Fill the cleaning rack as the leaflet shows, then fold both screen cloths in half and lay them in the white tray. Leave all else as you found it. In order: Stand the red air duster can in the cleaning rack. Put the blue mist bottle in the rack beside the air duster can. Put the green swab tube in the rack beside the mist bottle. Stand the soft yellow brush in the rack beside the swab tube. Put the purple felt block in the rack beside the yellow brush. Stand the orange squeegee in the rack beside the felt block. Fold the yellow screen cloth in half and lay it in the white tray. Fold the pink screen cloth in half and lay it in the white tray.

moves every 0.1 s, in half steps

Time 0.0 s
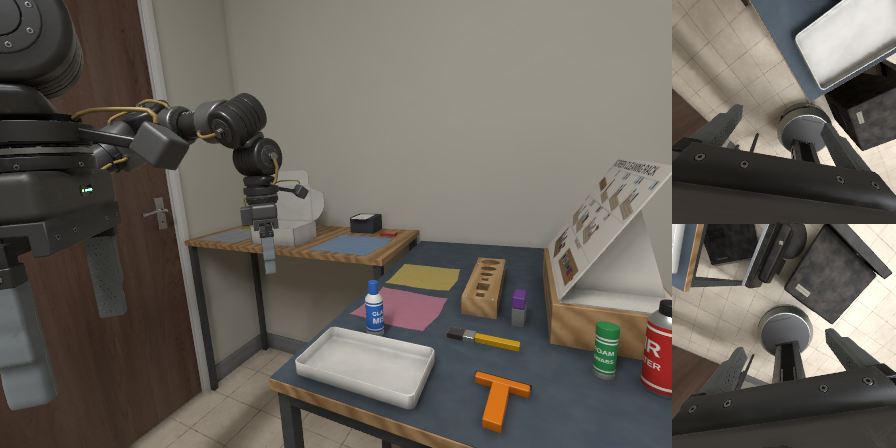C511 R451531305500600500526500403110e455454241 L462552415500600500526500403110e404477433

hold
L495496493500504500500
L487492482500512500500e489480495
L477486470500522500500e480462487
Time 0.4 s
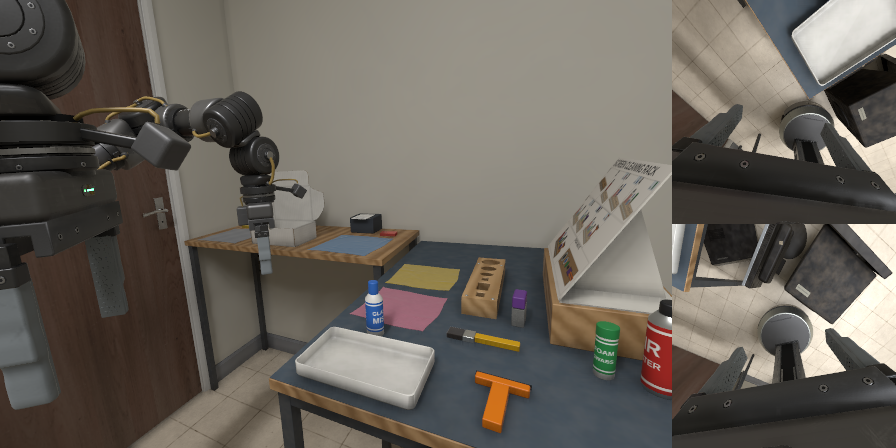C511 R452531305500600500526500403110e455454241 L460551413500600500520500402110e403476433

L467478458500530500500e473450482
L462474451500534500500e470448480
L460474450500534500500
L462478451500534500500
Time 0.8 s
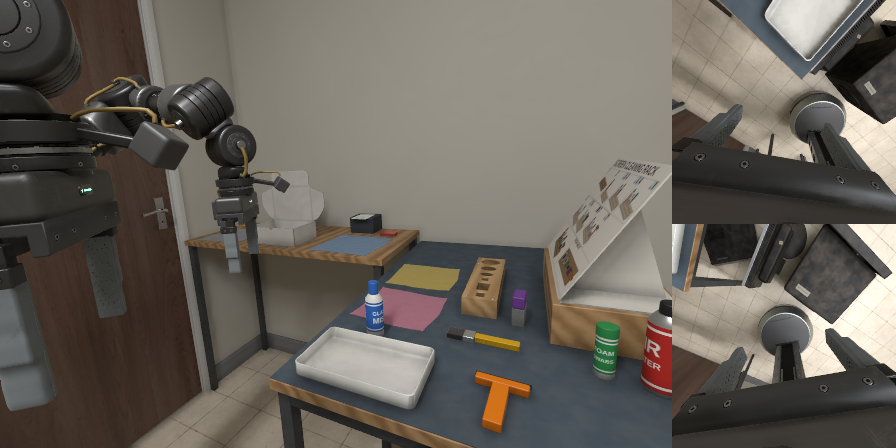C511 R451531305500600500526500403110e455454241 L452545402500600501495501400110e397466429

L464478452499534502500e480476490
L464478452499534502500
L463476449499536502500
L461476449500536500500
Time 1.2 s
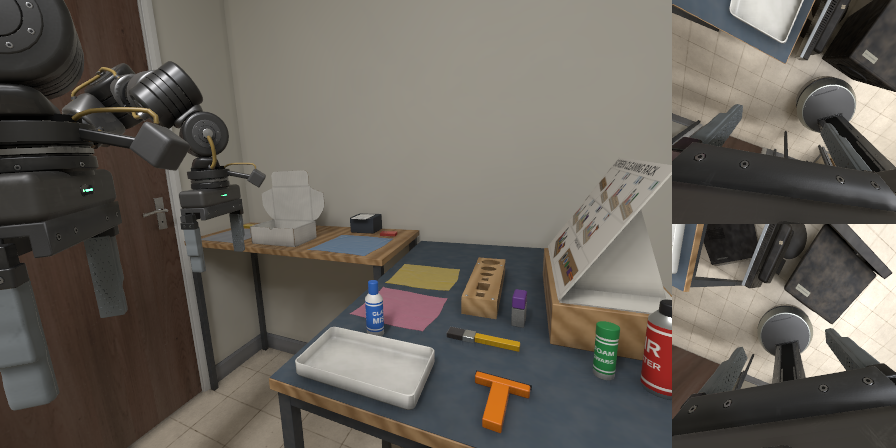C511 R451531305500600500526500403110e455454241 L445541392500600501470501405110e394461427

L460476450500534500500
L461476453499534502500
L462476451497536501500e483476485
L463476449497536501500
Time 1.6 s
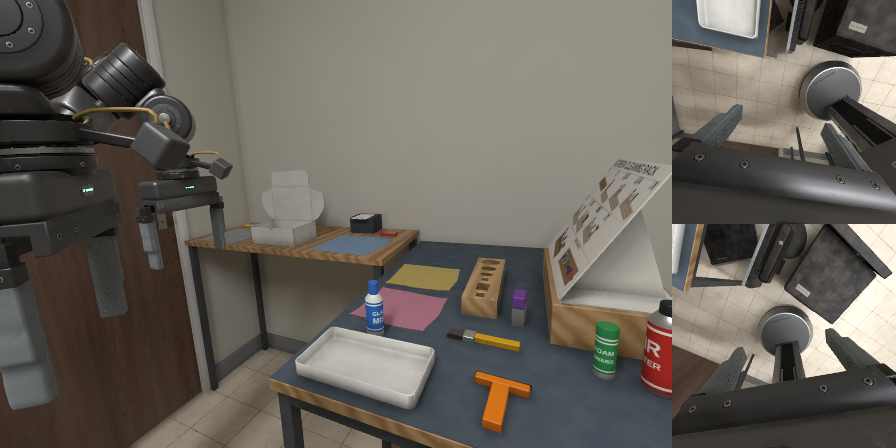C511 R451531305500600500526500403110e455454241 L436536381500600500446500416110e390456424

L461476449500534500500
L467480456500530500500
L474484467499522502500
L485490481499514502500e502500496
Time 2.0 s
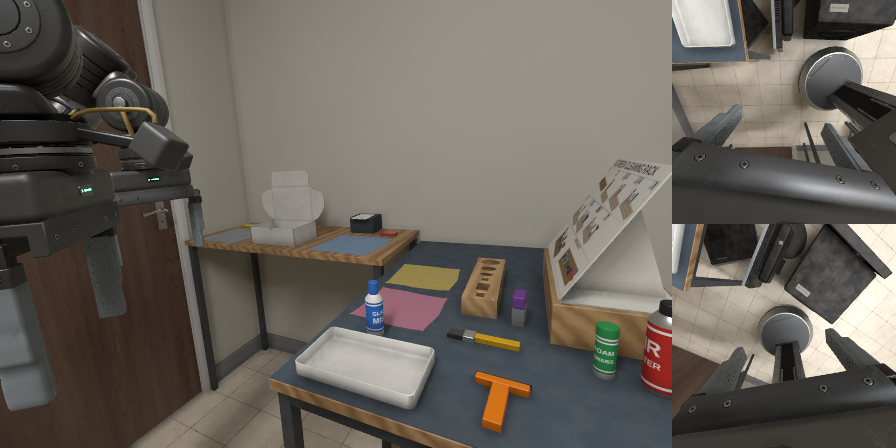C511 R451531305500600500526500403110e455454241 L430532373500600500430500428110e388452421

hold
hold
hold
hold
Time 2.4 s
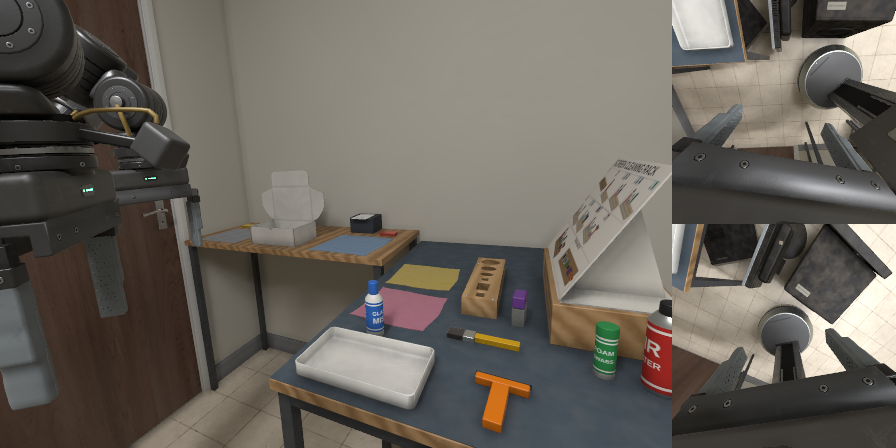C511 R451531305500600500526500403110e455454241 L430531373500600500429500429110e388453421

L499500497 B500500502
B500500509
B500500519
B500500528
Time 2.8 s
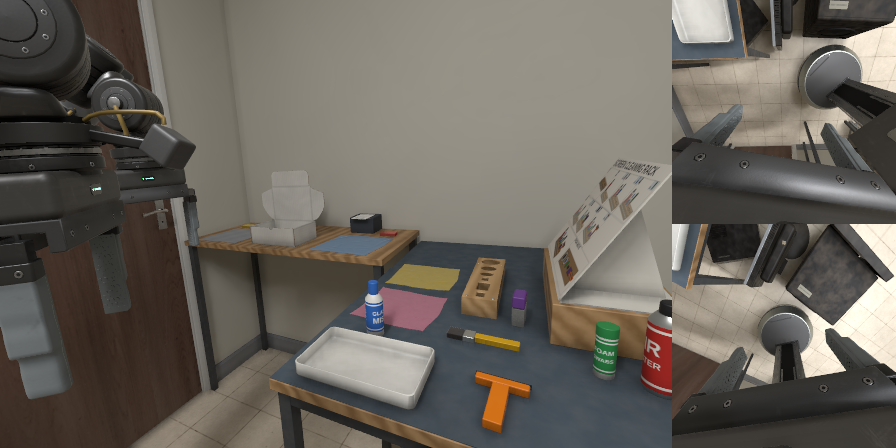C511 R451531308500600500529500404110e456454244 L427531375500600500432500427110e385453422

L498500504 B500500537
B500500545
R499500502 B500500553
L497500501 B500500560
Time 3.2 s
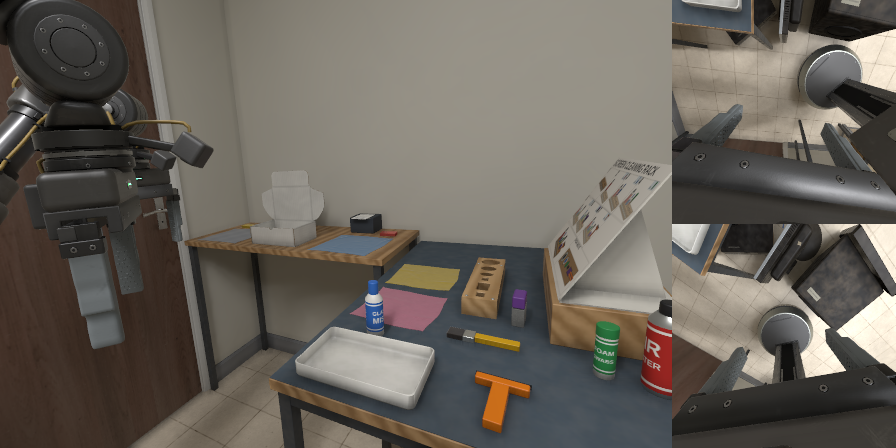C511 R449531322500600500543500410110e462454258 L415531385500600500443500418110e369453425

B500500565
B500500570
B500500575
R499498501 B500500579
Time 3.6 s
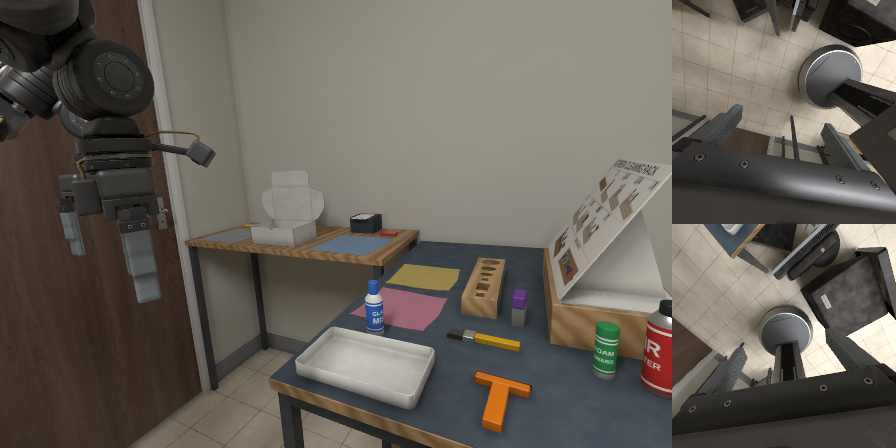C511 R441531342500600500561500421110e468454281 L395532396500600500462500407110e342453425

B500500581
B500500582
R499500498 B500500583
B500500582
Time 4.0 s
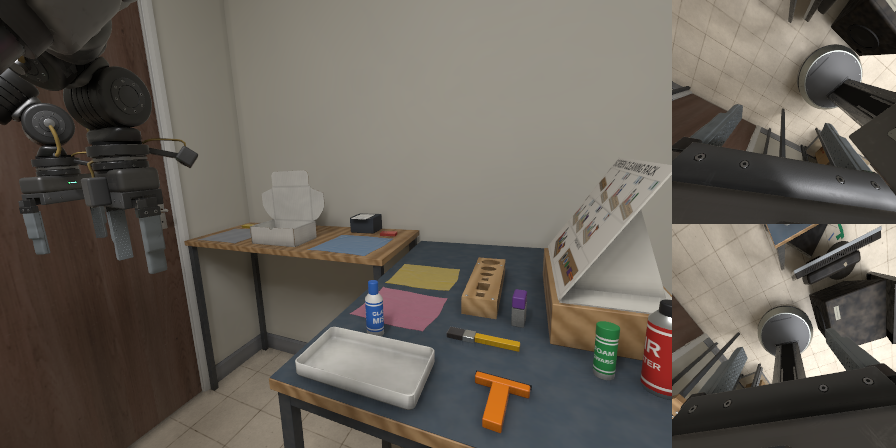C511 R428531362500600500579500438110e469454309 L370532402500600500486500401110e311453418

B500500580
B500500576
B500500572
B500500568
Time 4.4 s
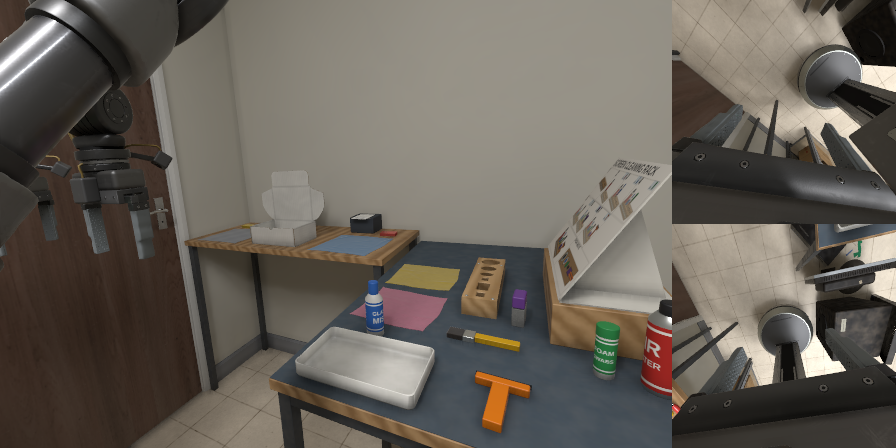C511 R412531376500600500591500458110e463454335 L346532403500600500509500400110e285453405

B500500561
B500500554
B500500547
B500500540
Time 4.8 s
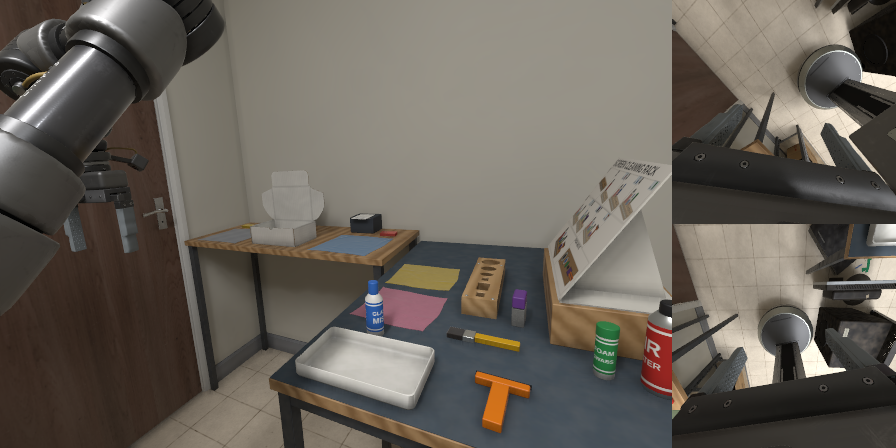C511 R399531384500600500596500472110e456454353 L329532400500600500524500403110e268453392

R502500500 B500500531
L502500500 B500500522
R504500498 B500500512
L504500500 B501500504
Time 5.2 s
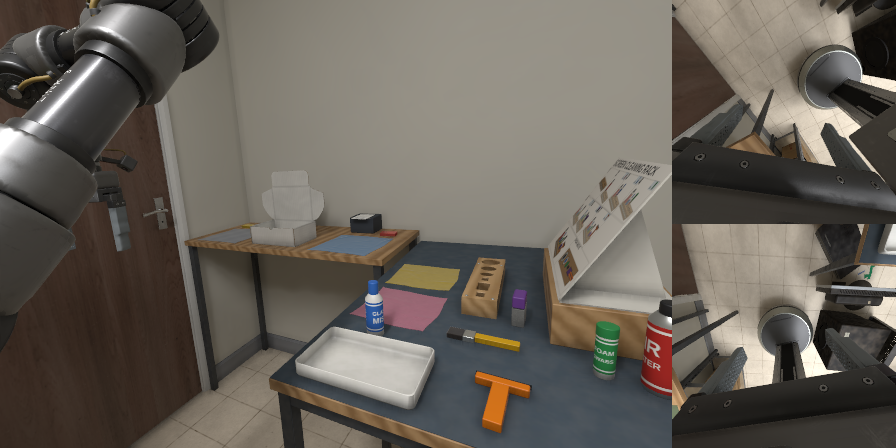C511 R394531387500600500597500478110e452454360 L324532399500600500530500405110e262453385

B505500500
B511500499
L500500504 B518500499
B525500500
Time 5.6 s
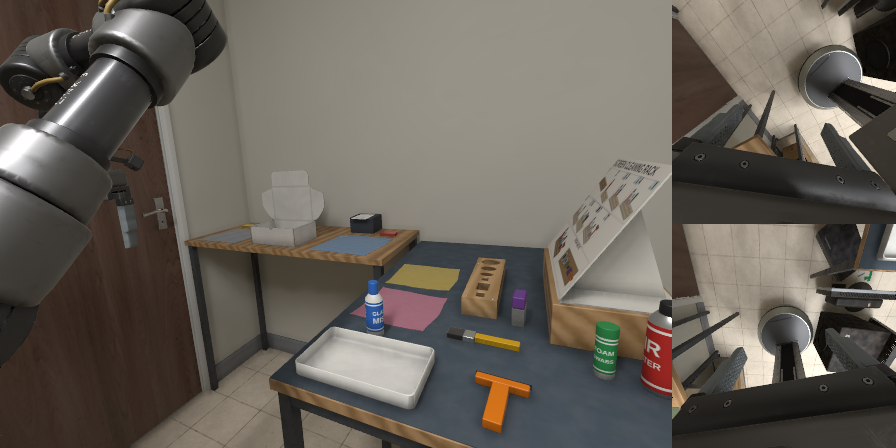C511 R395531392500600500597500478110e453454364 L325531404500600500530500404110e263453390

B531500500
B537500500
B543500500
B548500500
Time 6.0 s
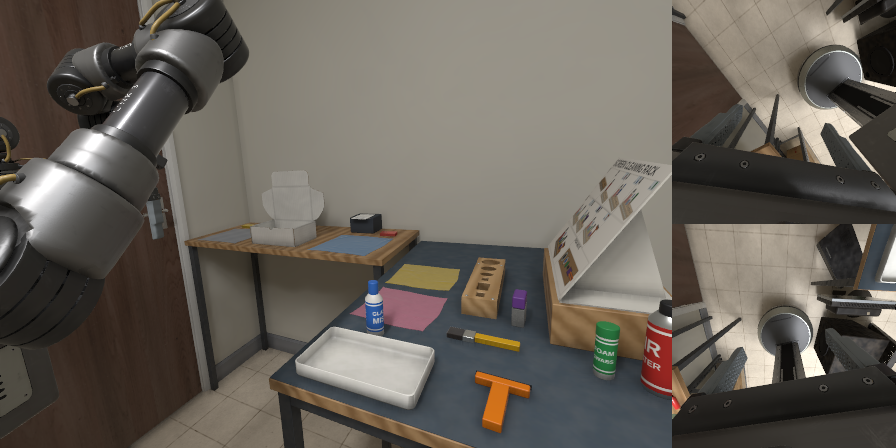C511 R399531408500600500597500478110e456454379 L329531420500600500530500404110e266453405

B553500500
B558500500
B562500500
B566500499
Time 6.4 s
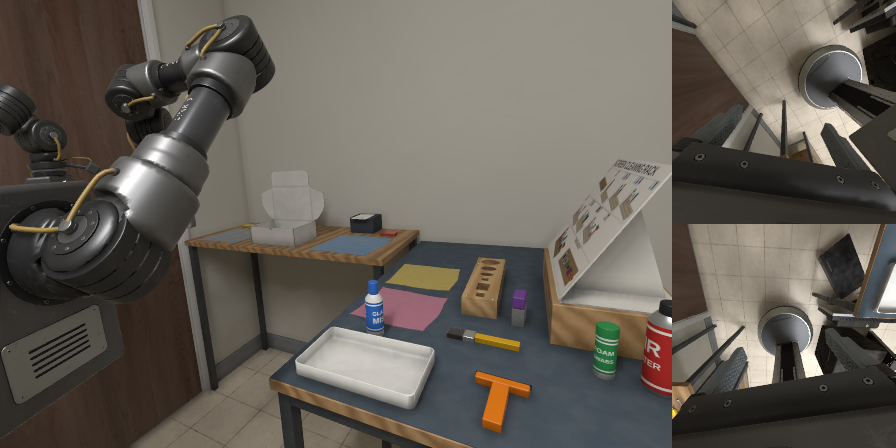C511 R405531433500600500597500478110e462454403 L335531445500600500530500404110e272453429

B568500499
B571500500
B572500500
B573500500
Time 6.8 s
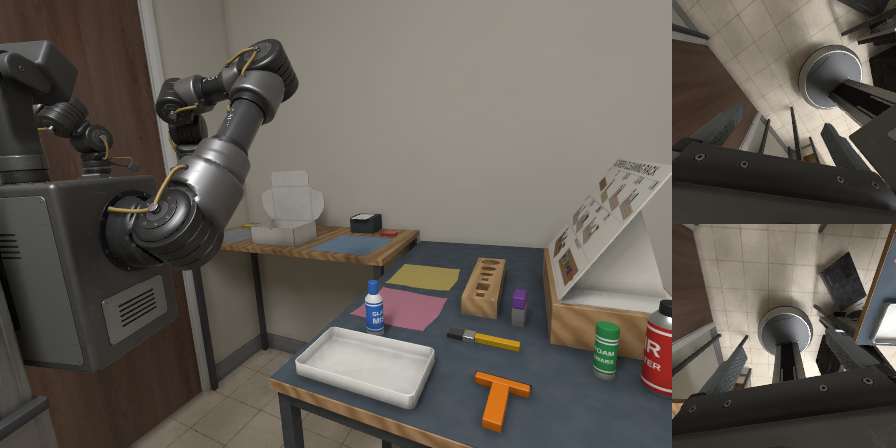C511 R412531463500600500597500478110e469454432 L342531476500600500529500404110e278453458

B574500500
B573500500
B572500500
B570500500
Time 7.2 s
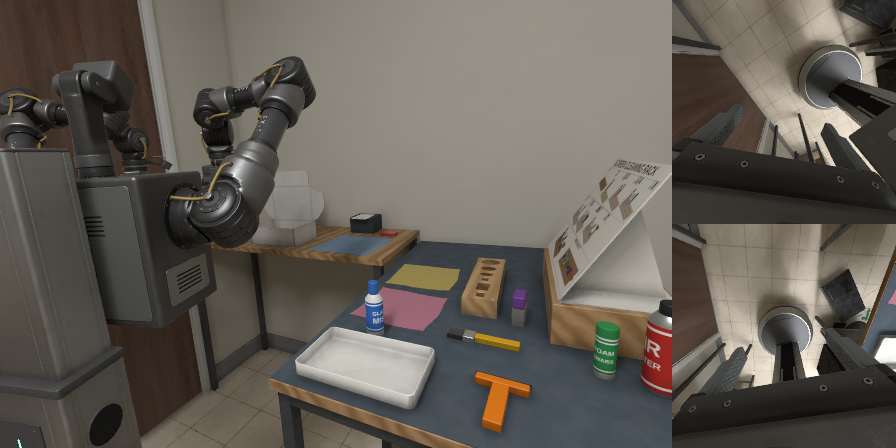C511 R419531494500600500597500478110e476454463 L349532506500600500530500404110e286453489

B570500500
B567500500
B563500500
B559500500
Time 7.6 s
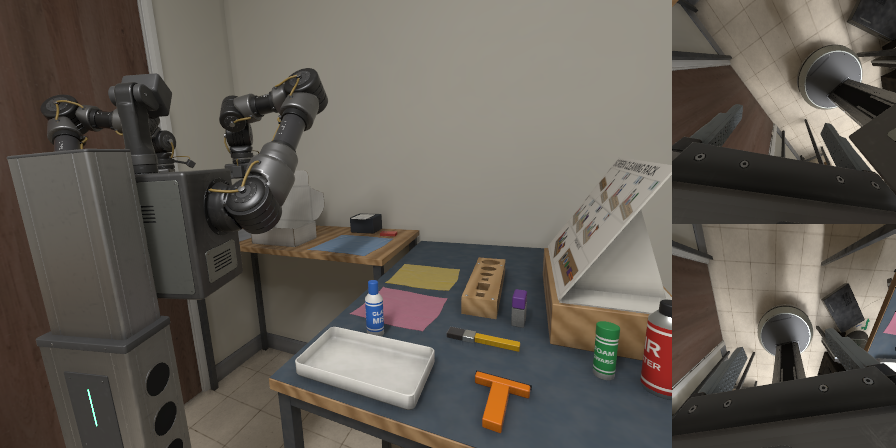C511 R426531522500600500597500478110e482454492 L355532535500600500530500404110e292453517

B555500500
B550500500
B545500500
B540500500
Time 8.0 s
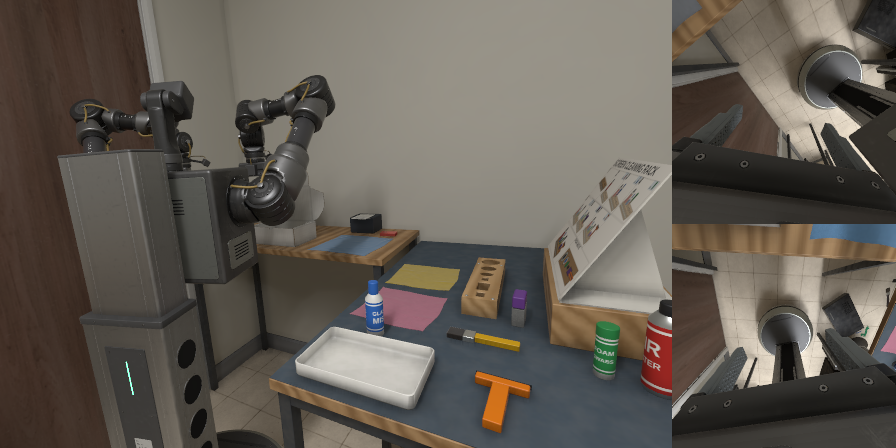C511 R430531542500600500597500478110e487454513 L360532555500600500530500404110e297453539

B534500500
B527500500
B521500500
B514500500
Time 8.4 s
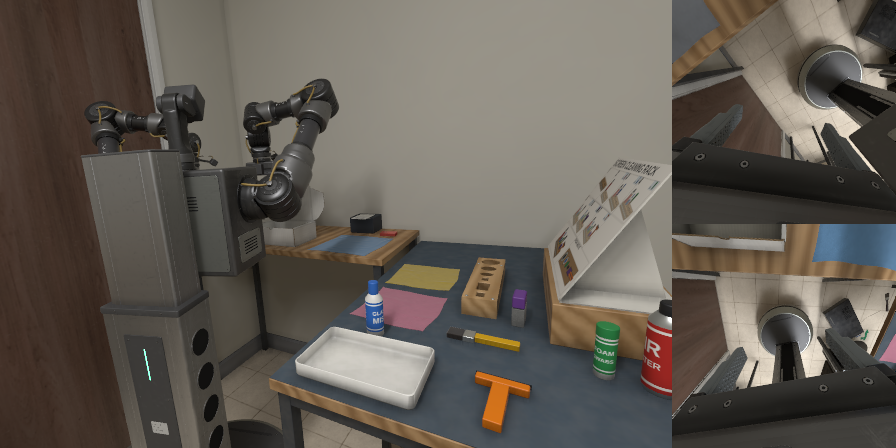C511 R433531553500600500597500478110e490454525 L362532566500600500529500404110e300453551

B508500500
hold
hold
hold
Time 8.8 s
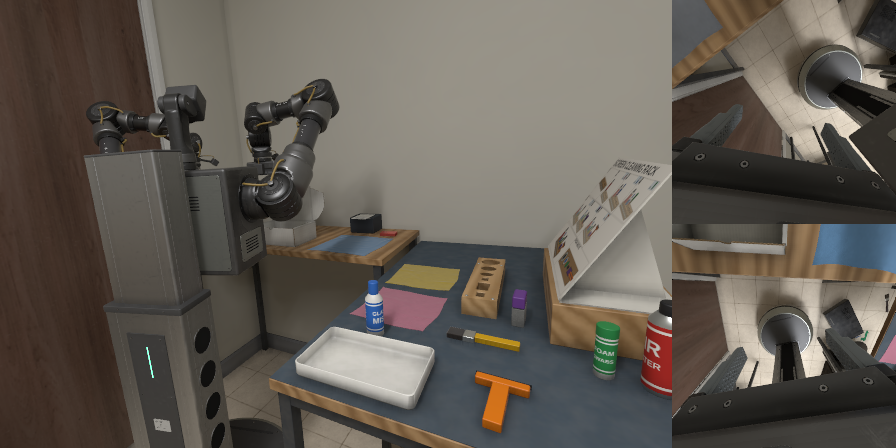C511 R433531554500600500597500478110e490454527 L363531566500600500529500404110e300453553

hold
hold
hold
B501500496
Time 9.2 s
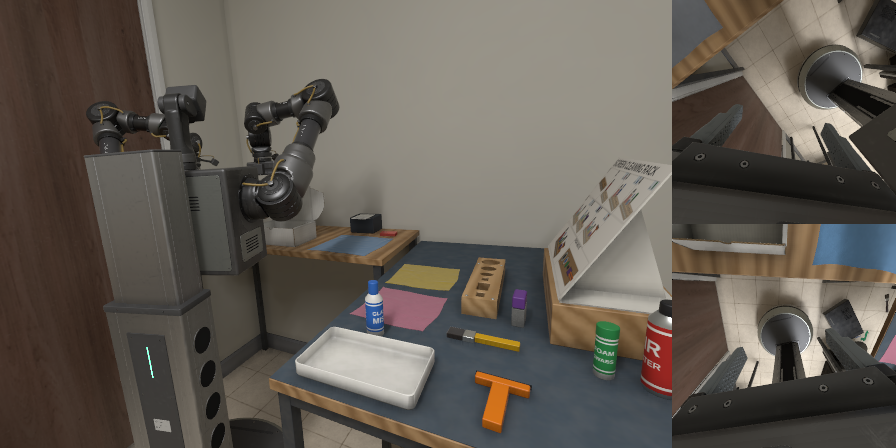C511 R433531554500600500597500478110e490454527 L363531567500600500529500404110e300453553

B502500489
B504500481
B506500474
B508500467
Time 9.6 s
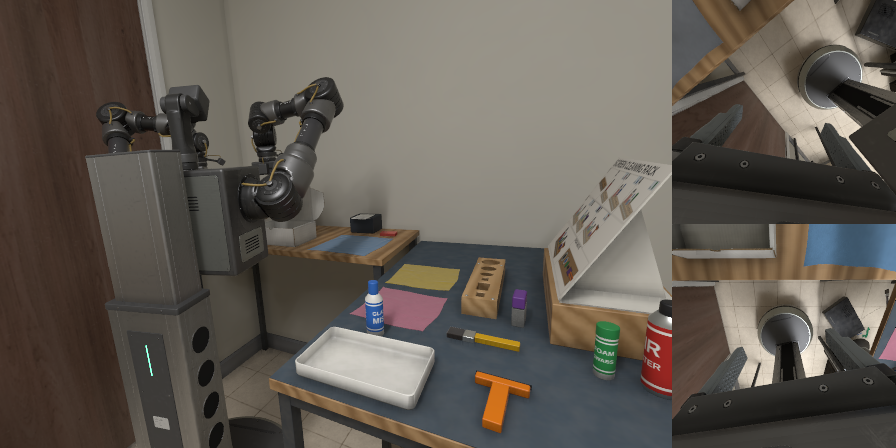C511 R439531553500600500596500472110e494454524 L370531570500600500523500403110e305453559

R502500500 B509500459
L502500500 B510500453
B512499446
B513499440
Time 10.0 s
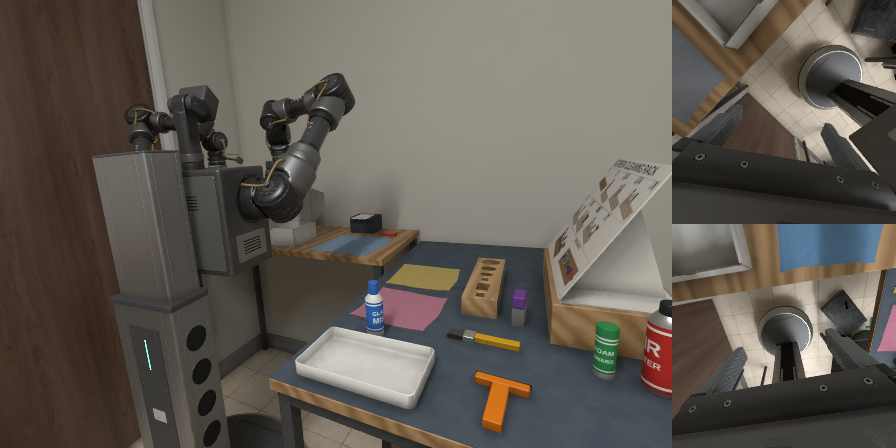C511 R453531550500600500591500458110e502454513 L387531577500600500509500400110e320453575

L504500501 B514499436
R502500500 B515499431
R501500498 B516499427
B517499423
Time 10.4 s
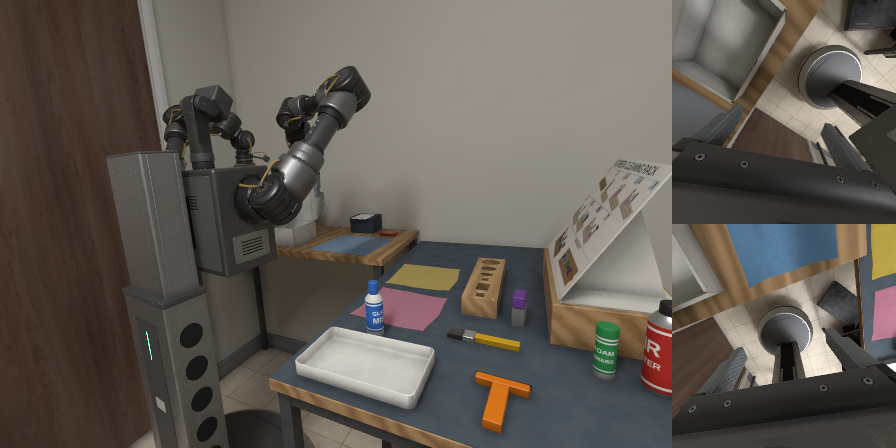C511 R471531542500600500580500440110e512454496 L413532582500600500488500401110e346453593

B518499420
B518498418
R502500499 B518498417
B518498417
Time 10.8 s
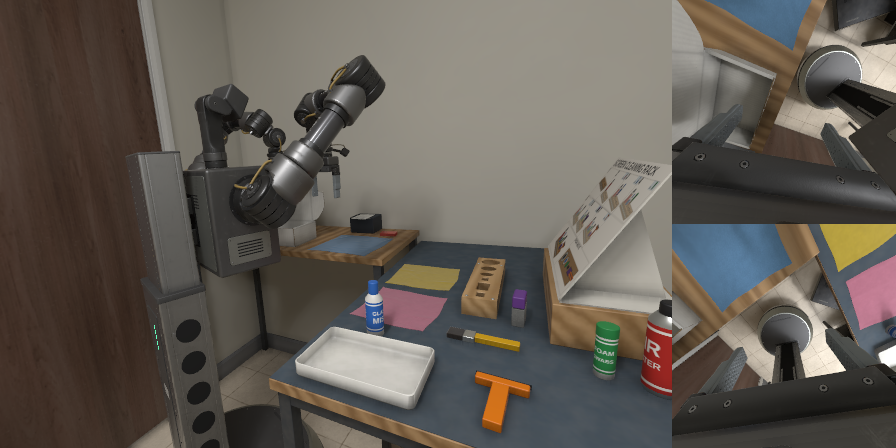C511 R491531527500600500562500422110e518454473 L444532581500600500463500407110e382453608

B518498418
B518498417
B518498420
B518498422
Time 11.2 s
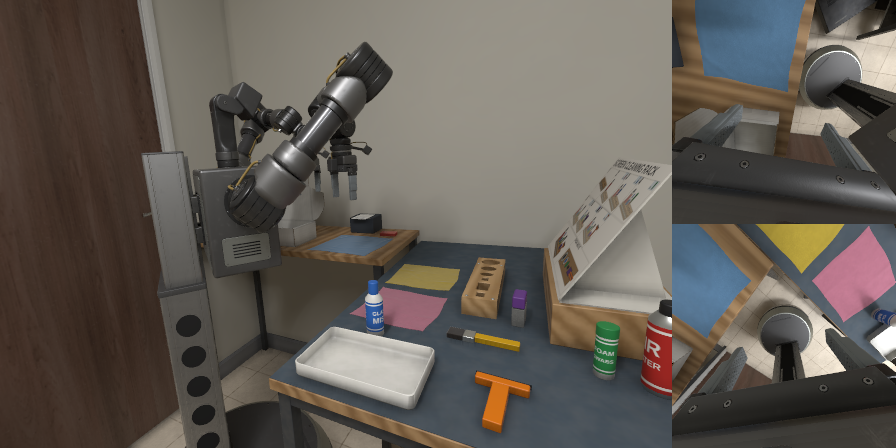C511 R506531509500600500541500409110e519454449 L474532573500600500442500419110e420453614

B517499424
B516499428
B515499432
B514499435
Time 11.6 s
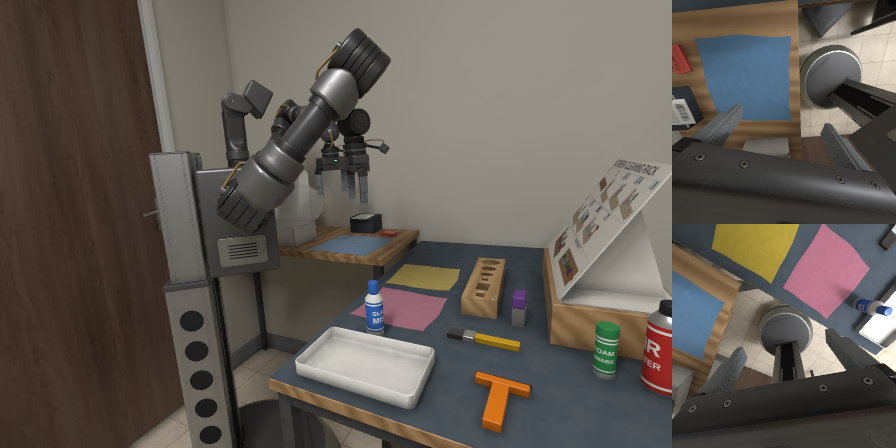C511 R514531490500600500520500402110e515454429 L497532560500600500426500433110e455453611

B513499440
B512499446
R499500502 B510499453
B508499460
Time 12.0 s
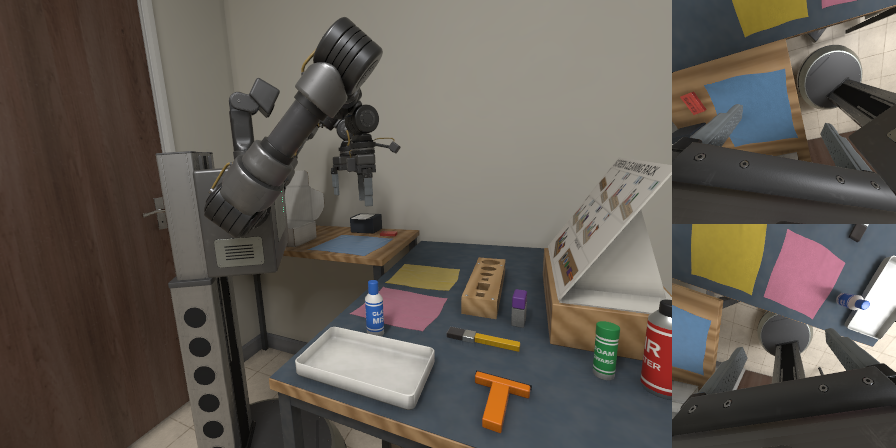C511 R519531476500600500505500400110e509454415 L512532547500600500416500446110e479453604

B507499466
B506499473
L498500502 B504499481
B502499489
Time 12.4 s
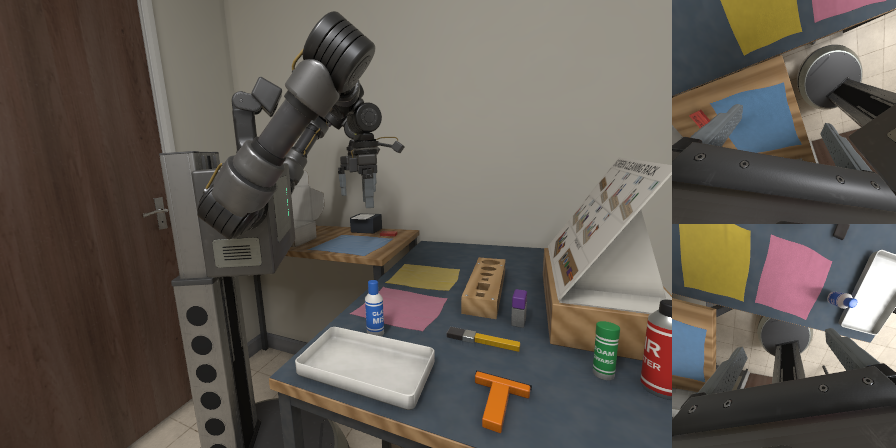C511 R520531469500600500498500400110e505454408 L518532540500600500412500452110e491453599

hold
R497498504
hold
hold
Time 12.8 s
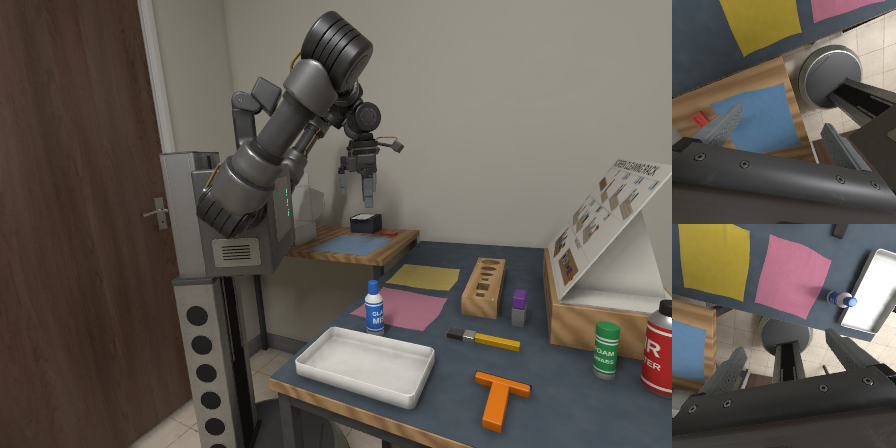C511 R519531469500600500497500400110e504454408 L518531540500600500412500452110e492453599

hold
B500500500 E496502
E476513
E445529
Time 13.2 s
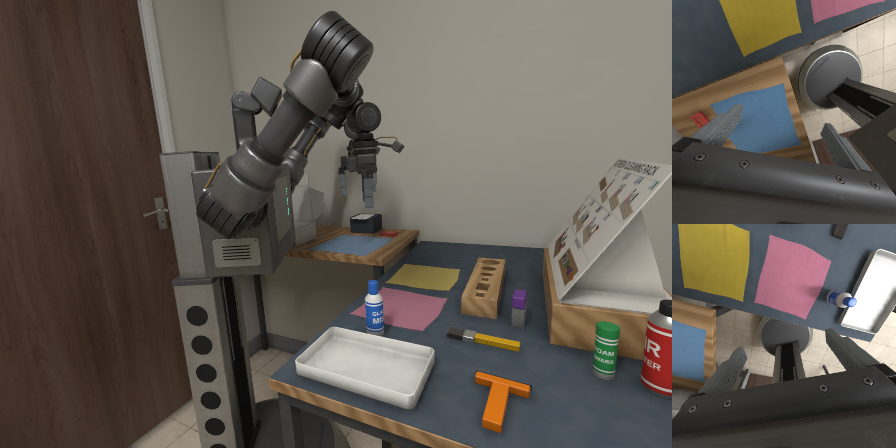C511 R519531469500600500497500400110e504454407 L518531540500600500412500452110e492453599

E416544
E402551
E410547
E438533
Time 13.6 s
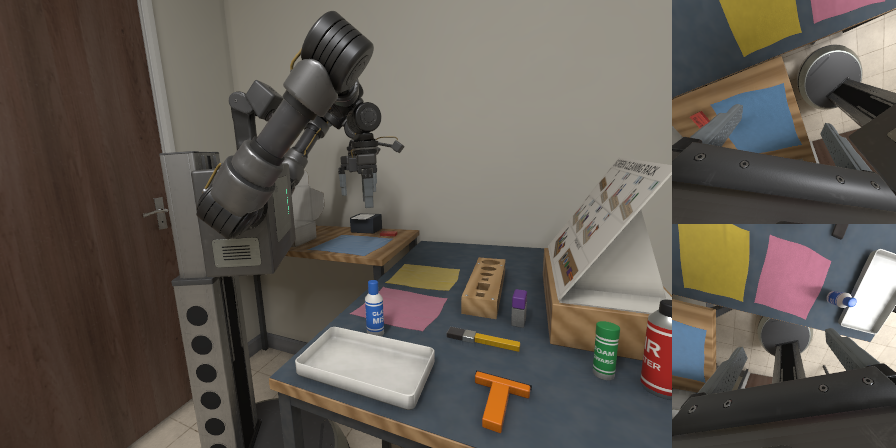C511 R519531469500600500497500400110e504454407 L518532540500600500412500452110e492453599

hold
hold
hold
hold
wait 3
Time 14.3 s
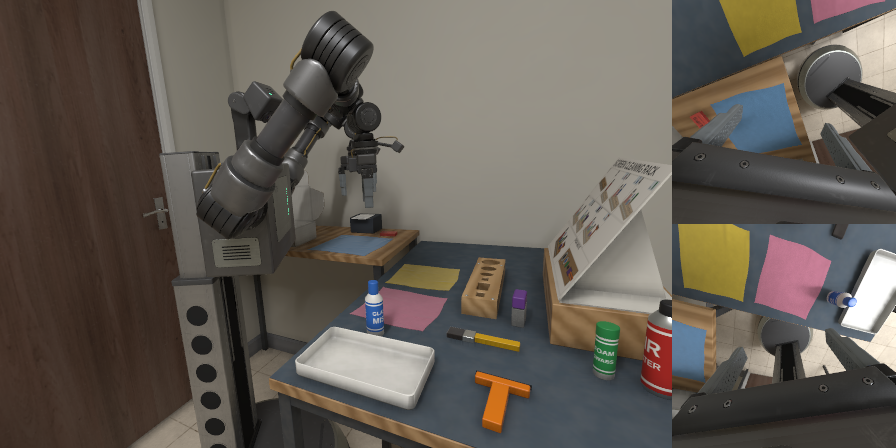C511 R519531469500600500497500400110e504454407 L518532540500600500412500452110e492453599

R500494500 L500494500
R500482500e500482500 L500482500e500482500
R500468500e502466499 L500466500e502466499
R498454501e500456500 L500454500e500456500
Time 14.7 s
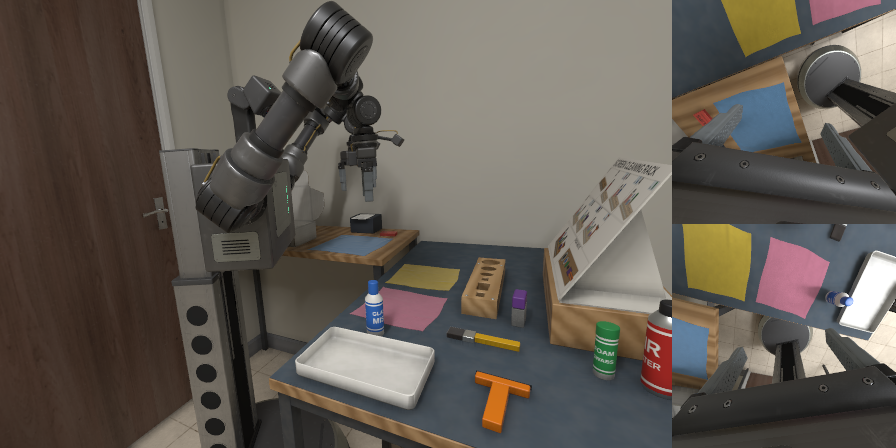C511 R519526469500600500497500400110e504450407 L518526540500600500412500452110e492449599

R498446501e494452500 L498446501e496454499
R500450500e496454499 L500450500e496454499
R500458500e500458500 L500458500e500456500
R500458500e500458500 L500458500e500458500
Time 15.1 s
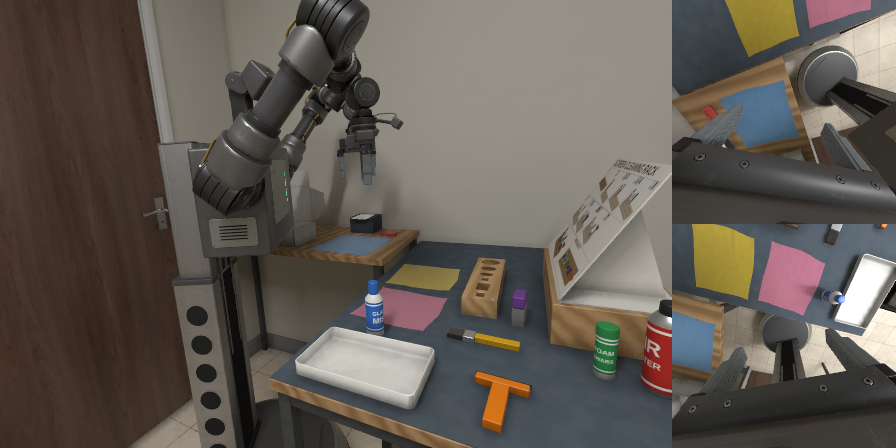C511 R519516469500600500497500400110e503440408 L518516540500600500412500452110e491440599

R502458499e500458500 L500458500e500458500
R500456500e500458500 L500458500e500458500
R498458501e500460500 L499460498e502458499
R500458500e500458500 L499458498e502458499
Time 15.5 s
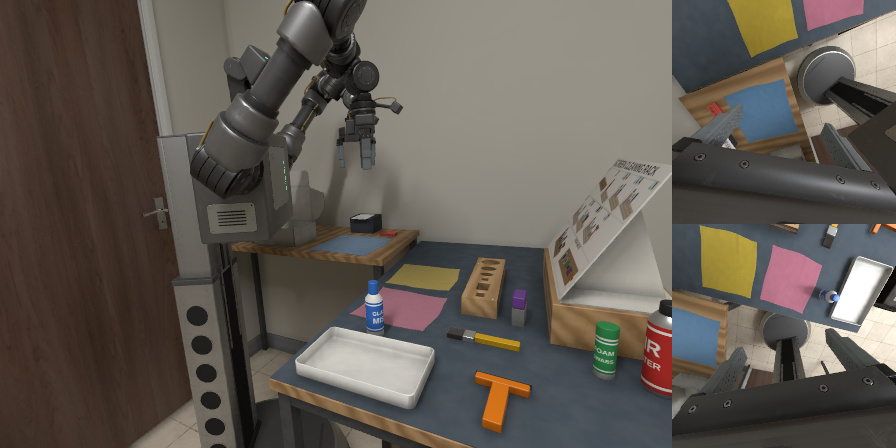C511 R519506469500600500497500400110e503431408 L518507540500600500412500452110e491431599

R500460500e502458499 L500458500e502458499
R500466500e504462499 L500466500e504460501
R500480500e506472500 L500480500e507470502
hold
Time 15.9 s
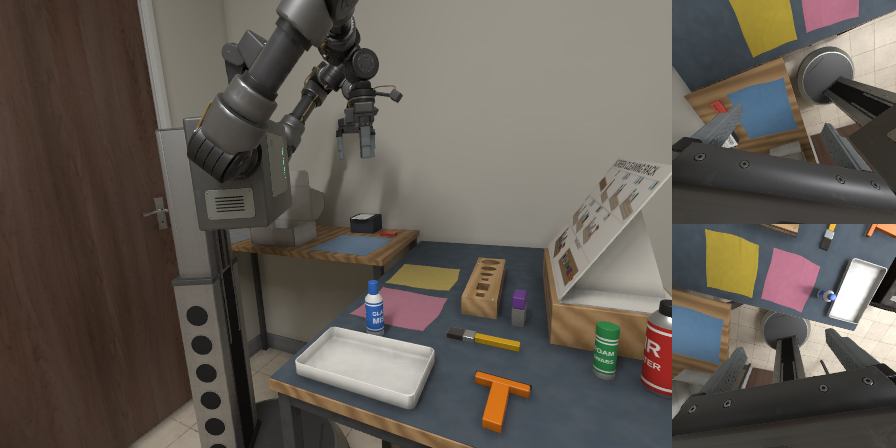C511 R519501469500600500497500400110e504424408 L518501540500600500412500452110e492423599

hold
hold
hold
hold
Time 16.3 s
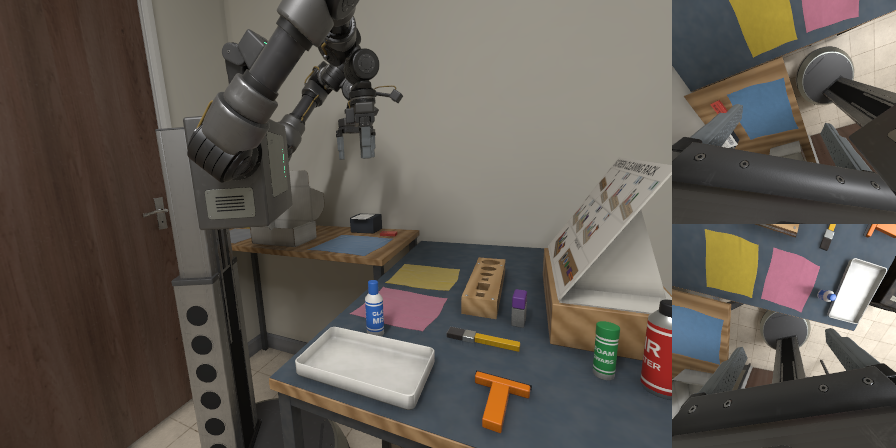C511 R519501469500600500497500400110e504423408 L518501540500600500412500452110e492423599

B500500502
R500498500 L500498500 B500500508
B500500519
B500500531
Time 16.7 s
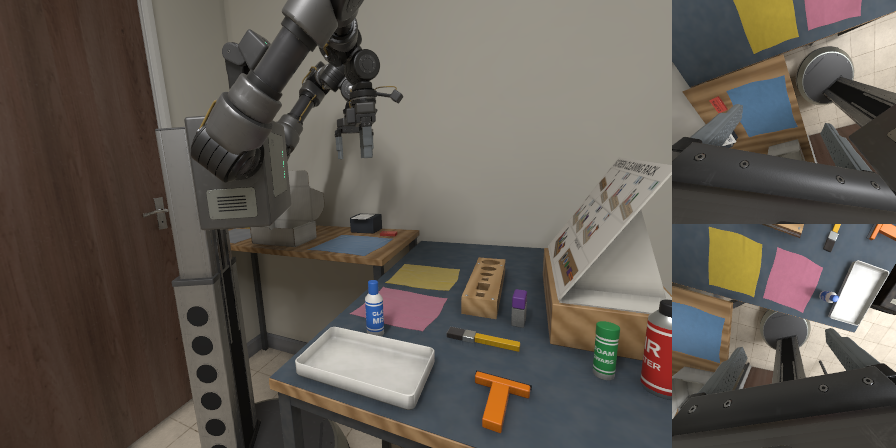C511 R520501472500600500501500400110e506423410 L516501543500600500414500449110e489422600

L497500505 B500500541
B500500550
R499500502 B500500559
R498500502 B500500566
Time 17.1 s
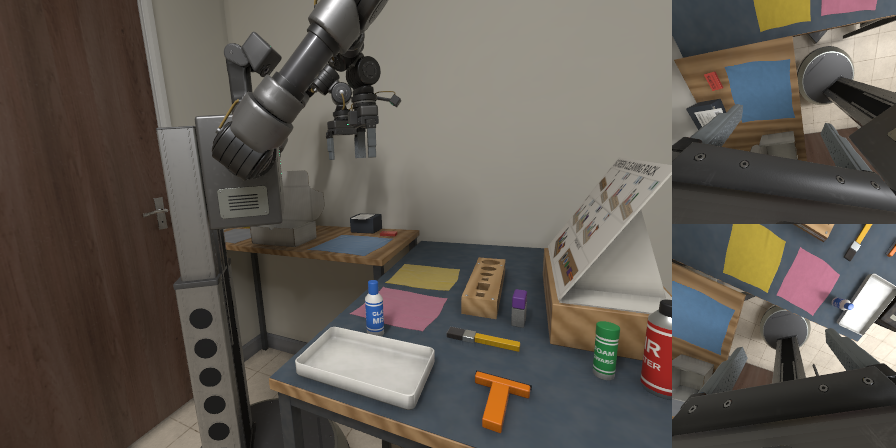C511 R522501488500600500517500401110e517423422 L506501558500600500423500436110e472423609

B500500572
B500500576
B500500578
B501500578
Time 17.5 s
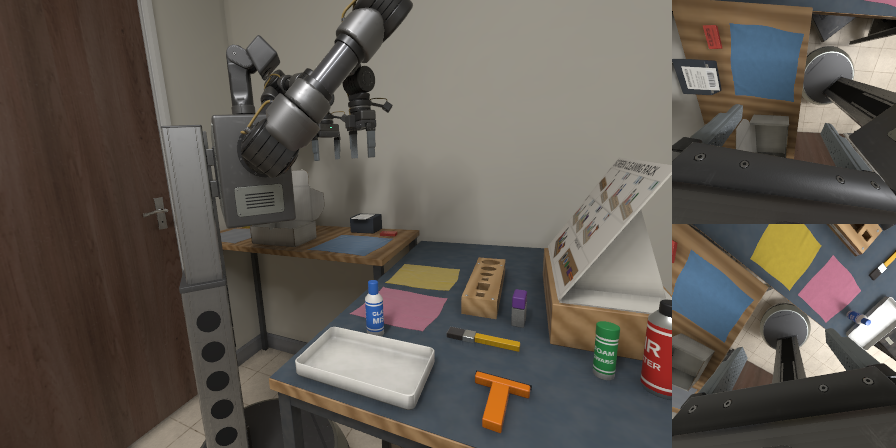C511 R519501511500600500539500408110e530423445 L488501574500600500440500420110e445423617

L498500500 B501500579
B500500576
B500500571
B500500566
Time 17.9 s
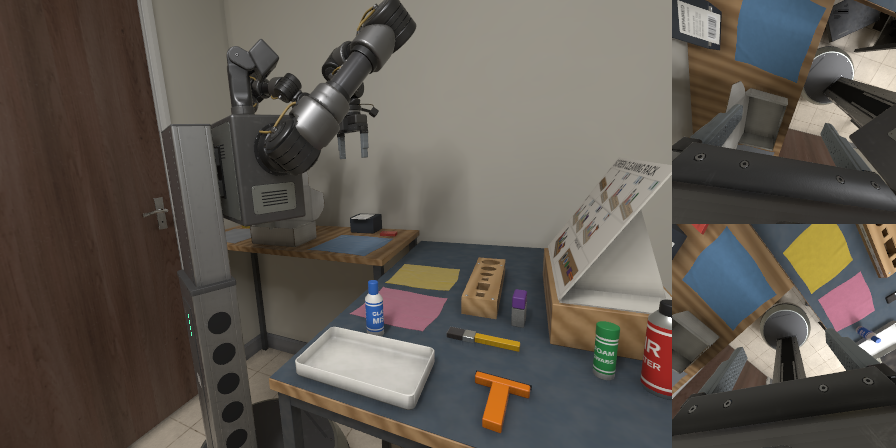C511 R512501531500600500558500419110e538423470 L468501587500600500459500409110e416423618

L501498498 B500500560
B500500551
B500500540
L503500497 B500500530
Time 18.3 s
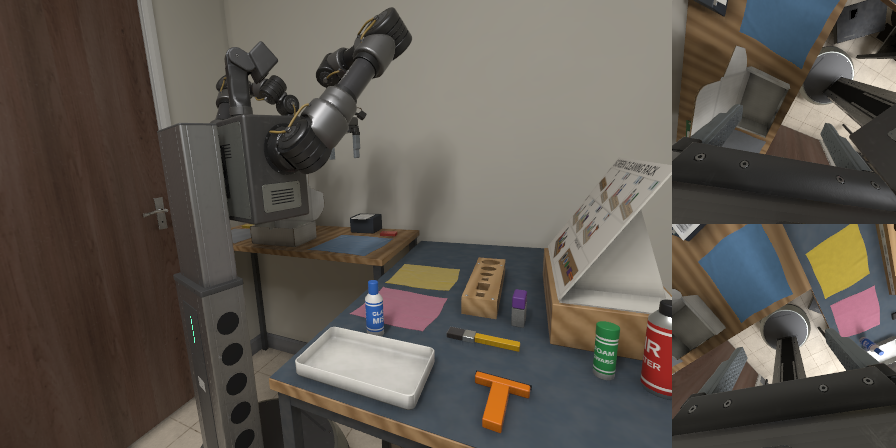C511 R506501543500600500569500428110e539423488 L454501592500600500473500404110e396423615

B501500520
B501500509
R504500497
hold
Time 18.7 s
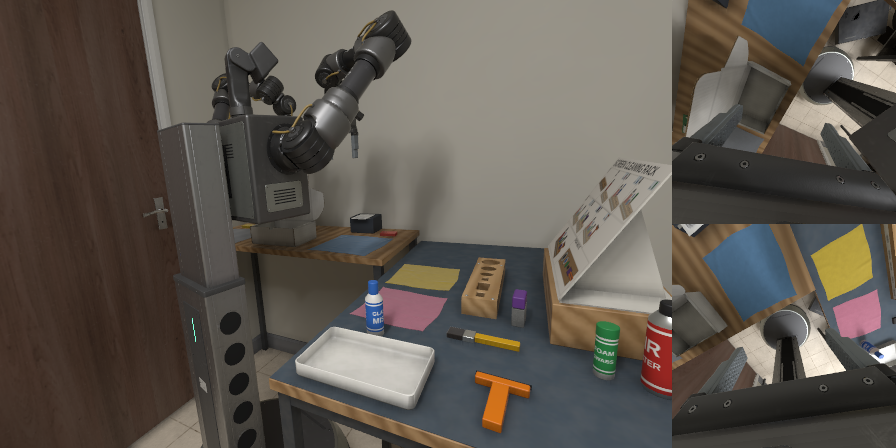C511 R505501545500600500571500430110e540423492 L452501592500600500475500403110e391423614

hold
hold
hold
hold
hold
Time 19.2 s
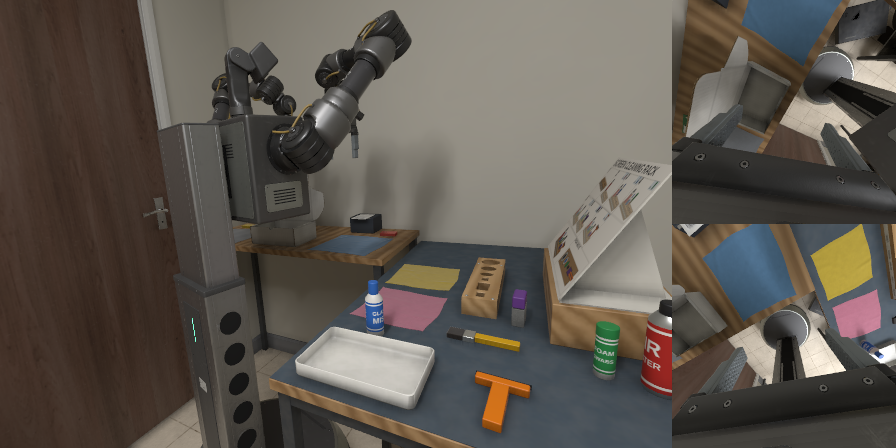C511 R505501545500600500571500430110e540423492 L452501592500600500475500403110e392423614

hold
hold
hold
R500500500502504501500
R502500501501508503500
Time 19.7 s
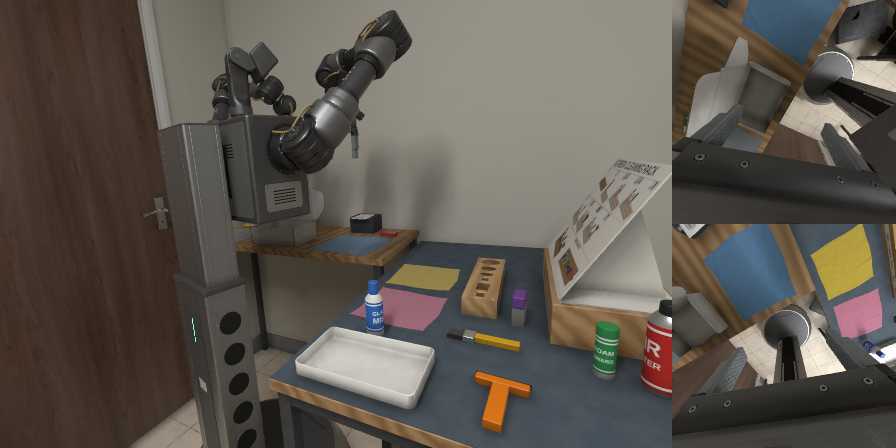C511 R505501545500600501570501428110e540423492 L452501592500600500475500403110e392423614

R504500500502514505500
R506500501502518505500
R508500502503522506500
R509500505502528508500
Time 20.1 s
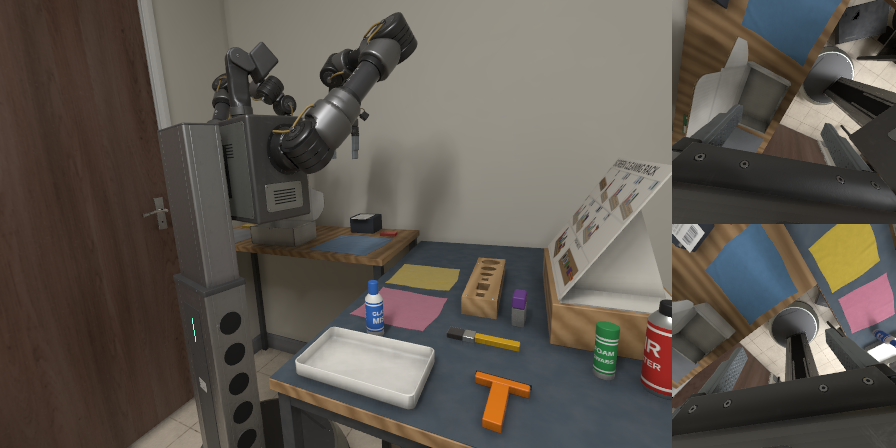C511 R506501545495600503559505419110e543425490 L452501592500600500475500403110e392423614

R512500504503532511500
R513500505502536513500
R514500503501542514500
R516500504500546516500
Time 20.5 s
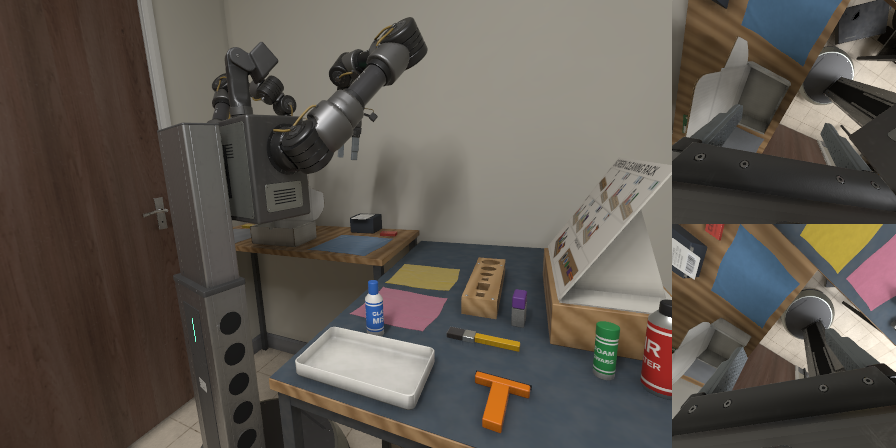C511 R509501546487599506532510406110e549430487 L452501592500600500475500403110e392423614

R520500504501550519500
R523500503501554519500
R526502503498558521500
R529504502497562523500
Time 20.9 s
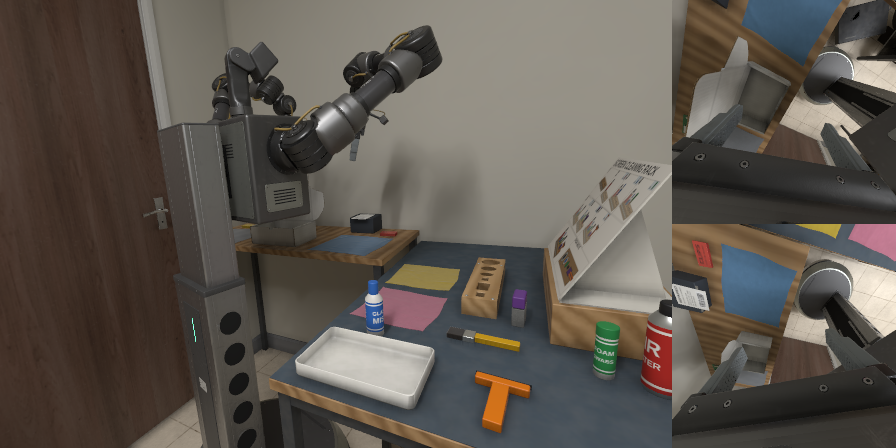C511 R514501547476596513489511401110e557437481 L452501592500600500475500403110e392423614

R531504501494566524500
R535506498492568527500
R539506499490572531500
R543508496487576532500
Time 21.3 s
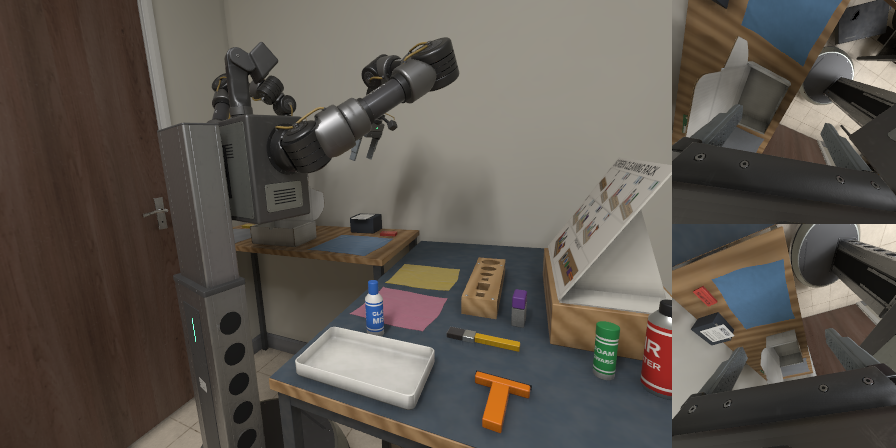C511 R522502547465591523440497420110e566447473 L452501592500600500475500403110e392423614

R546510495484578534500
R549512493483580536500
R553516490482582538500
R556518485478584540500
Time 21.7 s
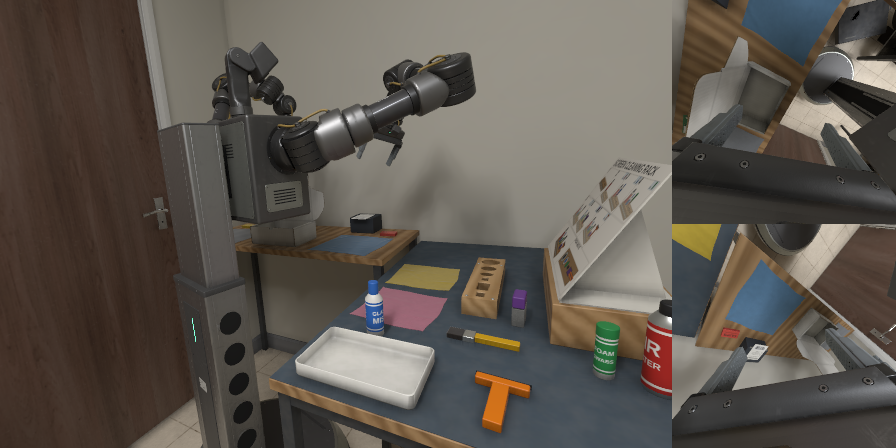C511 R533505545458584534410468469110e572458462 L452501592500600500475500403110e392423614

R559520479476584544500
R561522476475584546500
R563524472474586548500
R565526469472588548500
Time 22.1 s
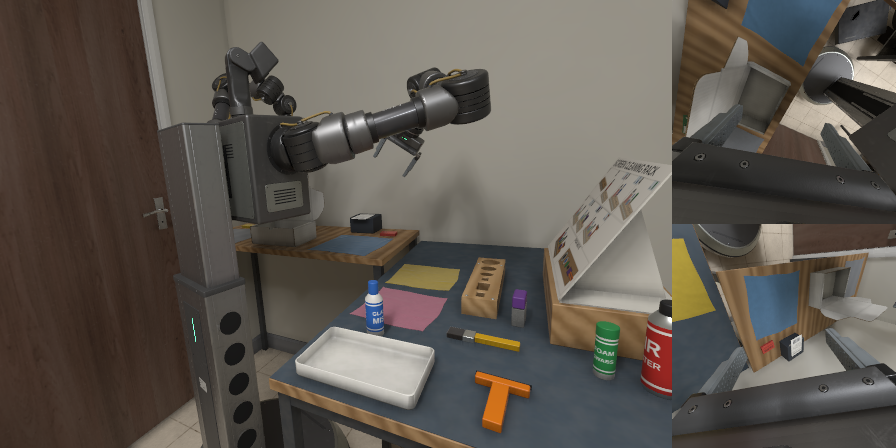C511 R546510540456577547428439532110e576471448 L452501592500600500475500403110e392423614

R565528464471586550500
R566532458471586555500
R565532451471586555500
R565534447471586555500
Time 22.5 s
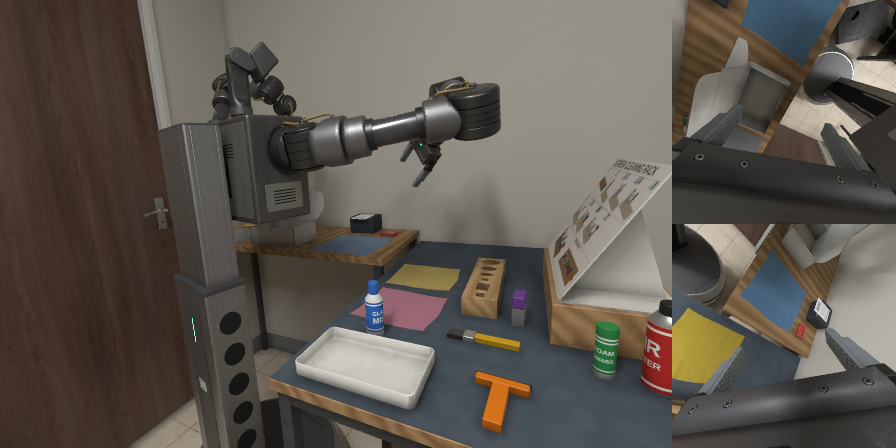C511 R561517530460571558492434575110e574481432 L452501592500600500475500403110e392423614

R565536442472586556500
R563534438472584556500
R559534432472584556500
R557536428474582556500
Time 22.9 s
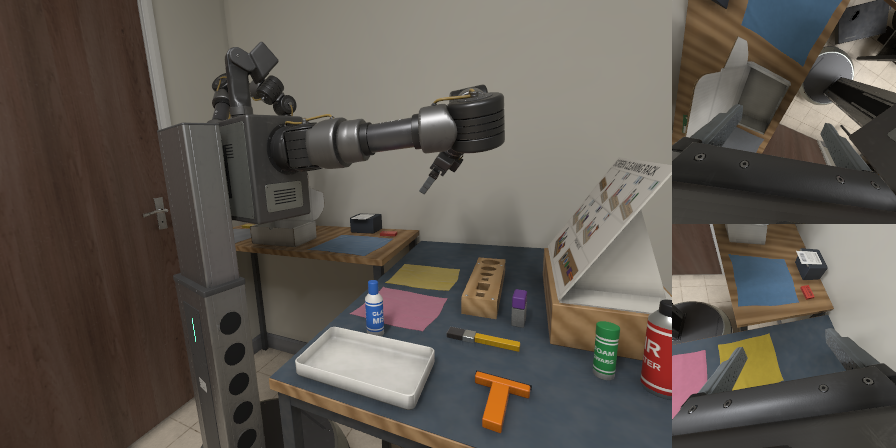C511 R574525517470569566562461568110e569487416 L452501592500600500475500403110e392423614

R555536423477582556500
R555536416478582554500
R554540409476584553500
R554548400477584551500
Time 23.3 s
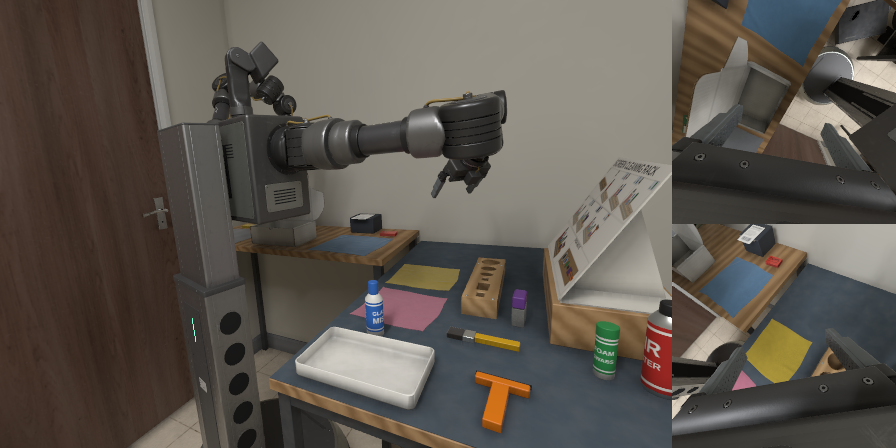C511 R586533498484571568598503520110e561490402 L452501592500600500475500403110e392423614

R554556384474588548500
R554560366472590544500
R548562351471592541500e448486445 Le500500500
R538558341469590536500
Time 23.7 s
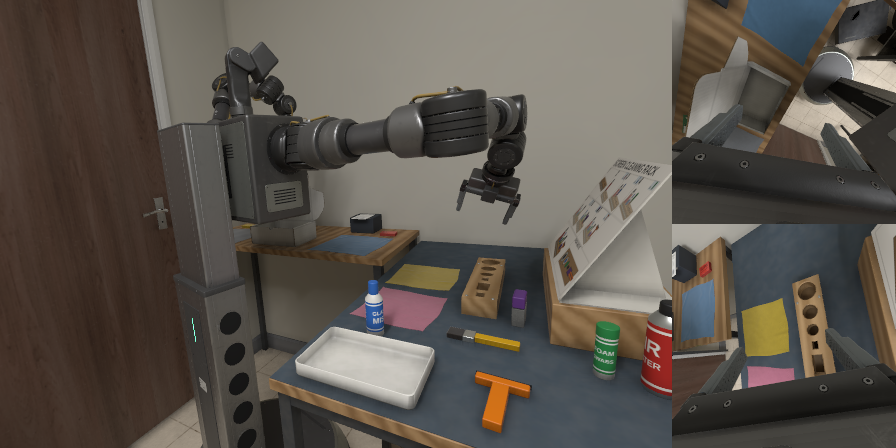C511 R597546468502582557582531452110e550489389 L452501592500600500475500403110e392423614

R530550335469590531500e447470455
R519538338471586525500
R511526340473582520500e450464466
R502516344474578515500
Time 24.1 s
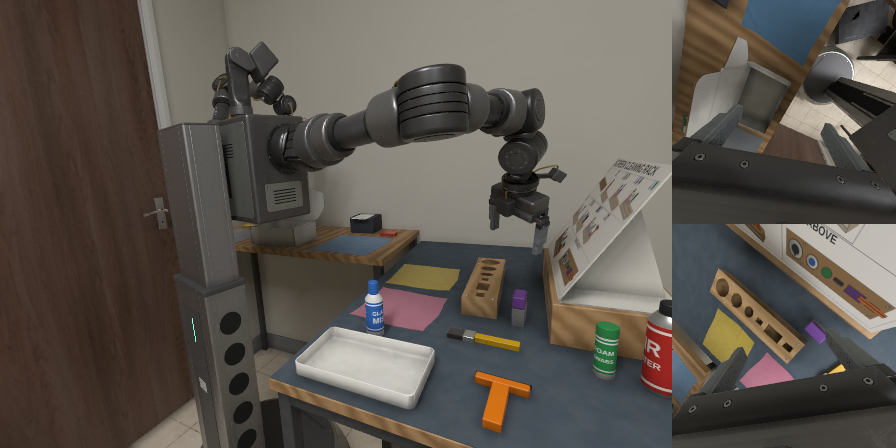C511 R601554433516593533530527409110e538483380 L452501592500600500475500403110e392423614

R497506353475572512500e460462478
R493496362477566508500
R489490373479560505500e466462486
R487484389480554503500
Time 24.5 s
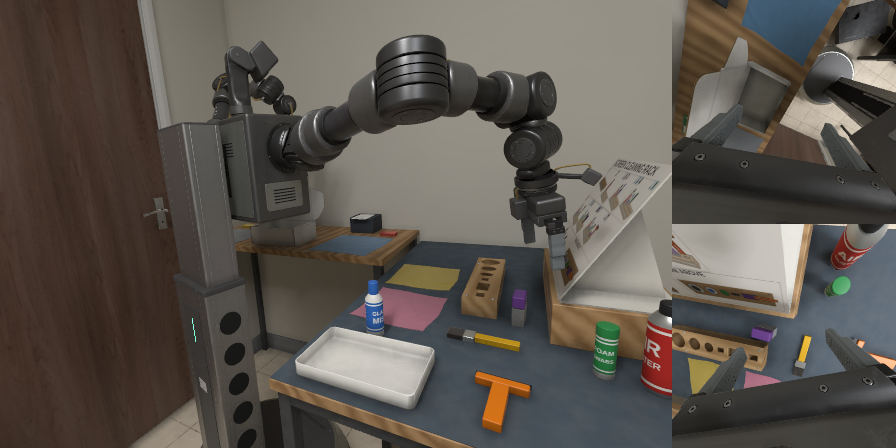C511 R599552404520597509483513402110e530475376 L452501592500600500475500403110e392422614

R485480401481550501500e475466496
R487480415485542499500
R486480429488534498500e480472498
R488480441488530496500
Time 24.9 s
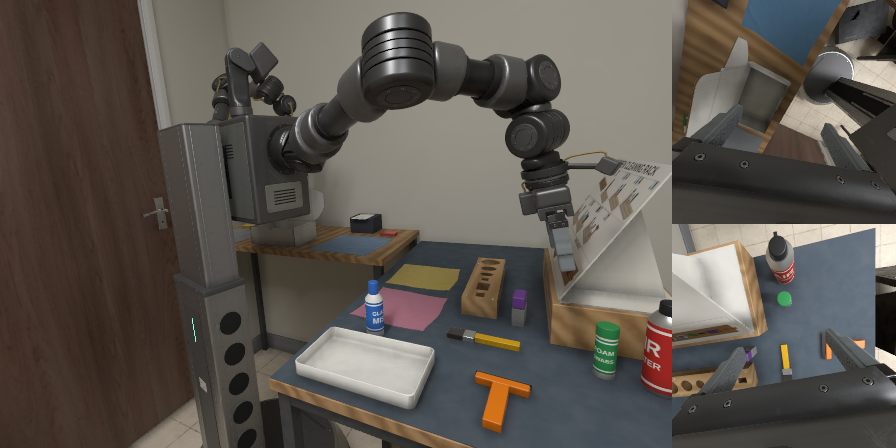C511 R596548387521597492454503411110e525468375 L452501592500600500475500403110e392423614

R489484453490524497500
R493488467494516499500
R495492479496510500500
R497496489
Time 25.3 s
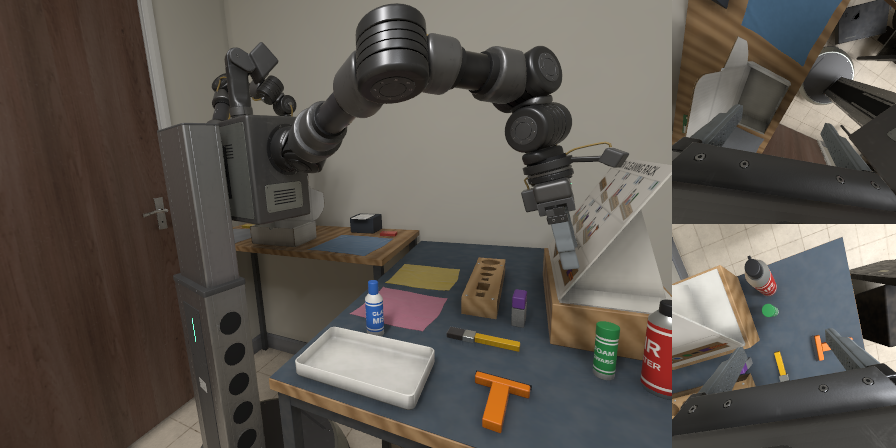C511 R595546381521597486445500417110e523466375 L452501592500600500475500403110e392423614

hold
hold
hold
R513506498500502500497
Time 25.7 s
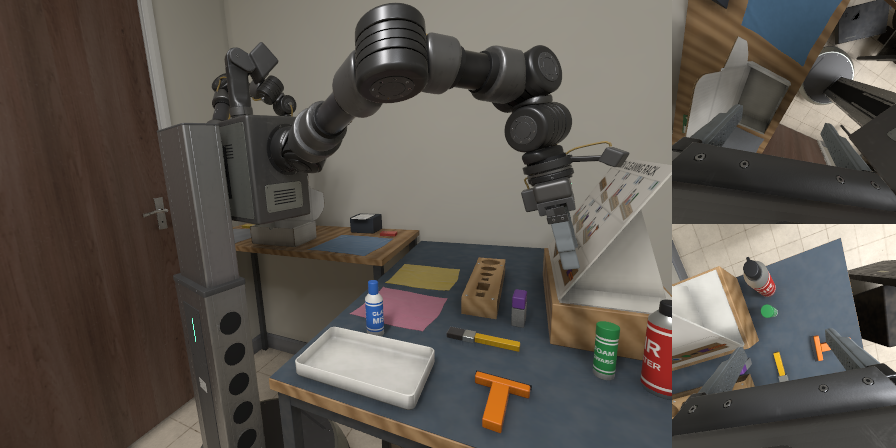C511 R595546380521597486445500417110e522466375 L452501592500600500475500403110e392423614

R529516493500502500490
R543526487
R555532482500500500493
R560534482
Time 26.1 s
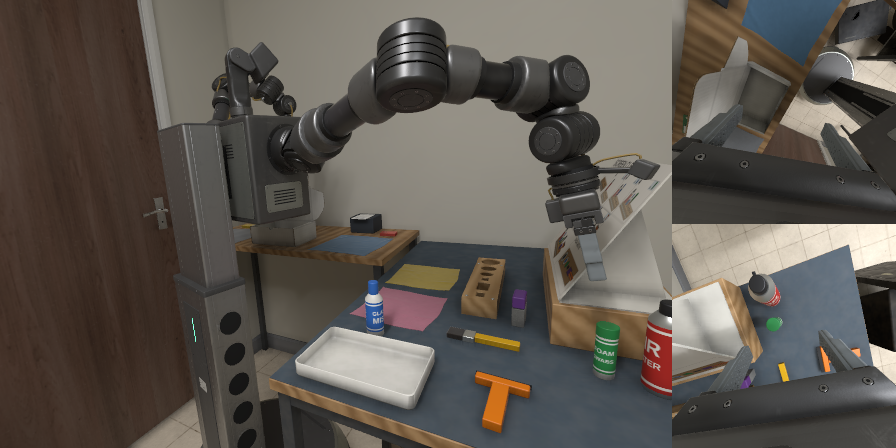C511 R605552377521597486444500417093e530469378 L452501592500600500475500403110e392423614

R560536482498500499493
R558534481
R560534482498500499493
R557538483
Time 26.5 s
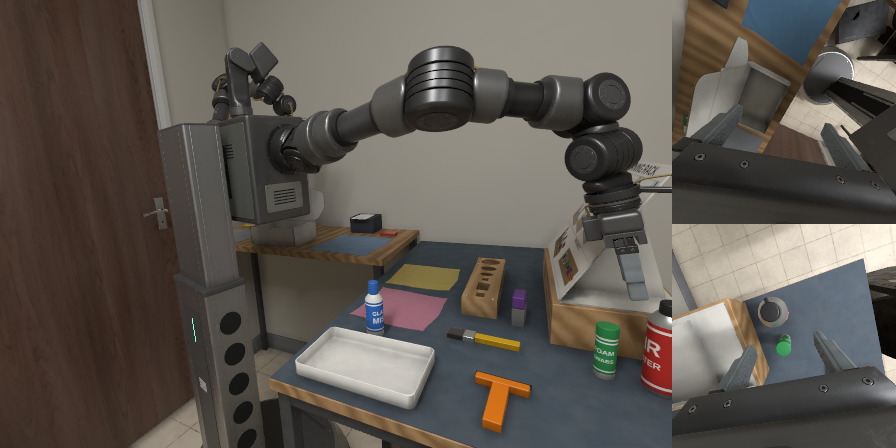C511 R617559373521597486444500417079e542477384 L452501592500600500475500403110e392423614

R552544483
R543552483
R534560487
R526564489
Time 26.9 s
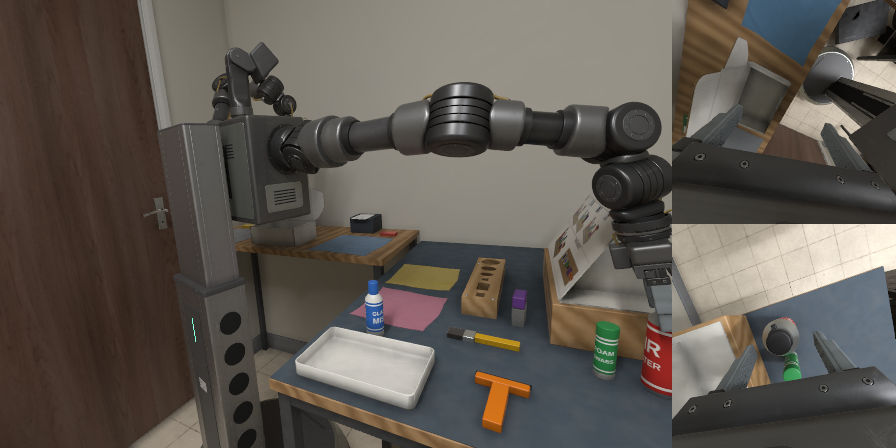C511 R626571370521597486444500417079e552488392 L452501592500600500475500403110e392423614

R523564492499500497503
R515554492
R510538494
R504518497500500500496
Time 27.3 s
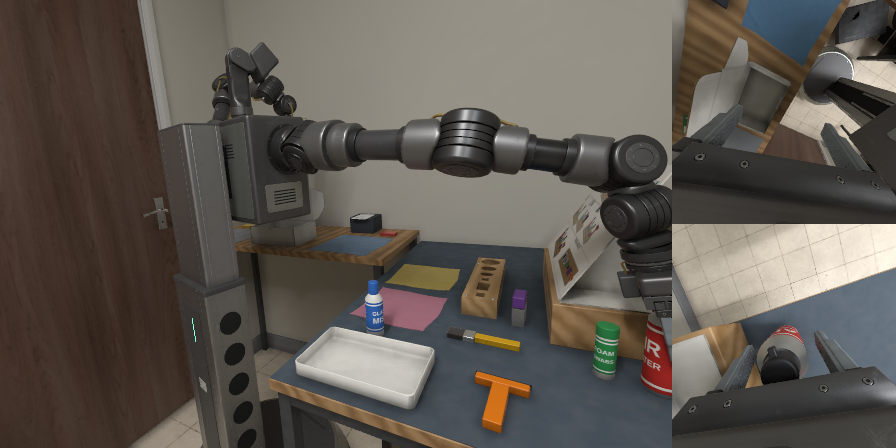C511 R629582368521597486444500417082e557497398 L452501592500600500475500403110e392423614

hold
R500498500
hold
hold
hold
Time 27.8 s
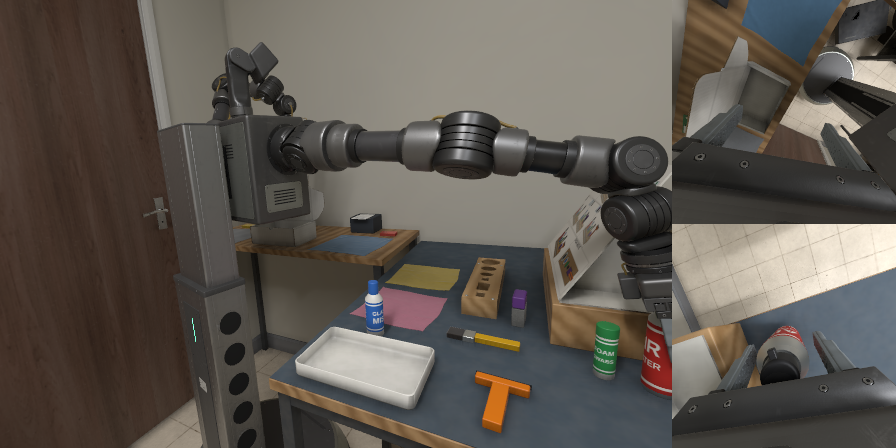C511 R629582368521597486444500417078e558498399 L452501592500600500475500403110e392423614

R500500500500500500464
hold
hold
hold
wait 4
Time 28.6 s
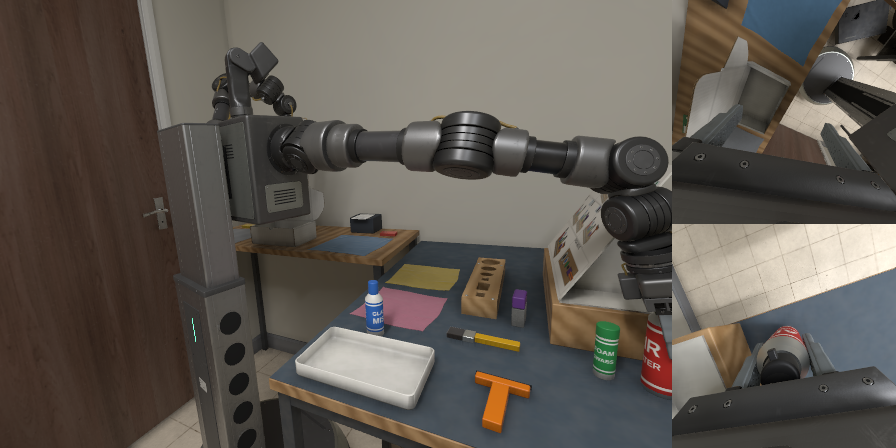C511 R629582368521597486444500417051e558498399 L452501592500600500475500403110e392423614

R496482498
R491462495
R480440487
R467428482500498500500
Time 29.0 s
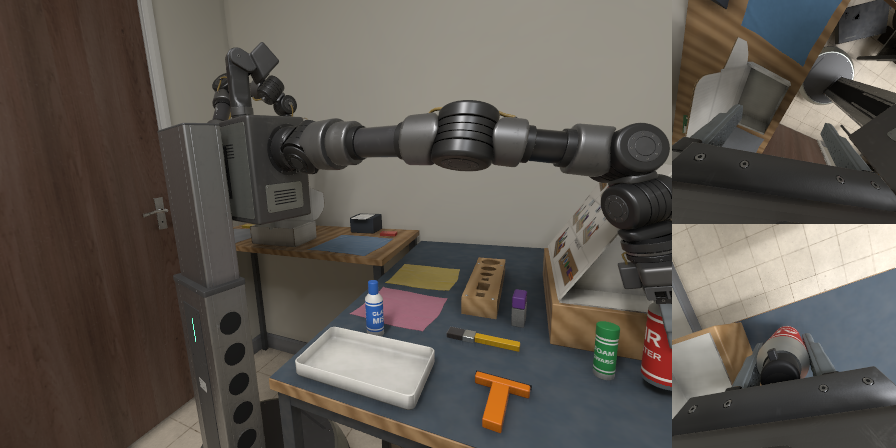C511 R627575367521597485444500417051e555493395 L452501592500600500475500403110e392423614

R456426481
R449432484500498500500
R448446495500488500500
R447458505500476500500
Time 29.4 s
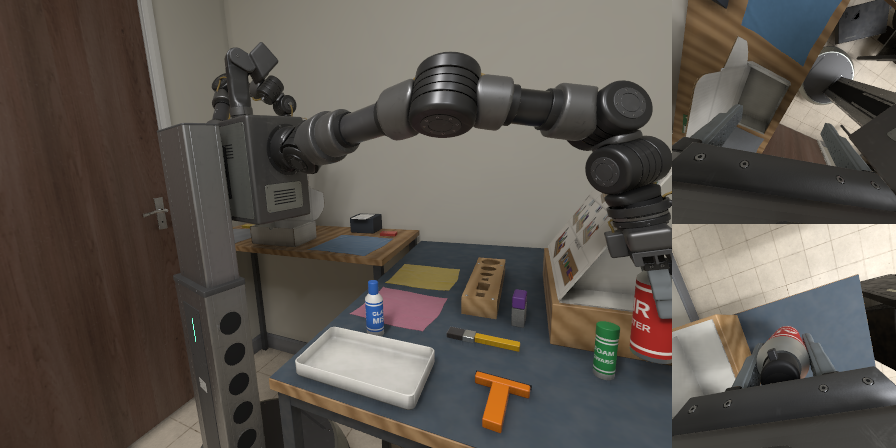C511 R617561364522596486448500415051e543477385 L452501592500600500475500403110e392423614

R446470516502468501500
R446478525502468501500
R451484532500468500500
R462490536500468500500
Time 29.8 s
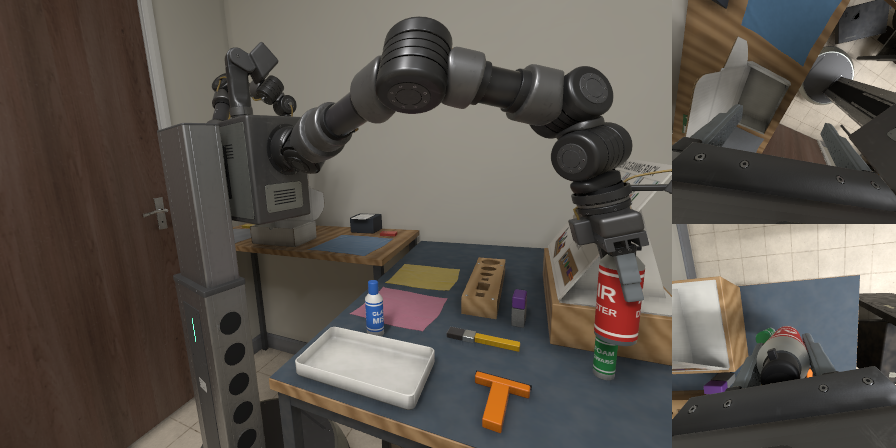C511 R606556369525596491469500405051e530468378 L452501592500600500475500403110e392423614

R472494539501468503500
R479498543502468501500
R482500547500468500500
R482500547500468500500
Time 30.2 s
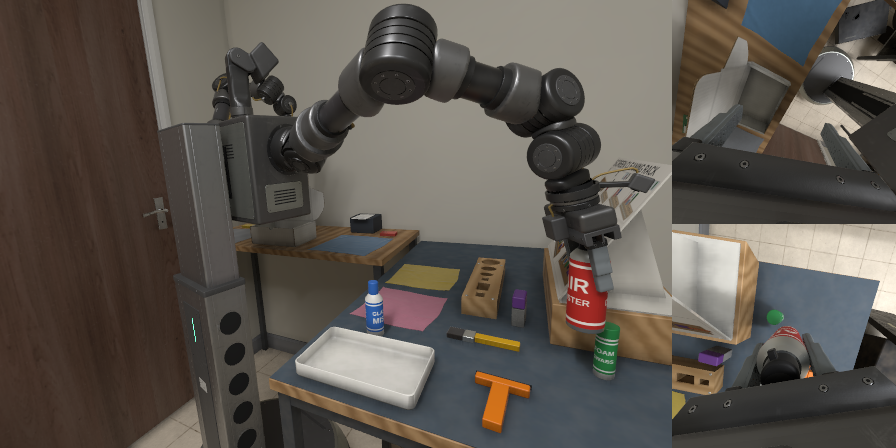C511 R601556378526597497492500400051e525465376 L452501592500600500475500403110e392423614

R482500547500468500500
R482498545500468500500
R482500545500468500500
R480500546502468501500
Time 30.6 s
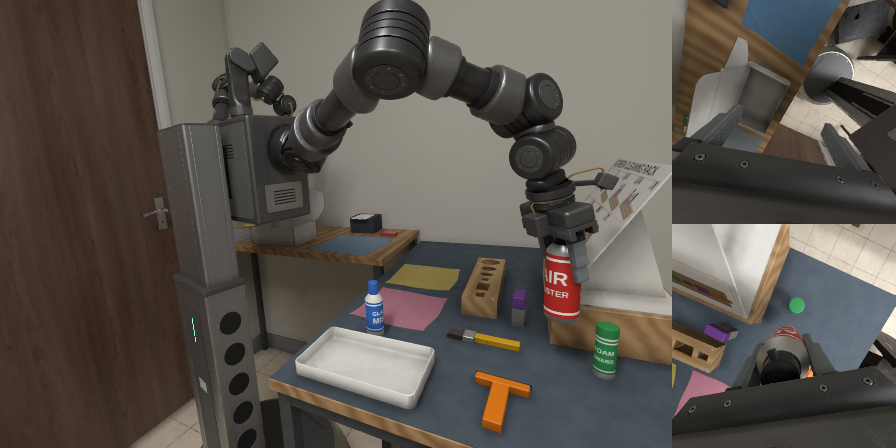C511 R597556388526597503516499401051e523464376 L452501592500600500475500403110e392423614

R480500546502468501500
R482500545500468500500
R482502545500470500500
R480502546500470500500
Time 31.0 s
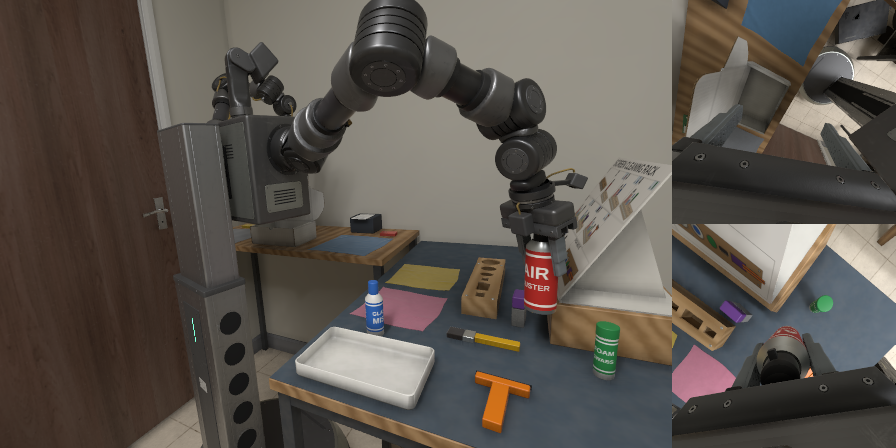C511 R593556398524597509538499408051e522463376 L452501592500600500475500403110e392423614

R480500546500468500500
R481500544500468500500
R484500546502468501500
R488502548502468501500
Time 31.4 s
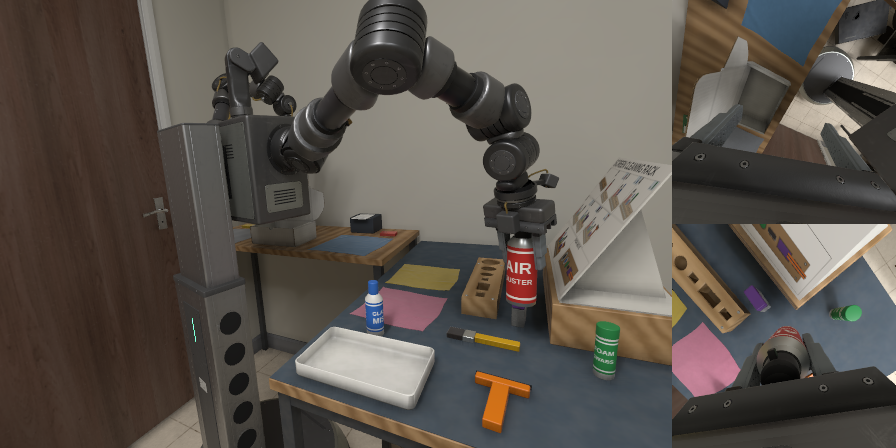C511 R589557407521597515559500419051e522462376 L452501592500600500475500403110e392423614

R495502552500468500500
R501502557500468500500
R506502560500470500500
R509502559500470500500
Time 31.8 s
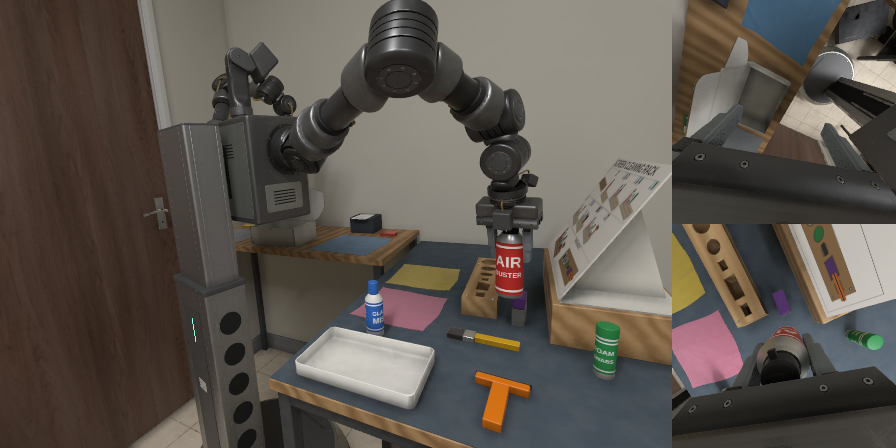C511 R589558419517597520576500435051e528464378 L452501592500600500475500403110e392423614

R511502560500468500500
R512502561500468500500
R512502561500468500500
R511502560500468500500
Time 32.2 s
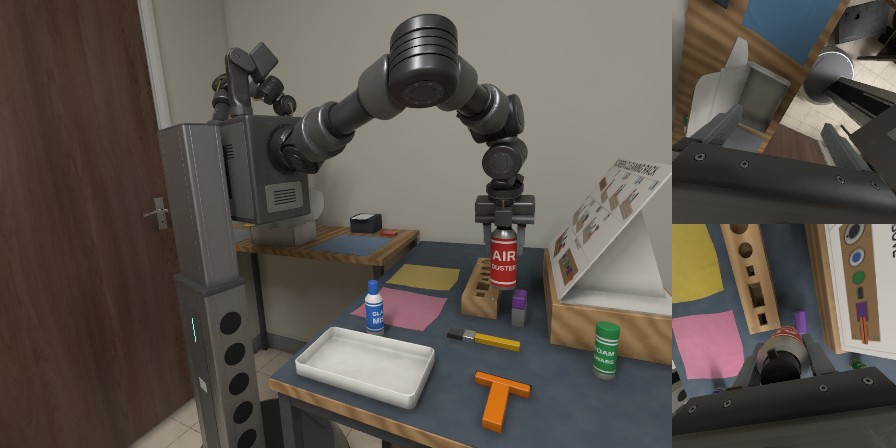C511 R591558432512597523589500455051e537468382 L452501592500600500475500403110e392423614

R511502560500468500500
R512502559500470500500
R512502559501470498500
R513502559501468498500
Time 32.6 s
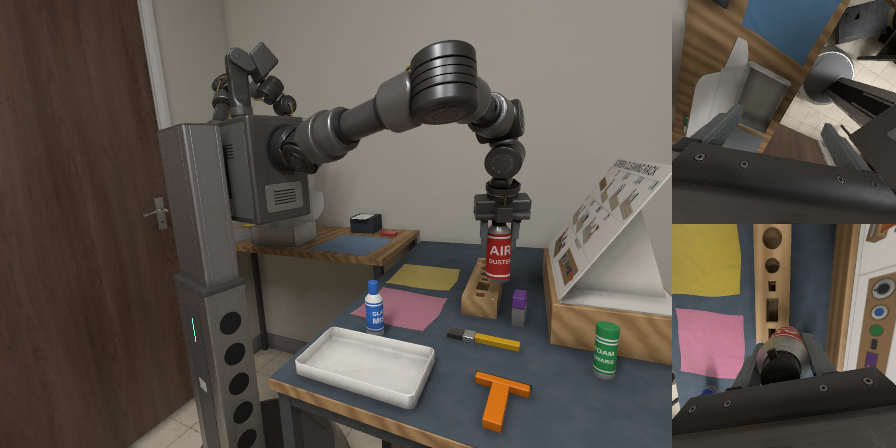C511 R594559445506597525597499477051e546475387 L452501592500600500475500403110e392423614

R512504559500468500500
R512504559500470500500
R508502545500478500500
R504500530500484500500
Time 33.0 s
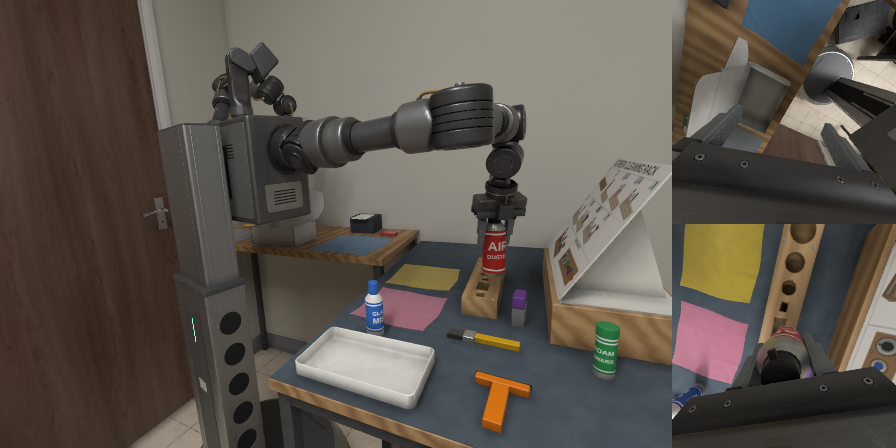C511 R596560456501597526600500498051e554488394 L452501592500600500475500403110e392423614

R504500522500488500500
R503500520500490500500
R503500520500490500500e516514520 Le500498500
R506500523500488500500e516504520
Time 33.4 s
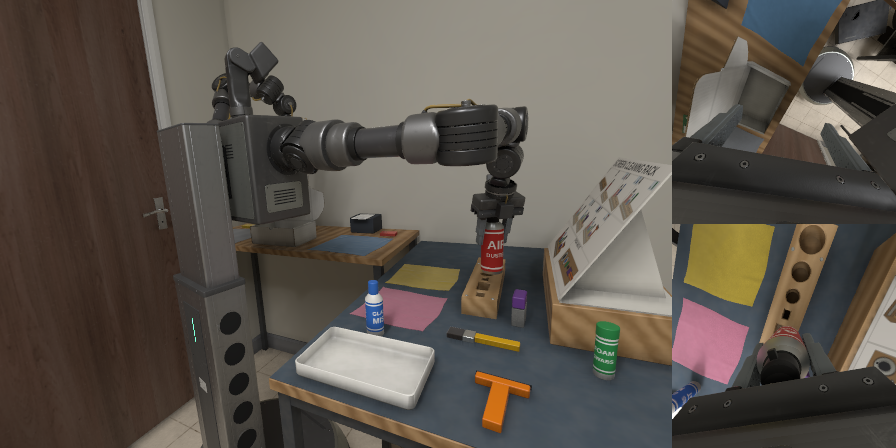C511 R597560461498597526600500506051e558494398 L452501592500600500475500403110e392423614

R507500529500484500500e519504524
R504502527500484500500e518498526 Le500502500
R506500526500486500500
R508496532500484500500e521494529
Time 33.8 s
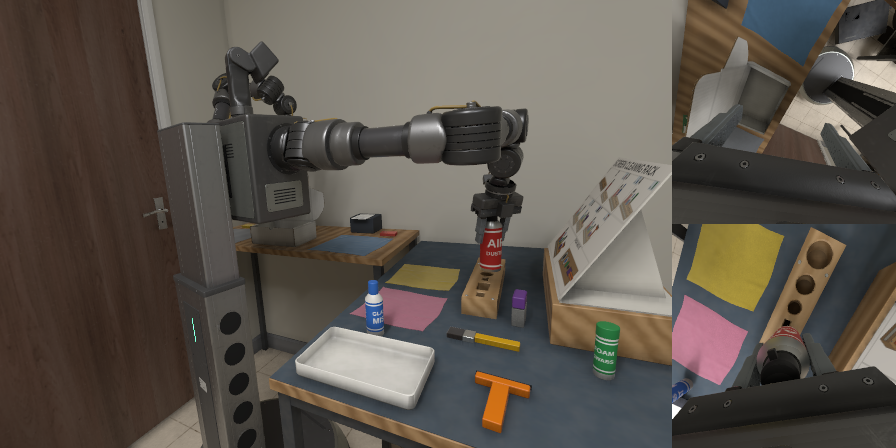C511 R599561466496596526598500518051e562494404 L452501592500600500475500403110e392422614

R511500542500478500500
R519502553501472498500
R520506556498468499500
R523502558498468499500e533480570
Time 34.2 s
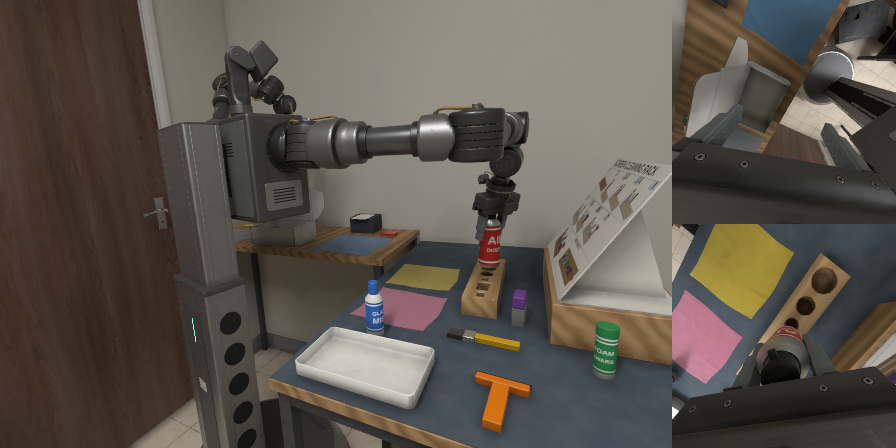C511 R602561477490597524593500537051e569493416 L452501592500600500475500403110e392422614

R524502556500470500500e532476572
R525502554501470498500e525476575
R524504556501468498500e526472582 Le500500500
R527508555500468500500e521472591
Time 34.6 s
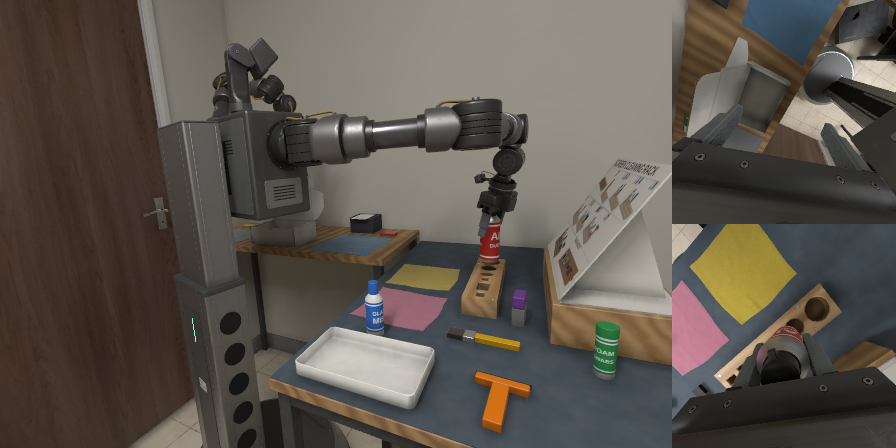C511 R607563489485596522582500558051e575487432 L452501592500600500475500403110e392421614

R530506555500468500500e518474594
R528502558501468498500e512470600
R525508554499470497500e507476606
R524512547498472499500
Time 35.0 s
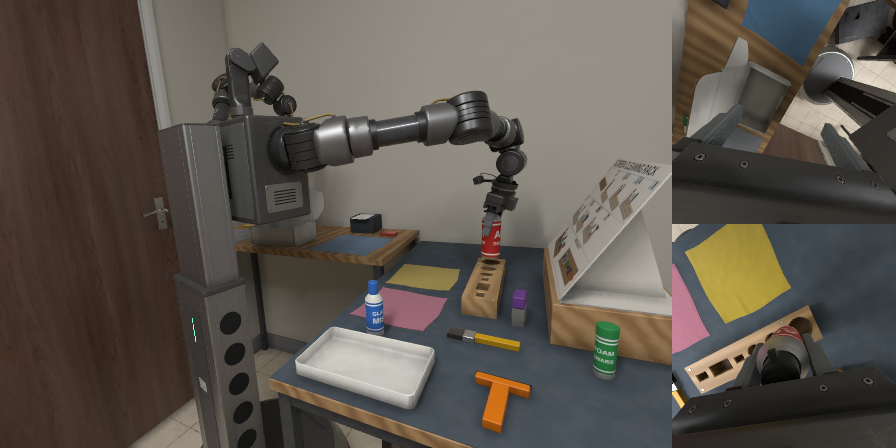C511 R613564501480596517566500575051e578482454 L452501592500600500475500403110e392423614

R520516538500476500500e499500590
R514520528501484498500
R507512513499492497500
hold
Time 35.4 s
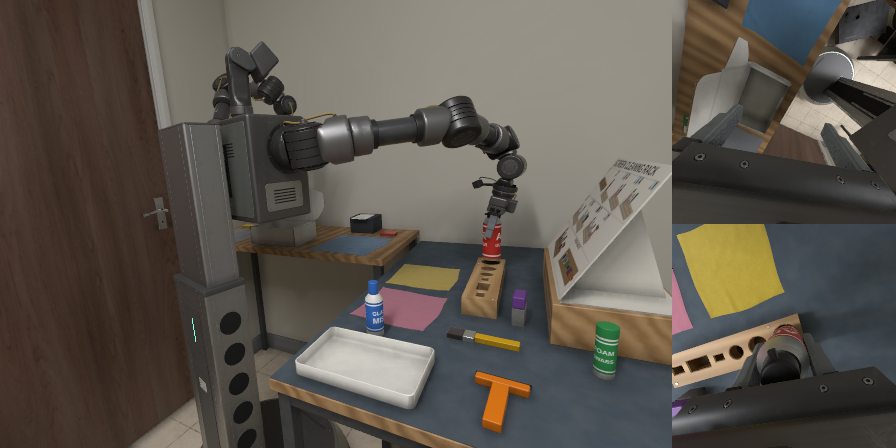C511 R617568507479597514556500583051e577483468 L452501593500600500475500403110e392422614

hold
hold
hold
R500504500
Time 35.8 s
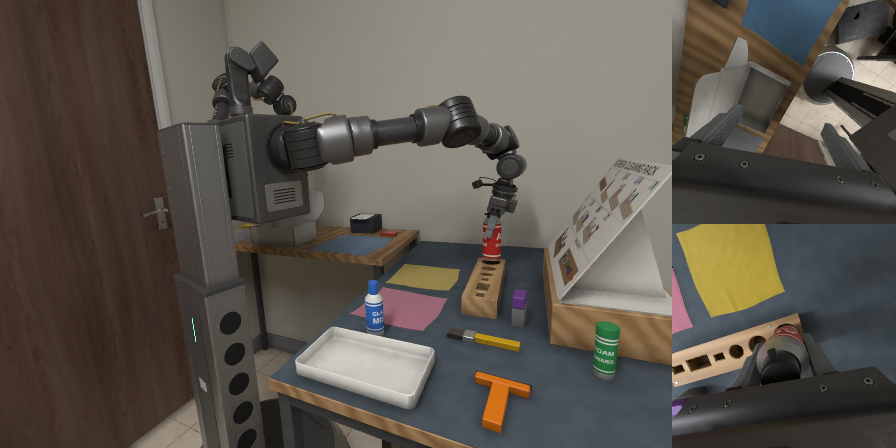C511 R617568507479597514556500583051e578483468 L452501592500600500475500403110e392422614

R498508499
R496508498
R496506498
hold
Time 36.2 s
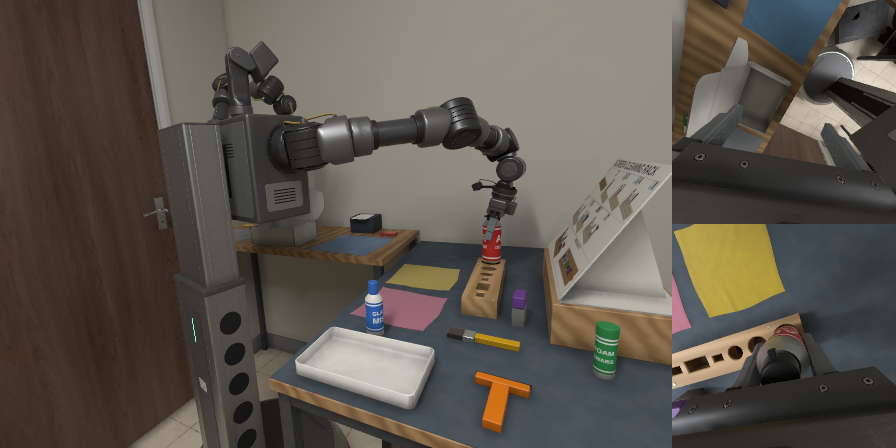C511 R616569506479597514556500583051e578484467 L452501592500600500475500403110e392422614

R498500499
hold
hold
R500500500
R502502501
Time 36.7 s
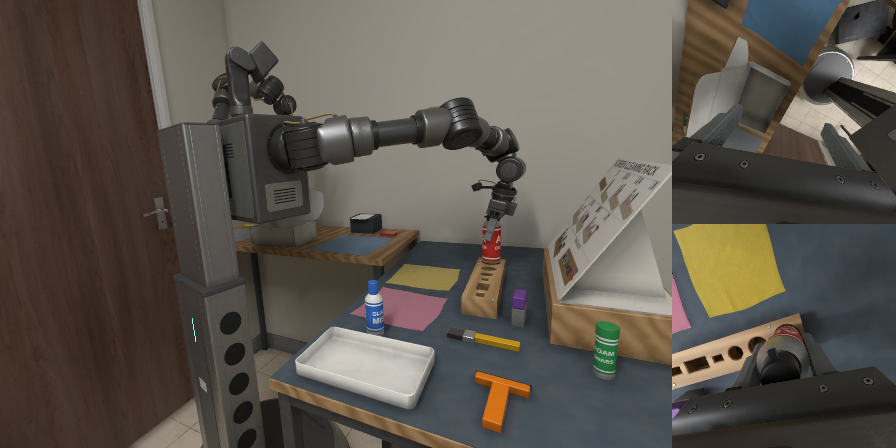C511 R616570506479597514556500583051e578484467 L452501592500600500475500403110e392422614

R502506501
R500510500
R500510500
R501510498
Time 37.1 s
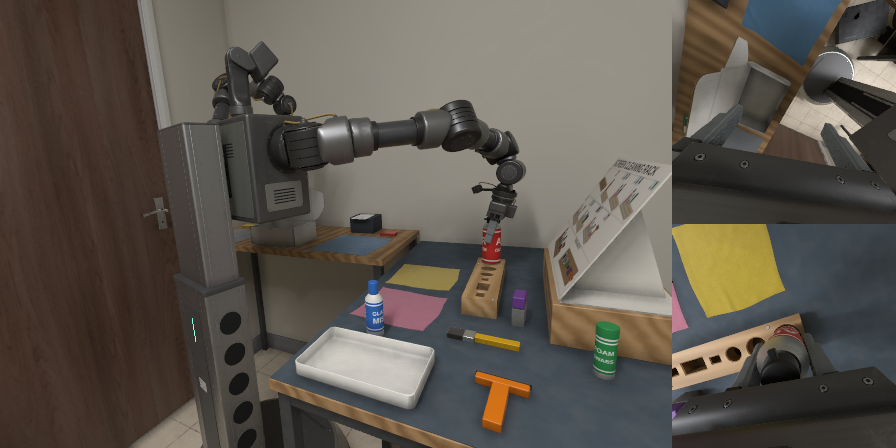C511 R616572506479597514556500583051e578485468 L452501592500600500475500403110e392422614

R500510500
R502510501500500500500
R500510500
R500510500
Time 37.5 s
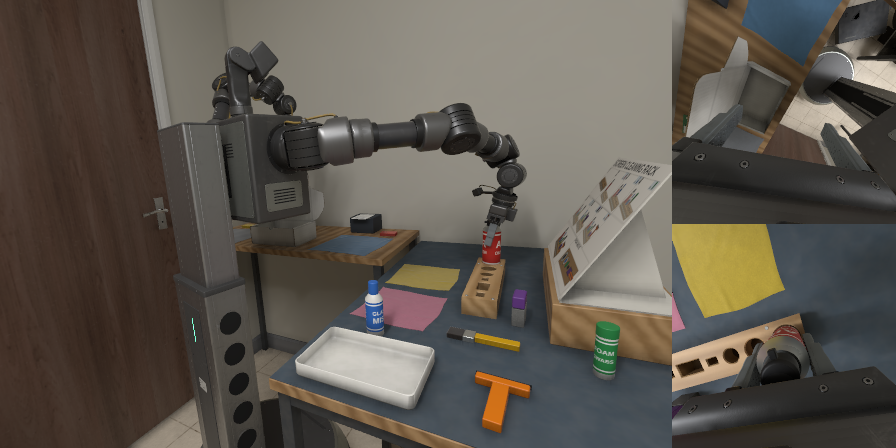C511 R616574507478597514556500583051e578487469 L452501592500600500475500403110e392422614

R501510498
R501510498
R500510500
R500510500
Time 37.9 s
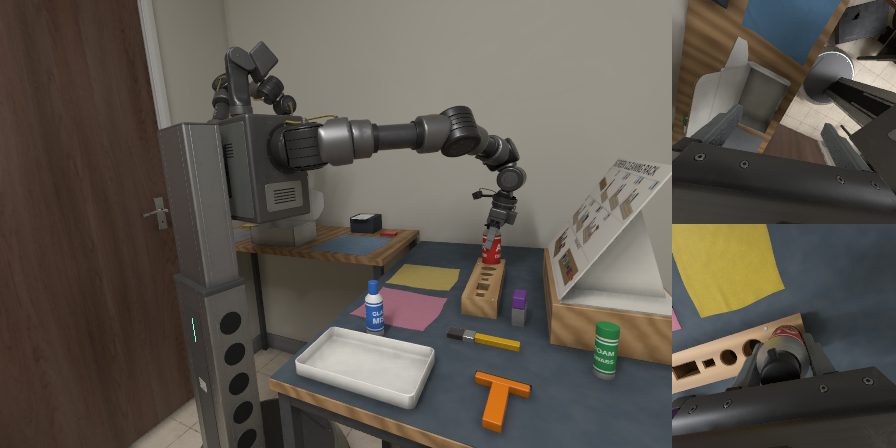C511 R616577506478597514556500583051e578489469 L452501592500600500475500403110e392422614

R501510498
R501510498
R500510500
R500510500
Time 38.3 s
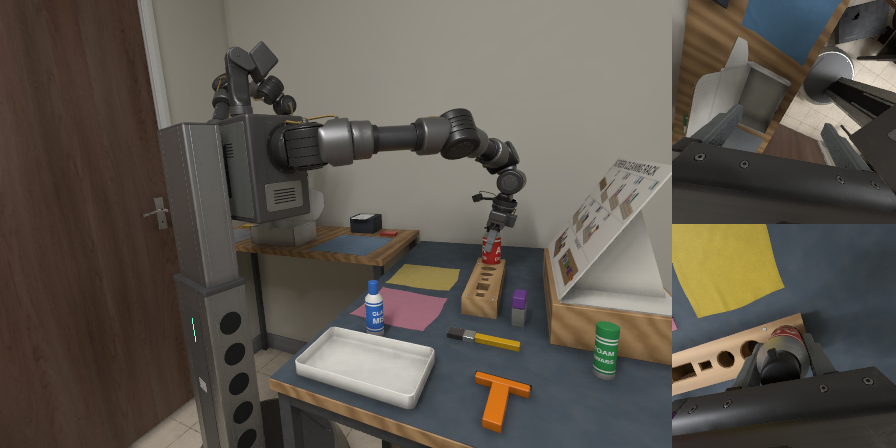C511 R616579506478597514556500583051e578490469 L452501592500600500475500403110e392422614

R501514498
R500500500
hold
hold
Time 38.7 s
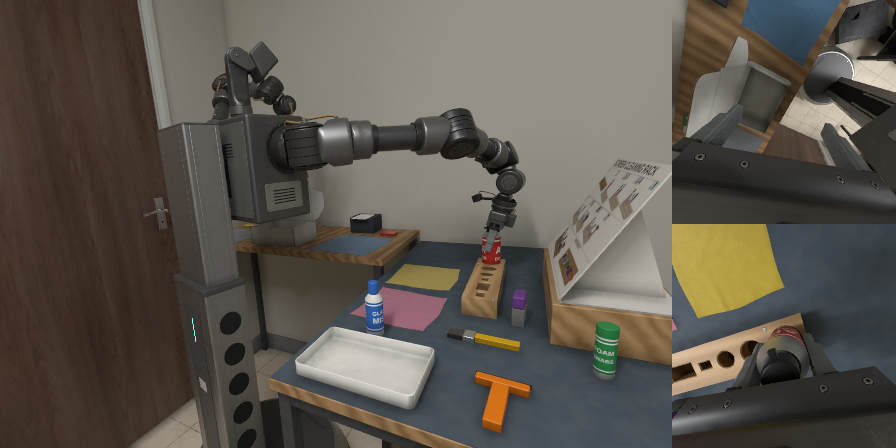C511 R616579506478597514556500583051e578490469 L452501592500600500475500403110e392422614

hold
hold
hold
R501502498500500500529
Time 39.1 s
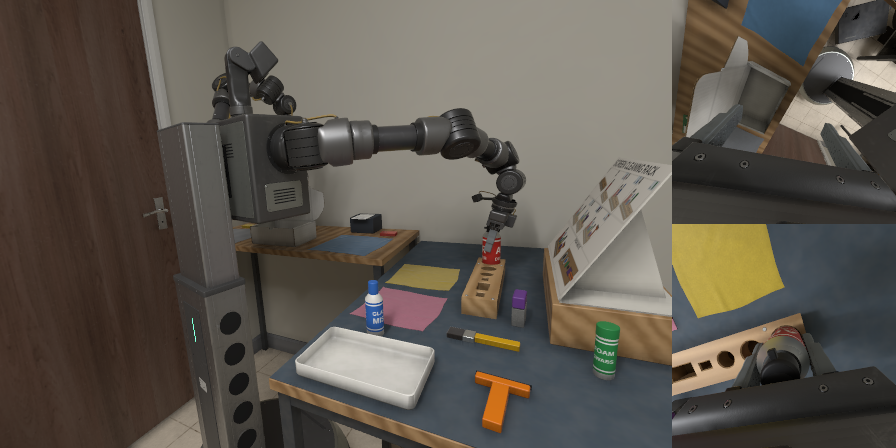C511 R616579506478597514556500583051e578490469 L452501592500600500475500403110e392422614

hold
hold
R500500500
hold
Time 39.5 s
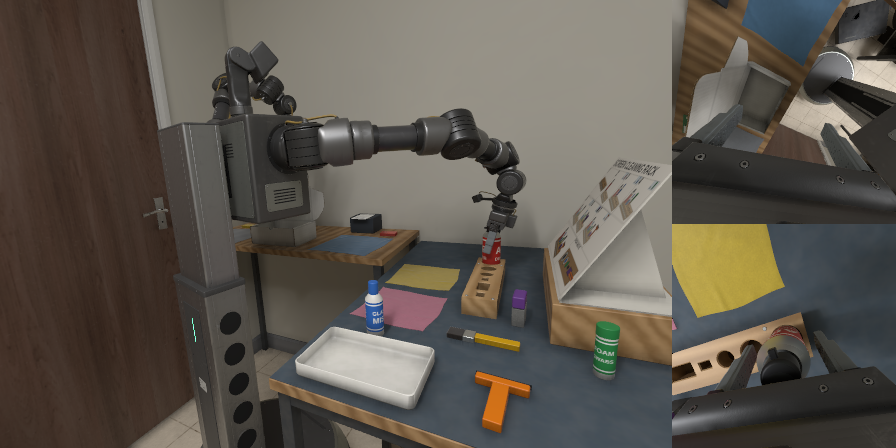C511 R616579506479597514556500583080e578490469 L452501592500600500475500403110e392422614

hold
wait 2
R500496500
R497480501
R494460503
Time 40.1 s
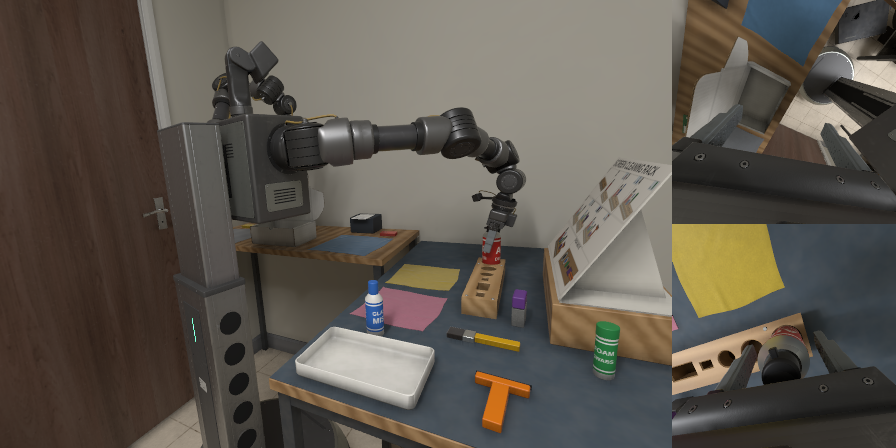C511 R616577506479597514556500583080e578489468 L452501592500600500475500403110e392422614

R479438509
R462426516
R445428518
R432438520500500500503e496458448
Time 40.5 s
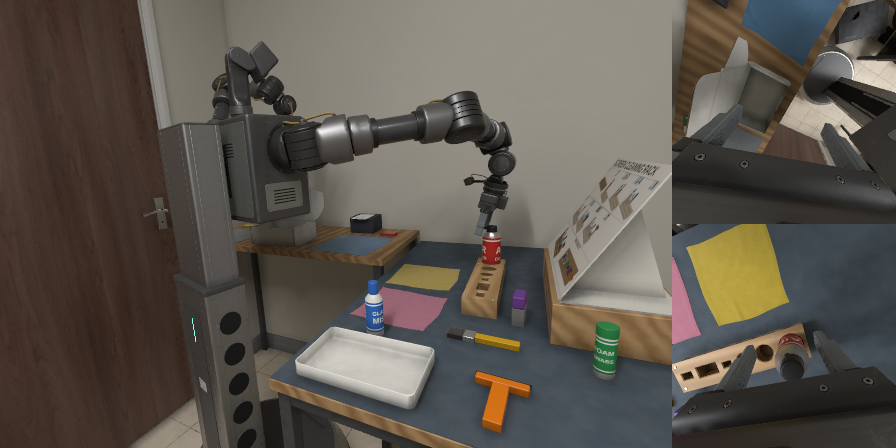C511 R609563509479597515556500583080e578480460 L452501592500600500475500403110e392422614

R420456514501506503500
R411472504503512506497
R406484497505516507500
R405494490506520506493
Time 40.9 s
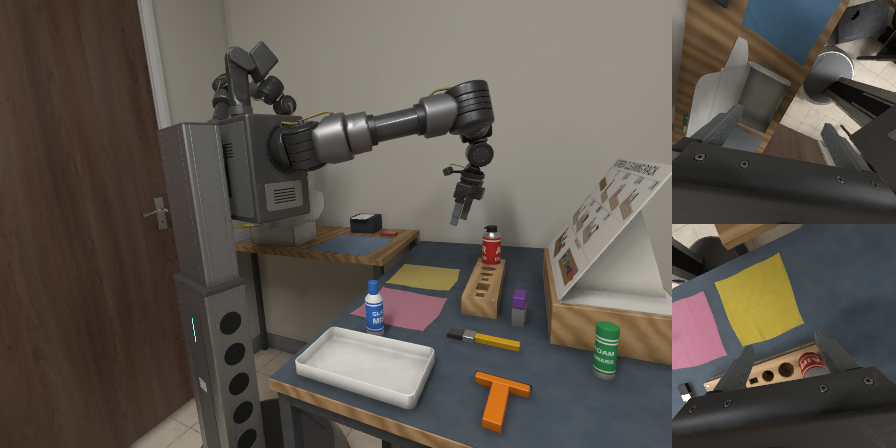C511 R591556511478596518562499579078e577477446 L452501592500600500475500403110e392422614

R405500487506522506500e489514424
R406502485507522508500
R403502486507522508500
R403502486505522507496
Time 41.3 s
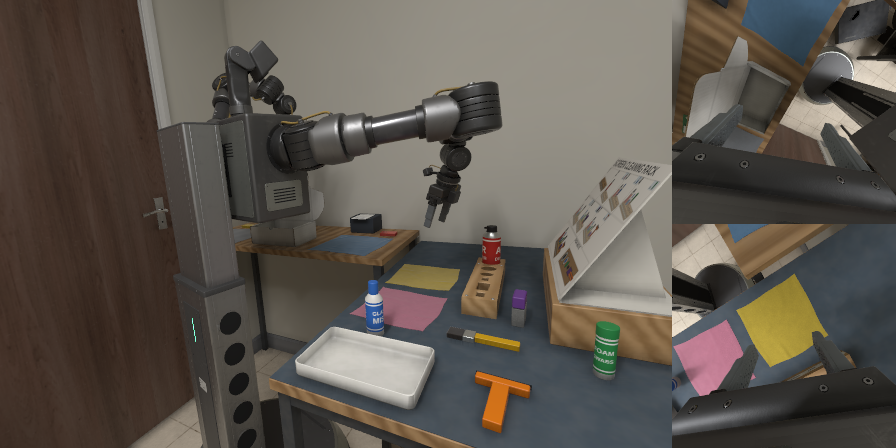C511 R571556508479594526574498567076e574481431 L452501592500600500475500403110e392422614

R404502484505522507500
R402502484507522508500
R404502484507522508500
R408502485505522507500
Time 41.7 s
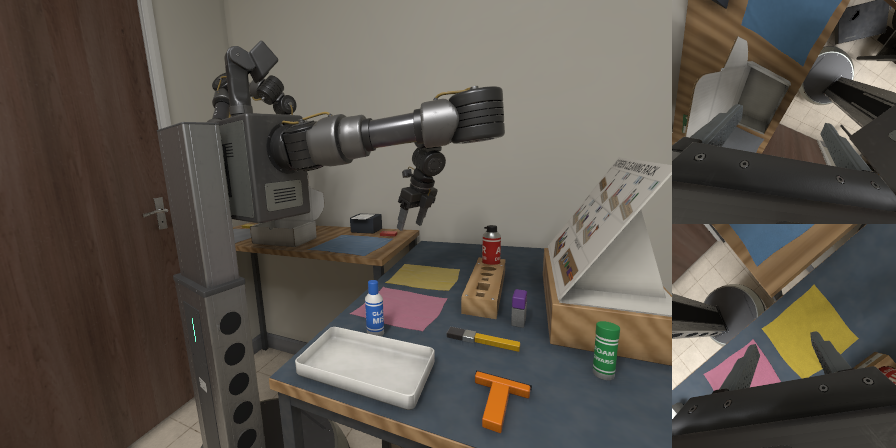C511 R551556505480592533584498554072e571484421 L452501592500600500475500403110e392422614

R424502489503518506500e495500484
R446502491503512506503
R471500496503506504500
hold
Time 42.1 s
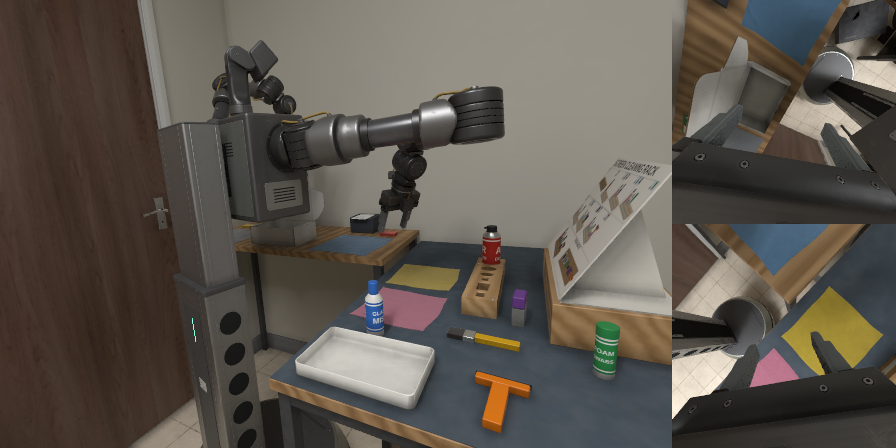C511 R539556503481591538589500546075e570485419 L452501592500600500475500403110e392422614

R500500500500500500495
hold
hold
R498500499499500502505
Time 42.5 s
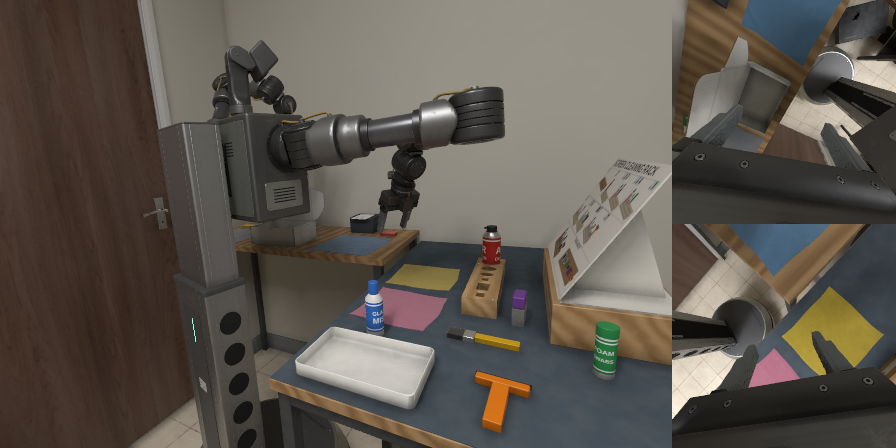C511 R539556503481591538589500546075e570485419 L452501592500600500475500403110e392422614

hold
R500500500500500500500
hold
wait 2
B500500497
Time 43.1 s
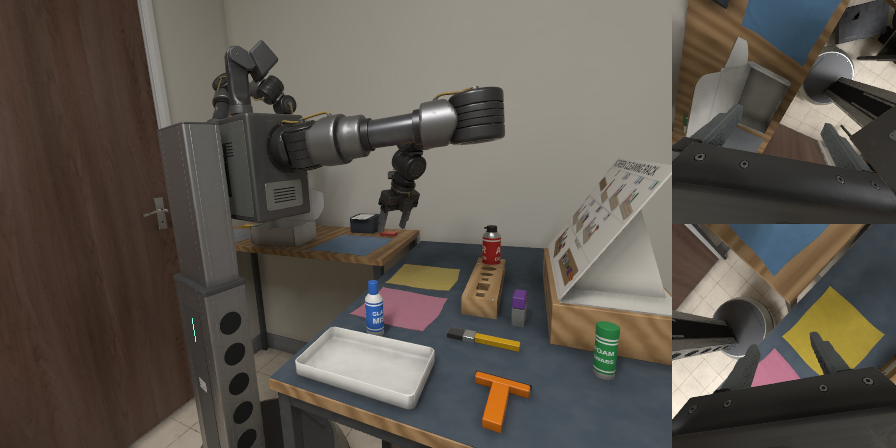C511 R539556503481591538589500546070e570485419 L452501592500600500475500403110e392422614

B500500490
B500500478
R501500498e498488499 B500500466
B500500455
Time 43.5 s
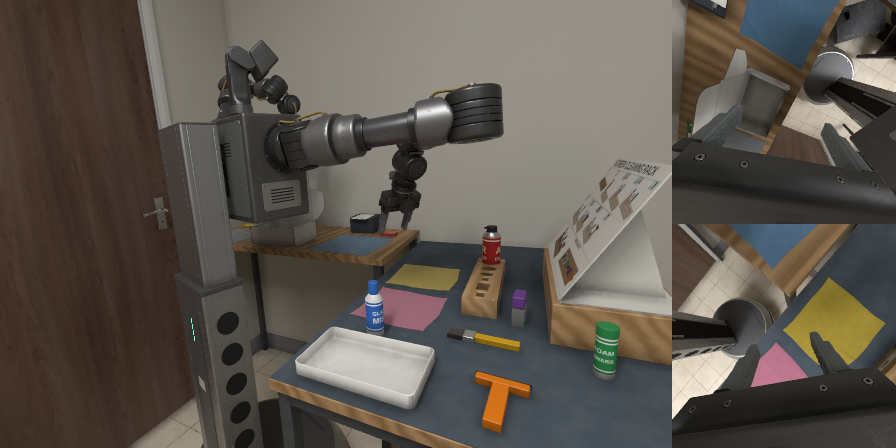C511 R539556496483591539592500540070e565484410 L458501591500600500469500405110e399422616

Re498488499 L504498497 B500500446
R499500497 B500500437
Re499490497 B500500431
B500500426
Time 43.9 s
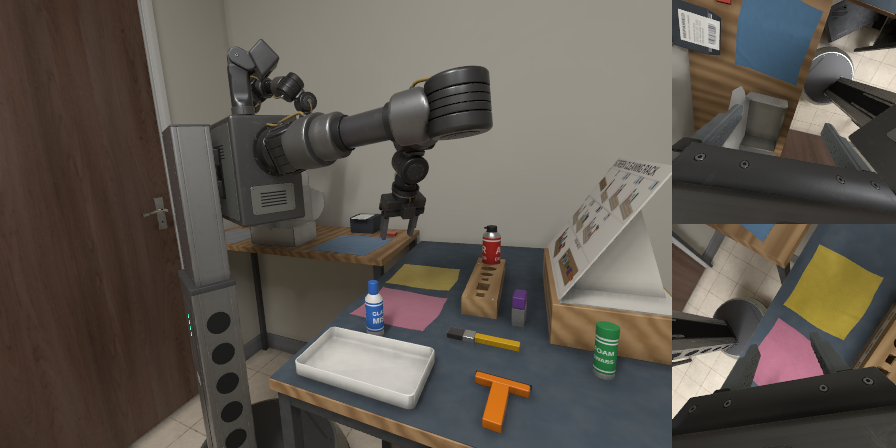C511 R538557475490591541597500523070e548482386 L476501583500600500452500412110e422423618

B500500423
R498500498 B500500421
Re498492500 B500500422
B500500424
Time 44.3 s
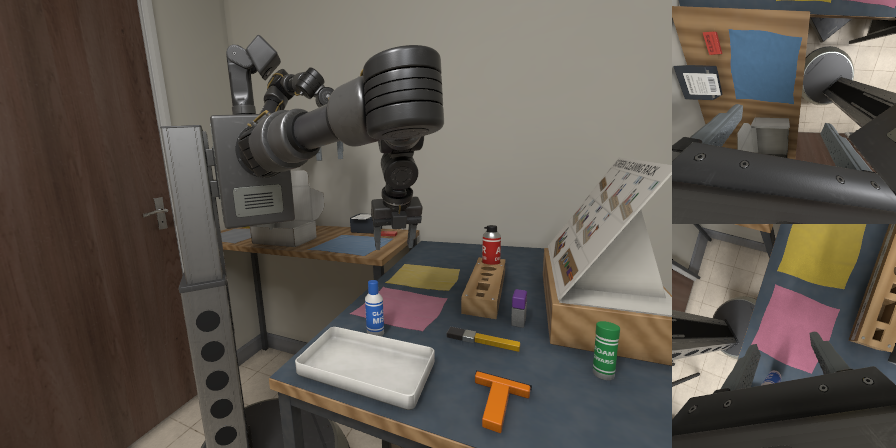C511 R531557449500591542600500500070e520481360 L496501568500600500433500425110e452423615

B500500427
B500500433
B500500440
R500500502 B500500449
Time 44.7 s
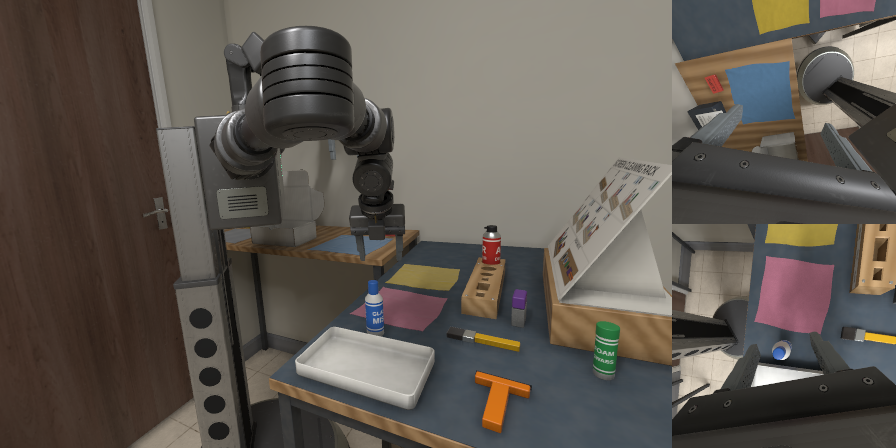C511 R521557428509591542598500479070e492480344 L510501552500600500420500441110e477423607

Re502510500 B500500459
B500500469
R501500502 L499500502 B500500481
Re502510499 B500500492
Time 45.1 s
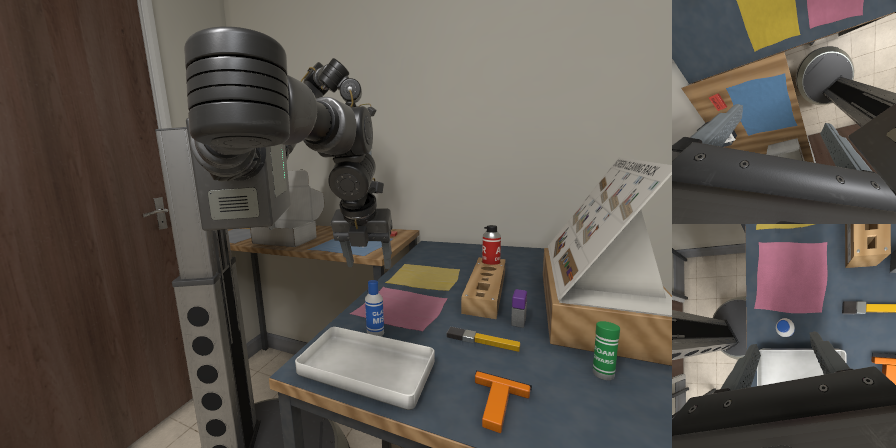C511 R514557419513591541595500470070e477482338 L516501544500600500414500449110e488423601

R501498504e504520499 L499500504
hold
hold
hold
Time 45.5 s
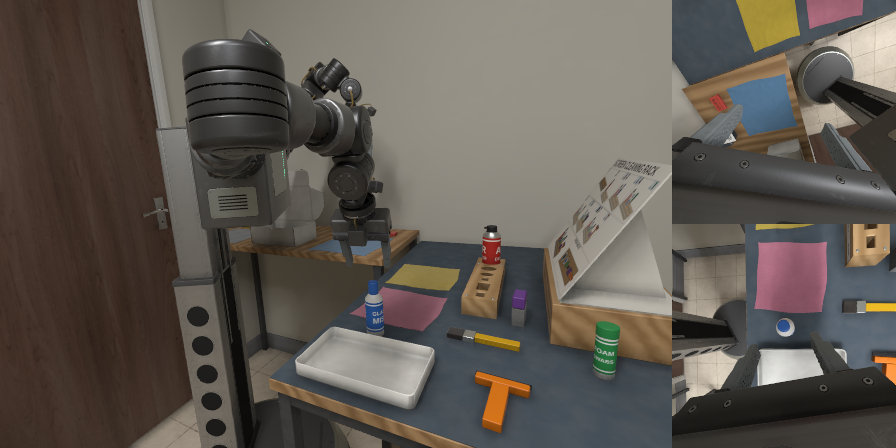C511 R514556419513591540595500469070e477484337 L516501544500600500414500449110e488422602

hold
R501516504500500500503
R505532511500500500497
R507552517500502500500
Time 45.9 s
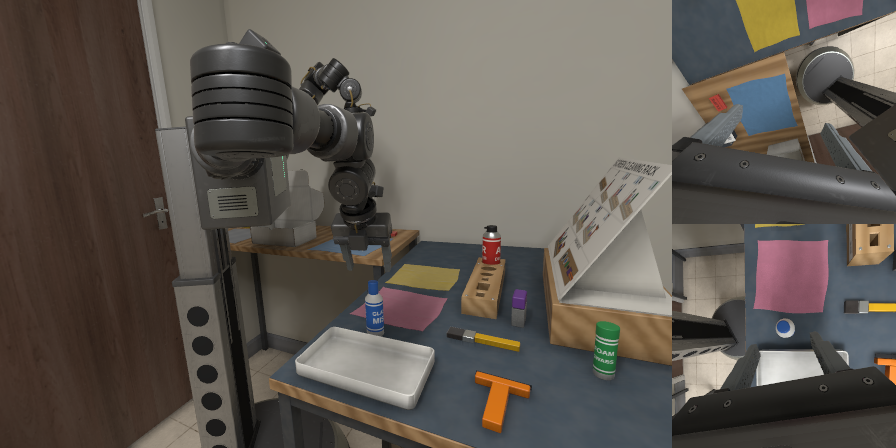C511 R515560420513591540595500470073e479485338 L516501544500600500414500449110e488422602

R508564519500502500493
R508572521499502498500
R508572519
R508572519
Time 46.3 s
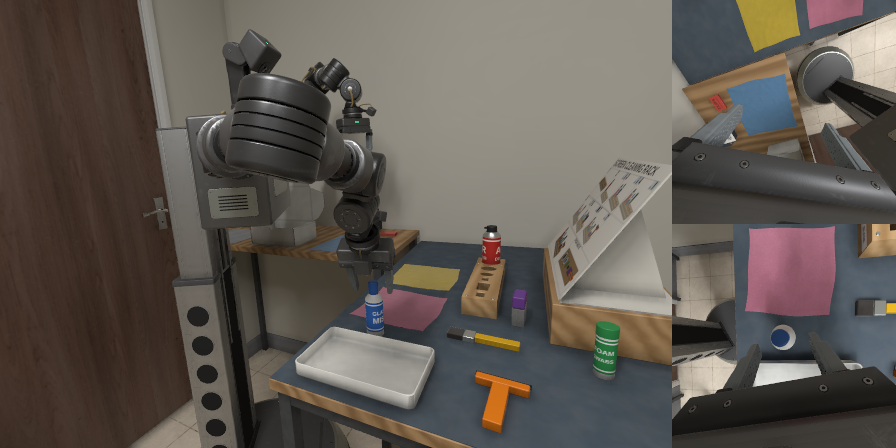C511 R516575424513591540595500468066e487493342 L516501544500600500414500449110e488422602

R505570517e530532518
R504558513
R503540510
R500520506
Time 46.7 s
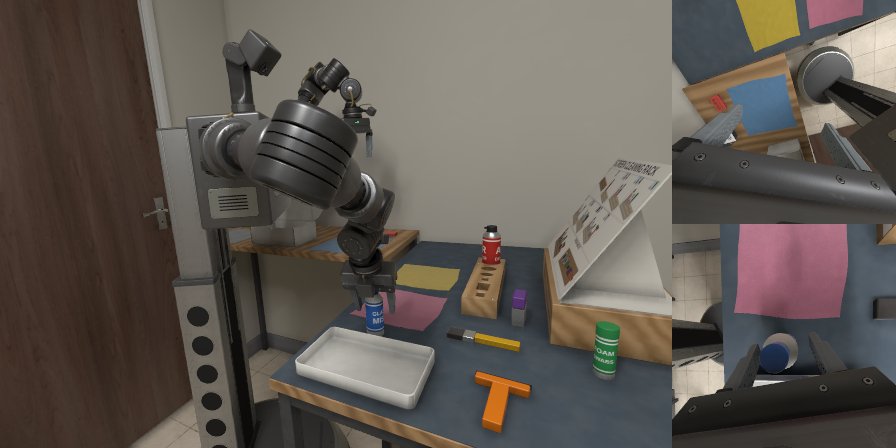C511 R517587428514591540595500468066e492499345 L516501544500600500414500449110e488422602

R501506502
hold
hold
R498500501500500500464
hold
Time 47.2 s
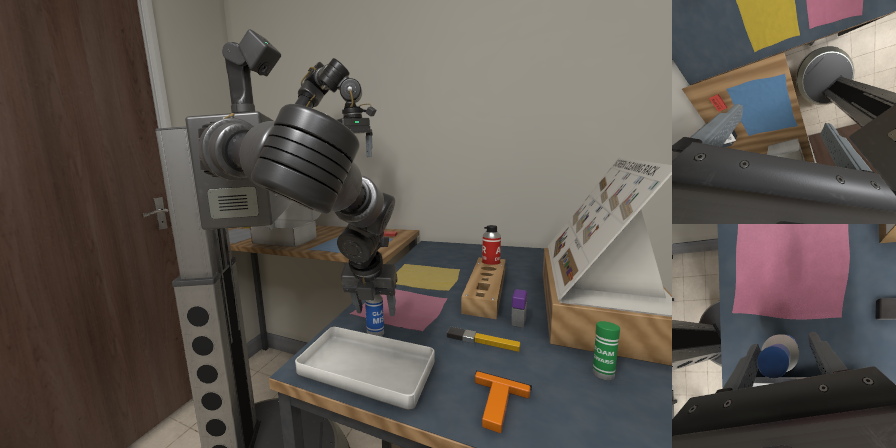C511 R517588428514591540595499468066e493500345 L516501544500600500414500449110e488422602

hold
R500498500
hold
hold
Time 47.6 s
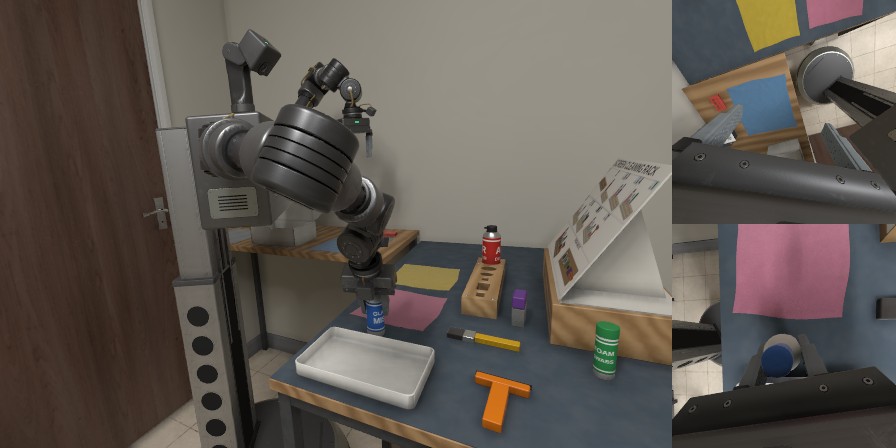C511 R517588428514591540595499468039e492500345 L516501544500600500414500449110e488422602

hold
hold
R503480503
R509462508
R522446518500502500500
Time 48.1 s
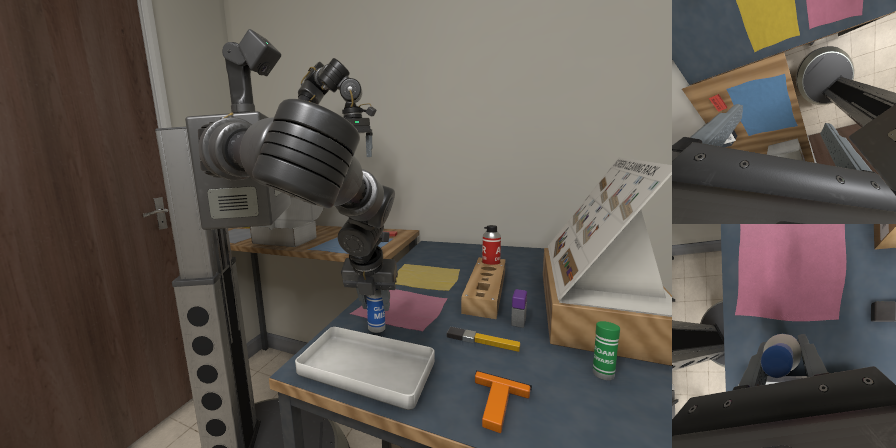C511 R518584428514591540595499468039e493497345 L516501544500600500414500449110e488422602

R540442530500504500500
R556450540501504502500
R566464547501506502500
R571476550500508500500
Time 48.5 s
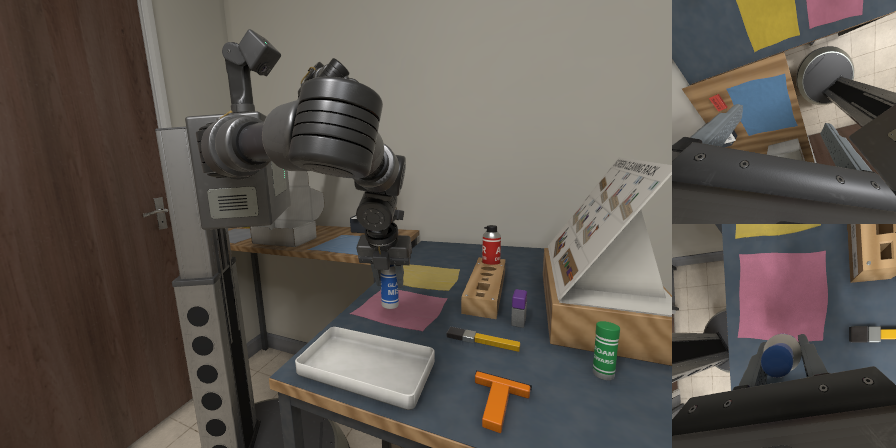C511 R529574436514591540594501465039e503491352 L516501544500600500414500449110e488422602

R571480550499508498500
R572480552500508500500e556480556
R569480551500508500500
R571480550500508500500
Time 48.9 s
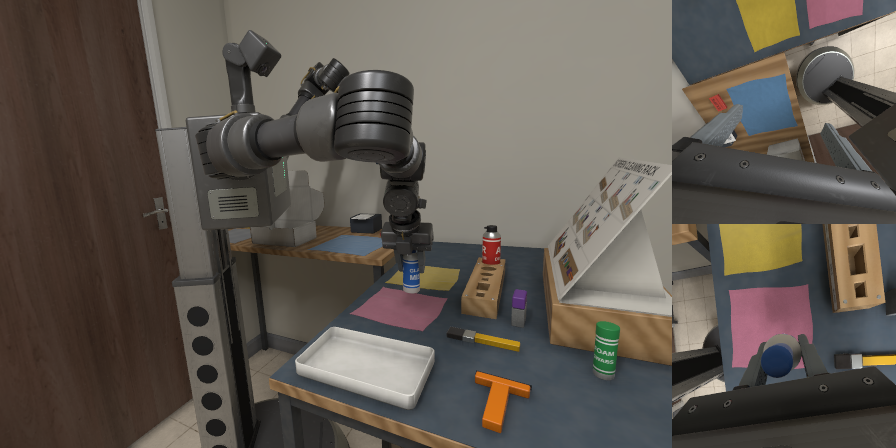C511 R544570447516591539591501460039e515487364 L516501544500600500414500449110e488423601

R573480549499508498500
R573486549500508500500
R572488552500508500500e540488563
R571494550499508498500 Le502498501
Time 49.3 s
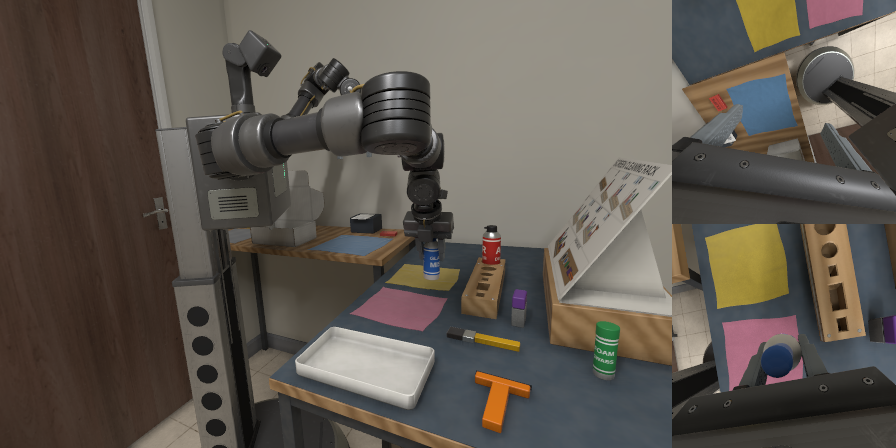C511 R560567458518591538589501454039e525485377 L516501544500600500414500449110e488423601

R573496549499508498500
R575500549501508498500
R574504547501508498500
R574502547499508498500
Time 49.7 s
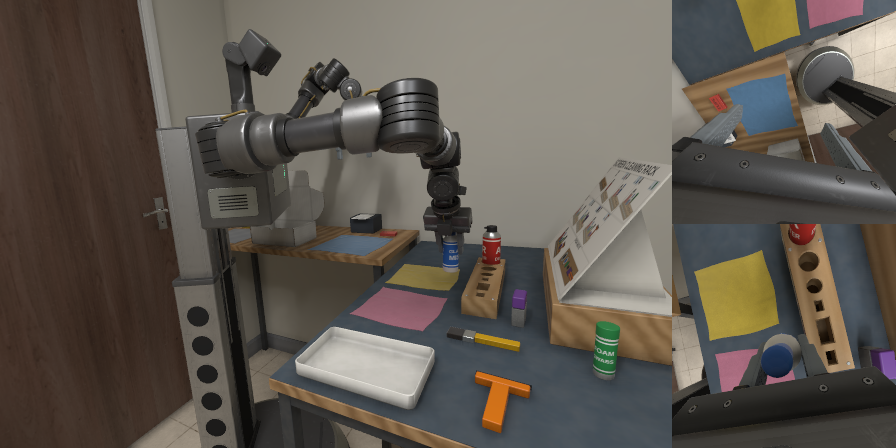C511 R576567469521591537586500449039e532486392 L516501544500600500414500449110e488422602

R572502547500508500500
R573502549499508498500
R575502551499508498500
R575504549499508498500
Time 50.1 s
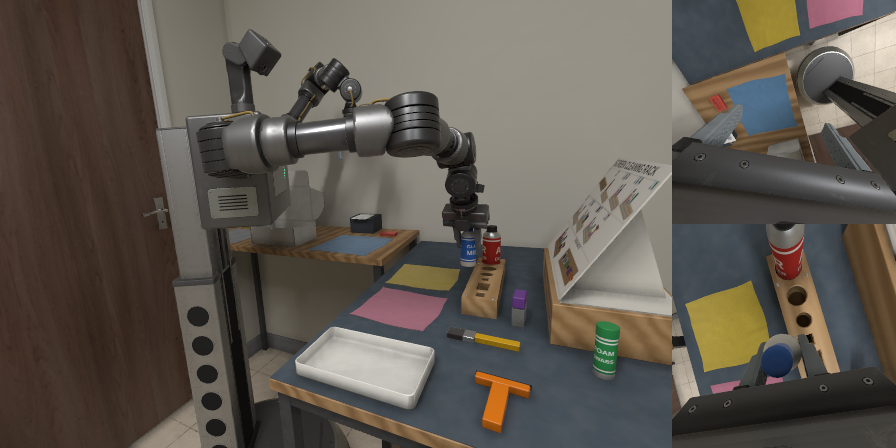C511 R592567479523591535583500445039e537488410 L516501544500600500414500449110e488422602

R574506547499508498500
R570512548499506498500
R566520547499506498500
R551526539
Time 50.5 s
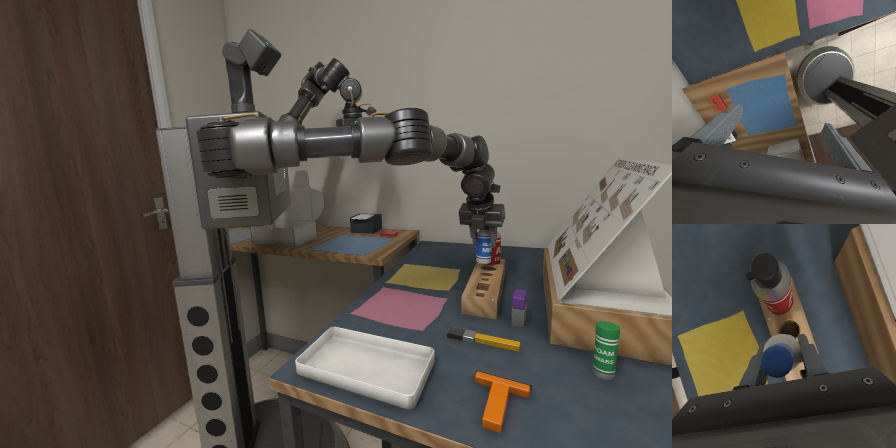C511 R607570490524591534581501441039e538493434 L516501544500600500414500449110e488422602

R533524526e485530590
R516514512
hold
hold
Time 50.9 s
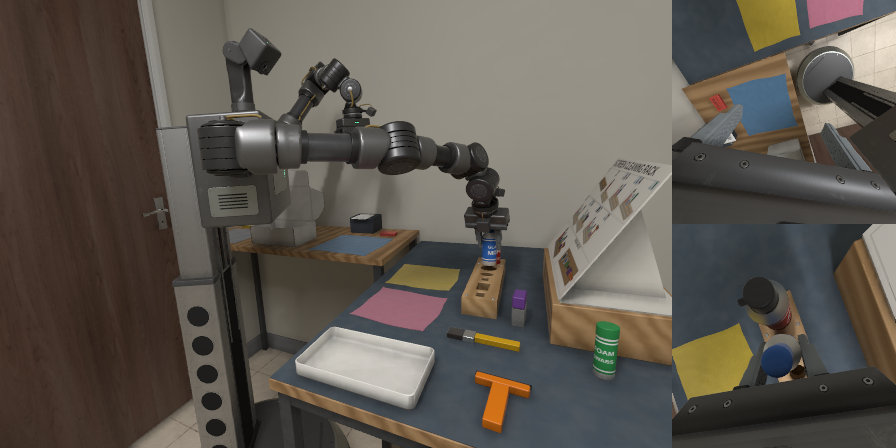C511 R611573494526591533580499440039e536497447 L516501544500600500414500449110e489422602

R499500498
hold
R498504499
R497508497
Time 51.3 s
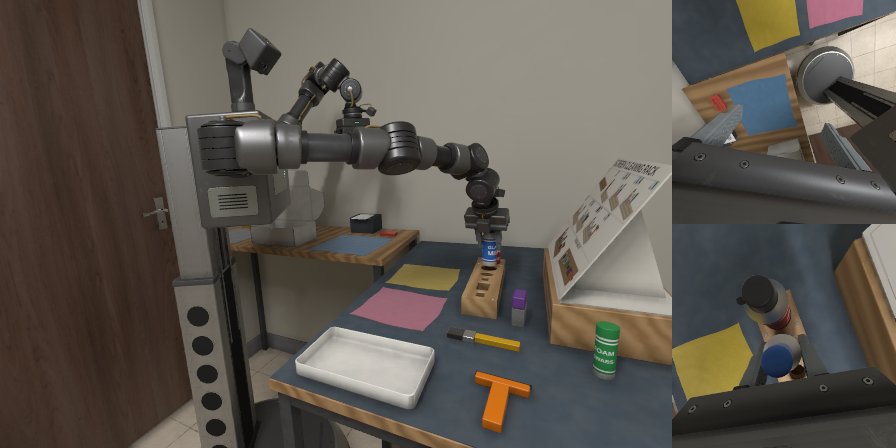C511 R611574493526591534580500440039e536497446 L516501544500600500414500449110e489422602

R498508494
R499508496
hold
hold
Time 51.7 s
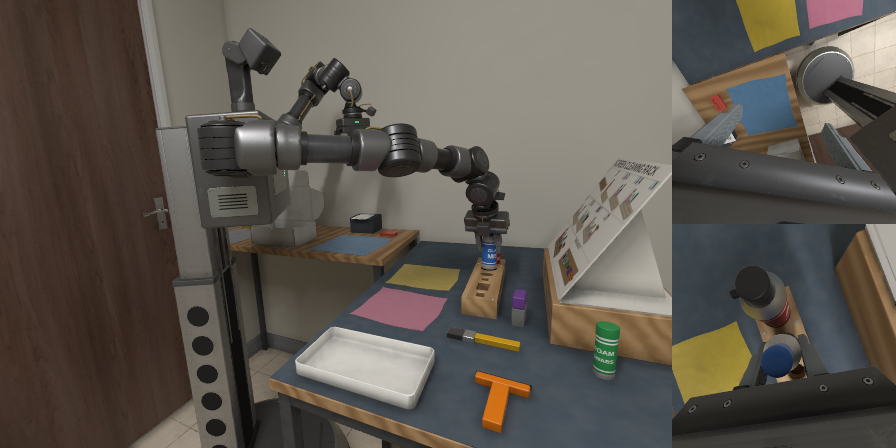C511 R611576493526591534580500440039e536498446 L516501544500600500414500449110e489422602

hold
R499498498
hold
R499502496
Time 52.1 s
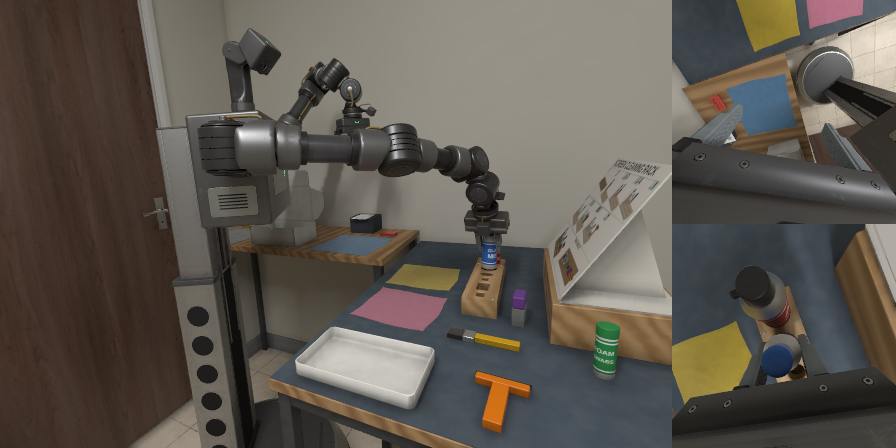C511 R611576492526591534580499440039e536498445 L516501544500600500414500449110e489422602

R498506499
R498508499
R498510499
R499510498
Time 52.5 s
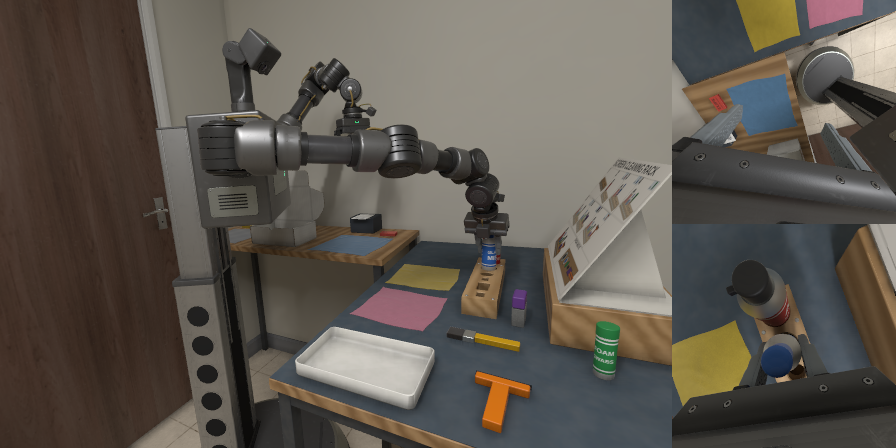C511 R611577492526590534580500440039e536499445 L516501544500600500414500449110e489422602

R499512498
R499514498
R498512499
R497510497
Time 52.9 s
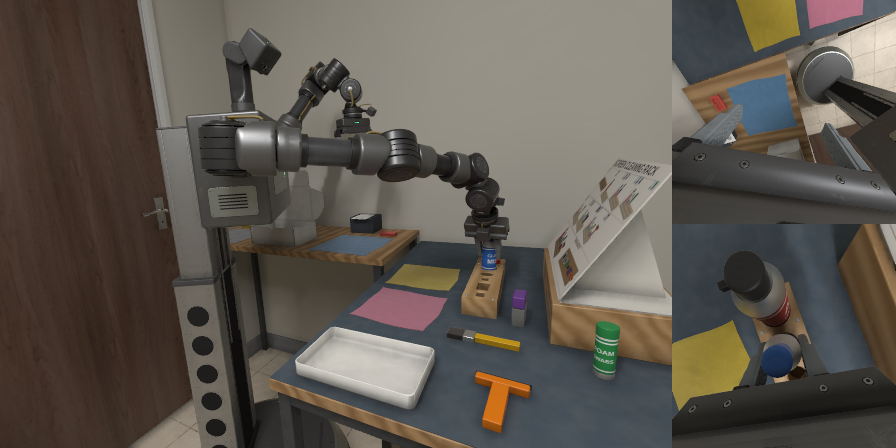C511 R611580493526590534580500440039e535501446 L516501544500600500414500449110e489422602

R499510498
R499510498
R499510498
R499510498e500508500
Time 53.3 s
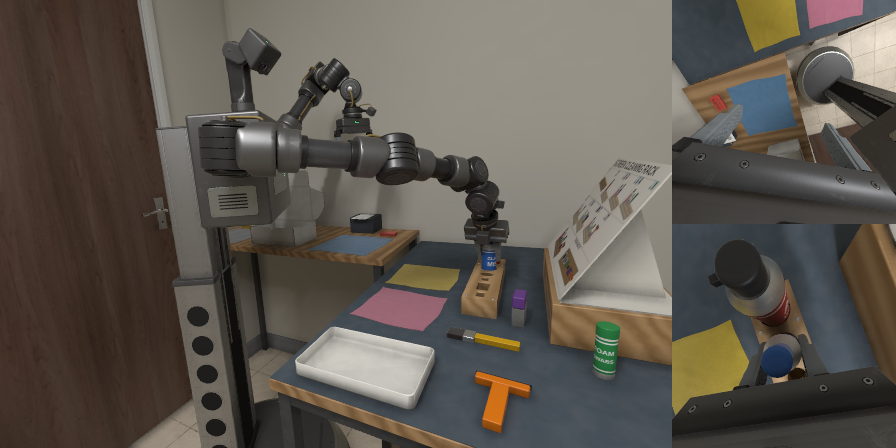C511 R611582493526590534580500440039e535503448 L516501544500600500414500449110e489422602

R497512497
R499510496
R499508496
R499510498
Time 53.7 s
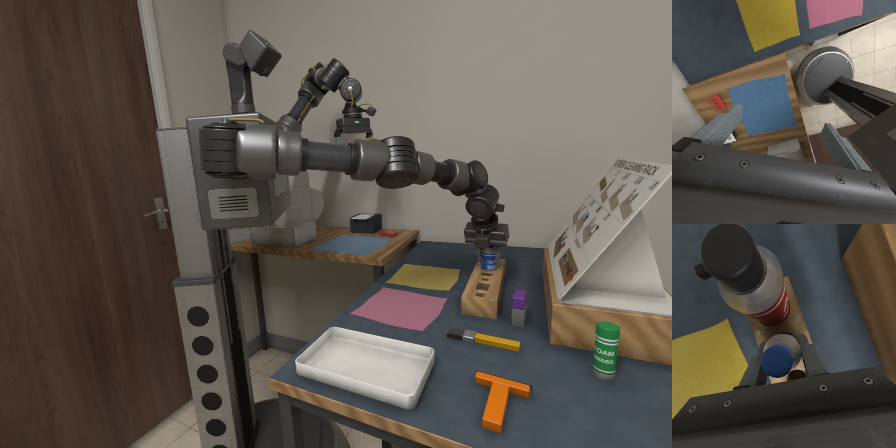C511 R611585493526590534580500440039e535505448 L516501544500600500414500449110e488423602

R499510498
R499510498
R499500498
hold
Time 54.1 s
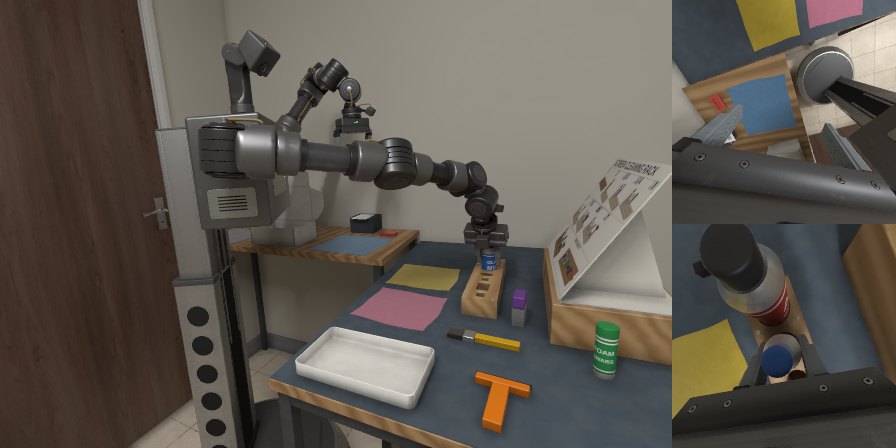C511 R611585493526590534580499440039e534506449 L515501544500600500414500449110e488423602

hold
hold
R499500498500500500500
hold
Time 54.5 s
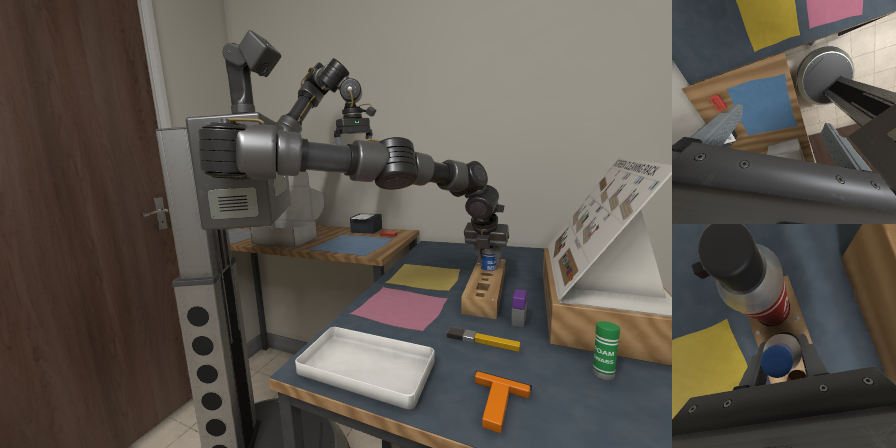C511 R611585493526590534580500440039e534505449 L516501544500600500414500449110e488423602

R499500496500500500523
hold
hold
hold
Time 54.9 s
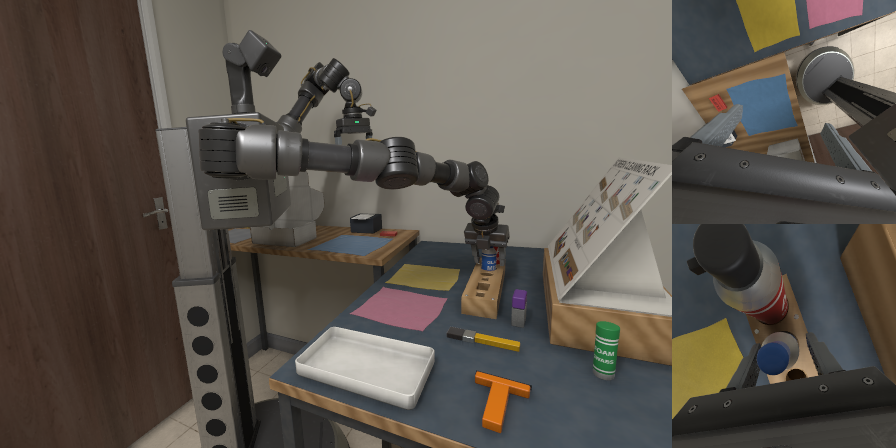C511 R611585492526590534580500440062e535505448 L516501544500600500414500449110e488423602

hold
hold
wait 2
R494482493
R487462485
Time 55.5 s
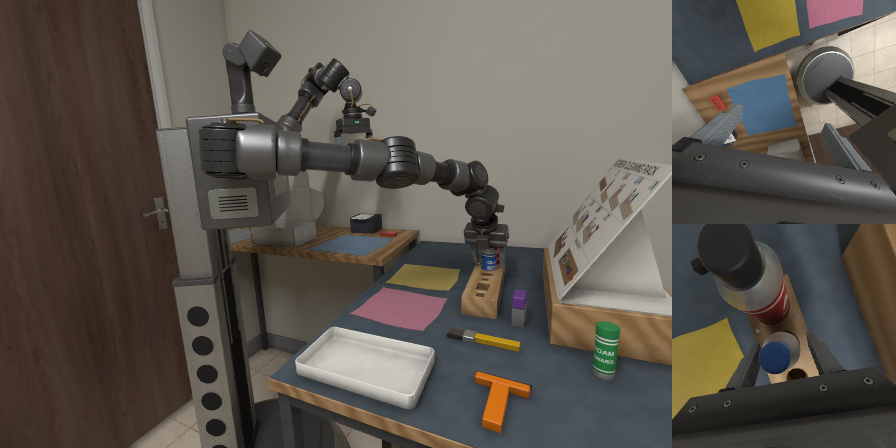C511 R610584492526591534580500440062e535504445 L516501544500600500414500449110e488423602

R482436468
R474426455501500502500
R471434438502508499500
R469456424501516498500
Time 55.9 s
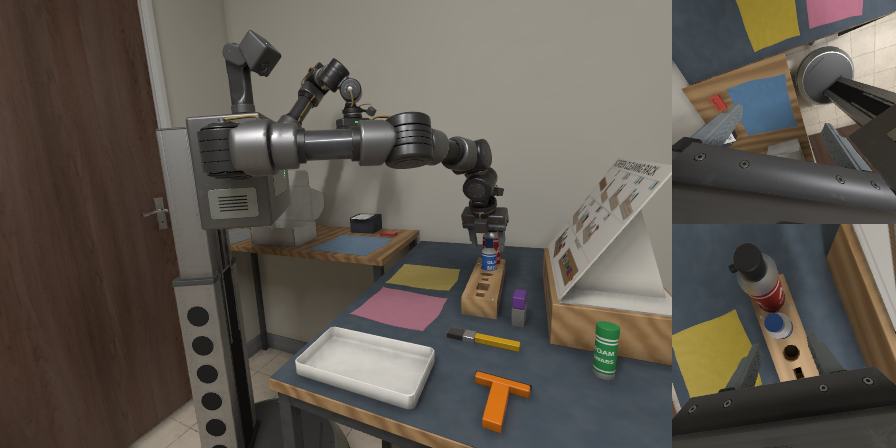C511 R606570483527590533579499438062e538493424 L516501544500600500414500449110e488423602

R471476410503520497500e487480377
R472486404504522499500
R471494402504522499500
R472494406503522497503
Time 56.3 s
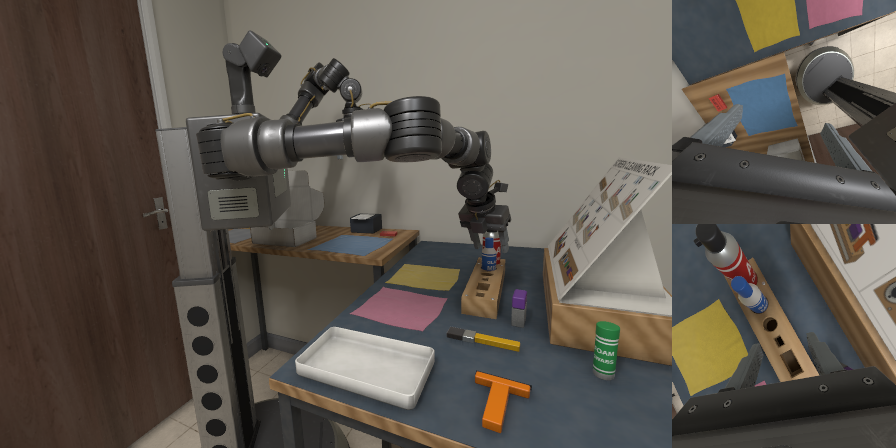C511 R600566463534589531568499427062e534490399 L516501544500600500414500449110e488423602

R472494404503522497500
R472494406503522497500e461496411
R472494406503522497500
R472494406503522497495
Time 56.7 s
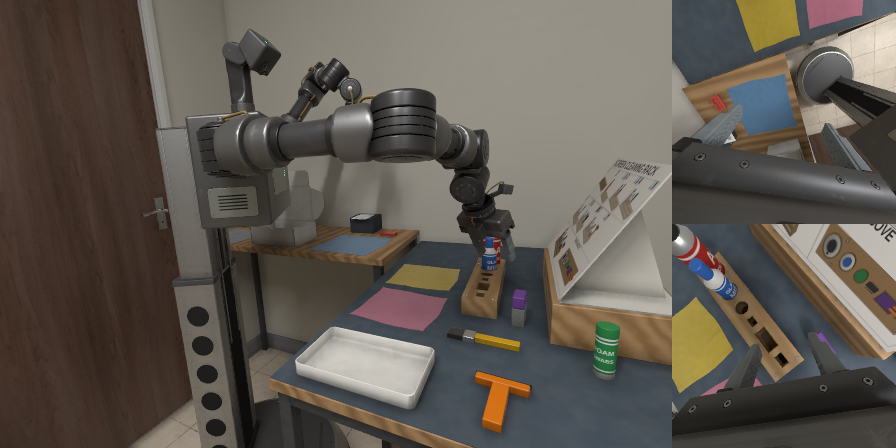C511 R594565443542587526555499416065e526490379 L516501544500600500414500449110e488422602

R474496404503522497500
R480494404503522497500
R490498401503524497506e451500439
R504504401503524495500
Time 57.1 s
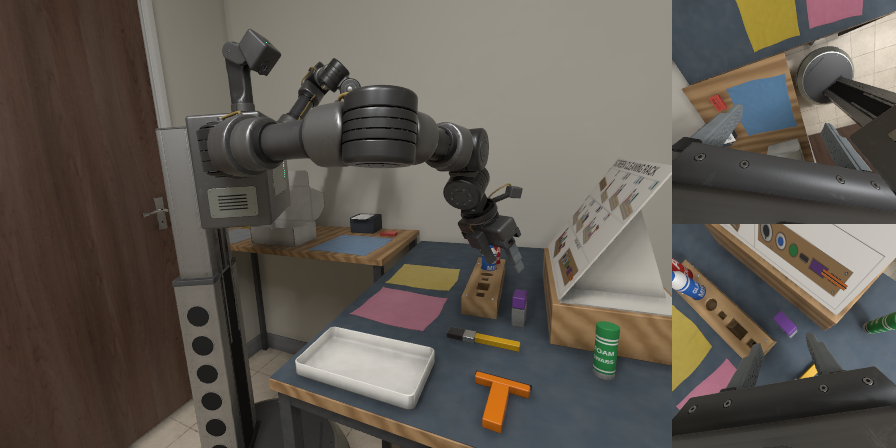C511 R589564422548585521540500408060e515491364 L516501544500600500414500449110e488422602

R520510404501524496500
R531514406501524498500
R537514408501524498500e485508486
R539516405499526496503
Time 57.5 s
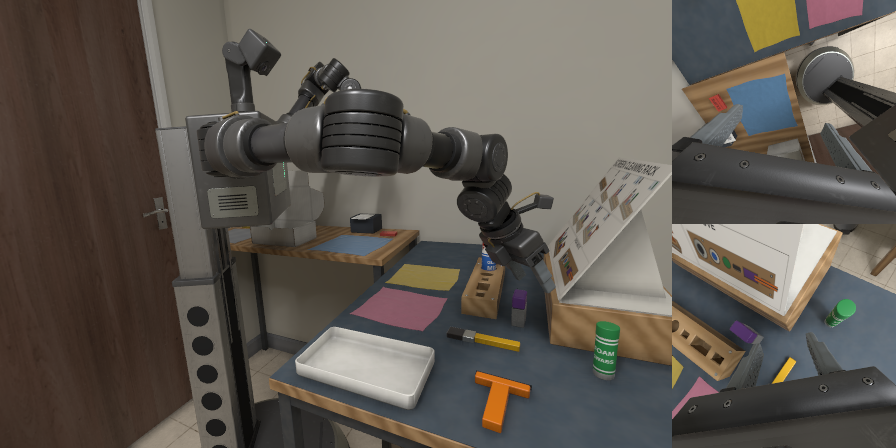C511 R595567402553584513523501403061e509493358 L516501544500600500414500449110e488422602

R539514407499526496500
R535514408501524496495
R528510425501520496500
R520508446499514498500e502498501
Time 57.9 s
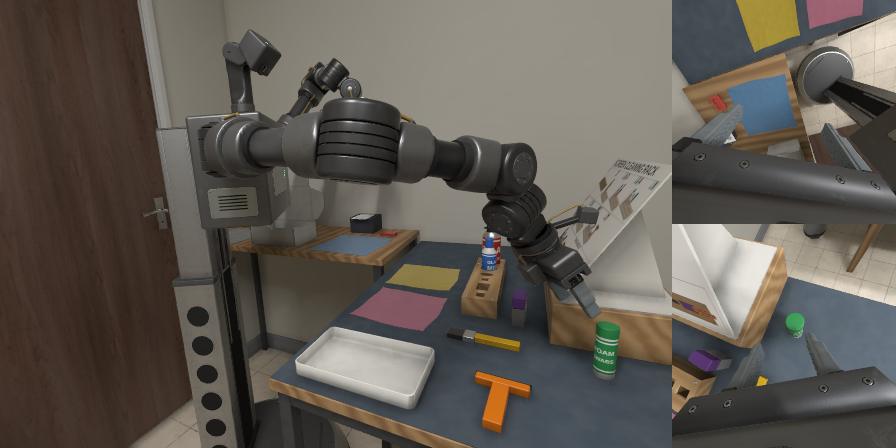C511 R603570383557582504506500400059e508496357 L516501544500600500414500449110e488422602

R513502473499508498500
R506498492
hold
hold
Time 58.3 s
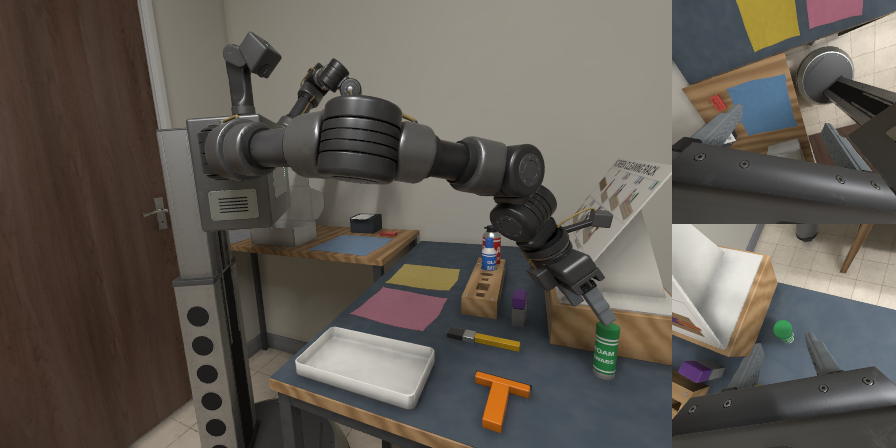C511 R604570379557582501502500400059e509495357 L516501544500600500414500449110e488423601

hold
hold
hold
hold
hold
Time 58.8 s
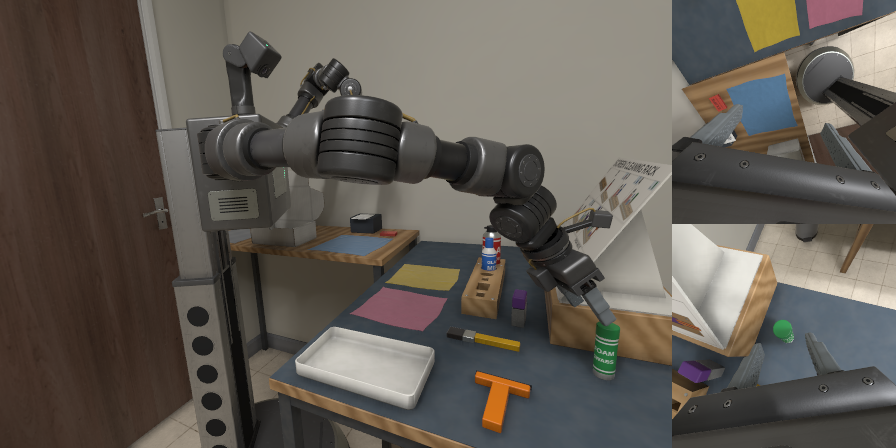C511 R604570379557582501502500400059e509495357 L516501544500600500414500449110e488423601

R506510500
R513522500500500500503
R522534504
R528544504
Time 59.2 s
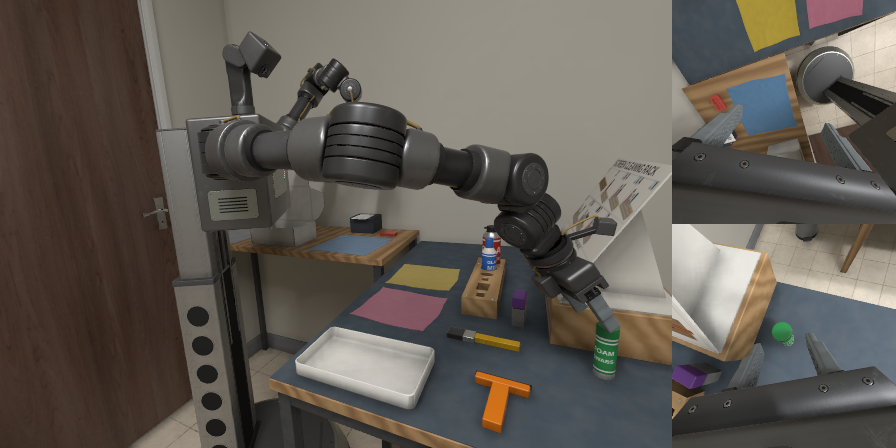C511 R607574380557582501502500400062e511498360 L516501544500600500414500449110e488423601

R532548503498500501495
R532546503
R526536503
R517526501
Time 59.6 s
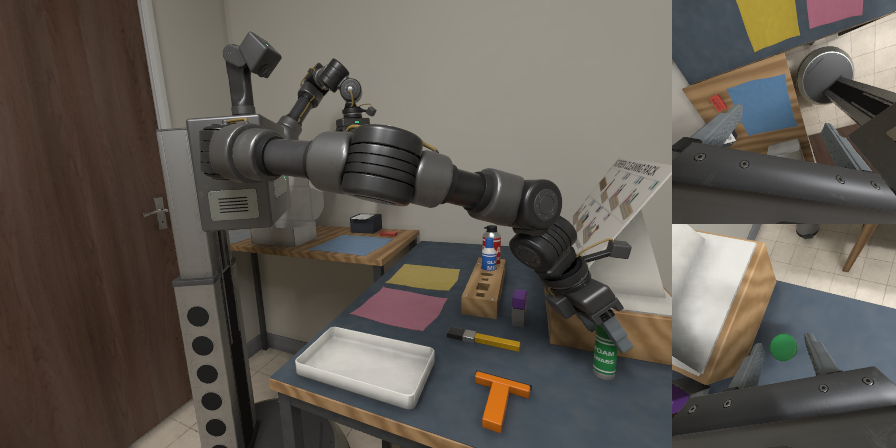C511 R613584380557582501502499400057e517504367 L516501544500600500414500449110e488423601

R509512502
hold
hold
hold
hold
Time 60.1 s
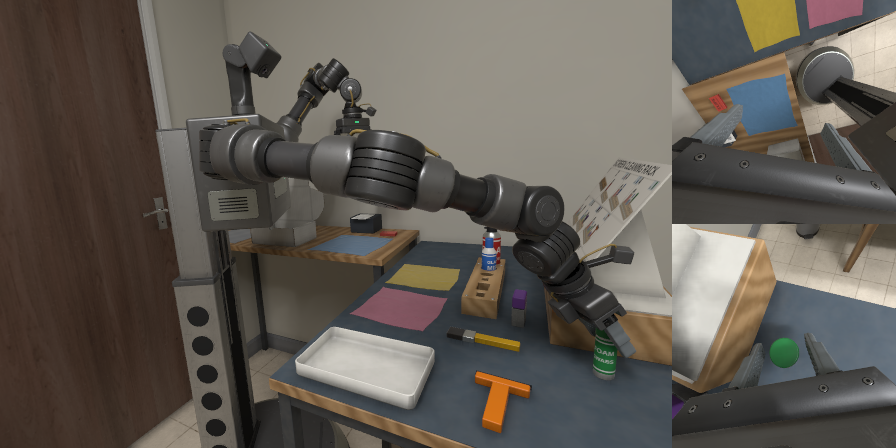C511 R615585380557582501502499400057e518505369 L516501544500600500414500449110e488423601

hold
R500500500500500500465
hold
hold
hold
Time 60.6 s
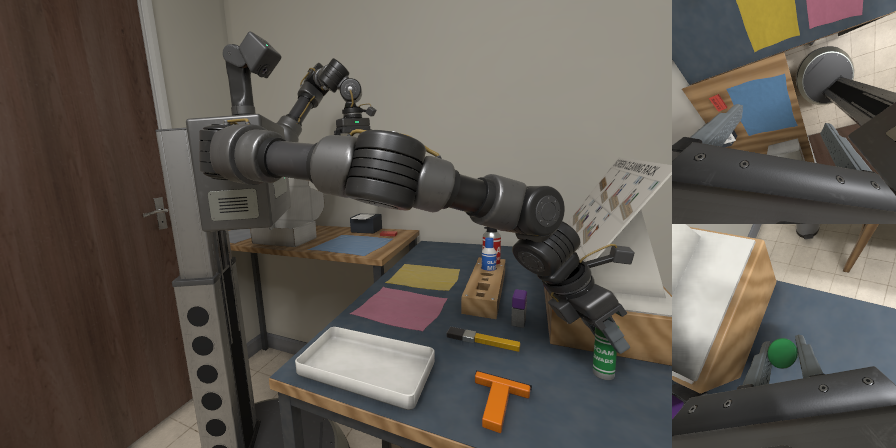C511 R615585380557582501502499400031e518505369 L516501544500600500414500449110e488423601

hold
hold
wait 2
R494482500
R488464501
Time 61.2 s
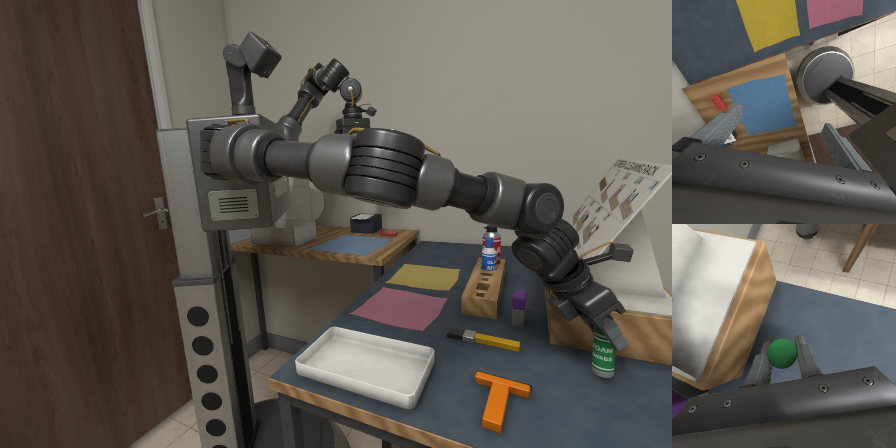C511 R614583380557582501502499400031e517505368 L516501544500600500414500449110e488423601

R477444513500498500500
R462438528501494502500e476456468
R452442541500488500500
R447456553502482499500
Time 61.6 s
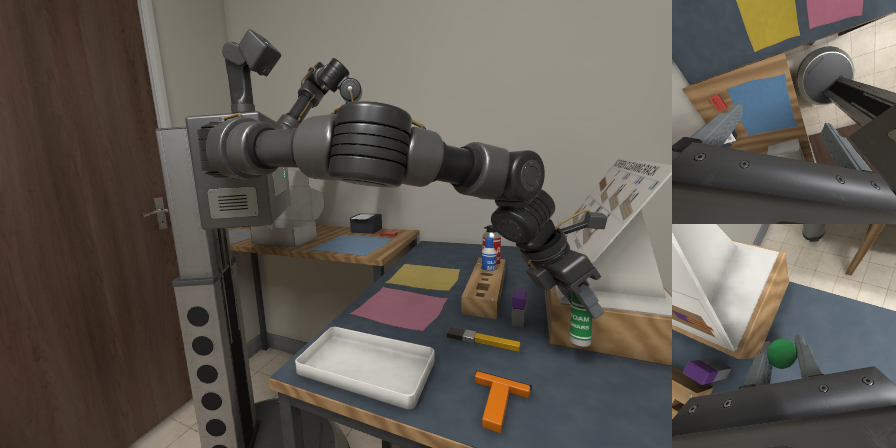C511 R605571387557582504508499400031e512497361 L516501544500600500414500449110e488422602

R445470562502478501500
R445472566501476502500
R445474568501476502500
R448476572501476502500e491484490
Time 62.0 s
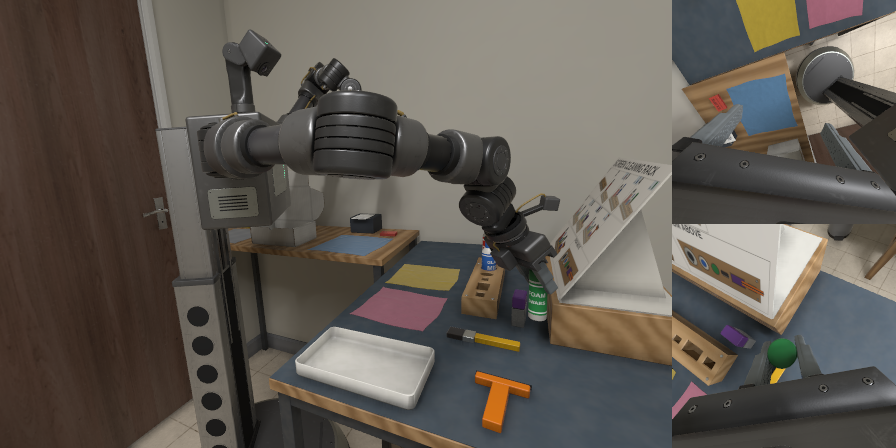C511 R594565401555582514525500403031e507494356 L516501544500600500414500449110e488422602

R461480578502476499500
R475486586500478500500
R496494591501480502500e535494533 Le500502500
R510498591500480500500
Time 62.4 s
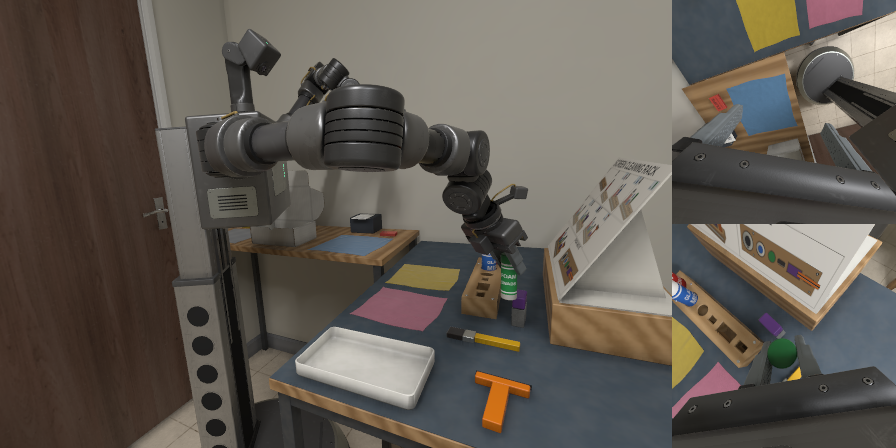C511 R590563419552582523540500408031e511492359 L516501544500600500414500449110e488422602

R516502589500482500500
R516502589500482500500
R516502589500482500500e545498553
R515500587500482500500
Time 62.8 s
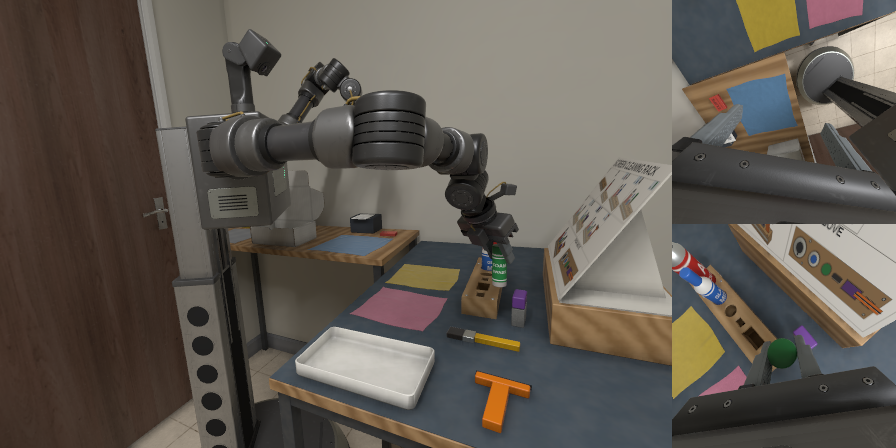C511 R594563438549582529552500414031e520492370 L516501544500600500414500449110e488422602

R515500587500482500500
R516502589500482500500
R516500589500484500500e536500565
R515500587500484500500
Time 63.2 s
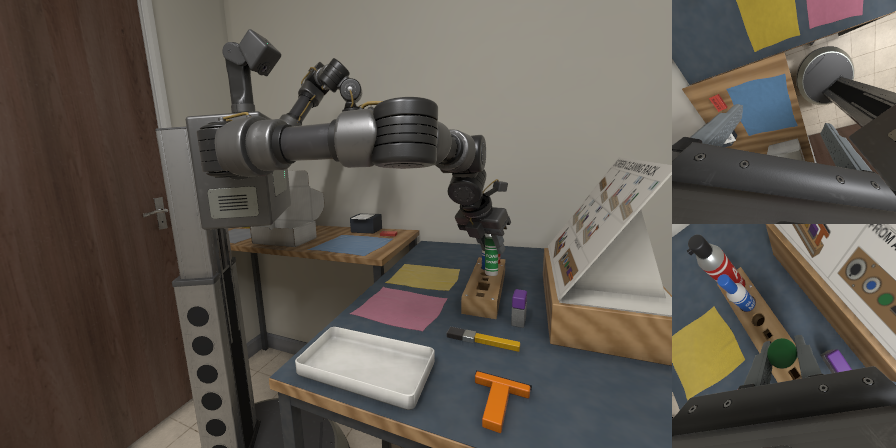C511 R597564457544582535562500422031e528492383 L516501544500600500414500449110e488422602

R519506586501484498500
R523516585501484498500
R527526578500488500500e525512578
R529532571500492500500
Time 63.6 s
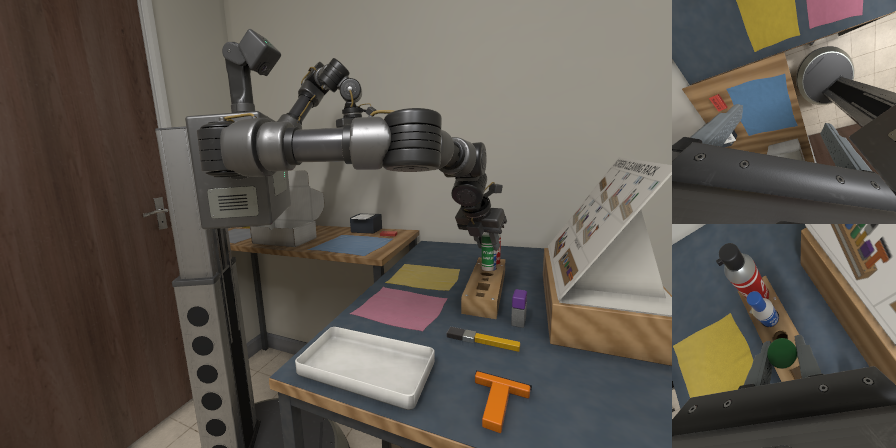C511 R602568475540582540570500429031e534495399 L516501544500600500414500449110e488422602

R525530557500494500500
R518524541499496498500
R510510520
hold
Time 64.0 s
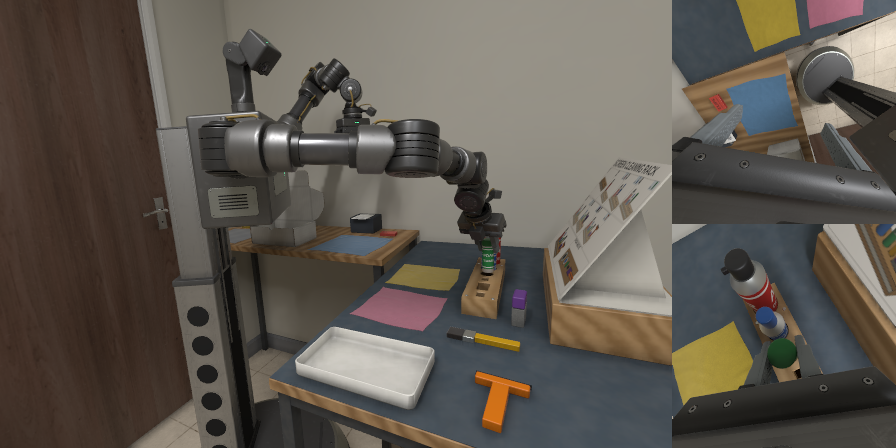C511 R606572482540582541572499431031e537498410 L516501544500600500414500449110e489422602

hold
hold
hold
R498502501
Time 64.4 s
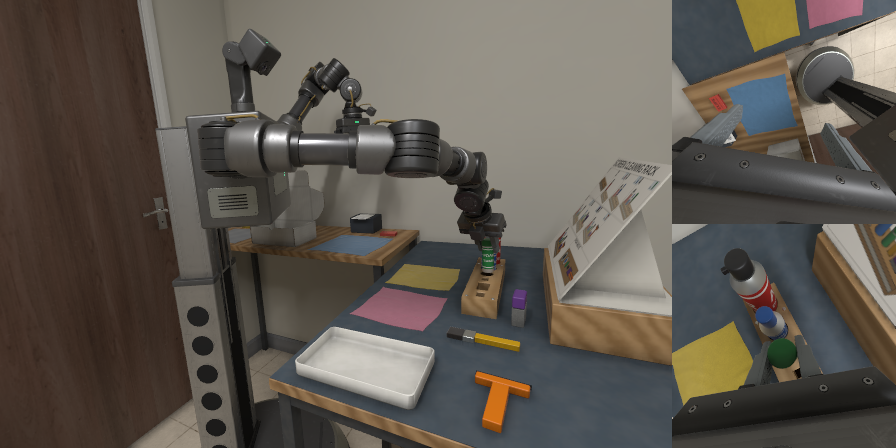C511 R606572482540582541572499430031e537498410 L516501544500600500414500449110e489422602

R498506501
R498506501
R498506501
hold
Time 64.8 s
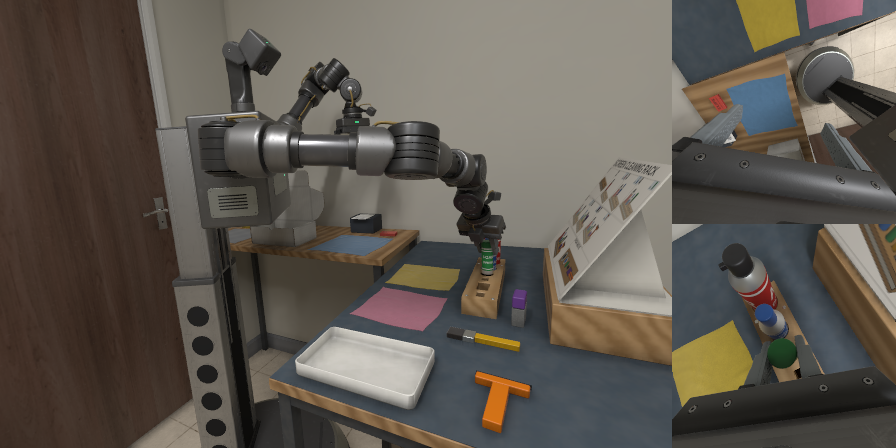C511 R605573482540582541572499430031e536499410 L516501544500600500414500449110e489422602

hold
hold
R498500501
R498504501
R500508500
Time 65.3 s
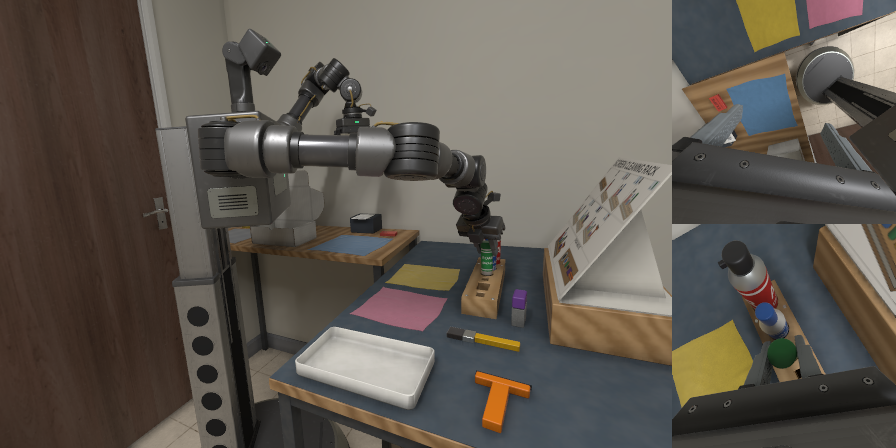C511 R605574482540582541572499430031e536500410 L516501544500600500414500449110e489422602

R500508500
R501510502
R500510500
R500510500
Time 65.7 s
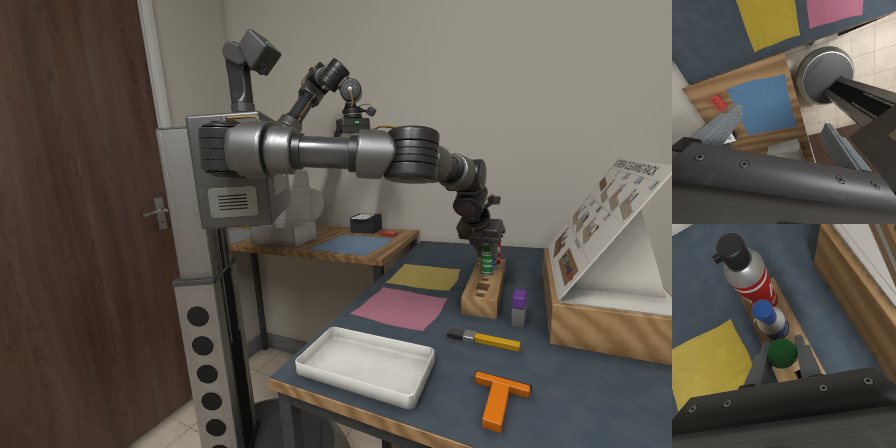C511 R605576482540582541572499430031e536501411 L516501544500600500414500449110e489422602

R500510500
R500512500
R500510500
R500510500
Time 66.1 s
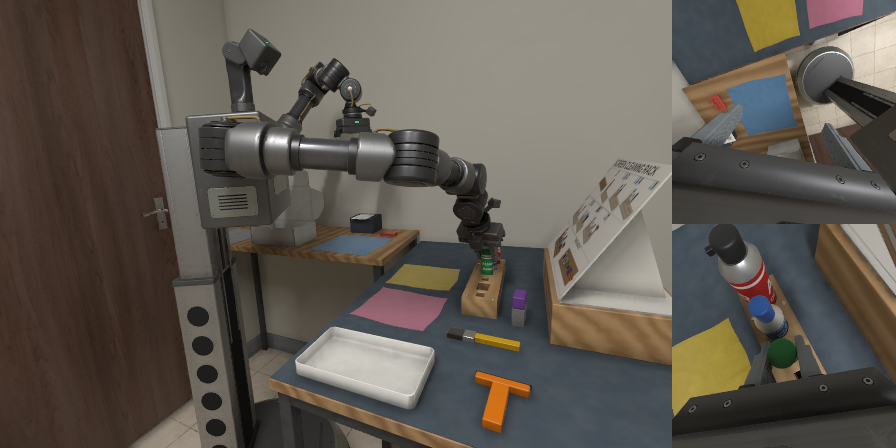C511 R606579482540582541572499430031e536503411 L516501544500600500414500449110e489422602

R500510500
R498510501
R498510501
R499510498
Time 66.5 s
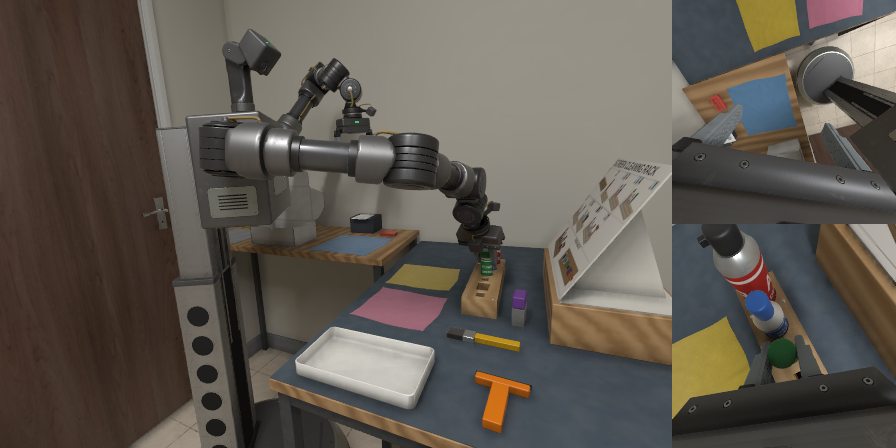C511 R605581482540582541572499430031e536504412 L516501544500600500414500449110e489422602

R499510498
R500510500
R500510500
R500508500
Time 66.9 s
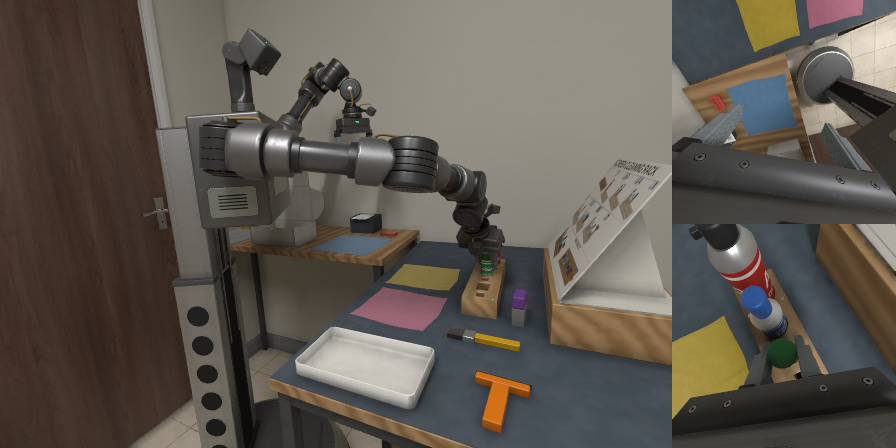C511 R605582482540582541572499430031e536505412 L516501544500600500414500449110e489422602

hold
hold
hold
R500502500
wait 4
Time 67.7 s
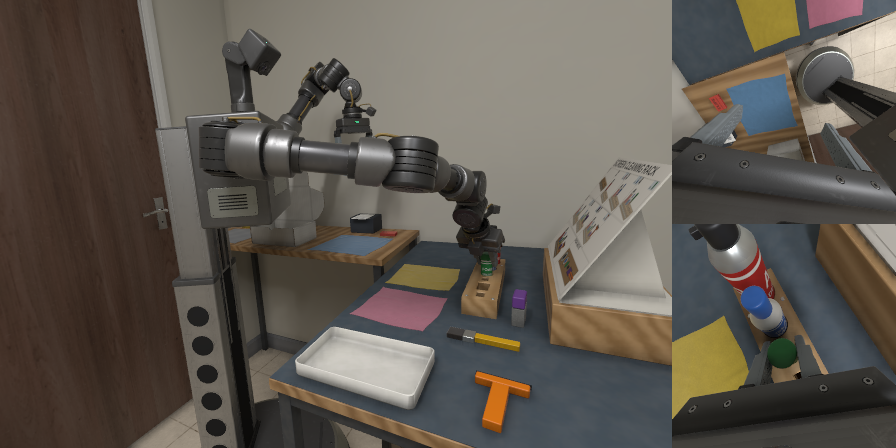C511 R605582482540582541572499430031e536506412 L516501544500600500414500449110e489422602

hold
R500502500501500502521
hold
hold
hold
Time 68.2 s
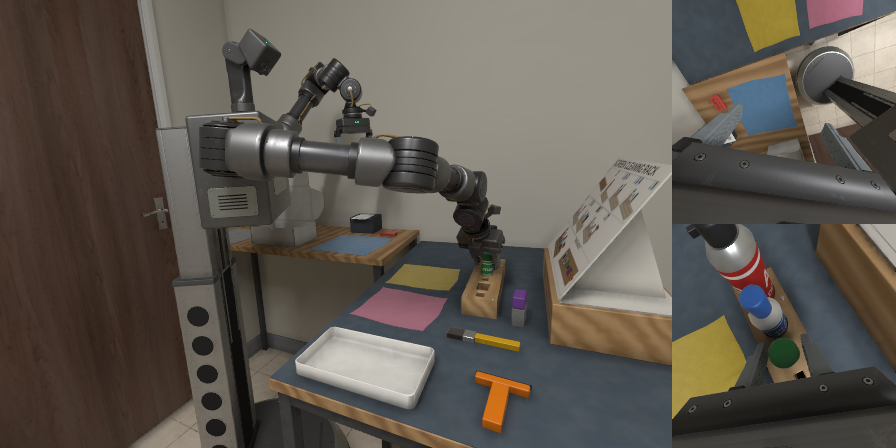C511 R605583482540582541572500430052e536506412 L516501544500600500414500449110e489422602

hold
hold
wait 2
R491482490
R482464480499498498500
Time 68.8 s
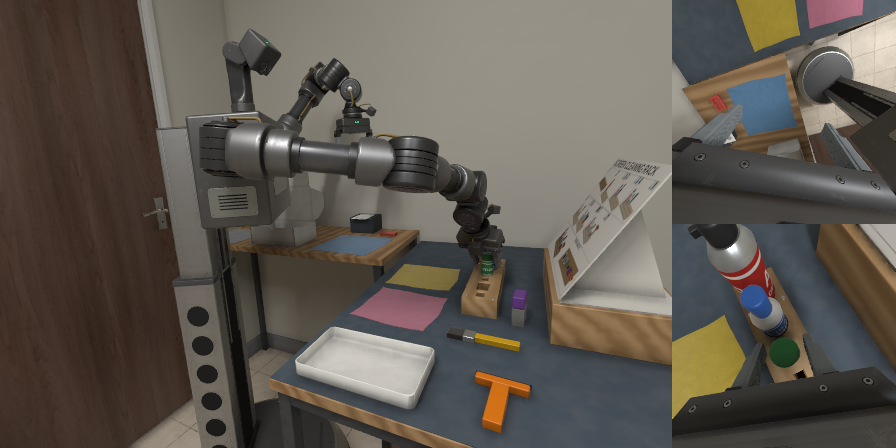C511 R605582482540582541572500430052e536505411 L516501544500600500414500449110e489422602

R473448466496496499500
R465446458492492500500
R467460458485486498500
R474482462479478498500
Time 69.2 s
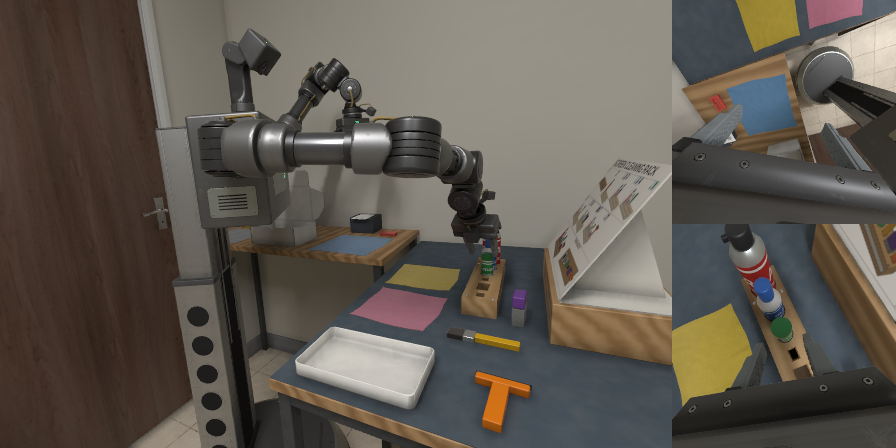C511 R598571474539584538576495435052e534497400 L516501544500600500414500449110e489422602

R480496466475474499500
R482500468474474497500
R482502466474476497500e501466502
R481502464474476497503
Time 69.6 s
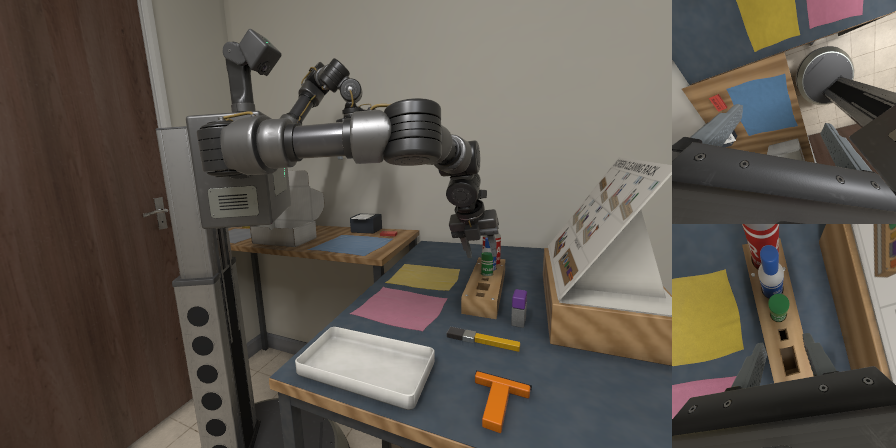C511 R594571467534590529586483452052e535490400 L516501544500600500414500449110e489422602

R482500466474474497500
R482502466474474497500
R482502466474476497496
R483500465474476497495
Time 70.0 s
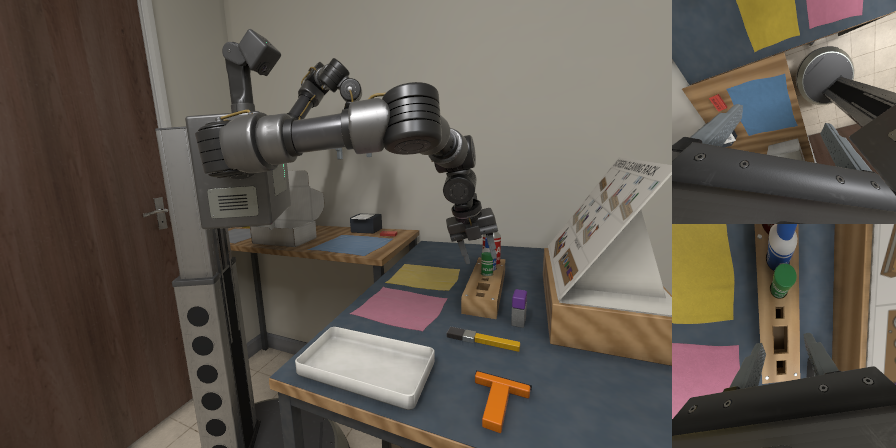C511 R590571459532593518593473474055e534485400 L516501544500600500414500449110e488422602

R483500465474474497500
R483500465474474497506
R482500466474476497500
R483500465474476497500
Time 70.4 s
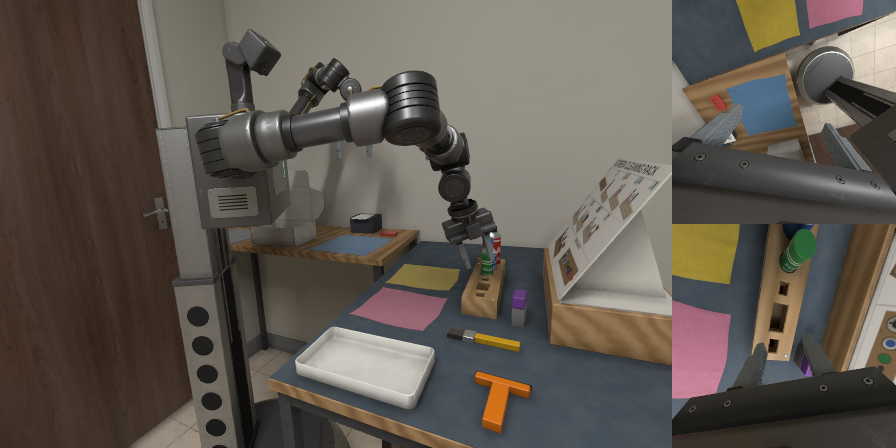C511 R587571452532595506595468497050e534481401 L516501544500600500414500449110e488422602

R484498467474476497500
R483500465474474497500
R483500465474474497500e498478507
R483500465474476497503
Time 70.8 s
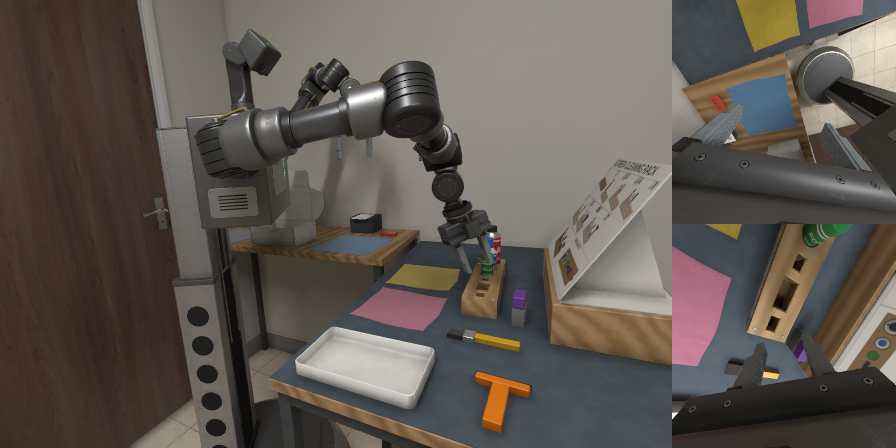C511 R583571444534594494592468521050e534477402 L516501544500600500414500449110e488422602

R484498467474476497500
R484498467474476497496
R483502465474476497500
R483506463476474497495
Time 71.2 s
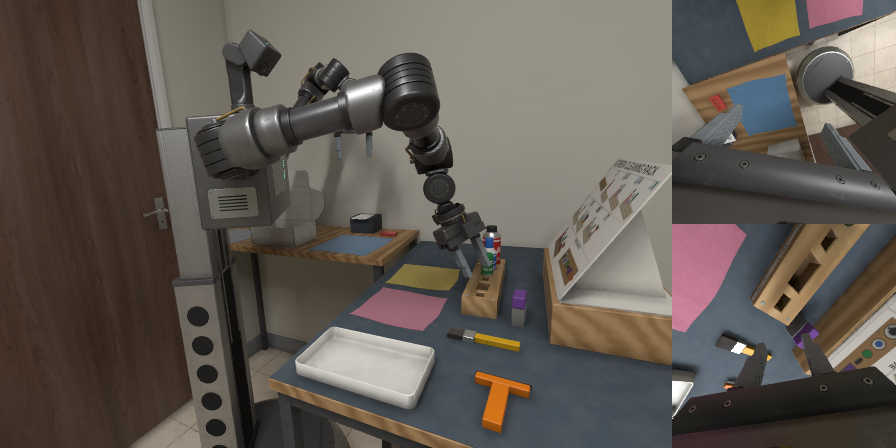C511 R580571437538591483586472543049e534474403 L516501544500600500414500449110e488423602

R484514459474474497500
R485520456474476497500e503522489
R484528455474476497500
R486534452476476495500
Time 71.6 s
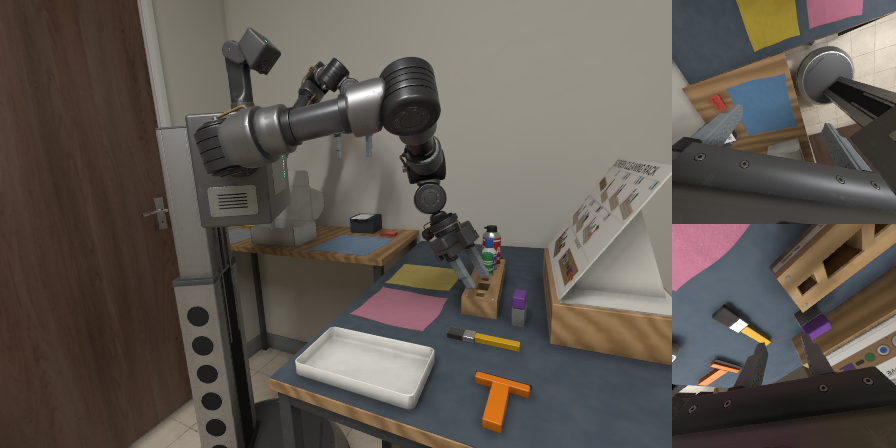C511 R576575428544586474575480563048e534477401 L516501544500600500414500449110e489422602

R484538453474474495500e501534489
R484538453474474497497e498546478
R484538453474476497507
R484536455476476497500
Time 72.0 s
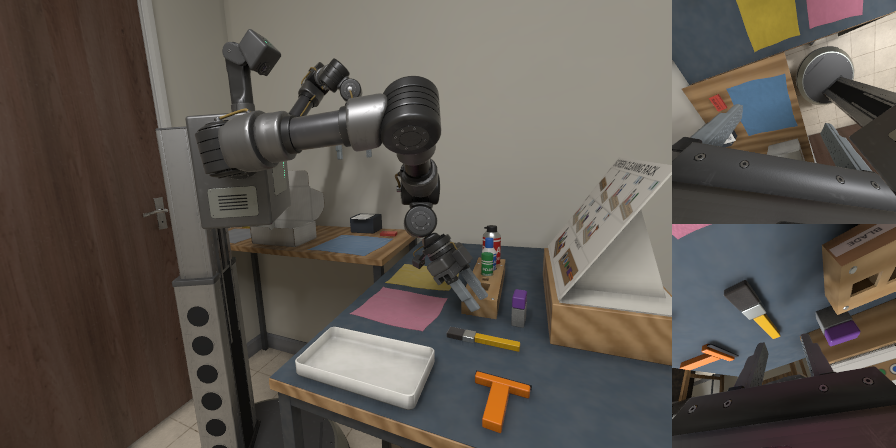C511 R573584418552579468561492579045e533485397 L516501544500600500414500449110e488422602

R487528464480480497500e494536481
R490520474485486498500e493538475 Le502500499
R494510487
R499502496498498499500
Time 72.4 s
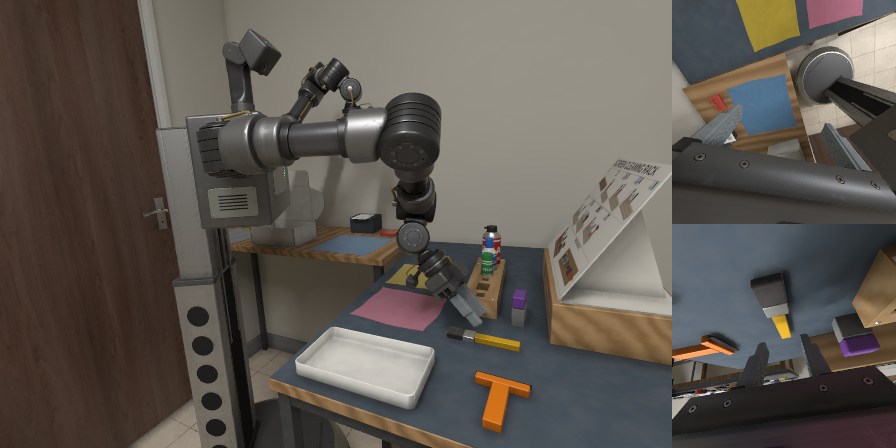C511 R571588412557575465552500585045e532491393 L516501544500600500414500449110e489422602

hold
hold
R501508498500500500503
R505518494500500500496
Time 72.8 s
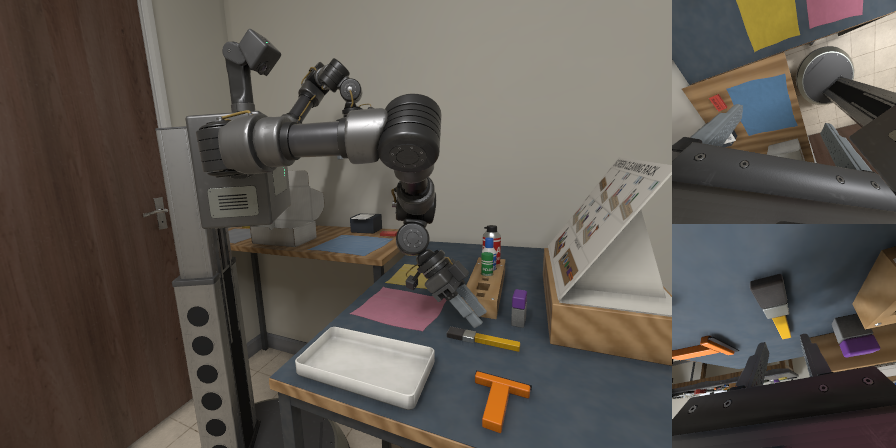C511 R571589412557574465552500586045e532492393 L516501544500600500414500449110e489422602

R508530493e494534485
R512538492501500498493e487548479
R510534493e488542481
R507524496500500500500
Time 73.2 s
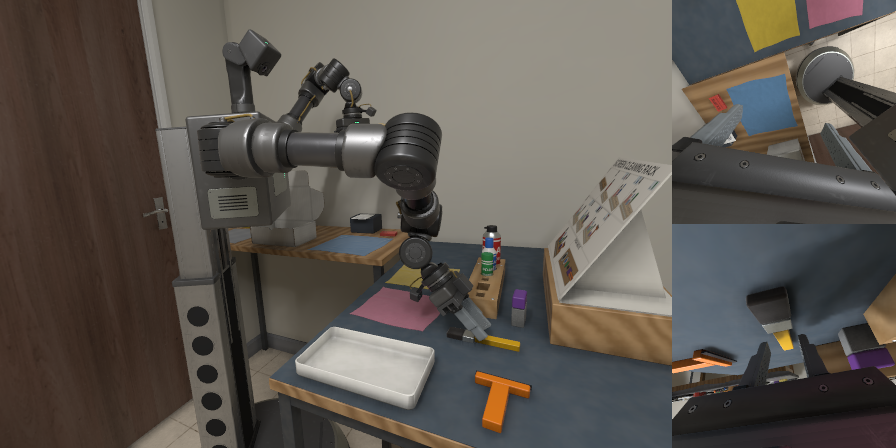C511 R573596410558574465552500585040e531500390 L516501544500600500414500449110e488423602

R504510499e496514493
hold
hold
hold
hold
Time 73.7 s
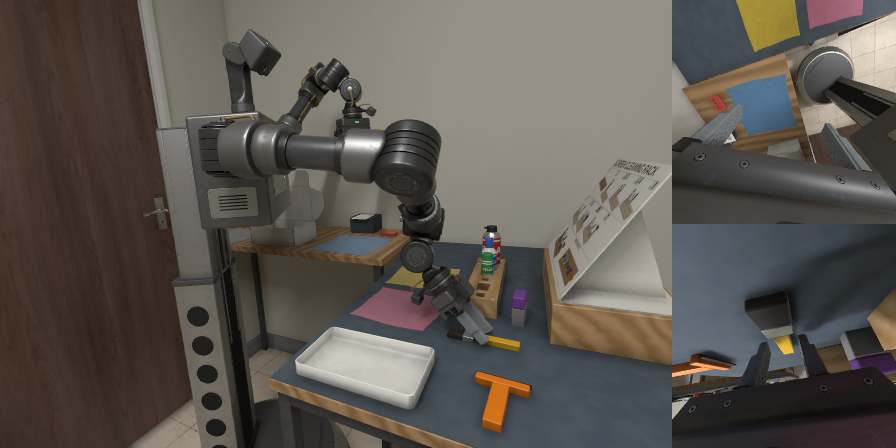C511 R574597410557574465552500585040e530502389 L516501544500600500414500449110e488422602

R500502500
R500504500
R500506500
R500508500e493516492
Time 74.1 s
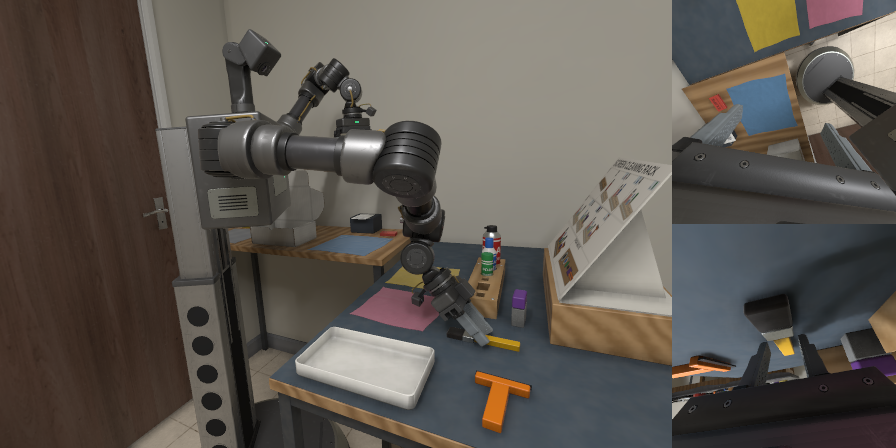C511 R574598410557574465552500585040e530502389 L516501544500600500414500449110e488422602

R498508501
R498506499e493516490
hold
hold
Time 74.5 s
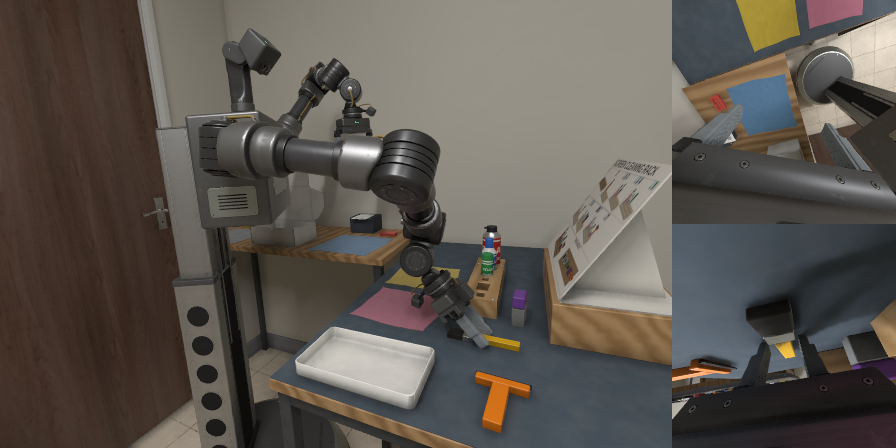C511 R574599410557574465552500585040e529506387 L516501544500600500414500449110e489422602

hold
hold
R500500500500500500470
hold
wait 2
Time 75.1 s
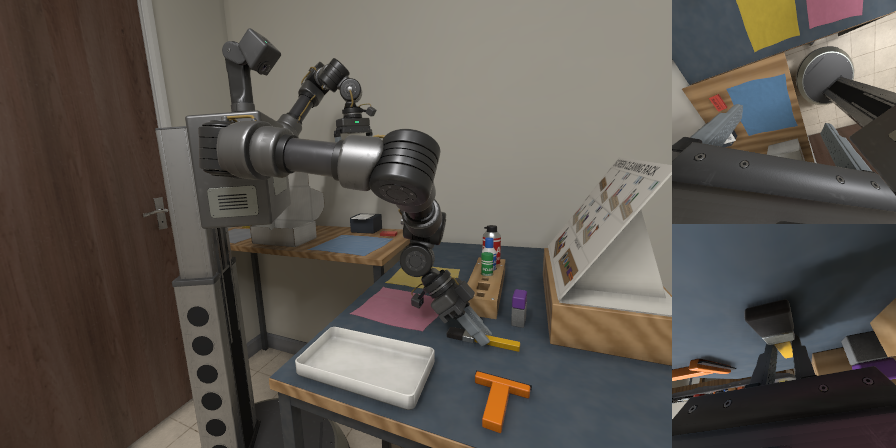C511 R574599410557574465552500585020e529506387 L516501544500600500414500449110e489422602

hold
hold
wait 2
R500484500
R500464500
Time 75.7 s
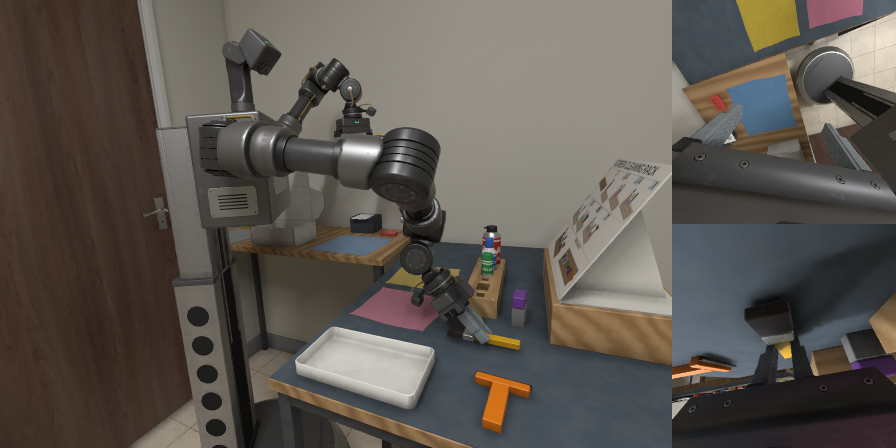C511 R574597410557574465552500586019e529505387 L516501544500600500414500449110e489422602

R499446504496496501500
R498440507491490505500
R499450511486482508500
R501466512482478509500e513460523
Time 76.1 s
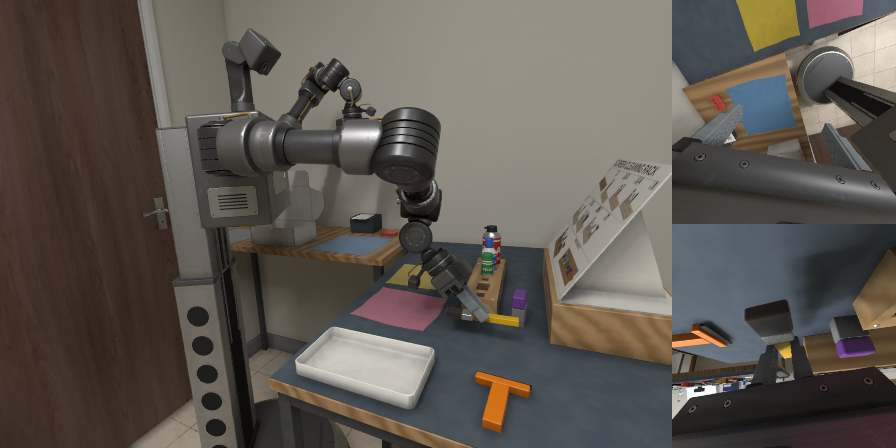C511 R574586412558574466543508590019e530497387 L516501544500600500414500449110e489422602

R501476512480476510500e517456535
R501478512478474511500
R501480512478474511500
R501480512480476510500
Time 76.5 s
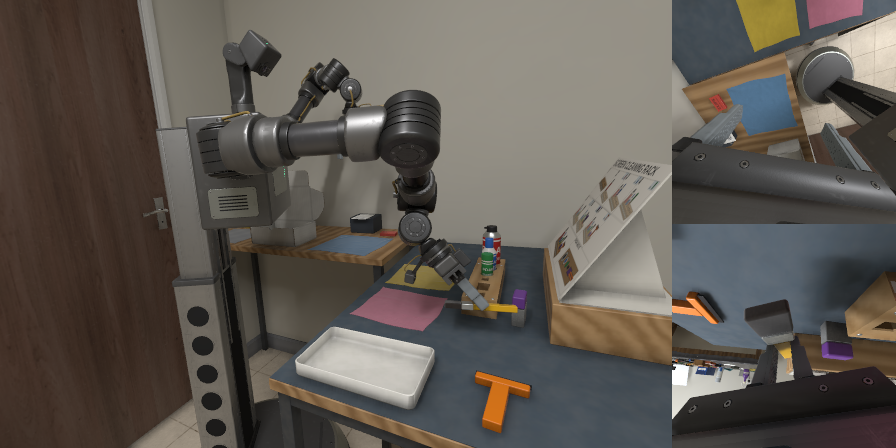C511 R574582414559573465524525594019e532490393 L516501544500600500414500449110e488423602

R499482511480476510500
R499482511480476510500
R502480514480476510500
R502480514480476510500e507476523
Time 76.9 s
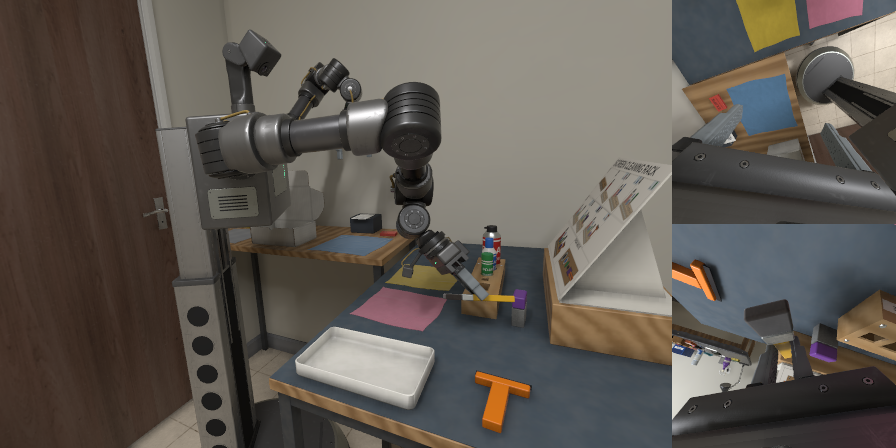C511 R574578417560572465505540591019e533487397 L516501544500600500414500449110e488423602

R502482514479474513500e507466529
R503484516481476512500e506462536
R505488515480476510500
R507488517478476511500
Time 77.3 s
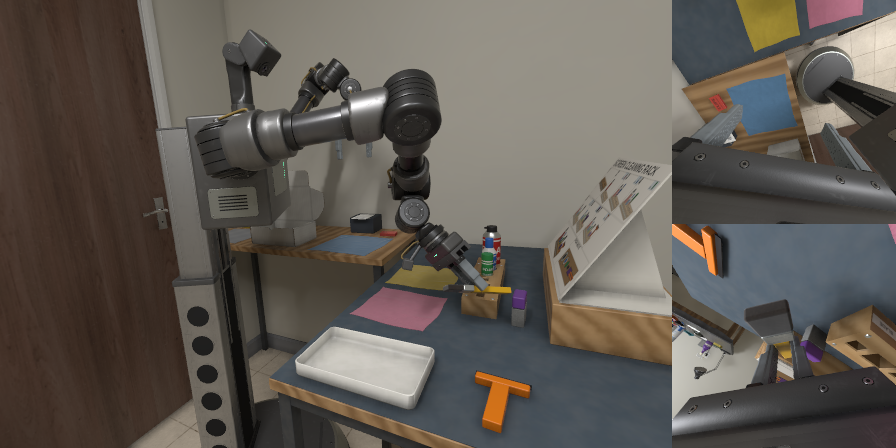C511 R575575420560572465485554583019e535480403 L516501544500600500414500449110e488423602

R508490519478476511500
R508492519481476512500
R508492519481476512500
R508490519478476511500
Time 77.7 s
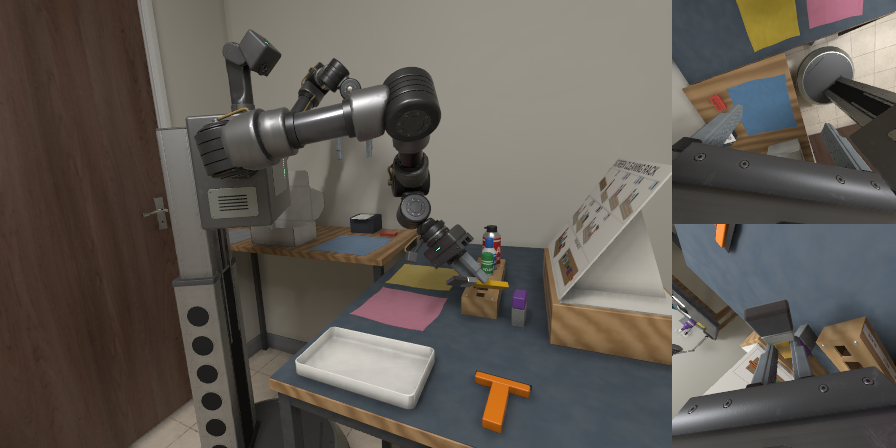C511 R577573424560571464466563569019e535478408 L516501544500600500414500449110e488423602

R508490519478476511500
R508492521480476510500
R510492520480476510500
R509492518479476513500e502486527
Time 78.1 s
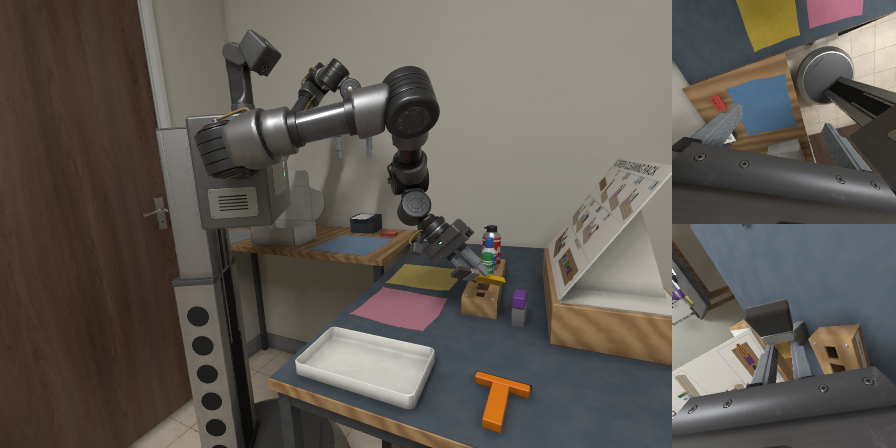C511 R579571428561571464449570551019e536476413 L516501544500600500414500449110e488423602

R507492517479476513500
R508492519480476510500
R508492519480476510500
R509492518481476512500
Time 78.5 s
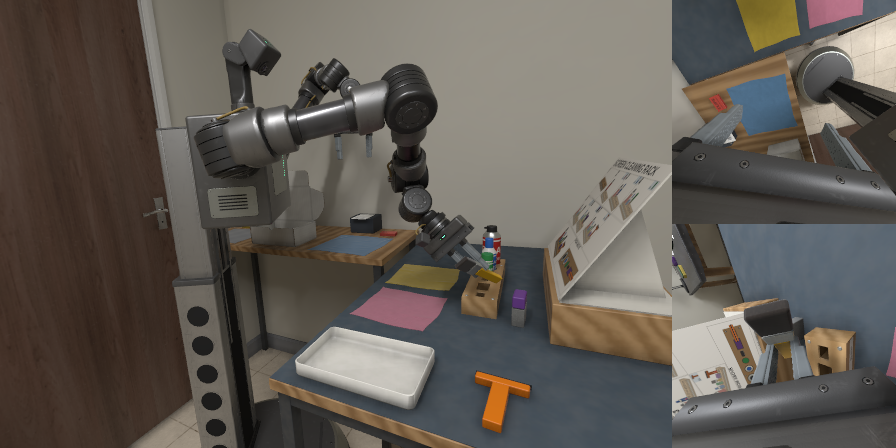C511 R580569432562570464436571529019e536474418 L516501544500600500414500449110e489422602

R509492518481476512500e500498515
R508492519478476511500
R508494521478474511500
R509494524478476511500
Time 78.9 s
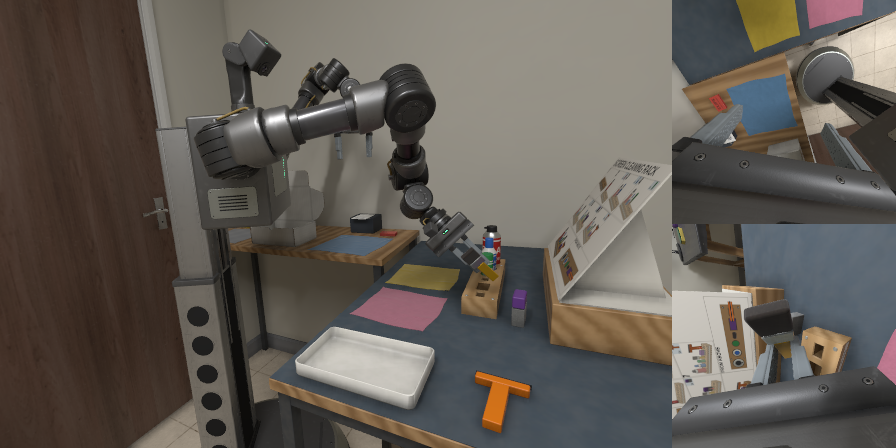C511 R582568436562570465427568506019e536473422 L516501544500600500414500449110e488423602

R509496524478476511500
R512498526478476511500
R512500526479476513500
R512502528481478512500
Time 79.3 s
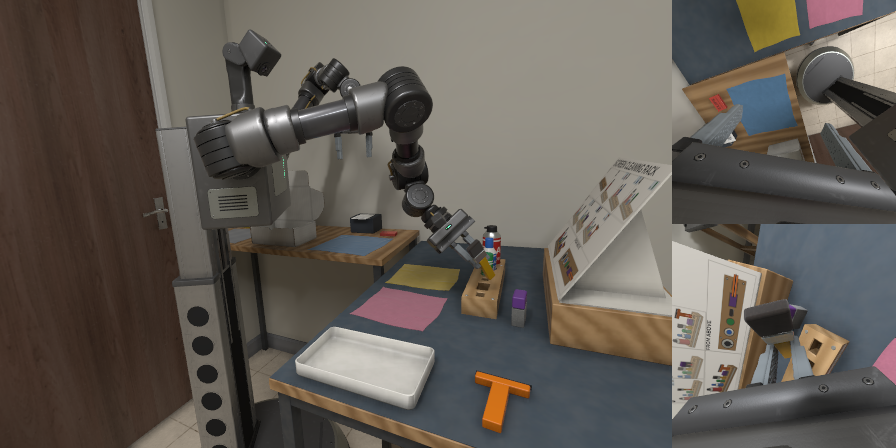C511 R585568442562570464422560482019e536473428 L516501544500600500414500449110e488423602

R512502528480478510500
R512500528478476511500
R512500528478476511500
R510500528478476511500
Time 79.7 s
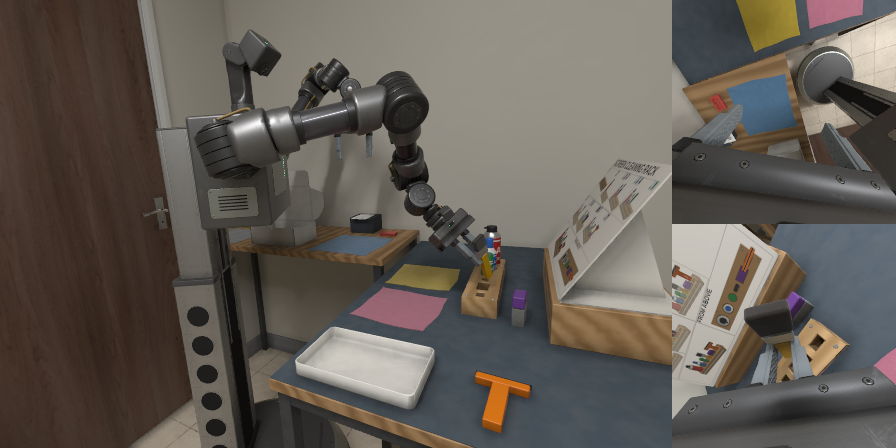C511 R588568448563569464423549459019e536473435 L516501544500600500414500449110e488423602

R512502528478476511500
R514500527478478511500e500512523
R512500528478478511500e503518516
R512500528480476510500
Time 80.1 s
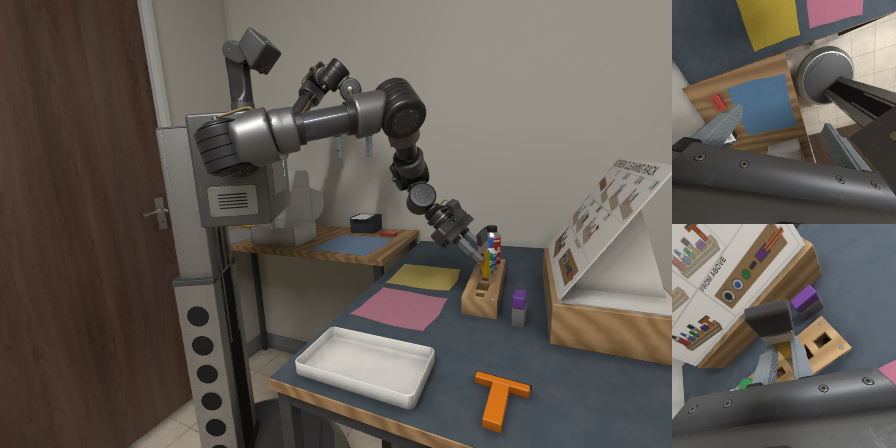C511 R590568454564568464428535440019e536475440 L516501544500600500414500449110e489422602

R512502528478476511500
R512500528478476511500e497512524
R513502531478476511500
R516504533478476511500e499520523
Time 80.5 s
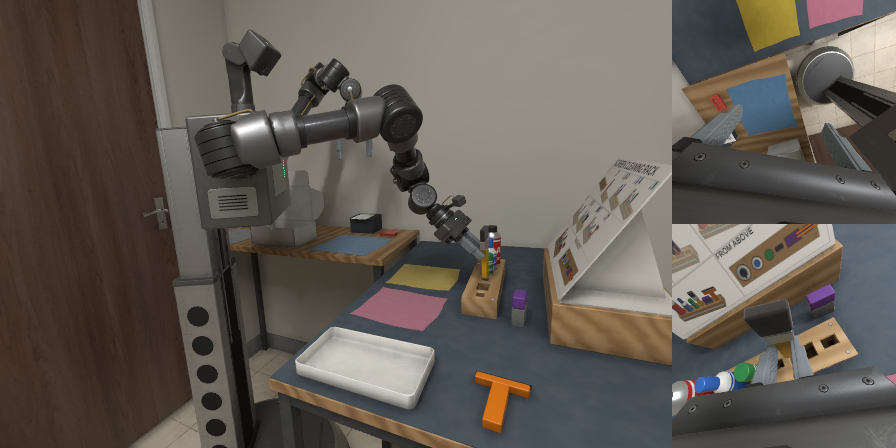C511 R593569461565567464439518423019e535478445 L516501544500600500414500449110e489423602

R520508538478476511500e497526526
R520514540480478510500
R520516540484482509500e494532531
R517512535487486506500e498536521
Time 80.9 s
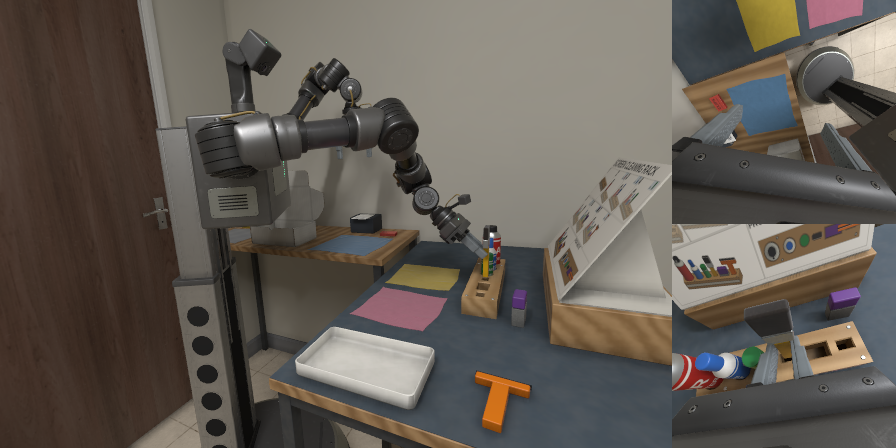C511 R598571469565567464450502414019e534483452 L516501544500600500414500449110e489422602

R508508519
R504504505498498501500
hold
hold
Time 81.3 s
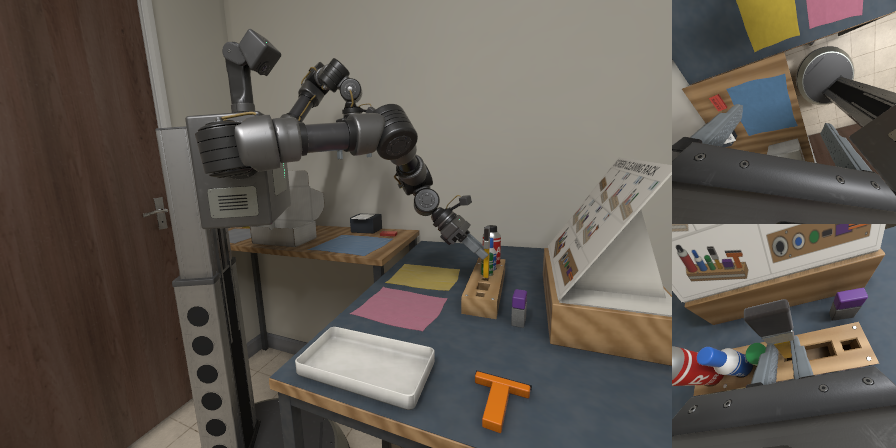C511 R599572470565567464452500413019e534487454 L516501544500600500414500449110e489422602

hold
R498504501
R496508499
R496510499
R498510501
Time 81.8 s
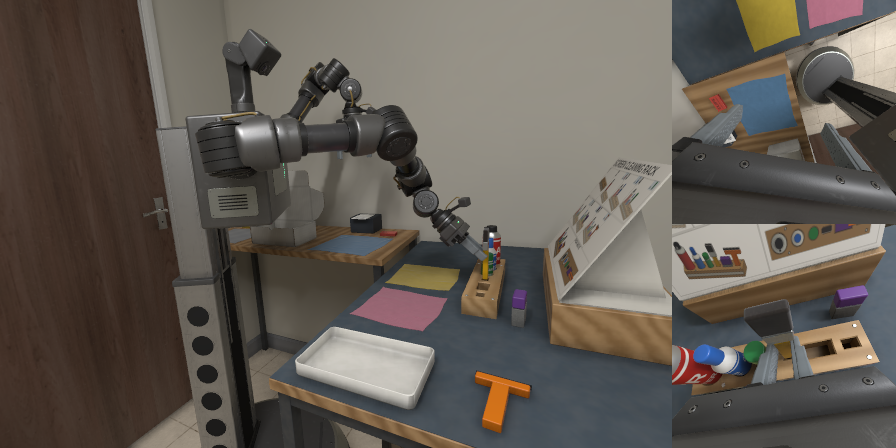C511 R598574470565567464452500413019e534488454 L516501544500600500414500449110e489422602

R500510500
R500510500
R500508500
R500510500
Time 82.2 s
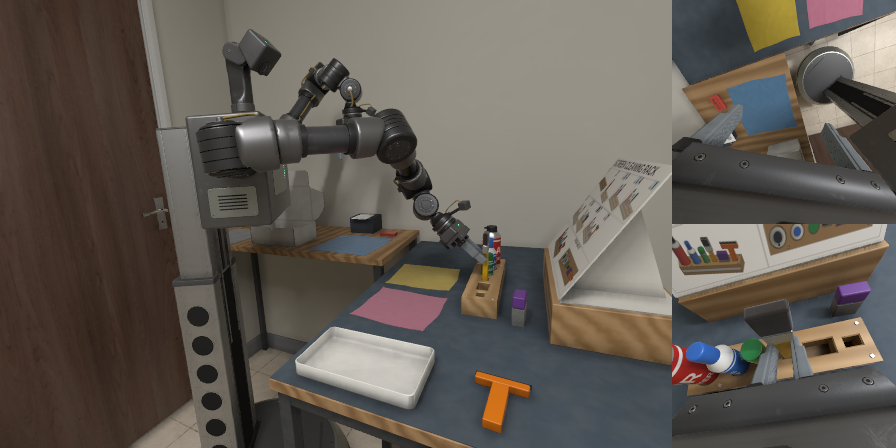C511 R598576470565567464451500413019e534489454 L516501544500600500414500449110e489422602

R500510500
R500510500
R499508498
R499510498e502514493
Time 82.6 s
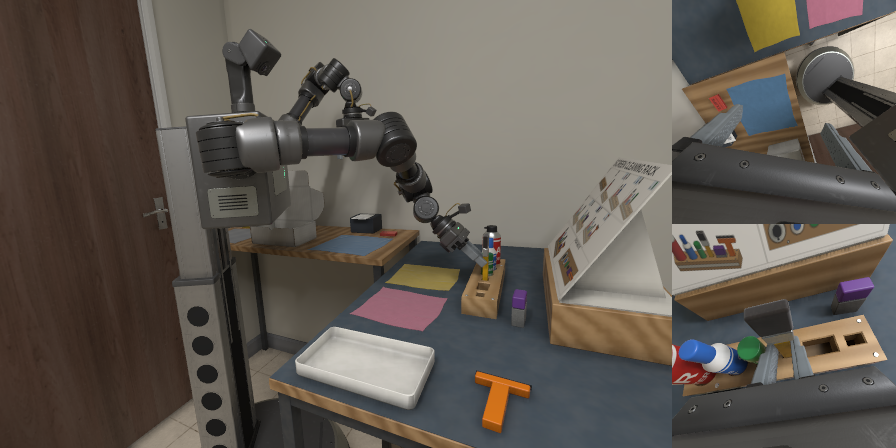C511 R598578470565567464451500413019e534491454 L516501544500600500414500449110e489422602

R499510498
R499510498e503516491
R498510501
R500510500
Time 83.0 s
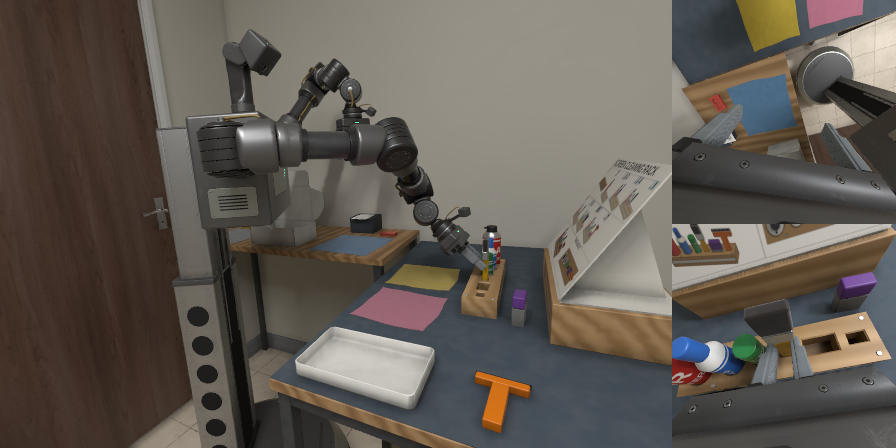C511 R598581470565567464452500413019e534494453 L516501544500600500414500449110e488423602

R500508500
R498510501
R498508501
R500508500
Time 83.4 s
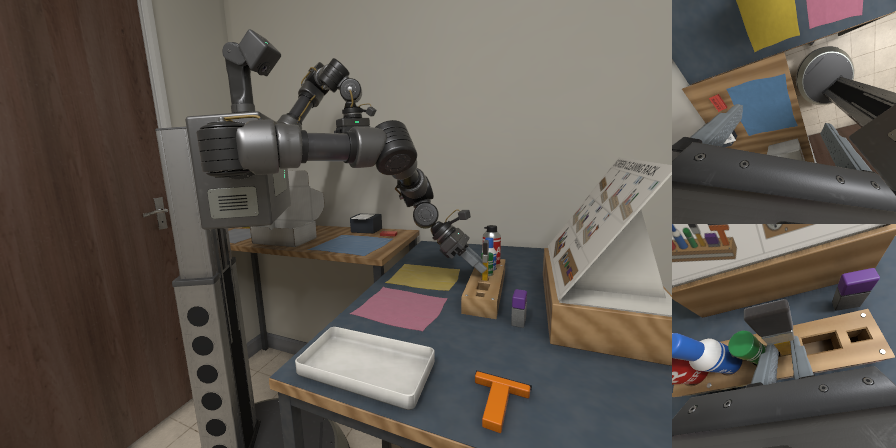C511 R598582470565567464451500413019e534496453 L516501544500600500414500449110e488423602

R500506500
hold
R500500500
hold
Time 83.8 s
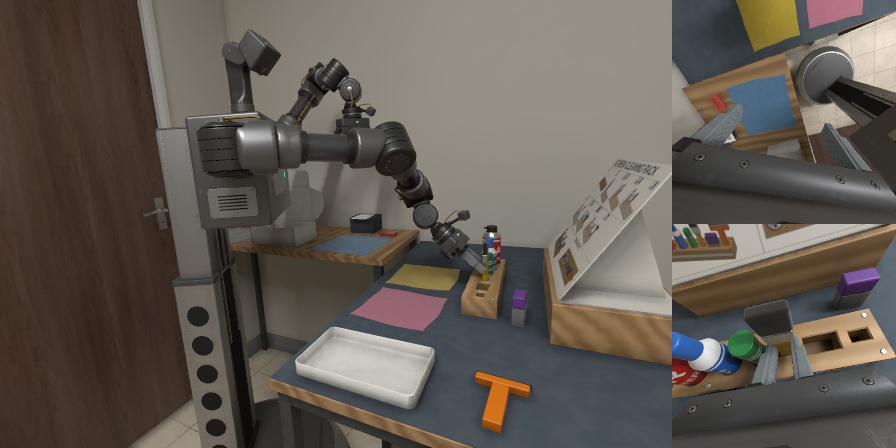C511 R598583470565567464452500413019e534496454 L516501544500600500414500449110e488423602

hold
hold
hold
hold
R499500498500500500515
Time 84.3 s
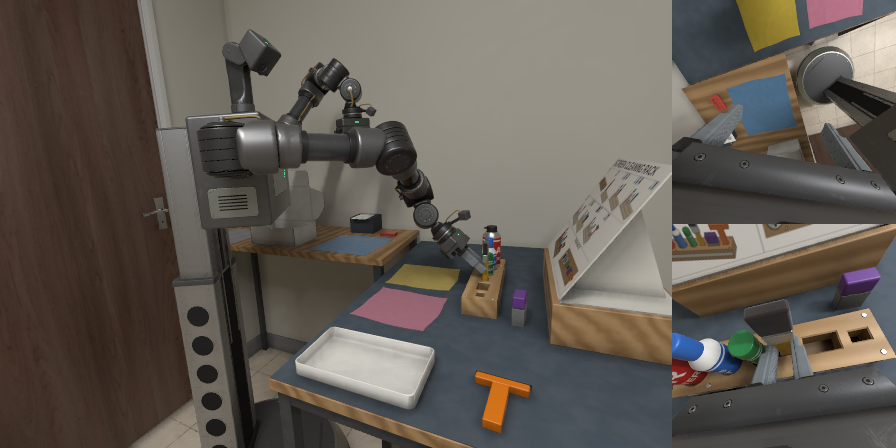C511 R598583470565567464451500413019e534496454 L516501544500600500414500449110e488423602

R499500498500500500509
hold
hold
hold
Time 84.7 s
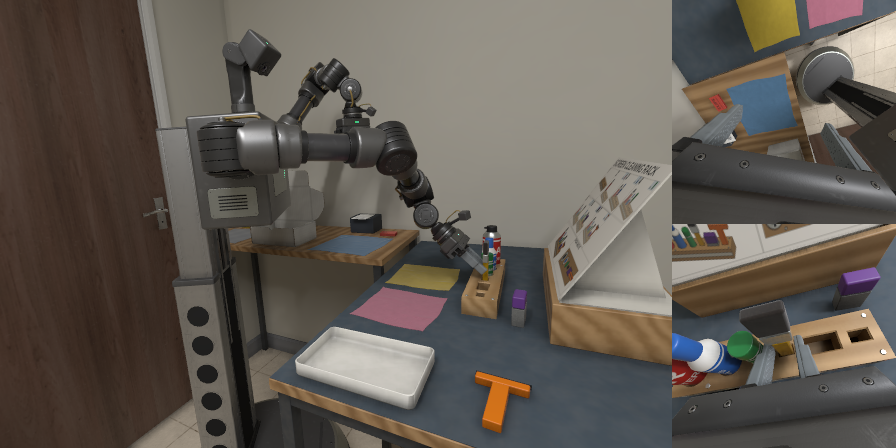C511 R598583470565567464451500413028e534496453 L516501544500600500414500449110e488423602

hold
hold
hold
hold
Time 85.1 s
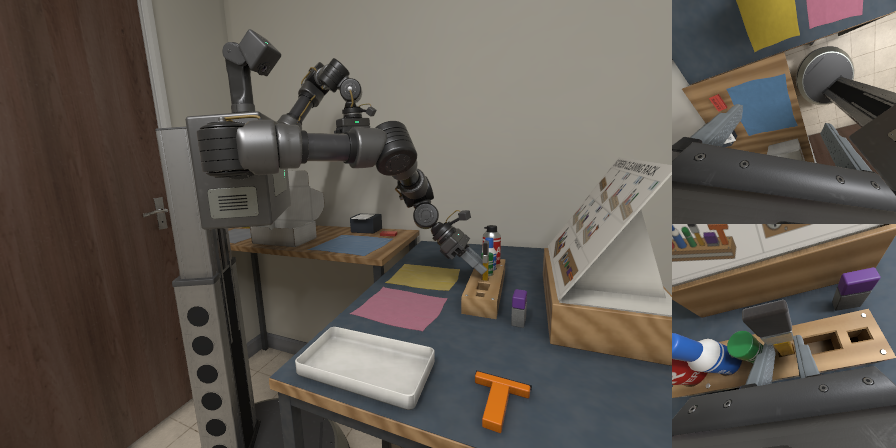C511 R598583470565567464451500413028e534496453 L516501544500600500414500449110e488423602

hold
hold
R484488509
R468476518501500502504
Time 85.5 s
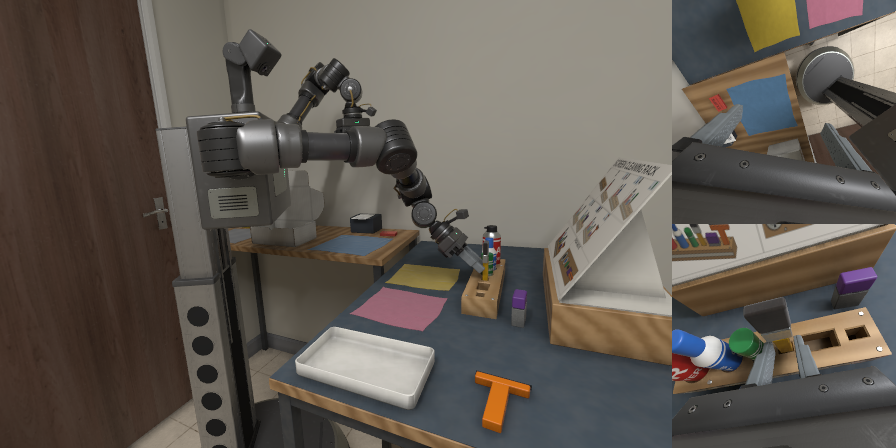C511 R596581471565567464452500412028e534495454 L516501544500600500414500449110e488423602

R452464520502504501500
R446460516507510502500
R459470502514518504500e501466498
R477482484518526505500e502466485
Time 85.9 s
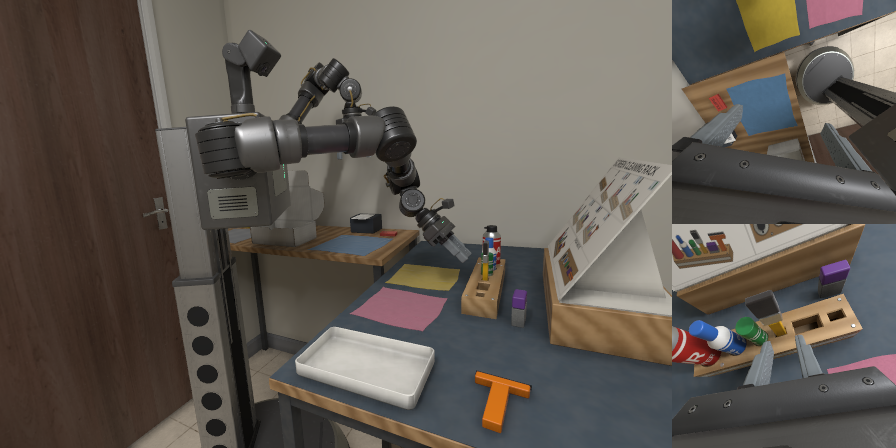C511 R587574473560571464444505417032e534488454 L516501544500600500414500449110e488423602

R486490475521530506500
R490492474523530506503e507476469
R490492474523528506500
R490492474521528506500e504474465
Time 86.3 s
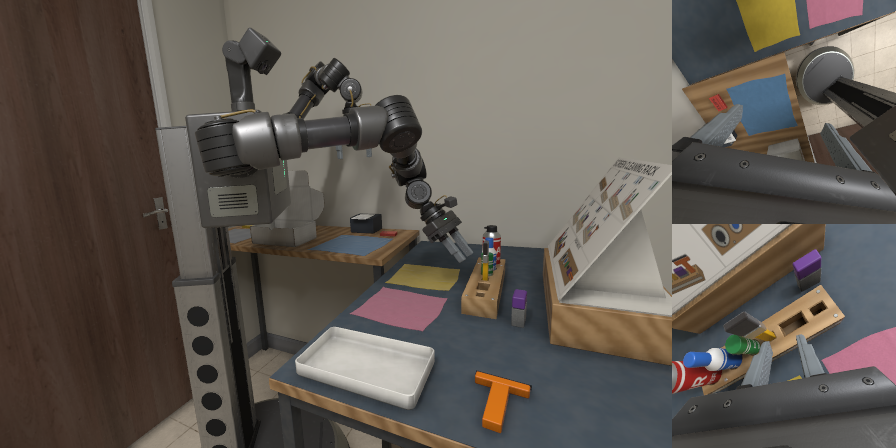C511 R584572468549579464427515433035e535483447 L516501544500600500414500449110e489422602

R488492474521528506500e503470468
R488490474523528506504e502468466
R488490474523528506500
R488494474521528506500
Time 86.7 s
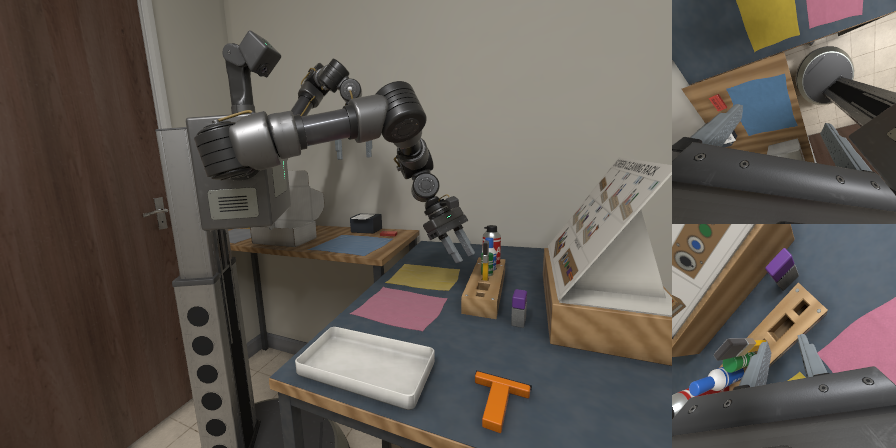C511 R582571462539587468414521453039e536477440 L516501544500600500414500449110e488423602

R493492475523530506500
R496496474523528506500
R506500469523528506500
R511504467521528506504
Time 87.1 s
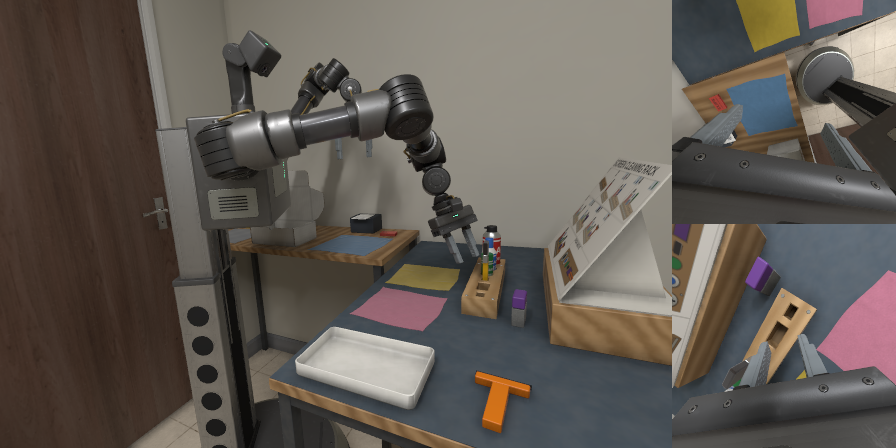C511 R582570456529593476406523476039e537477428 L516501544500600500414500449110e488423602

R516506464521528506500
R519508465523528506505
R521508465523528506500
R520506463523528506500
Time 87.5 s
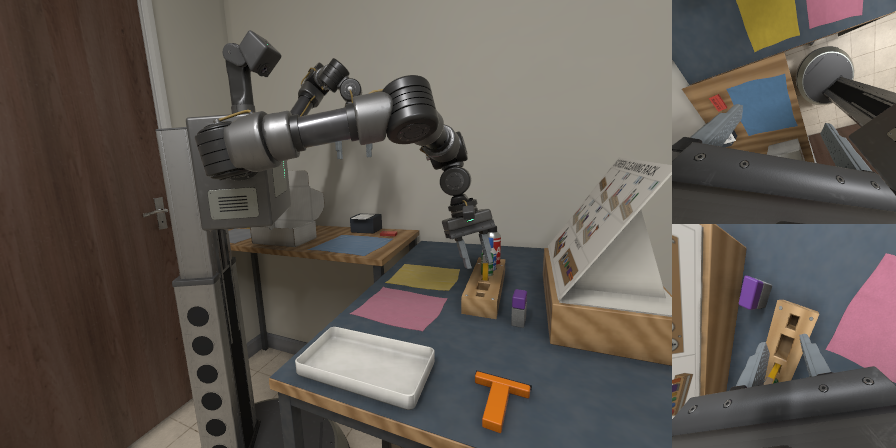C511 R586572449520597486402520500044e537480417 L516501544500600500414500449110e488423602

R521506465523528506500
R521508465520528504500
R521506467520528504505
R521504467523528506504
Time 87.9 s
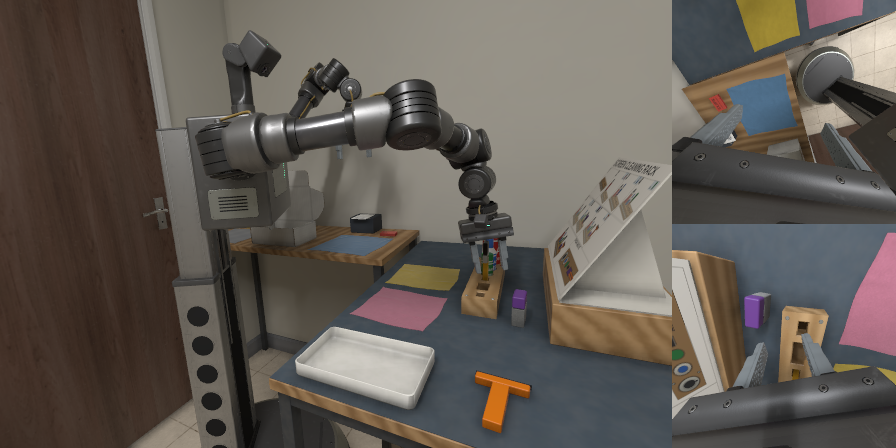C511 R591573441515599498404515523049e536483408 L516501544500600500414500449110e488423602

R521506465523528506500
R523508466522528504500
R527516465522528504500
R530524462521526506500
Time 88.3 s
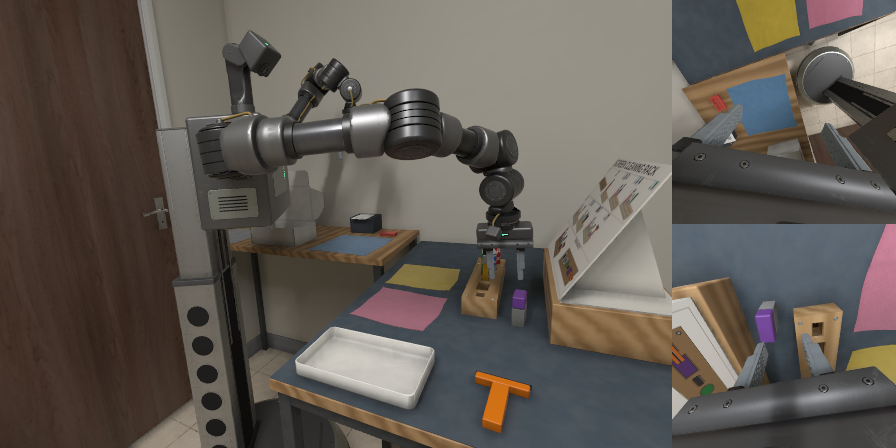C511 R596576434511599512410505544048e535488401 L516501544500600500414500449110e488423602

R532528466518522505500
R528528473513516502500
R515518487506508500500
hold
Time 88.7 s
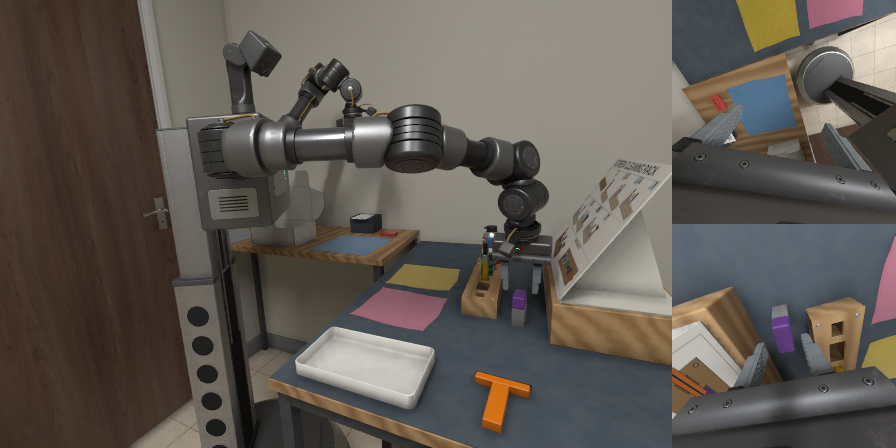C511 R601580429511598518415499553048e535494402 L516501544500600500414500449110e488423602

R500498500
hold
R500500500
R501508502
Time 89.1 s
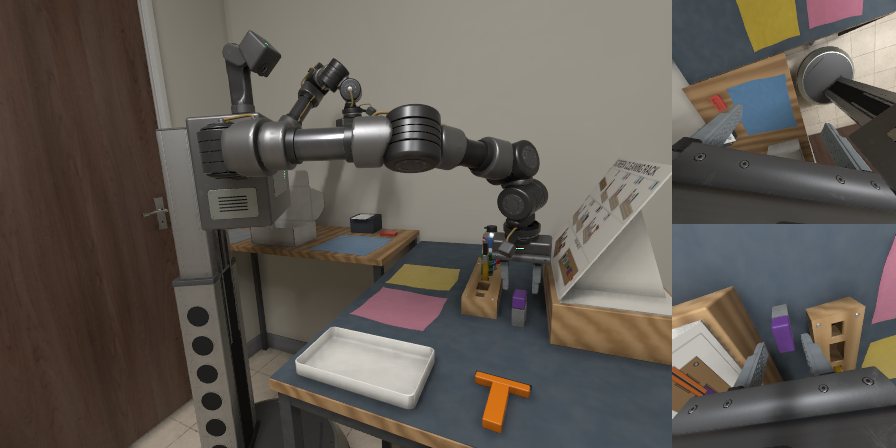C511 R601580429511598518415500553048e535494402 L516501544500600500414500449110e488423602

R501514502500502500503
R502522501
R503526503500500500497
R503530503
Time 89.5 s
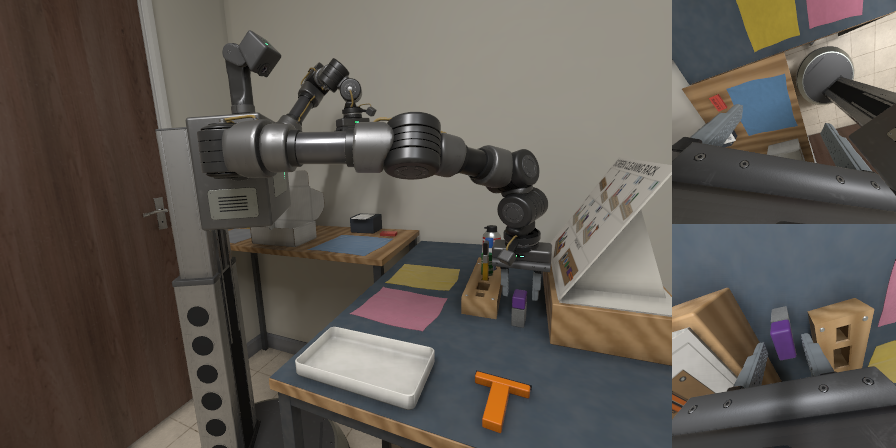C511 R601585430511598518415500553045e535497404 L516501544500600500414500449110e488423602

R503530503499500498496
R501526504
R501516502500502500500
R500508500
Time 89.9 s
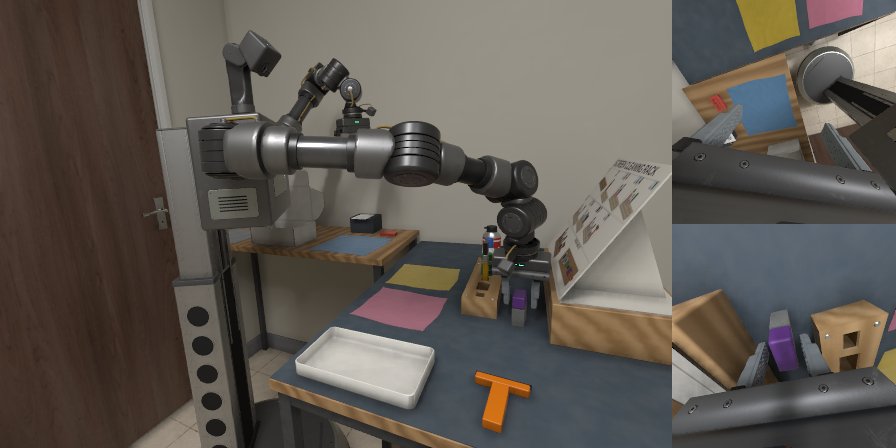C511 R601590430511598518416500554045e536501406 L516501544500600500414500449110e488423602

hold
R500500500
hold
R500500500500500500471
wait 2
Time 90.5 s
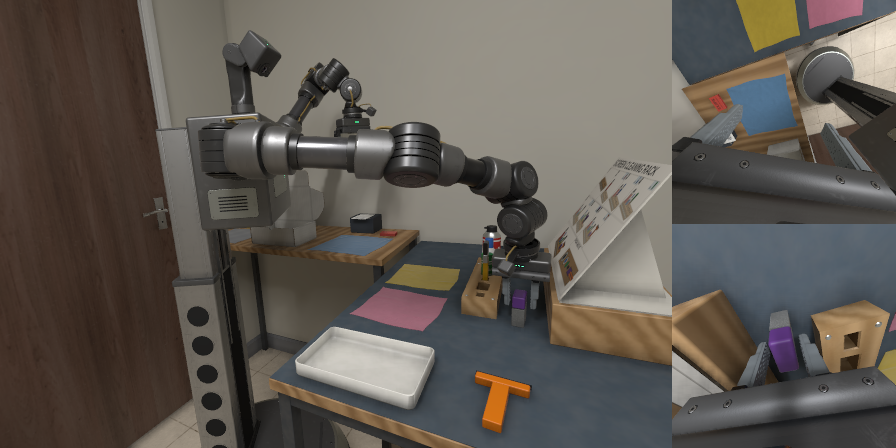C511 R601590430511598518416500554035e536501407 L516501544500600500414500449110e488423602

hold
hold
hold
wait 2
R500488500
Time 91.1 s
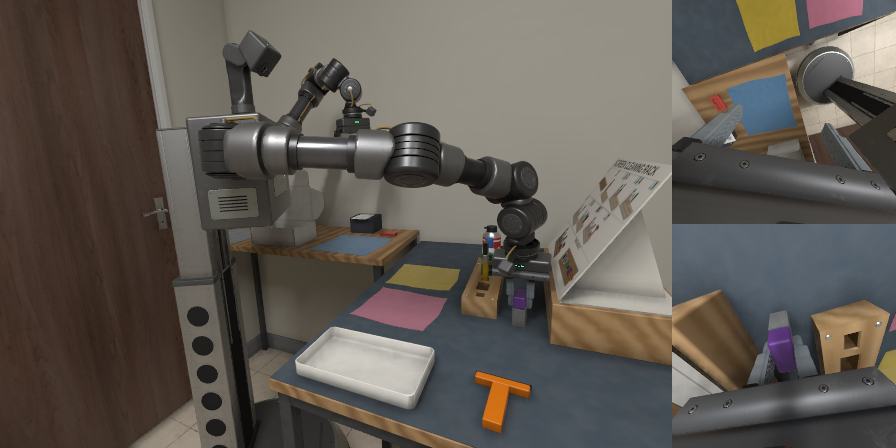C511 R601590430511598518416500554026e536501407 L516501544500600500414500449110e488423602

R500476500
R498460499
R496452499
R497446503
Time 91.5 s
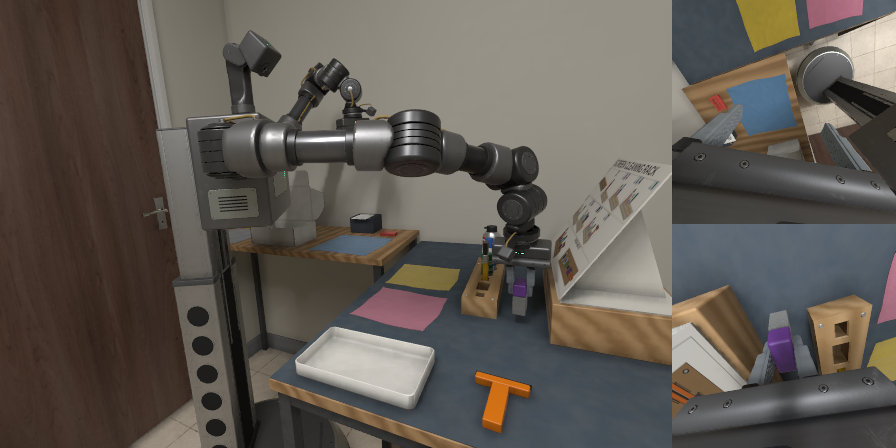C511 R601582430512598518416500554026e535496404 L516501544500600500414500449110e488423602

R495448510
R492458521498498501500
R487470533498496501500
R484486544500494500500
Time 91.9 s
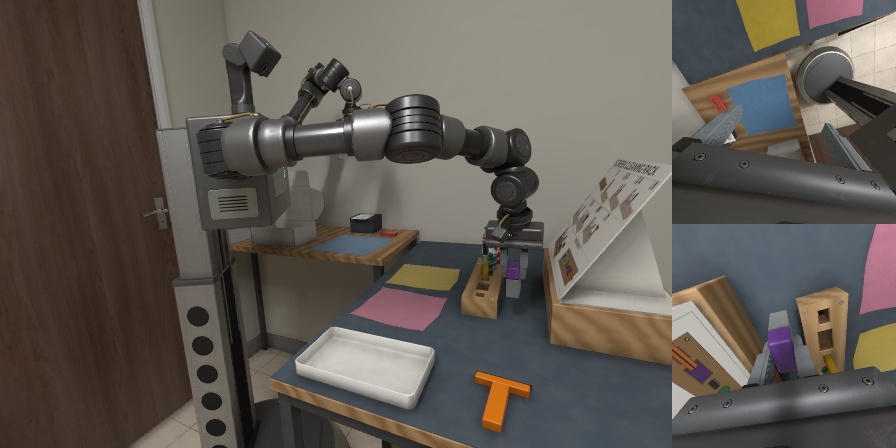C511 R599574436511598517415501552026e535490403 L516501544500600500414500449110e488423602

R483494549
R484498551501496502500
R484498551501496502500
R484500551500496500500
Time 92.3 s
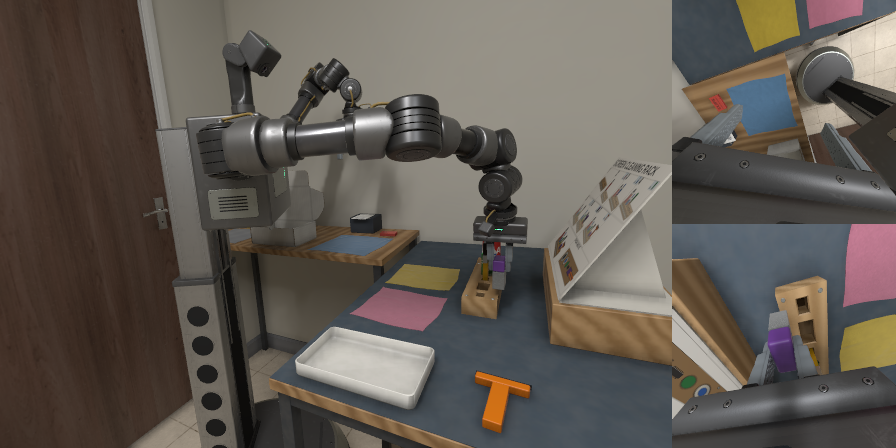C511 R596573446510598518413500550026e536489406 L516501544500600500414500449110e488423602

R484502551500496500500
R485506548500496500500
R487512548
R492516536
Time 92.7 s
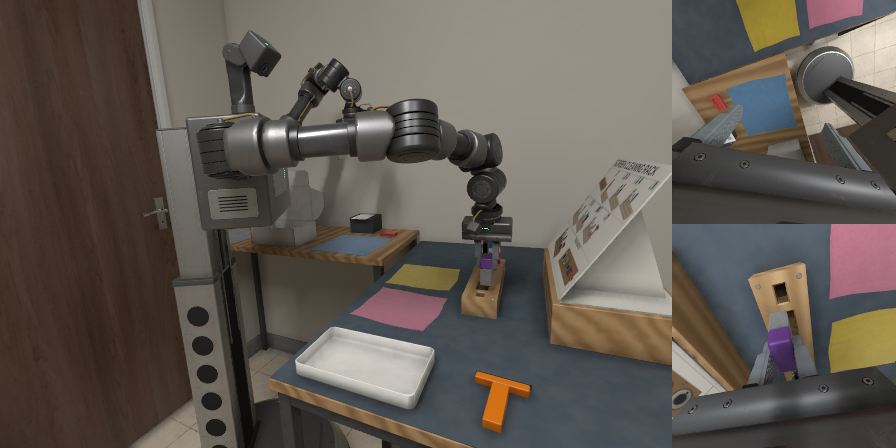C511 R593575456510598518412500548026e537490410 L516501544500600500414500449110e488423602

R495514524
R498508513
hold
hold
R499500498
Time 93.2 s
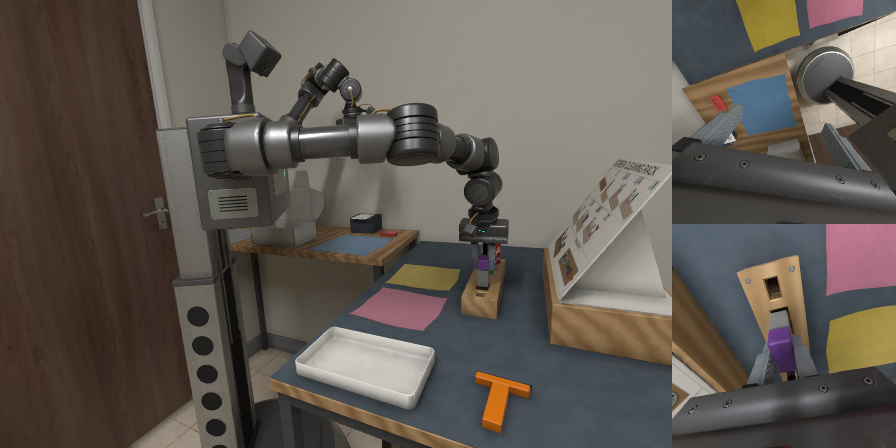C511 R592577459510598518412500548026e537492413 L516501544500600500414500449110e488423602

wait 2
R500500500
R501504502
R501508504
R501510502
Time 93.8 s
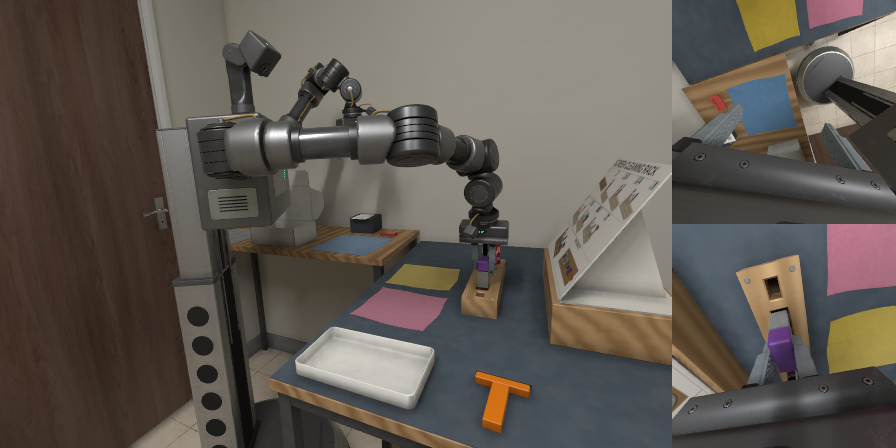C511 R593578459510598518412500548026e537492413 L516501544500600500414500449110e488423602

R500510500
R498510501
R498510501
R500510500
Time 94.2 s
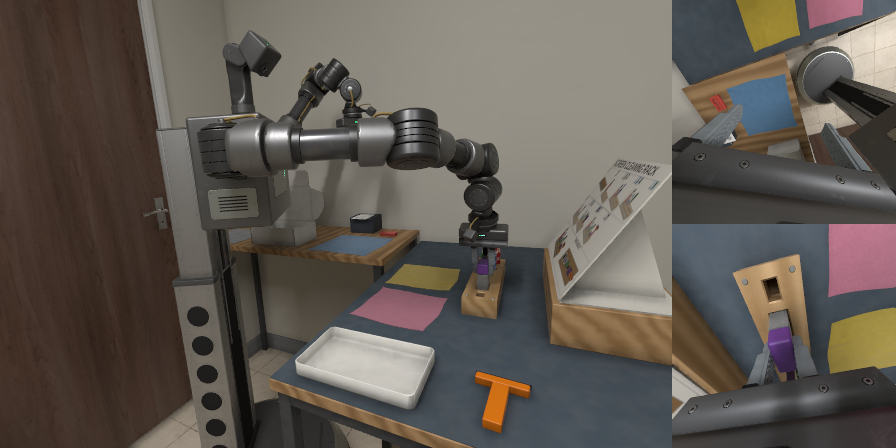C511 R592580459510598518412500548026e537494413 L516501544500600500414500449110e488423602

R500510500
R500510500
R500510500
R500510500
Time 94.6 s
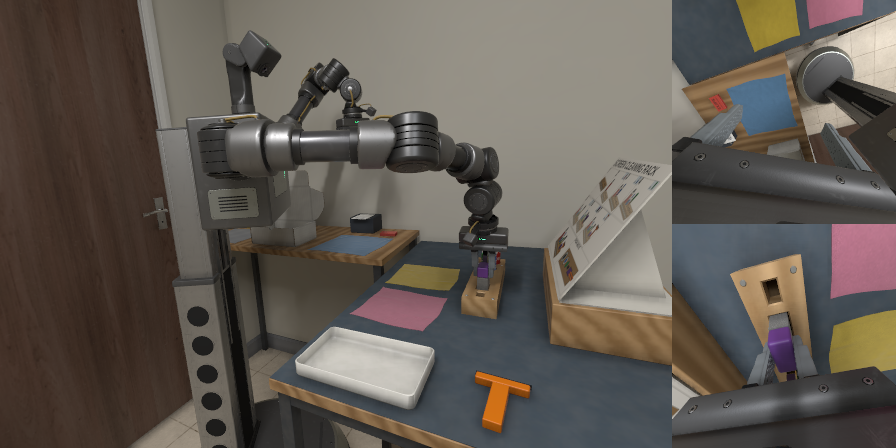C511 R592583459510598518412500548026e537495414 L516501544500600500414500449110e488423602

R500510500
R500510500
R500510500
R498510501
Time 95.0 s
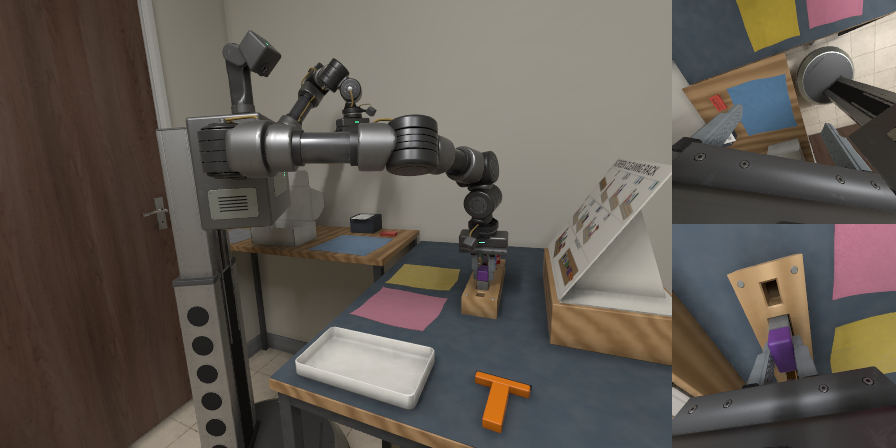C511 R593585459510598518412500548026e537497414 L516501544500600500414500449110e488423602

R498510501
R500510500
R500508500
R499508498
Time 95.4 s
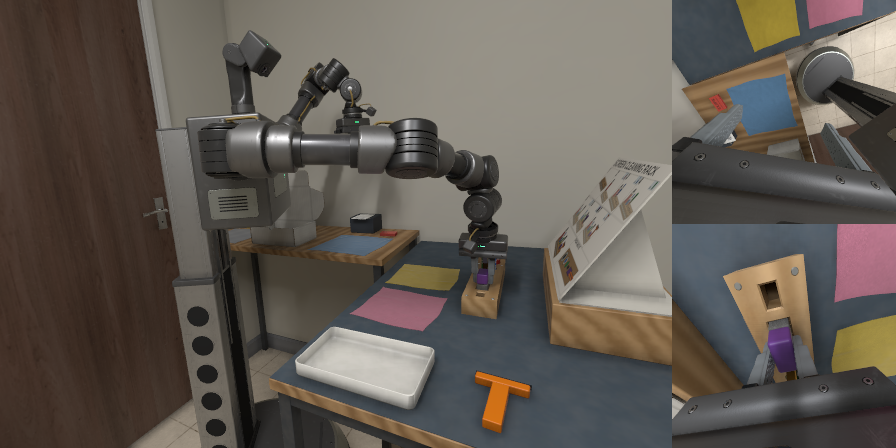C511 R592587459510598518412500548026e537498415 L516501544500600500414500449110e488423602

R499508498
R499506498
R500500500
hold
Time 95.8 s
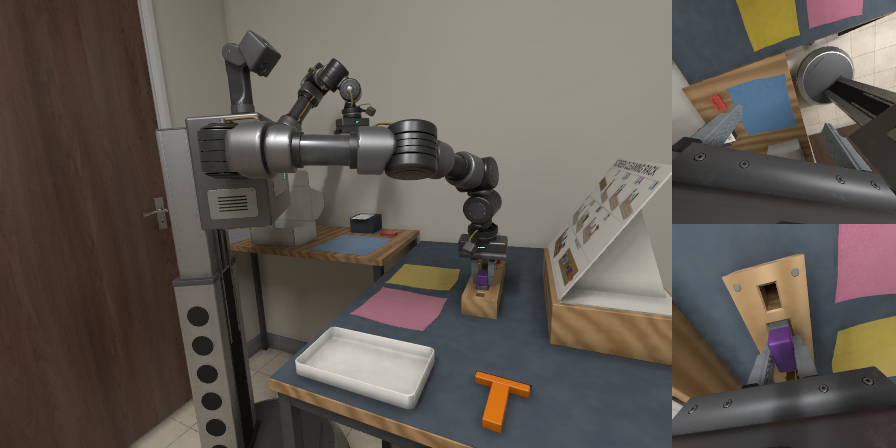C511 R592587459510598518412500548026e537499414 L516501544500600500414500449110e488423602

hold
hold
hold
hold
R500500500500498500519
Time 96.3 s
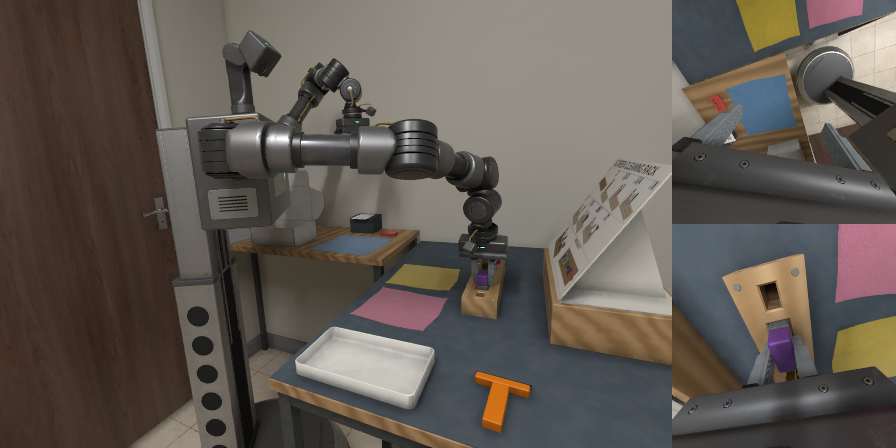C511 R592587459510598518412500548026e537499415 L516501544500600500414500449110e488423602

hold
hold
hold
hold
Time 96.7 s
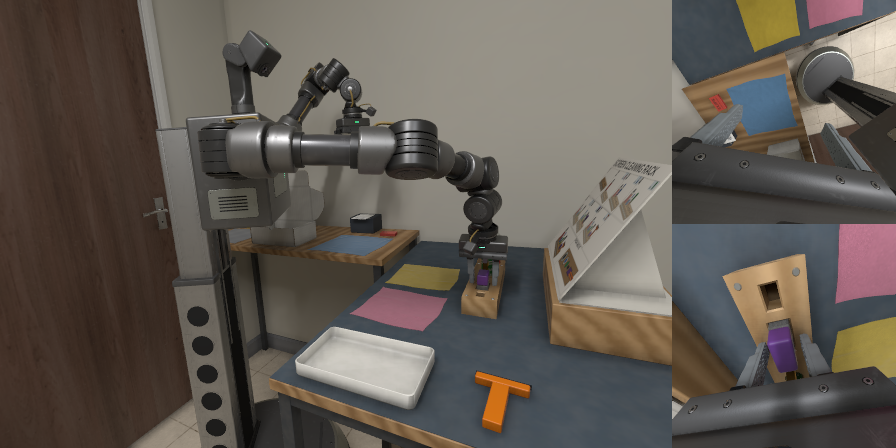C511 R592587459510598518412500547045e537499415 L516501544500600500414500449110e488423602

hold
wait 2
R499478496500502500500
R495458489498502501500
R488444466495502504500
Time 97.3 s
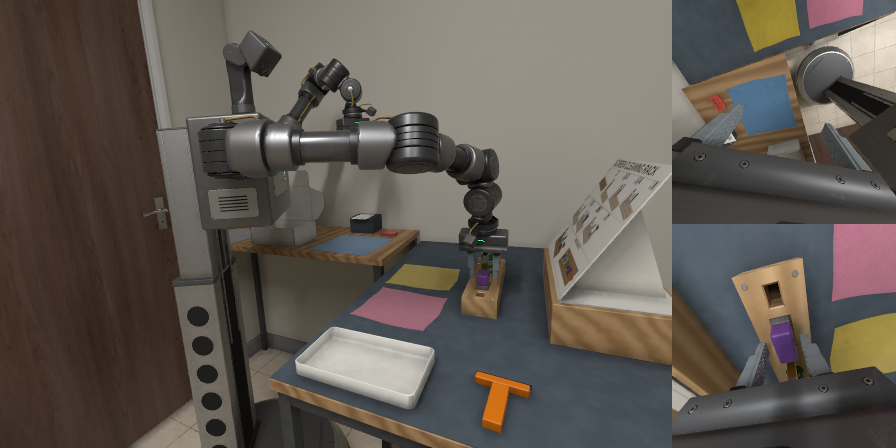C511 R592582458509598517412500548045e537495413 L516501544500600500414500449110e488423602

R478448440490502507504
R472466412484502509500
R466490399481502512500
R468502397479502513500
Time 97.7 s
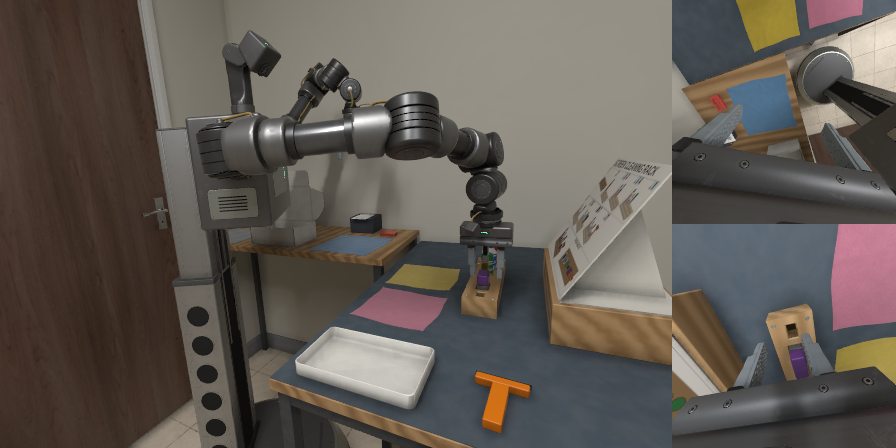C511 R586576439503600505413500550049e536488404 L516501544500600500414500449110e488423602

R468506399479500513500e493478475
R468504397479502513500
R465500396479502513500
R464500394479502514500e491482478
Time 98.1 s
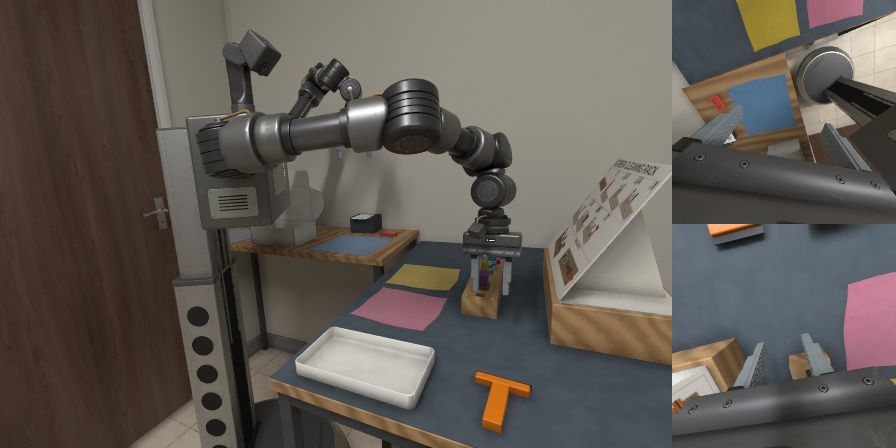C511 R578577417494599490414500551049e534485398 L516501544500600500414500449110e488423602

R467502395479502514500e494478487
R466510399477502513500
R465522402475502514500
R465534402473502516500
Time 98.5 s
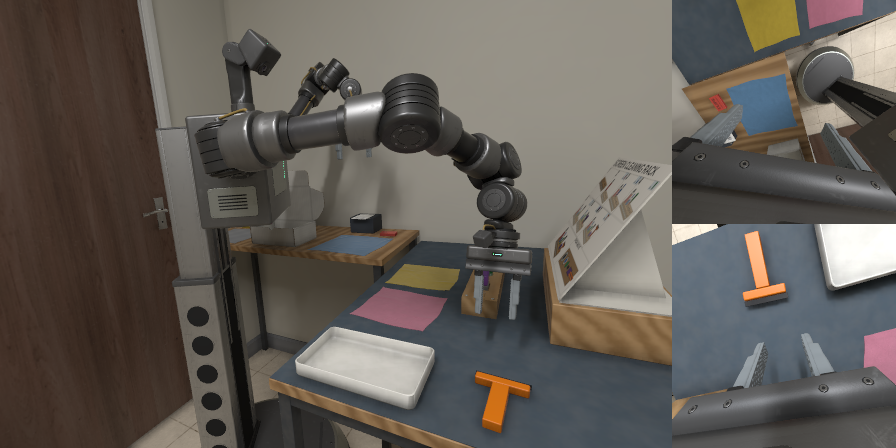C511 R571580395484595474415500552049e533484395 L516501544500600500414500449110e489422602

R466538406473502516500
R464540406473502516500
R465536410475502514500
R472528425478502511500
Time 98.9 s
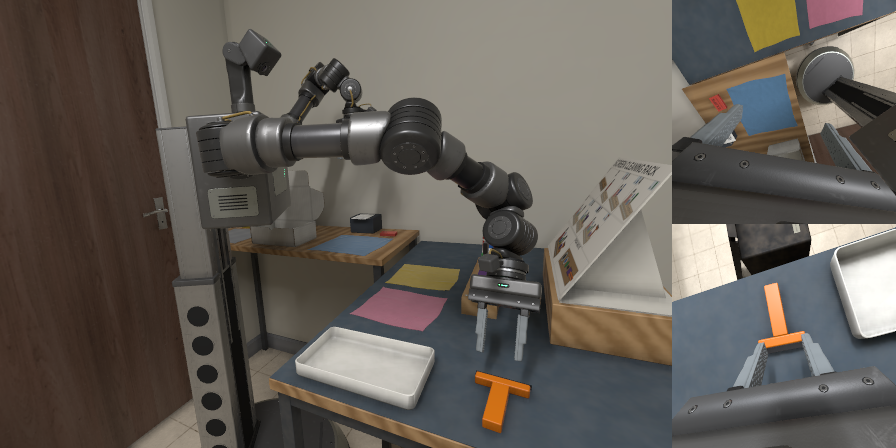C511 R564588375473586457416500554049e534493397 L516501544500600500414500449110e489422602

R480518446484500509500
R490510474491500505500
R496502493
hold
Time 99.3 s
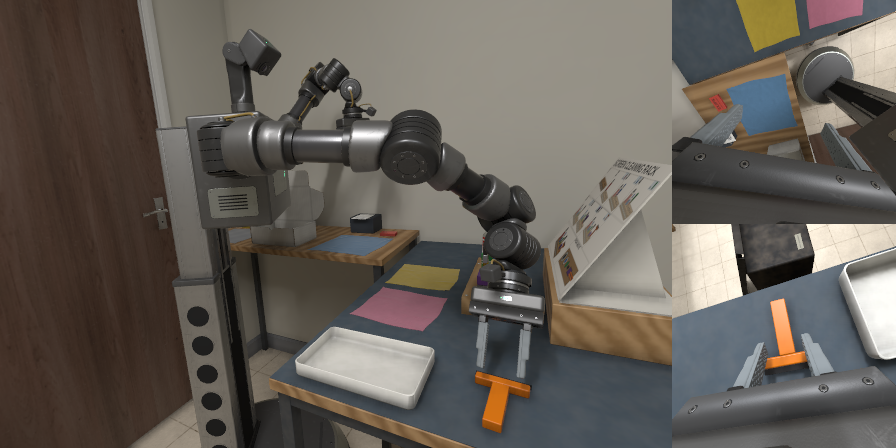C511 R562590370470583453416500554049e534497398 L516501544500600500414500449110e489422602

hold
R499508498500500500503
R498518494500500500497
R498526492
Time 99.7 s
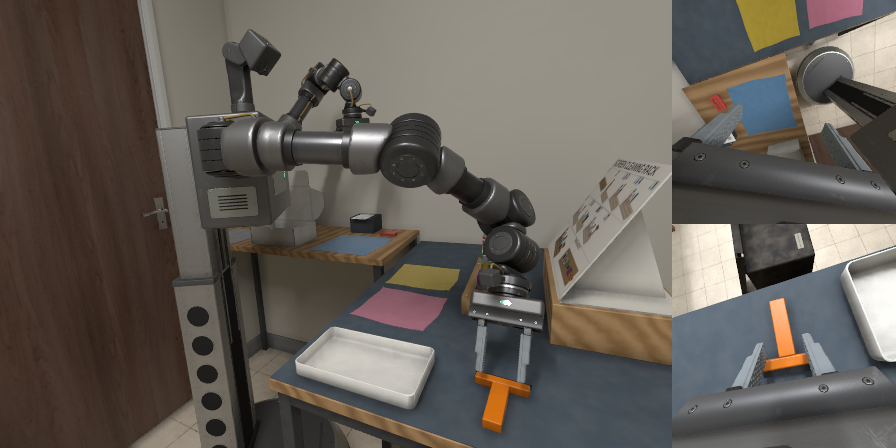C511 R562592370470583453416500554046e534499398 L516501544500600500414500449110e489422602

R498528492500498500494
R496526493
R496520495
hold
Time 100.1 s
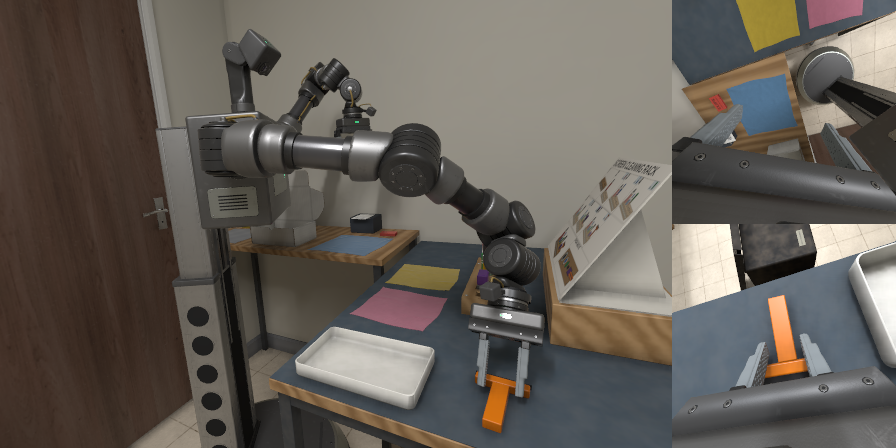C511 R561597368470583452415500553045e533503398 L516501544500600500414500449110e489422602

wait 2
R500500500
R500502500
R498506501
R498508501
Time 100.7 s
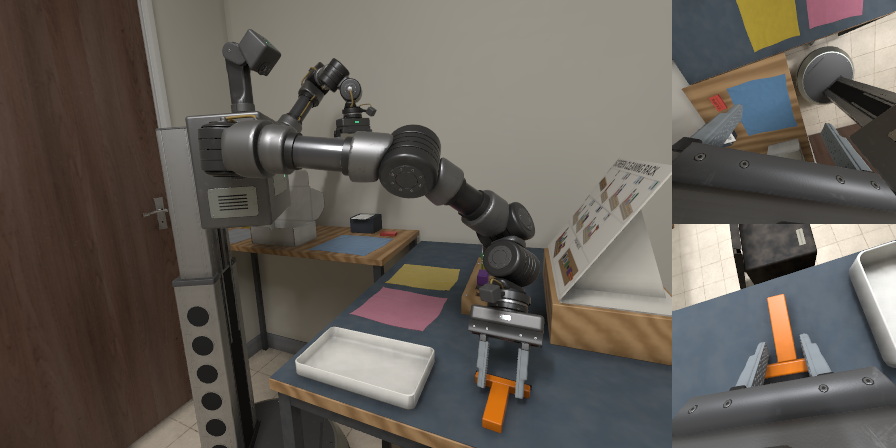C511 R561598368470583452415500553045e533503398 L516501544500600500414500449110e489422602

R500506500
R500504500502502499500
R501504502
R500502500500500500500
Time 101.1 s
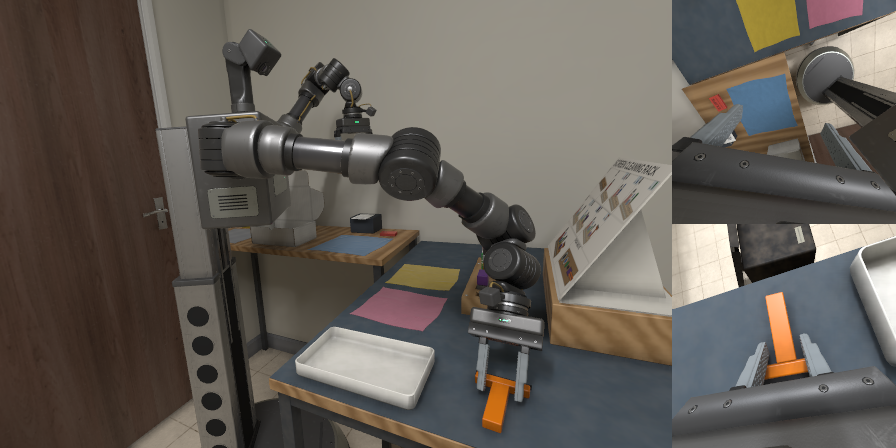C511 R561599368470583453416500554045e533504399 L516501544500600500414500449110e489422602

hold
hold
hold
R500500500500500500471
hold
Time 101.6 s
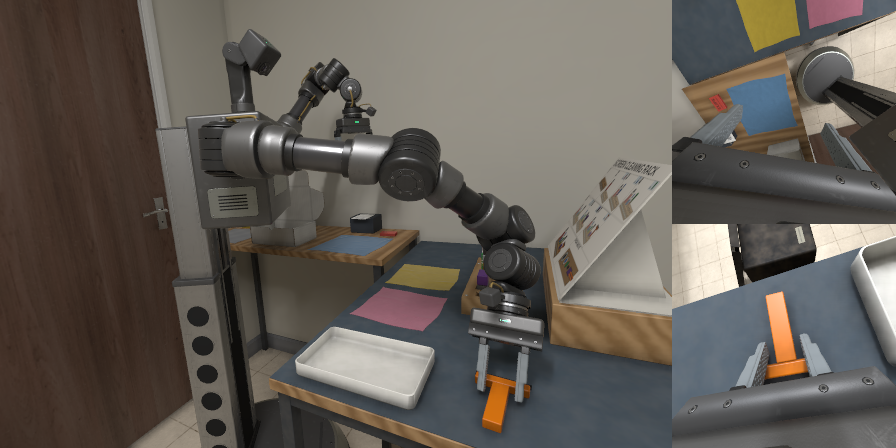C511 R561599368470583453416500553039e533505399 L516501544500600500414500449110e489422602

hold
hold
hold
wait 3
R499482502
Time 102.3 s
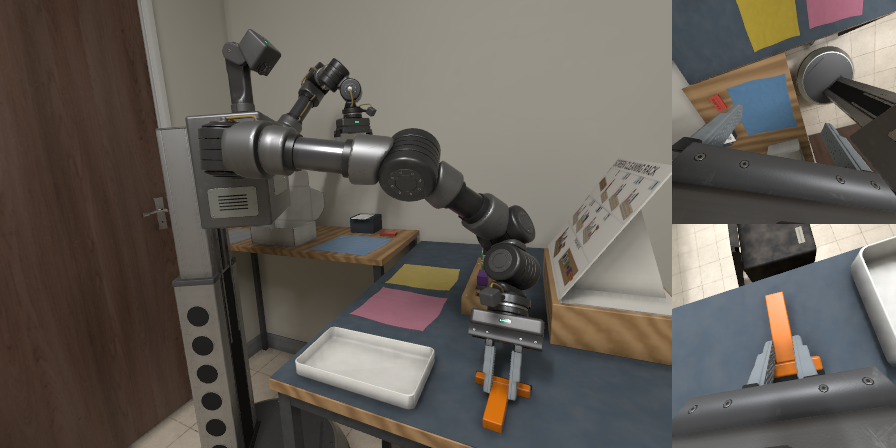C511 R561599368470583453415500553025e533505399 L516501544500600500414500449110e489422602

R499464504
R502444506500502500500
R503436510501504498500
R508444519503508489500
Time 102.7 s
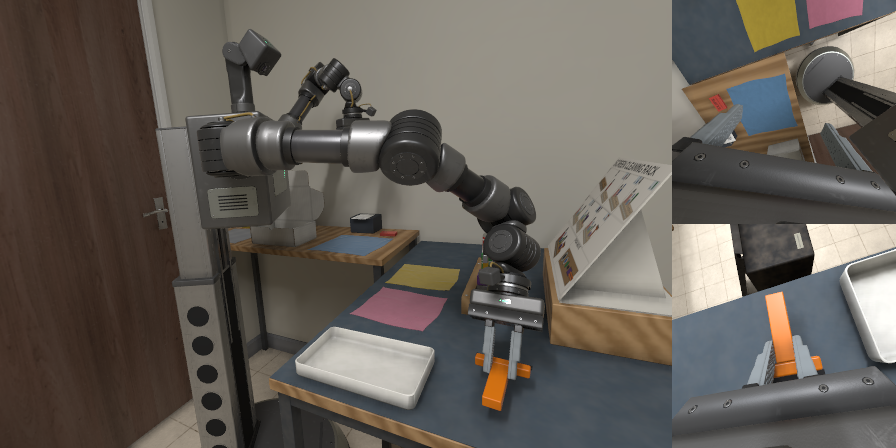C511 R561589370471584454416501554025e533496396 L516501544500600500414500449110e489422602

R507460525504514480500
R508476529506518477500
R511482530508518477500
R512484532507518475500
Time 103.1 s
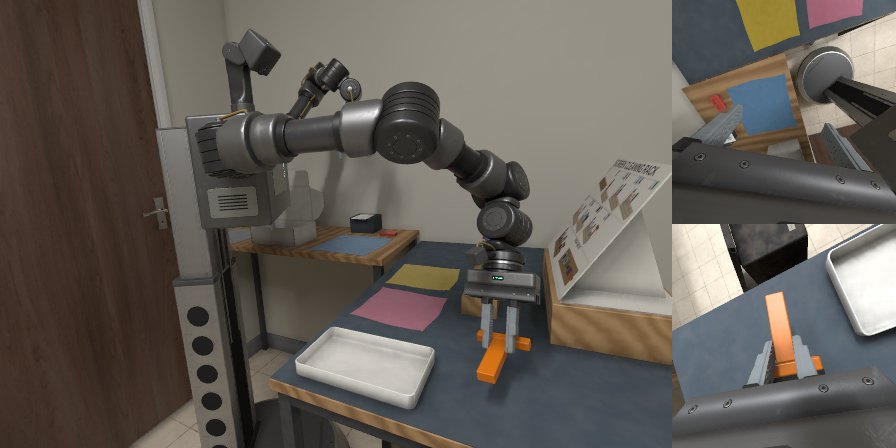C511 R563582376479589460424511564025e530487388 L516501544500600500414500449110e489422602

R512482534507518475500
R512482534507518475500
R512484534507518475500
R512482534507518475500
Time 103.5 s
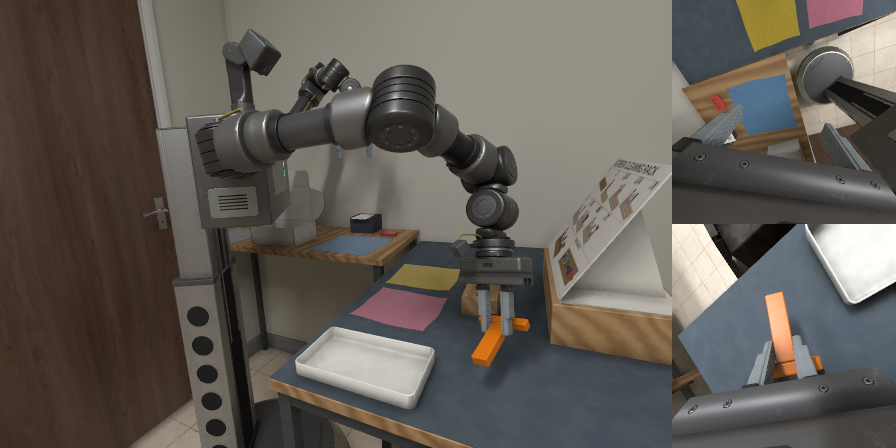C511 R566579383492594466436521574025e527483381 L516501544500600500414500449110e489422602

R512482532507518475500
R512484532507518475500e486482481
R512482532507518475500
R512482532507516475500
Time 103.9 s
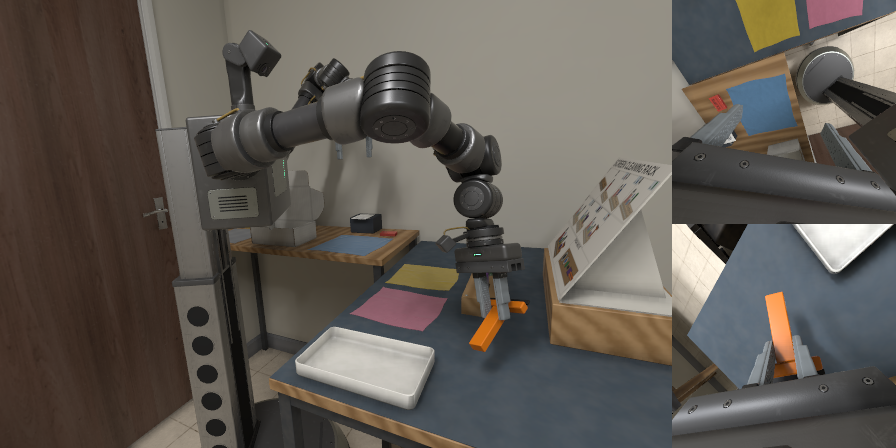C511 R569575390506596471452528583025e524479377 L516501544500600500414500449110e488423602

R512484534507516475500
R511488538507518475500
R509490539505518476500
R508492541505518476500
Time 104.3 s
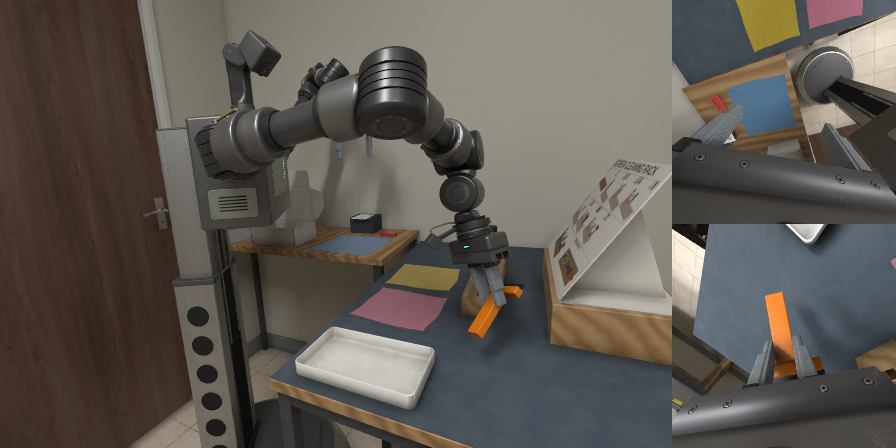C511 R571572398520595474468531590025e523479375 L516501544500600500414500449110e488423602

R509494543507518475500
R509494545507518475500
R511492543505516476500
R511492543505516476500
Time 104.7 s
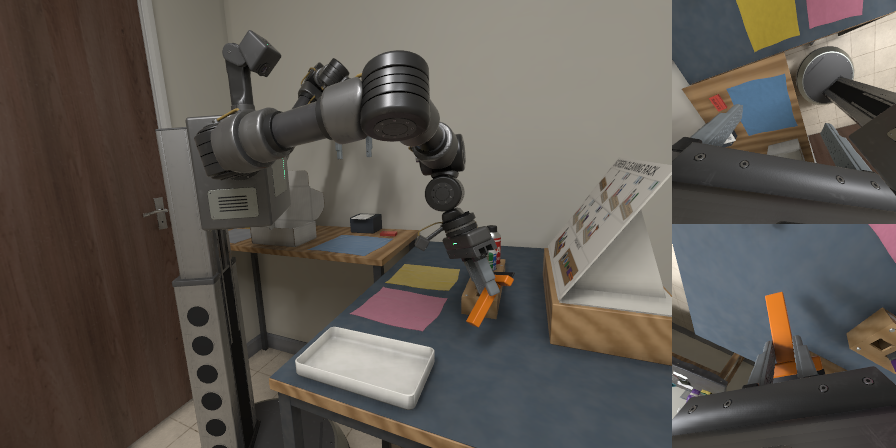C511 R573571407534591475486531594025e524480378 L516501544500600500414500449110e488423602

R509492543507518475500
R509494543507518475500
R509492543507516475500e521490544
R508492541505516476500e523478556
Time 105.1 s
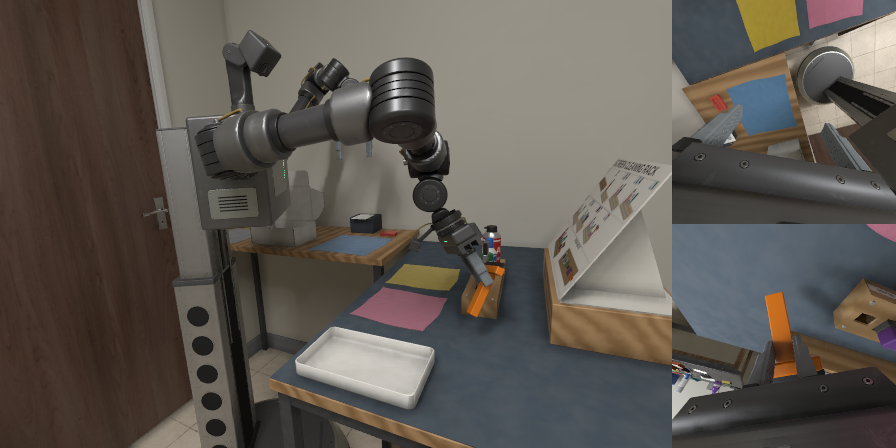C511 R575569416547584474504527596025e528480385 L516501544500600500414500449110e488423602

R508490541505518476500
R508490541505518476500e524490566
R511488543507518475500e523482577
R510492541507518475500e522482587
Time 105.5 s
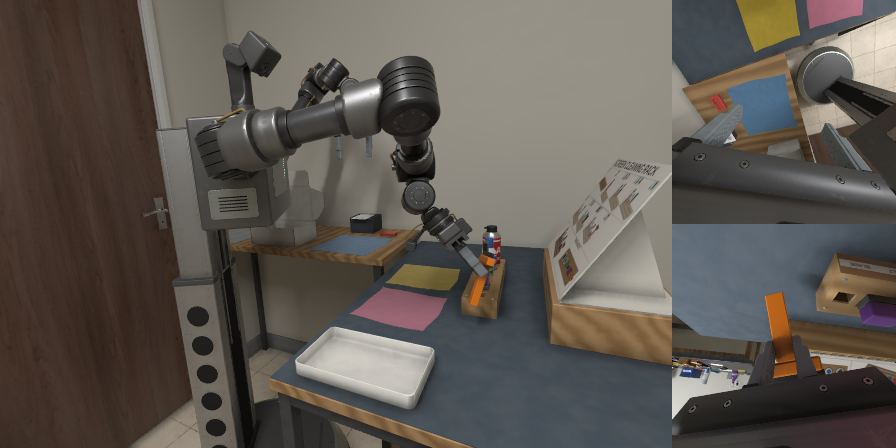C511 R577567425558576471521520596025e533476399 L516501544500600500414500449110e488423602

R511496543505518476500e521488598
R514498546505518476500e517494608
R519502551505518476500e513502613
R523506556507518473500e507510621
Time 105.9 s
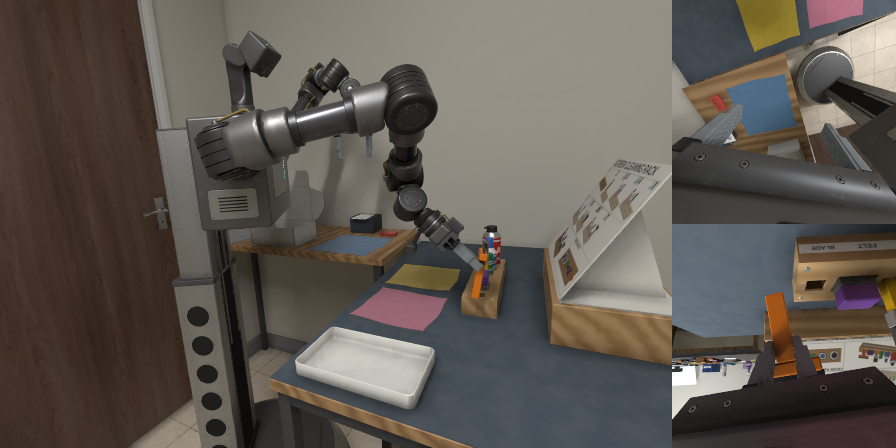C511 R580567435567566466536511592025e536475421 L516501544500600500414500449110e488423602

R525510555507518475500e502522612
R520510546504514480500
R513508531504510484500
R507504517
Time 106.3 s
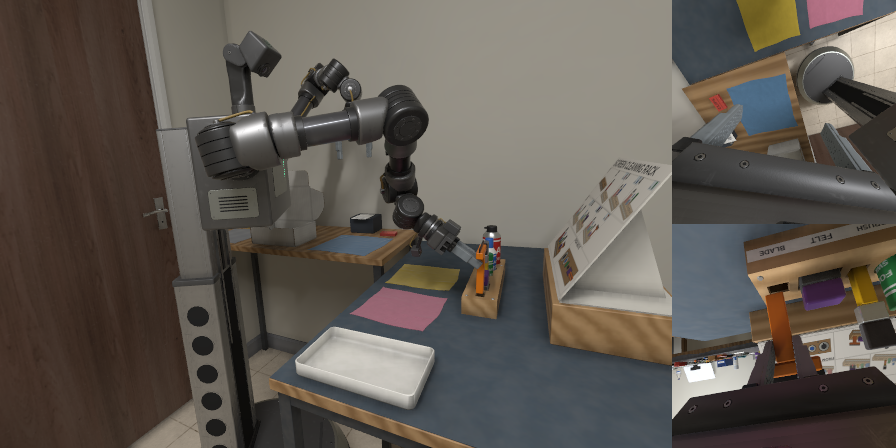C511 R585569445573556461547501588025e536480439 L516501544500600500414500449110e488423602

hold
R500500500500500500500
hold
hold
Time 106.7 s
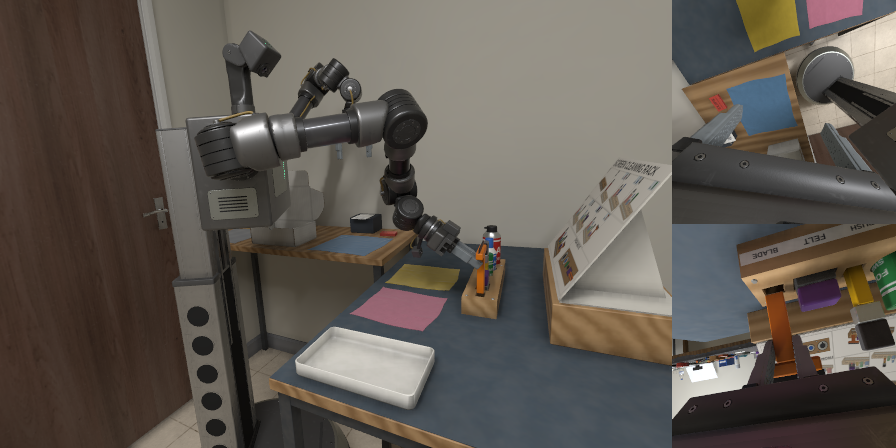C511 R585569445573556461548500588025e536481440 L516501544500600500414500449110e488423602

hold
R500502500
R501506502
R501508502
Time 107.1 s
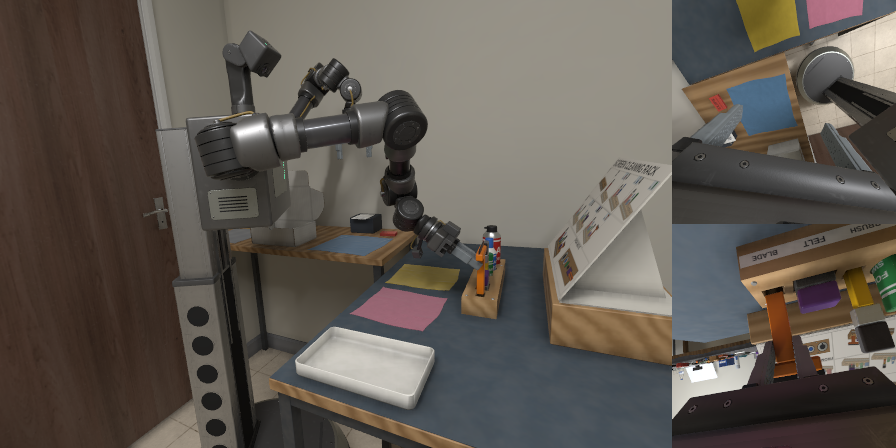C511 R585570446573556461548500588025e536481440 L516501544500600500414500449110e488423602

R501510502
R499510502
R498510501
R500510500
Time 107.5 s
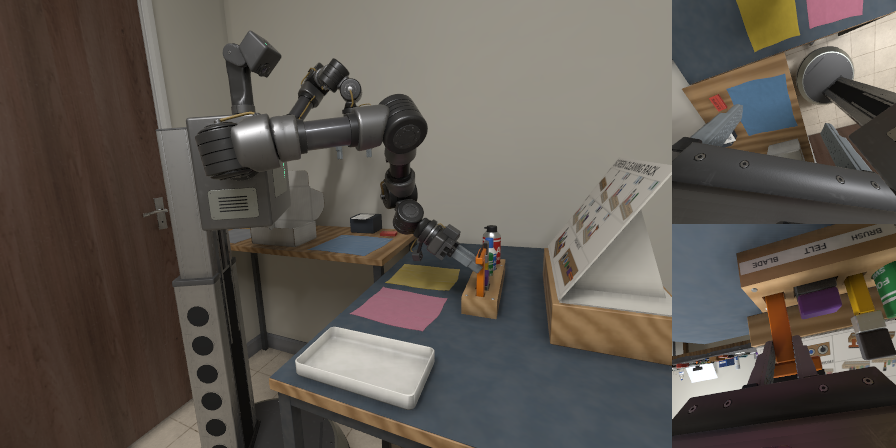C511 R585573446573556461548500588025e537483441 L516501544500600500414500449110e488423602

R500510500
R500510500
R500508500
R500508500
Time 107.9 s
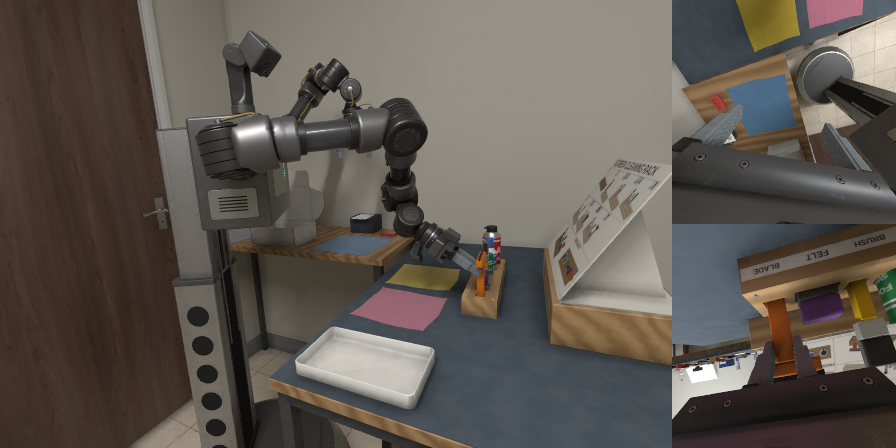C511 R585575446573556460548500588025e537485441 L516501544500600500414500449110e488423602

R498510501
R498512501
R500510500
R500510500
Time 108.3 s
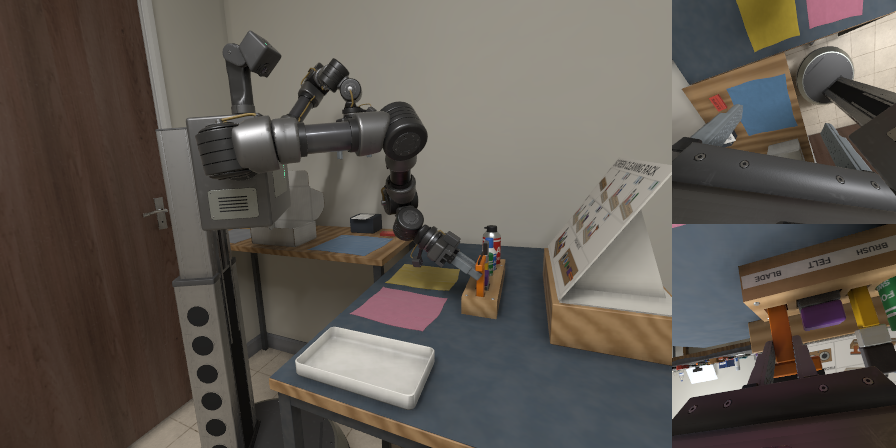C511 R585577446573556461548500588025e537487441 L516501544500600500414500449110e488423602

R500510500
R500510500
R500510500
R500510500
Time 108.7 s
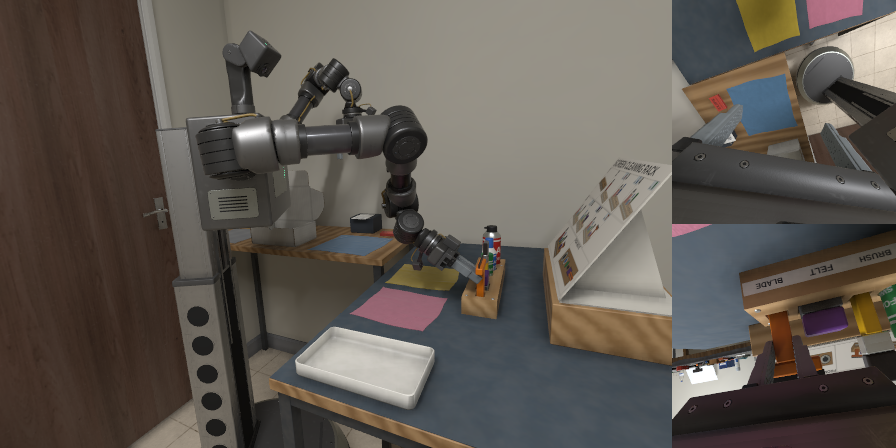C511 R585579446573556461548500588025e537489441 L516501544500600500414500449110e488423602

R500510500
R500508500
R500500500
hold
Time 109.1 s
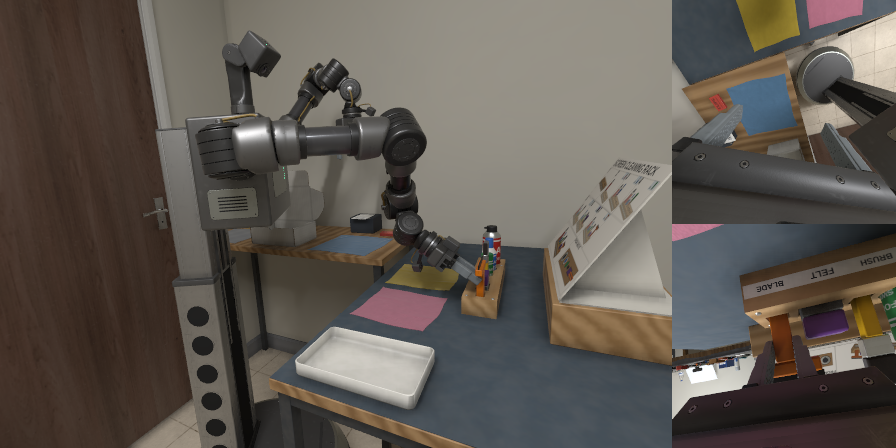C511 R585580446573555461548500588025e537490442 L516501544500600500414500449110e488423602

hold
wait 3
R500500500500500500514
R500500500500500500508
hold
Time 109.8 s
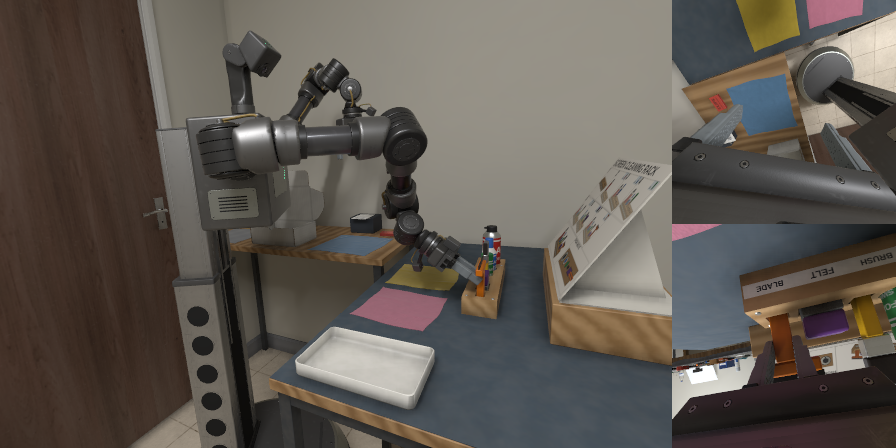C511 R585580446573556460548500588031e537490441 L516501544500600500414500449110e488423602

hold
hold
hold
R493494504 L504504501500508500500
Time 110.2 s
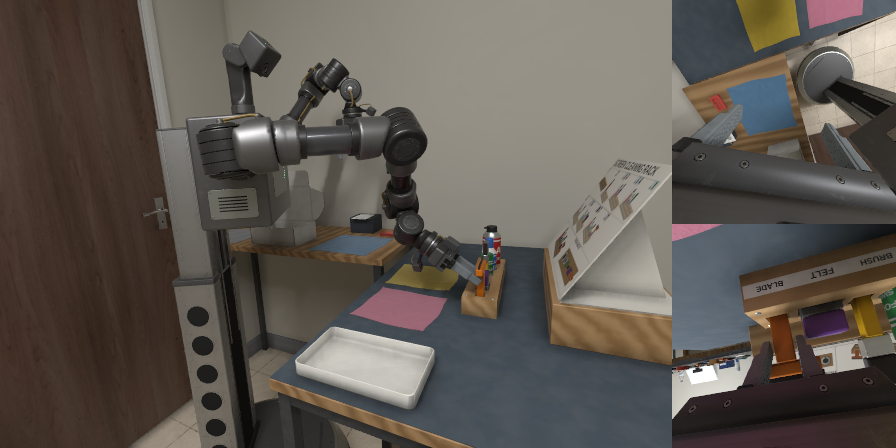C511 R585580446573556461548500588033e537490441 L516501544500600500414500449110e488423602

R484488509 L511510501500518500497
R473482516e494482529 L515518502500528500500
R466480520e490472543 L520522503500534500500
R464480521502504499500 L520524504500538500500
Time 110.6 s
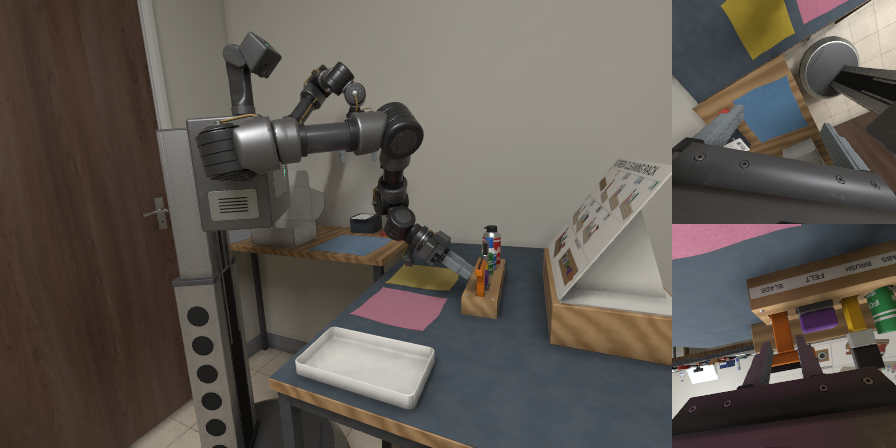C511 R579576450573556461548499588033e536486447 L520505544500600500405500469107e491425601

R468482520504506501504e491480532 L520522504500538500496
R473492516507510502500 L521524502500538500500
R481492514507512504500 L523524500500538500500
R484496511509514503500e494484514 L523524501499538498500
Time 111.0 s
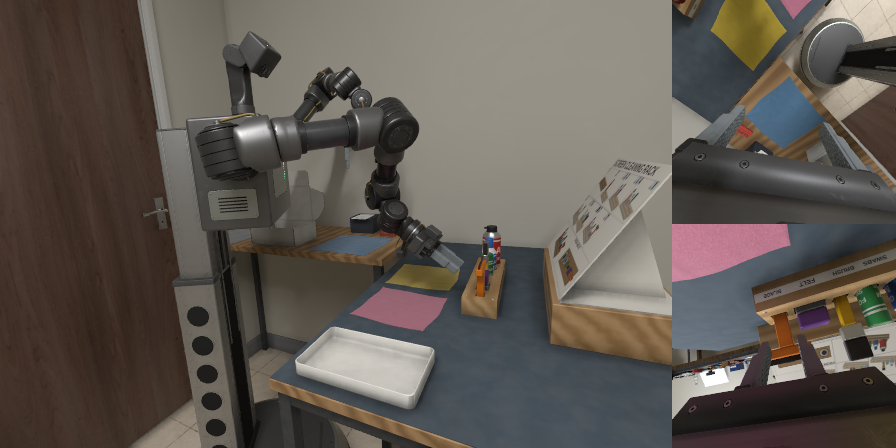C511 R574574453569559458554496584037e534483451 L524510545499600500400499497103e495428600

R486500510509516503500 L521524502499538498496
R489500512509516503500 L520524504499538498500e515506495
R489500512511514503500 L520524504500538500500
R489502512511514503500e496488507 L521522502500538500500
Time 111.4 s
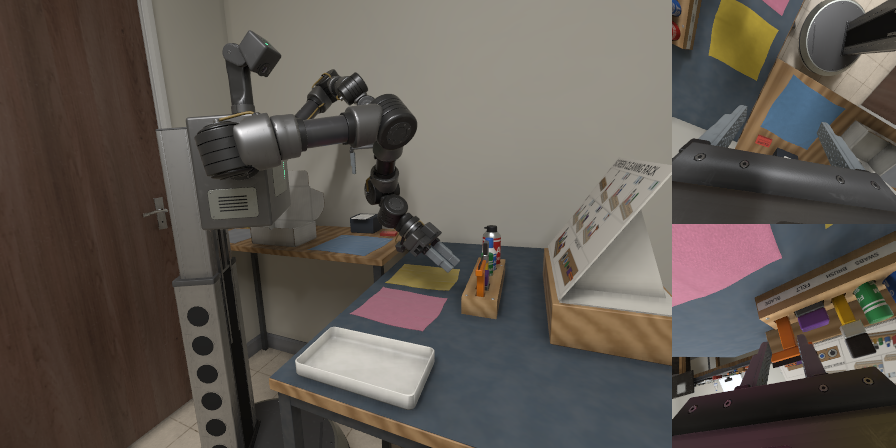C511 R571574455563564456563491577037e533481453 L529515546500600500403500526099e499430600

R491504511511514503500 L521524502500538500495
R491500511509514503500e496488507 L521524502500540500500
R489500512509514503500 L522522504499538498500
R489500512511514503500 L522524504499538498500
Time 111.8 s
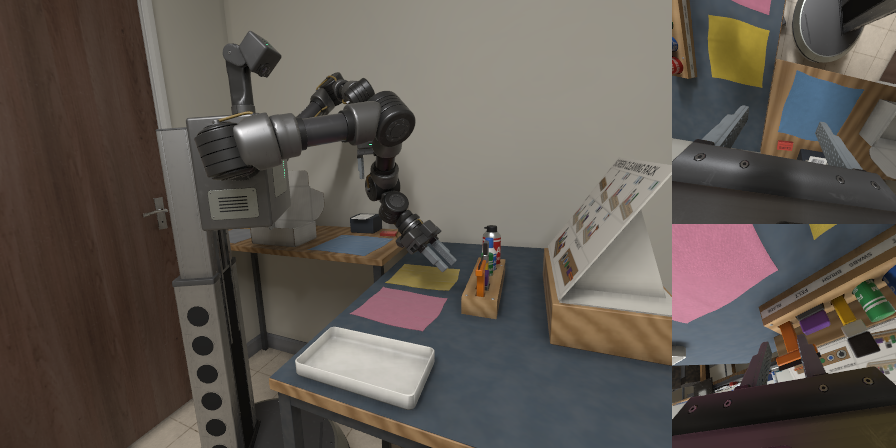C511 R569574458557568455571487569037e533479455 L533520546500600500415500552094e502433599

R488502510512514505505 L520524503500538500496
R491500511509516503500 L521524500502538499500
R489502512509516503500e496490507 L521524500502538499500
R489502512511514503500 L523526500499538498500
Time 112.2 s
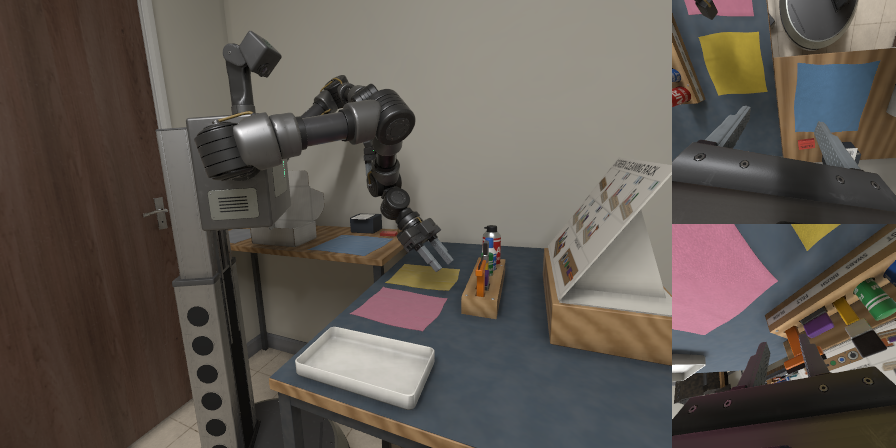C511 R567575460550573454579483560042e532478455 L538526547500600501433500574090e506436597

R489500512511514503500 L523526500498538499495
R489500514511514503500 L522526498500538500500e517510487
R489500512509514503500 L524528497500538500500
R491502511509514503500 L524526495500538500500
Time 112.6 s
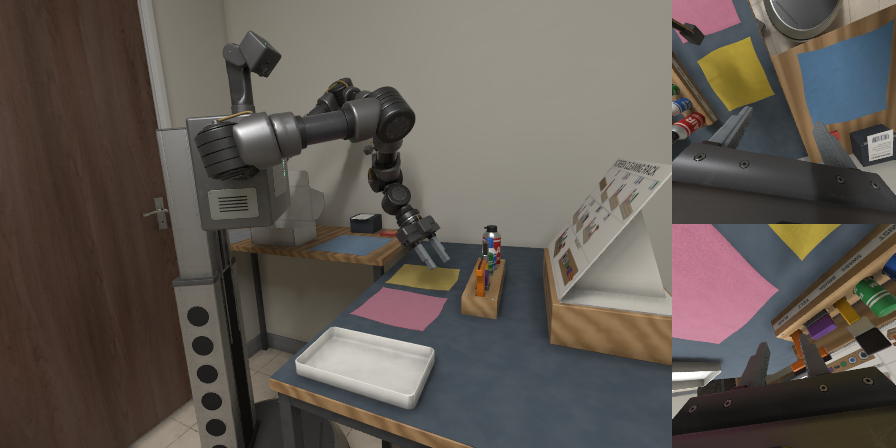C511 R565575463544578455585481550042e533477454 L543532546500600500457500590085e510439595

R489502512509514503500 L524526495500538500496
R489500514511514503500 L524526495499540498500
R489500512511514503500 L524526495499540498497
R489502512511514503500e499494498 L522526496500538500500
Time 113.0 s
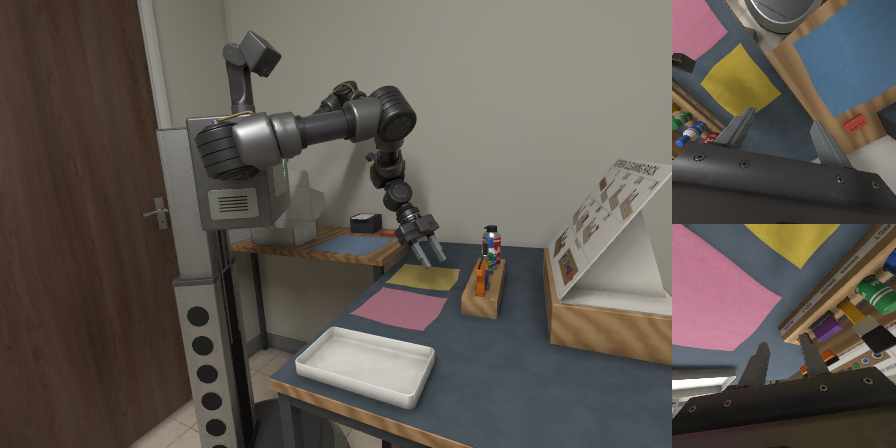C511 R562575466537582457590479539042e533477452 L548537545500600500485500599078e514443593

R489502512509514503504 L524526497500538500500
R489500512509514503500 L524528497499538498500e520524490
R489500512511514503500 L524528495499538498495
R489500512511514503500e499490496 L524526495500538500500
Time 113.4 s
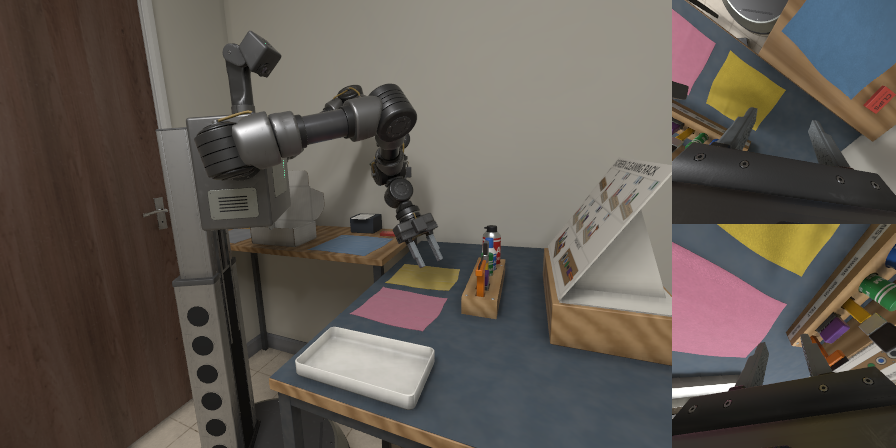C511 R560575468531586460594479527046e533476451 L553543544500600500514500599073e518447590

R489502514509514503500 L524526495500538500500
R492502515509514503500 L522526496500538500500
R492504515511514503500 L522526498499538498495e519526492
R492506515511514503500 L524526497499538498500
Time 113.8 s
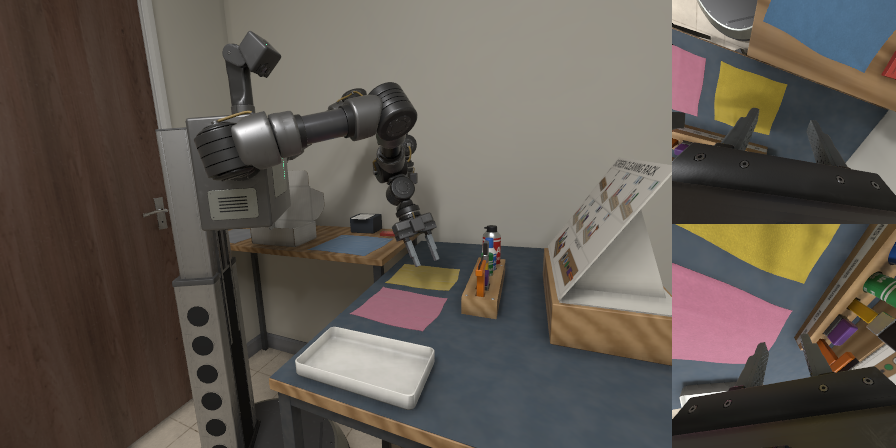C511 R558576471525590464597479516046e533475451 L558549544500600500541500591068e522451587

R492510515511516503500 L526528495500538500500e518530491
R494512514509514503500 L523528493500538500500
R496514516509514503500 L521528494500538500496e517528489
R496516516511514503500 L519530494499538498500
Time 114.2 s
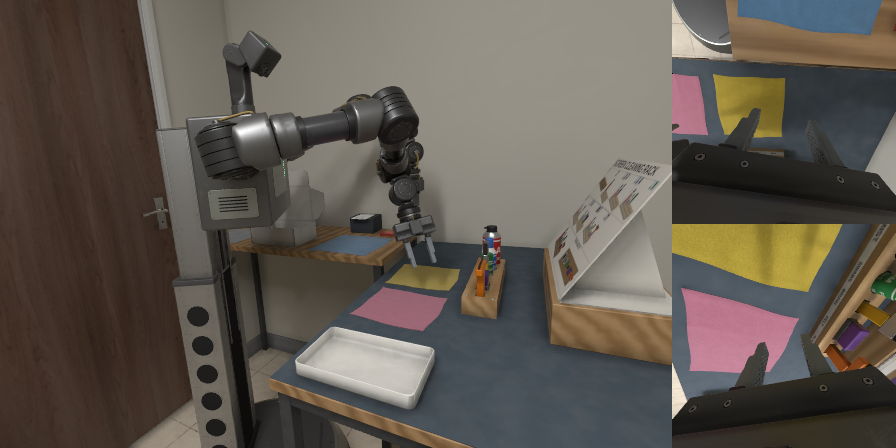C511 R557578475519593468598481504046e534478450 L563555542499600500565501576064e525457584

R496518516511514503504 L519534492499538498500
R499520517511514503500 L516538491500540500500e517536487
R499518519511514503500 L513540488500540500497
R499518519511514503500 L511542488500538500507
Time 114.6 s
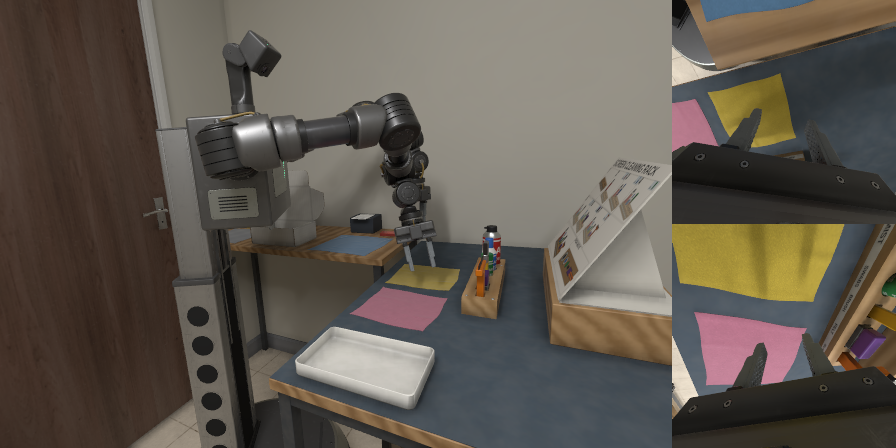C511 R557583479514596474598483492050e535482448 L566564540499600500584501554061e529464581

R497520520509514503500 L511542488499538498500
R497520520509514503500 L511542486499538498500e513542488
R497520520511514503500e501514498 L511544488500538500500
R499520519511514503500 L513544488500538500500
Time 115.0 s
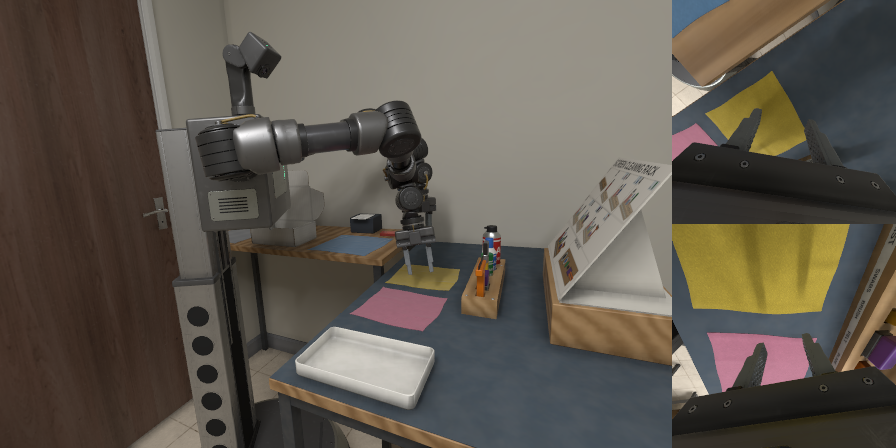C511 R557587483509598480597487480050e535486448 L569573538499600500596501528061e532471578

R501518518511514503500 L513542488499538498496e513536481
R499520519511516503500 L511544486499538498500
R499518519511514503500 L511544488500538500495e511540480
R499518519509514503500 L513542488500538500500e509540481
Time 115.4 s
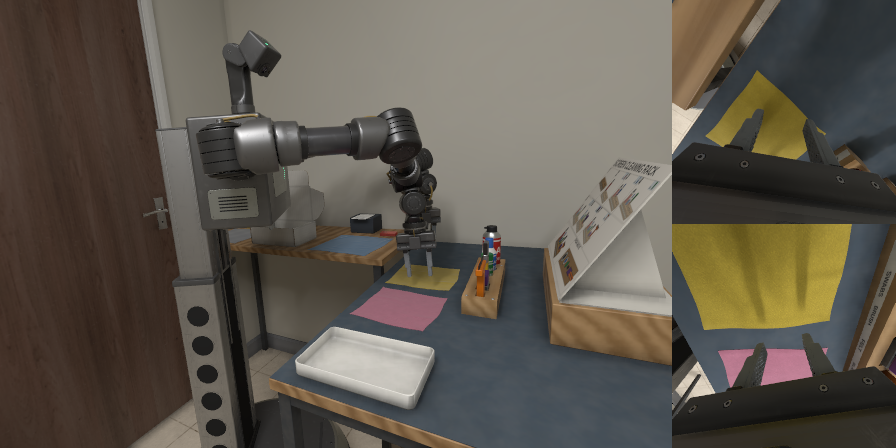C511 R557591487505599487595491469050e536490447 L571582535499600500600501499056e534479573

R499518517509514503504 L513542488500538500500e508544483
R499520519511514503500 L513542488499538498500
R499518519511514503500 L511542488499538498497
R499518519511514503500 L511540488500538500500e506538479
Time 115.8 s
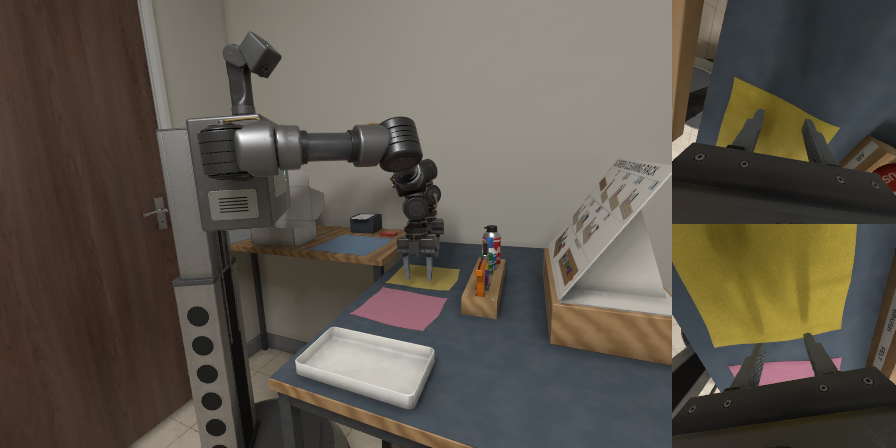C511 R557595491502600494591496459054e536495446 L574591533500600499596500471053e536487569

R499518519511514503500 L511540488500538500500
R498516515509512502500 L510536491500530500500
R499512511504508501503 L507524494501522498500
R500504506502504501500 L503510497501512498500
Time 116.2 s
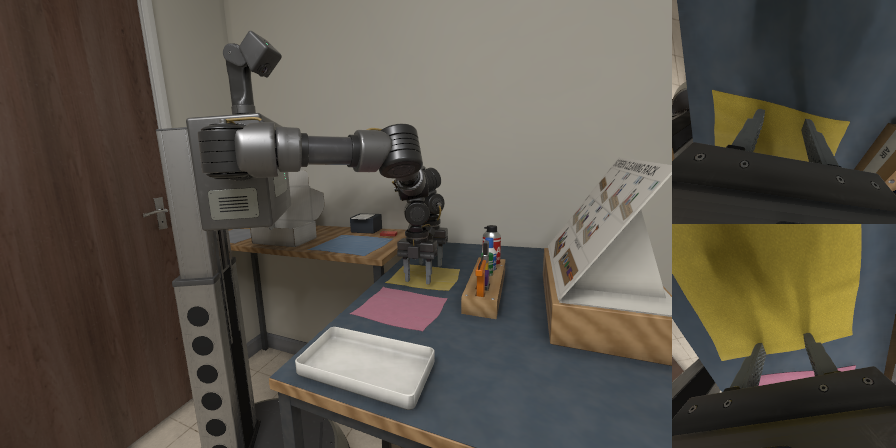C511 R557598494500600499588500452054e536498445 L576598531500600500588500452053e536493564

L500502500500504500503
R498500501502500499495
L500500500500500500496
hold
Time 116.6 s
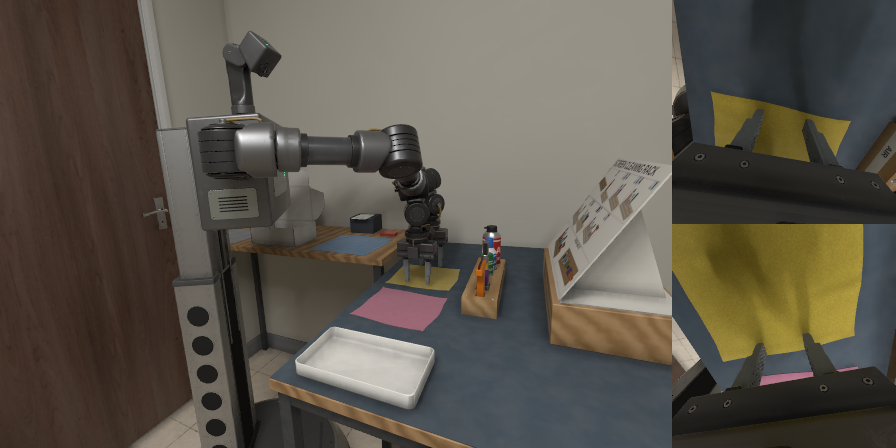C511 R556598494500600500587500451052e536499444 L576598531500600500587500451052e536493564

hold
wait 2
R500502500 L500504500
R500506500 L500508500
R500510500 L500510500
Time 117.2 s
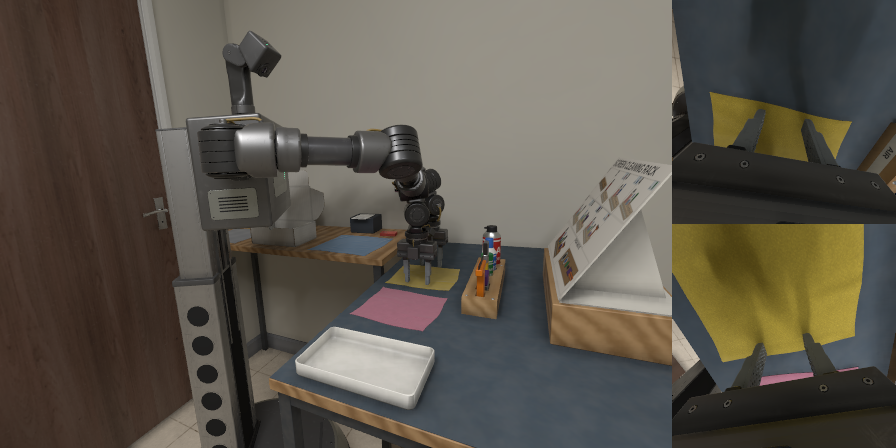C511 R556599494500600500587500451052e536499444 L576599531500600500587500451052e536494563

R502510499 L500510500
hold
hold
hold
L500500500
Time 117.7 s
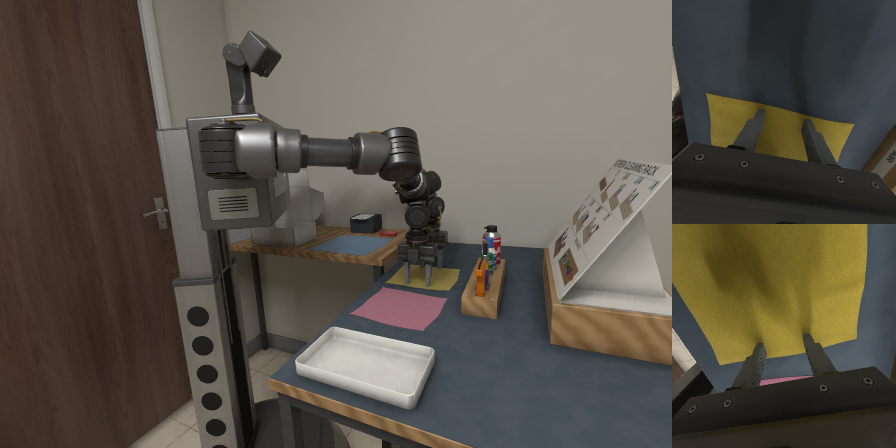C511 R557600494500600500587500452052e536500445 L576600531500600500587500451052e536495563

R500502500 L500502500
R500506500 L500506500
R498506501 L500506500
R498506501 L498508501
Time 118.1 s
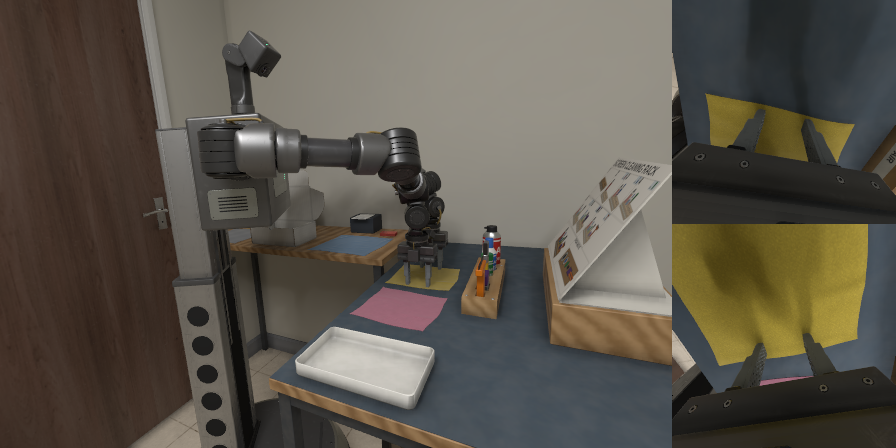C511 R557600494500600500587500451052e536501445 L576601531500600500587500452052e536495563

R500508500
hold
R498506501 L500506500
R500506500500500500495 L500506500498500501495
hold
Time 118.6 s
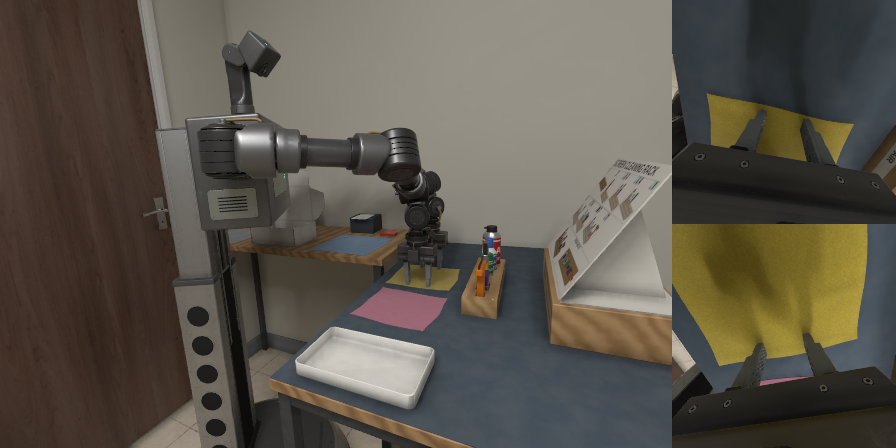C511 R557600494500600500587500452052e536501445 L576601531500600500587500452048e536495563

L500508500
hold
R500506500500500500496 L500506500500500500496
hold
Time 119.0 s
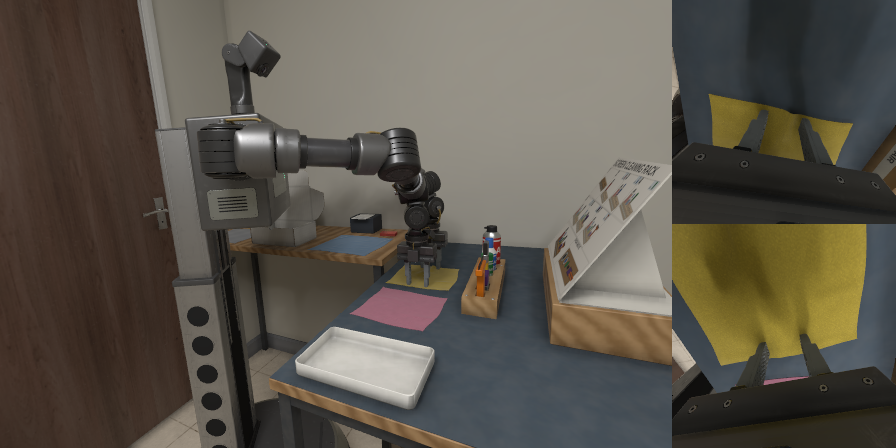C511 R556600494500600500587500452044e536501445 L576601531500600500588500452044e536495563

R500508500
hold
R500506500498500501495 L502508499500500500495
hold
R502506499500500500500
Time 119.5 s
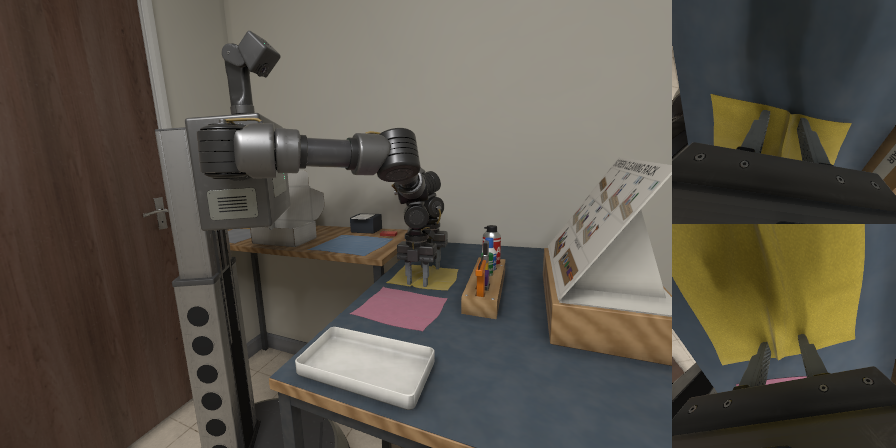C511 R556600494500600500587500452040e536501446 L576601531500600500588500452040e536495563

L500506500
R501508498500500500495 L500506500500500500495
hold
L502508499
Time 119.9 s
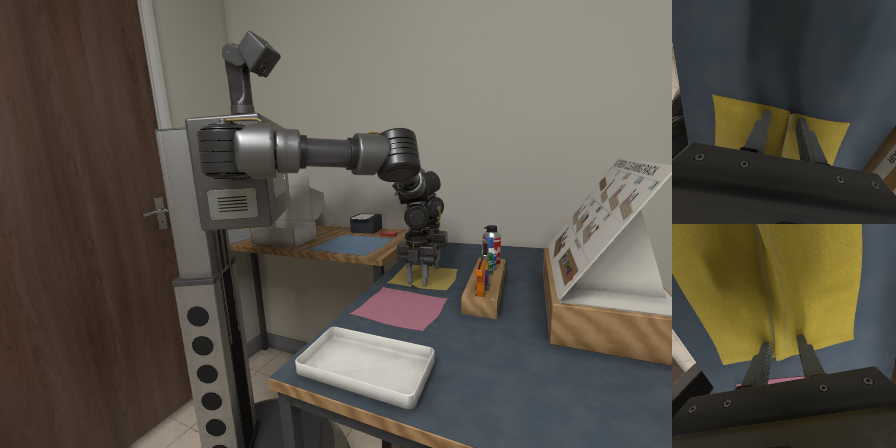C511 R556601494500600500587500452035e536501445 L576601531500600500588500452036e536495563

R502506499
R502506499500500500496 L502506499498500501495
hold
R501508498
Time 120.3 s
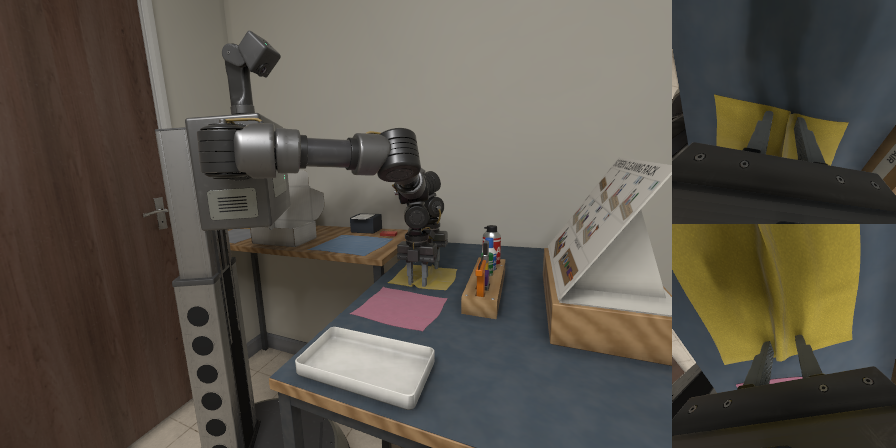C511 R556600494500600500587500452032e536501445 L576601531500600500588500452031e536495563

L500508500
R501506498500500500495 L502508499500500500496
hold
R500508500 L502506499
hold
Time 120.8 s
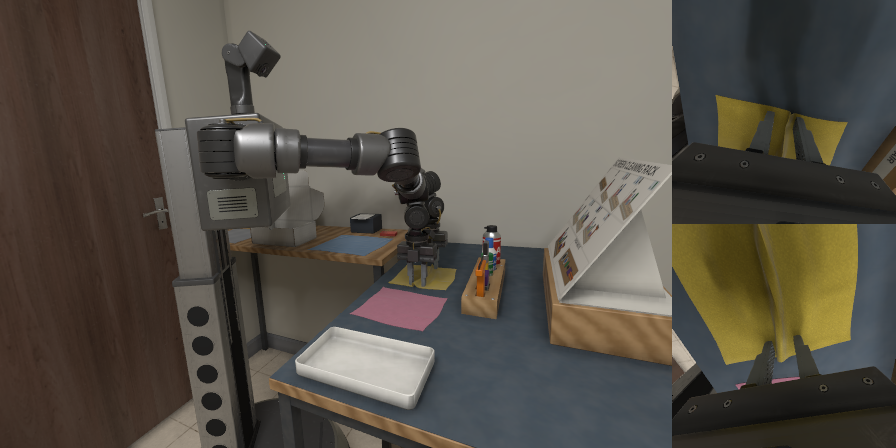C511 R556601494500600500587500452028e536501445 L576601531500600500588500452028e536495563

R500508500500500500495 L502508499500500500495
R502506499
L500506500
R501508498
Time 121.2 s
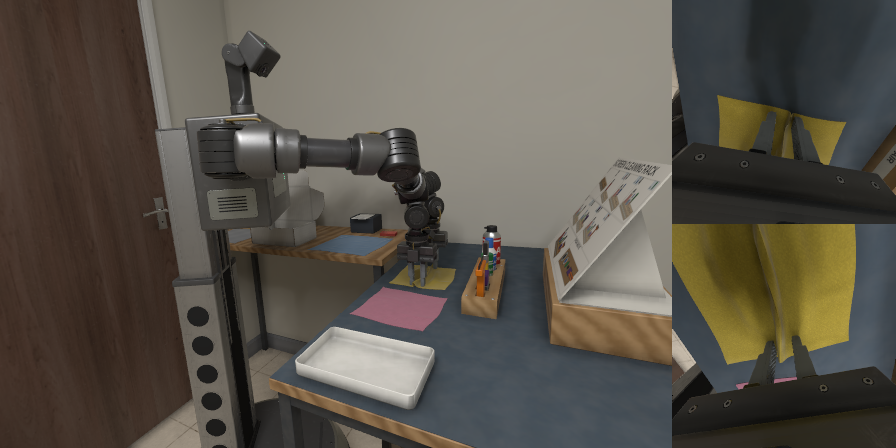C511 R556600494500600500587500452023e536501445 L576601531500600500588500452023e536495563

R501508498500500500496 L500508500500500500496
hold
R500506500
hold
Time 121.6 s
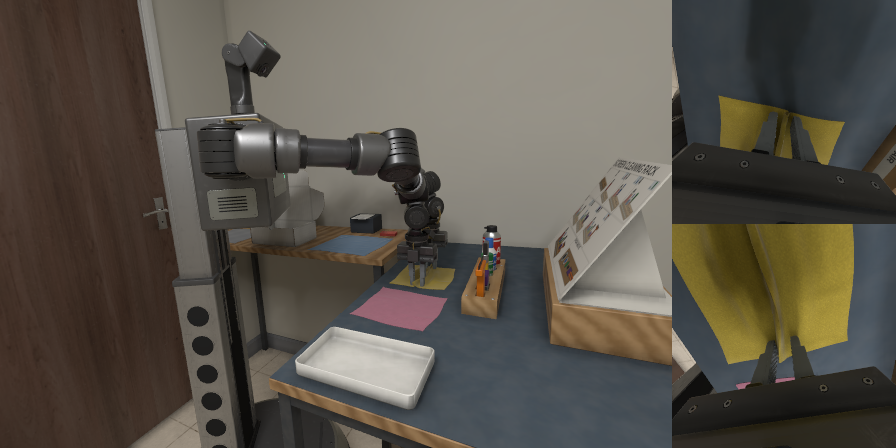C511 R556600494500600500587500452020e536501445 L576601531500600500588500452020e536495563

R502508499500500500495 L502506499499500502495
hold
L500508500500500500500
R501506498
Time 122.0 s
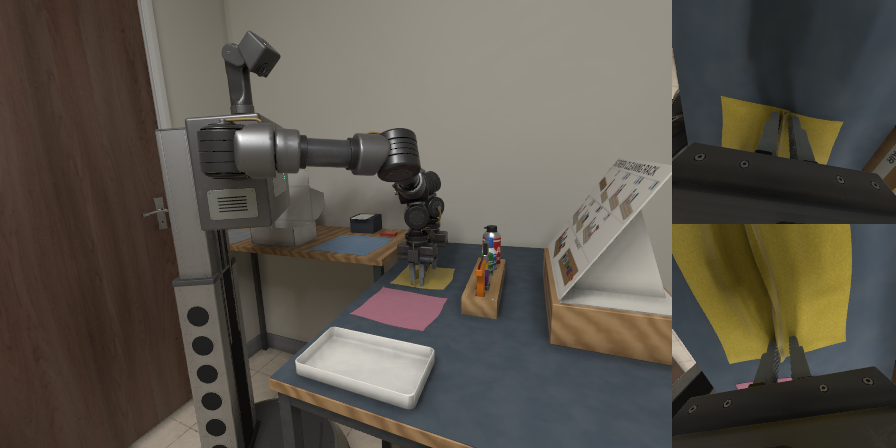C511 R556600494500600500587500452016e536501445 L576601531500600500588500452015e536495563

R501506498500500500495 L500508500500500500496
hold
R500508500 L500506500
hold
R500506500498500501497 L500508500500500500497
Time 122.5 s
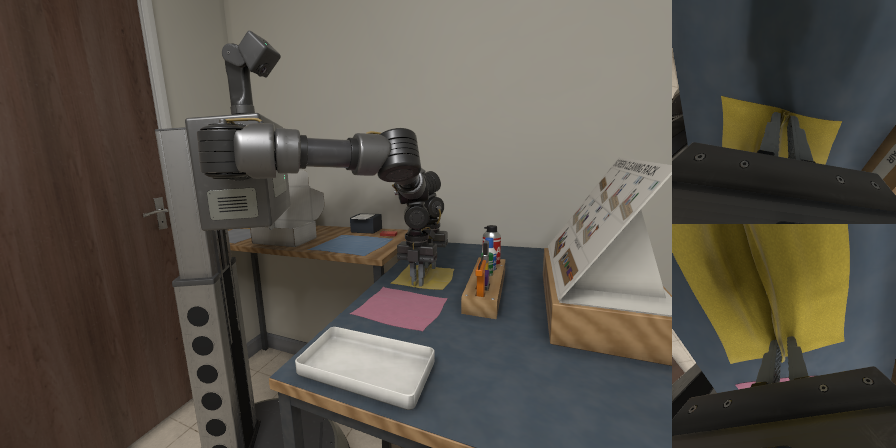C511 R556600494500600500587500451008e536501445 L576601531500600500588500452009e536495563

L500508500500500500505
R502508499500500500500 L500508500499500502509
L500506500499500502490
R502506499500500500497 L500508500500500500497
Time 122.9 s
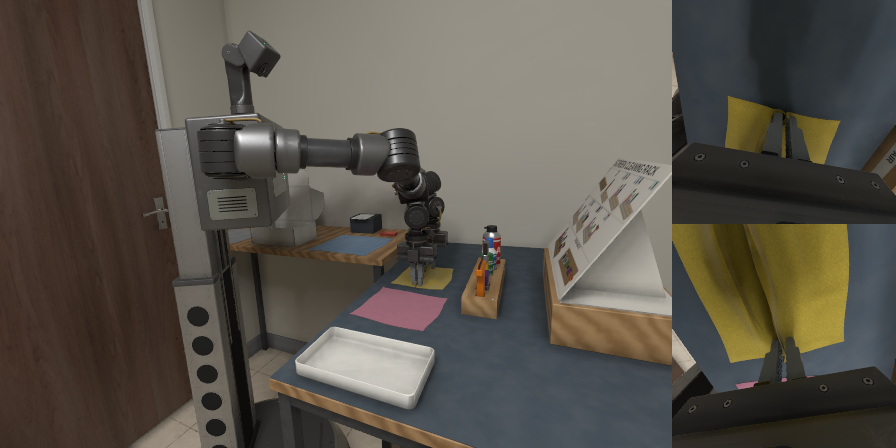C511 R556600494500600500587500452003e536501445 L576601531500600500588500452003e536496563

hold
R501508498500500500504 L499508502501500502504
R502502499 L502502499500500500500
hold
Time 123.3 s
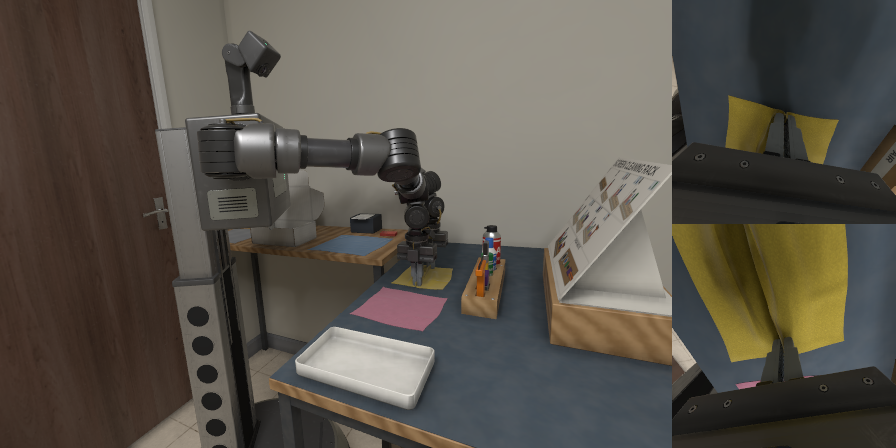C511 R556600494500600500587500452004e536501445 L576601531500600500588500452004e536495563

hold
hold
hold
R500502500500500500495 L500502500500500500495
hold
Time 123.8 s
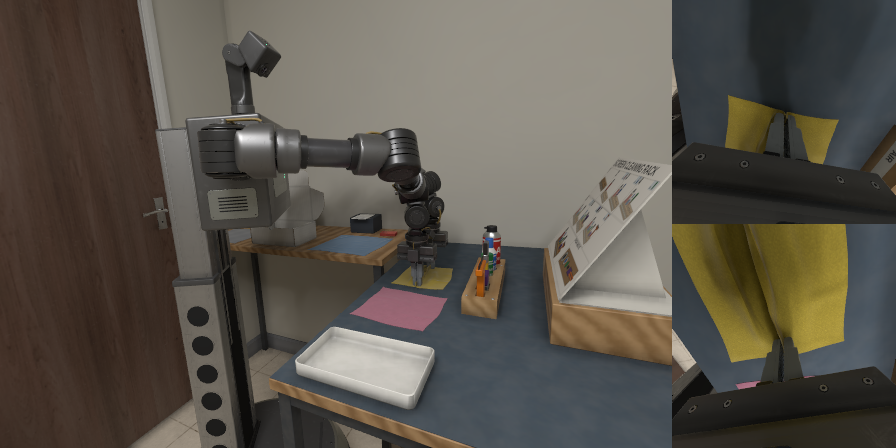C511 R556600494500600500587500451004e536501445 L576601531500600500588500452003e536495563

hold
hold
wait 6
R500494500 L501494502
R500486500 L501486502
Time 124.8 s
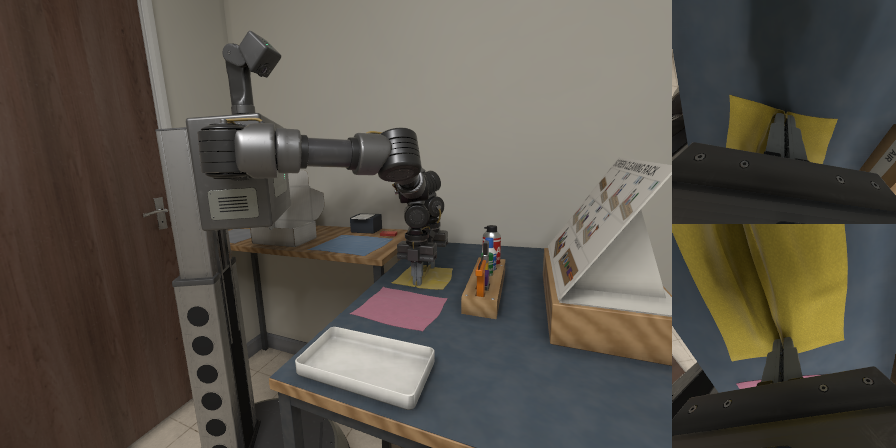C511 R556600494500600500587500452003e536501445 L576600531500600500588500452003e536495563

R500474500 L502474499
R500466500 L500468500
R499464498 L500464500
R500466500 L500464500
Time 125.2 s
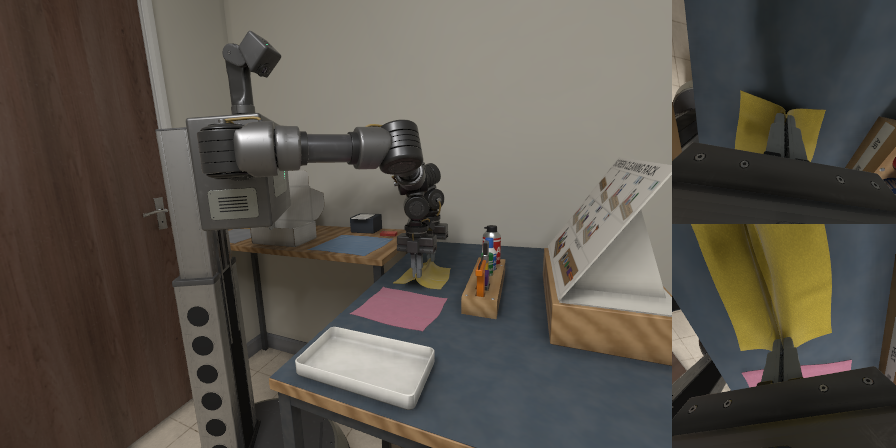C511 R556593494500600500587500452003e536496444 L577593531501600500588499452003e536490565

R502464499 L500464500
R500464500 L500466500
R498464501 L500466500
R498466501 L500464500
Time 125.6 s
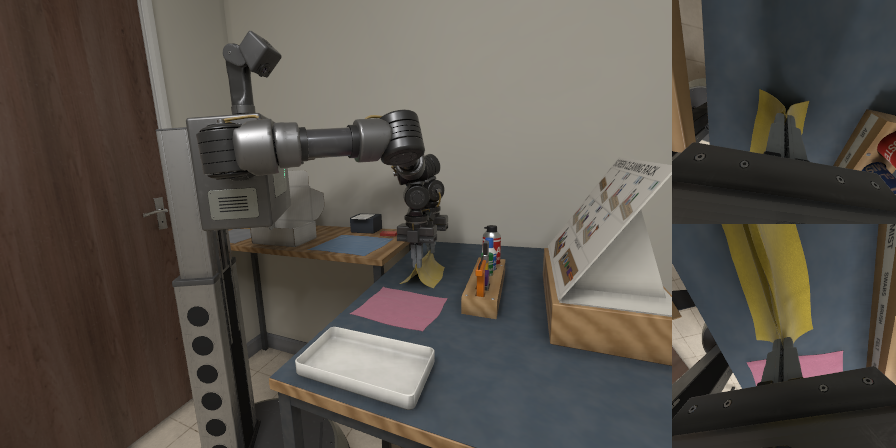C511 R556585494500600500587500451003e537491443 L577585531500600500588499452003e536485566

R498466501 L500464500
R500464500 L500466500
R500464500 L500464500
R500466500e498470501 L498464501
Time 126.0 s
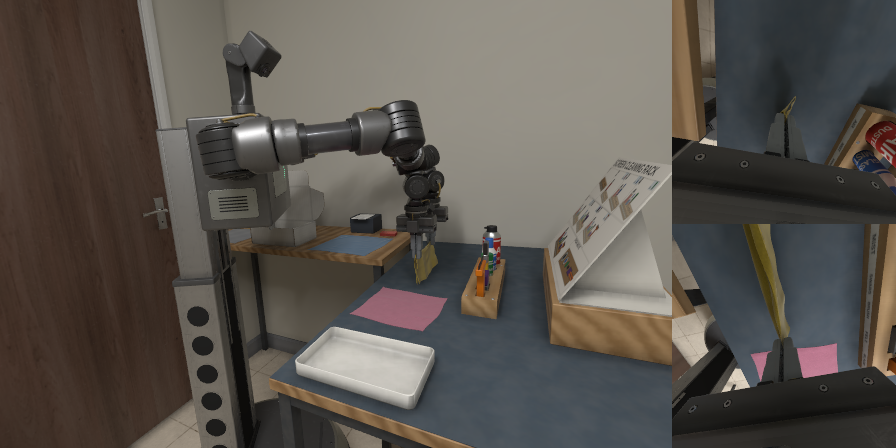C511 R556578494500600500587500452003e537486442 L577578531500600500588499452003e535479567

R500466500 L500462500
R500466500 L500466500
R501472498 L500472500
R499480498 L499480498
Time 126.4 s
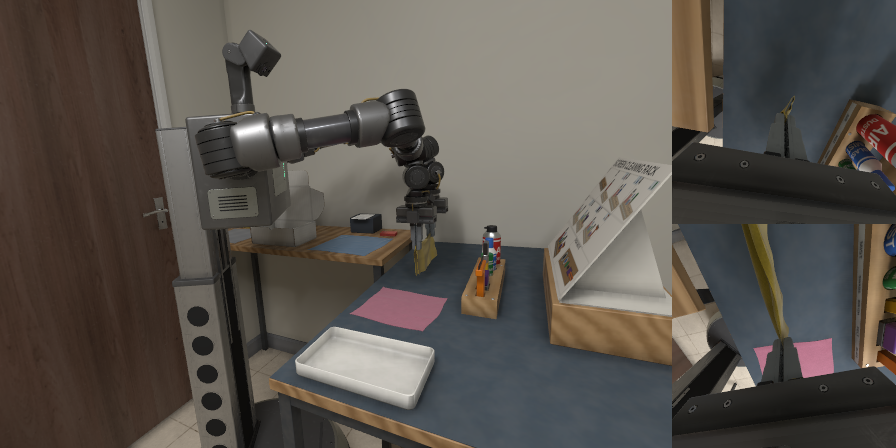C511 R557571494500600500587500451003e536481441 L576571531500600500588499452003e534474568

R500490500
R500496500 L500496500
hold
hold
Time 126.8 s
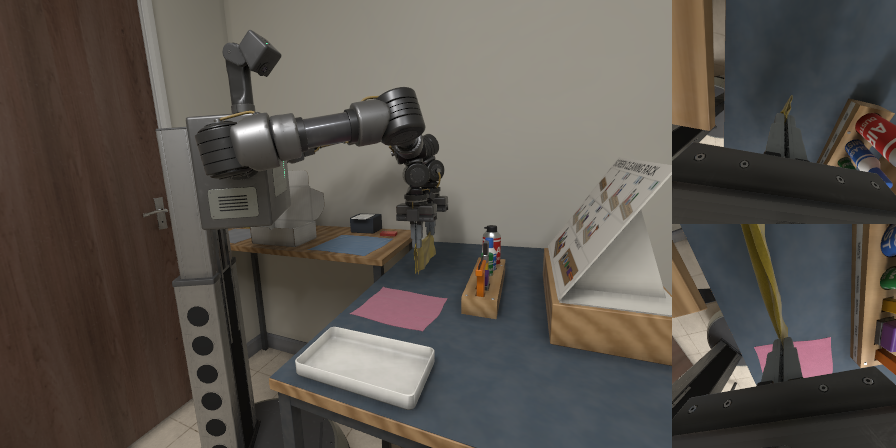C511 R557570494500600500587500451003e536480441 L576570531500600500588500452003e534473568

hold
hold
hold
hold
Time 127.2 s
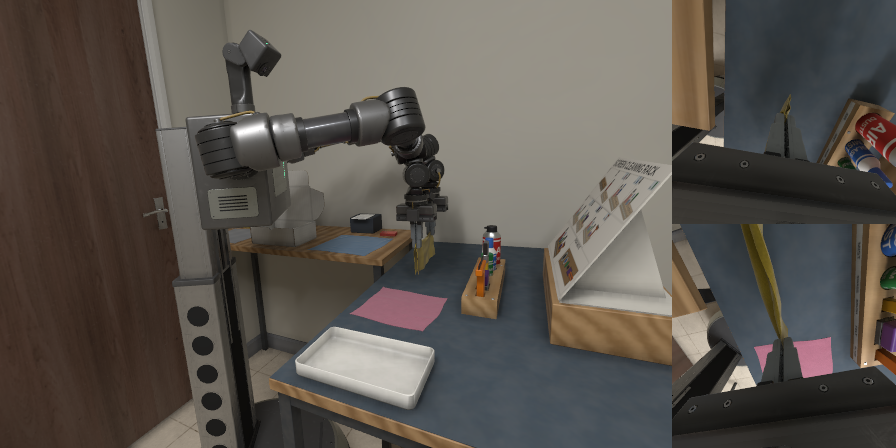C511 R557570494500600500587500452003e536480441 L577570531500600500588500452003e534473568

hold
hold
hold
hold
hold
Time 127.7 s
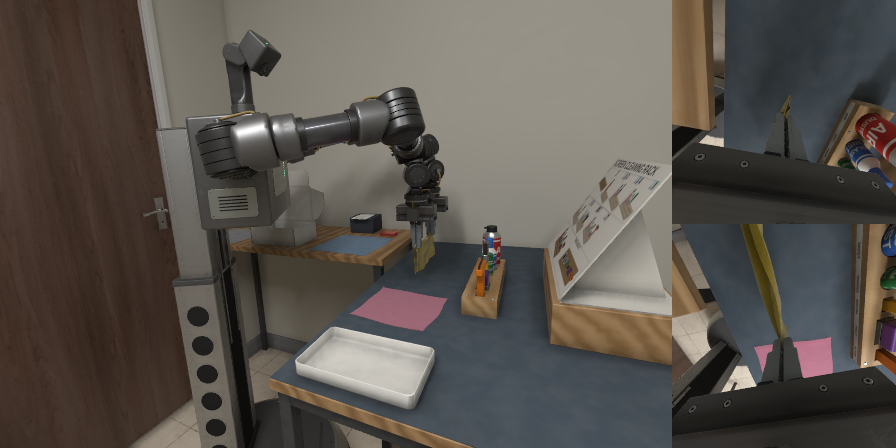C511 R557570494500600500587500452003e536480441 L577570531500600500588500452003e534473568

R501500498500494500500 L494500502500494500500
R504498493500486500500 L486498502500486500500
R507496489500478500500 L478498504500478500500
R509496489500474500500 L474496504500474500500
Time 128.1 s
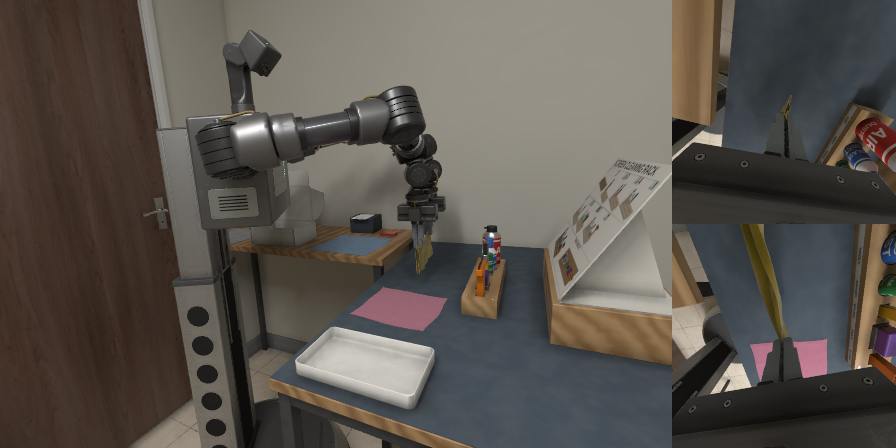C511 R557570493500600500592500460003e536479440 L574570531500600500592499460003e534473570

R511496488500470500500 L470496503500470500500
R512496490500470500500 L470496503500470500500
R512496490500470500500 L469498501500470500500
R512496492500470500500 L469498501501470502500
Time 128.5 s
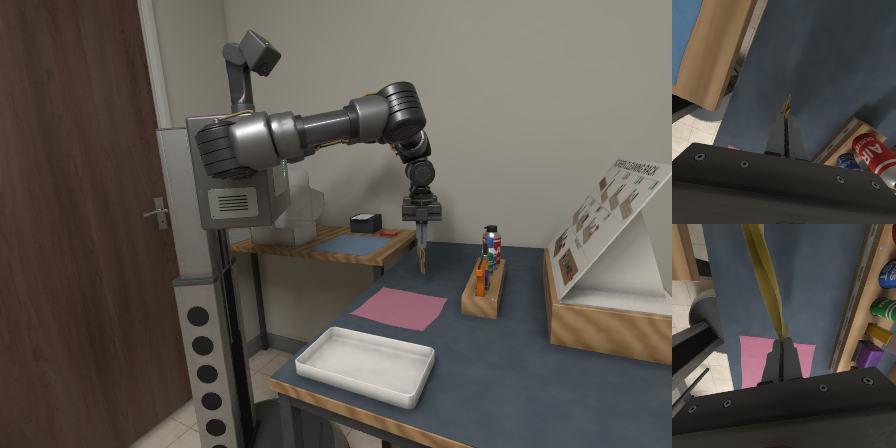C511 R560569491500600500598500481003e536477439 L568569532501600500598499482003e533473575

R512496492500470500500 L468496499501470502500
R513496494500470500500 L470496496500470500500
R513496496500470500500 L470496496500470500500
R514496498499470498500e495486510 L470496496500470500500
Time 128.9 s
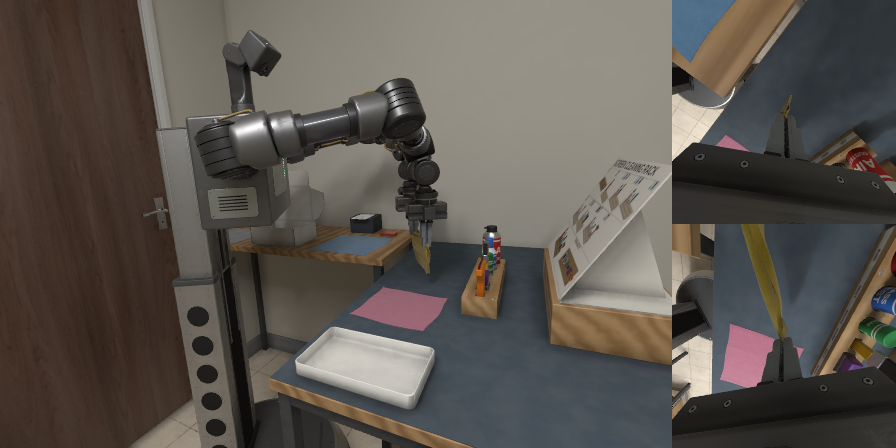C511 R563569490499600500600501503003e536476440 L561569531501600500600499504003e532474579

R514496498499470498500 L469498494500470500500
R512496499500470500500 L469496493501470502500
R513496500500470500500 L470496490501470502500
R512498499500470500500 L470498490500470500500
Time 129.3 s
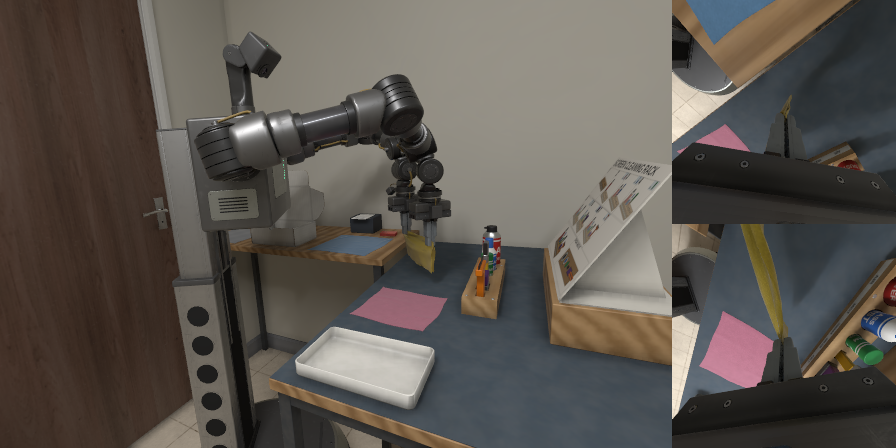C511 R566568489500600500597500526003e535473442 L555568530500600500597500526003e532474580

R511496503500470500500 L470498490500470500500
R512496505500470500500 L471496488500470500500
R512496505500470500500 L471496486500470500500e500494494
R510496505500470500500 L471496486500470500500e501484489
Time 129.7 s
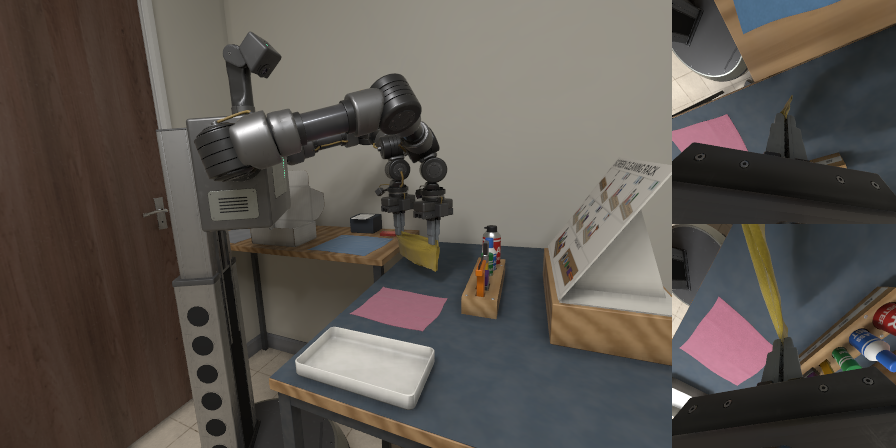C511 R568567490500600500588500547003e534472444 L548567527501600500588499547003e532475580

R509498508499470498500 L473496485501470502500e500480487
R509498510499470498500 L473498485501470502500
R507500510500470500500 L471500486500470500500
R508498514500470500500e498506515 L473500485500470500500
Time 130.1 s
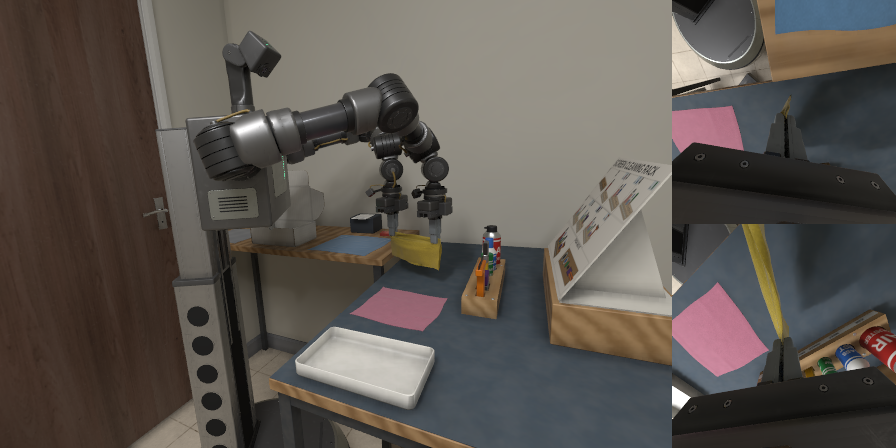C511 R570567492500600500576500565003e533471448 L543567524500600500576500566003e532473578

R505502515500470500500 L475502485500470500500
R505502515500470500500e498512515 L477502484500470500500
R503502516500470500500 L476502482500470500500
R501502518500470500500 L476500482500470500500
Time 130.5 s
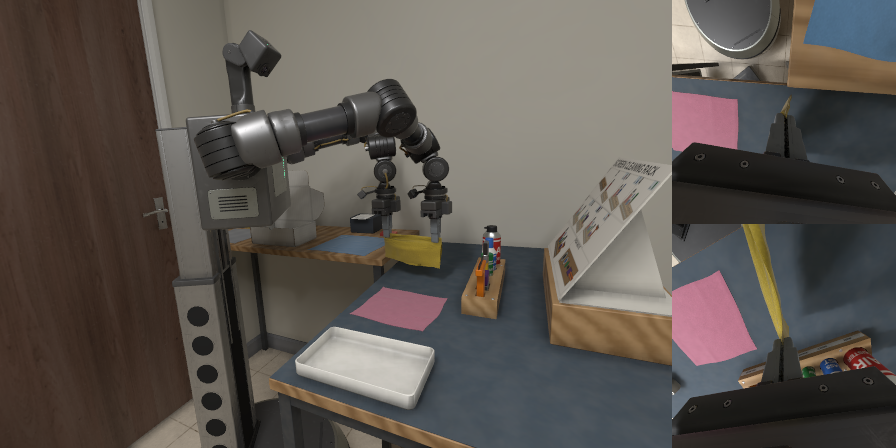C511 R571567496500600500559500581003e533474452 L537567520501600500559499581003e533474576

R501500518499470498500 L476500482500470500500
R501500518499470498500e497510518 L476500482501470502500e503498482
R500500521500470500500 L477502480501470502500
R499502519500470500500 L481502478500470500500
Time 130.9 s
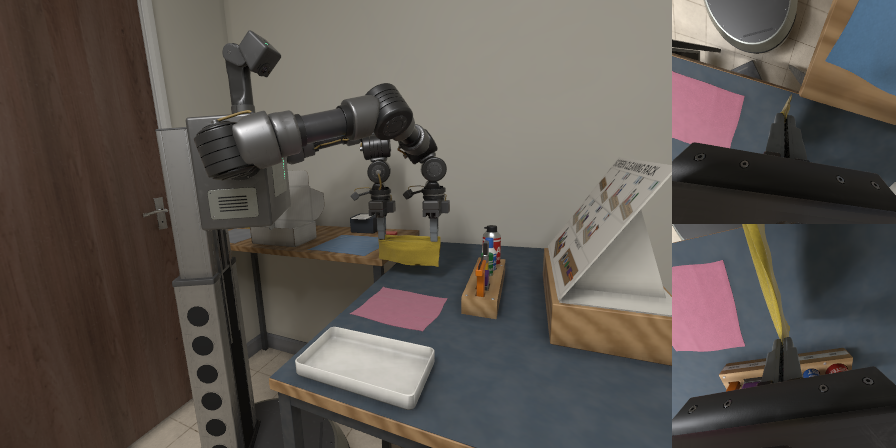C511 R571568500500600499540500592003e531475456 L533567516500600501539499592003e534474571

R497500520500470500500e495508518 L483502478500470500500e501492477
R496500520500470500500 L484500480500470500500e500478471
R494500523500470500500 L483500478500470500500
R494500523500470500500e493506519 L483502478500470500500
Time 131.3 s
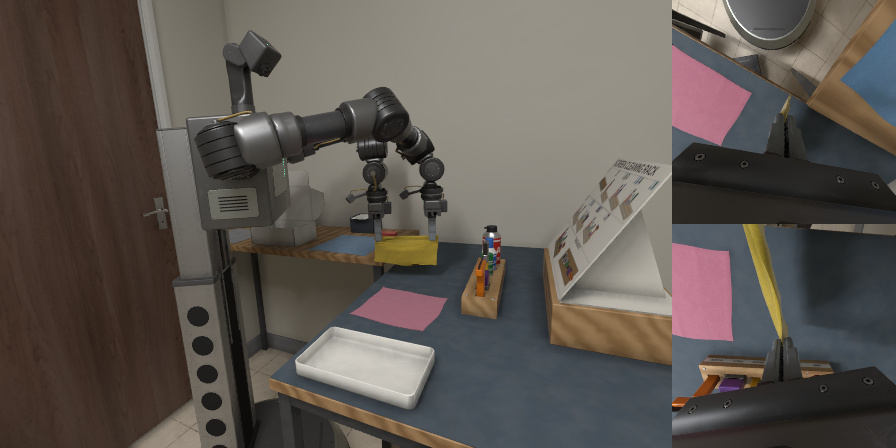C511 R570568504500600500518500598003e530476461 L529568512500600501518499598003e534472566

R492502521500470500500 L486502479500470500500
R492502521500470500500e496508514 L487502479500470500500
R490500522500470500500 L489502478500470500500
R488500522500470500500 L491502478500470500500
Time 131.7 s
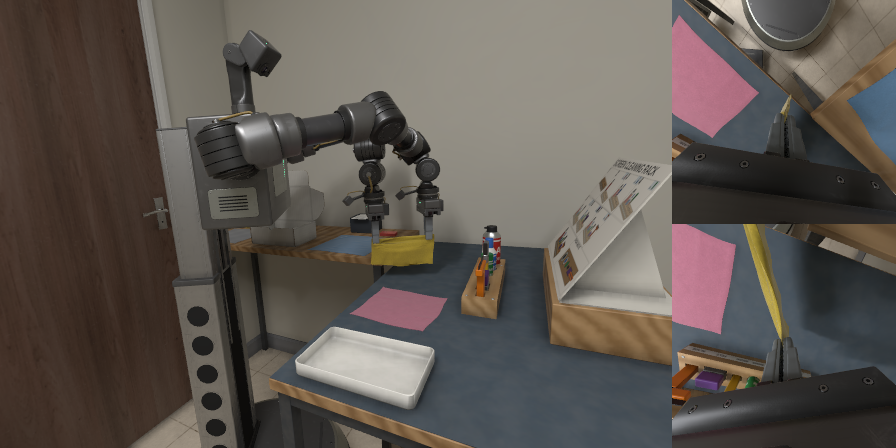C511 R569568509500600500496500600003e529477464 L527568507500600501496499600003e535473561

R488500522502470499500 L491500478498470501500e500500479
R487502520502472499500 L492500479498470501500e498488478
R490502515500478500500 L495500483500478500500
R500500500500500500500 L500500500500500500500
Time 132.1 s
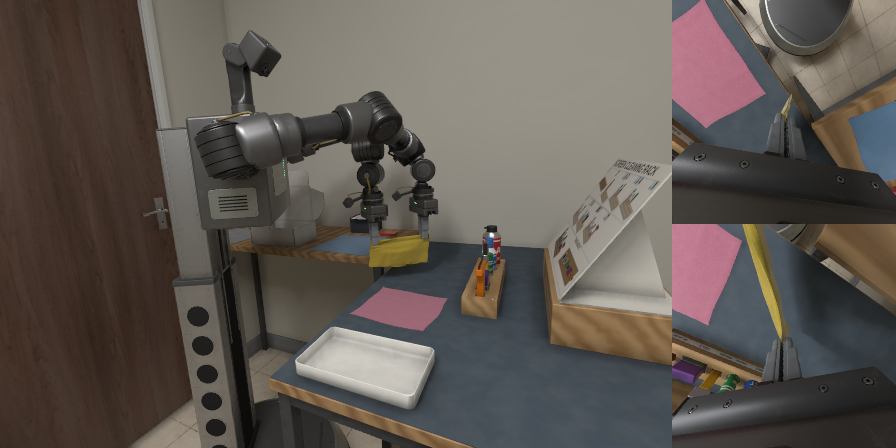C511 R566568513500600500476500597003e527477468 L525569503500600500475500597003e535472556

R505498494
hold
hold
hold
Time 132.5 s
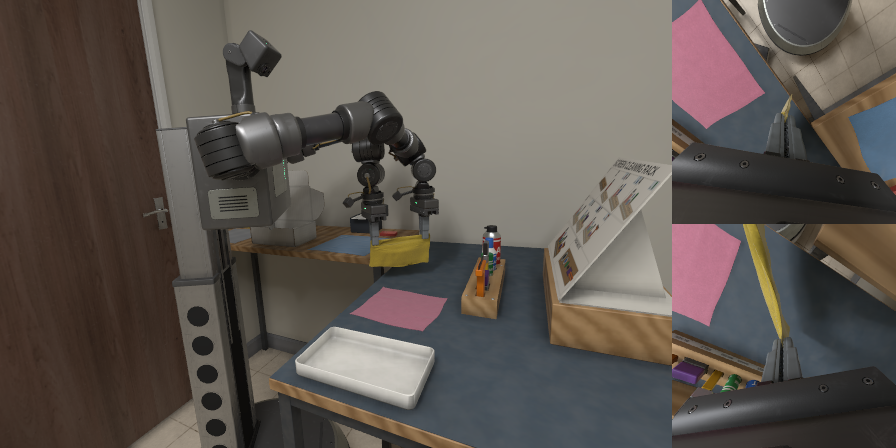C511 R567568512500600500480500598003e527477467 L526569504500600500479500598003e535472557

hold
hold
hold
hold
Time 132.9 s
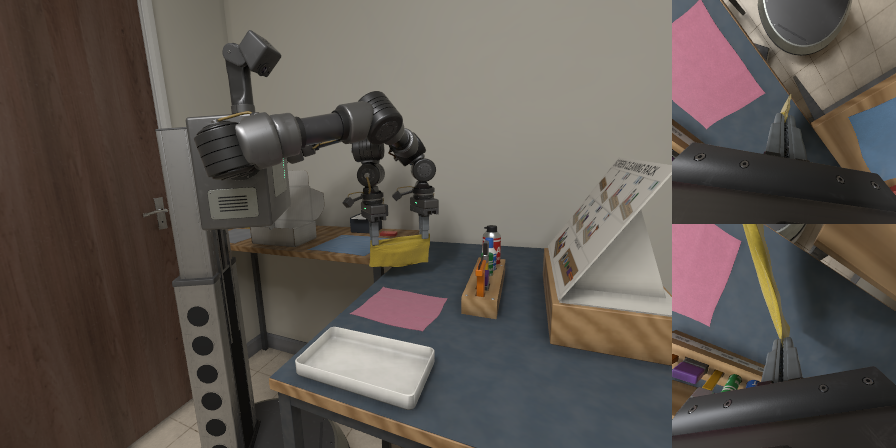C511 R567568512500600500480500598003e527477467 L525569504500600500479500598003e535472557

hold
hold
hold
hold
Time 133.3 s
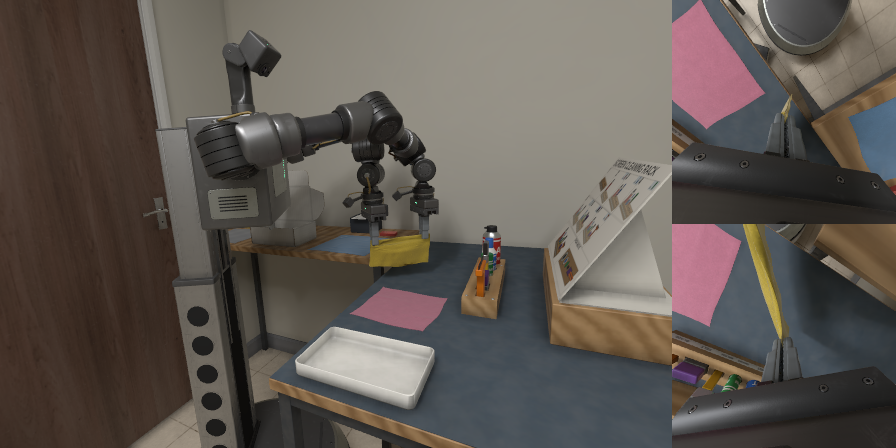C511 R566568512500600500480500598003e527477467 L525568504500600500479500598003e535472557

hold
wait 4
Le498488494
Le491462484
Le484444475
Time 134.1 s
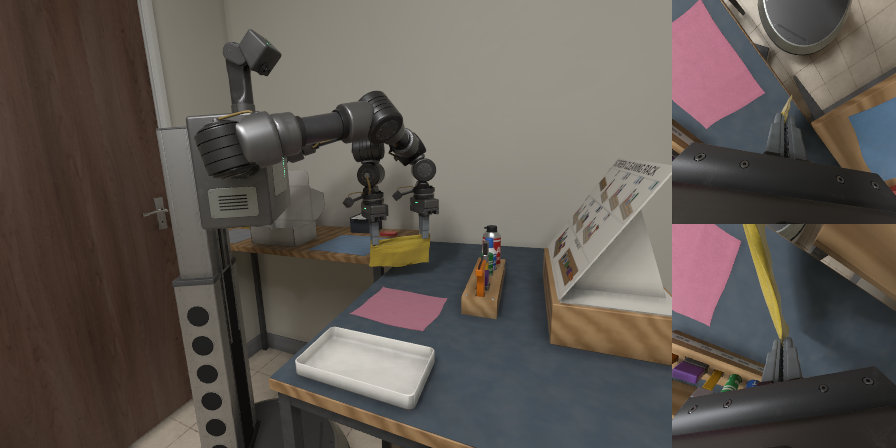C511 R567568512500600500480500598003e528477467 L526569504500600500479500598003e534468556

Le481442470
Le481446470
hold
hold
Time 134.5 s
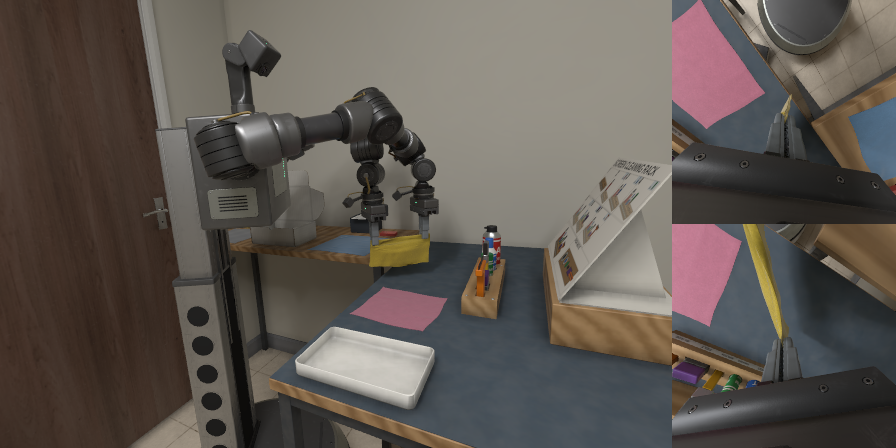C511 R566568512500600500480500598003e527477467 L525568504500600500479500598003e530458550

hold
hold
B500500494
B500500484
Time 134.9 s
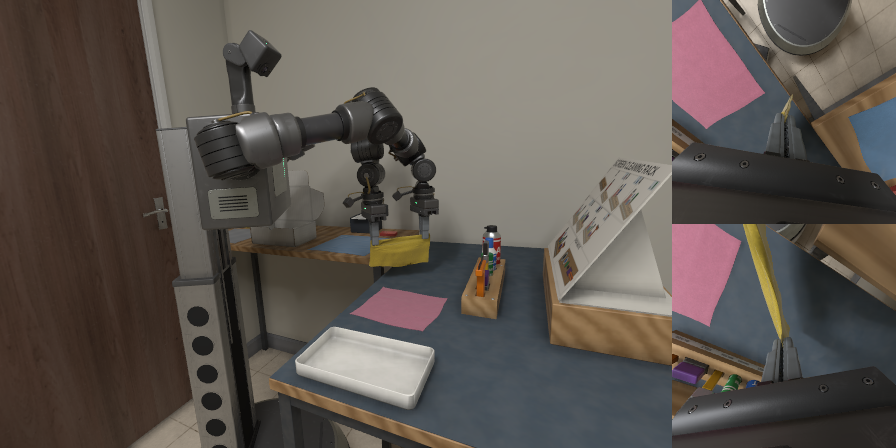C511 R567568512500600500480500598003e527477466 L526569503500600500479500598003e531458550

B500500472
R501500496 L501500496 B500500461
B500500450
R500500496 L499500496 B500500441
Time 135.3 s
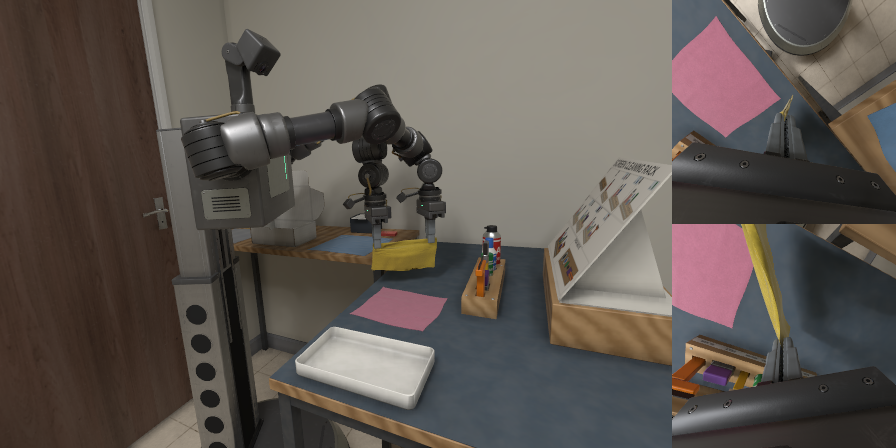C511 R568568496500600500491500600003e524477455 L526569492500600500490500600003e537458538

B500500434
B500500429
R499498498 L499498498 B500500424
B500500423
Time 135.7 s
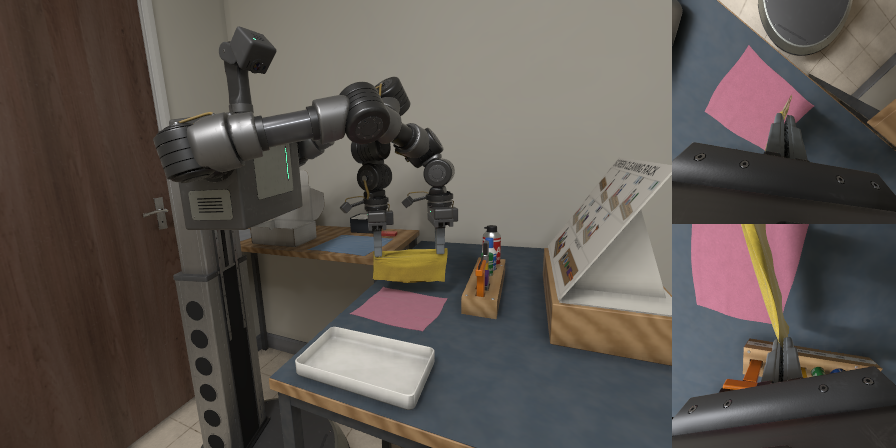C511 R566568465500600500512500599003e515477435 L524569471500600500511500599003e544458513

B500500422
B500500423
B500500426
L499500501 B500500429
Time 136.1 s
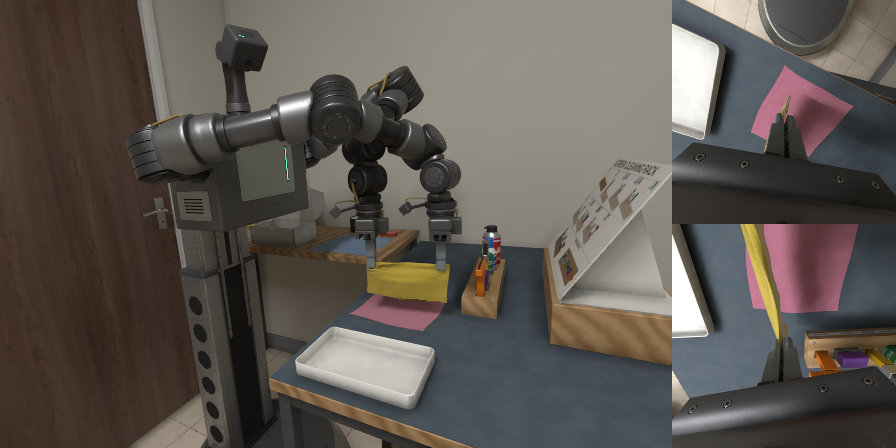C511 R556568433500600500535500594003e499477415 L517568448500600500534500594003e546458485

B500500436
B500500443
R500500503 B500500453
L501500503 B500500463
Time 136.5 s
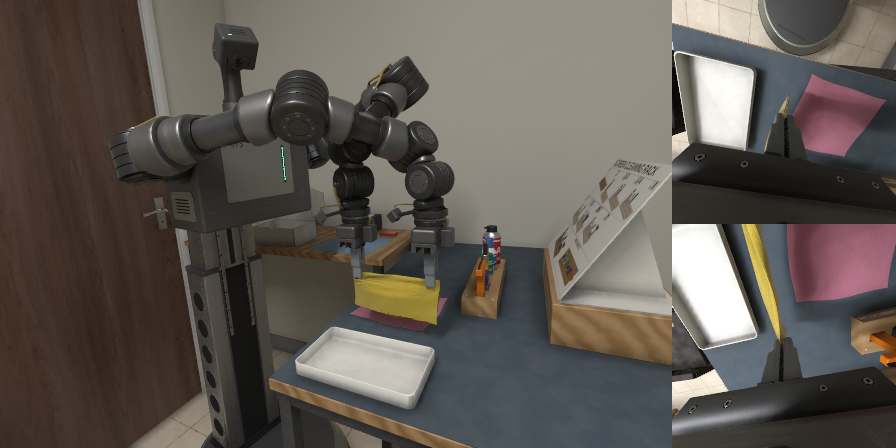C511 R544568412500600500550500587003e485477404 L508568433500600500549500587003e543458464

B500500474
B500500485
R503500504 L503500504
hold
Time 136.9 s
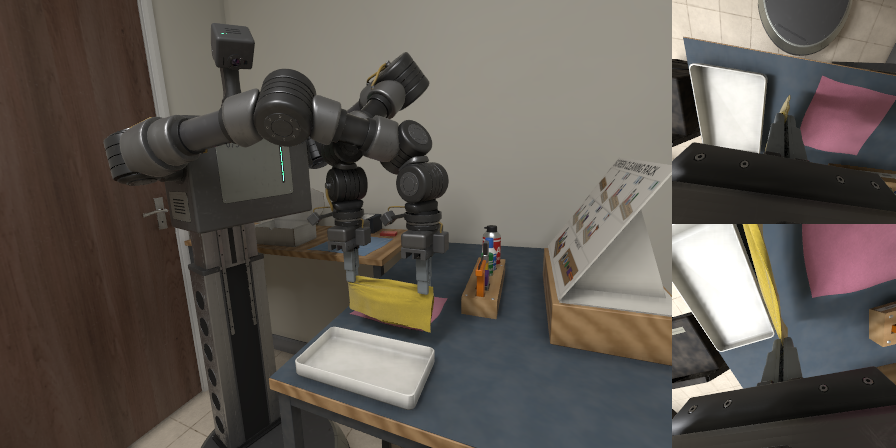C511 R540568406500600500555500584003e480477401 L505569429500600500554500584003e542458458

hold
hold
hold
hold
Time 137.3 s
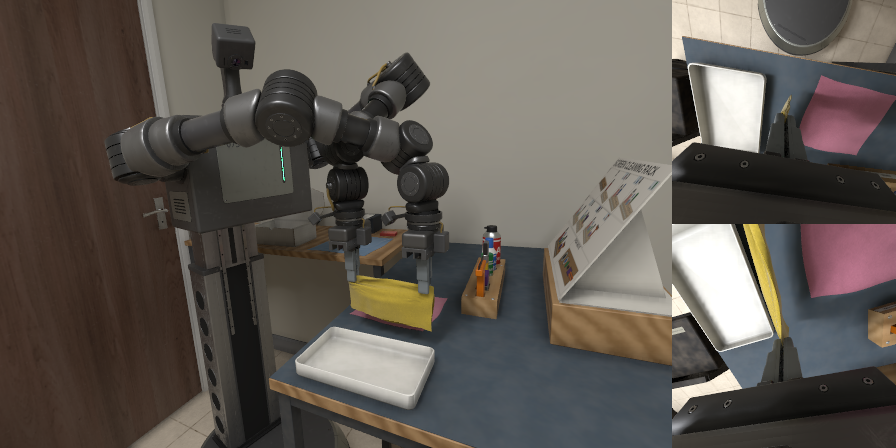C511 R540568406500600500555500584003e481477401 L506569429500600500554500584003e542458458

hold
R498506499500498500500 L498506499500498500500
R496512498 L494512494
R493518496500496500500e500518488 L491518488500496500500
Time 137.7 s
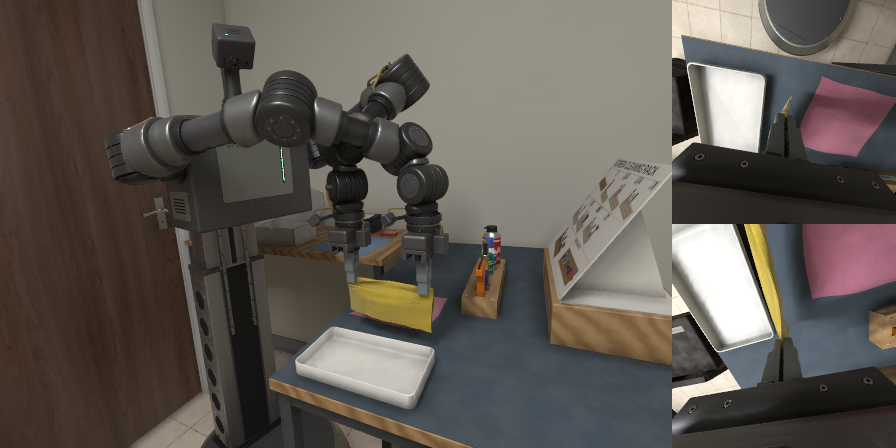C511 R540569406500600500554500584003e481477401 L505570429500600500553500585003e542460458

R490522492500494500500 L488522484500494500500
R489522487500494500500 L485522482500494500500
R487520486500494500500 L482518479500494500500
R486514483 L481514476
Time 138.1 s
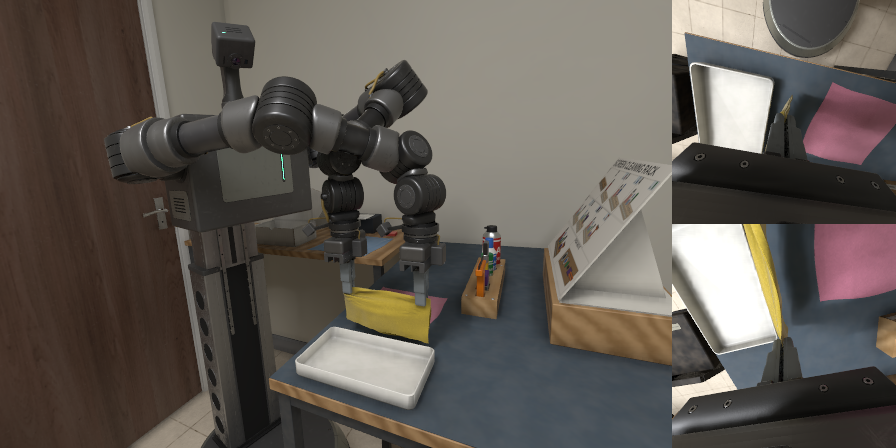C511 R538574404500600500550500587003e480481397 L502574425500600500549500587003e539464453

R486512479500496500500 L482512474500496500500
R486510476 L482510474
R486510476500498500500e489510474 L484510475500498500500
R486510476 L485510473
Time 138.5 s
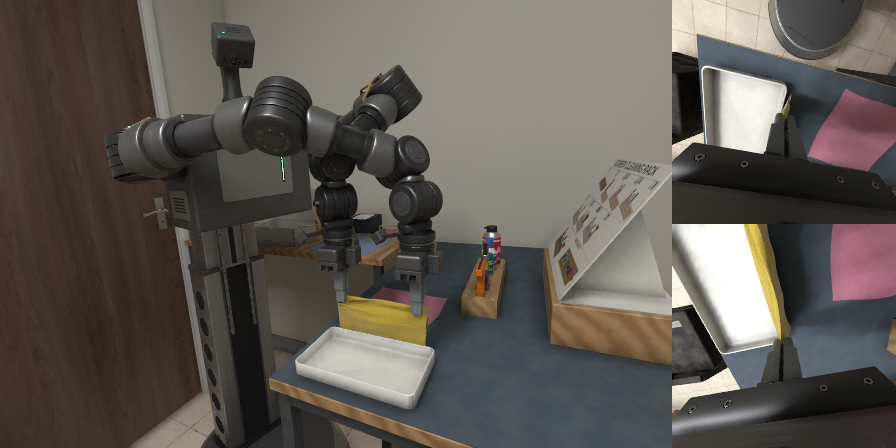C511 R535576399500600500548500588003e478482392 L498577419500600500547499588003e535467449

R487510477 L485510473
R487510477 L486510476
R485512478 L486512479
R486514476 L487514477
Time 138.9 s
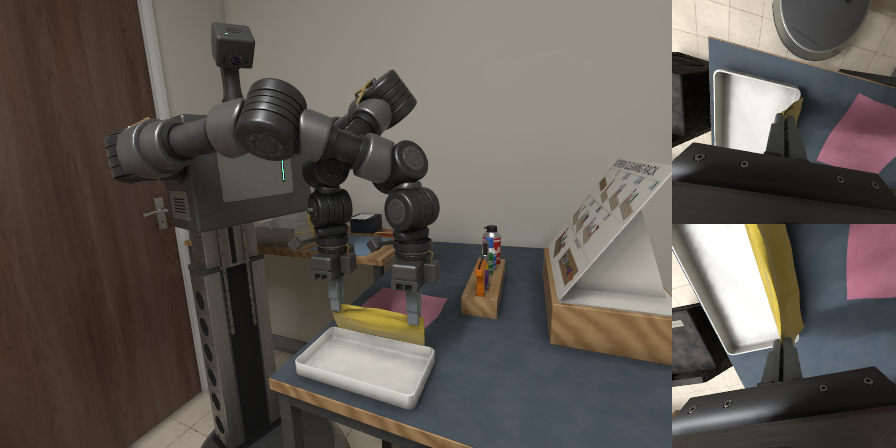C511 R532579394500600500548500588003e476483388 L495579414500600500547499588003e531470446

R487516477 L487516477
R487516477 L487518477e494532490
R487518477 L489518478
R488518480 L490518481
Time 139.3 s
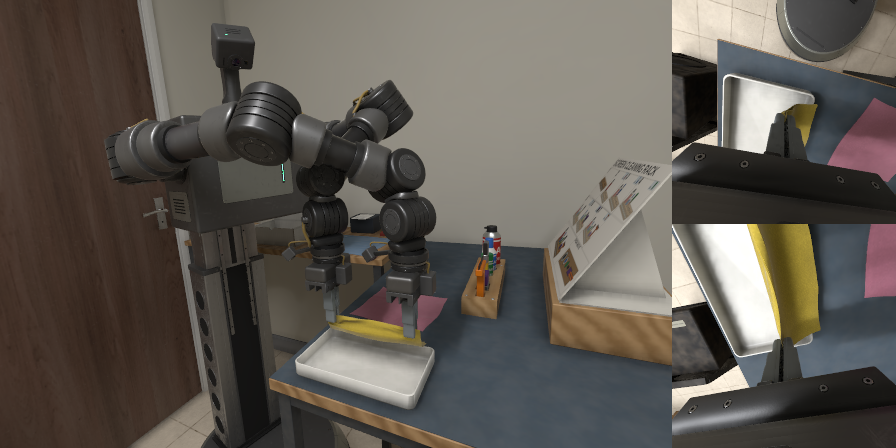C511 R529583389500600500548500588003e474485384 L493583409500600500547500588003e528476443

R490518481 L488518480e490530490
R490518481 L488518480e498540492
R490520481 L488520480
R490520481 L489522483
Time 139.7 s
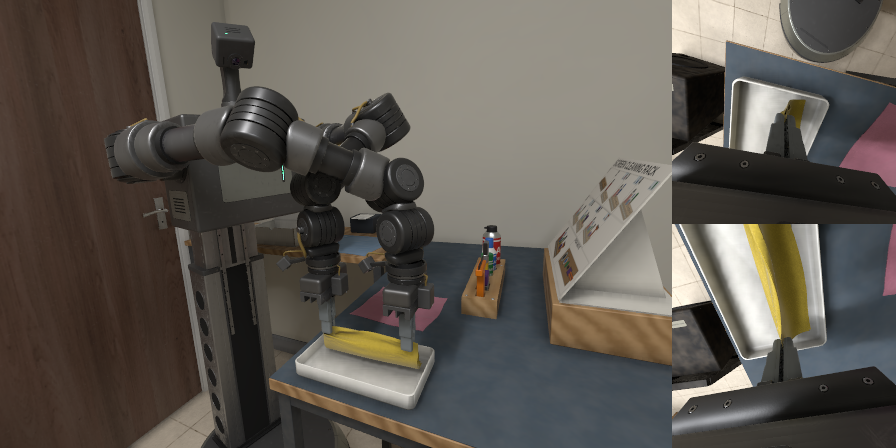C511 R527586385500600500548500588003e472487381 L491587405500600500547500588003e526483441

R489524483 L488524484
R490520481 L489522483e486530492
R492522482 L489522483e492540493
R491522484 L491522484
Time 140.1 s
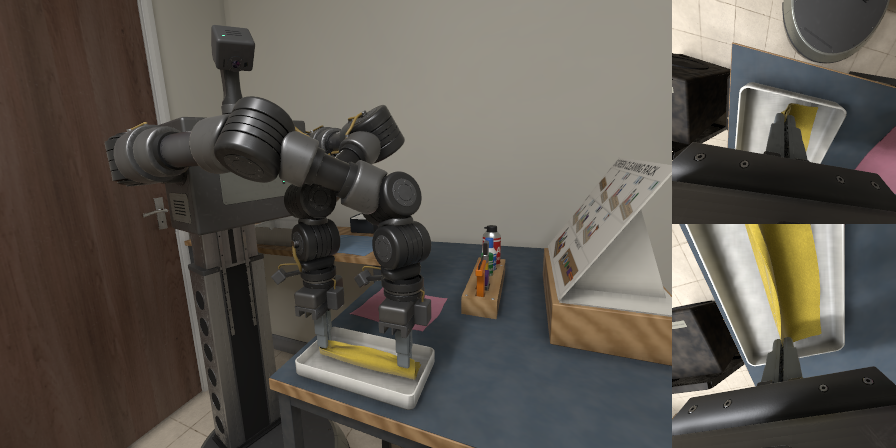C511 R525592381500600500548500588003e471491379 L488592401500600501547499588003e523490439

R493522485 L492522482
R490526485 L491526484e485534494
R491522484 L489522483
R493518487e491520491 L492518486e489528499
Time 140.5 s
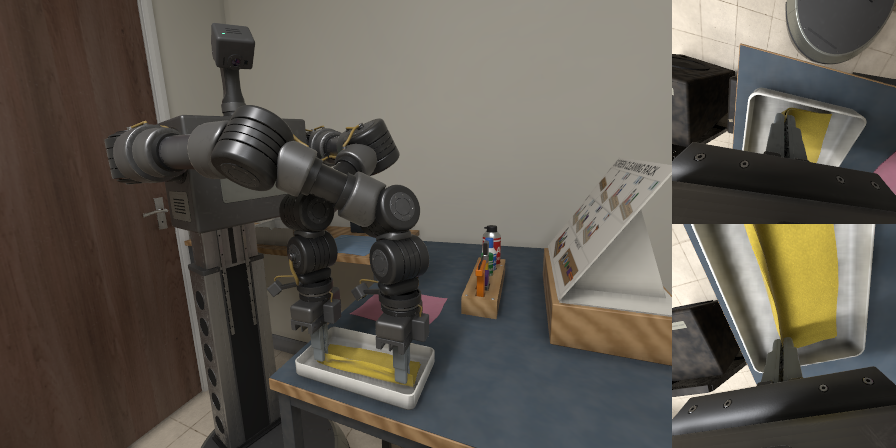C511 R523597378500600500548500588003e470494377 L486597397500600500547500588003e520496437

R496512491 L495512493
R498506495 L497506496
hold
hold
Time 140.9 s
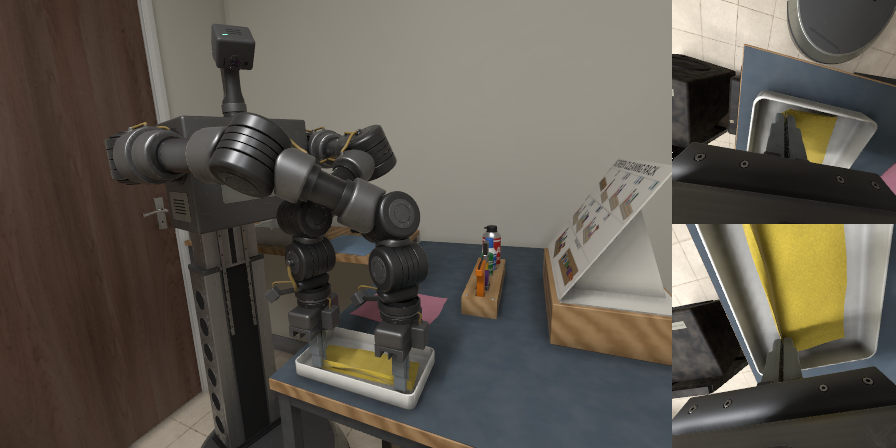C511 R522598376500600500548500588003e469497376 L486599396500600500547500588003e518498437

hold
hold
R498498499500498500515 L498498499500500500515
R497496496500498500518 L499496497500498500517
R497494494 L497496496
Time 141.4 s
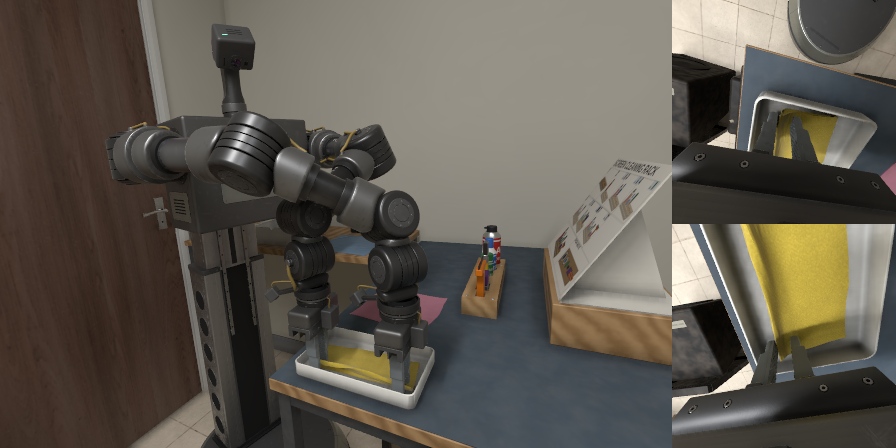C511 R522598376500600500547500588021e469496376 L486598396500600500546500589020e518498437

R497494494500502500506 L496496495500500500506
R498494495 L496494495
R497492496 L497492496
R498490499 L499488497
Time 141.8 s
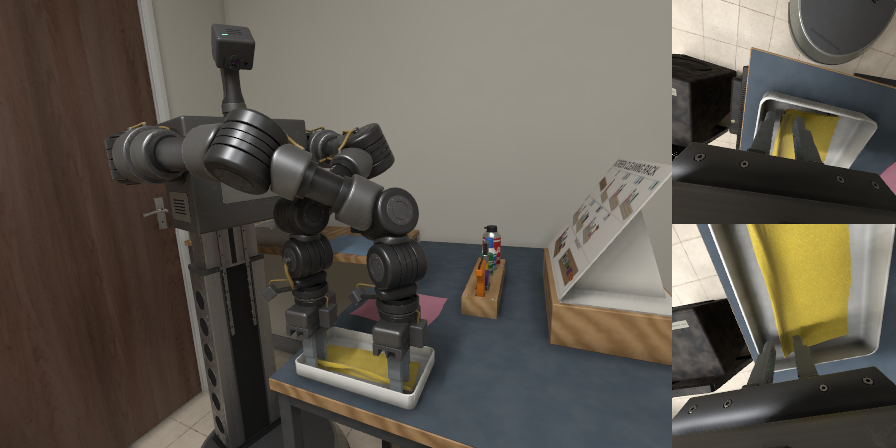C511 R522596375500600500548500588026e468495375 L485597395500600500547500588026e517497437

R500484500 L501484498
R501474503 L504474502
R502464505500498500505 L504464505500500500504
R504454509 L504454509
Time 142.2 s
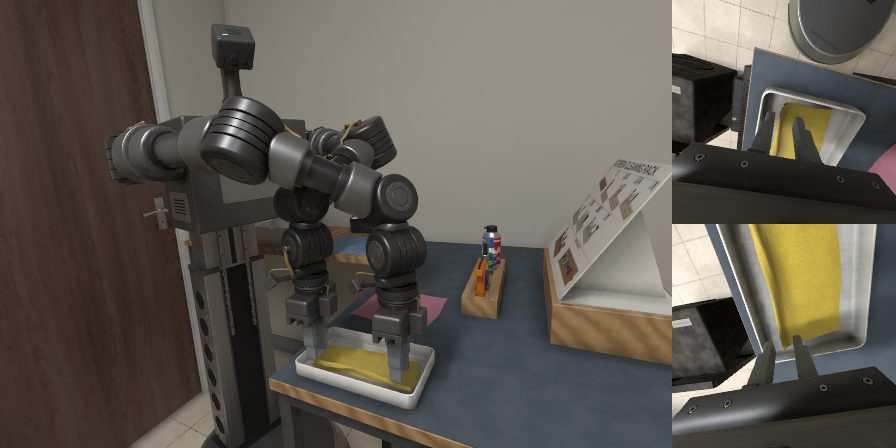C511 R522590375500600500547500588030e467491374 L485591395500600500547500588026e519494437

R506448510500500500500 L504448509
R503466506 L505466507
R501488503 L501488503
L499500502500500500500
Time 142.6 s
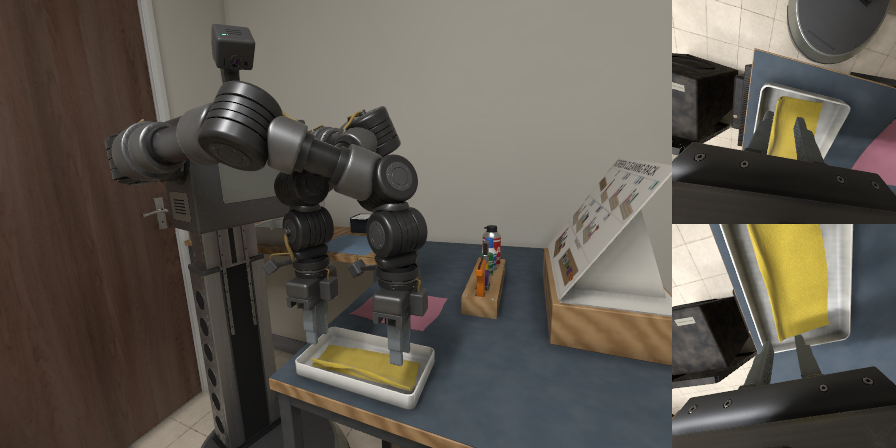C511 R523584377500600500547500588031e467486374 L486585396500600500547500588030e521488438

hold
L500500500
hold
hold
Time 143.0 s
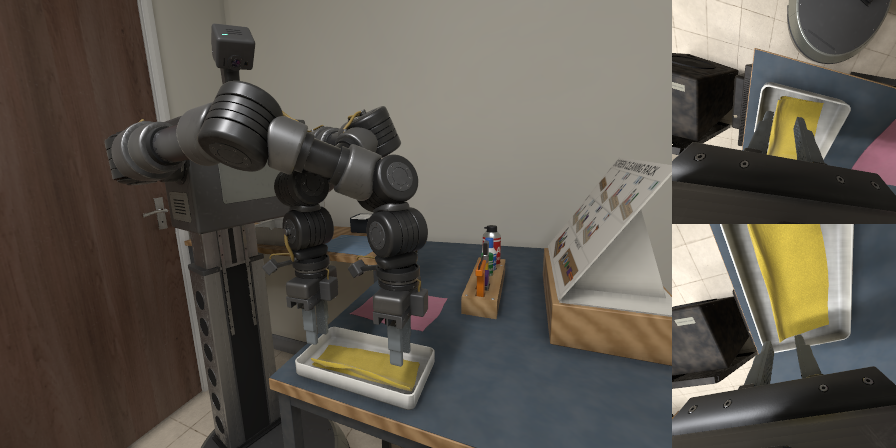C511 R523584376500600500547500588031e467486374 L486585397500600500547500589030e521488438

hold
R500500500500500500491 L500502500500500500491
R500504500 L498504499
R500508500500500500482 L498508499500500500483
R499510497 L499510497
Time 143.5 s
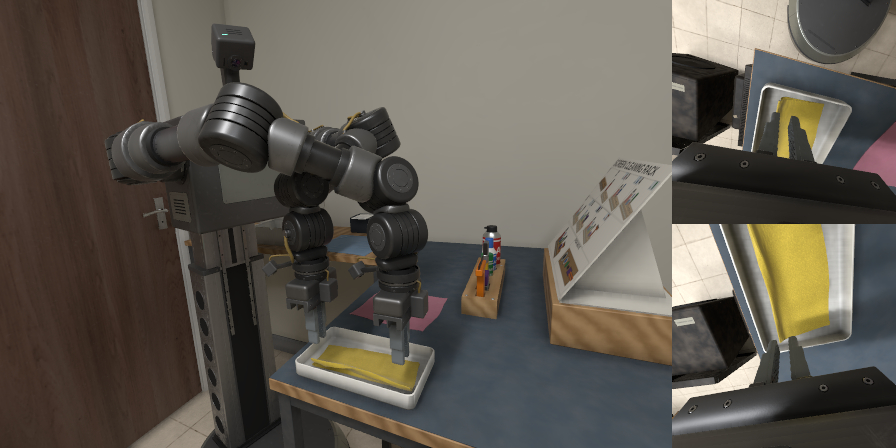C511 R523585376500600500547500588013e467487374 L486586396500600500547500589012e521489438

R499510497 L499512497
R499512497 L499512497
R501512498500500500495 L499510497500500500495
R500510500 L498510499
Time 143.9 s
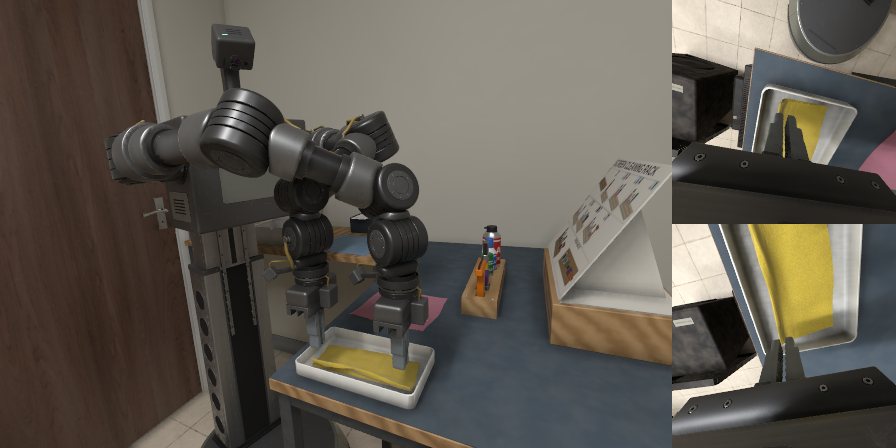C511 R522588376500600500547500588005e468489374 L486588396500600500546500589004e520491438

R500510500 L498510499
R498510499 L499510497
R499510497 L499512497
R499512497 L499512497
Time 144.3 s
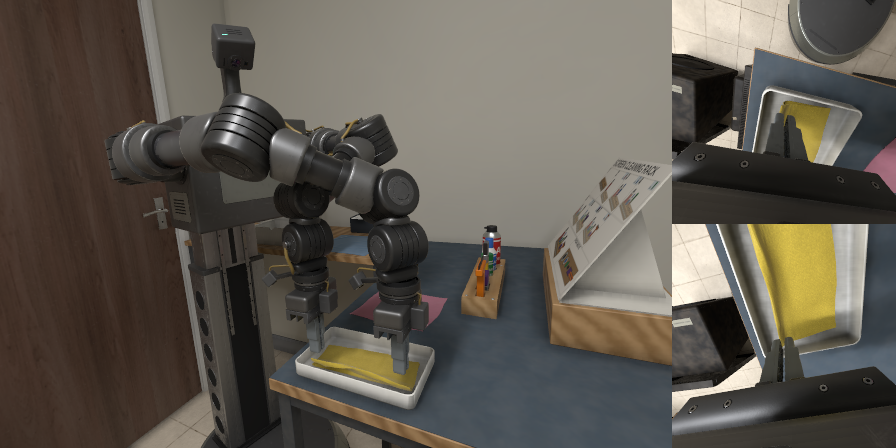C511 R522590375500600500547500588005e468490375 L485590395500600500547500588004e519493437

R498512499 L499510497
R499510497 L499510497
R498510495 L499510497
R497510496 L499510497
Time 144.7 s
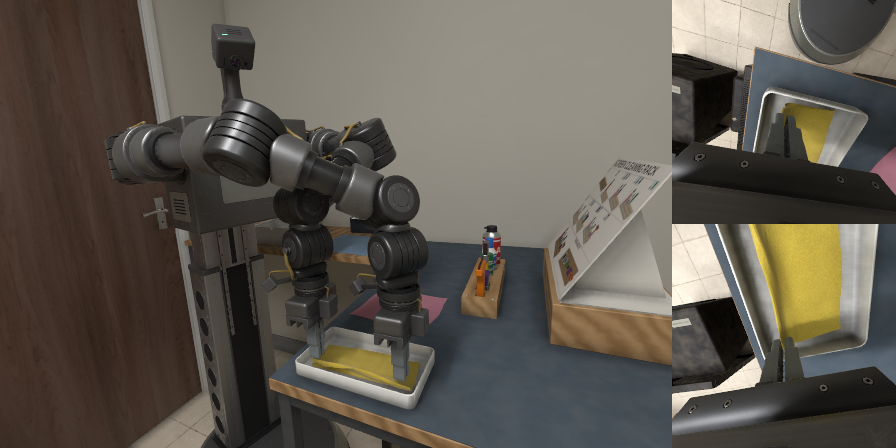C511 R522592375500600500547500588005e468492375 L485593395500600500546500589004e518495437

R497510496 L497510496
R497510496 L496512495
R497512496 L498512495
R497510496 L498510495500498500500
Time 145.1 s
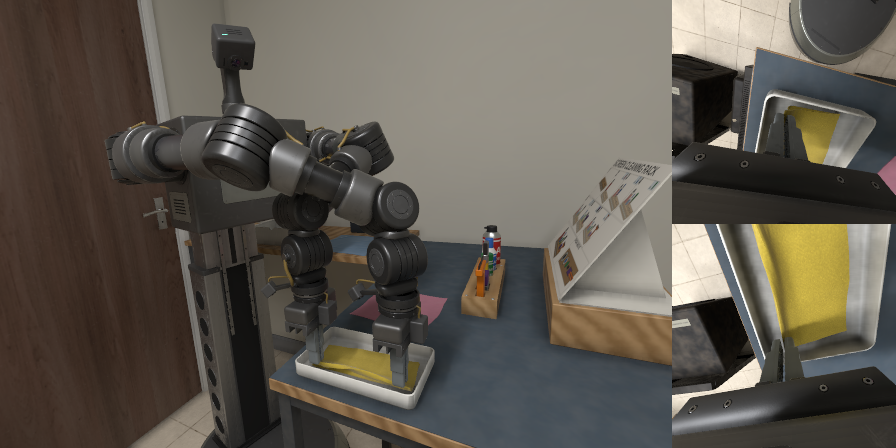C511 R522595374500600500547500588005e468494374 L485595394500600500547500588004e517497436

R497510496 L497510496
R497510496 L497510496
R497510496 L497510496
R497510496 L497510496
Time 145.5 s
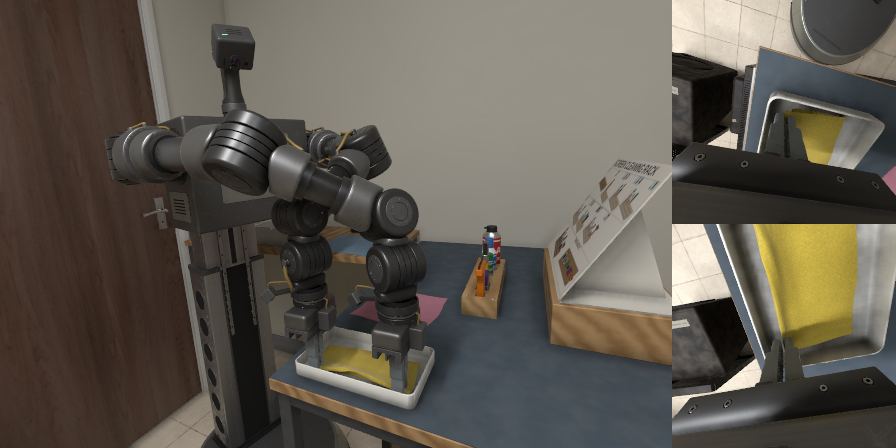C511 R521597373500600500547500588005e467496374 L484597393500600500546500589004e515498436

R497510496500498500500 L497510496
R499508497 L499508497
hold
hold
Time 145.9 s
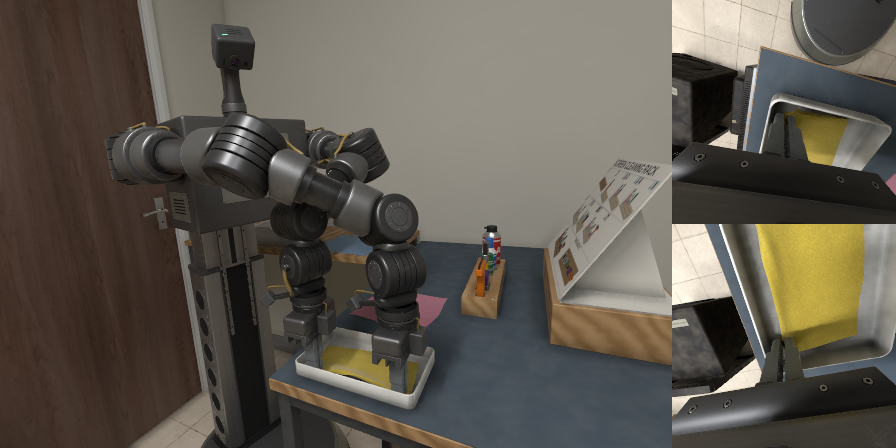C511 R521599372500600500547500589005e468497374 L484599392500600500546500589004e514500436

R500500500
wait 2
R499486502 L499488502
R501472503 L501474503
R502454505 L503456504
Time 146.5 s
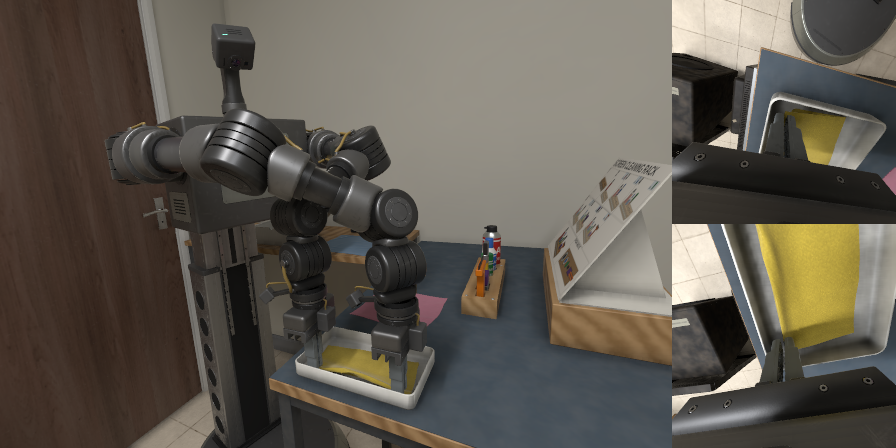C511 R521596373500600500547500589005e467495374 L484596392500600500546500589004e515498436

R502444508500502500500 L504444509500502500500e516452504
R506446515500506500500 L510444524500506500500
R507454520500512500504 L518454537500512500505
R511470529500520500500 L526472553500520500500
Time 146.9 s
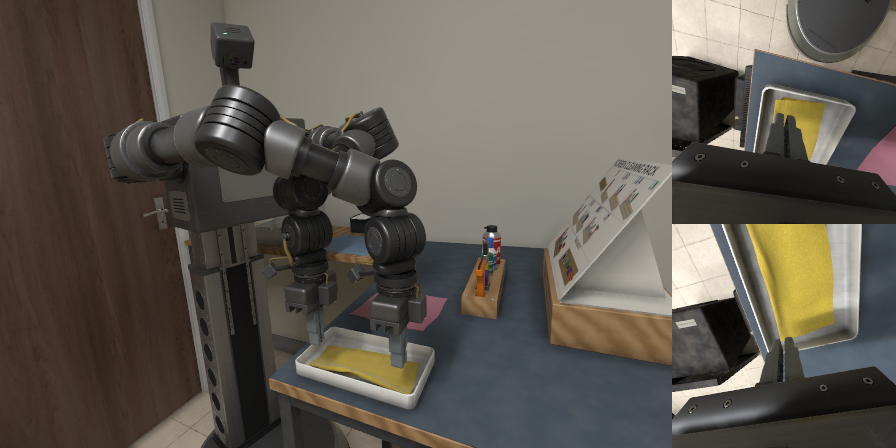C511 R522585375500600500551500586006e467487373 L486585397501600500550500587004e522488438

R514484533500526500506 L535484565500526500508
R514492537500528500500 L539490571502528501500
R511492538500530500503 L539492571502530501504
R512492541500530500500 L539492571502530501500
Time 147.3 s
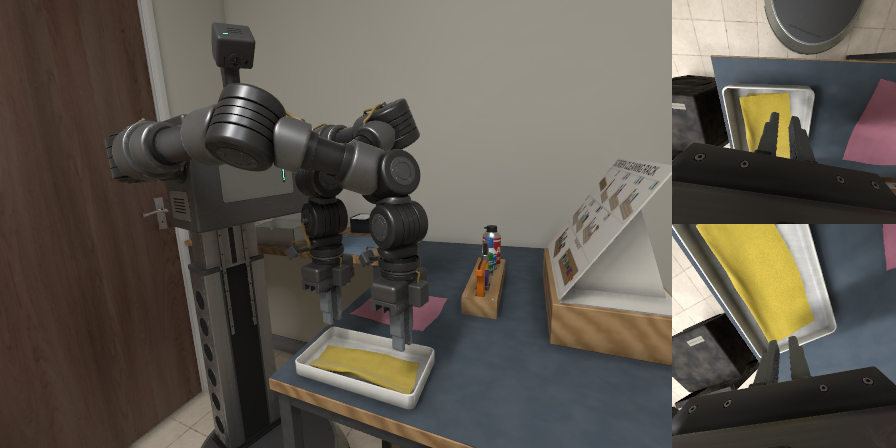C511 R525582383501600500567500574015e469487376 L494583411500600500567500575016e535484446

R509492542500530500504 L539492571500528500503
R509492542500528500500 L540492569500528500500e549478543
R509492542500528500504 L540492568502530501504
R508492543502530501500 L543492567503530499500
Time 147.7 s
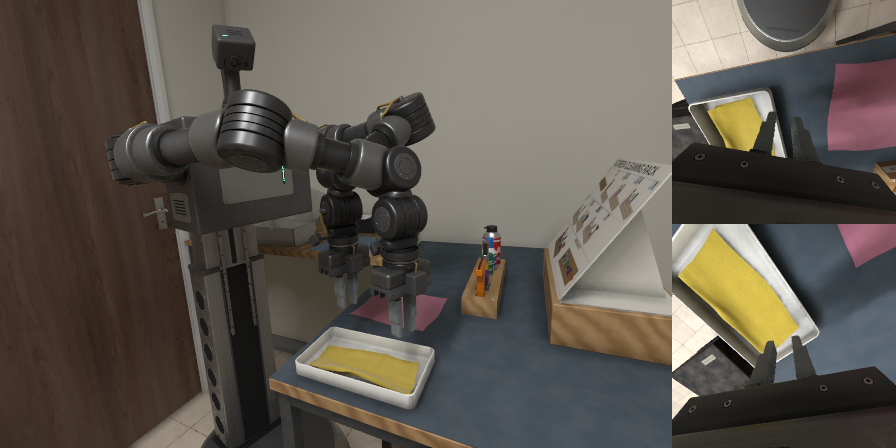C511 R527581392501600500582500558023e471488379 L502581426500600499581500558023e546480455

R507492542502530501503 L542494564500528500504
R503500540500528500500 L540498561500530500500
R499502538500528500504 L540502556500530500503
R497506535500528500500e508500514 L538504551503528499500
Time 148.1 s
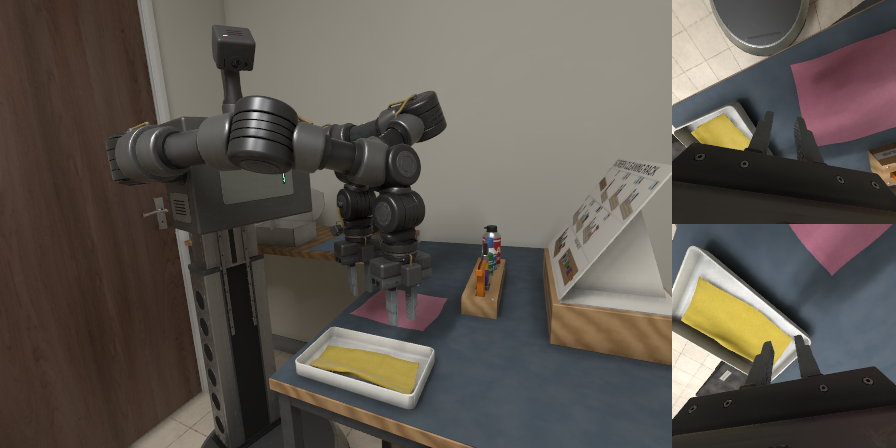C511 R528580401500600500592499539030e473490382 L511580439500600499592500539030e556478466

R496508532500530500504 L537506545503528499504
R494508531500530500500e509500512 L536508542500528500500
R493510533500528500503 L536512542500530500504
R498506533500528500500 L539508542500530500500
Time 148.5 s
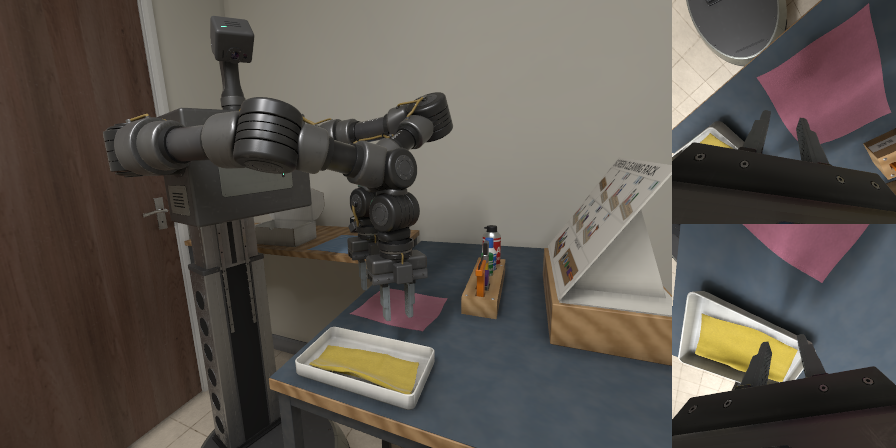C511 R527581407501600500598499518037e475490385 L519582449500600500598500518038e563478474

R494510536500528500504e508510511 L539510542500528500503
R496508537500530500500 L540506540500528500500
R495508538500530500504 L538506539500528500504
R495506538500528500500e509502516 L537506536500528500500
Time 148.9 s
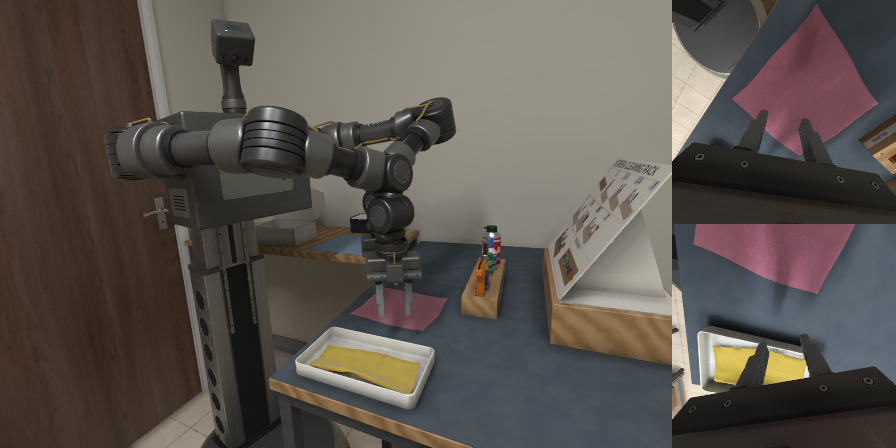C511 R526584415501600500600499496045e476493388 L528584457500600499600500497045e569480486

R494508540500528500503e509496521 L537510536500530500504
R496508541502528501500 L538508535500530500500
R496506541502530501504 L537506532500528500504e520516559
R494510545500530500500 L535510533501528498500
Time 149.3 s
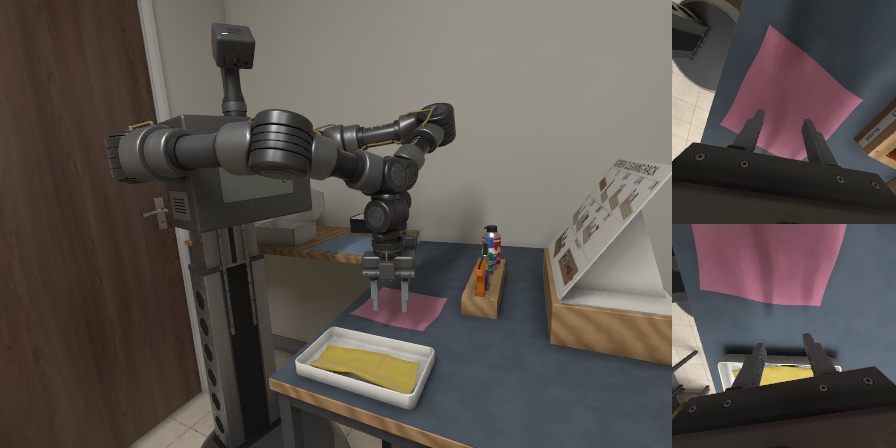C511 R525585424500600500597500474052e478494392 L536586465499600499597500476053e574482499

R496510545500528500500 L536510531501530498500
R497518546500528500500 L537514529500530500500
R500526546500526500500 L534524530500528500500e511532554
R501538544500522500500e513528539 L530538528500524500500e509548550
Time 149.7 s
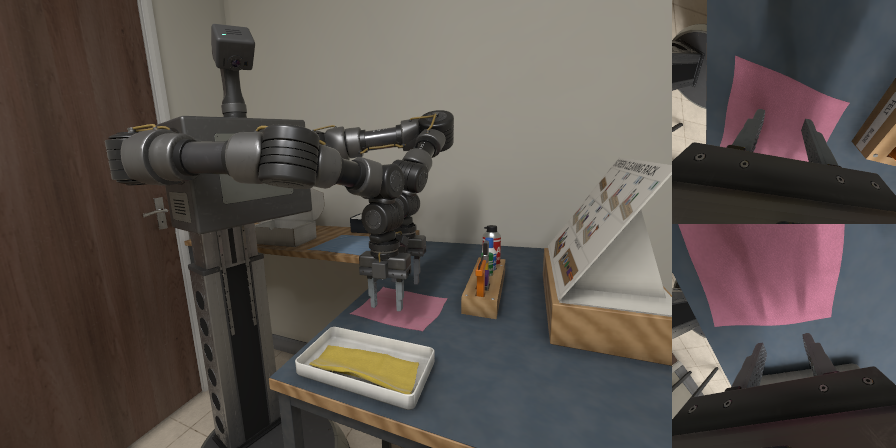C511 R524589434500600500589500455052e481499398 L543589471500600500589500455053e577486510

R503544540500520500500 L527546526500518500500
R502540530500514500500 L521540520500514500500
R501530519500510500500 L512528516500510500500
R501514510 L506512506
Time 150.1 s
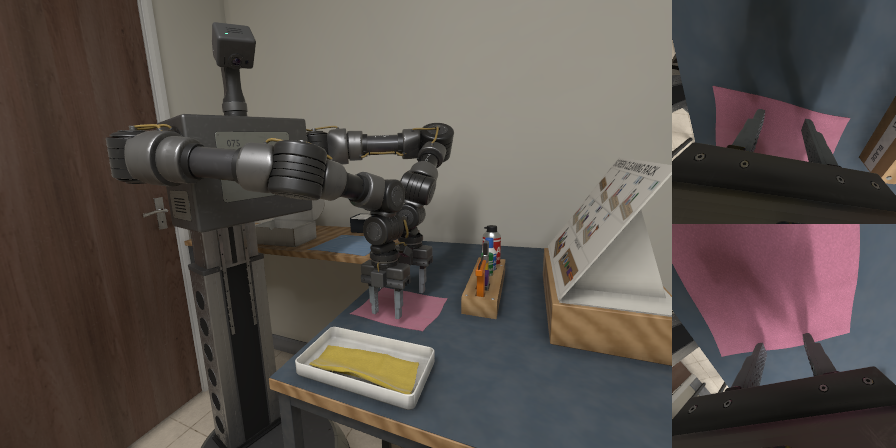C511 R525597440500600500584500445052e482505405 L548597476499600500584500445053e578494517

L501504503
L500500500
hold
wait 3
L499498497
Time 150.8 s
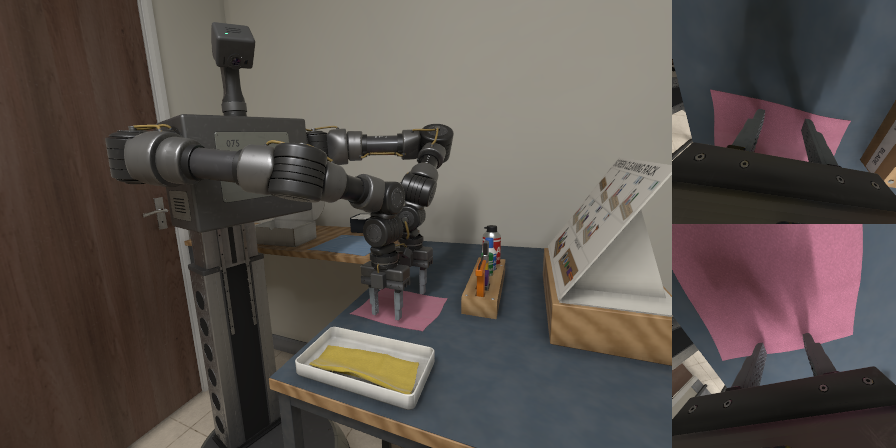C511 R525598441500600500583500445052e482505406 L548598476500600500584500445053e578494518

hold
hold
hold
R500504500 L500504500
R500508500 L502510501
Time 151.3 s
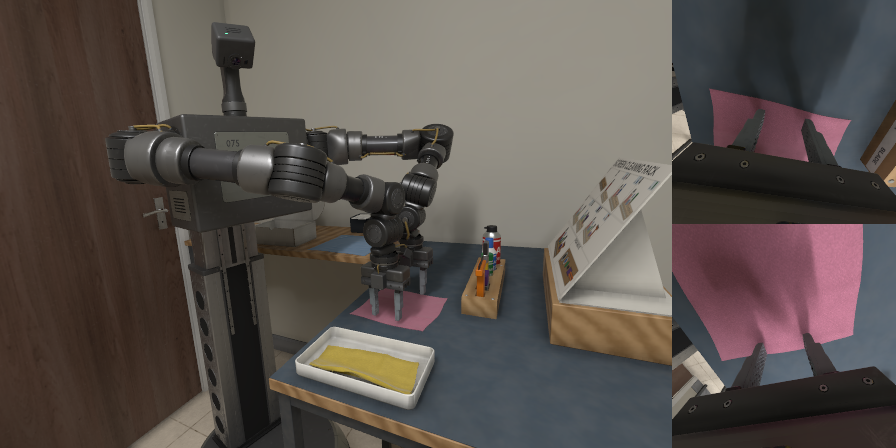C511 R525599441500600500583500445052e482506406 L548598476500600500584500445053e578494517

R500510500 L502512501
R500508500 L502510501
R498506499 L500506500
R498502499
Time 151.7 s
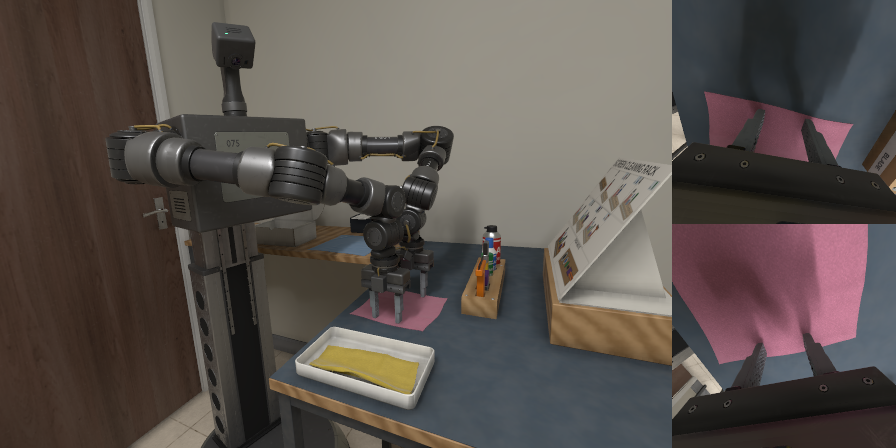C511 R525600441500600500583500445052e482507406 L549600476499600500584500445053e578496517

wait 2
R500500500
R500502500 L500502500
R500504500 L500506500
R500506500 L498506499
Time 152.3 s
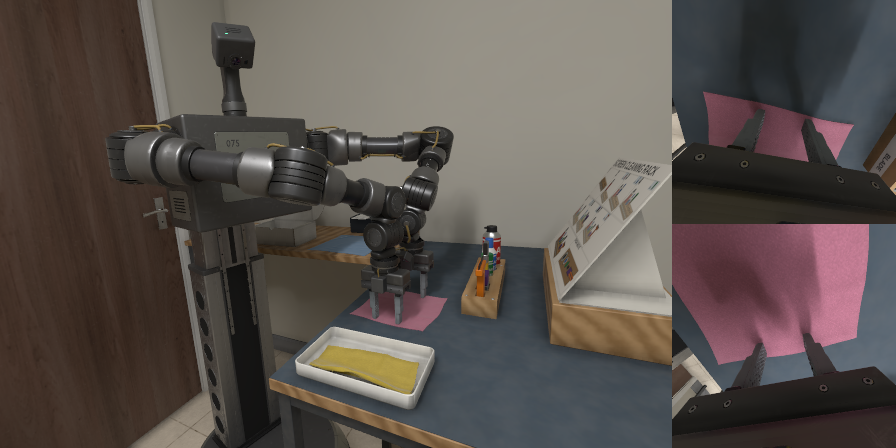C511 R525600441500600500583500445052e482507406 L549601476500600500584500445053e578496517

R500506500 L498506499
hold
R500506500500500500495 L500506500502502501494
L500504500
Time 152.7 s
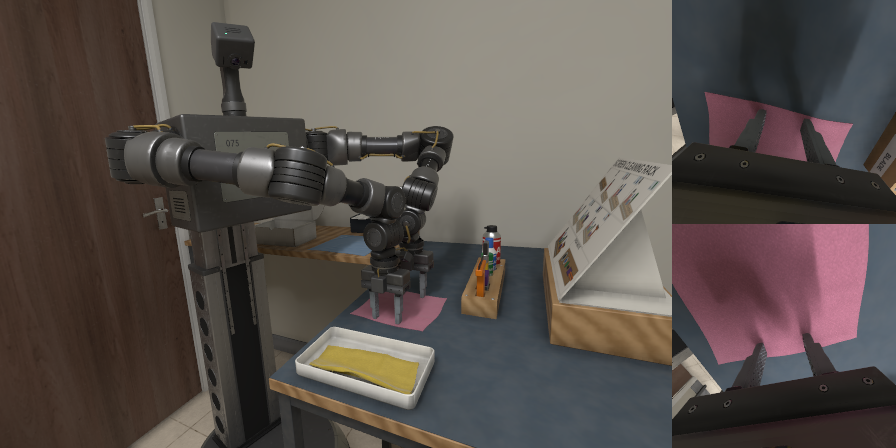C511 R525600441500600500583500445048e482507406 L549601476500600500583500444047e577496517

hold
hold
R500504500500500500495 L498506499499500502496
hold
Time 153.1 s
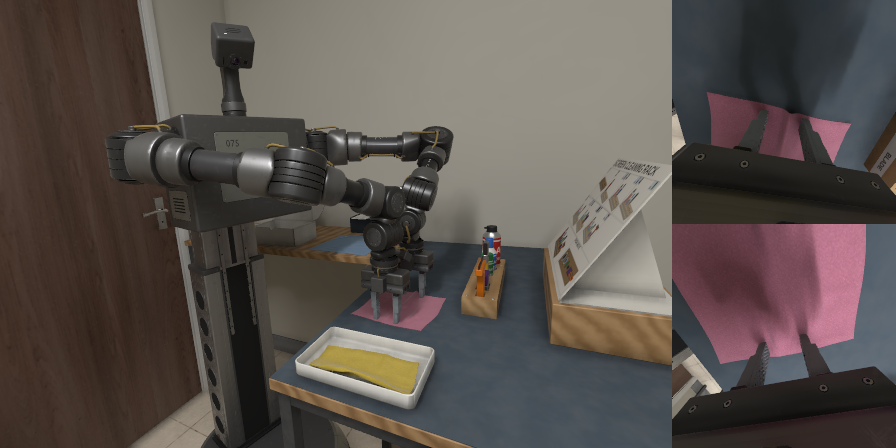C511 R525600441500600500583500445043e482507406 L549601476500600500583500444044e577496517

L500504500
hold
R501506498500500500496 L500504500500498500495
hold
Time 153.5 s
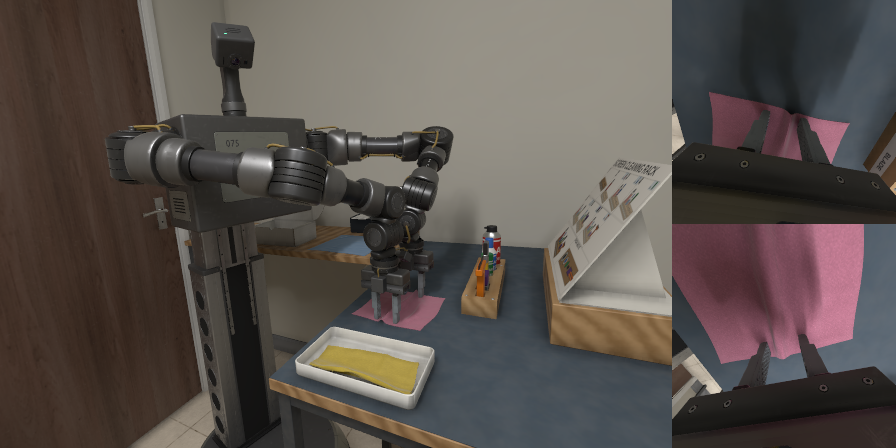C511 R525600441500600499583500445040e482507406 L549601476500600500583500445039e577496517

L500506500
R500504500 L500506500
R500504500500500500494 L500506500500500500496
R501506498
L500504500
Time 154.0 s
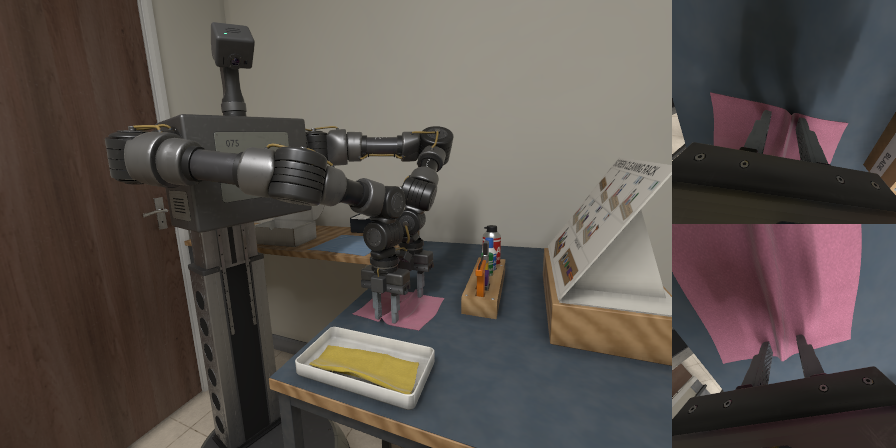C511 R525600441500600499583500445035e482507407 L548601476500600500583500445036e577496517

hold
R501506498500500500496 L500506500499500502496
hold
hold
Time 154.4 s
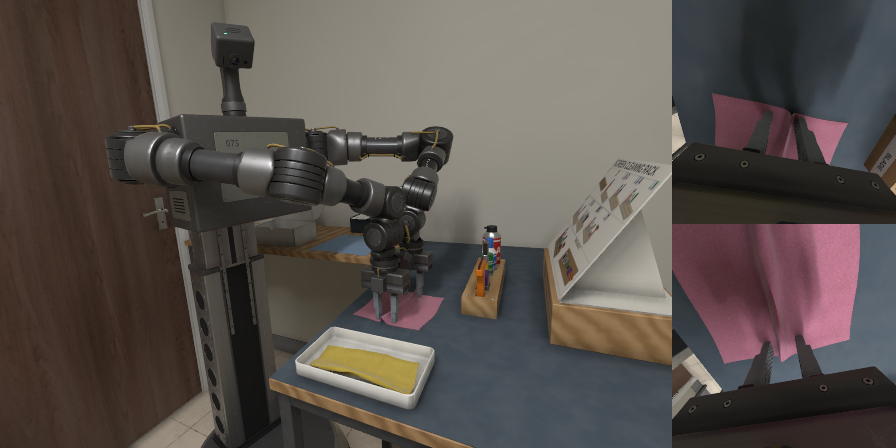C511 R525600441500600499583500445032e482507407 L548601476500600500583500445032e577496517

R501504498
R501504498500500500495 L501504498502500501495
R501506498
L500506500500500500500
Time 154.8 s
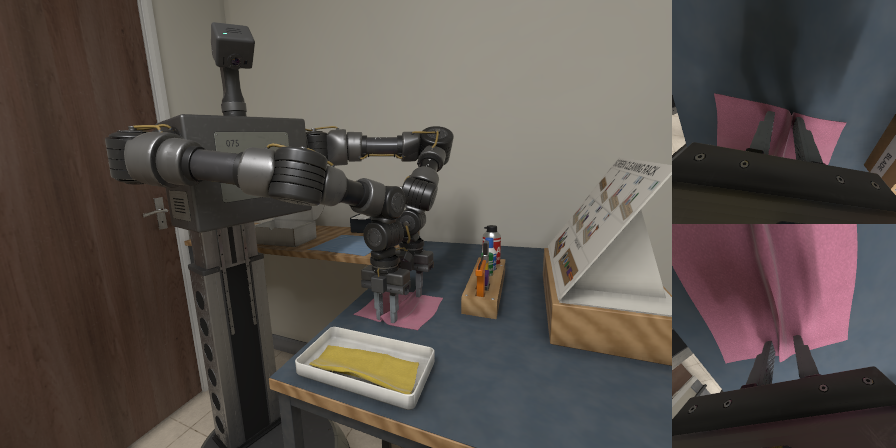C511 R525601441500600499583500445028e482507407 L548601476500600501583501445027e577496517

hold
R500506500500500500496 L500504500500500500496
hold
L503506499
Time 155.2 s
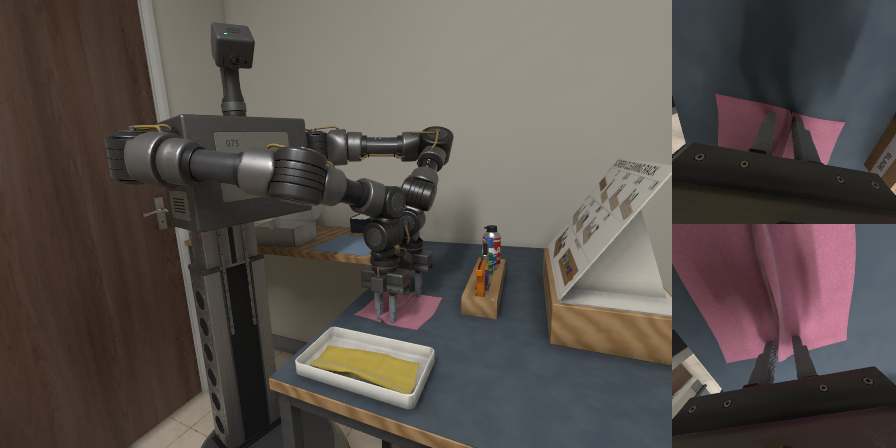C511 R525600441500600499583500445024e482507407 L548601476500600500583500445024e577496517

hold
R501504498502500501495 L500506500499500502495
hold
R501506498
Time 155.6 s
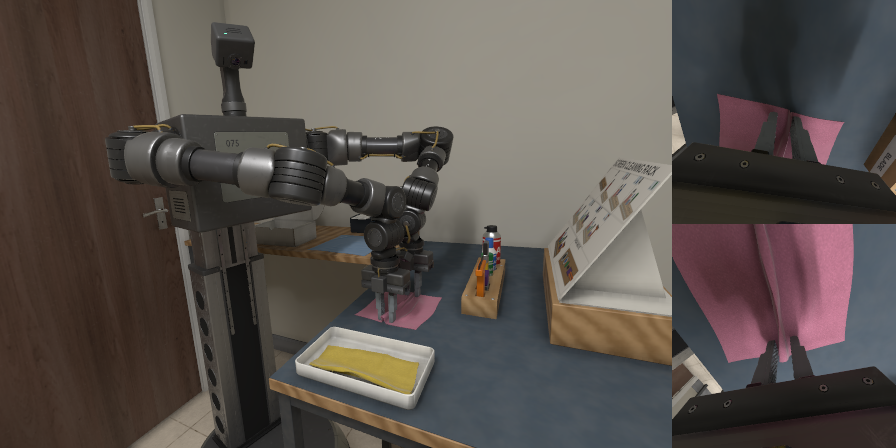C511 R525600441499600500583501445019e482507407 L548601476500600500583500445020e577496517

L500504500
R501506498500500500496 L500506500500500500495
hold
hold
hold
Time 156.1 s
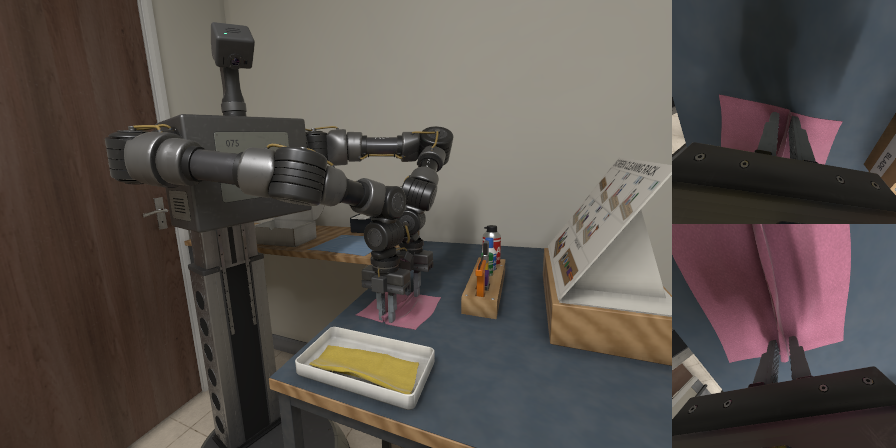C511 R525600441500600500583500444016e482507407 L548601476500600500583500445016e577496517

R498506499500500500495 L502504501502500501495
hold
L500506500500500500500
R500504500
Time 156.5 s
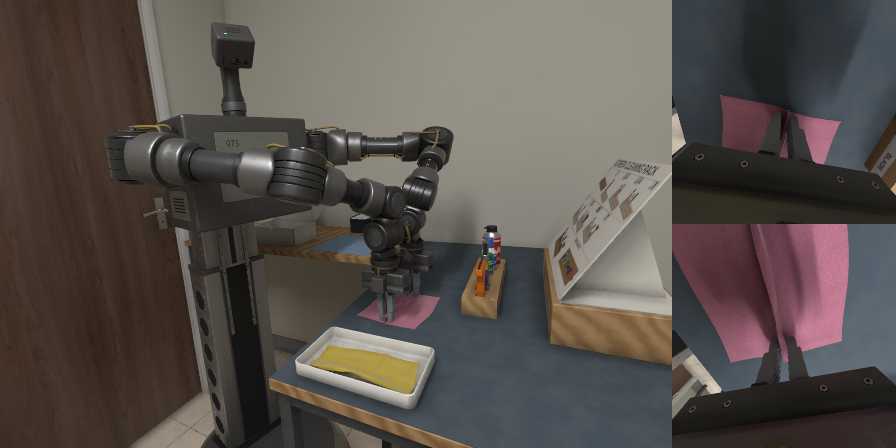C511 R525600441500600500583500444011e482507406 L548601476500600500583500445011e577496517

R500506500500500500494 L500506500500500500495
R500506500500500500494 L500506500500500500495
hold
hold
hold
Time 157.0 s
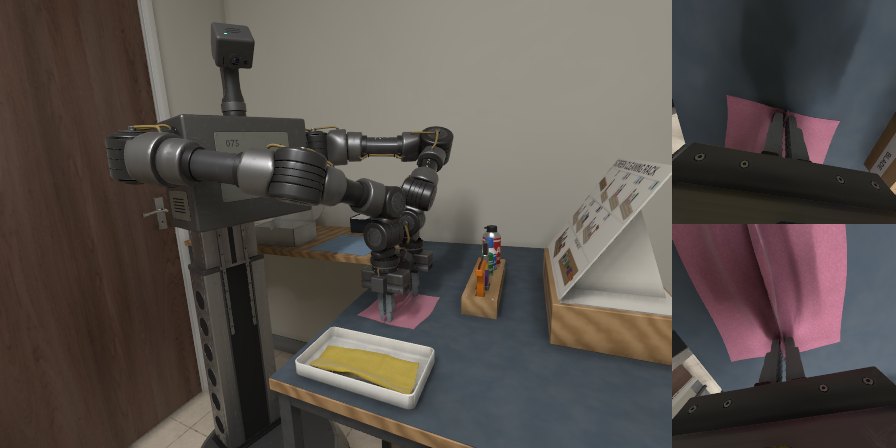C511 R525600441500600499583500444007e482507407 L548601476500600500583500445006e577496517

L502504501501500503490
hold
L502506501500500500500
hold
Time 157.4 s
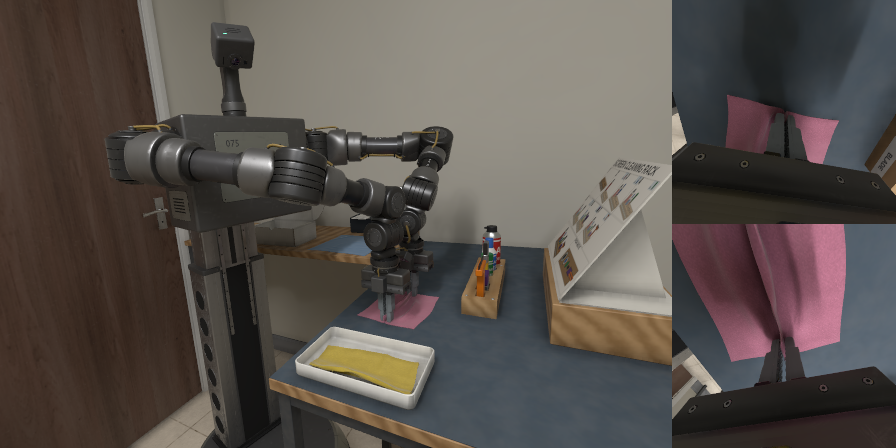C511 R525600441500600499583500444007e482507407 L548601476499600500583501445003e577496517

hold
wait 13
R498502499 L502504501
R498500499 L502500501
R500498500 L502498501
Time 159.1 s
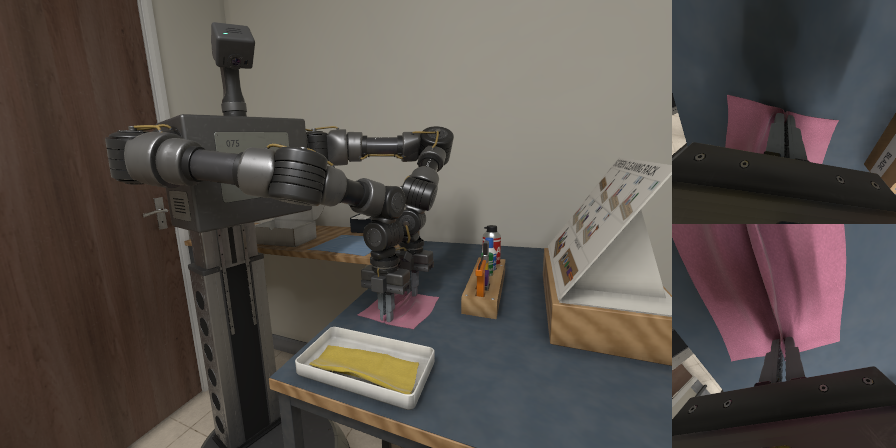C511 R525600441500600500583500444007e482507406 L548600476499600500583501445003e577496517

R500494500 L502496501
R498490499 L500490500
R499484497 L498484499
R499476497 L498476499
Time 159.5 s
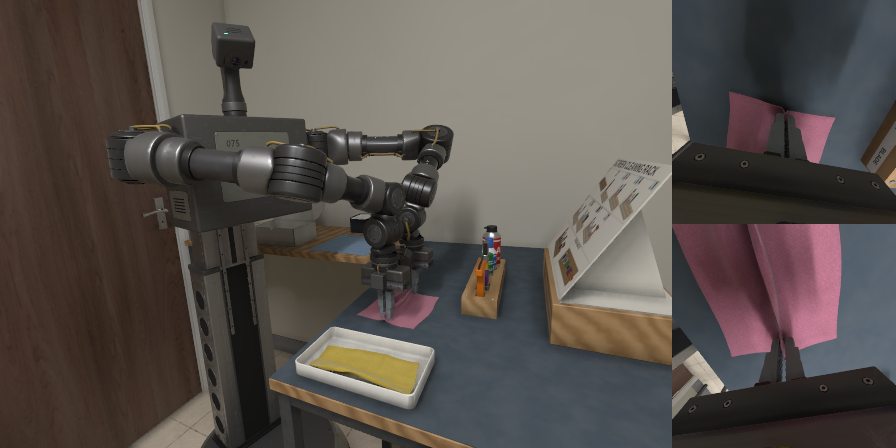C511 R525598441500600500583500444006e482506406 L548598476500600500583500444003e578495517

R497468496 L498470499
R497464496 L499466497
R497466496e502464492 L497464496
R497466496 L499464497
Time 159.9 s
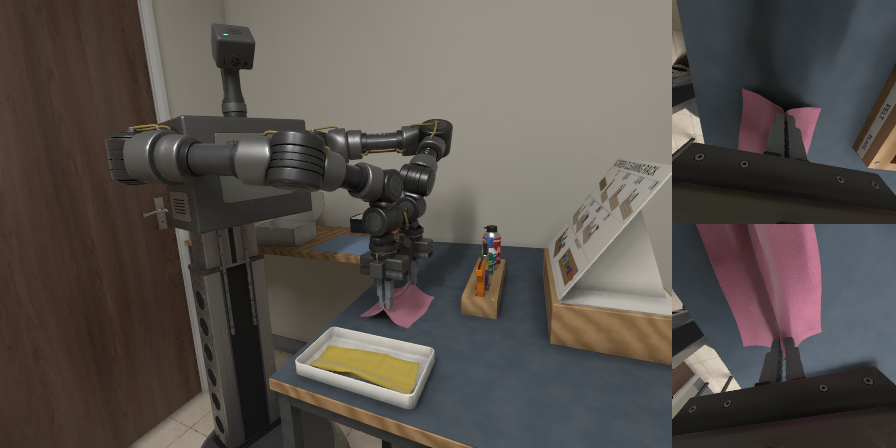C511 R525590440500600500583500444006e482500403 L548590475500600500583500444003e578490518

R496464498 L498466499
R497464496e498462495 L498466499
R497466496e499458497 L497466496
R499466497 L497466496
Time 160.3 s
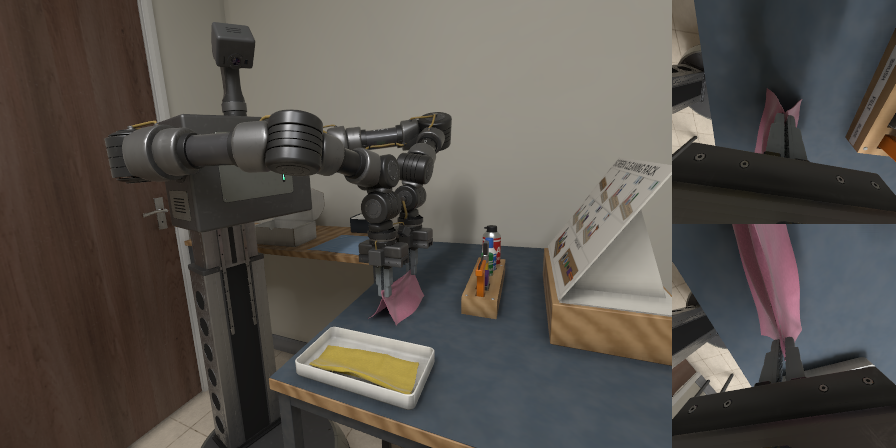C511 R524583439500600500583500444006e482492402 L548583475499600500583501445003e577485519

R498466499 L499466497
R499466497e497470496 L499466497
R499466497e497460496 L496464498
R497466496e497456501 L496464498
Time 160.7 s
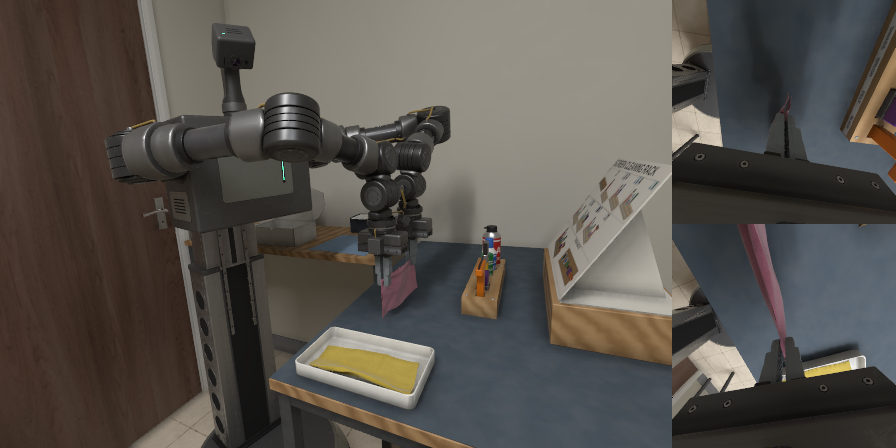C511 R524575439500600500583500444006e482486401 L547575474500600500583500445003e577480519

R497466496 L497466496
R497474496 L498474499
R501480498 L501480498
R500490500
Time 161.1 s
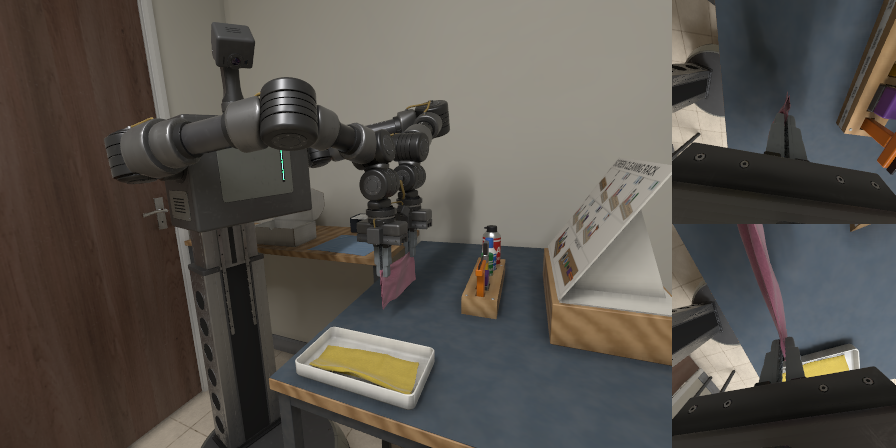C511 R524570438500600500583500444006e481480401 L547570474500600500583500445003e576475520

R500496500 L500498500
hold
hold
hold
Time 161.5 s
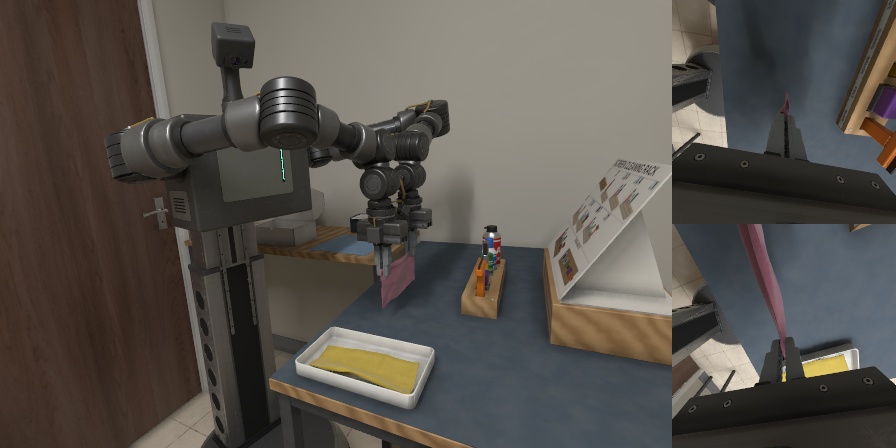C511 R524570438500600500583500444006e481479401 L547570474500600500583501445003e576475520

hold
hold
hold
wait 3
R499500493500494500500 L495500497500494500500
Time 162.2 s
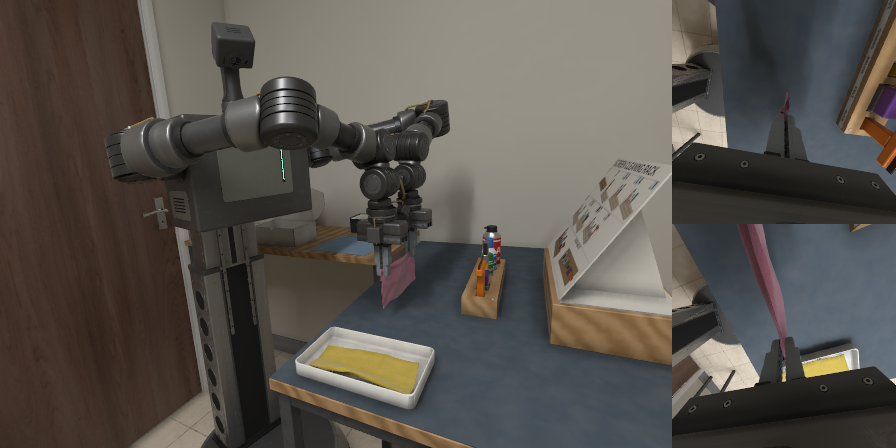C511 R524570439500600500583500444006e481480401 L547570474500600500583501445003e576475520

R501500485500488500500 L488500493500488500500
R504500472500480500500 L480500487500480500500
R505500466500476500500 L473498483500476500500e494492465
R507500463500474500500 L469498481500474500500
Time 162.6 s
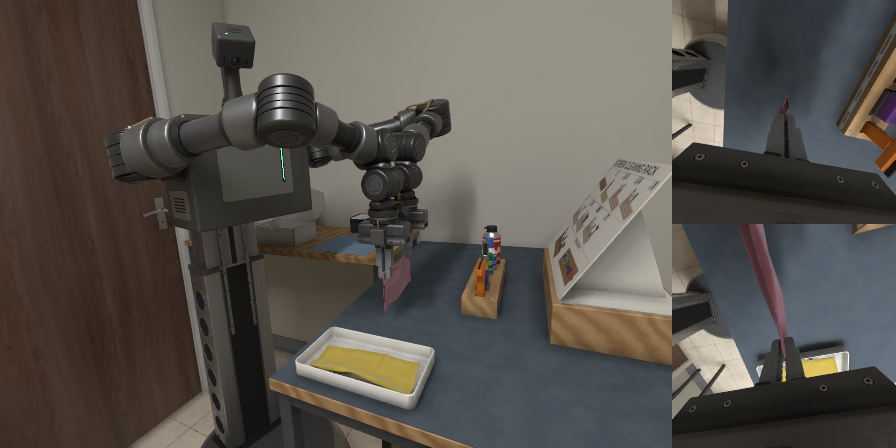C511 R525570434500600500590500456006e480479399 L543570471499600500590501456003e576474515

R507498463500472500500 L470500479500472500500
R508498465500472500500 L470500479500472500500
R508500468500472500500 L469500478500472500500
R508500468501474498500 L470500477500472500500
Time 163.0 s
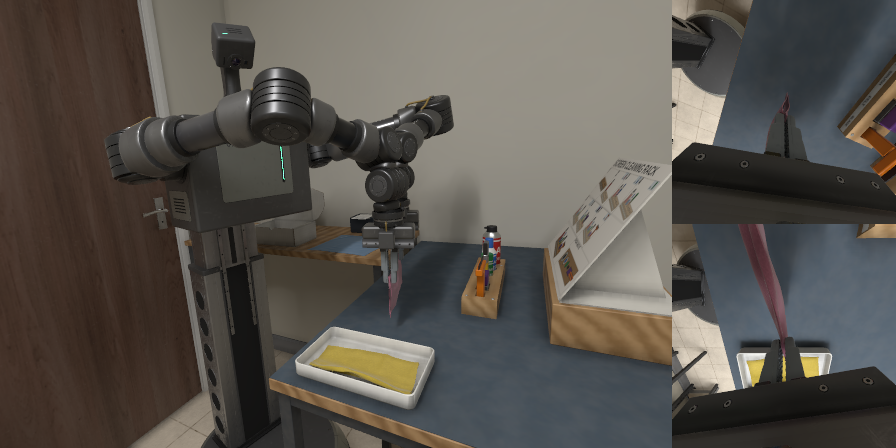C511 R527570426500600500597500475006e479477396 L537570467500600500597500475003e574474506

R508500468500474500500 L470500477500474500500
R507500470500474500500 L470500477500474500500
R508500473498472499500e496486498 L470500477500472500500
R508500473498472499500 L469500474500472500500
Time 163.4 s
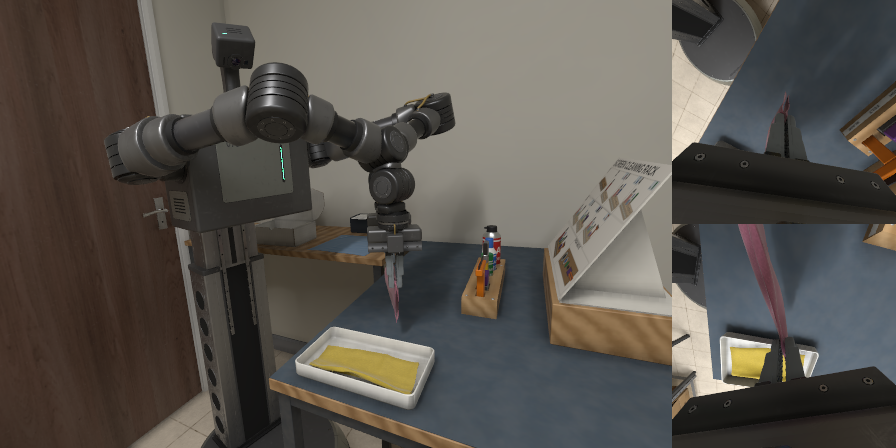C511 R528570420500600500600500495006e478475395 L531570462500600500600500495003e572474497

R508500473500474500500 L467500473500472500500
R508500473500474500500 L468500471500474500500e481494455
R509500475500474500490 L471500470499474502500
R510502478500472500500 L471502470500472500500
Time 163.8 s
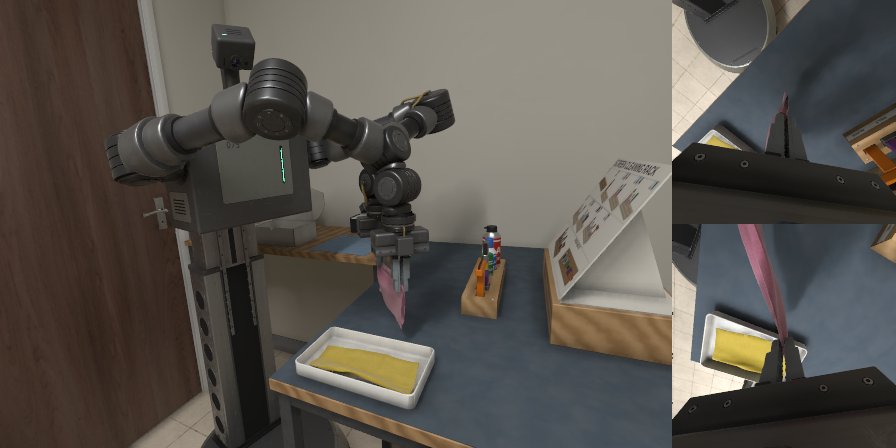C511 R530570414500600500599500515006e477474394 L524570455500600500599500515003e568473487

R511502481501472498500 L471502470500472500500
R508504481500474500500 L471504470500474500500
R509504480500474500500e501510498 L472506471500474500500
R510506482500472500500 L473506469500474500500
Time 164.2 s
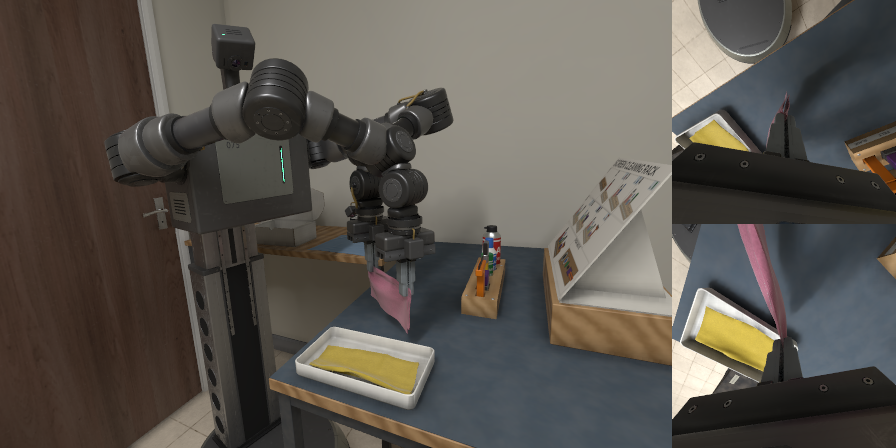C511 R532571410500600500594500535003e478475394 L518571449500600500594500535003e563474478

R509506484500472500500e502512496 L473506467500472500500
R509506484498474499500 L473506467500472500500
R507506483498474499500e501512498 L473506467498472499500
R505508487500472500500 L474506465498474499500
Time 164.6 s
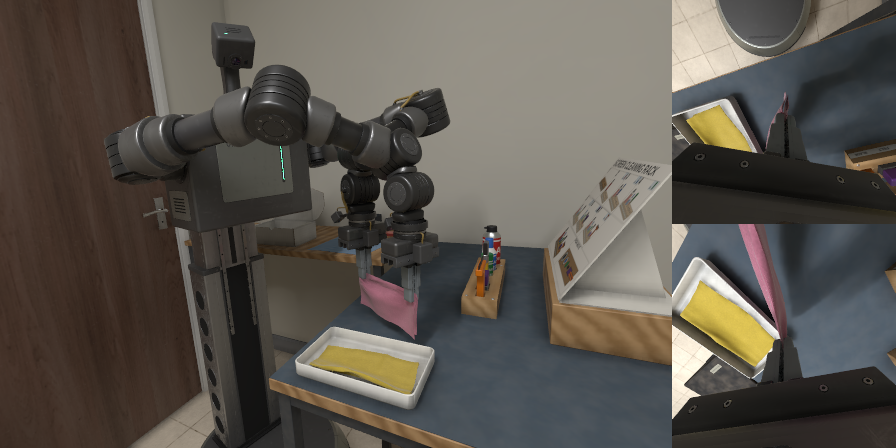C511 R534573406500600499585500553003e478477394 L512573442500600500584500554003e558476470

R505504487500472500500e500514496 L472504464499474502500
R505504487500474500500 L474506463499472502500
R505506487500474500500 L475508462500472500500
R501508485500474500500 L475506459500474500500e469504465
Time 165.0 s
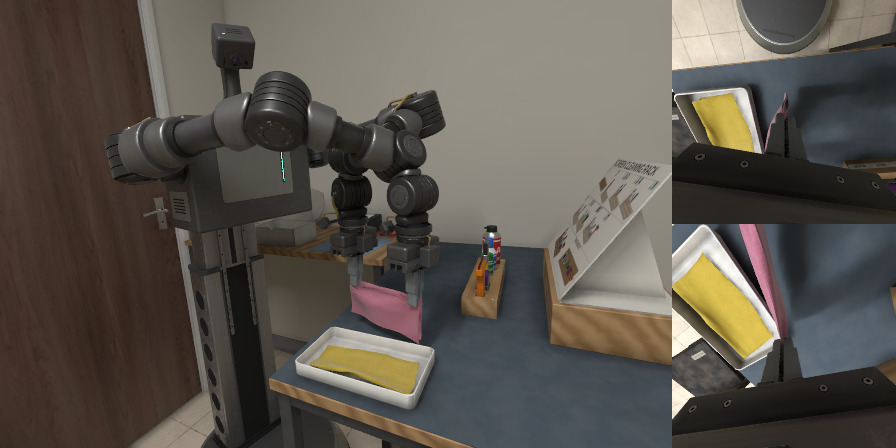C511 R535574403500600500572500569003e478479394 L507574434500600500572500569003e553478462

R500506484500476500500e497510489 L476506457500476500500
R496506482500478500500 L475506459500480500500
R494508481500480500500 L475508459500480500500
R493506480500482500500 L479508459498482499500
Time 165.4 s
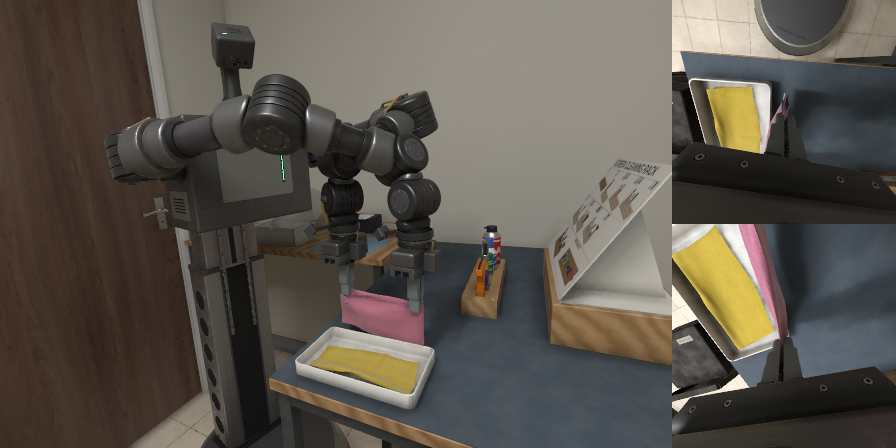C511 R535575400500600500560500580003e478481392 L501575425500600500560500580003e547479455

R493508480500484500500e492508482 L480508462498484499500
R491510479500486500500 L481510464500486500500
R488514480500490500500 L482512467500490500500
R487514477500492500500 L482514467500492500500
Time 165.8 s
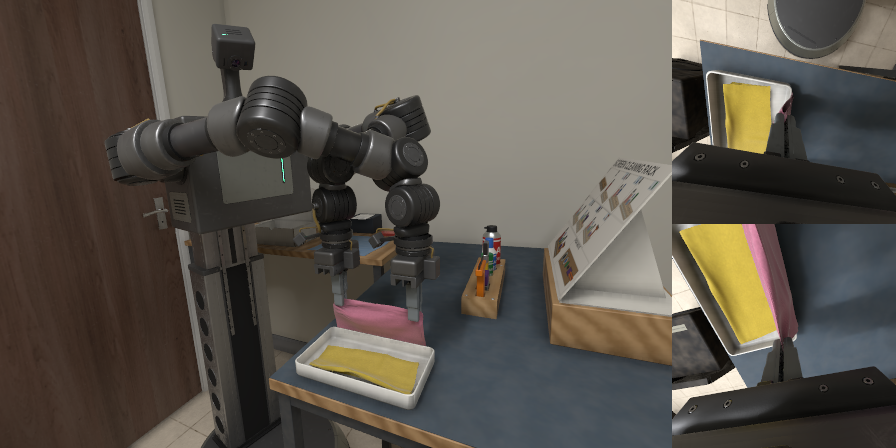C511 R533578395500600500551500586003e476482389 L497578417500600500551500586003e541482450

R487516477500494500500 L482516470
R487516477500496500500 L485518473498496499500
R489518478500496500500 L485518473497496501500
R489520478 L485520473499496502500
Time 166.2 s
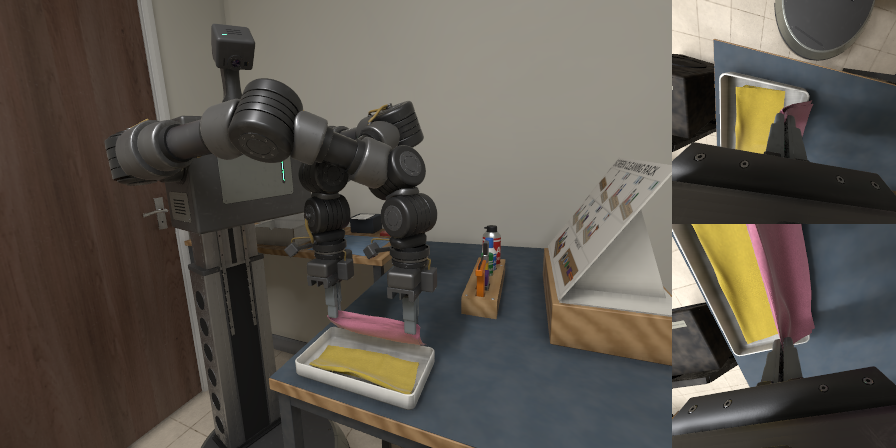C511 R530581390500600500548500588003e474484385 L494581411500600499548500588003e536486446

R489522478 L486520476
R487522477 L487522477
R488522480 L488522480
R488524480 L489524483
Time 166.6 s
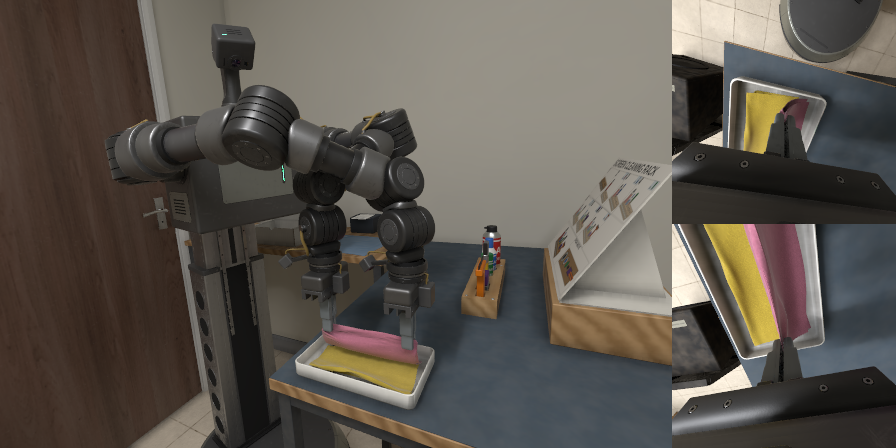C511 R528586386500600500548500588003e473487382 L491586406499600500548500588003e531490443

R490526481 L489524483
R490526481 L490526481
R490524481 L488526480
R489524483e491526484 L489526483
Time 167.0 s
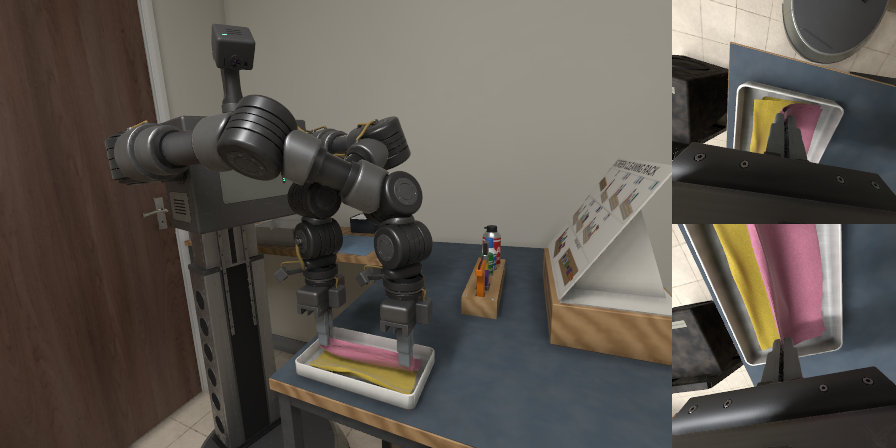C511 R525592381500600500548500588003e471490380 L489592402499600500548500588003e527494441

R489526483 L491526484e476512489
R492522486e490526490 L492520486
R495512488 L495512488
L495510497
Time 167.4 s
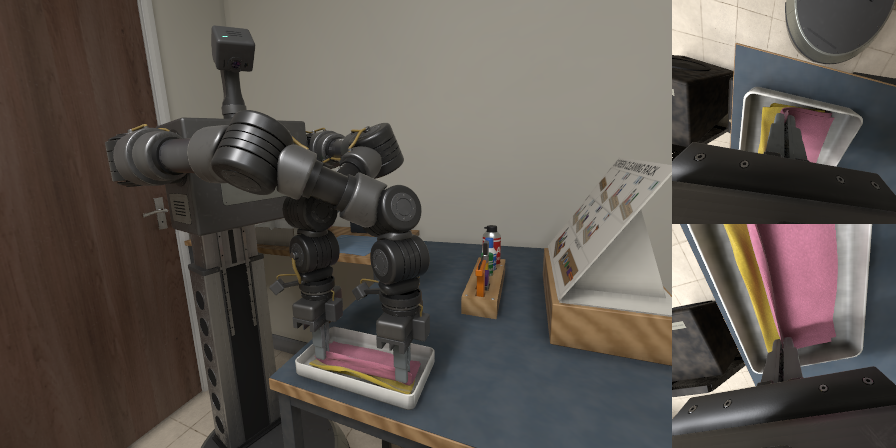C511 R523597379500600500548500588003e470496377 L487597399500600500548500588003e523498439

R501498498
hold
hold
hold
hold
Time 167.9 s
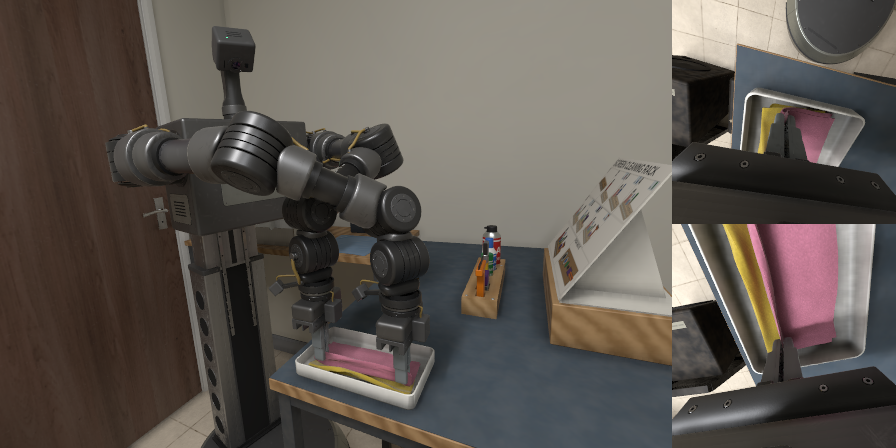C511 R523596378500600500548500588003e469496377 L487597398500600500548501588003e523498439

R500498500500500500515 L500498500500500500515
R501498498500500500508 L500498500500500500508
R499496497500500500516 L499496497500500500516
R497496496 L497496496
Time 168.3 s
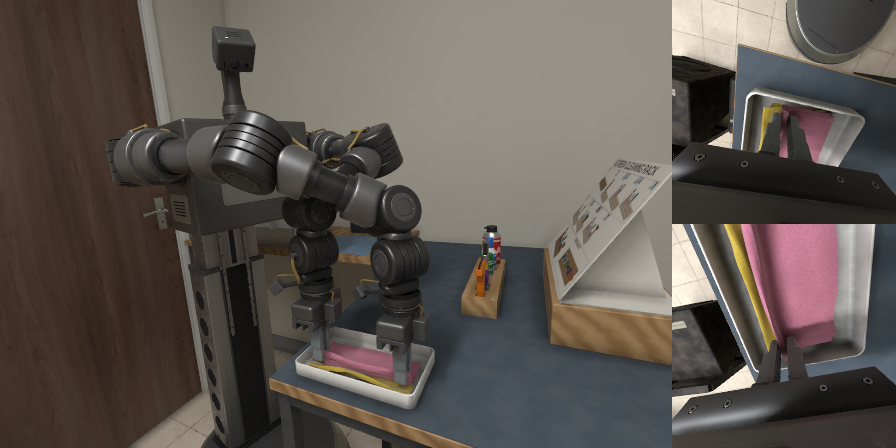C511 R523596378500600500548500588011e469496377 L487596398499600500548501588011e523497439

R497494496500500500510 L497494496500500500510
R497494496 L497494496
R497492496 L497492496
R496492498 L499492497
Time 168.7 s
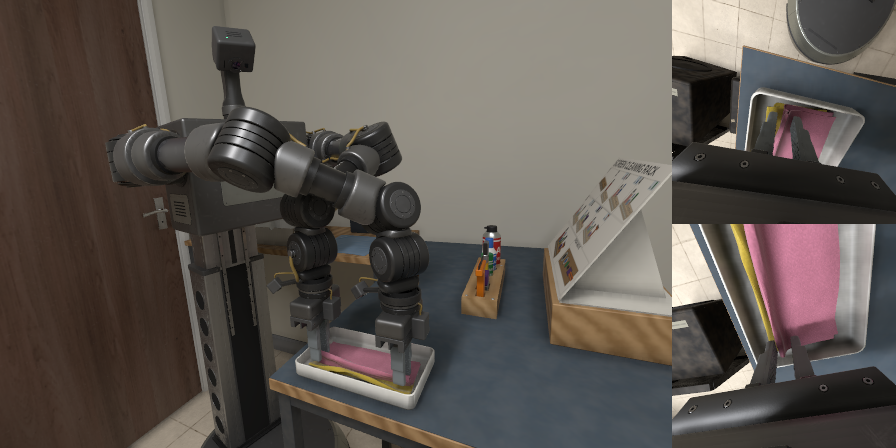C511 R523594377500600500548500588021e469495376 L486595397499600500548501588021e522496438

R496492498 L497492496
R496494495 L497496494
R496498491 L495498493
R496500491 L495500493
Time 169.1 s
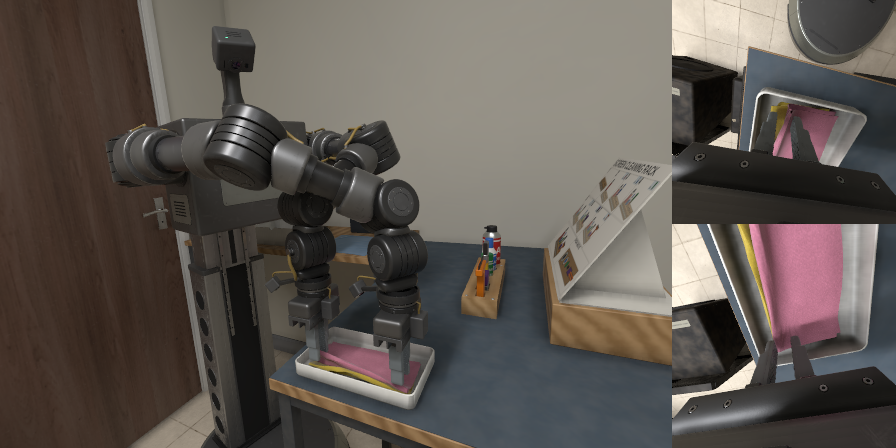C511 R522594376500600500548500588021e468494375 L486594396500600500548501588021e521496438

R496504491 L494504490
R496506491 L496506491
R495508493 L497508494
R496508495 L497508496
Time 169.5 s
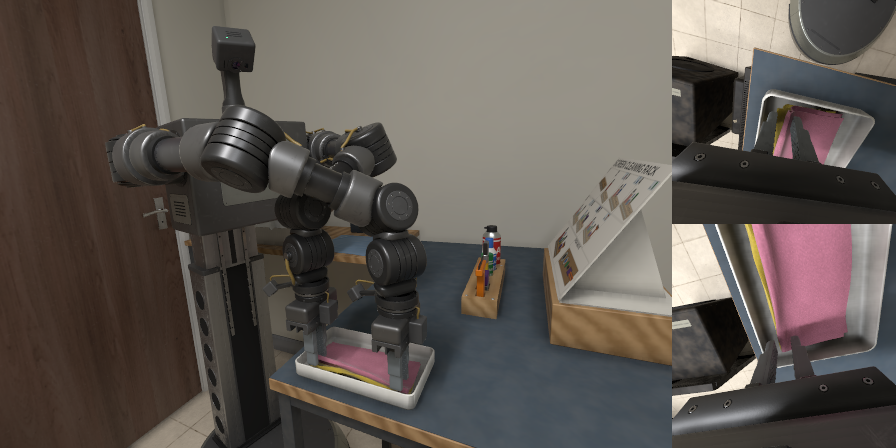C511 R521595374500600500548500588021e467494374 L485595394499600500548500588021e519497437

R497510496 L496508498
R499510497 L499508497
R500510500 L499508497
R499508502 L500506500
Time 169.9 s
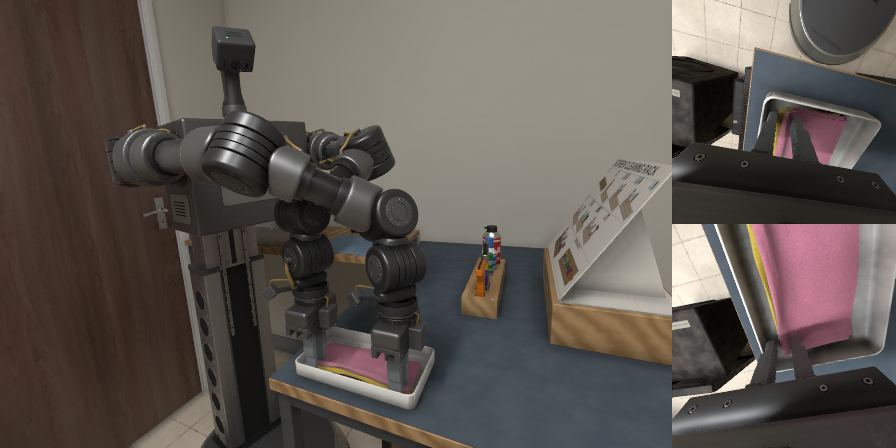C511 R521597374500600500548500588021e467496374 L484597394499600500548501588021e518498437

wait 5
L499500502
hold
hold
hold
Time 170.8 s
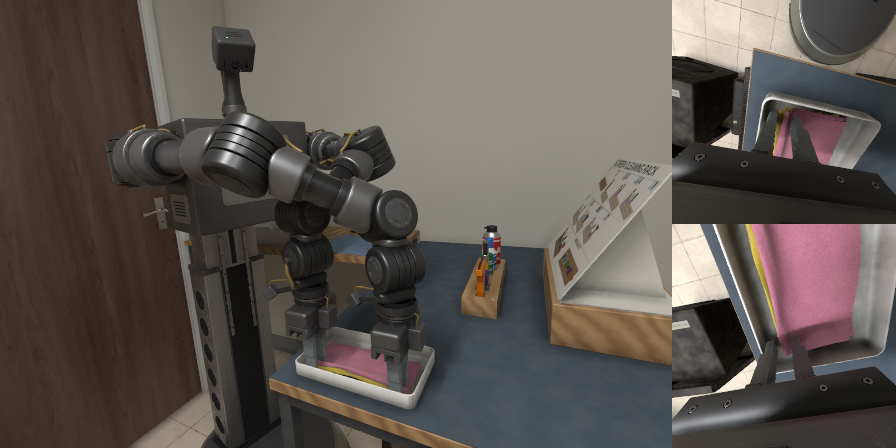C511 R521597374500600500548500588021e467496374 L484597394500600500548501588021e518499437

R502486501 L500486500
R502470501500500500503 L501468503500500500503
R500452500 L502448508
R494442499500500500511 L505436516500500500514
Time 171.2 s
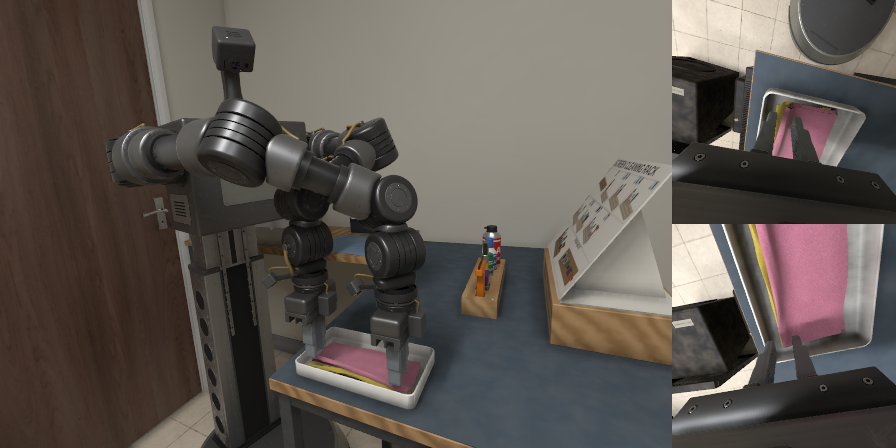C511 R521590374500600500548500588030e467492373 L485589395499600499548501588029e520494437

R487440491500502500500 L509436530500506500500
R477444480500506500512 L513446543501514498512e538448518
R467452473500508500500 L518456555501518498500
R462460470500508500512 L518462560500520500512
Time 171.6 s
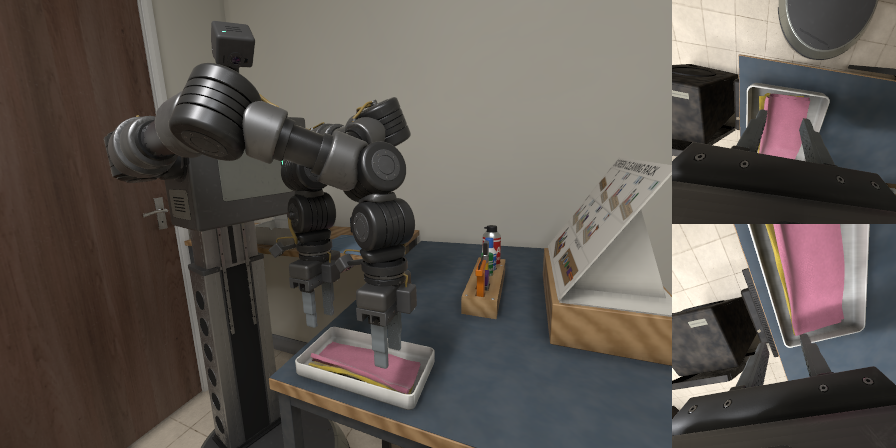C511 R515579369500600500552500586051e461482367 L488578405500600499556501583053e528484441

R456466467500510500500 L517468564502520501500
R458462464500510500512 L518466562502518501511
R457464465500510500500 L517466564502518501500
R457464465500510500512 L519464565501520498512
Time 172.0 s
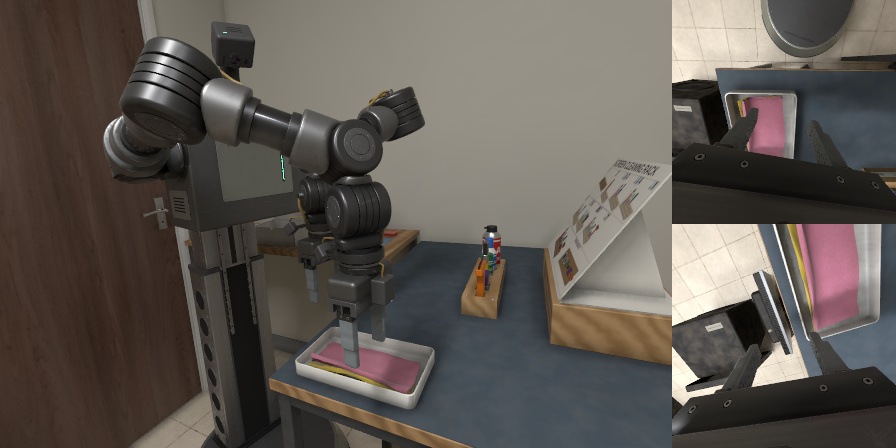C511 R506571362501600499558500582076e451476359 L492571419500600499567501574077e537477448

R457464465502510501500 L519466565501520498500
R457464463502510501512 L517466564502520501511
R457464463500510500500 L518466562502518501500e530464537
R458464464500510500512 L518464562502518501512
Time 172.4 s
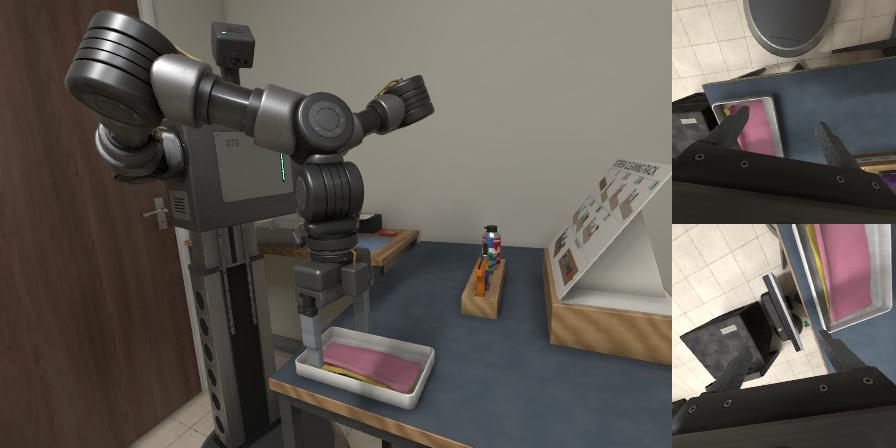C511 R497563354501600500564500577100e441471353 L496563432500600499577500564100e545470456

R457464465499508502500 L517464564503520499500
R459466466499508502506 L516466563501518498505
R465472472500508500500 L513474551500514500500
R475480479500506500500e473482495 L510480535502512501500
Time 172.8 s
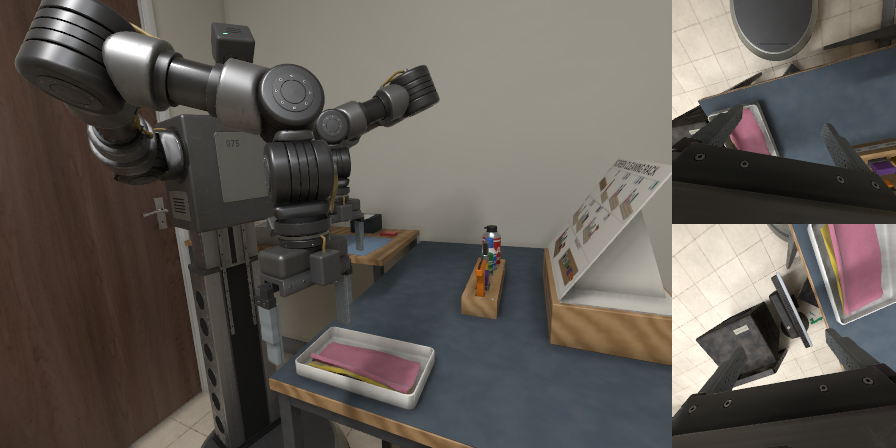C511 R489557347501600499568500573110e432466349 L499557444500600499584500554110e550464464

R488488489 L506490519
hold
hold
hold
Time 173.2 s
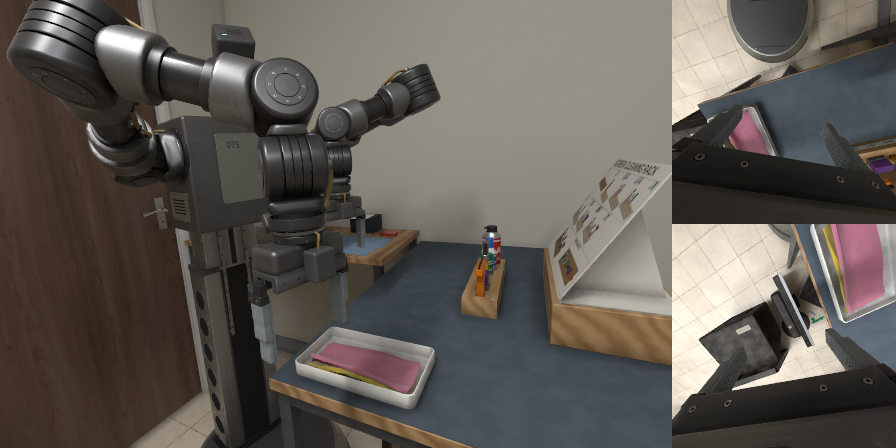C511 R488556346500600499569500573110e430464350 L499556446500600500585500552110e551463466

L496510486500494500492
R500500500 L491520470500490500475
L487530452500484500500
L485538439500478500477
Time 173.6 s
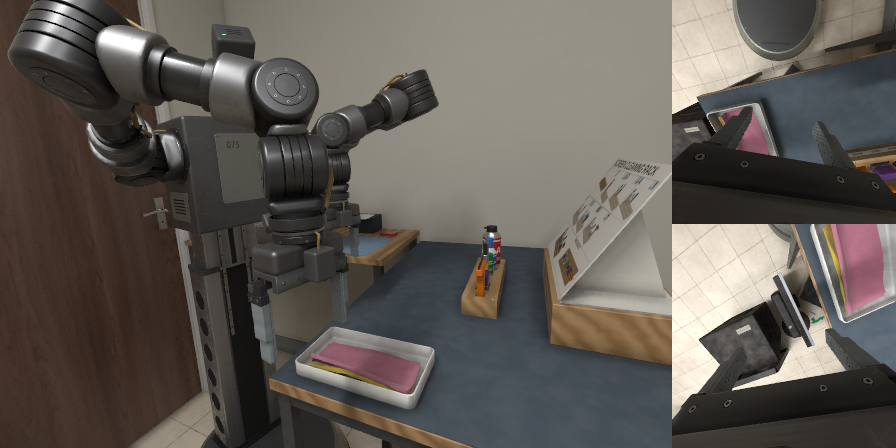C511 R488556346500600499569500573110e431464350 L497561438500600500580500560078e549466462

L482544433500476500500
L481544435498476499480e467536457
L481544435498478499500
L481544435500478500480
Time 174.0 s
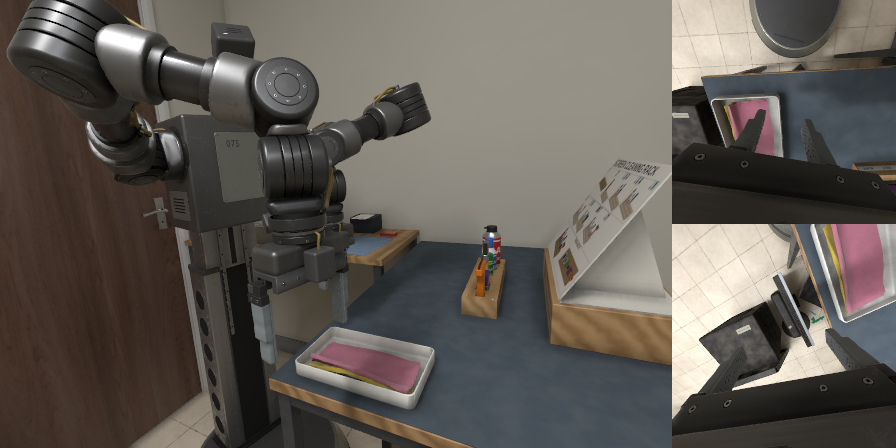C511 R488556346500600499569500573110e431464350 L493571424500600501569499572044e542475452

L483546436499476502500
L483544436497476501483
L482548438498478499500
L481550439498482499490
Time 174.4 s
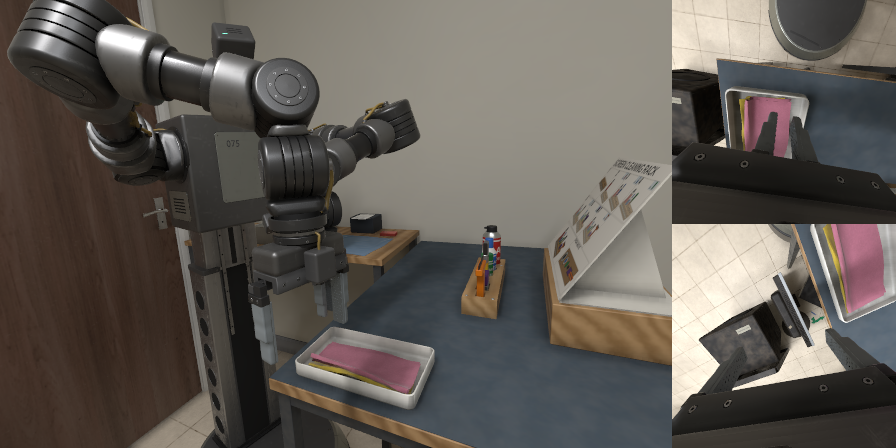C511 R488556346500600499569500573110e431464349 L490581410500600501556500583013e534484445

L482552440498486499500
L485552444498488499500
L487542457498490499500
L489530469498494499500
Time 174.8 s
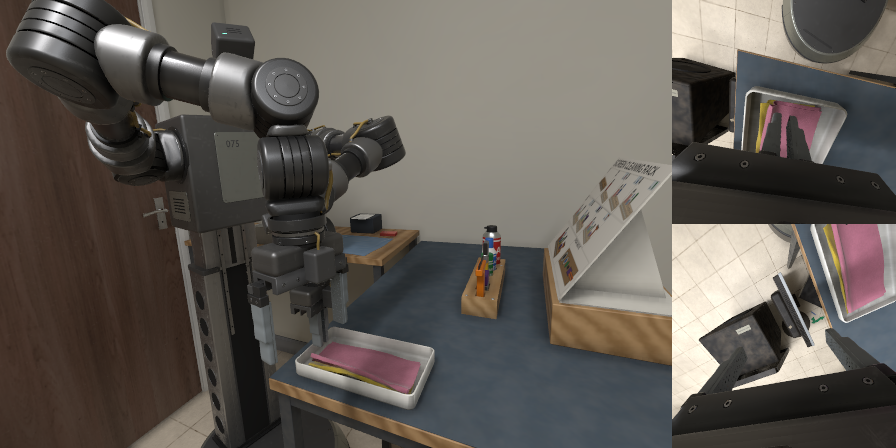C511 R488556346500600499569500573110e431464349 L486591400500600500549499587009e524493440

L493516483
L498506495499500502503
L502500501499500502503
L502498501500500500503
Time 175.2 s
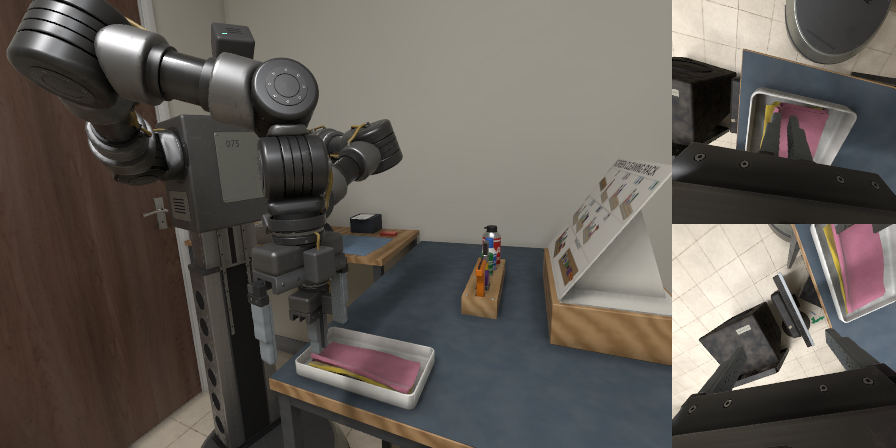C511 R488556346500600499569500573110e431464349 L486592398500600500548500588012e523495439

L500500500500500500496
hold
hold
hold
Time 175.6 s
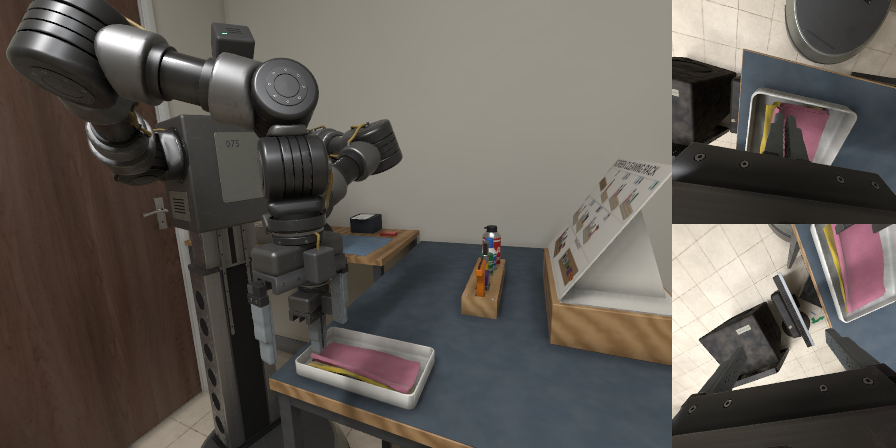C511 R488556346500600499569500573110e431464349 L486592398500600500548500588005e523495439

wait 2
L498500499
L497504496
L497508496
L497510496
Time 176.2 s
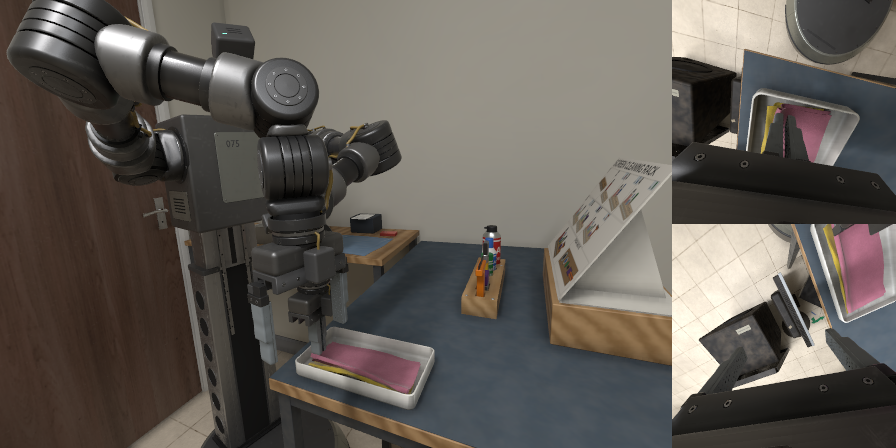C511 R488556346500600499569500573110e431464349 L486593398500600500548500588005e522496438

L496510495
L497510494
L497510494
L496510495
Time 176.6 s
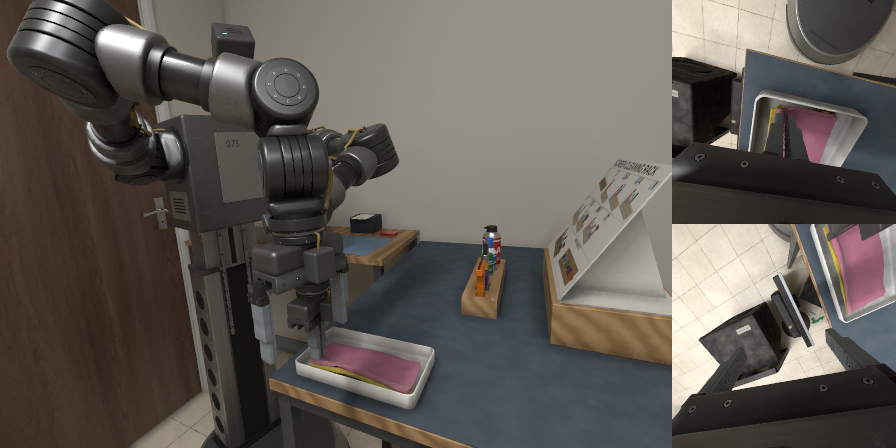C511 R488556346500600499569500573110e431464349 L485595396500600500548500588005e520498438

L497510496
L500510496
L499508497
L498506499498500499497
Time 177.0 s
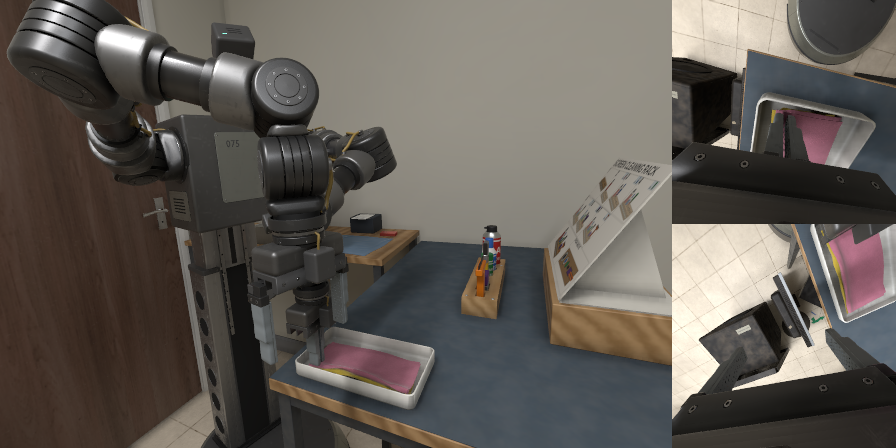C511 R488556346500600499569500573110e431464349 L485597396500600500548500588005e519499437

L500506500
L499506502
L500506500500500500506
L498506499
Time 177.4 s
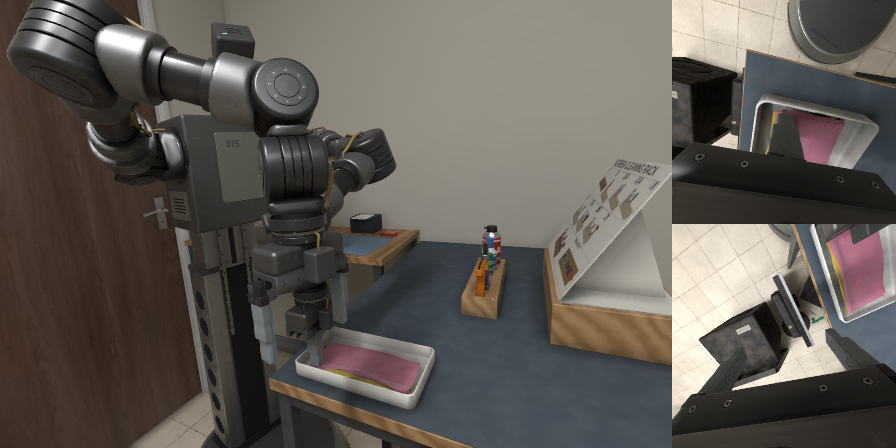C511 R488556346500600499569500573110e431464349 L485598396500600500548500588003e519500437

hold
hold
hold
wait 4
L500488500
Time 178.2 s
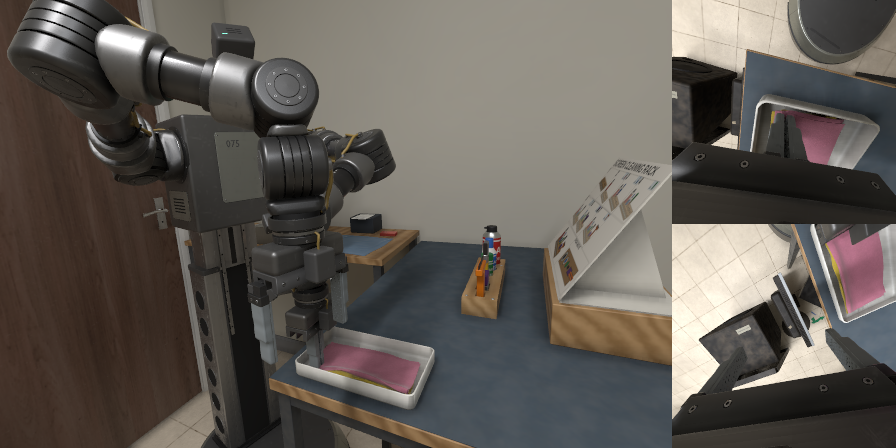C511 R488556346500600499569500573110e431464349 L484599396500600500548500588003e518500437

L500470500e504472500
L502448505
L502434513500500500514
L508436527500506500500
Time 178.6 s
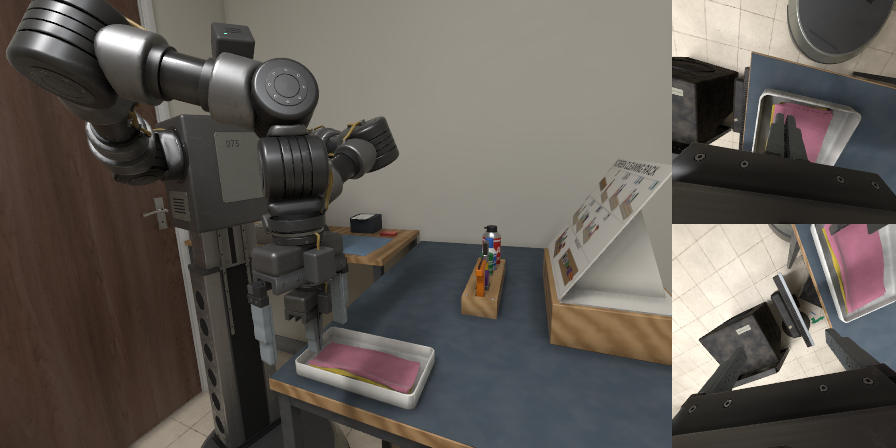C511 R488556346500600499569500573110e431464349 L485589397500600499548501588003e521492438

L514444542502514501529
L519454553502518501500
L520462559500518500526
L520466563500518500500
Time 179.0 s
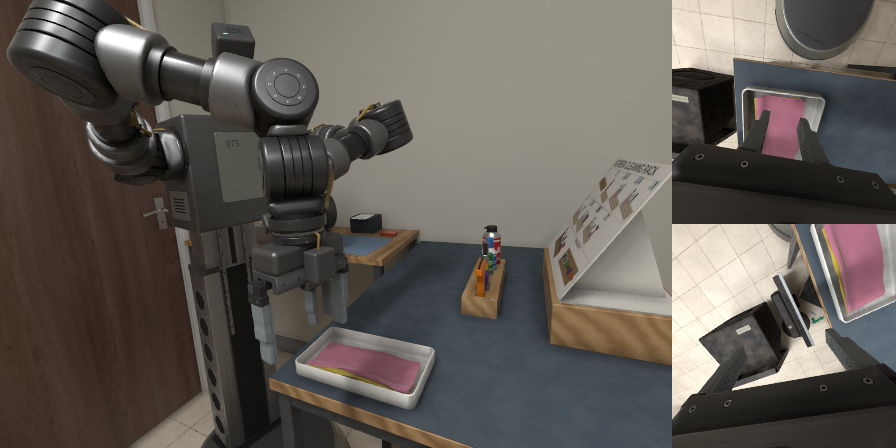C511 R488556346500600499569500573110e431464349 L488578407500600499558501581046e531484443

L519464565502520501515
L518464562503520499500e537462529
L518464562503518499514
L518464562502518501500
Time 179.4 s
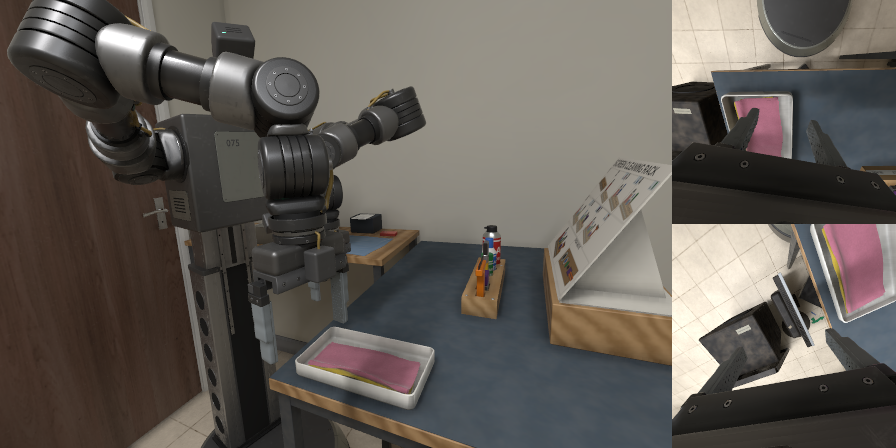C511 R488556346500600499569500573110e431464349 L492571421500600500569500572074e539476450

L518464562502520501515
L518464562502520501500
L517464561500518500515
L517464561500518500500
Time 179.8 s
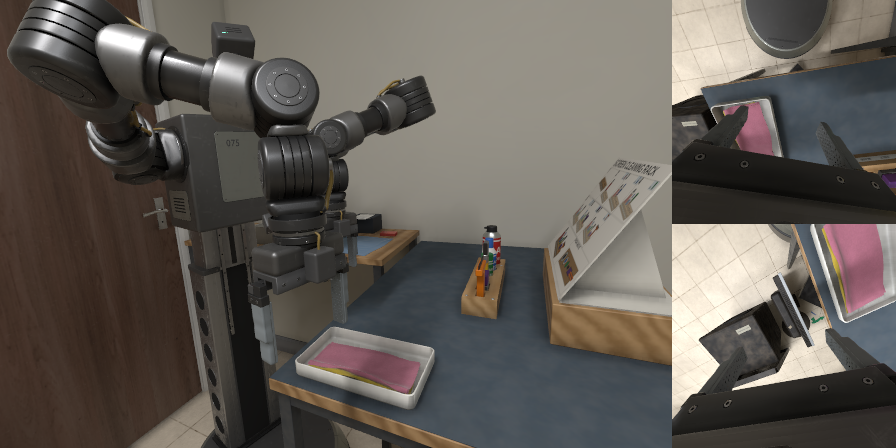C511 R488556346500600499569500573110e431464349 L496563434500600499579501562103e547470458

L519466561503518499508
L516472550503516499500e518468535
L510480535502510501500
L506490519502504501500
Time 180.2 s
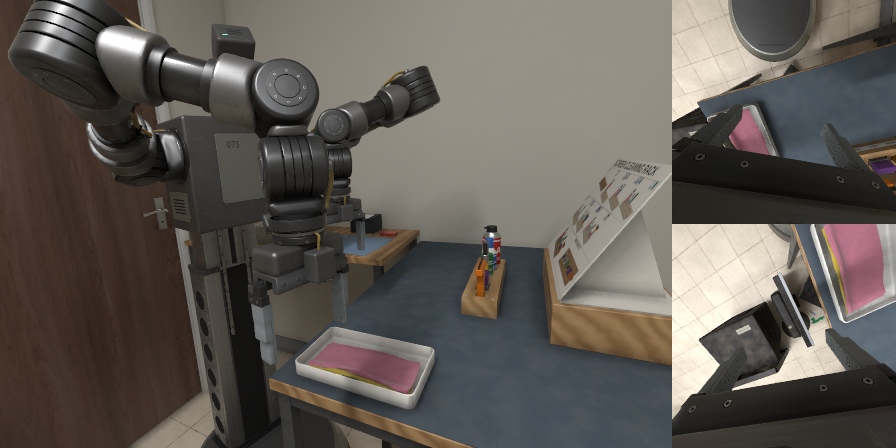C511 R488556346500600499569500573110e431465350 L499557444500600500585500553110e551464465

L502496505
hold
hold
hold
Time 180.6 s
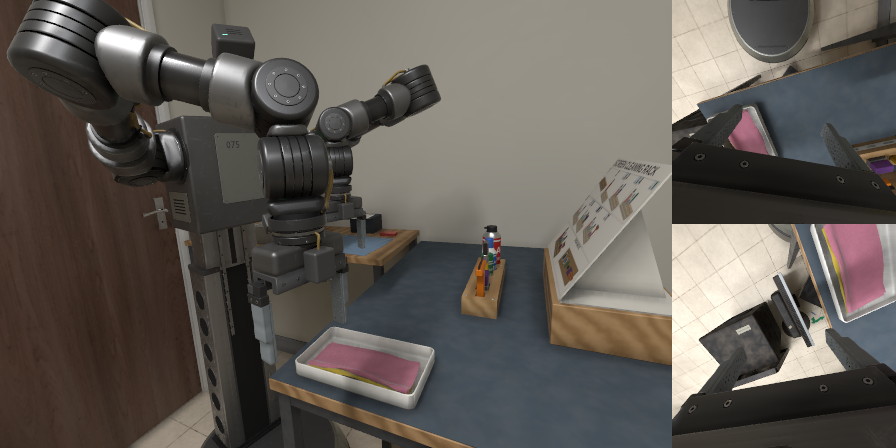C511 R488556346500600499569500573110e431464350 L499556445500600500585500553110e551463466

hold
hold
hold
hold
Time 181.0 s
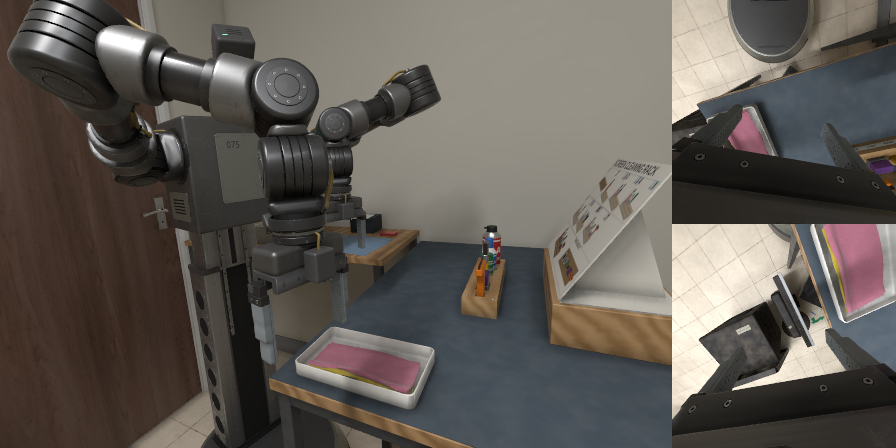C511 R488556346500600499569500573110e431464350 L499556445500600500585500553110e551463466

hold
hold
hold
hold
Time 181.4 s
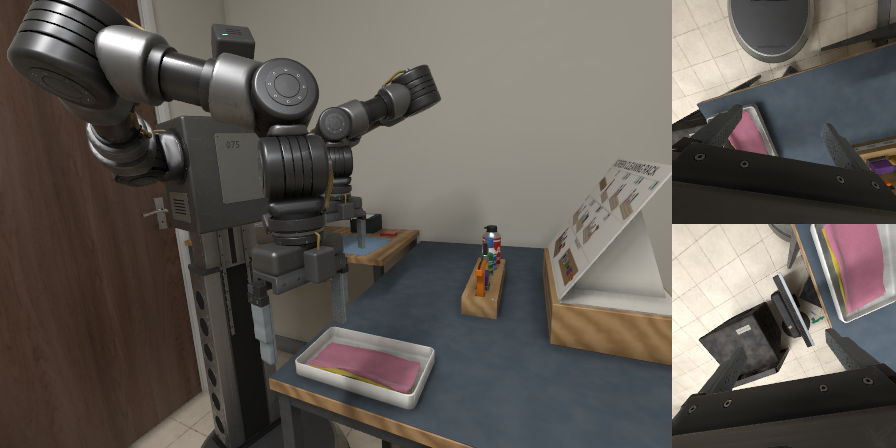C511 R488556346500600499569500573110e431464350 L499556445500600500585500553110e551463466

done
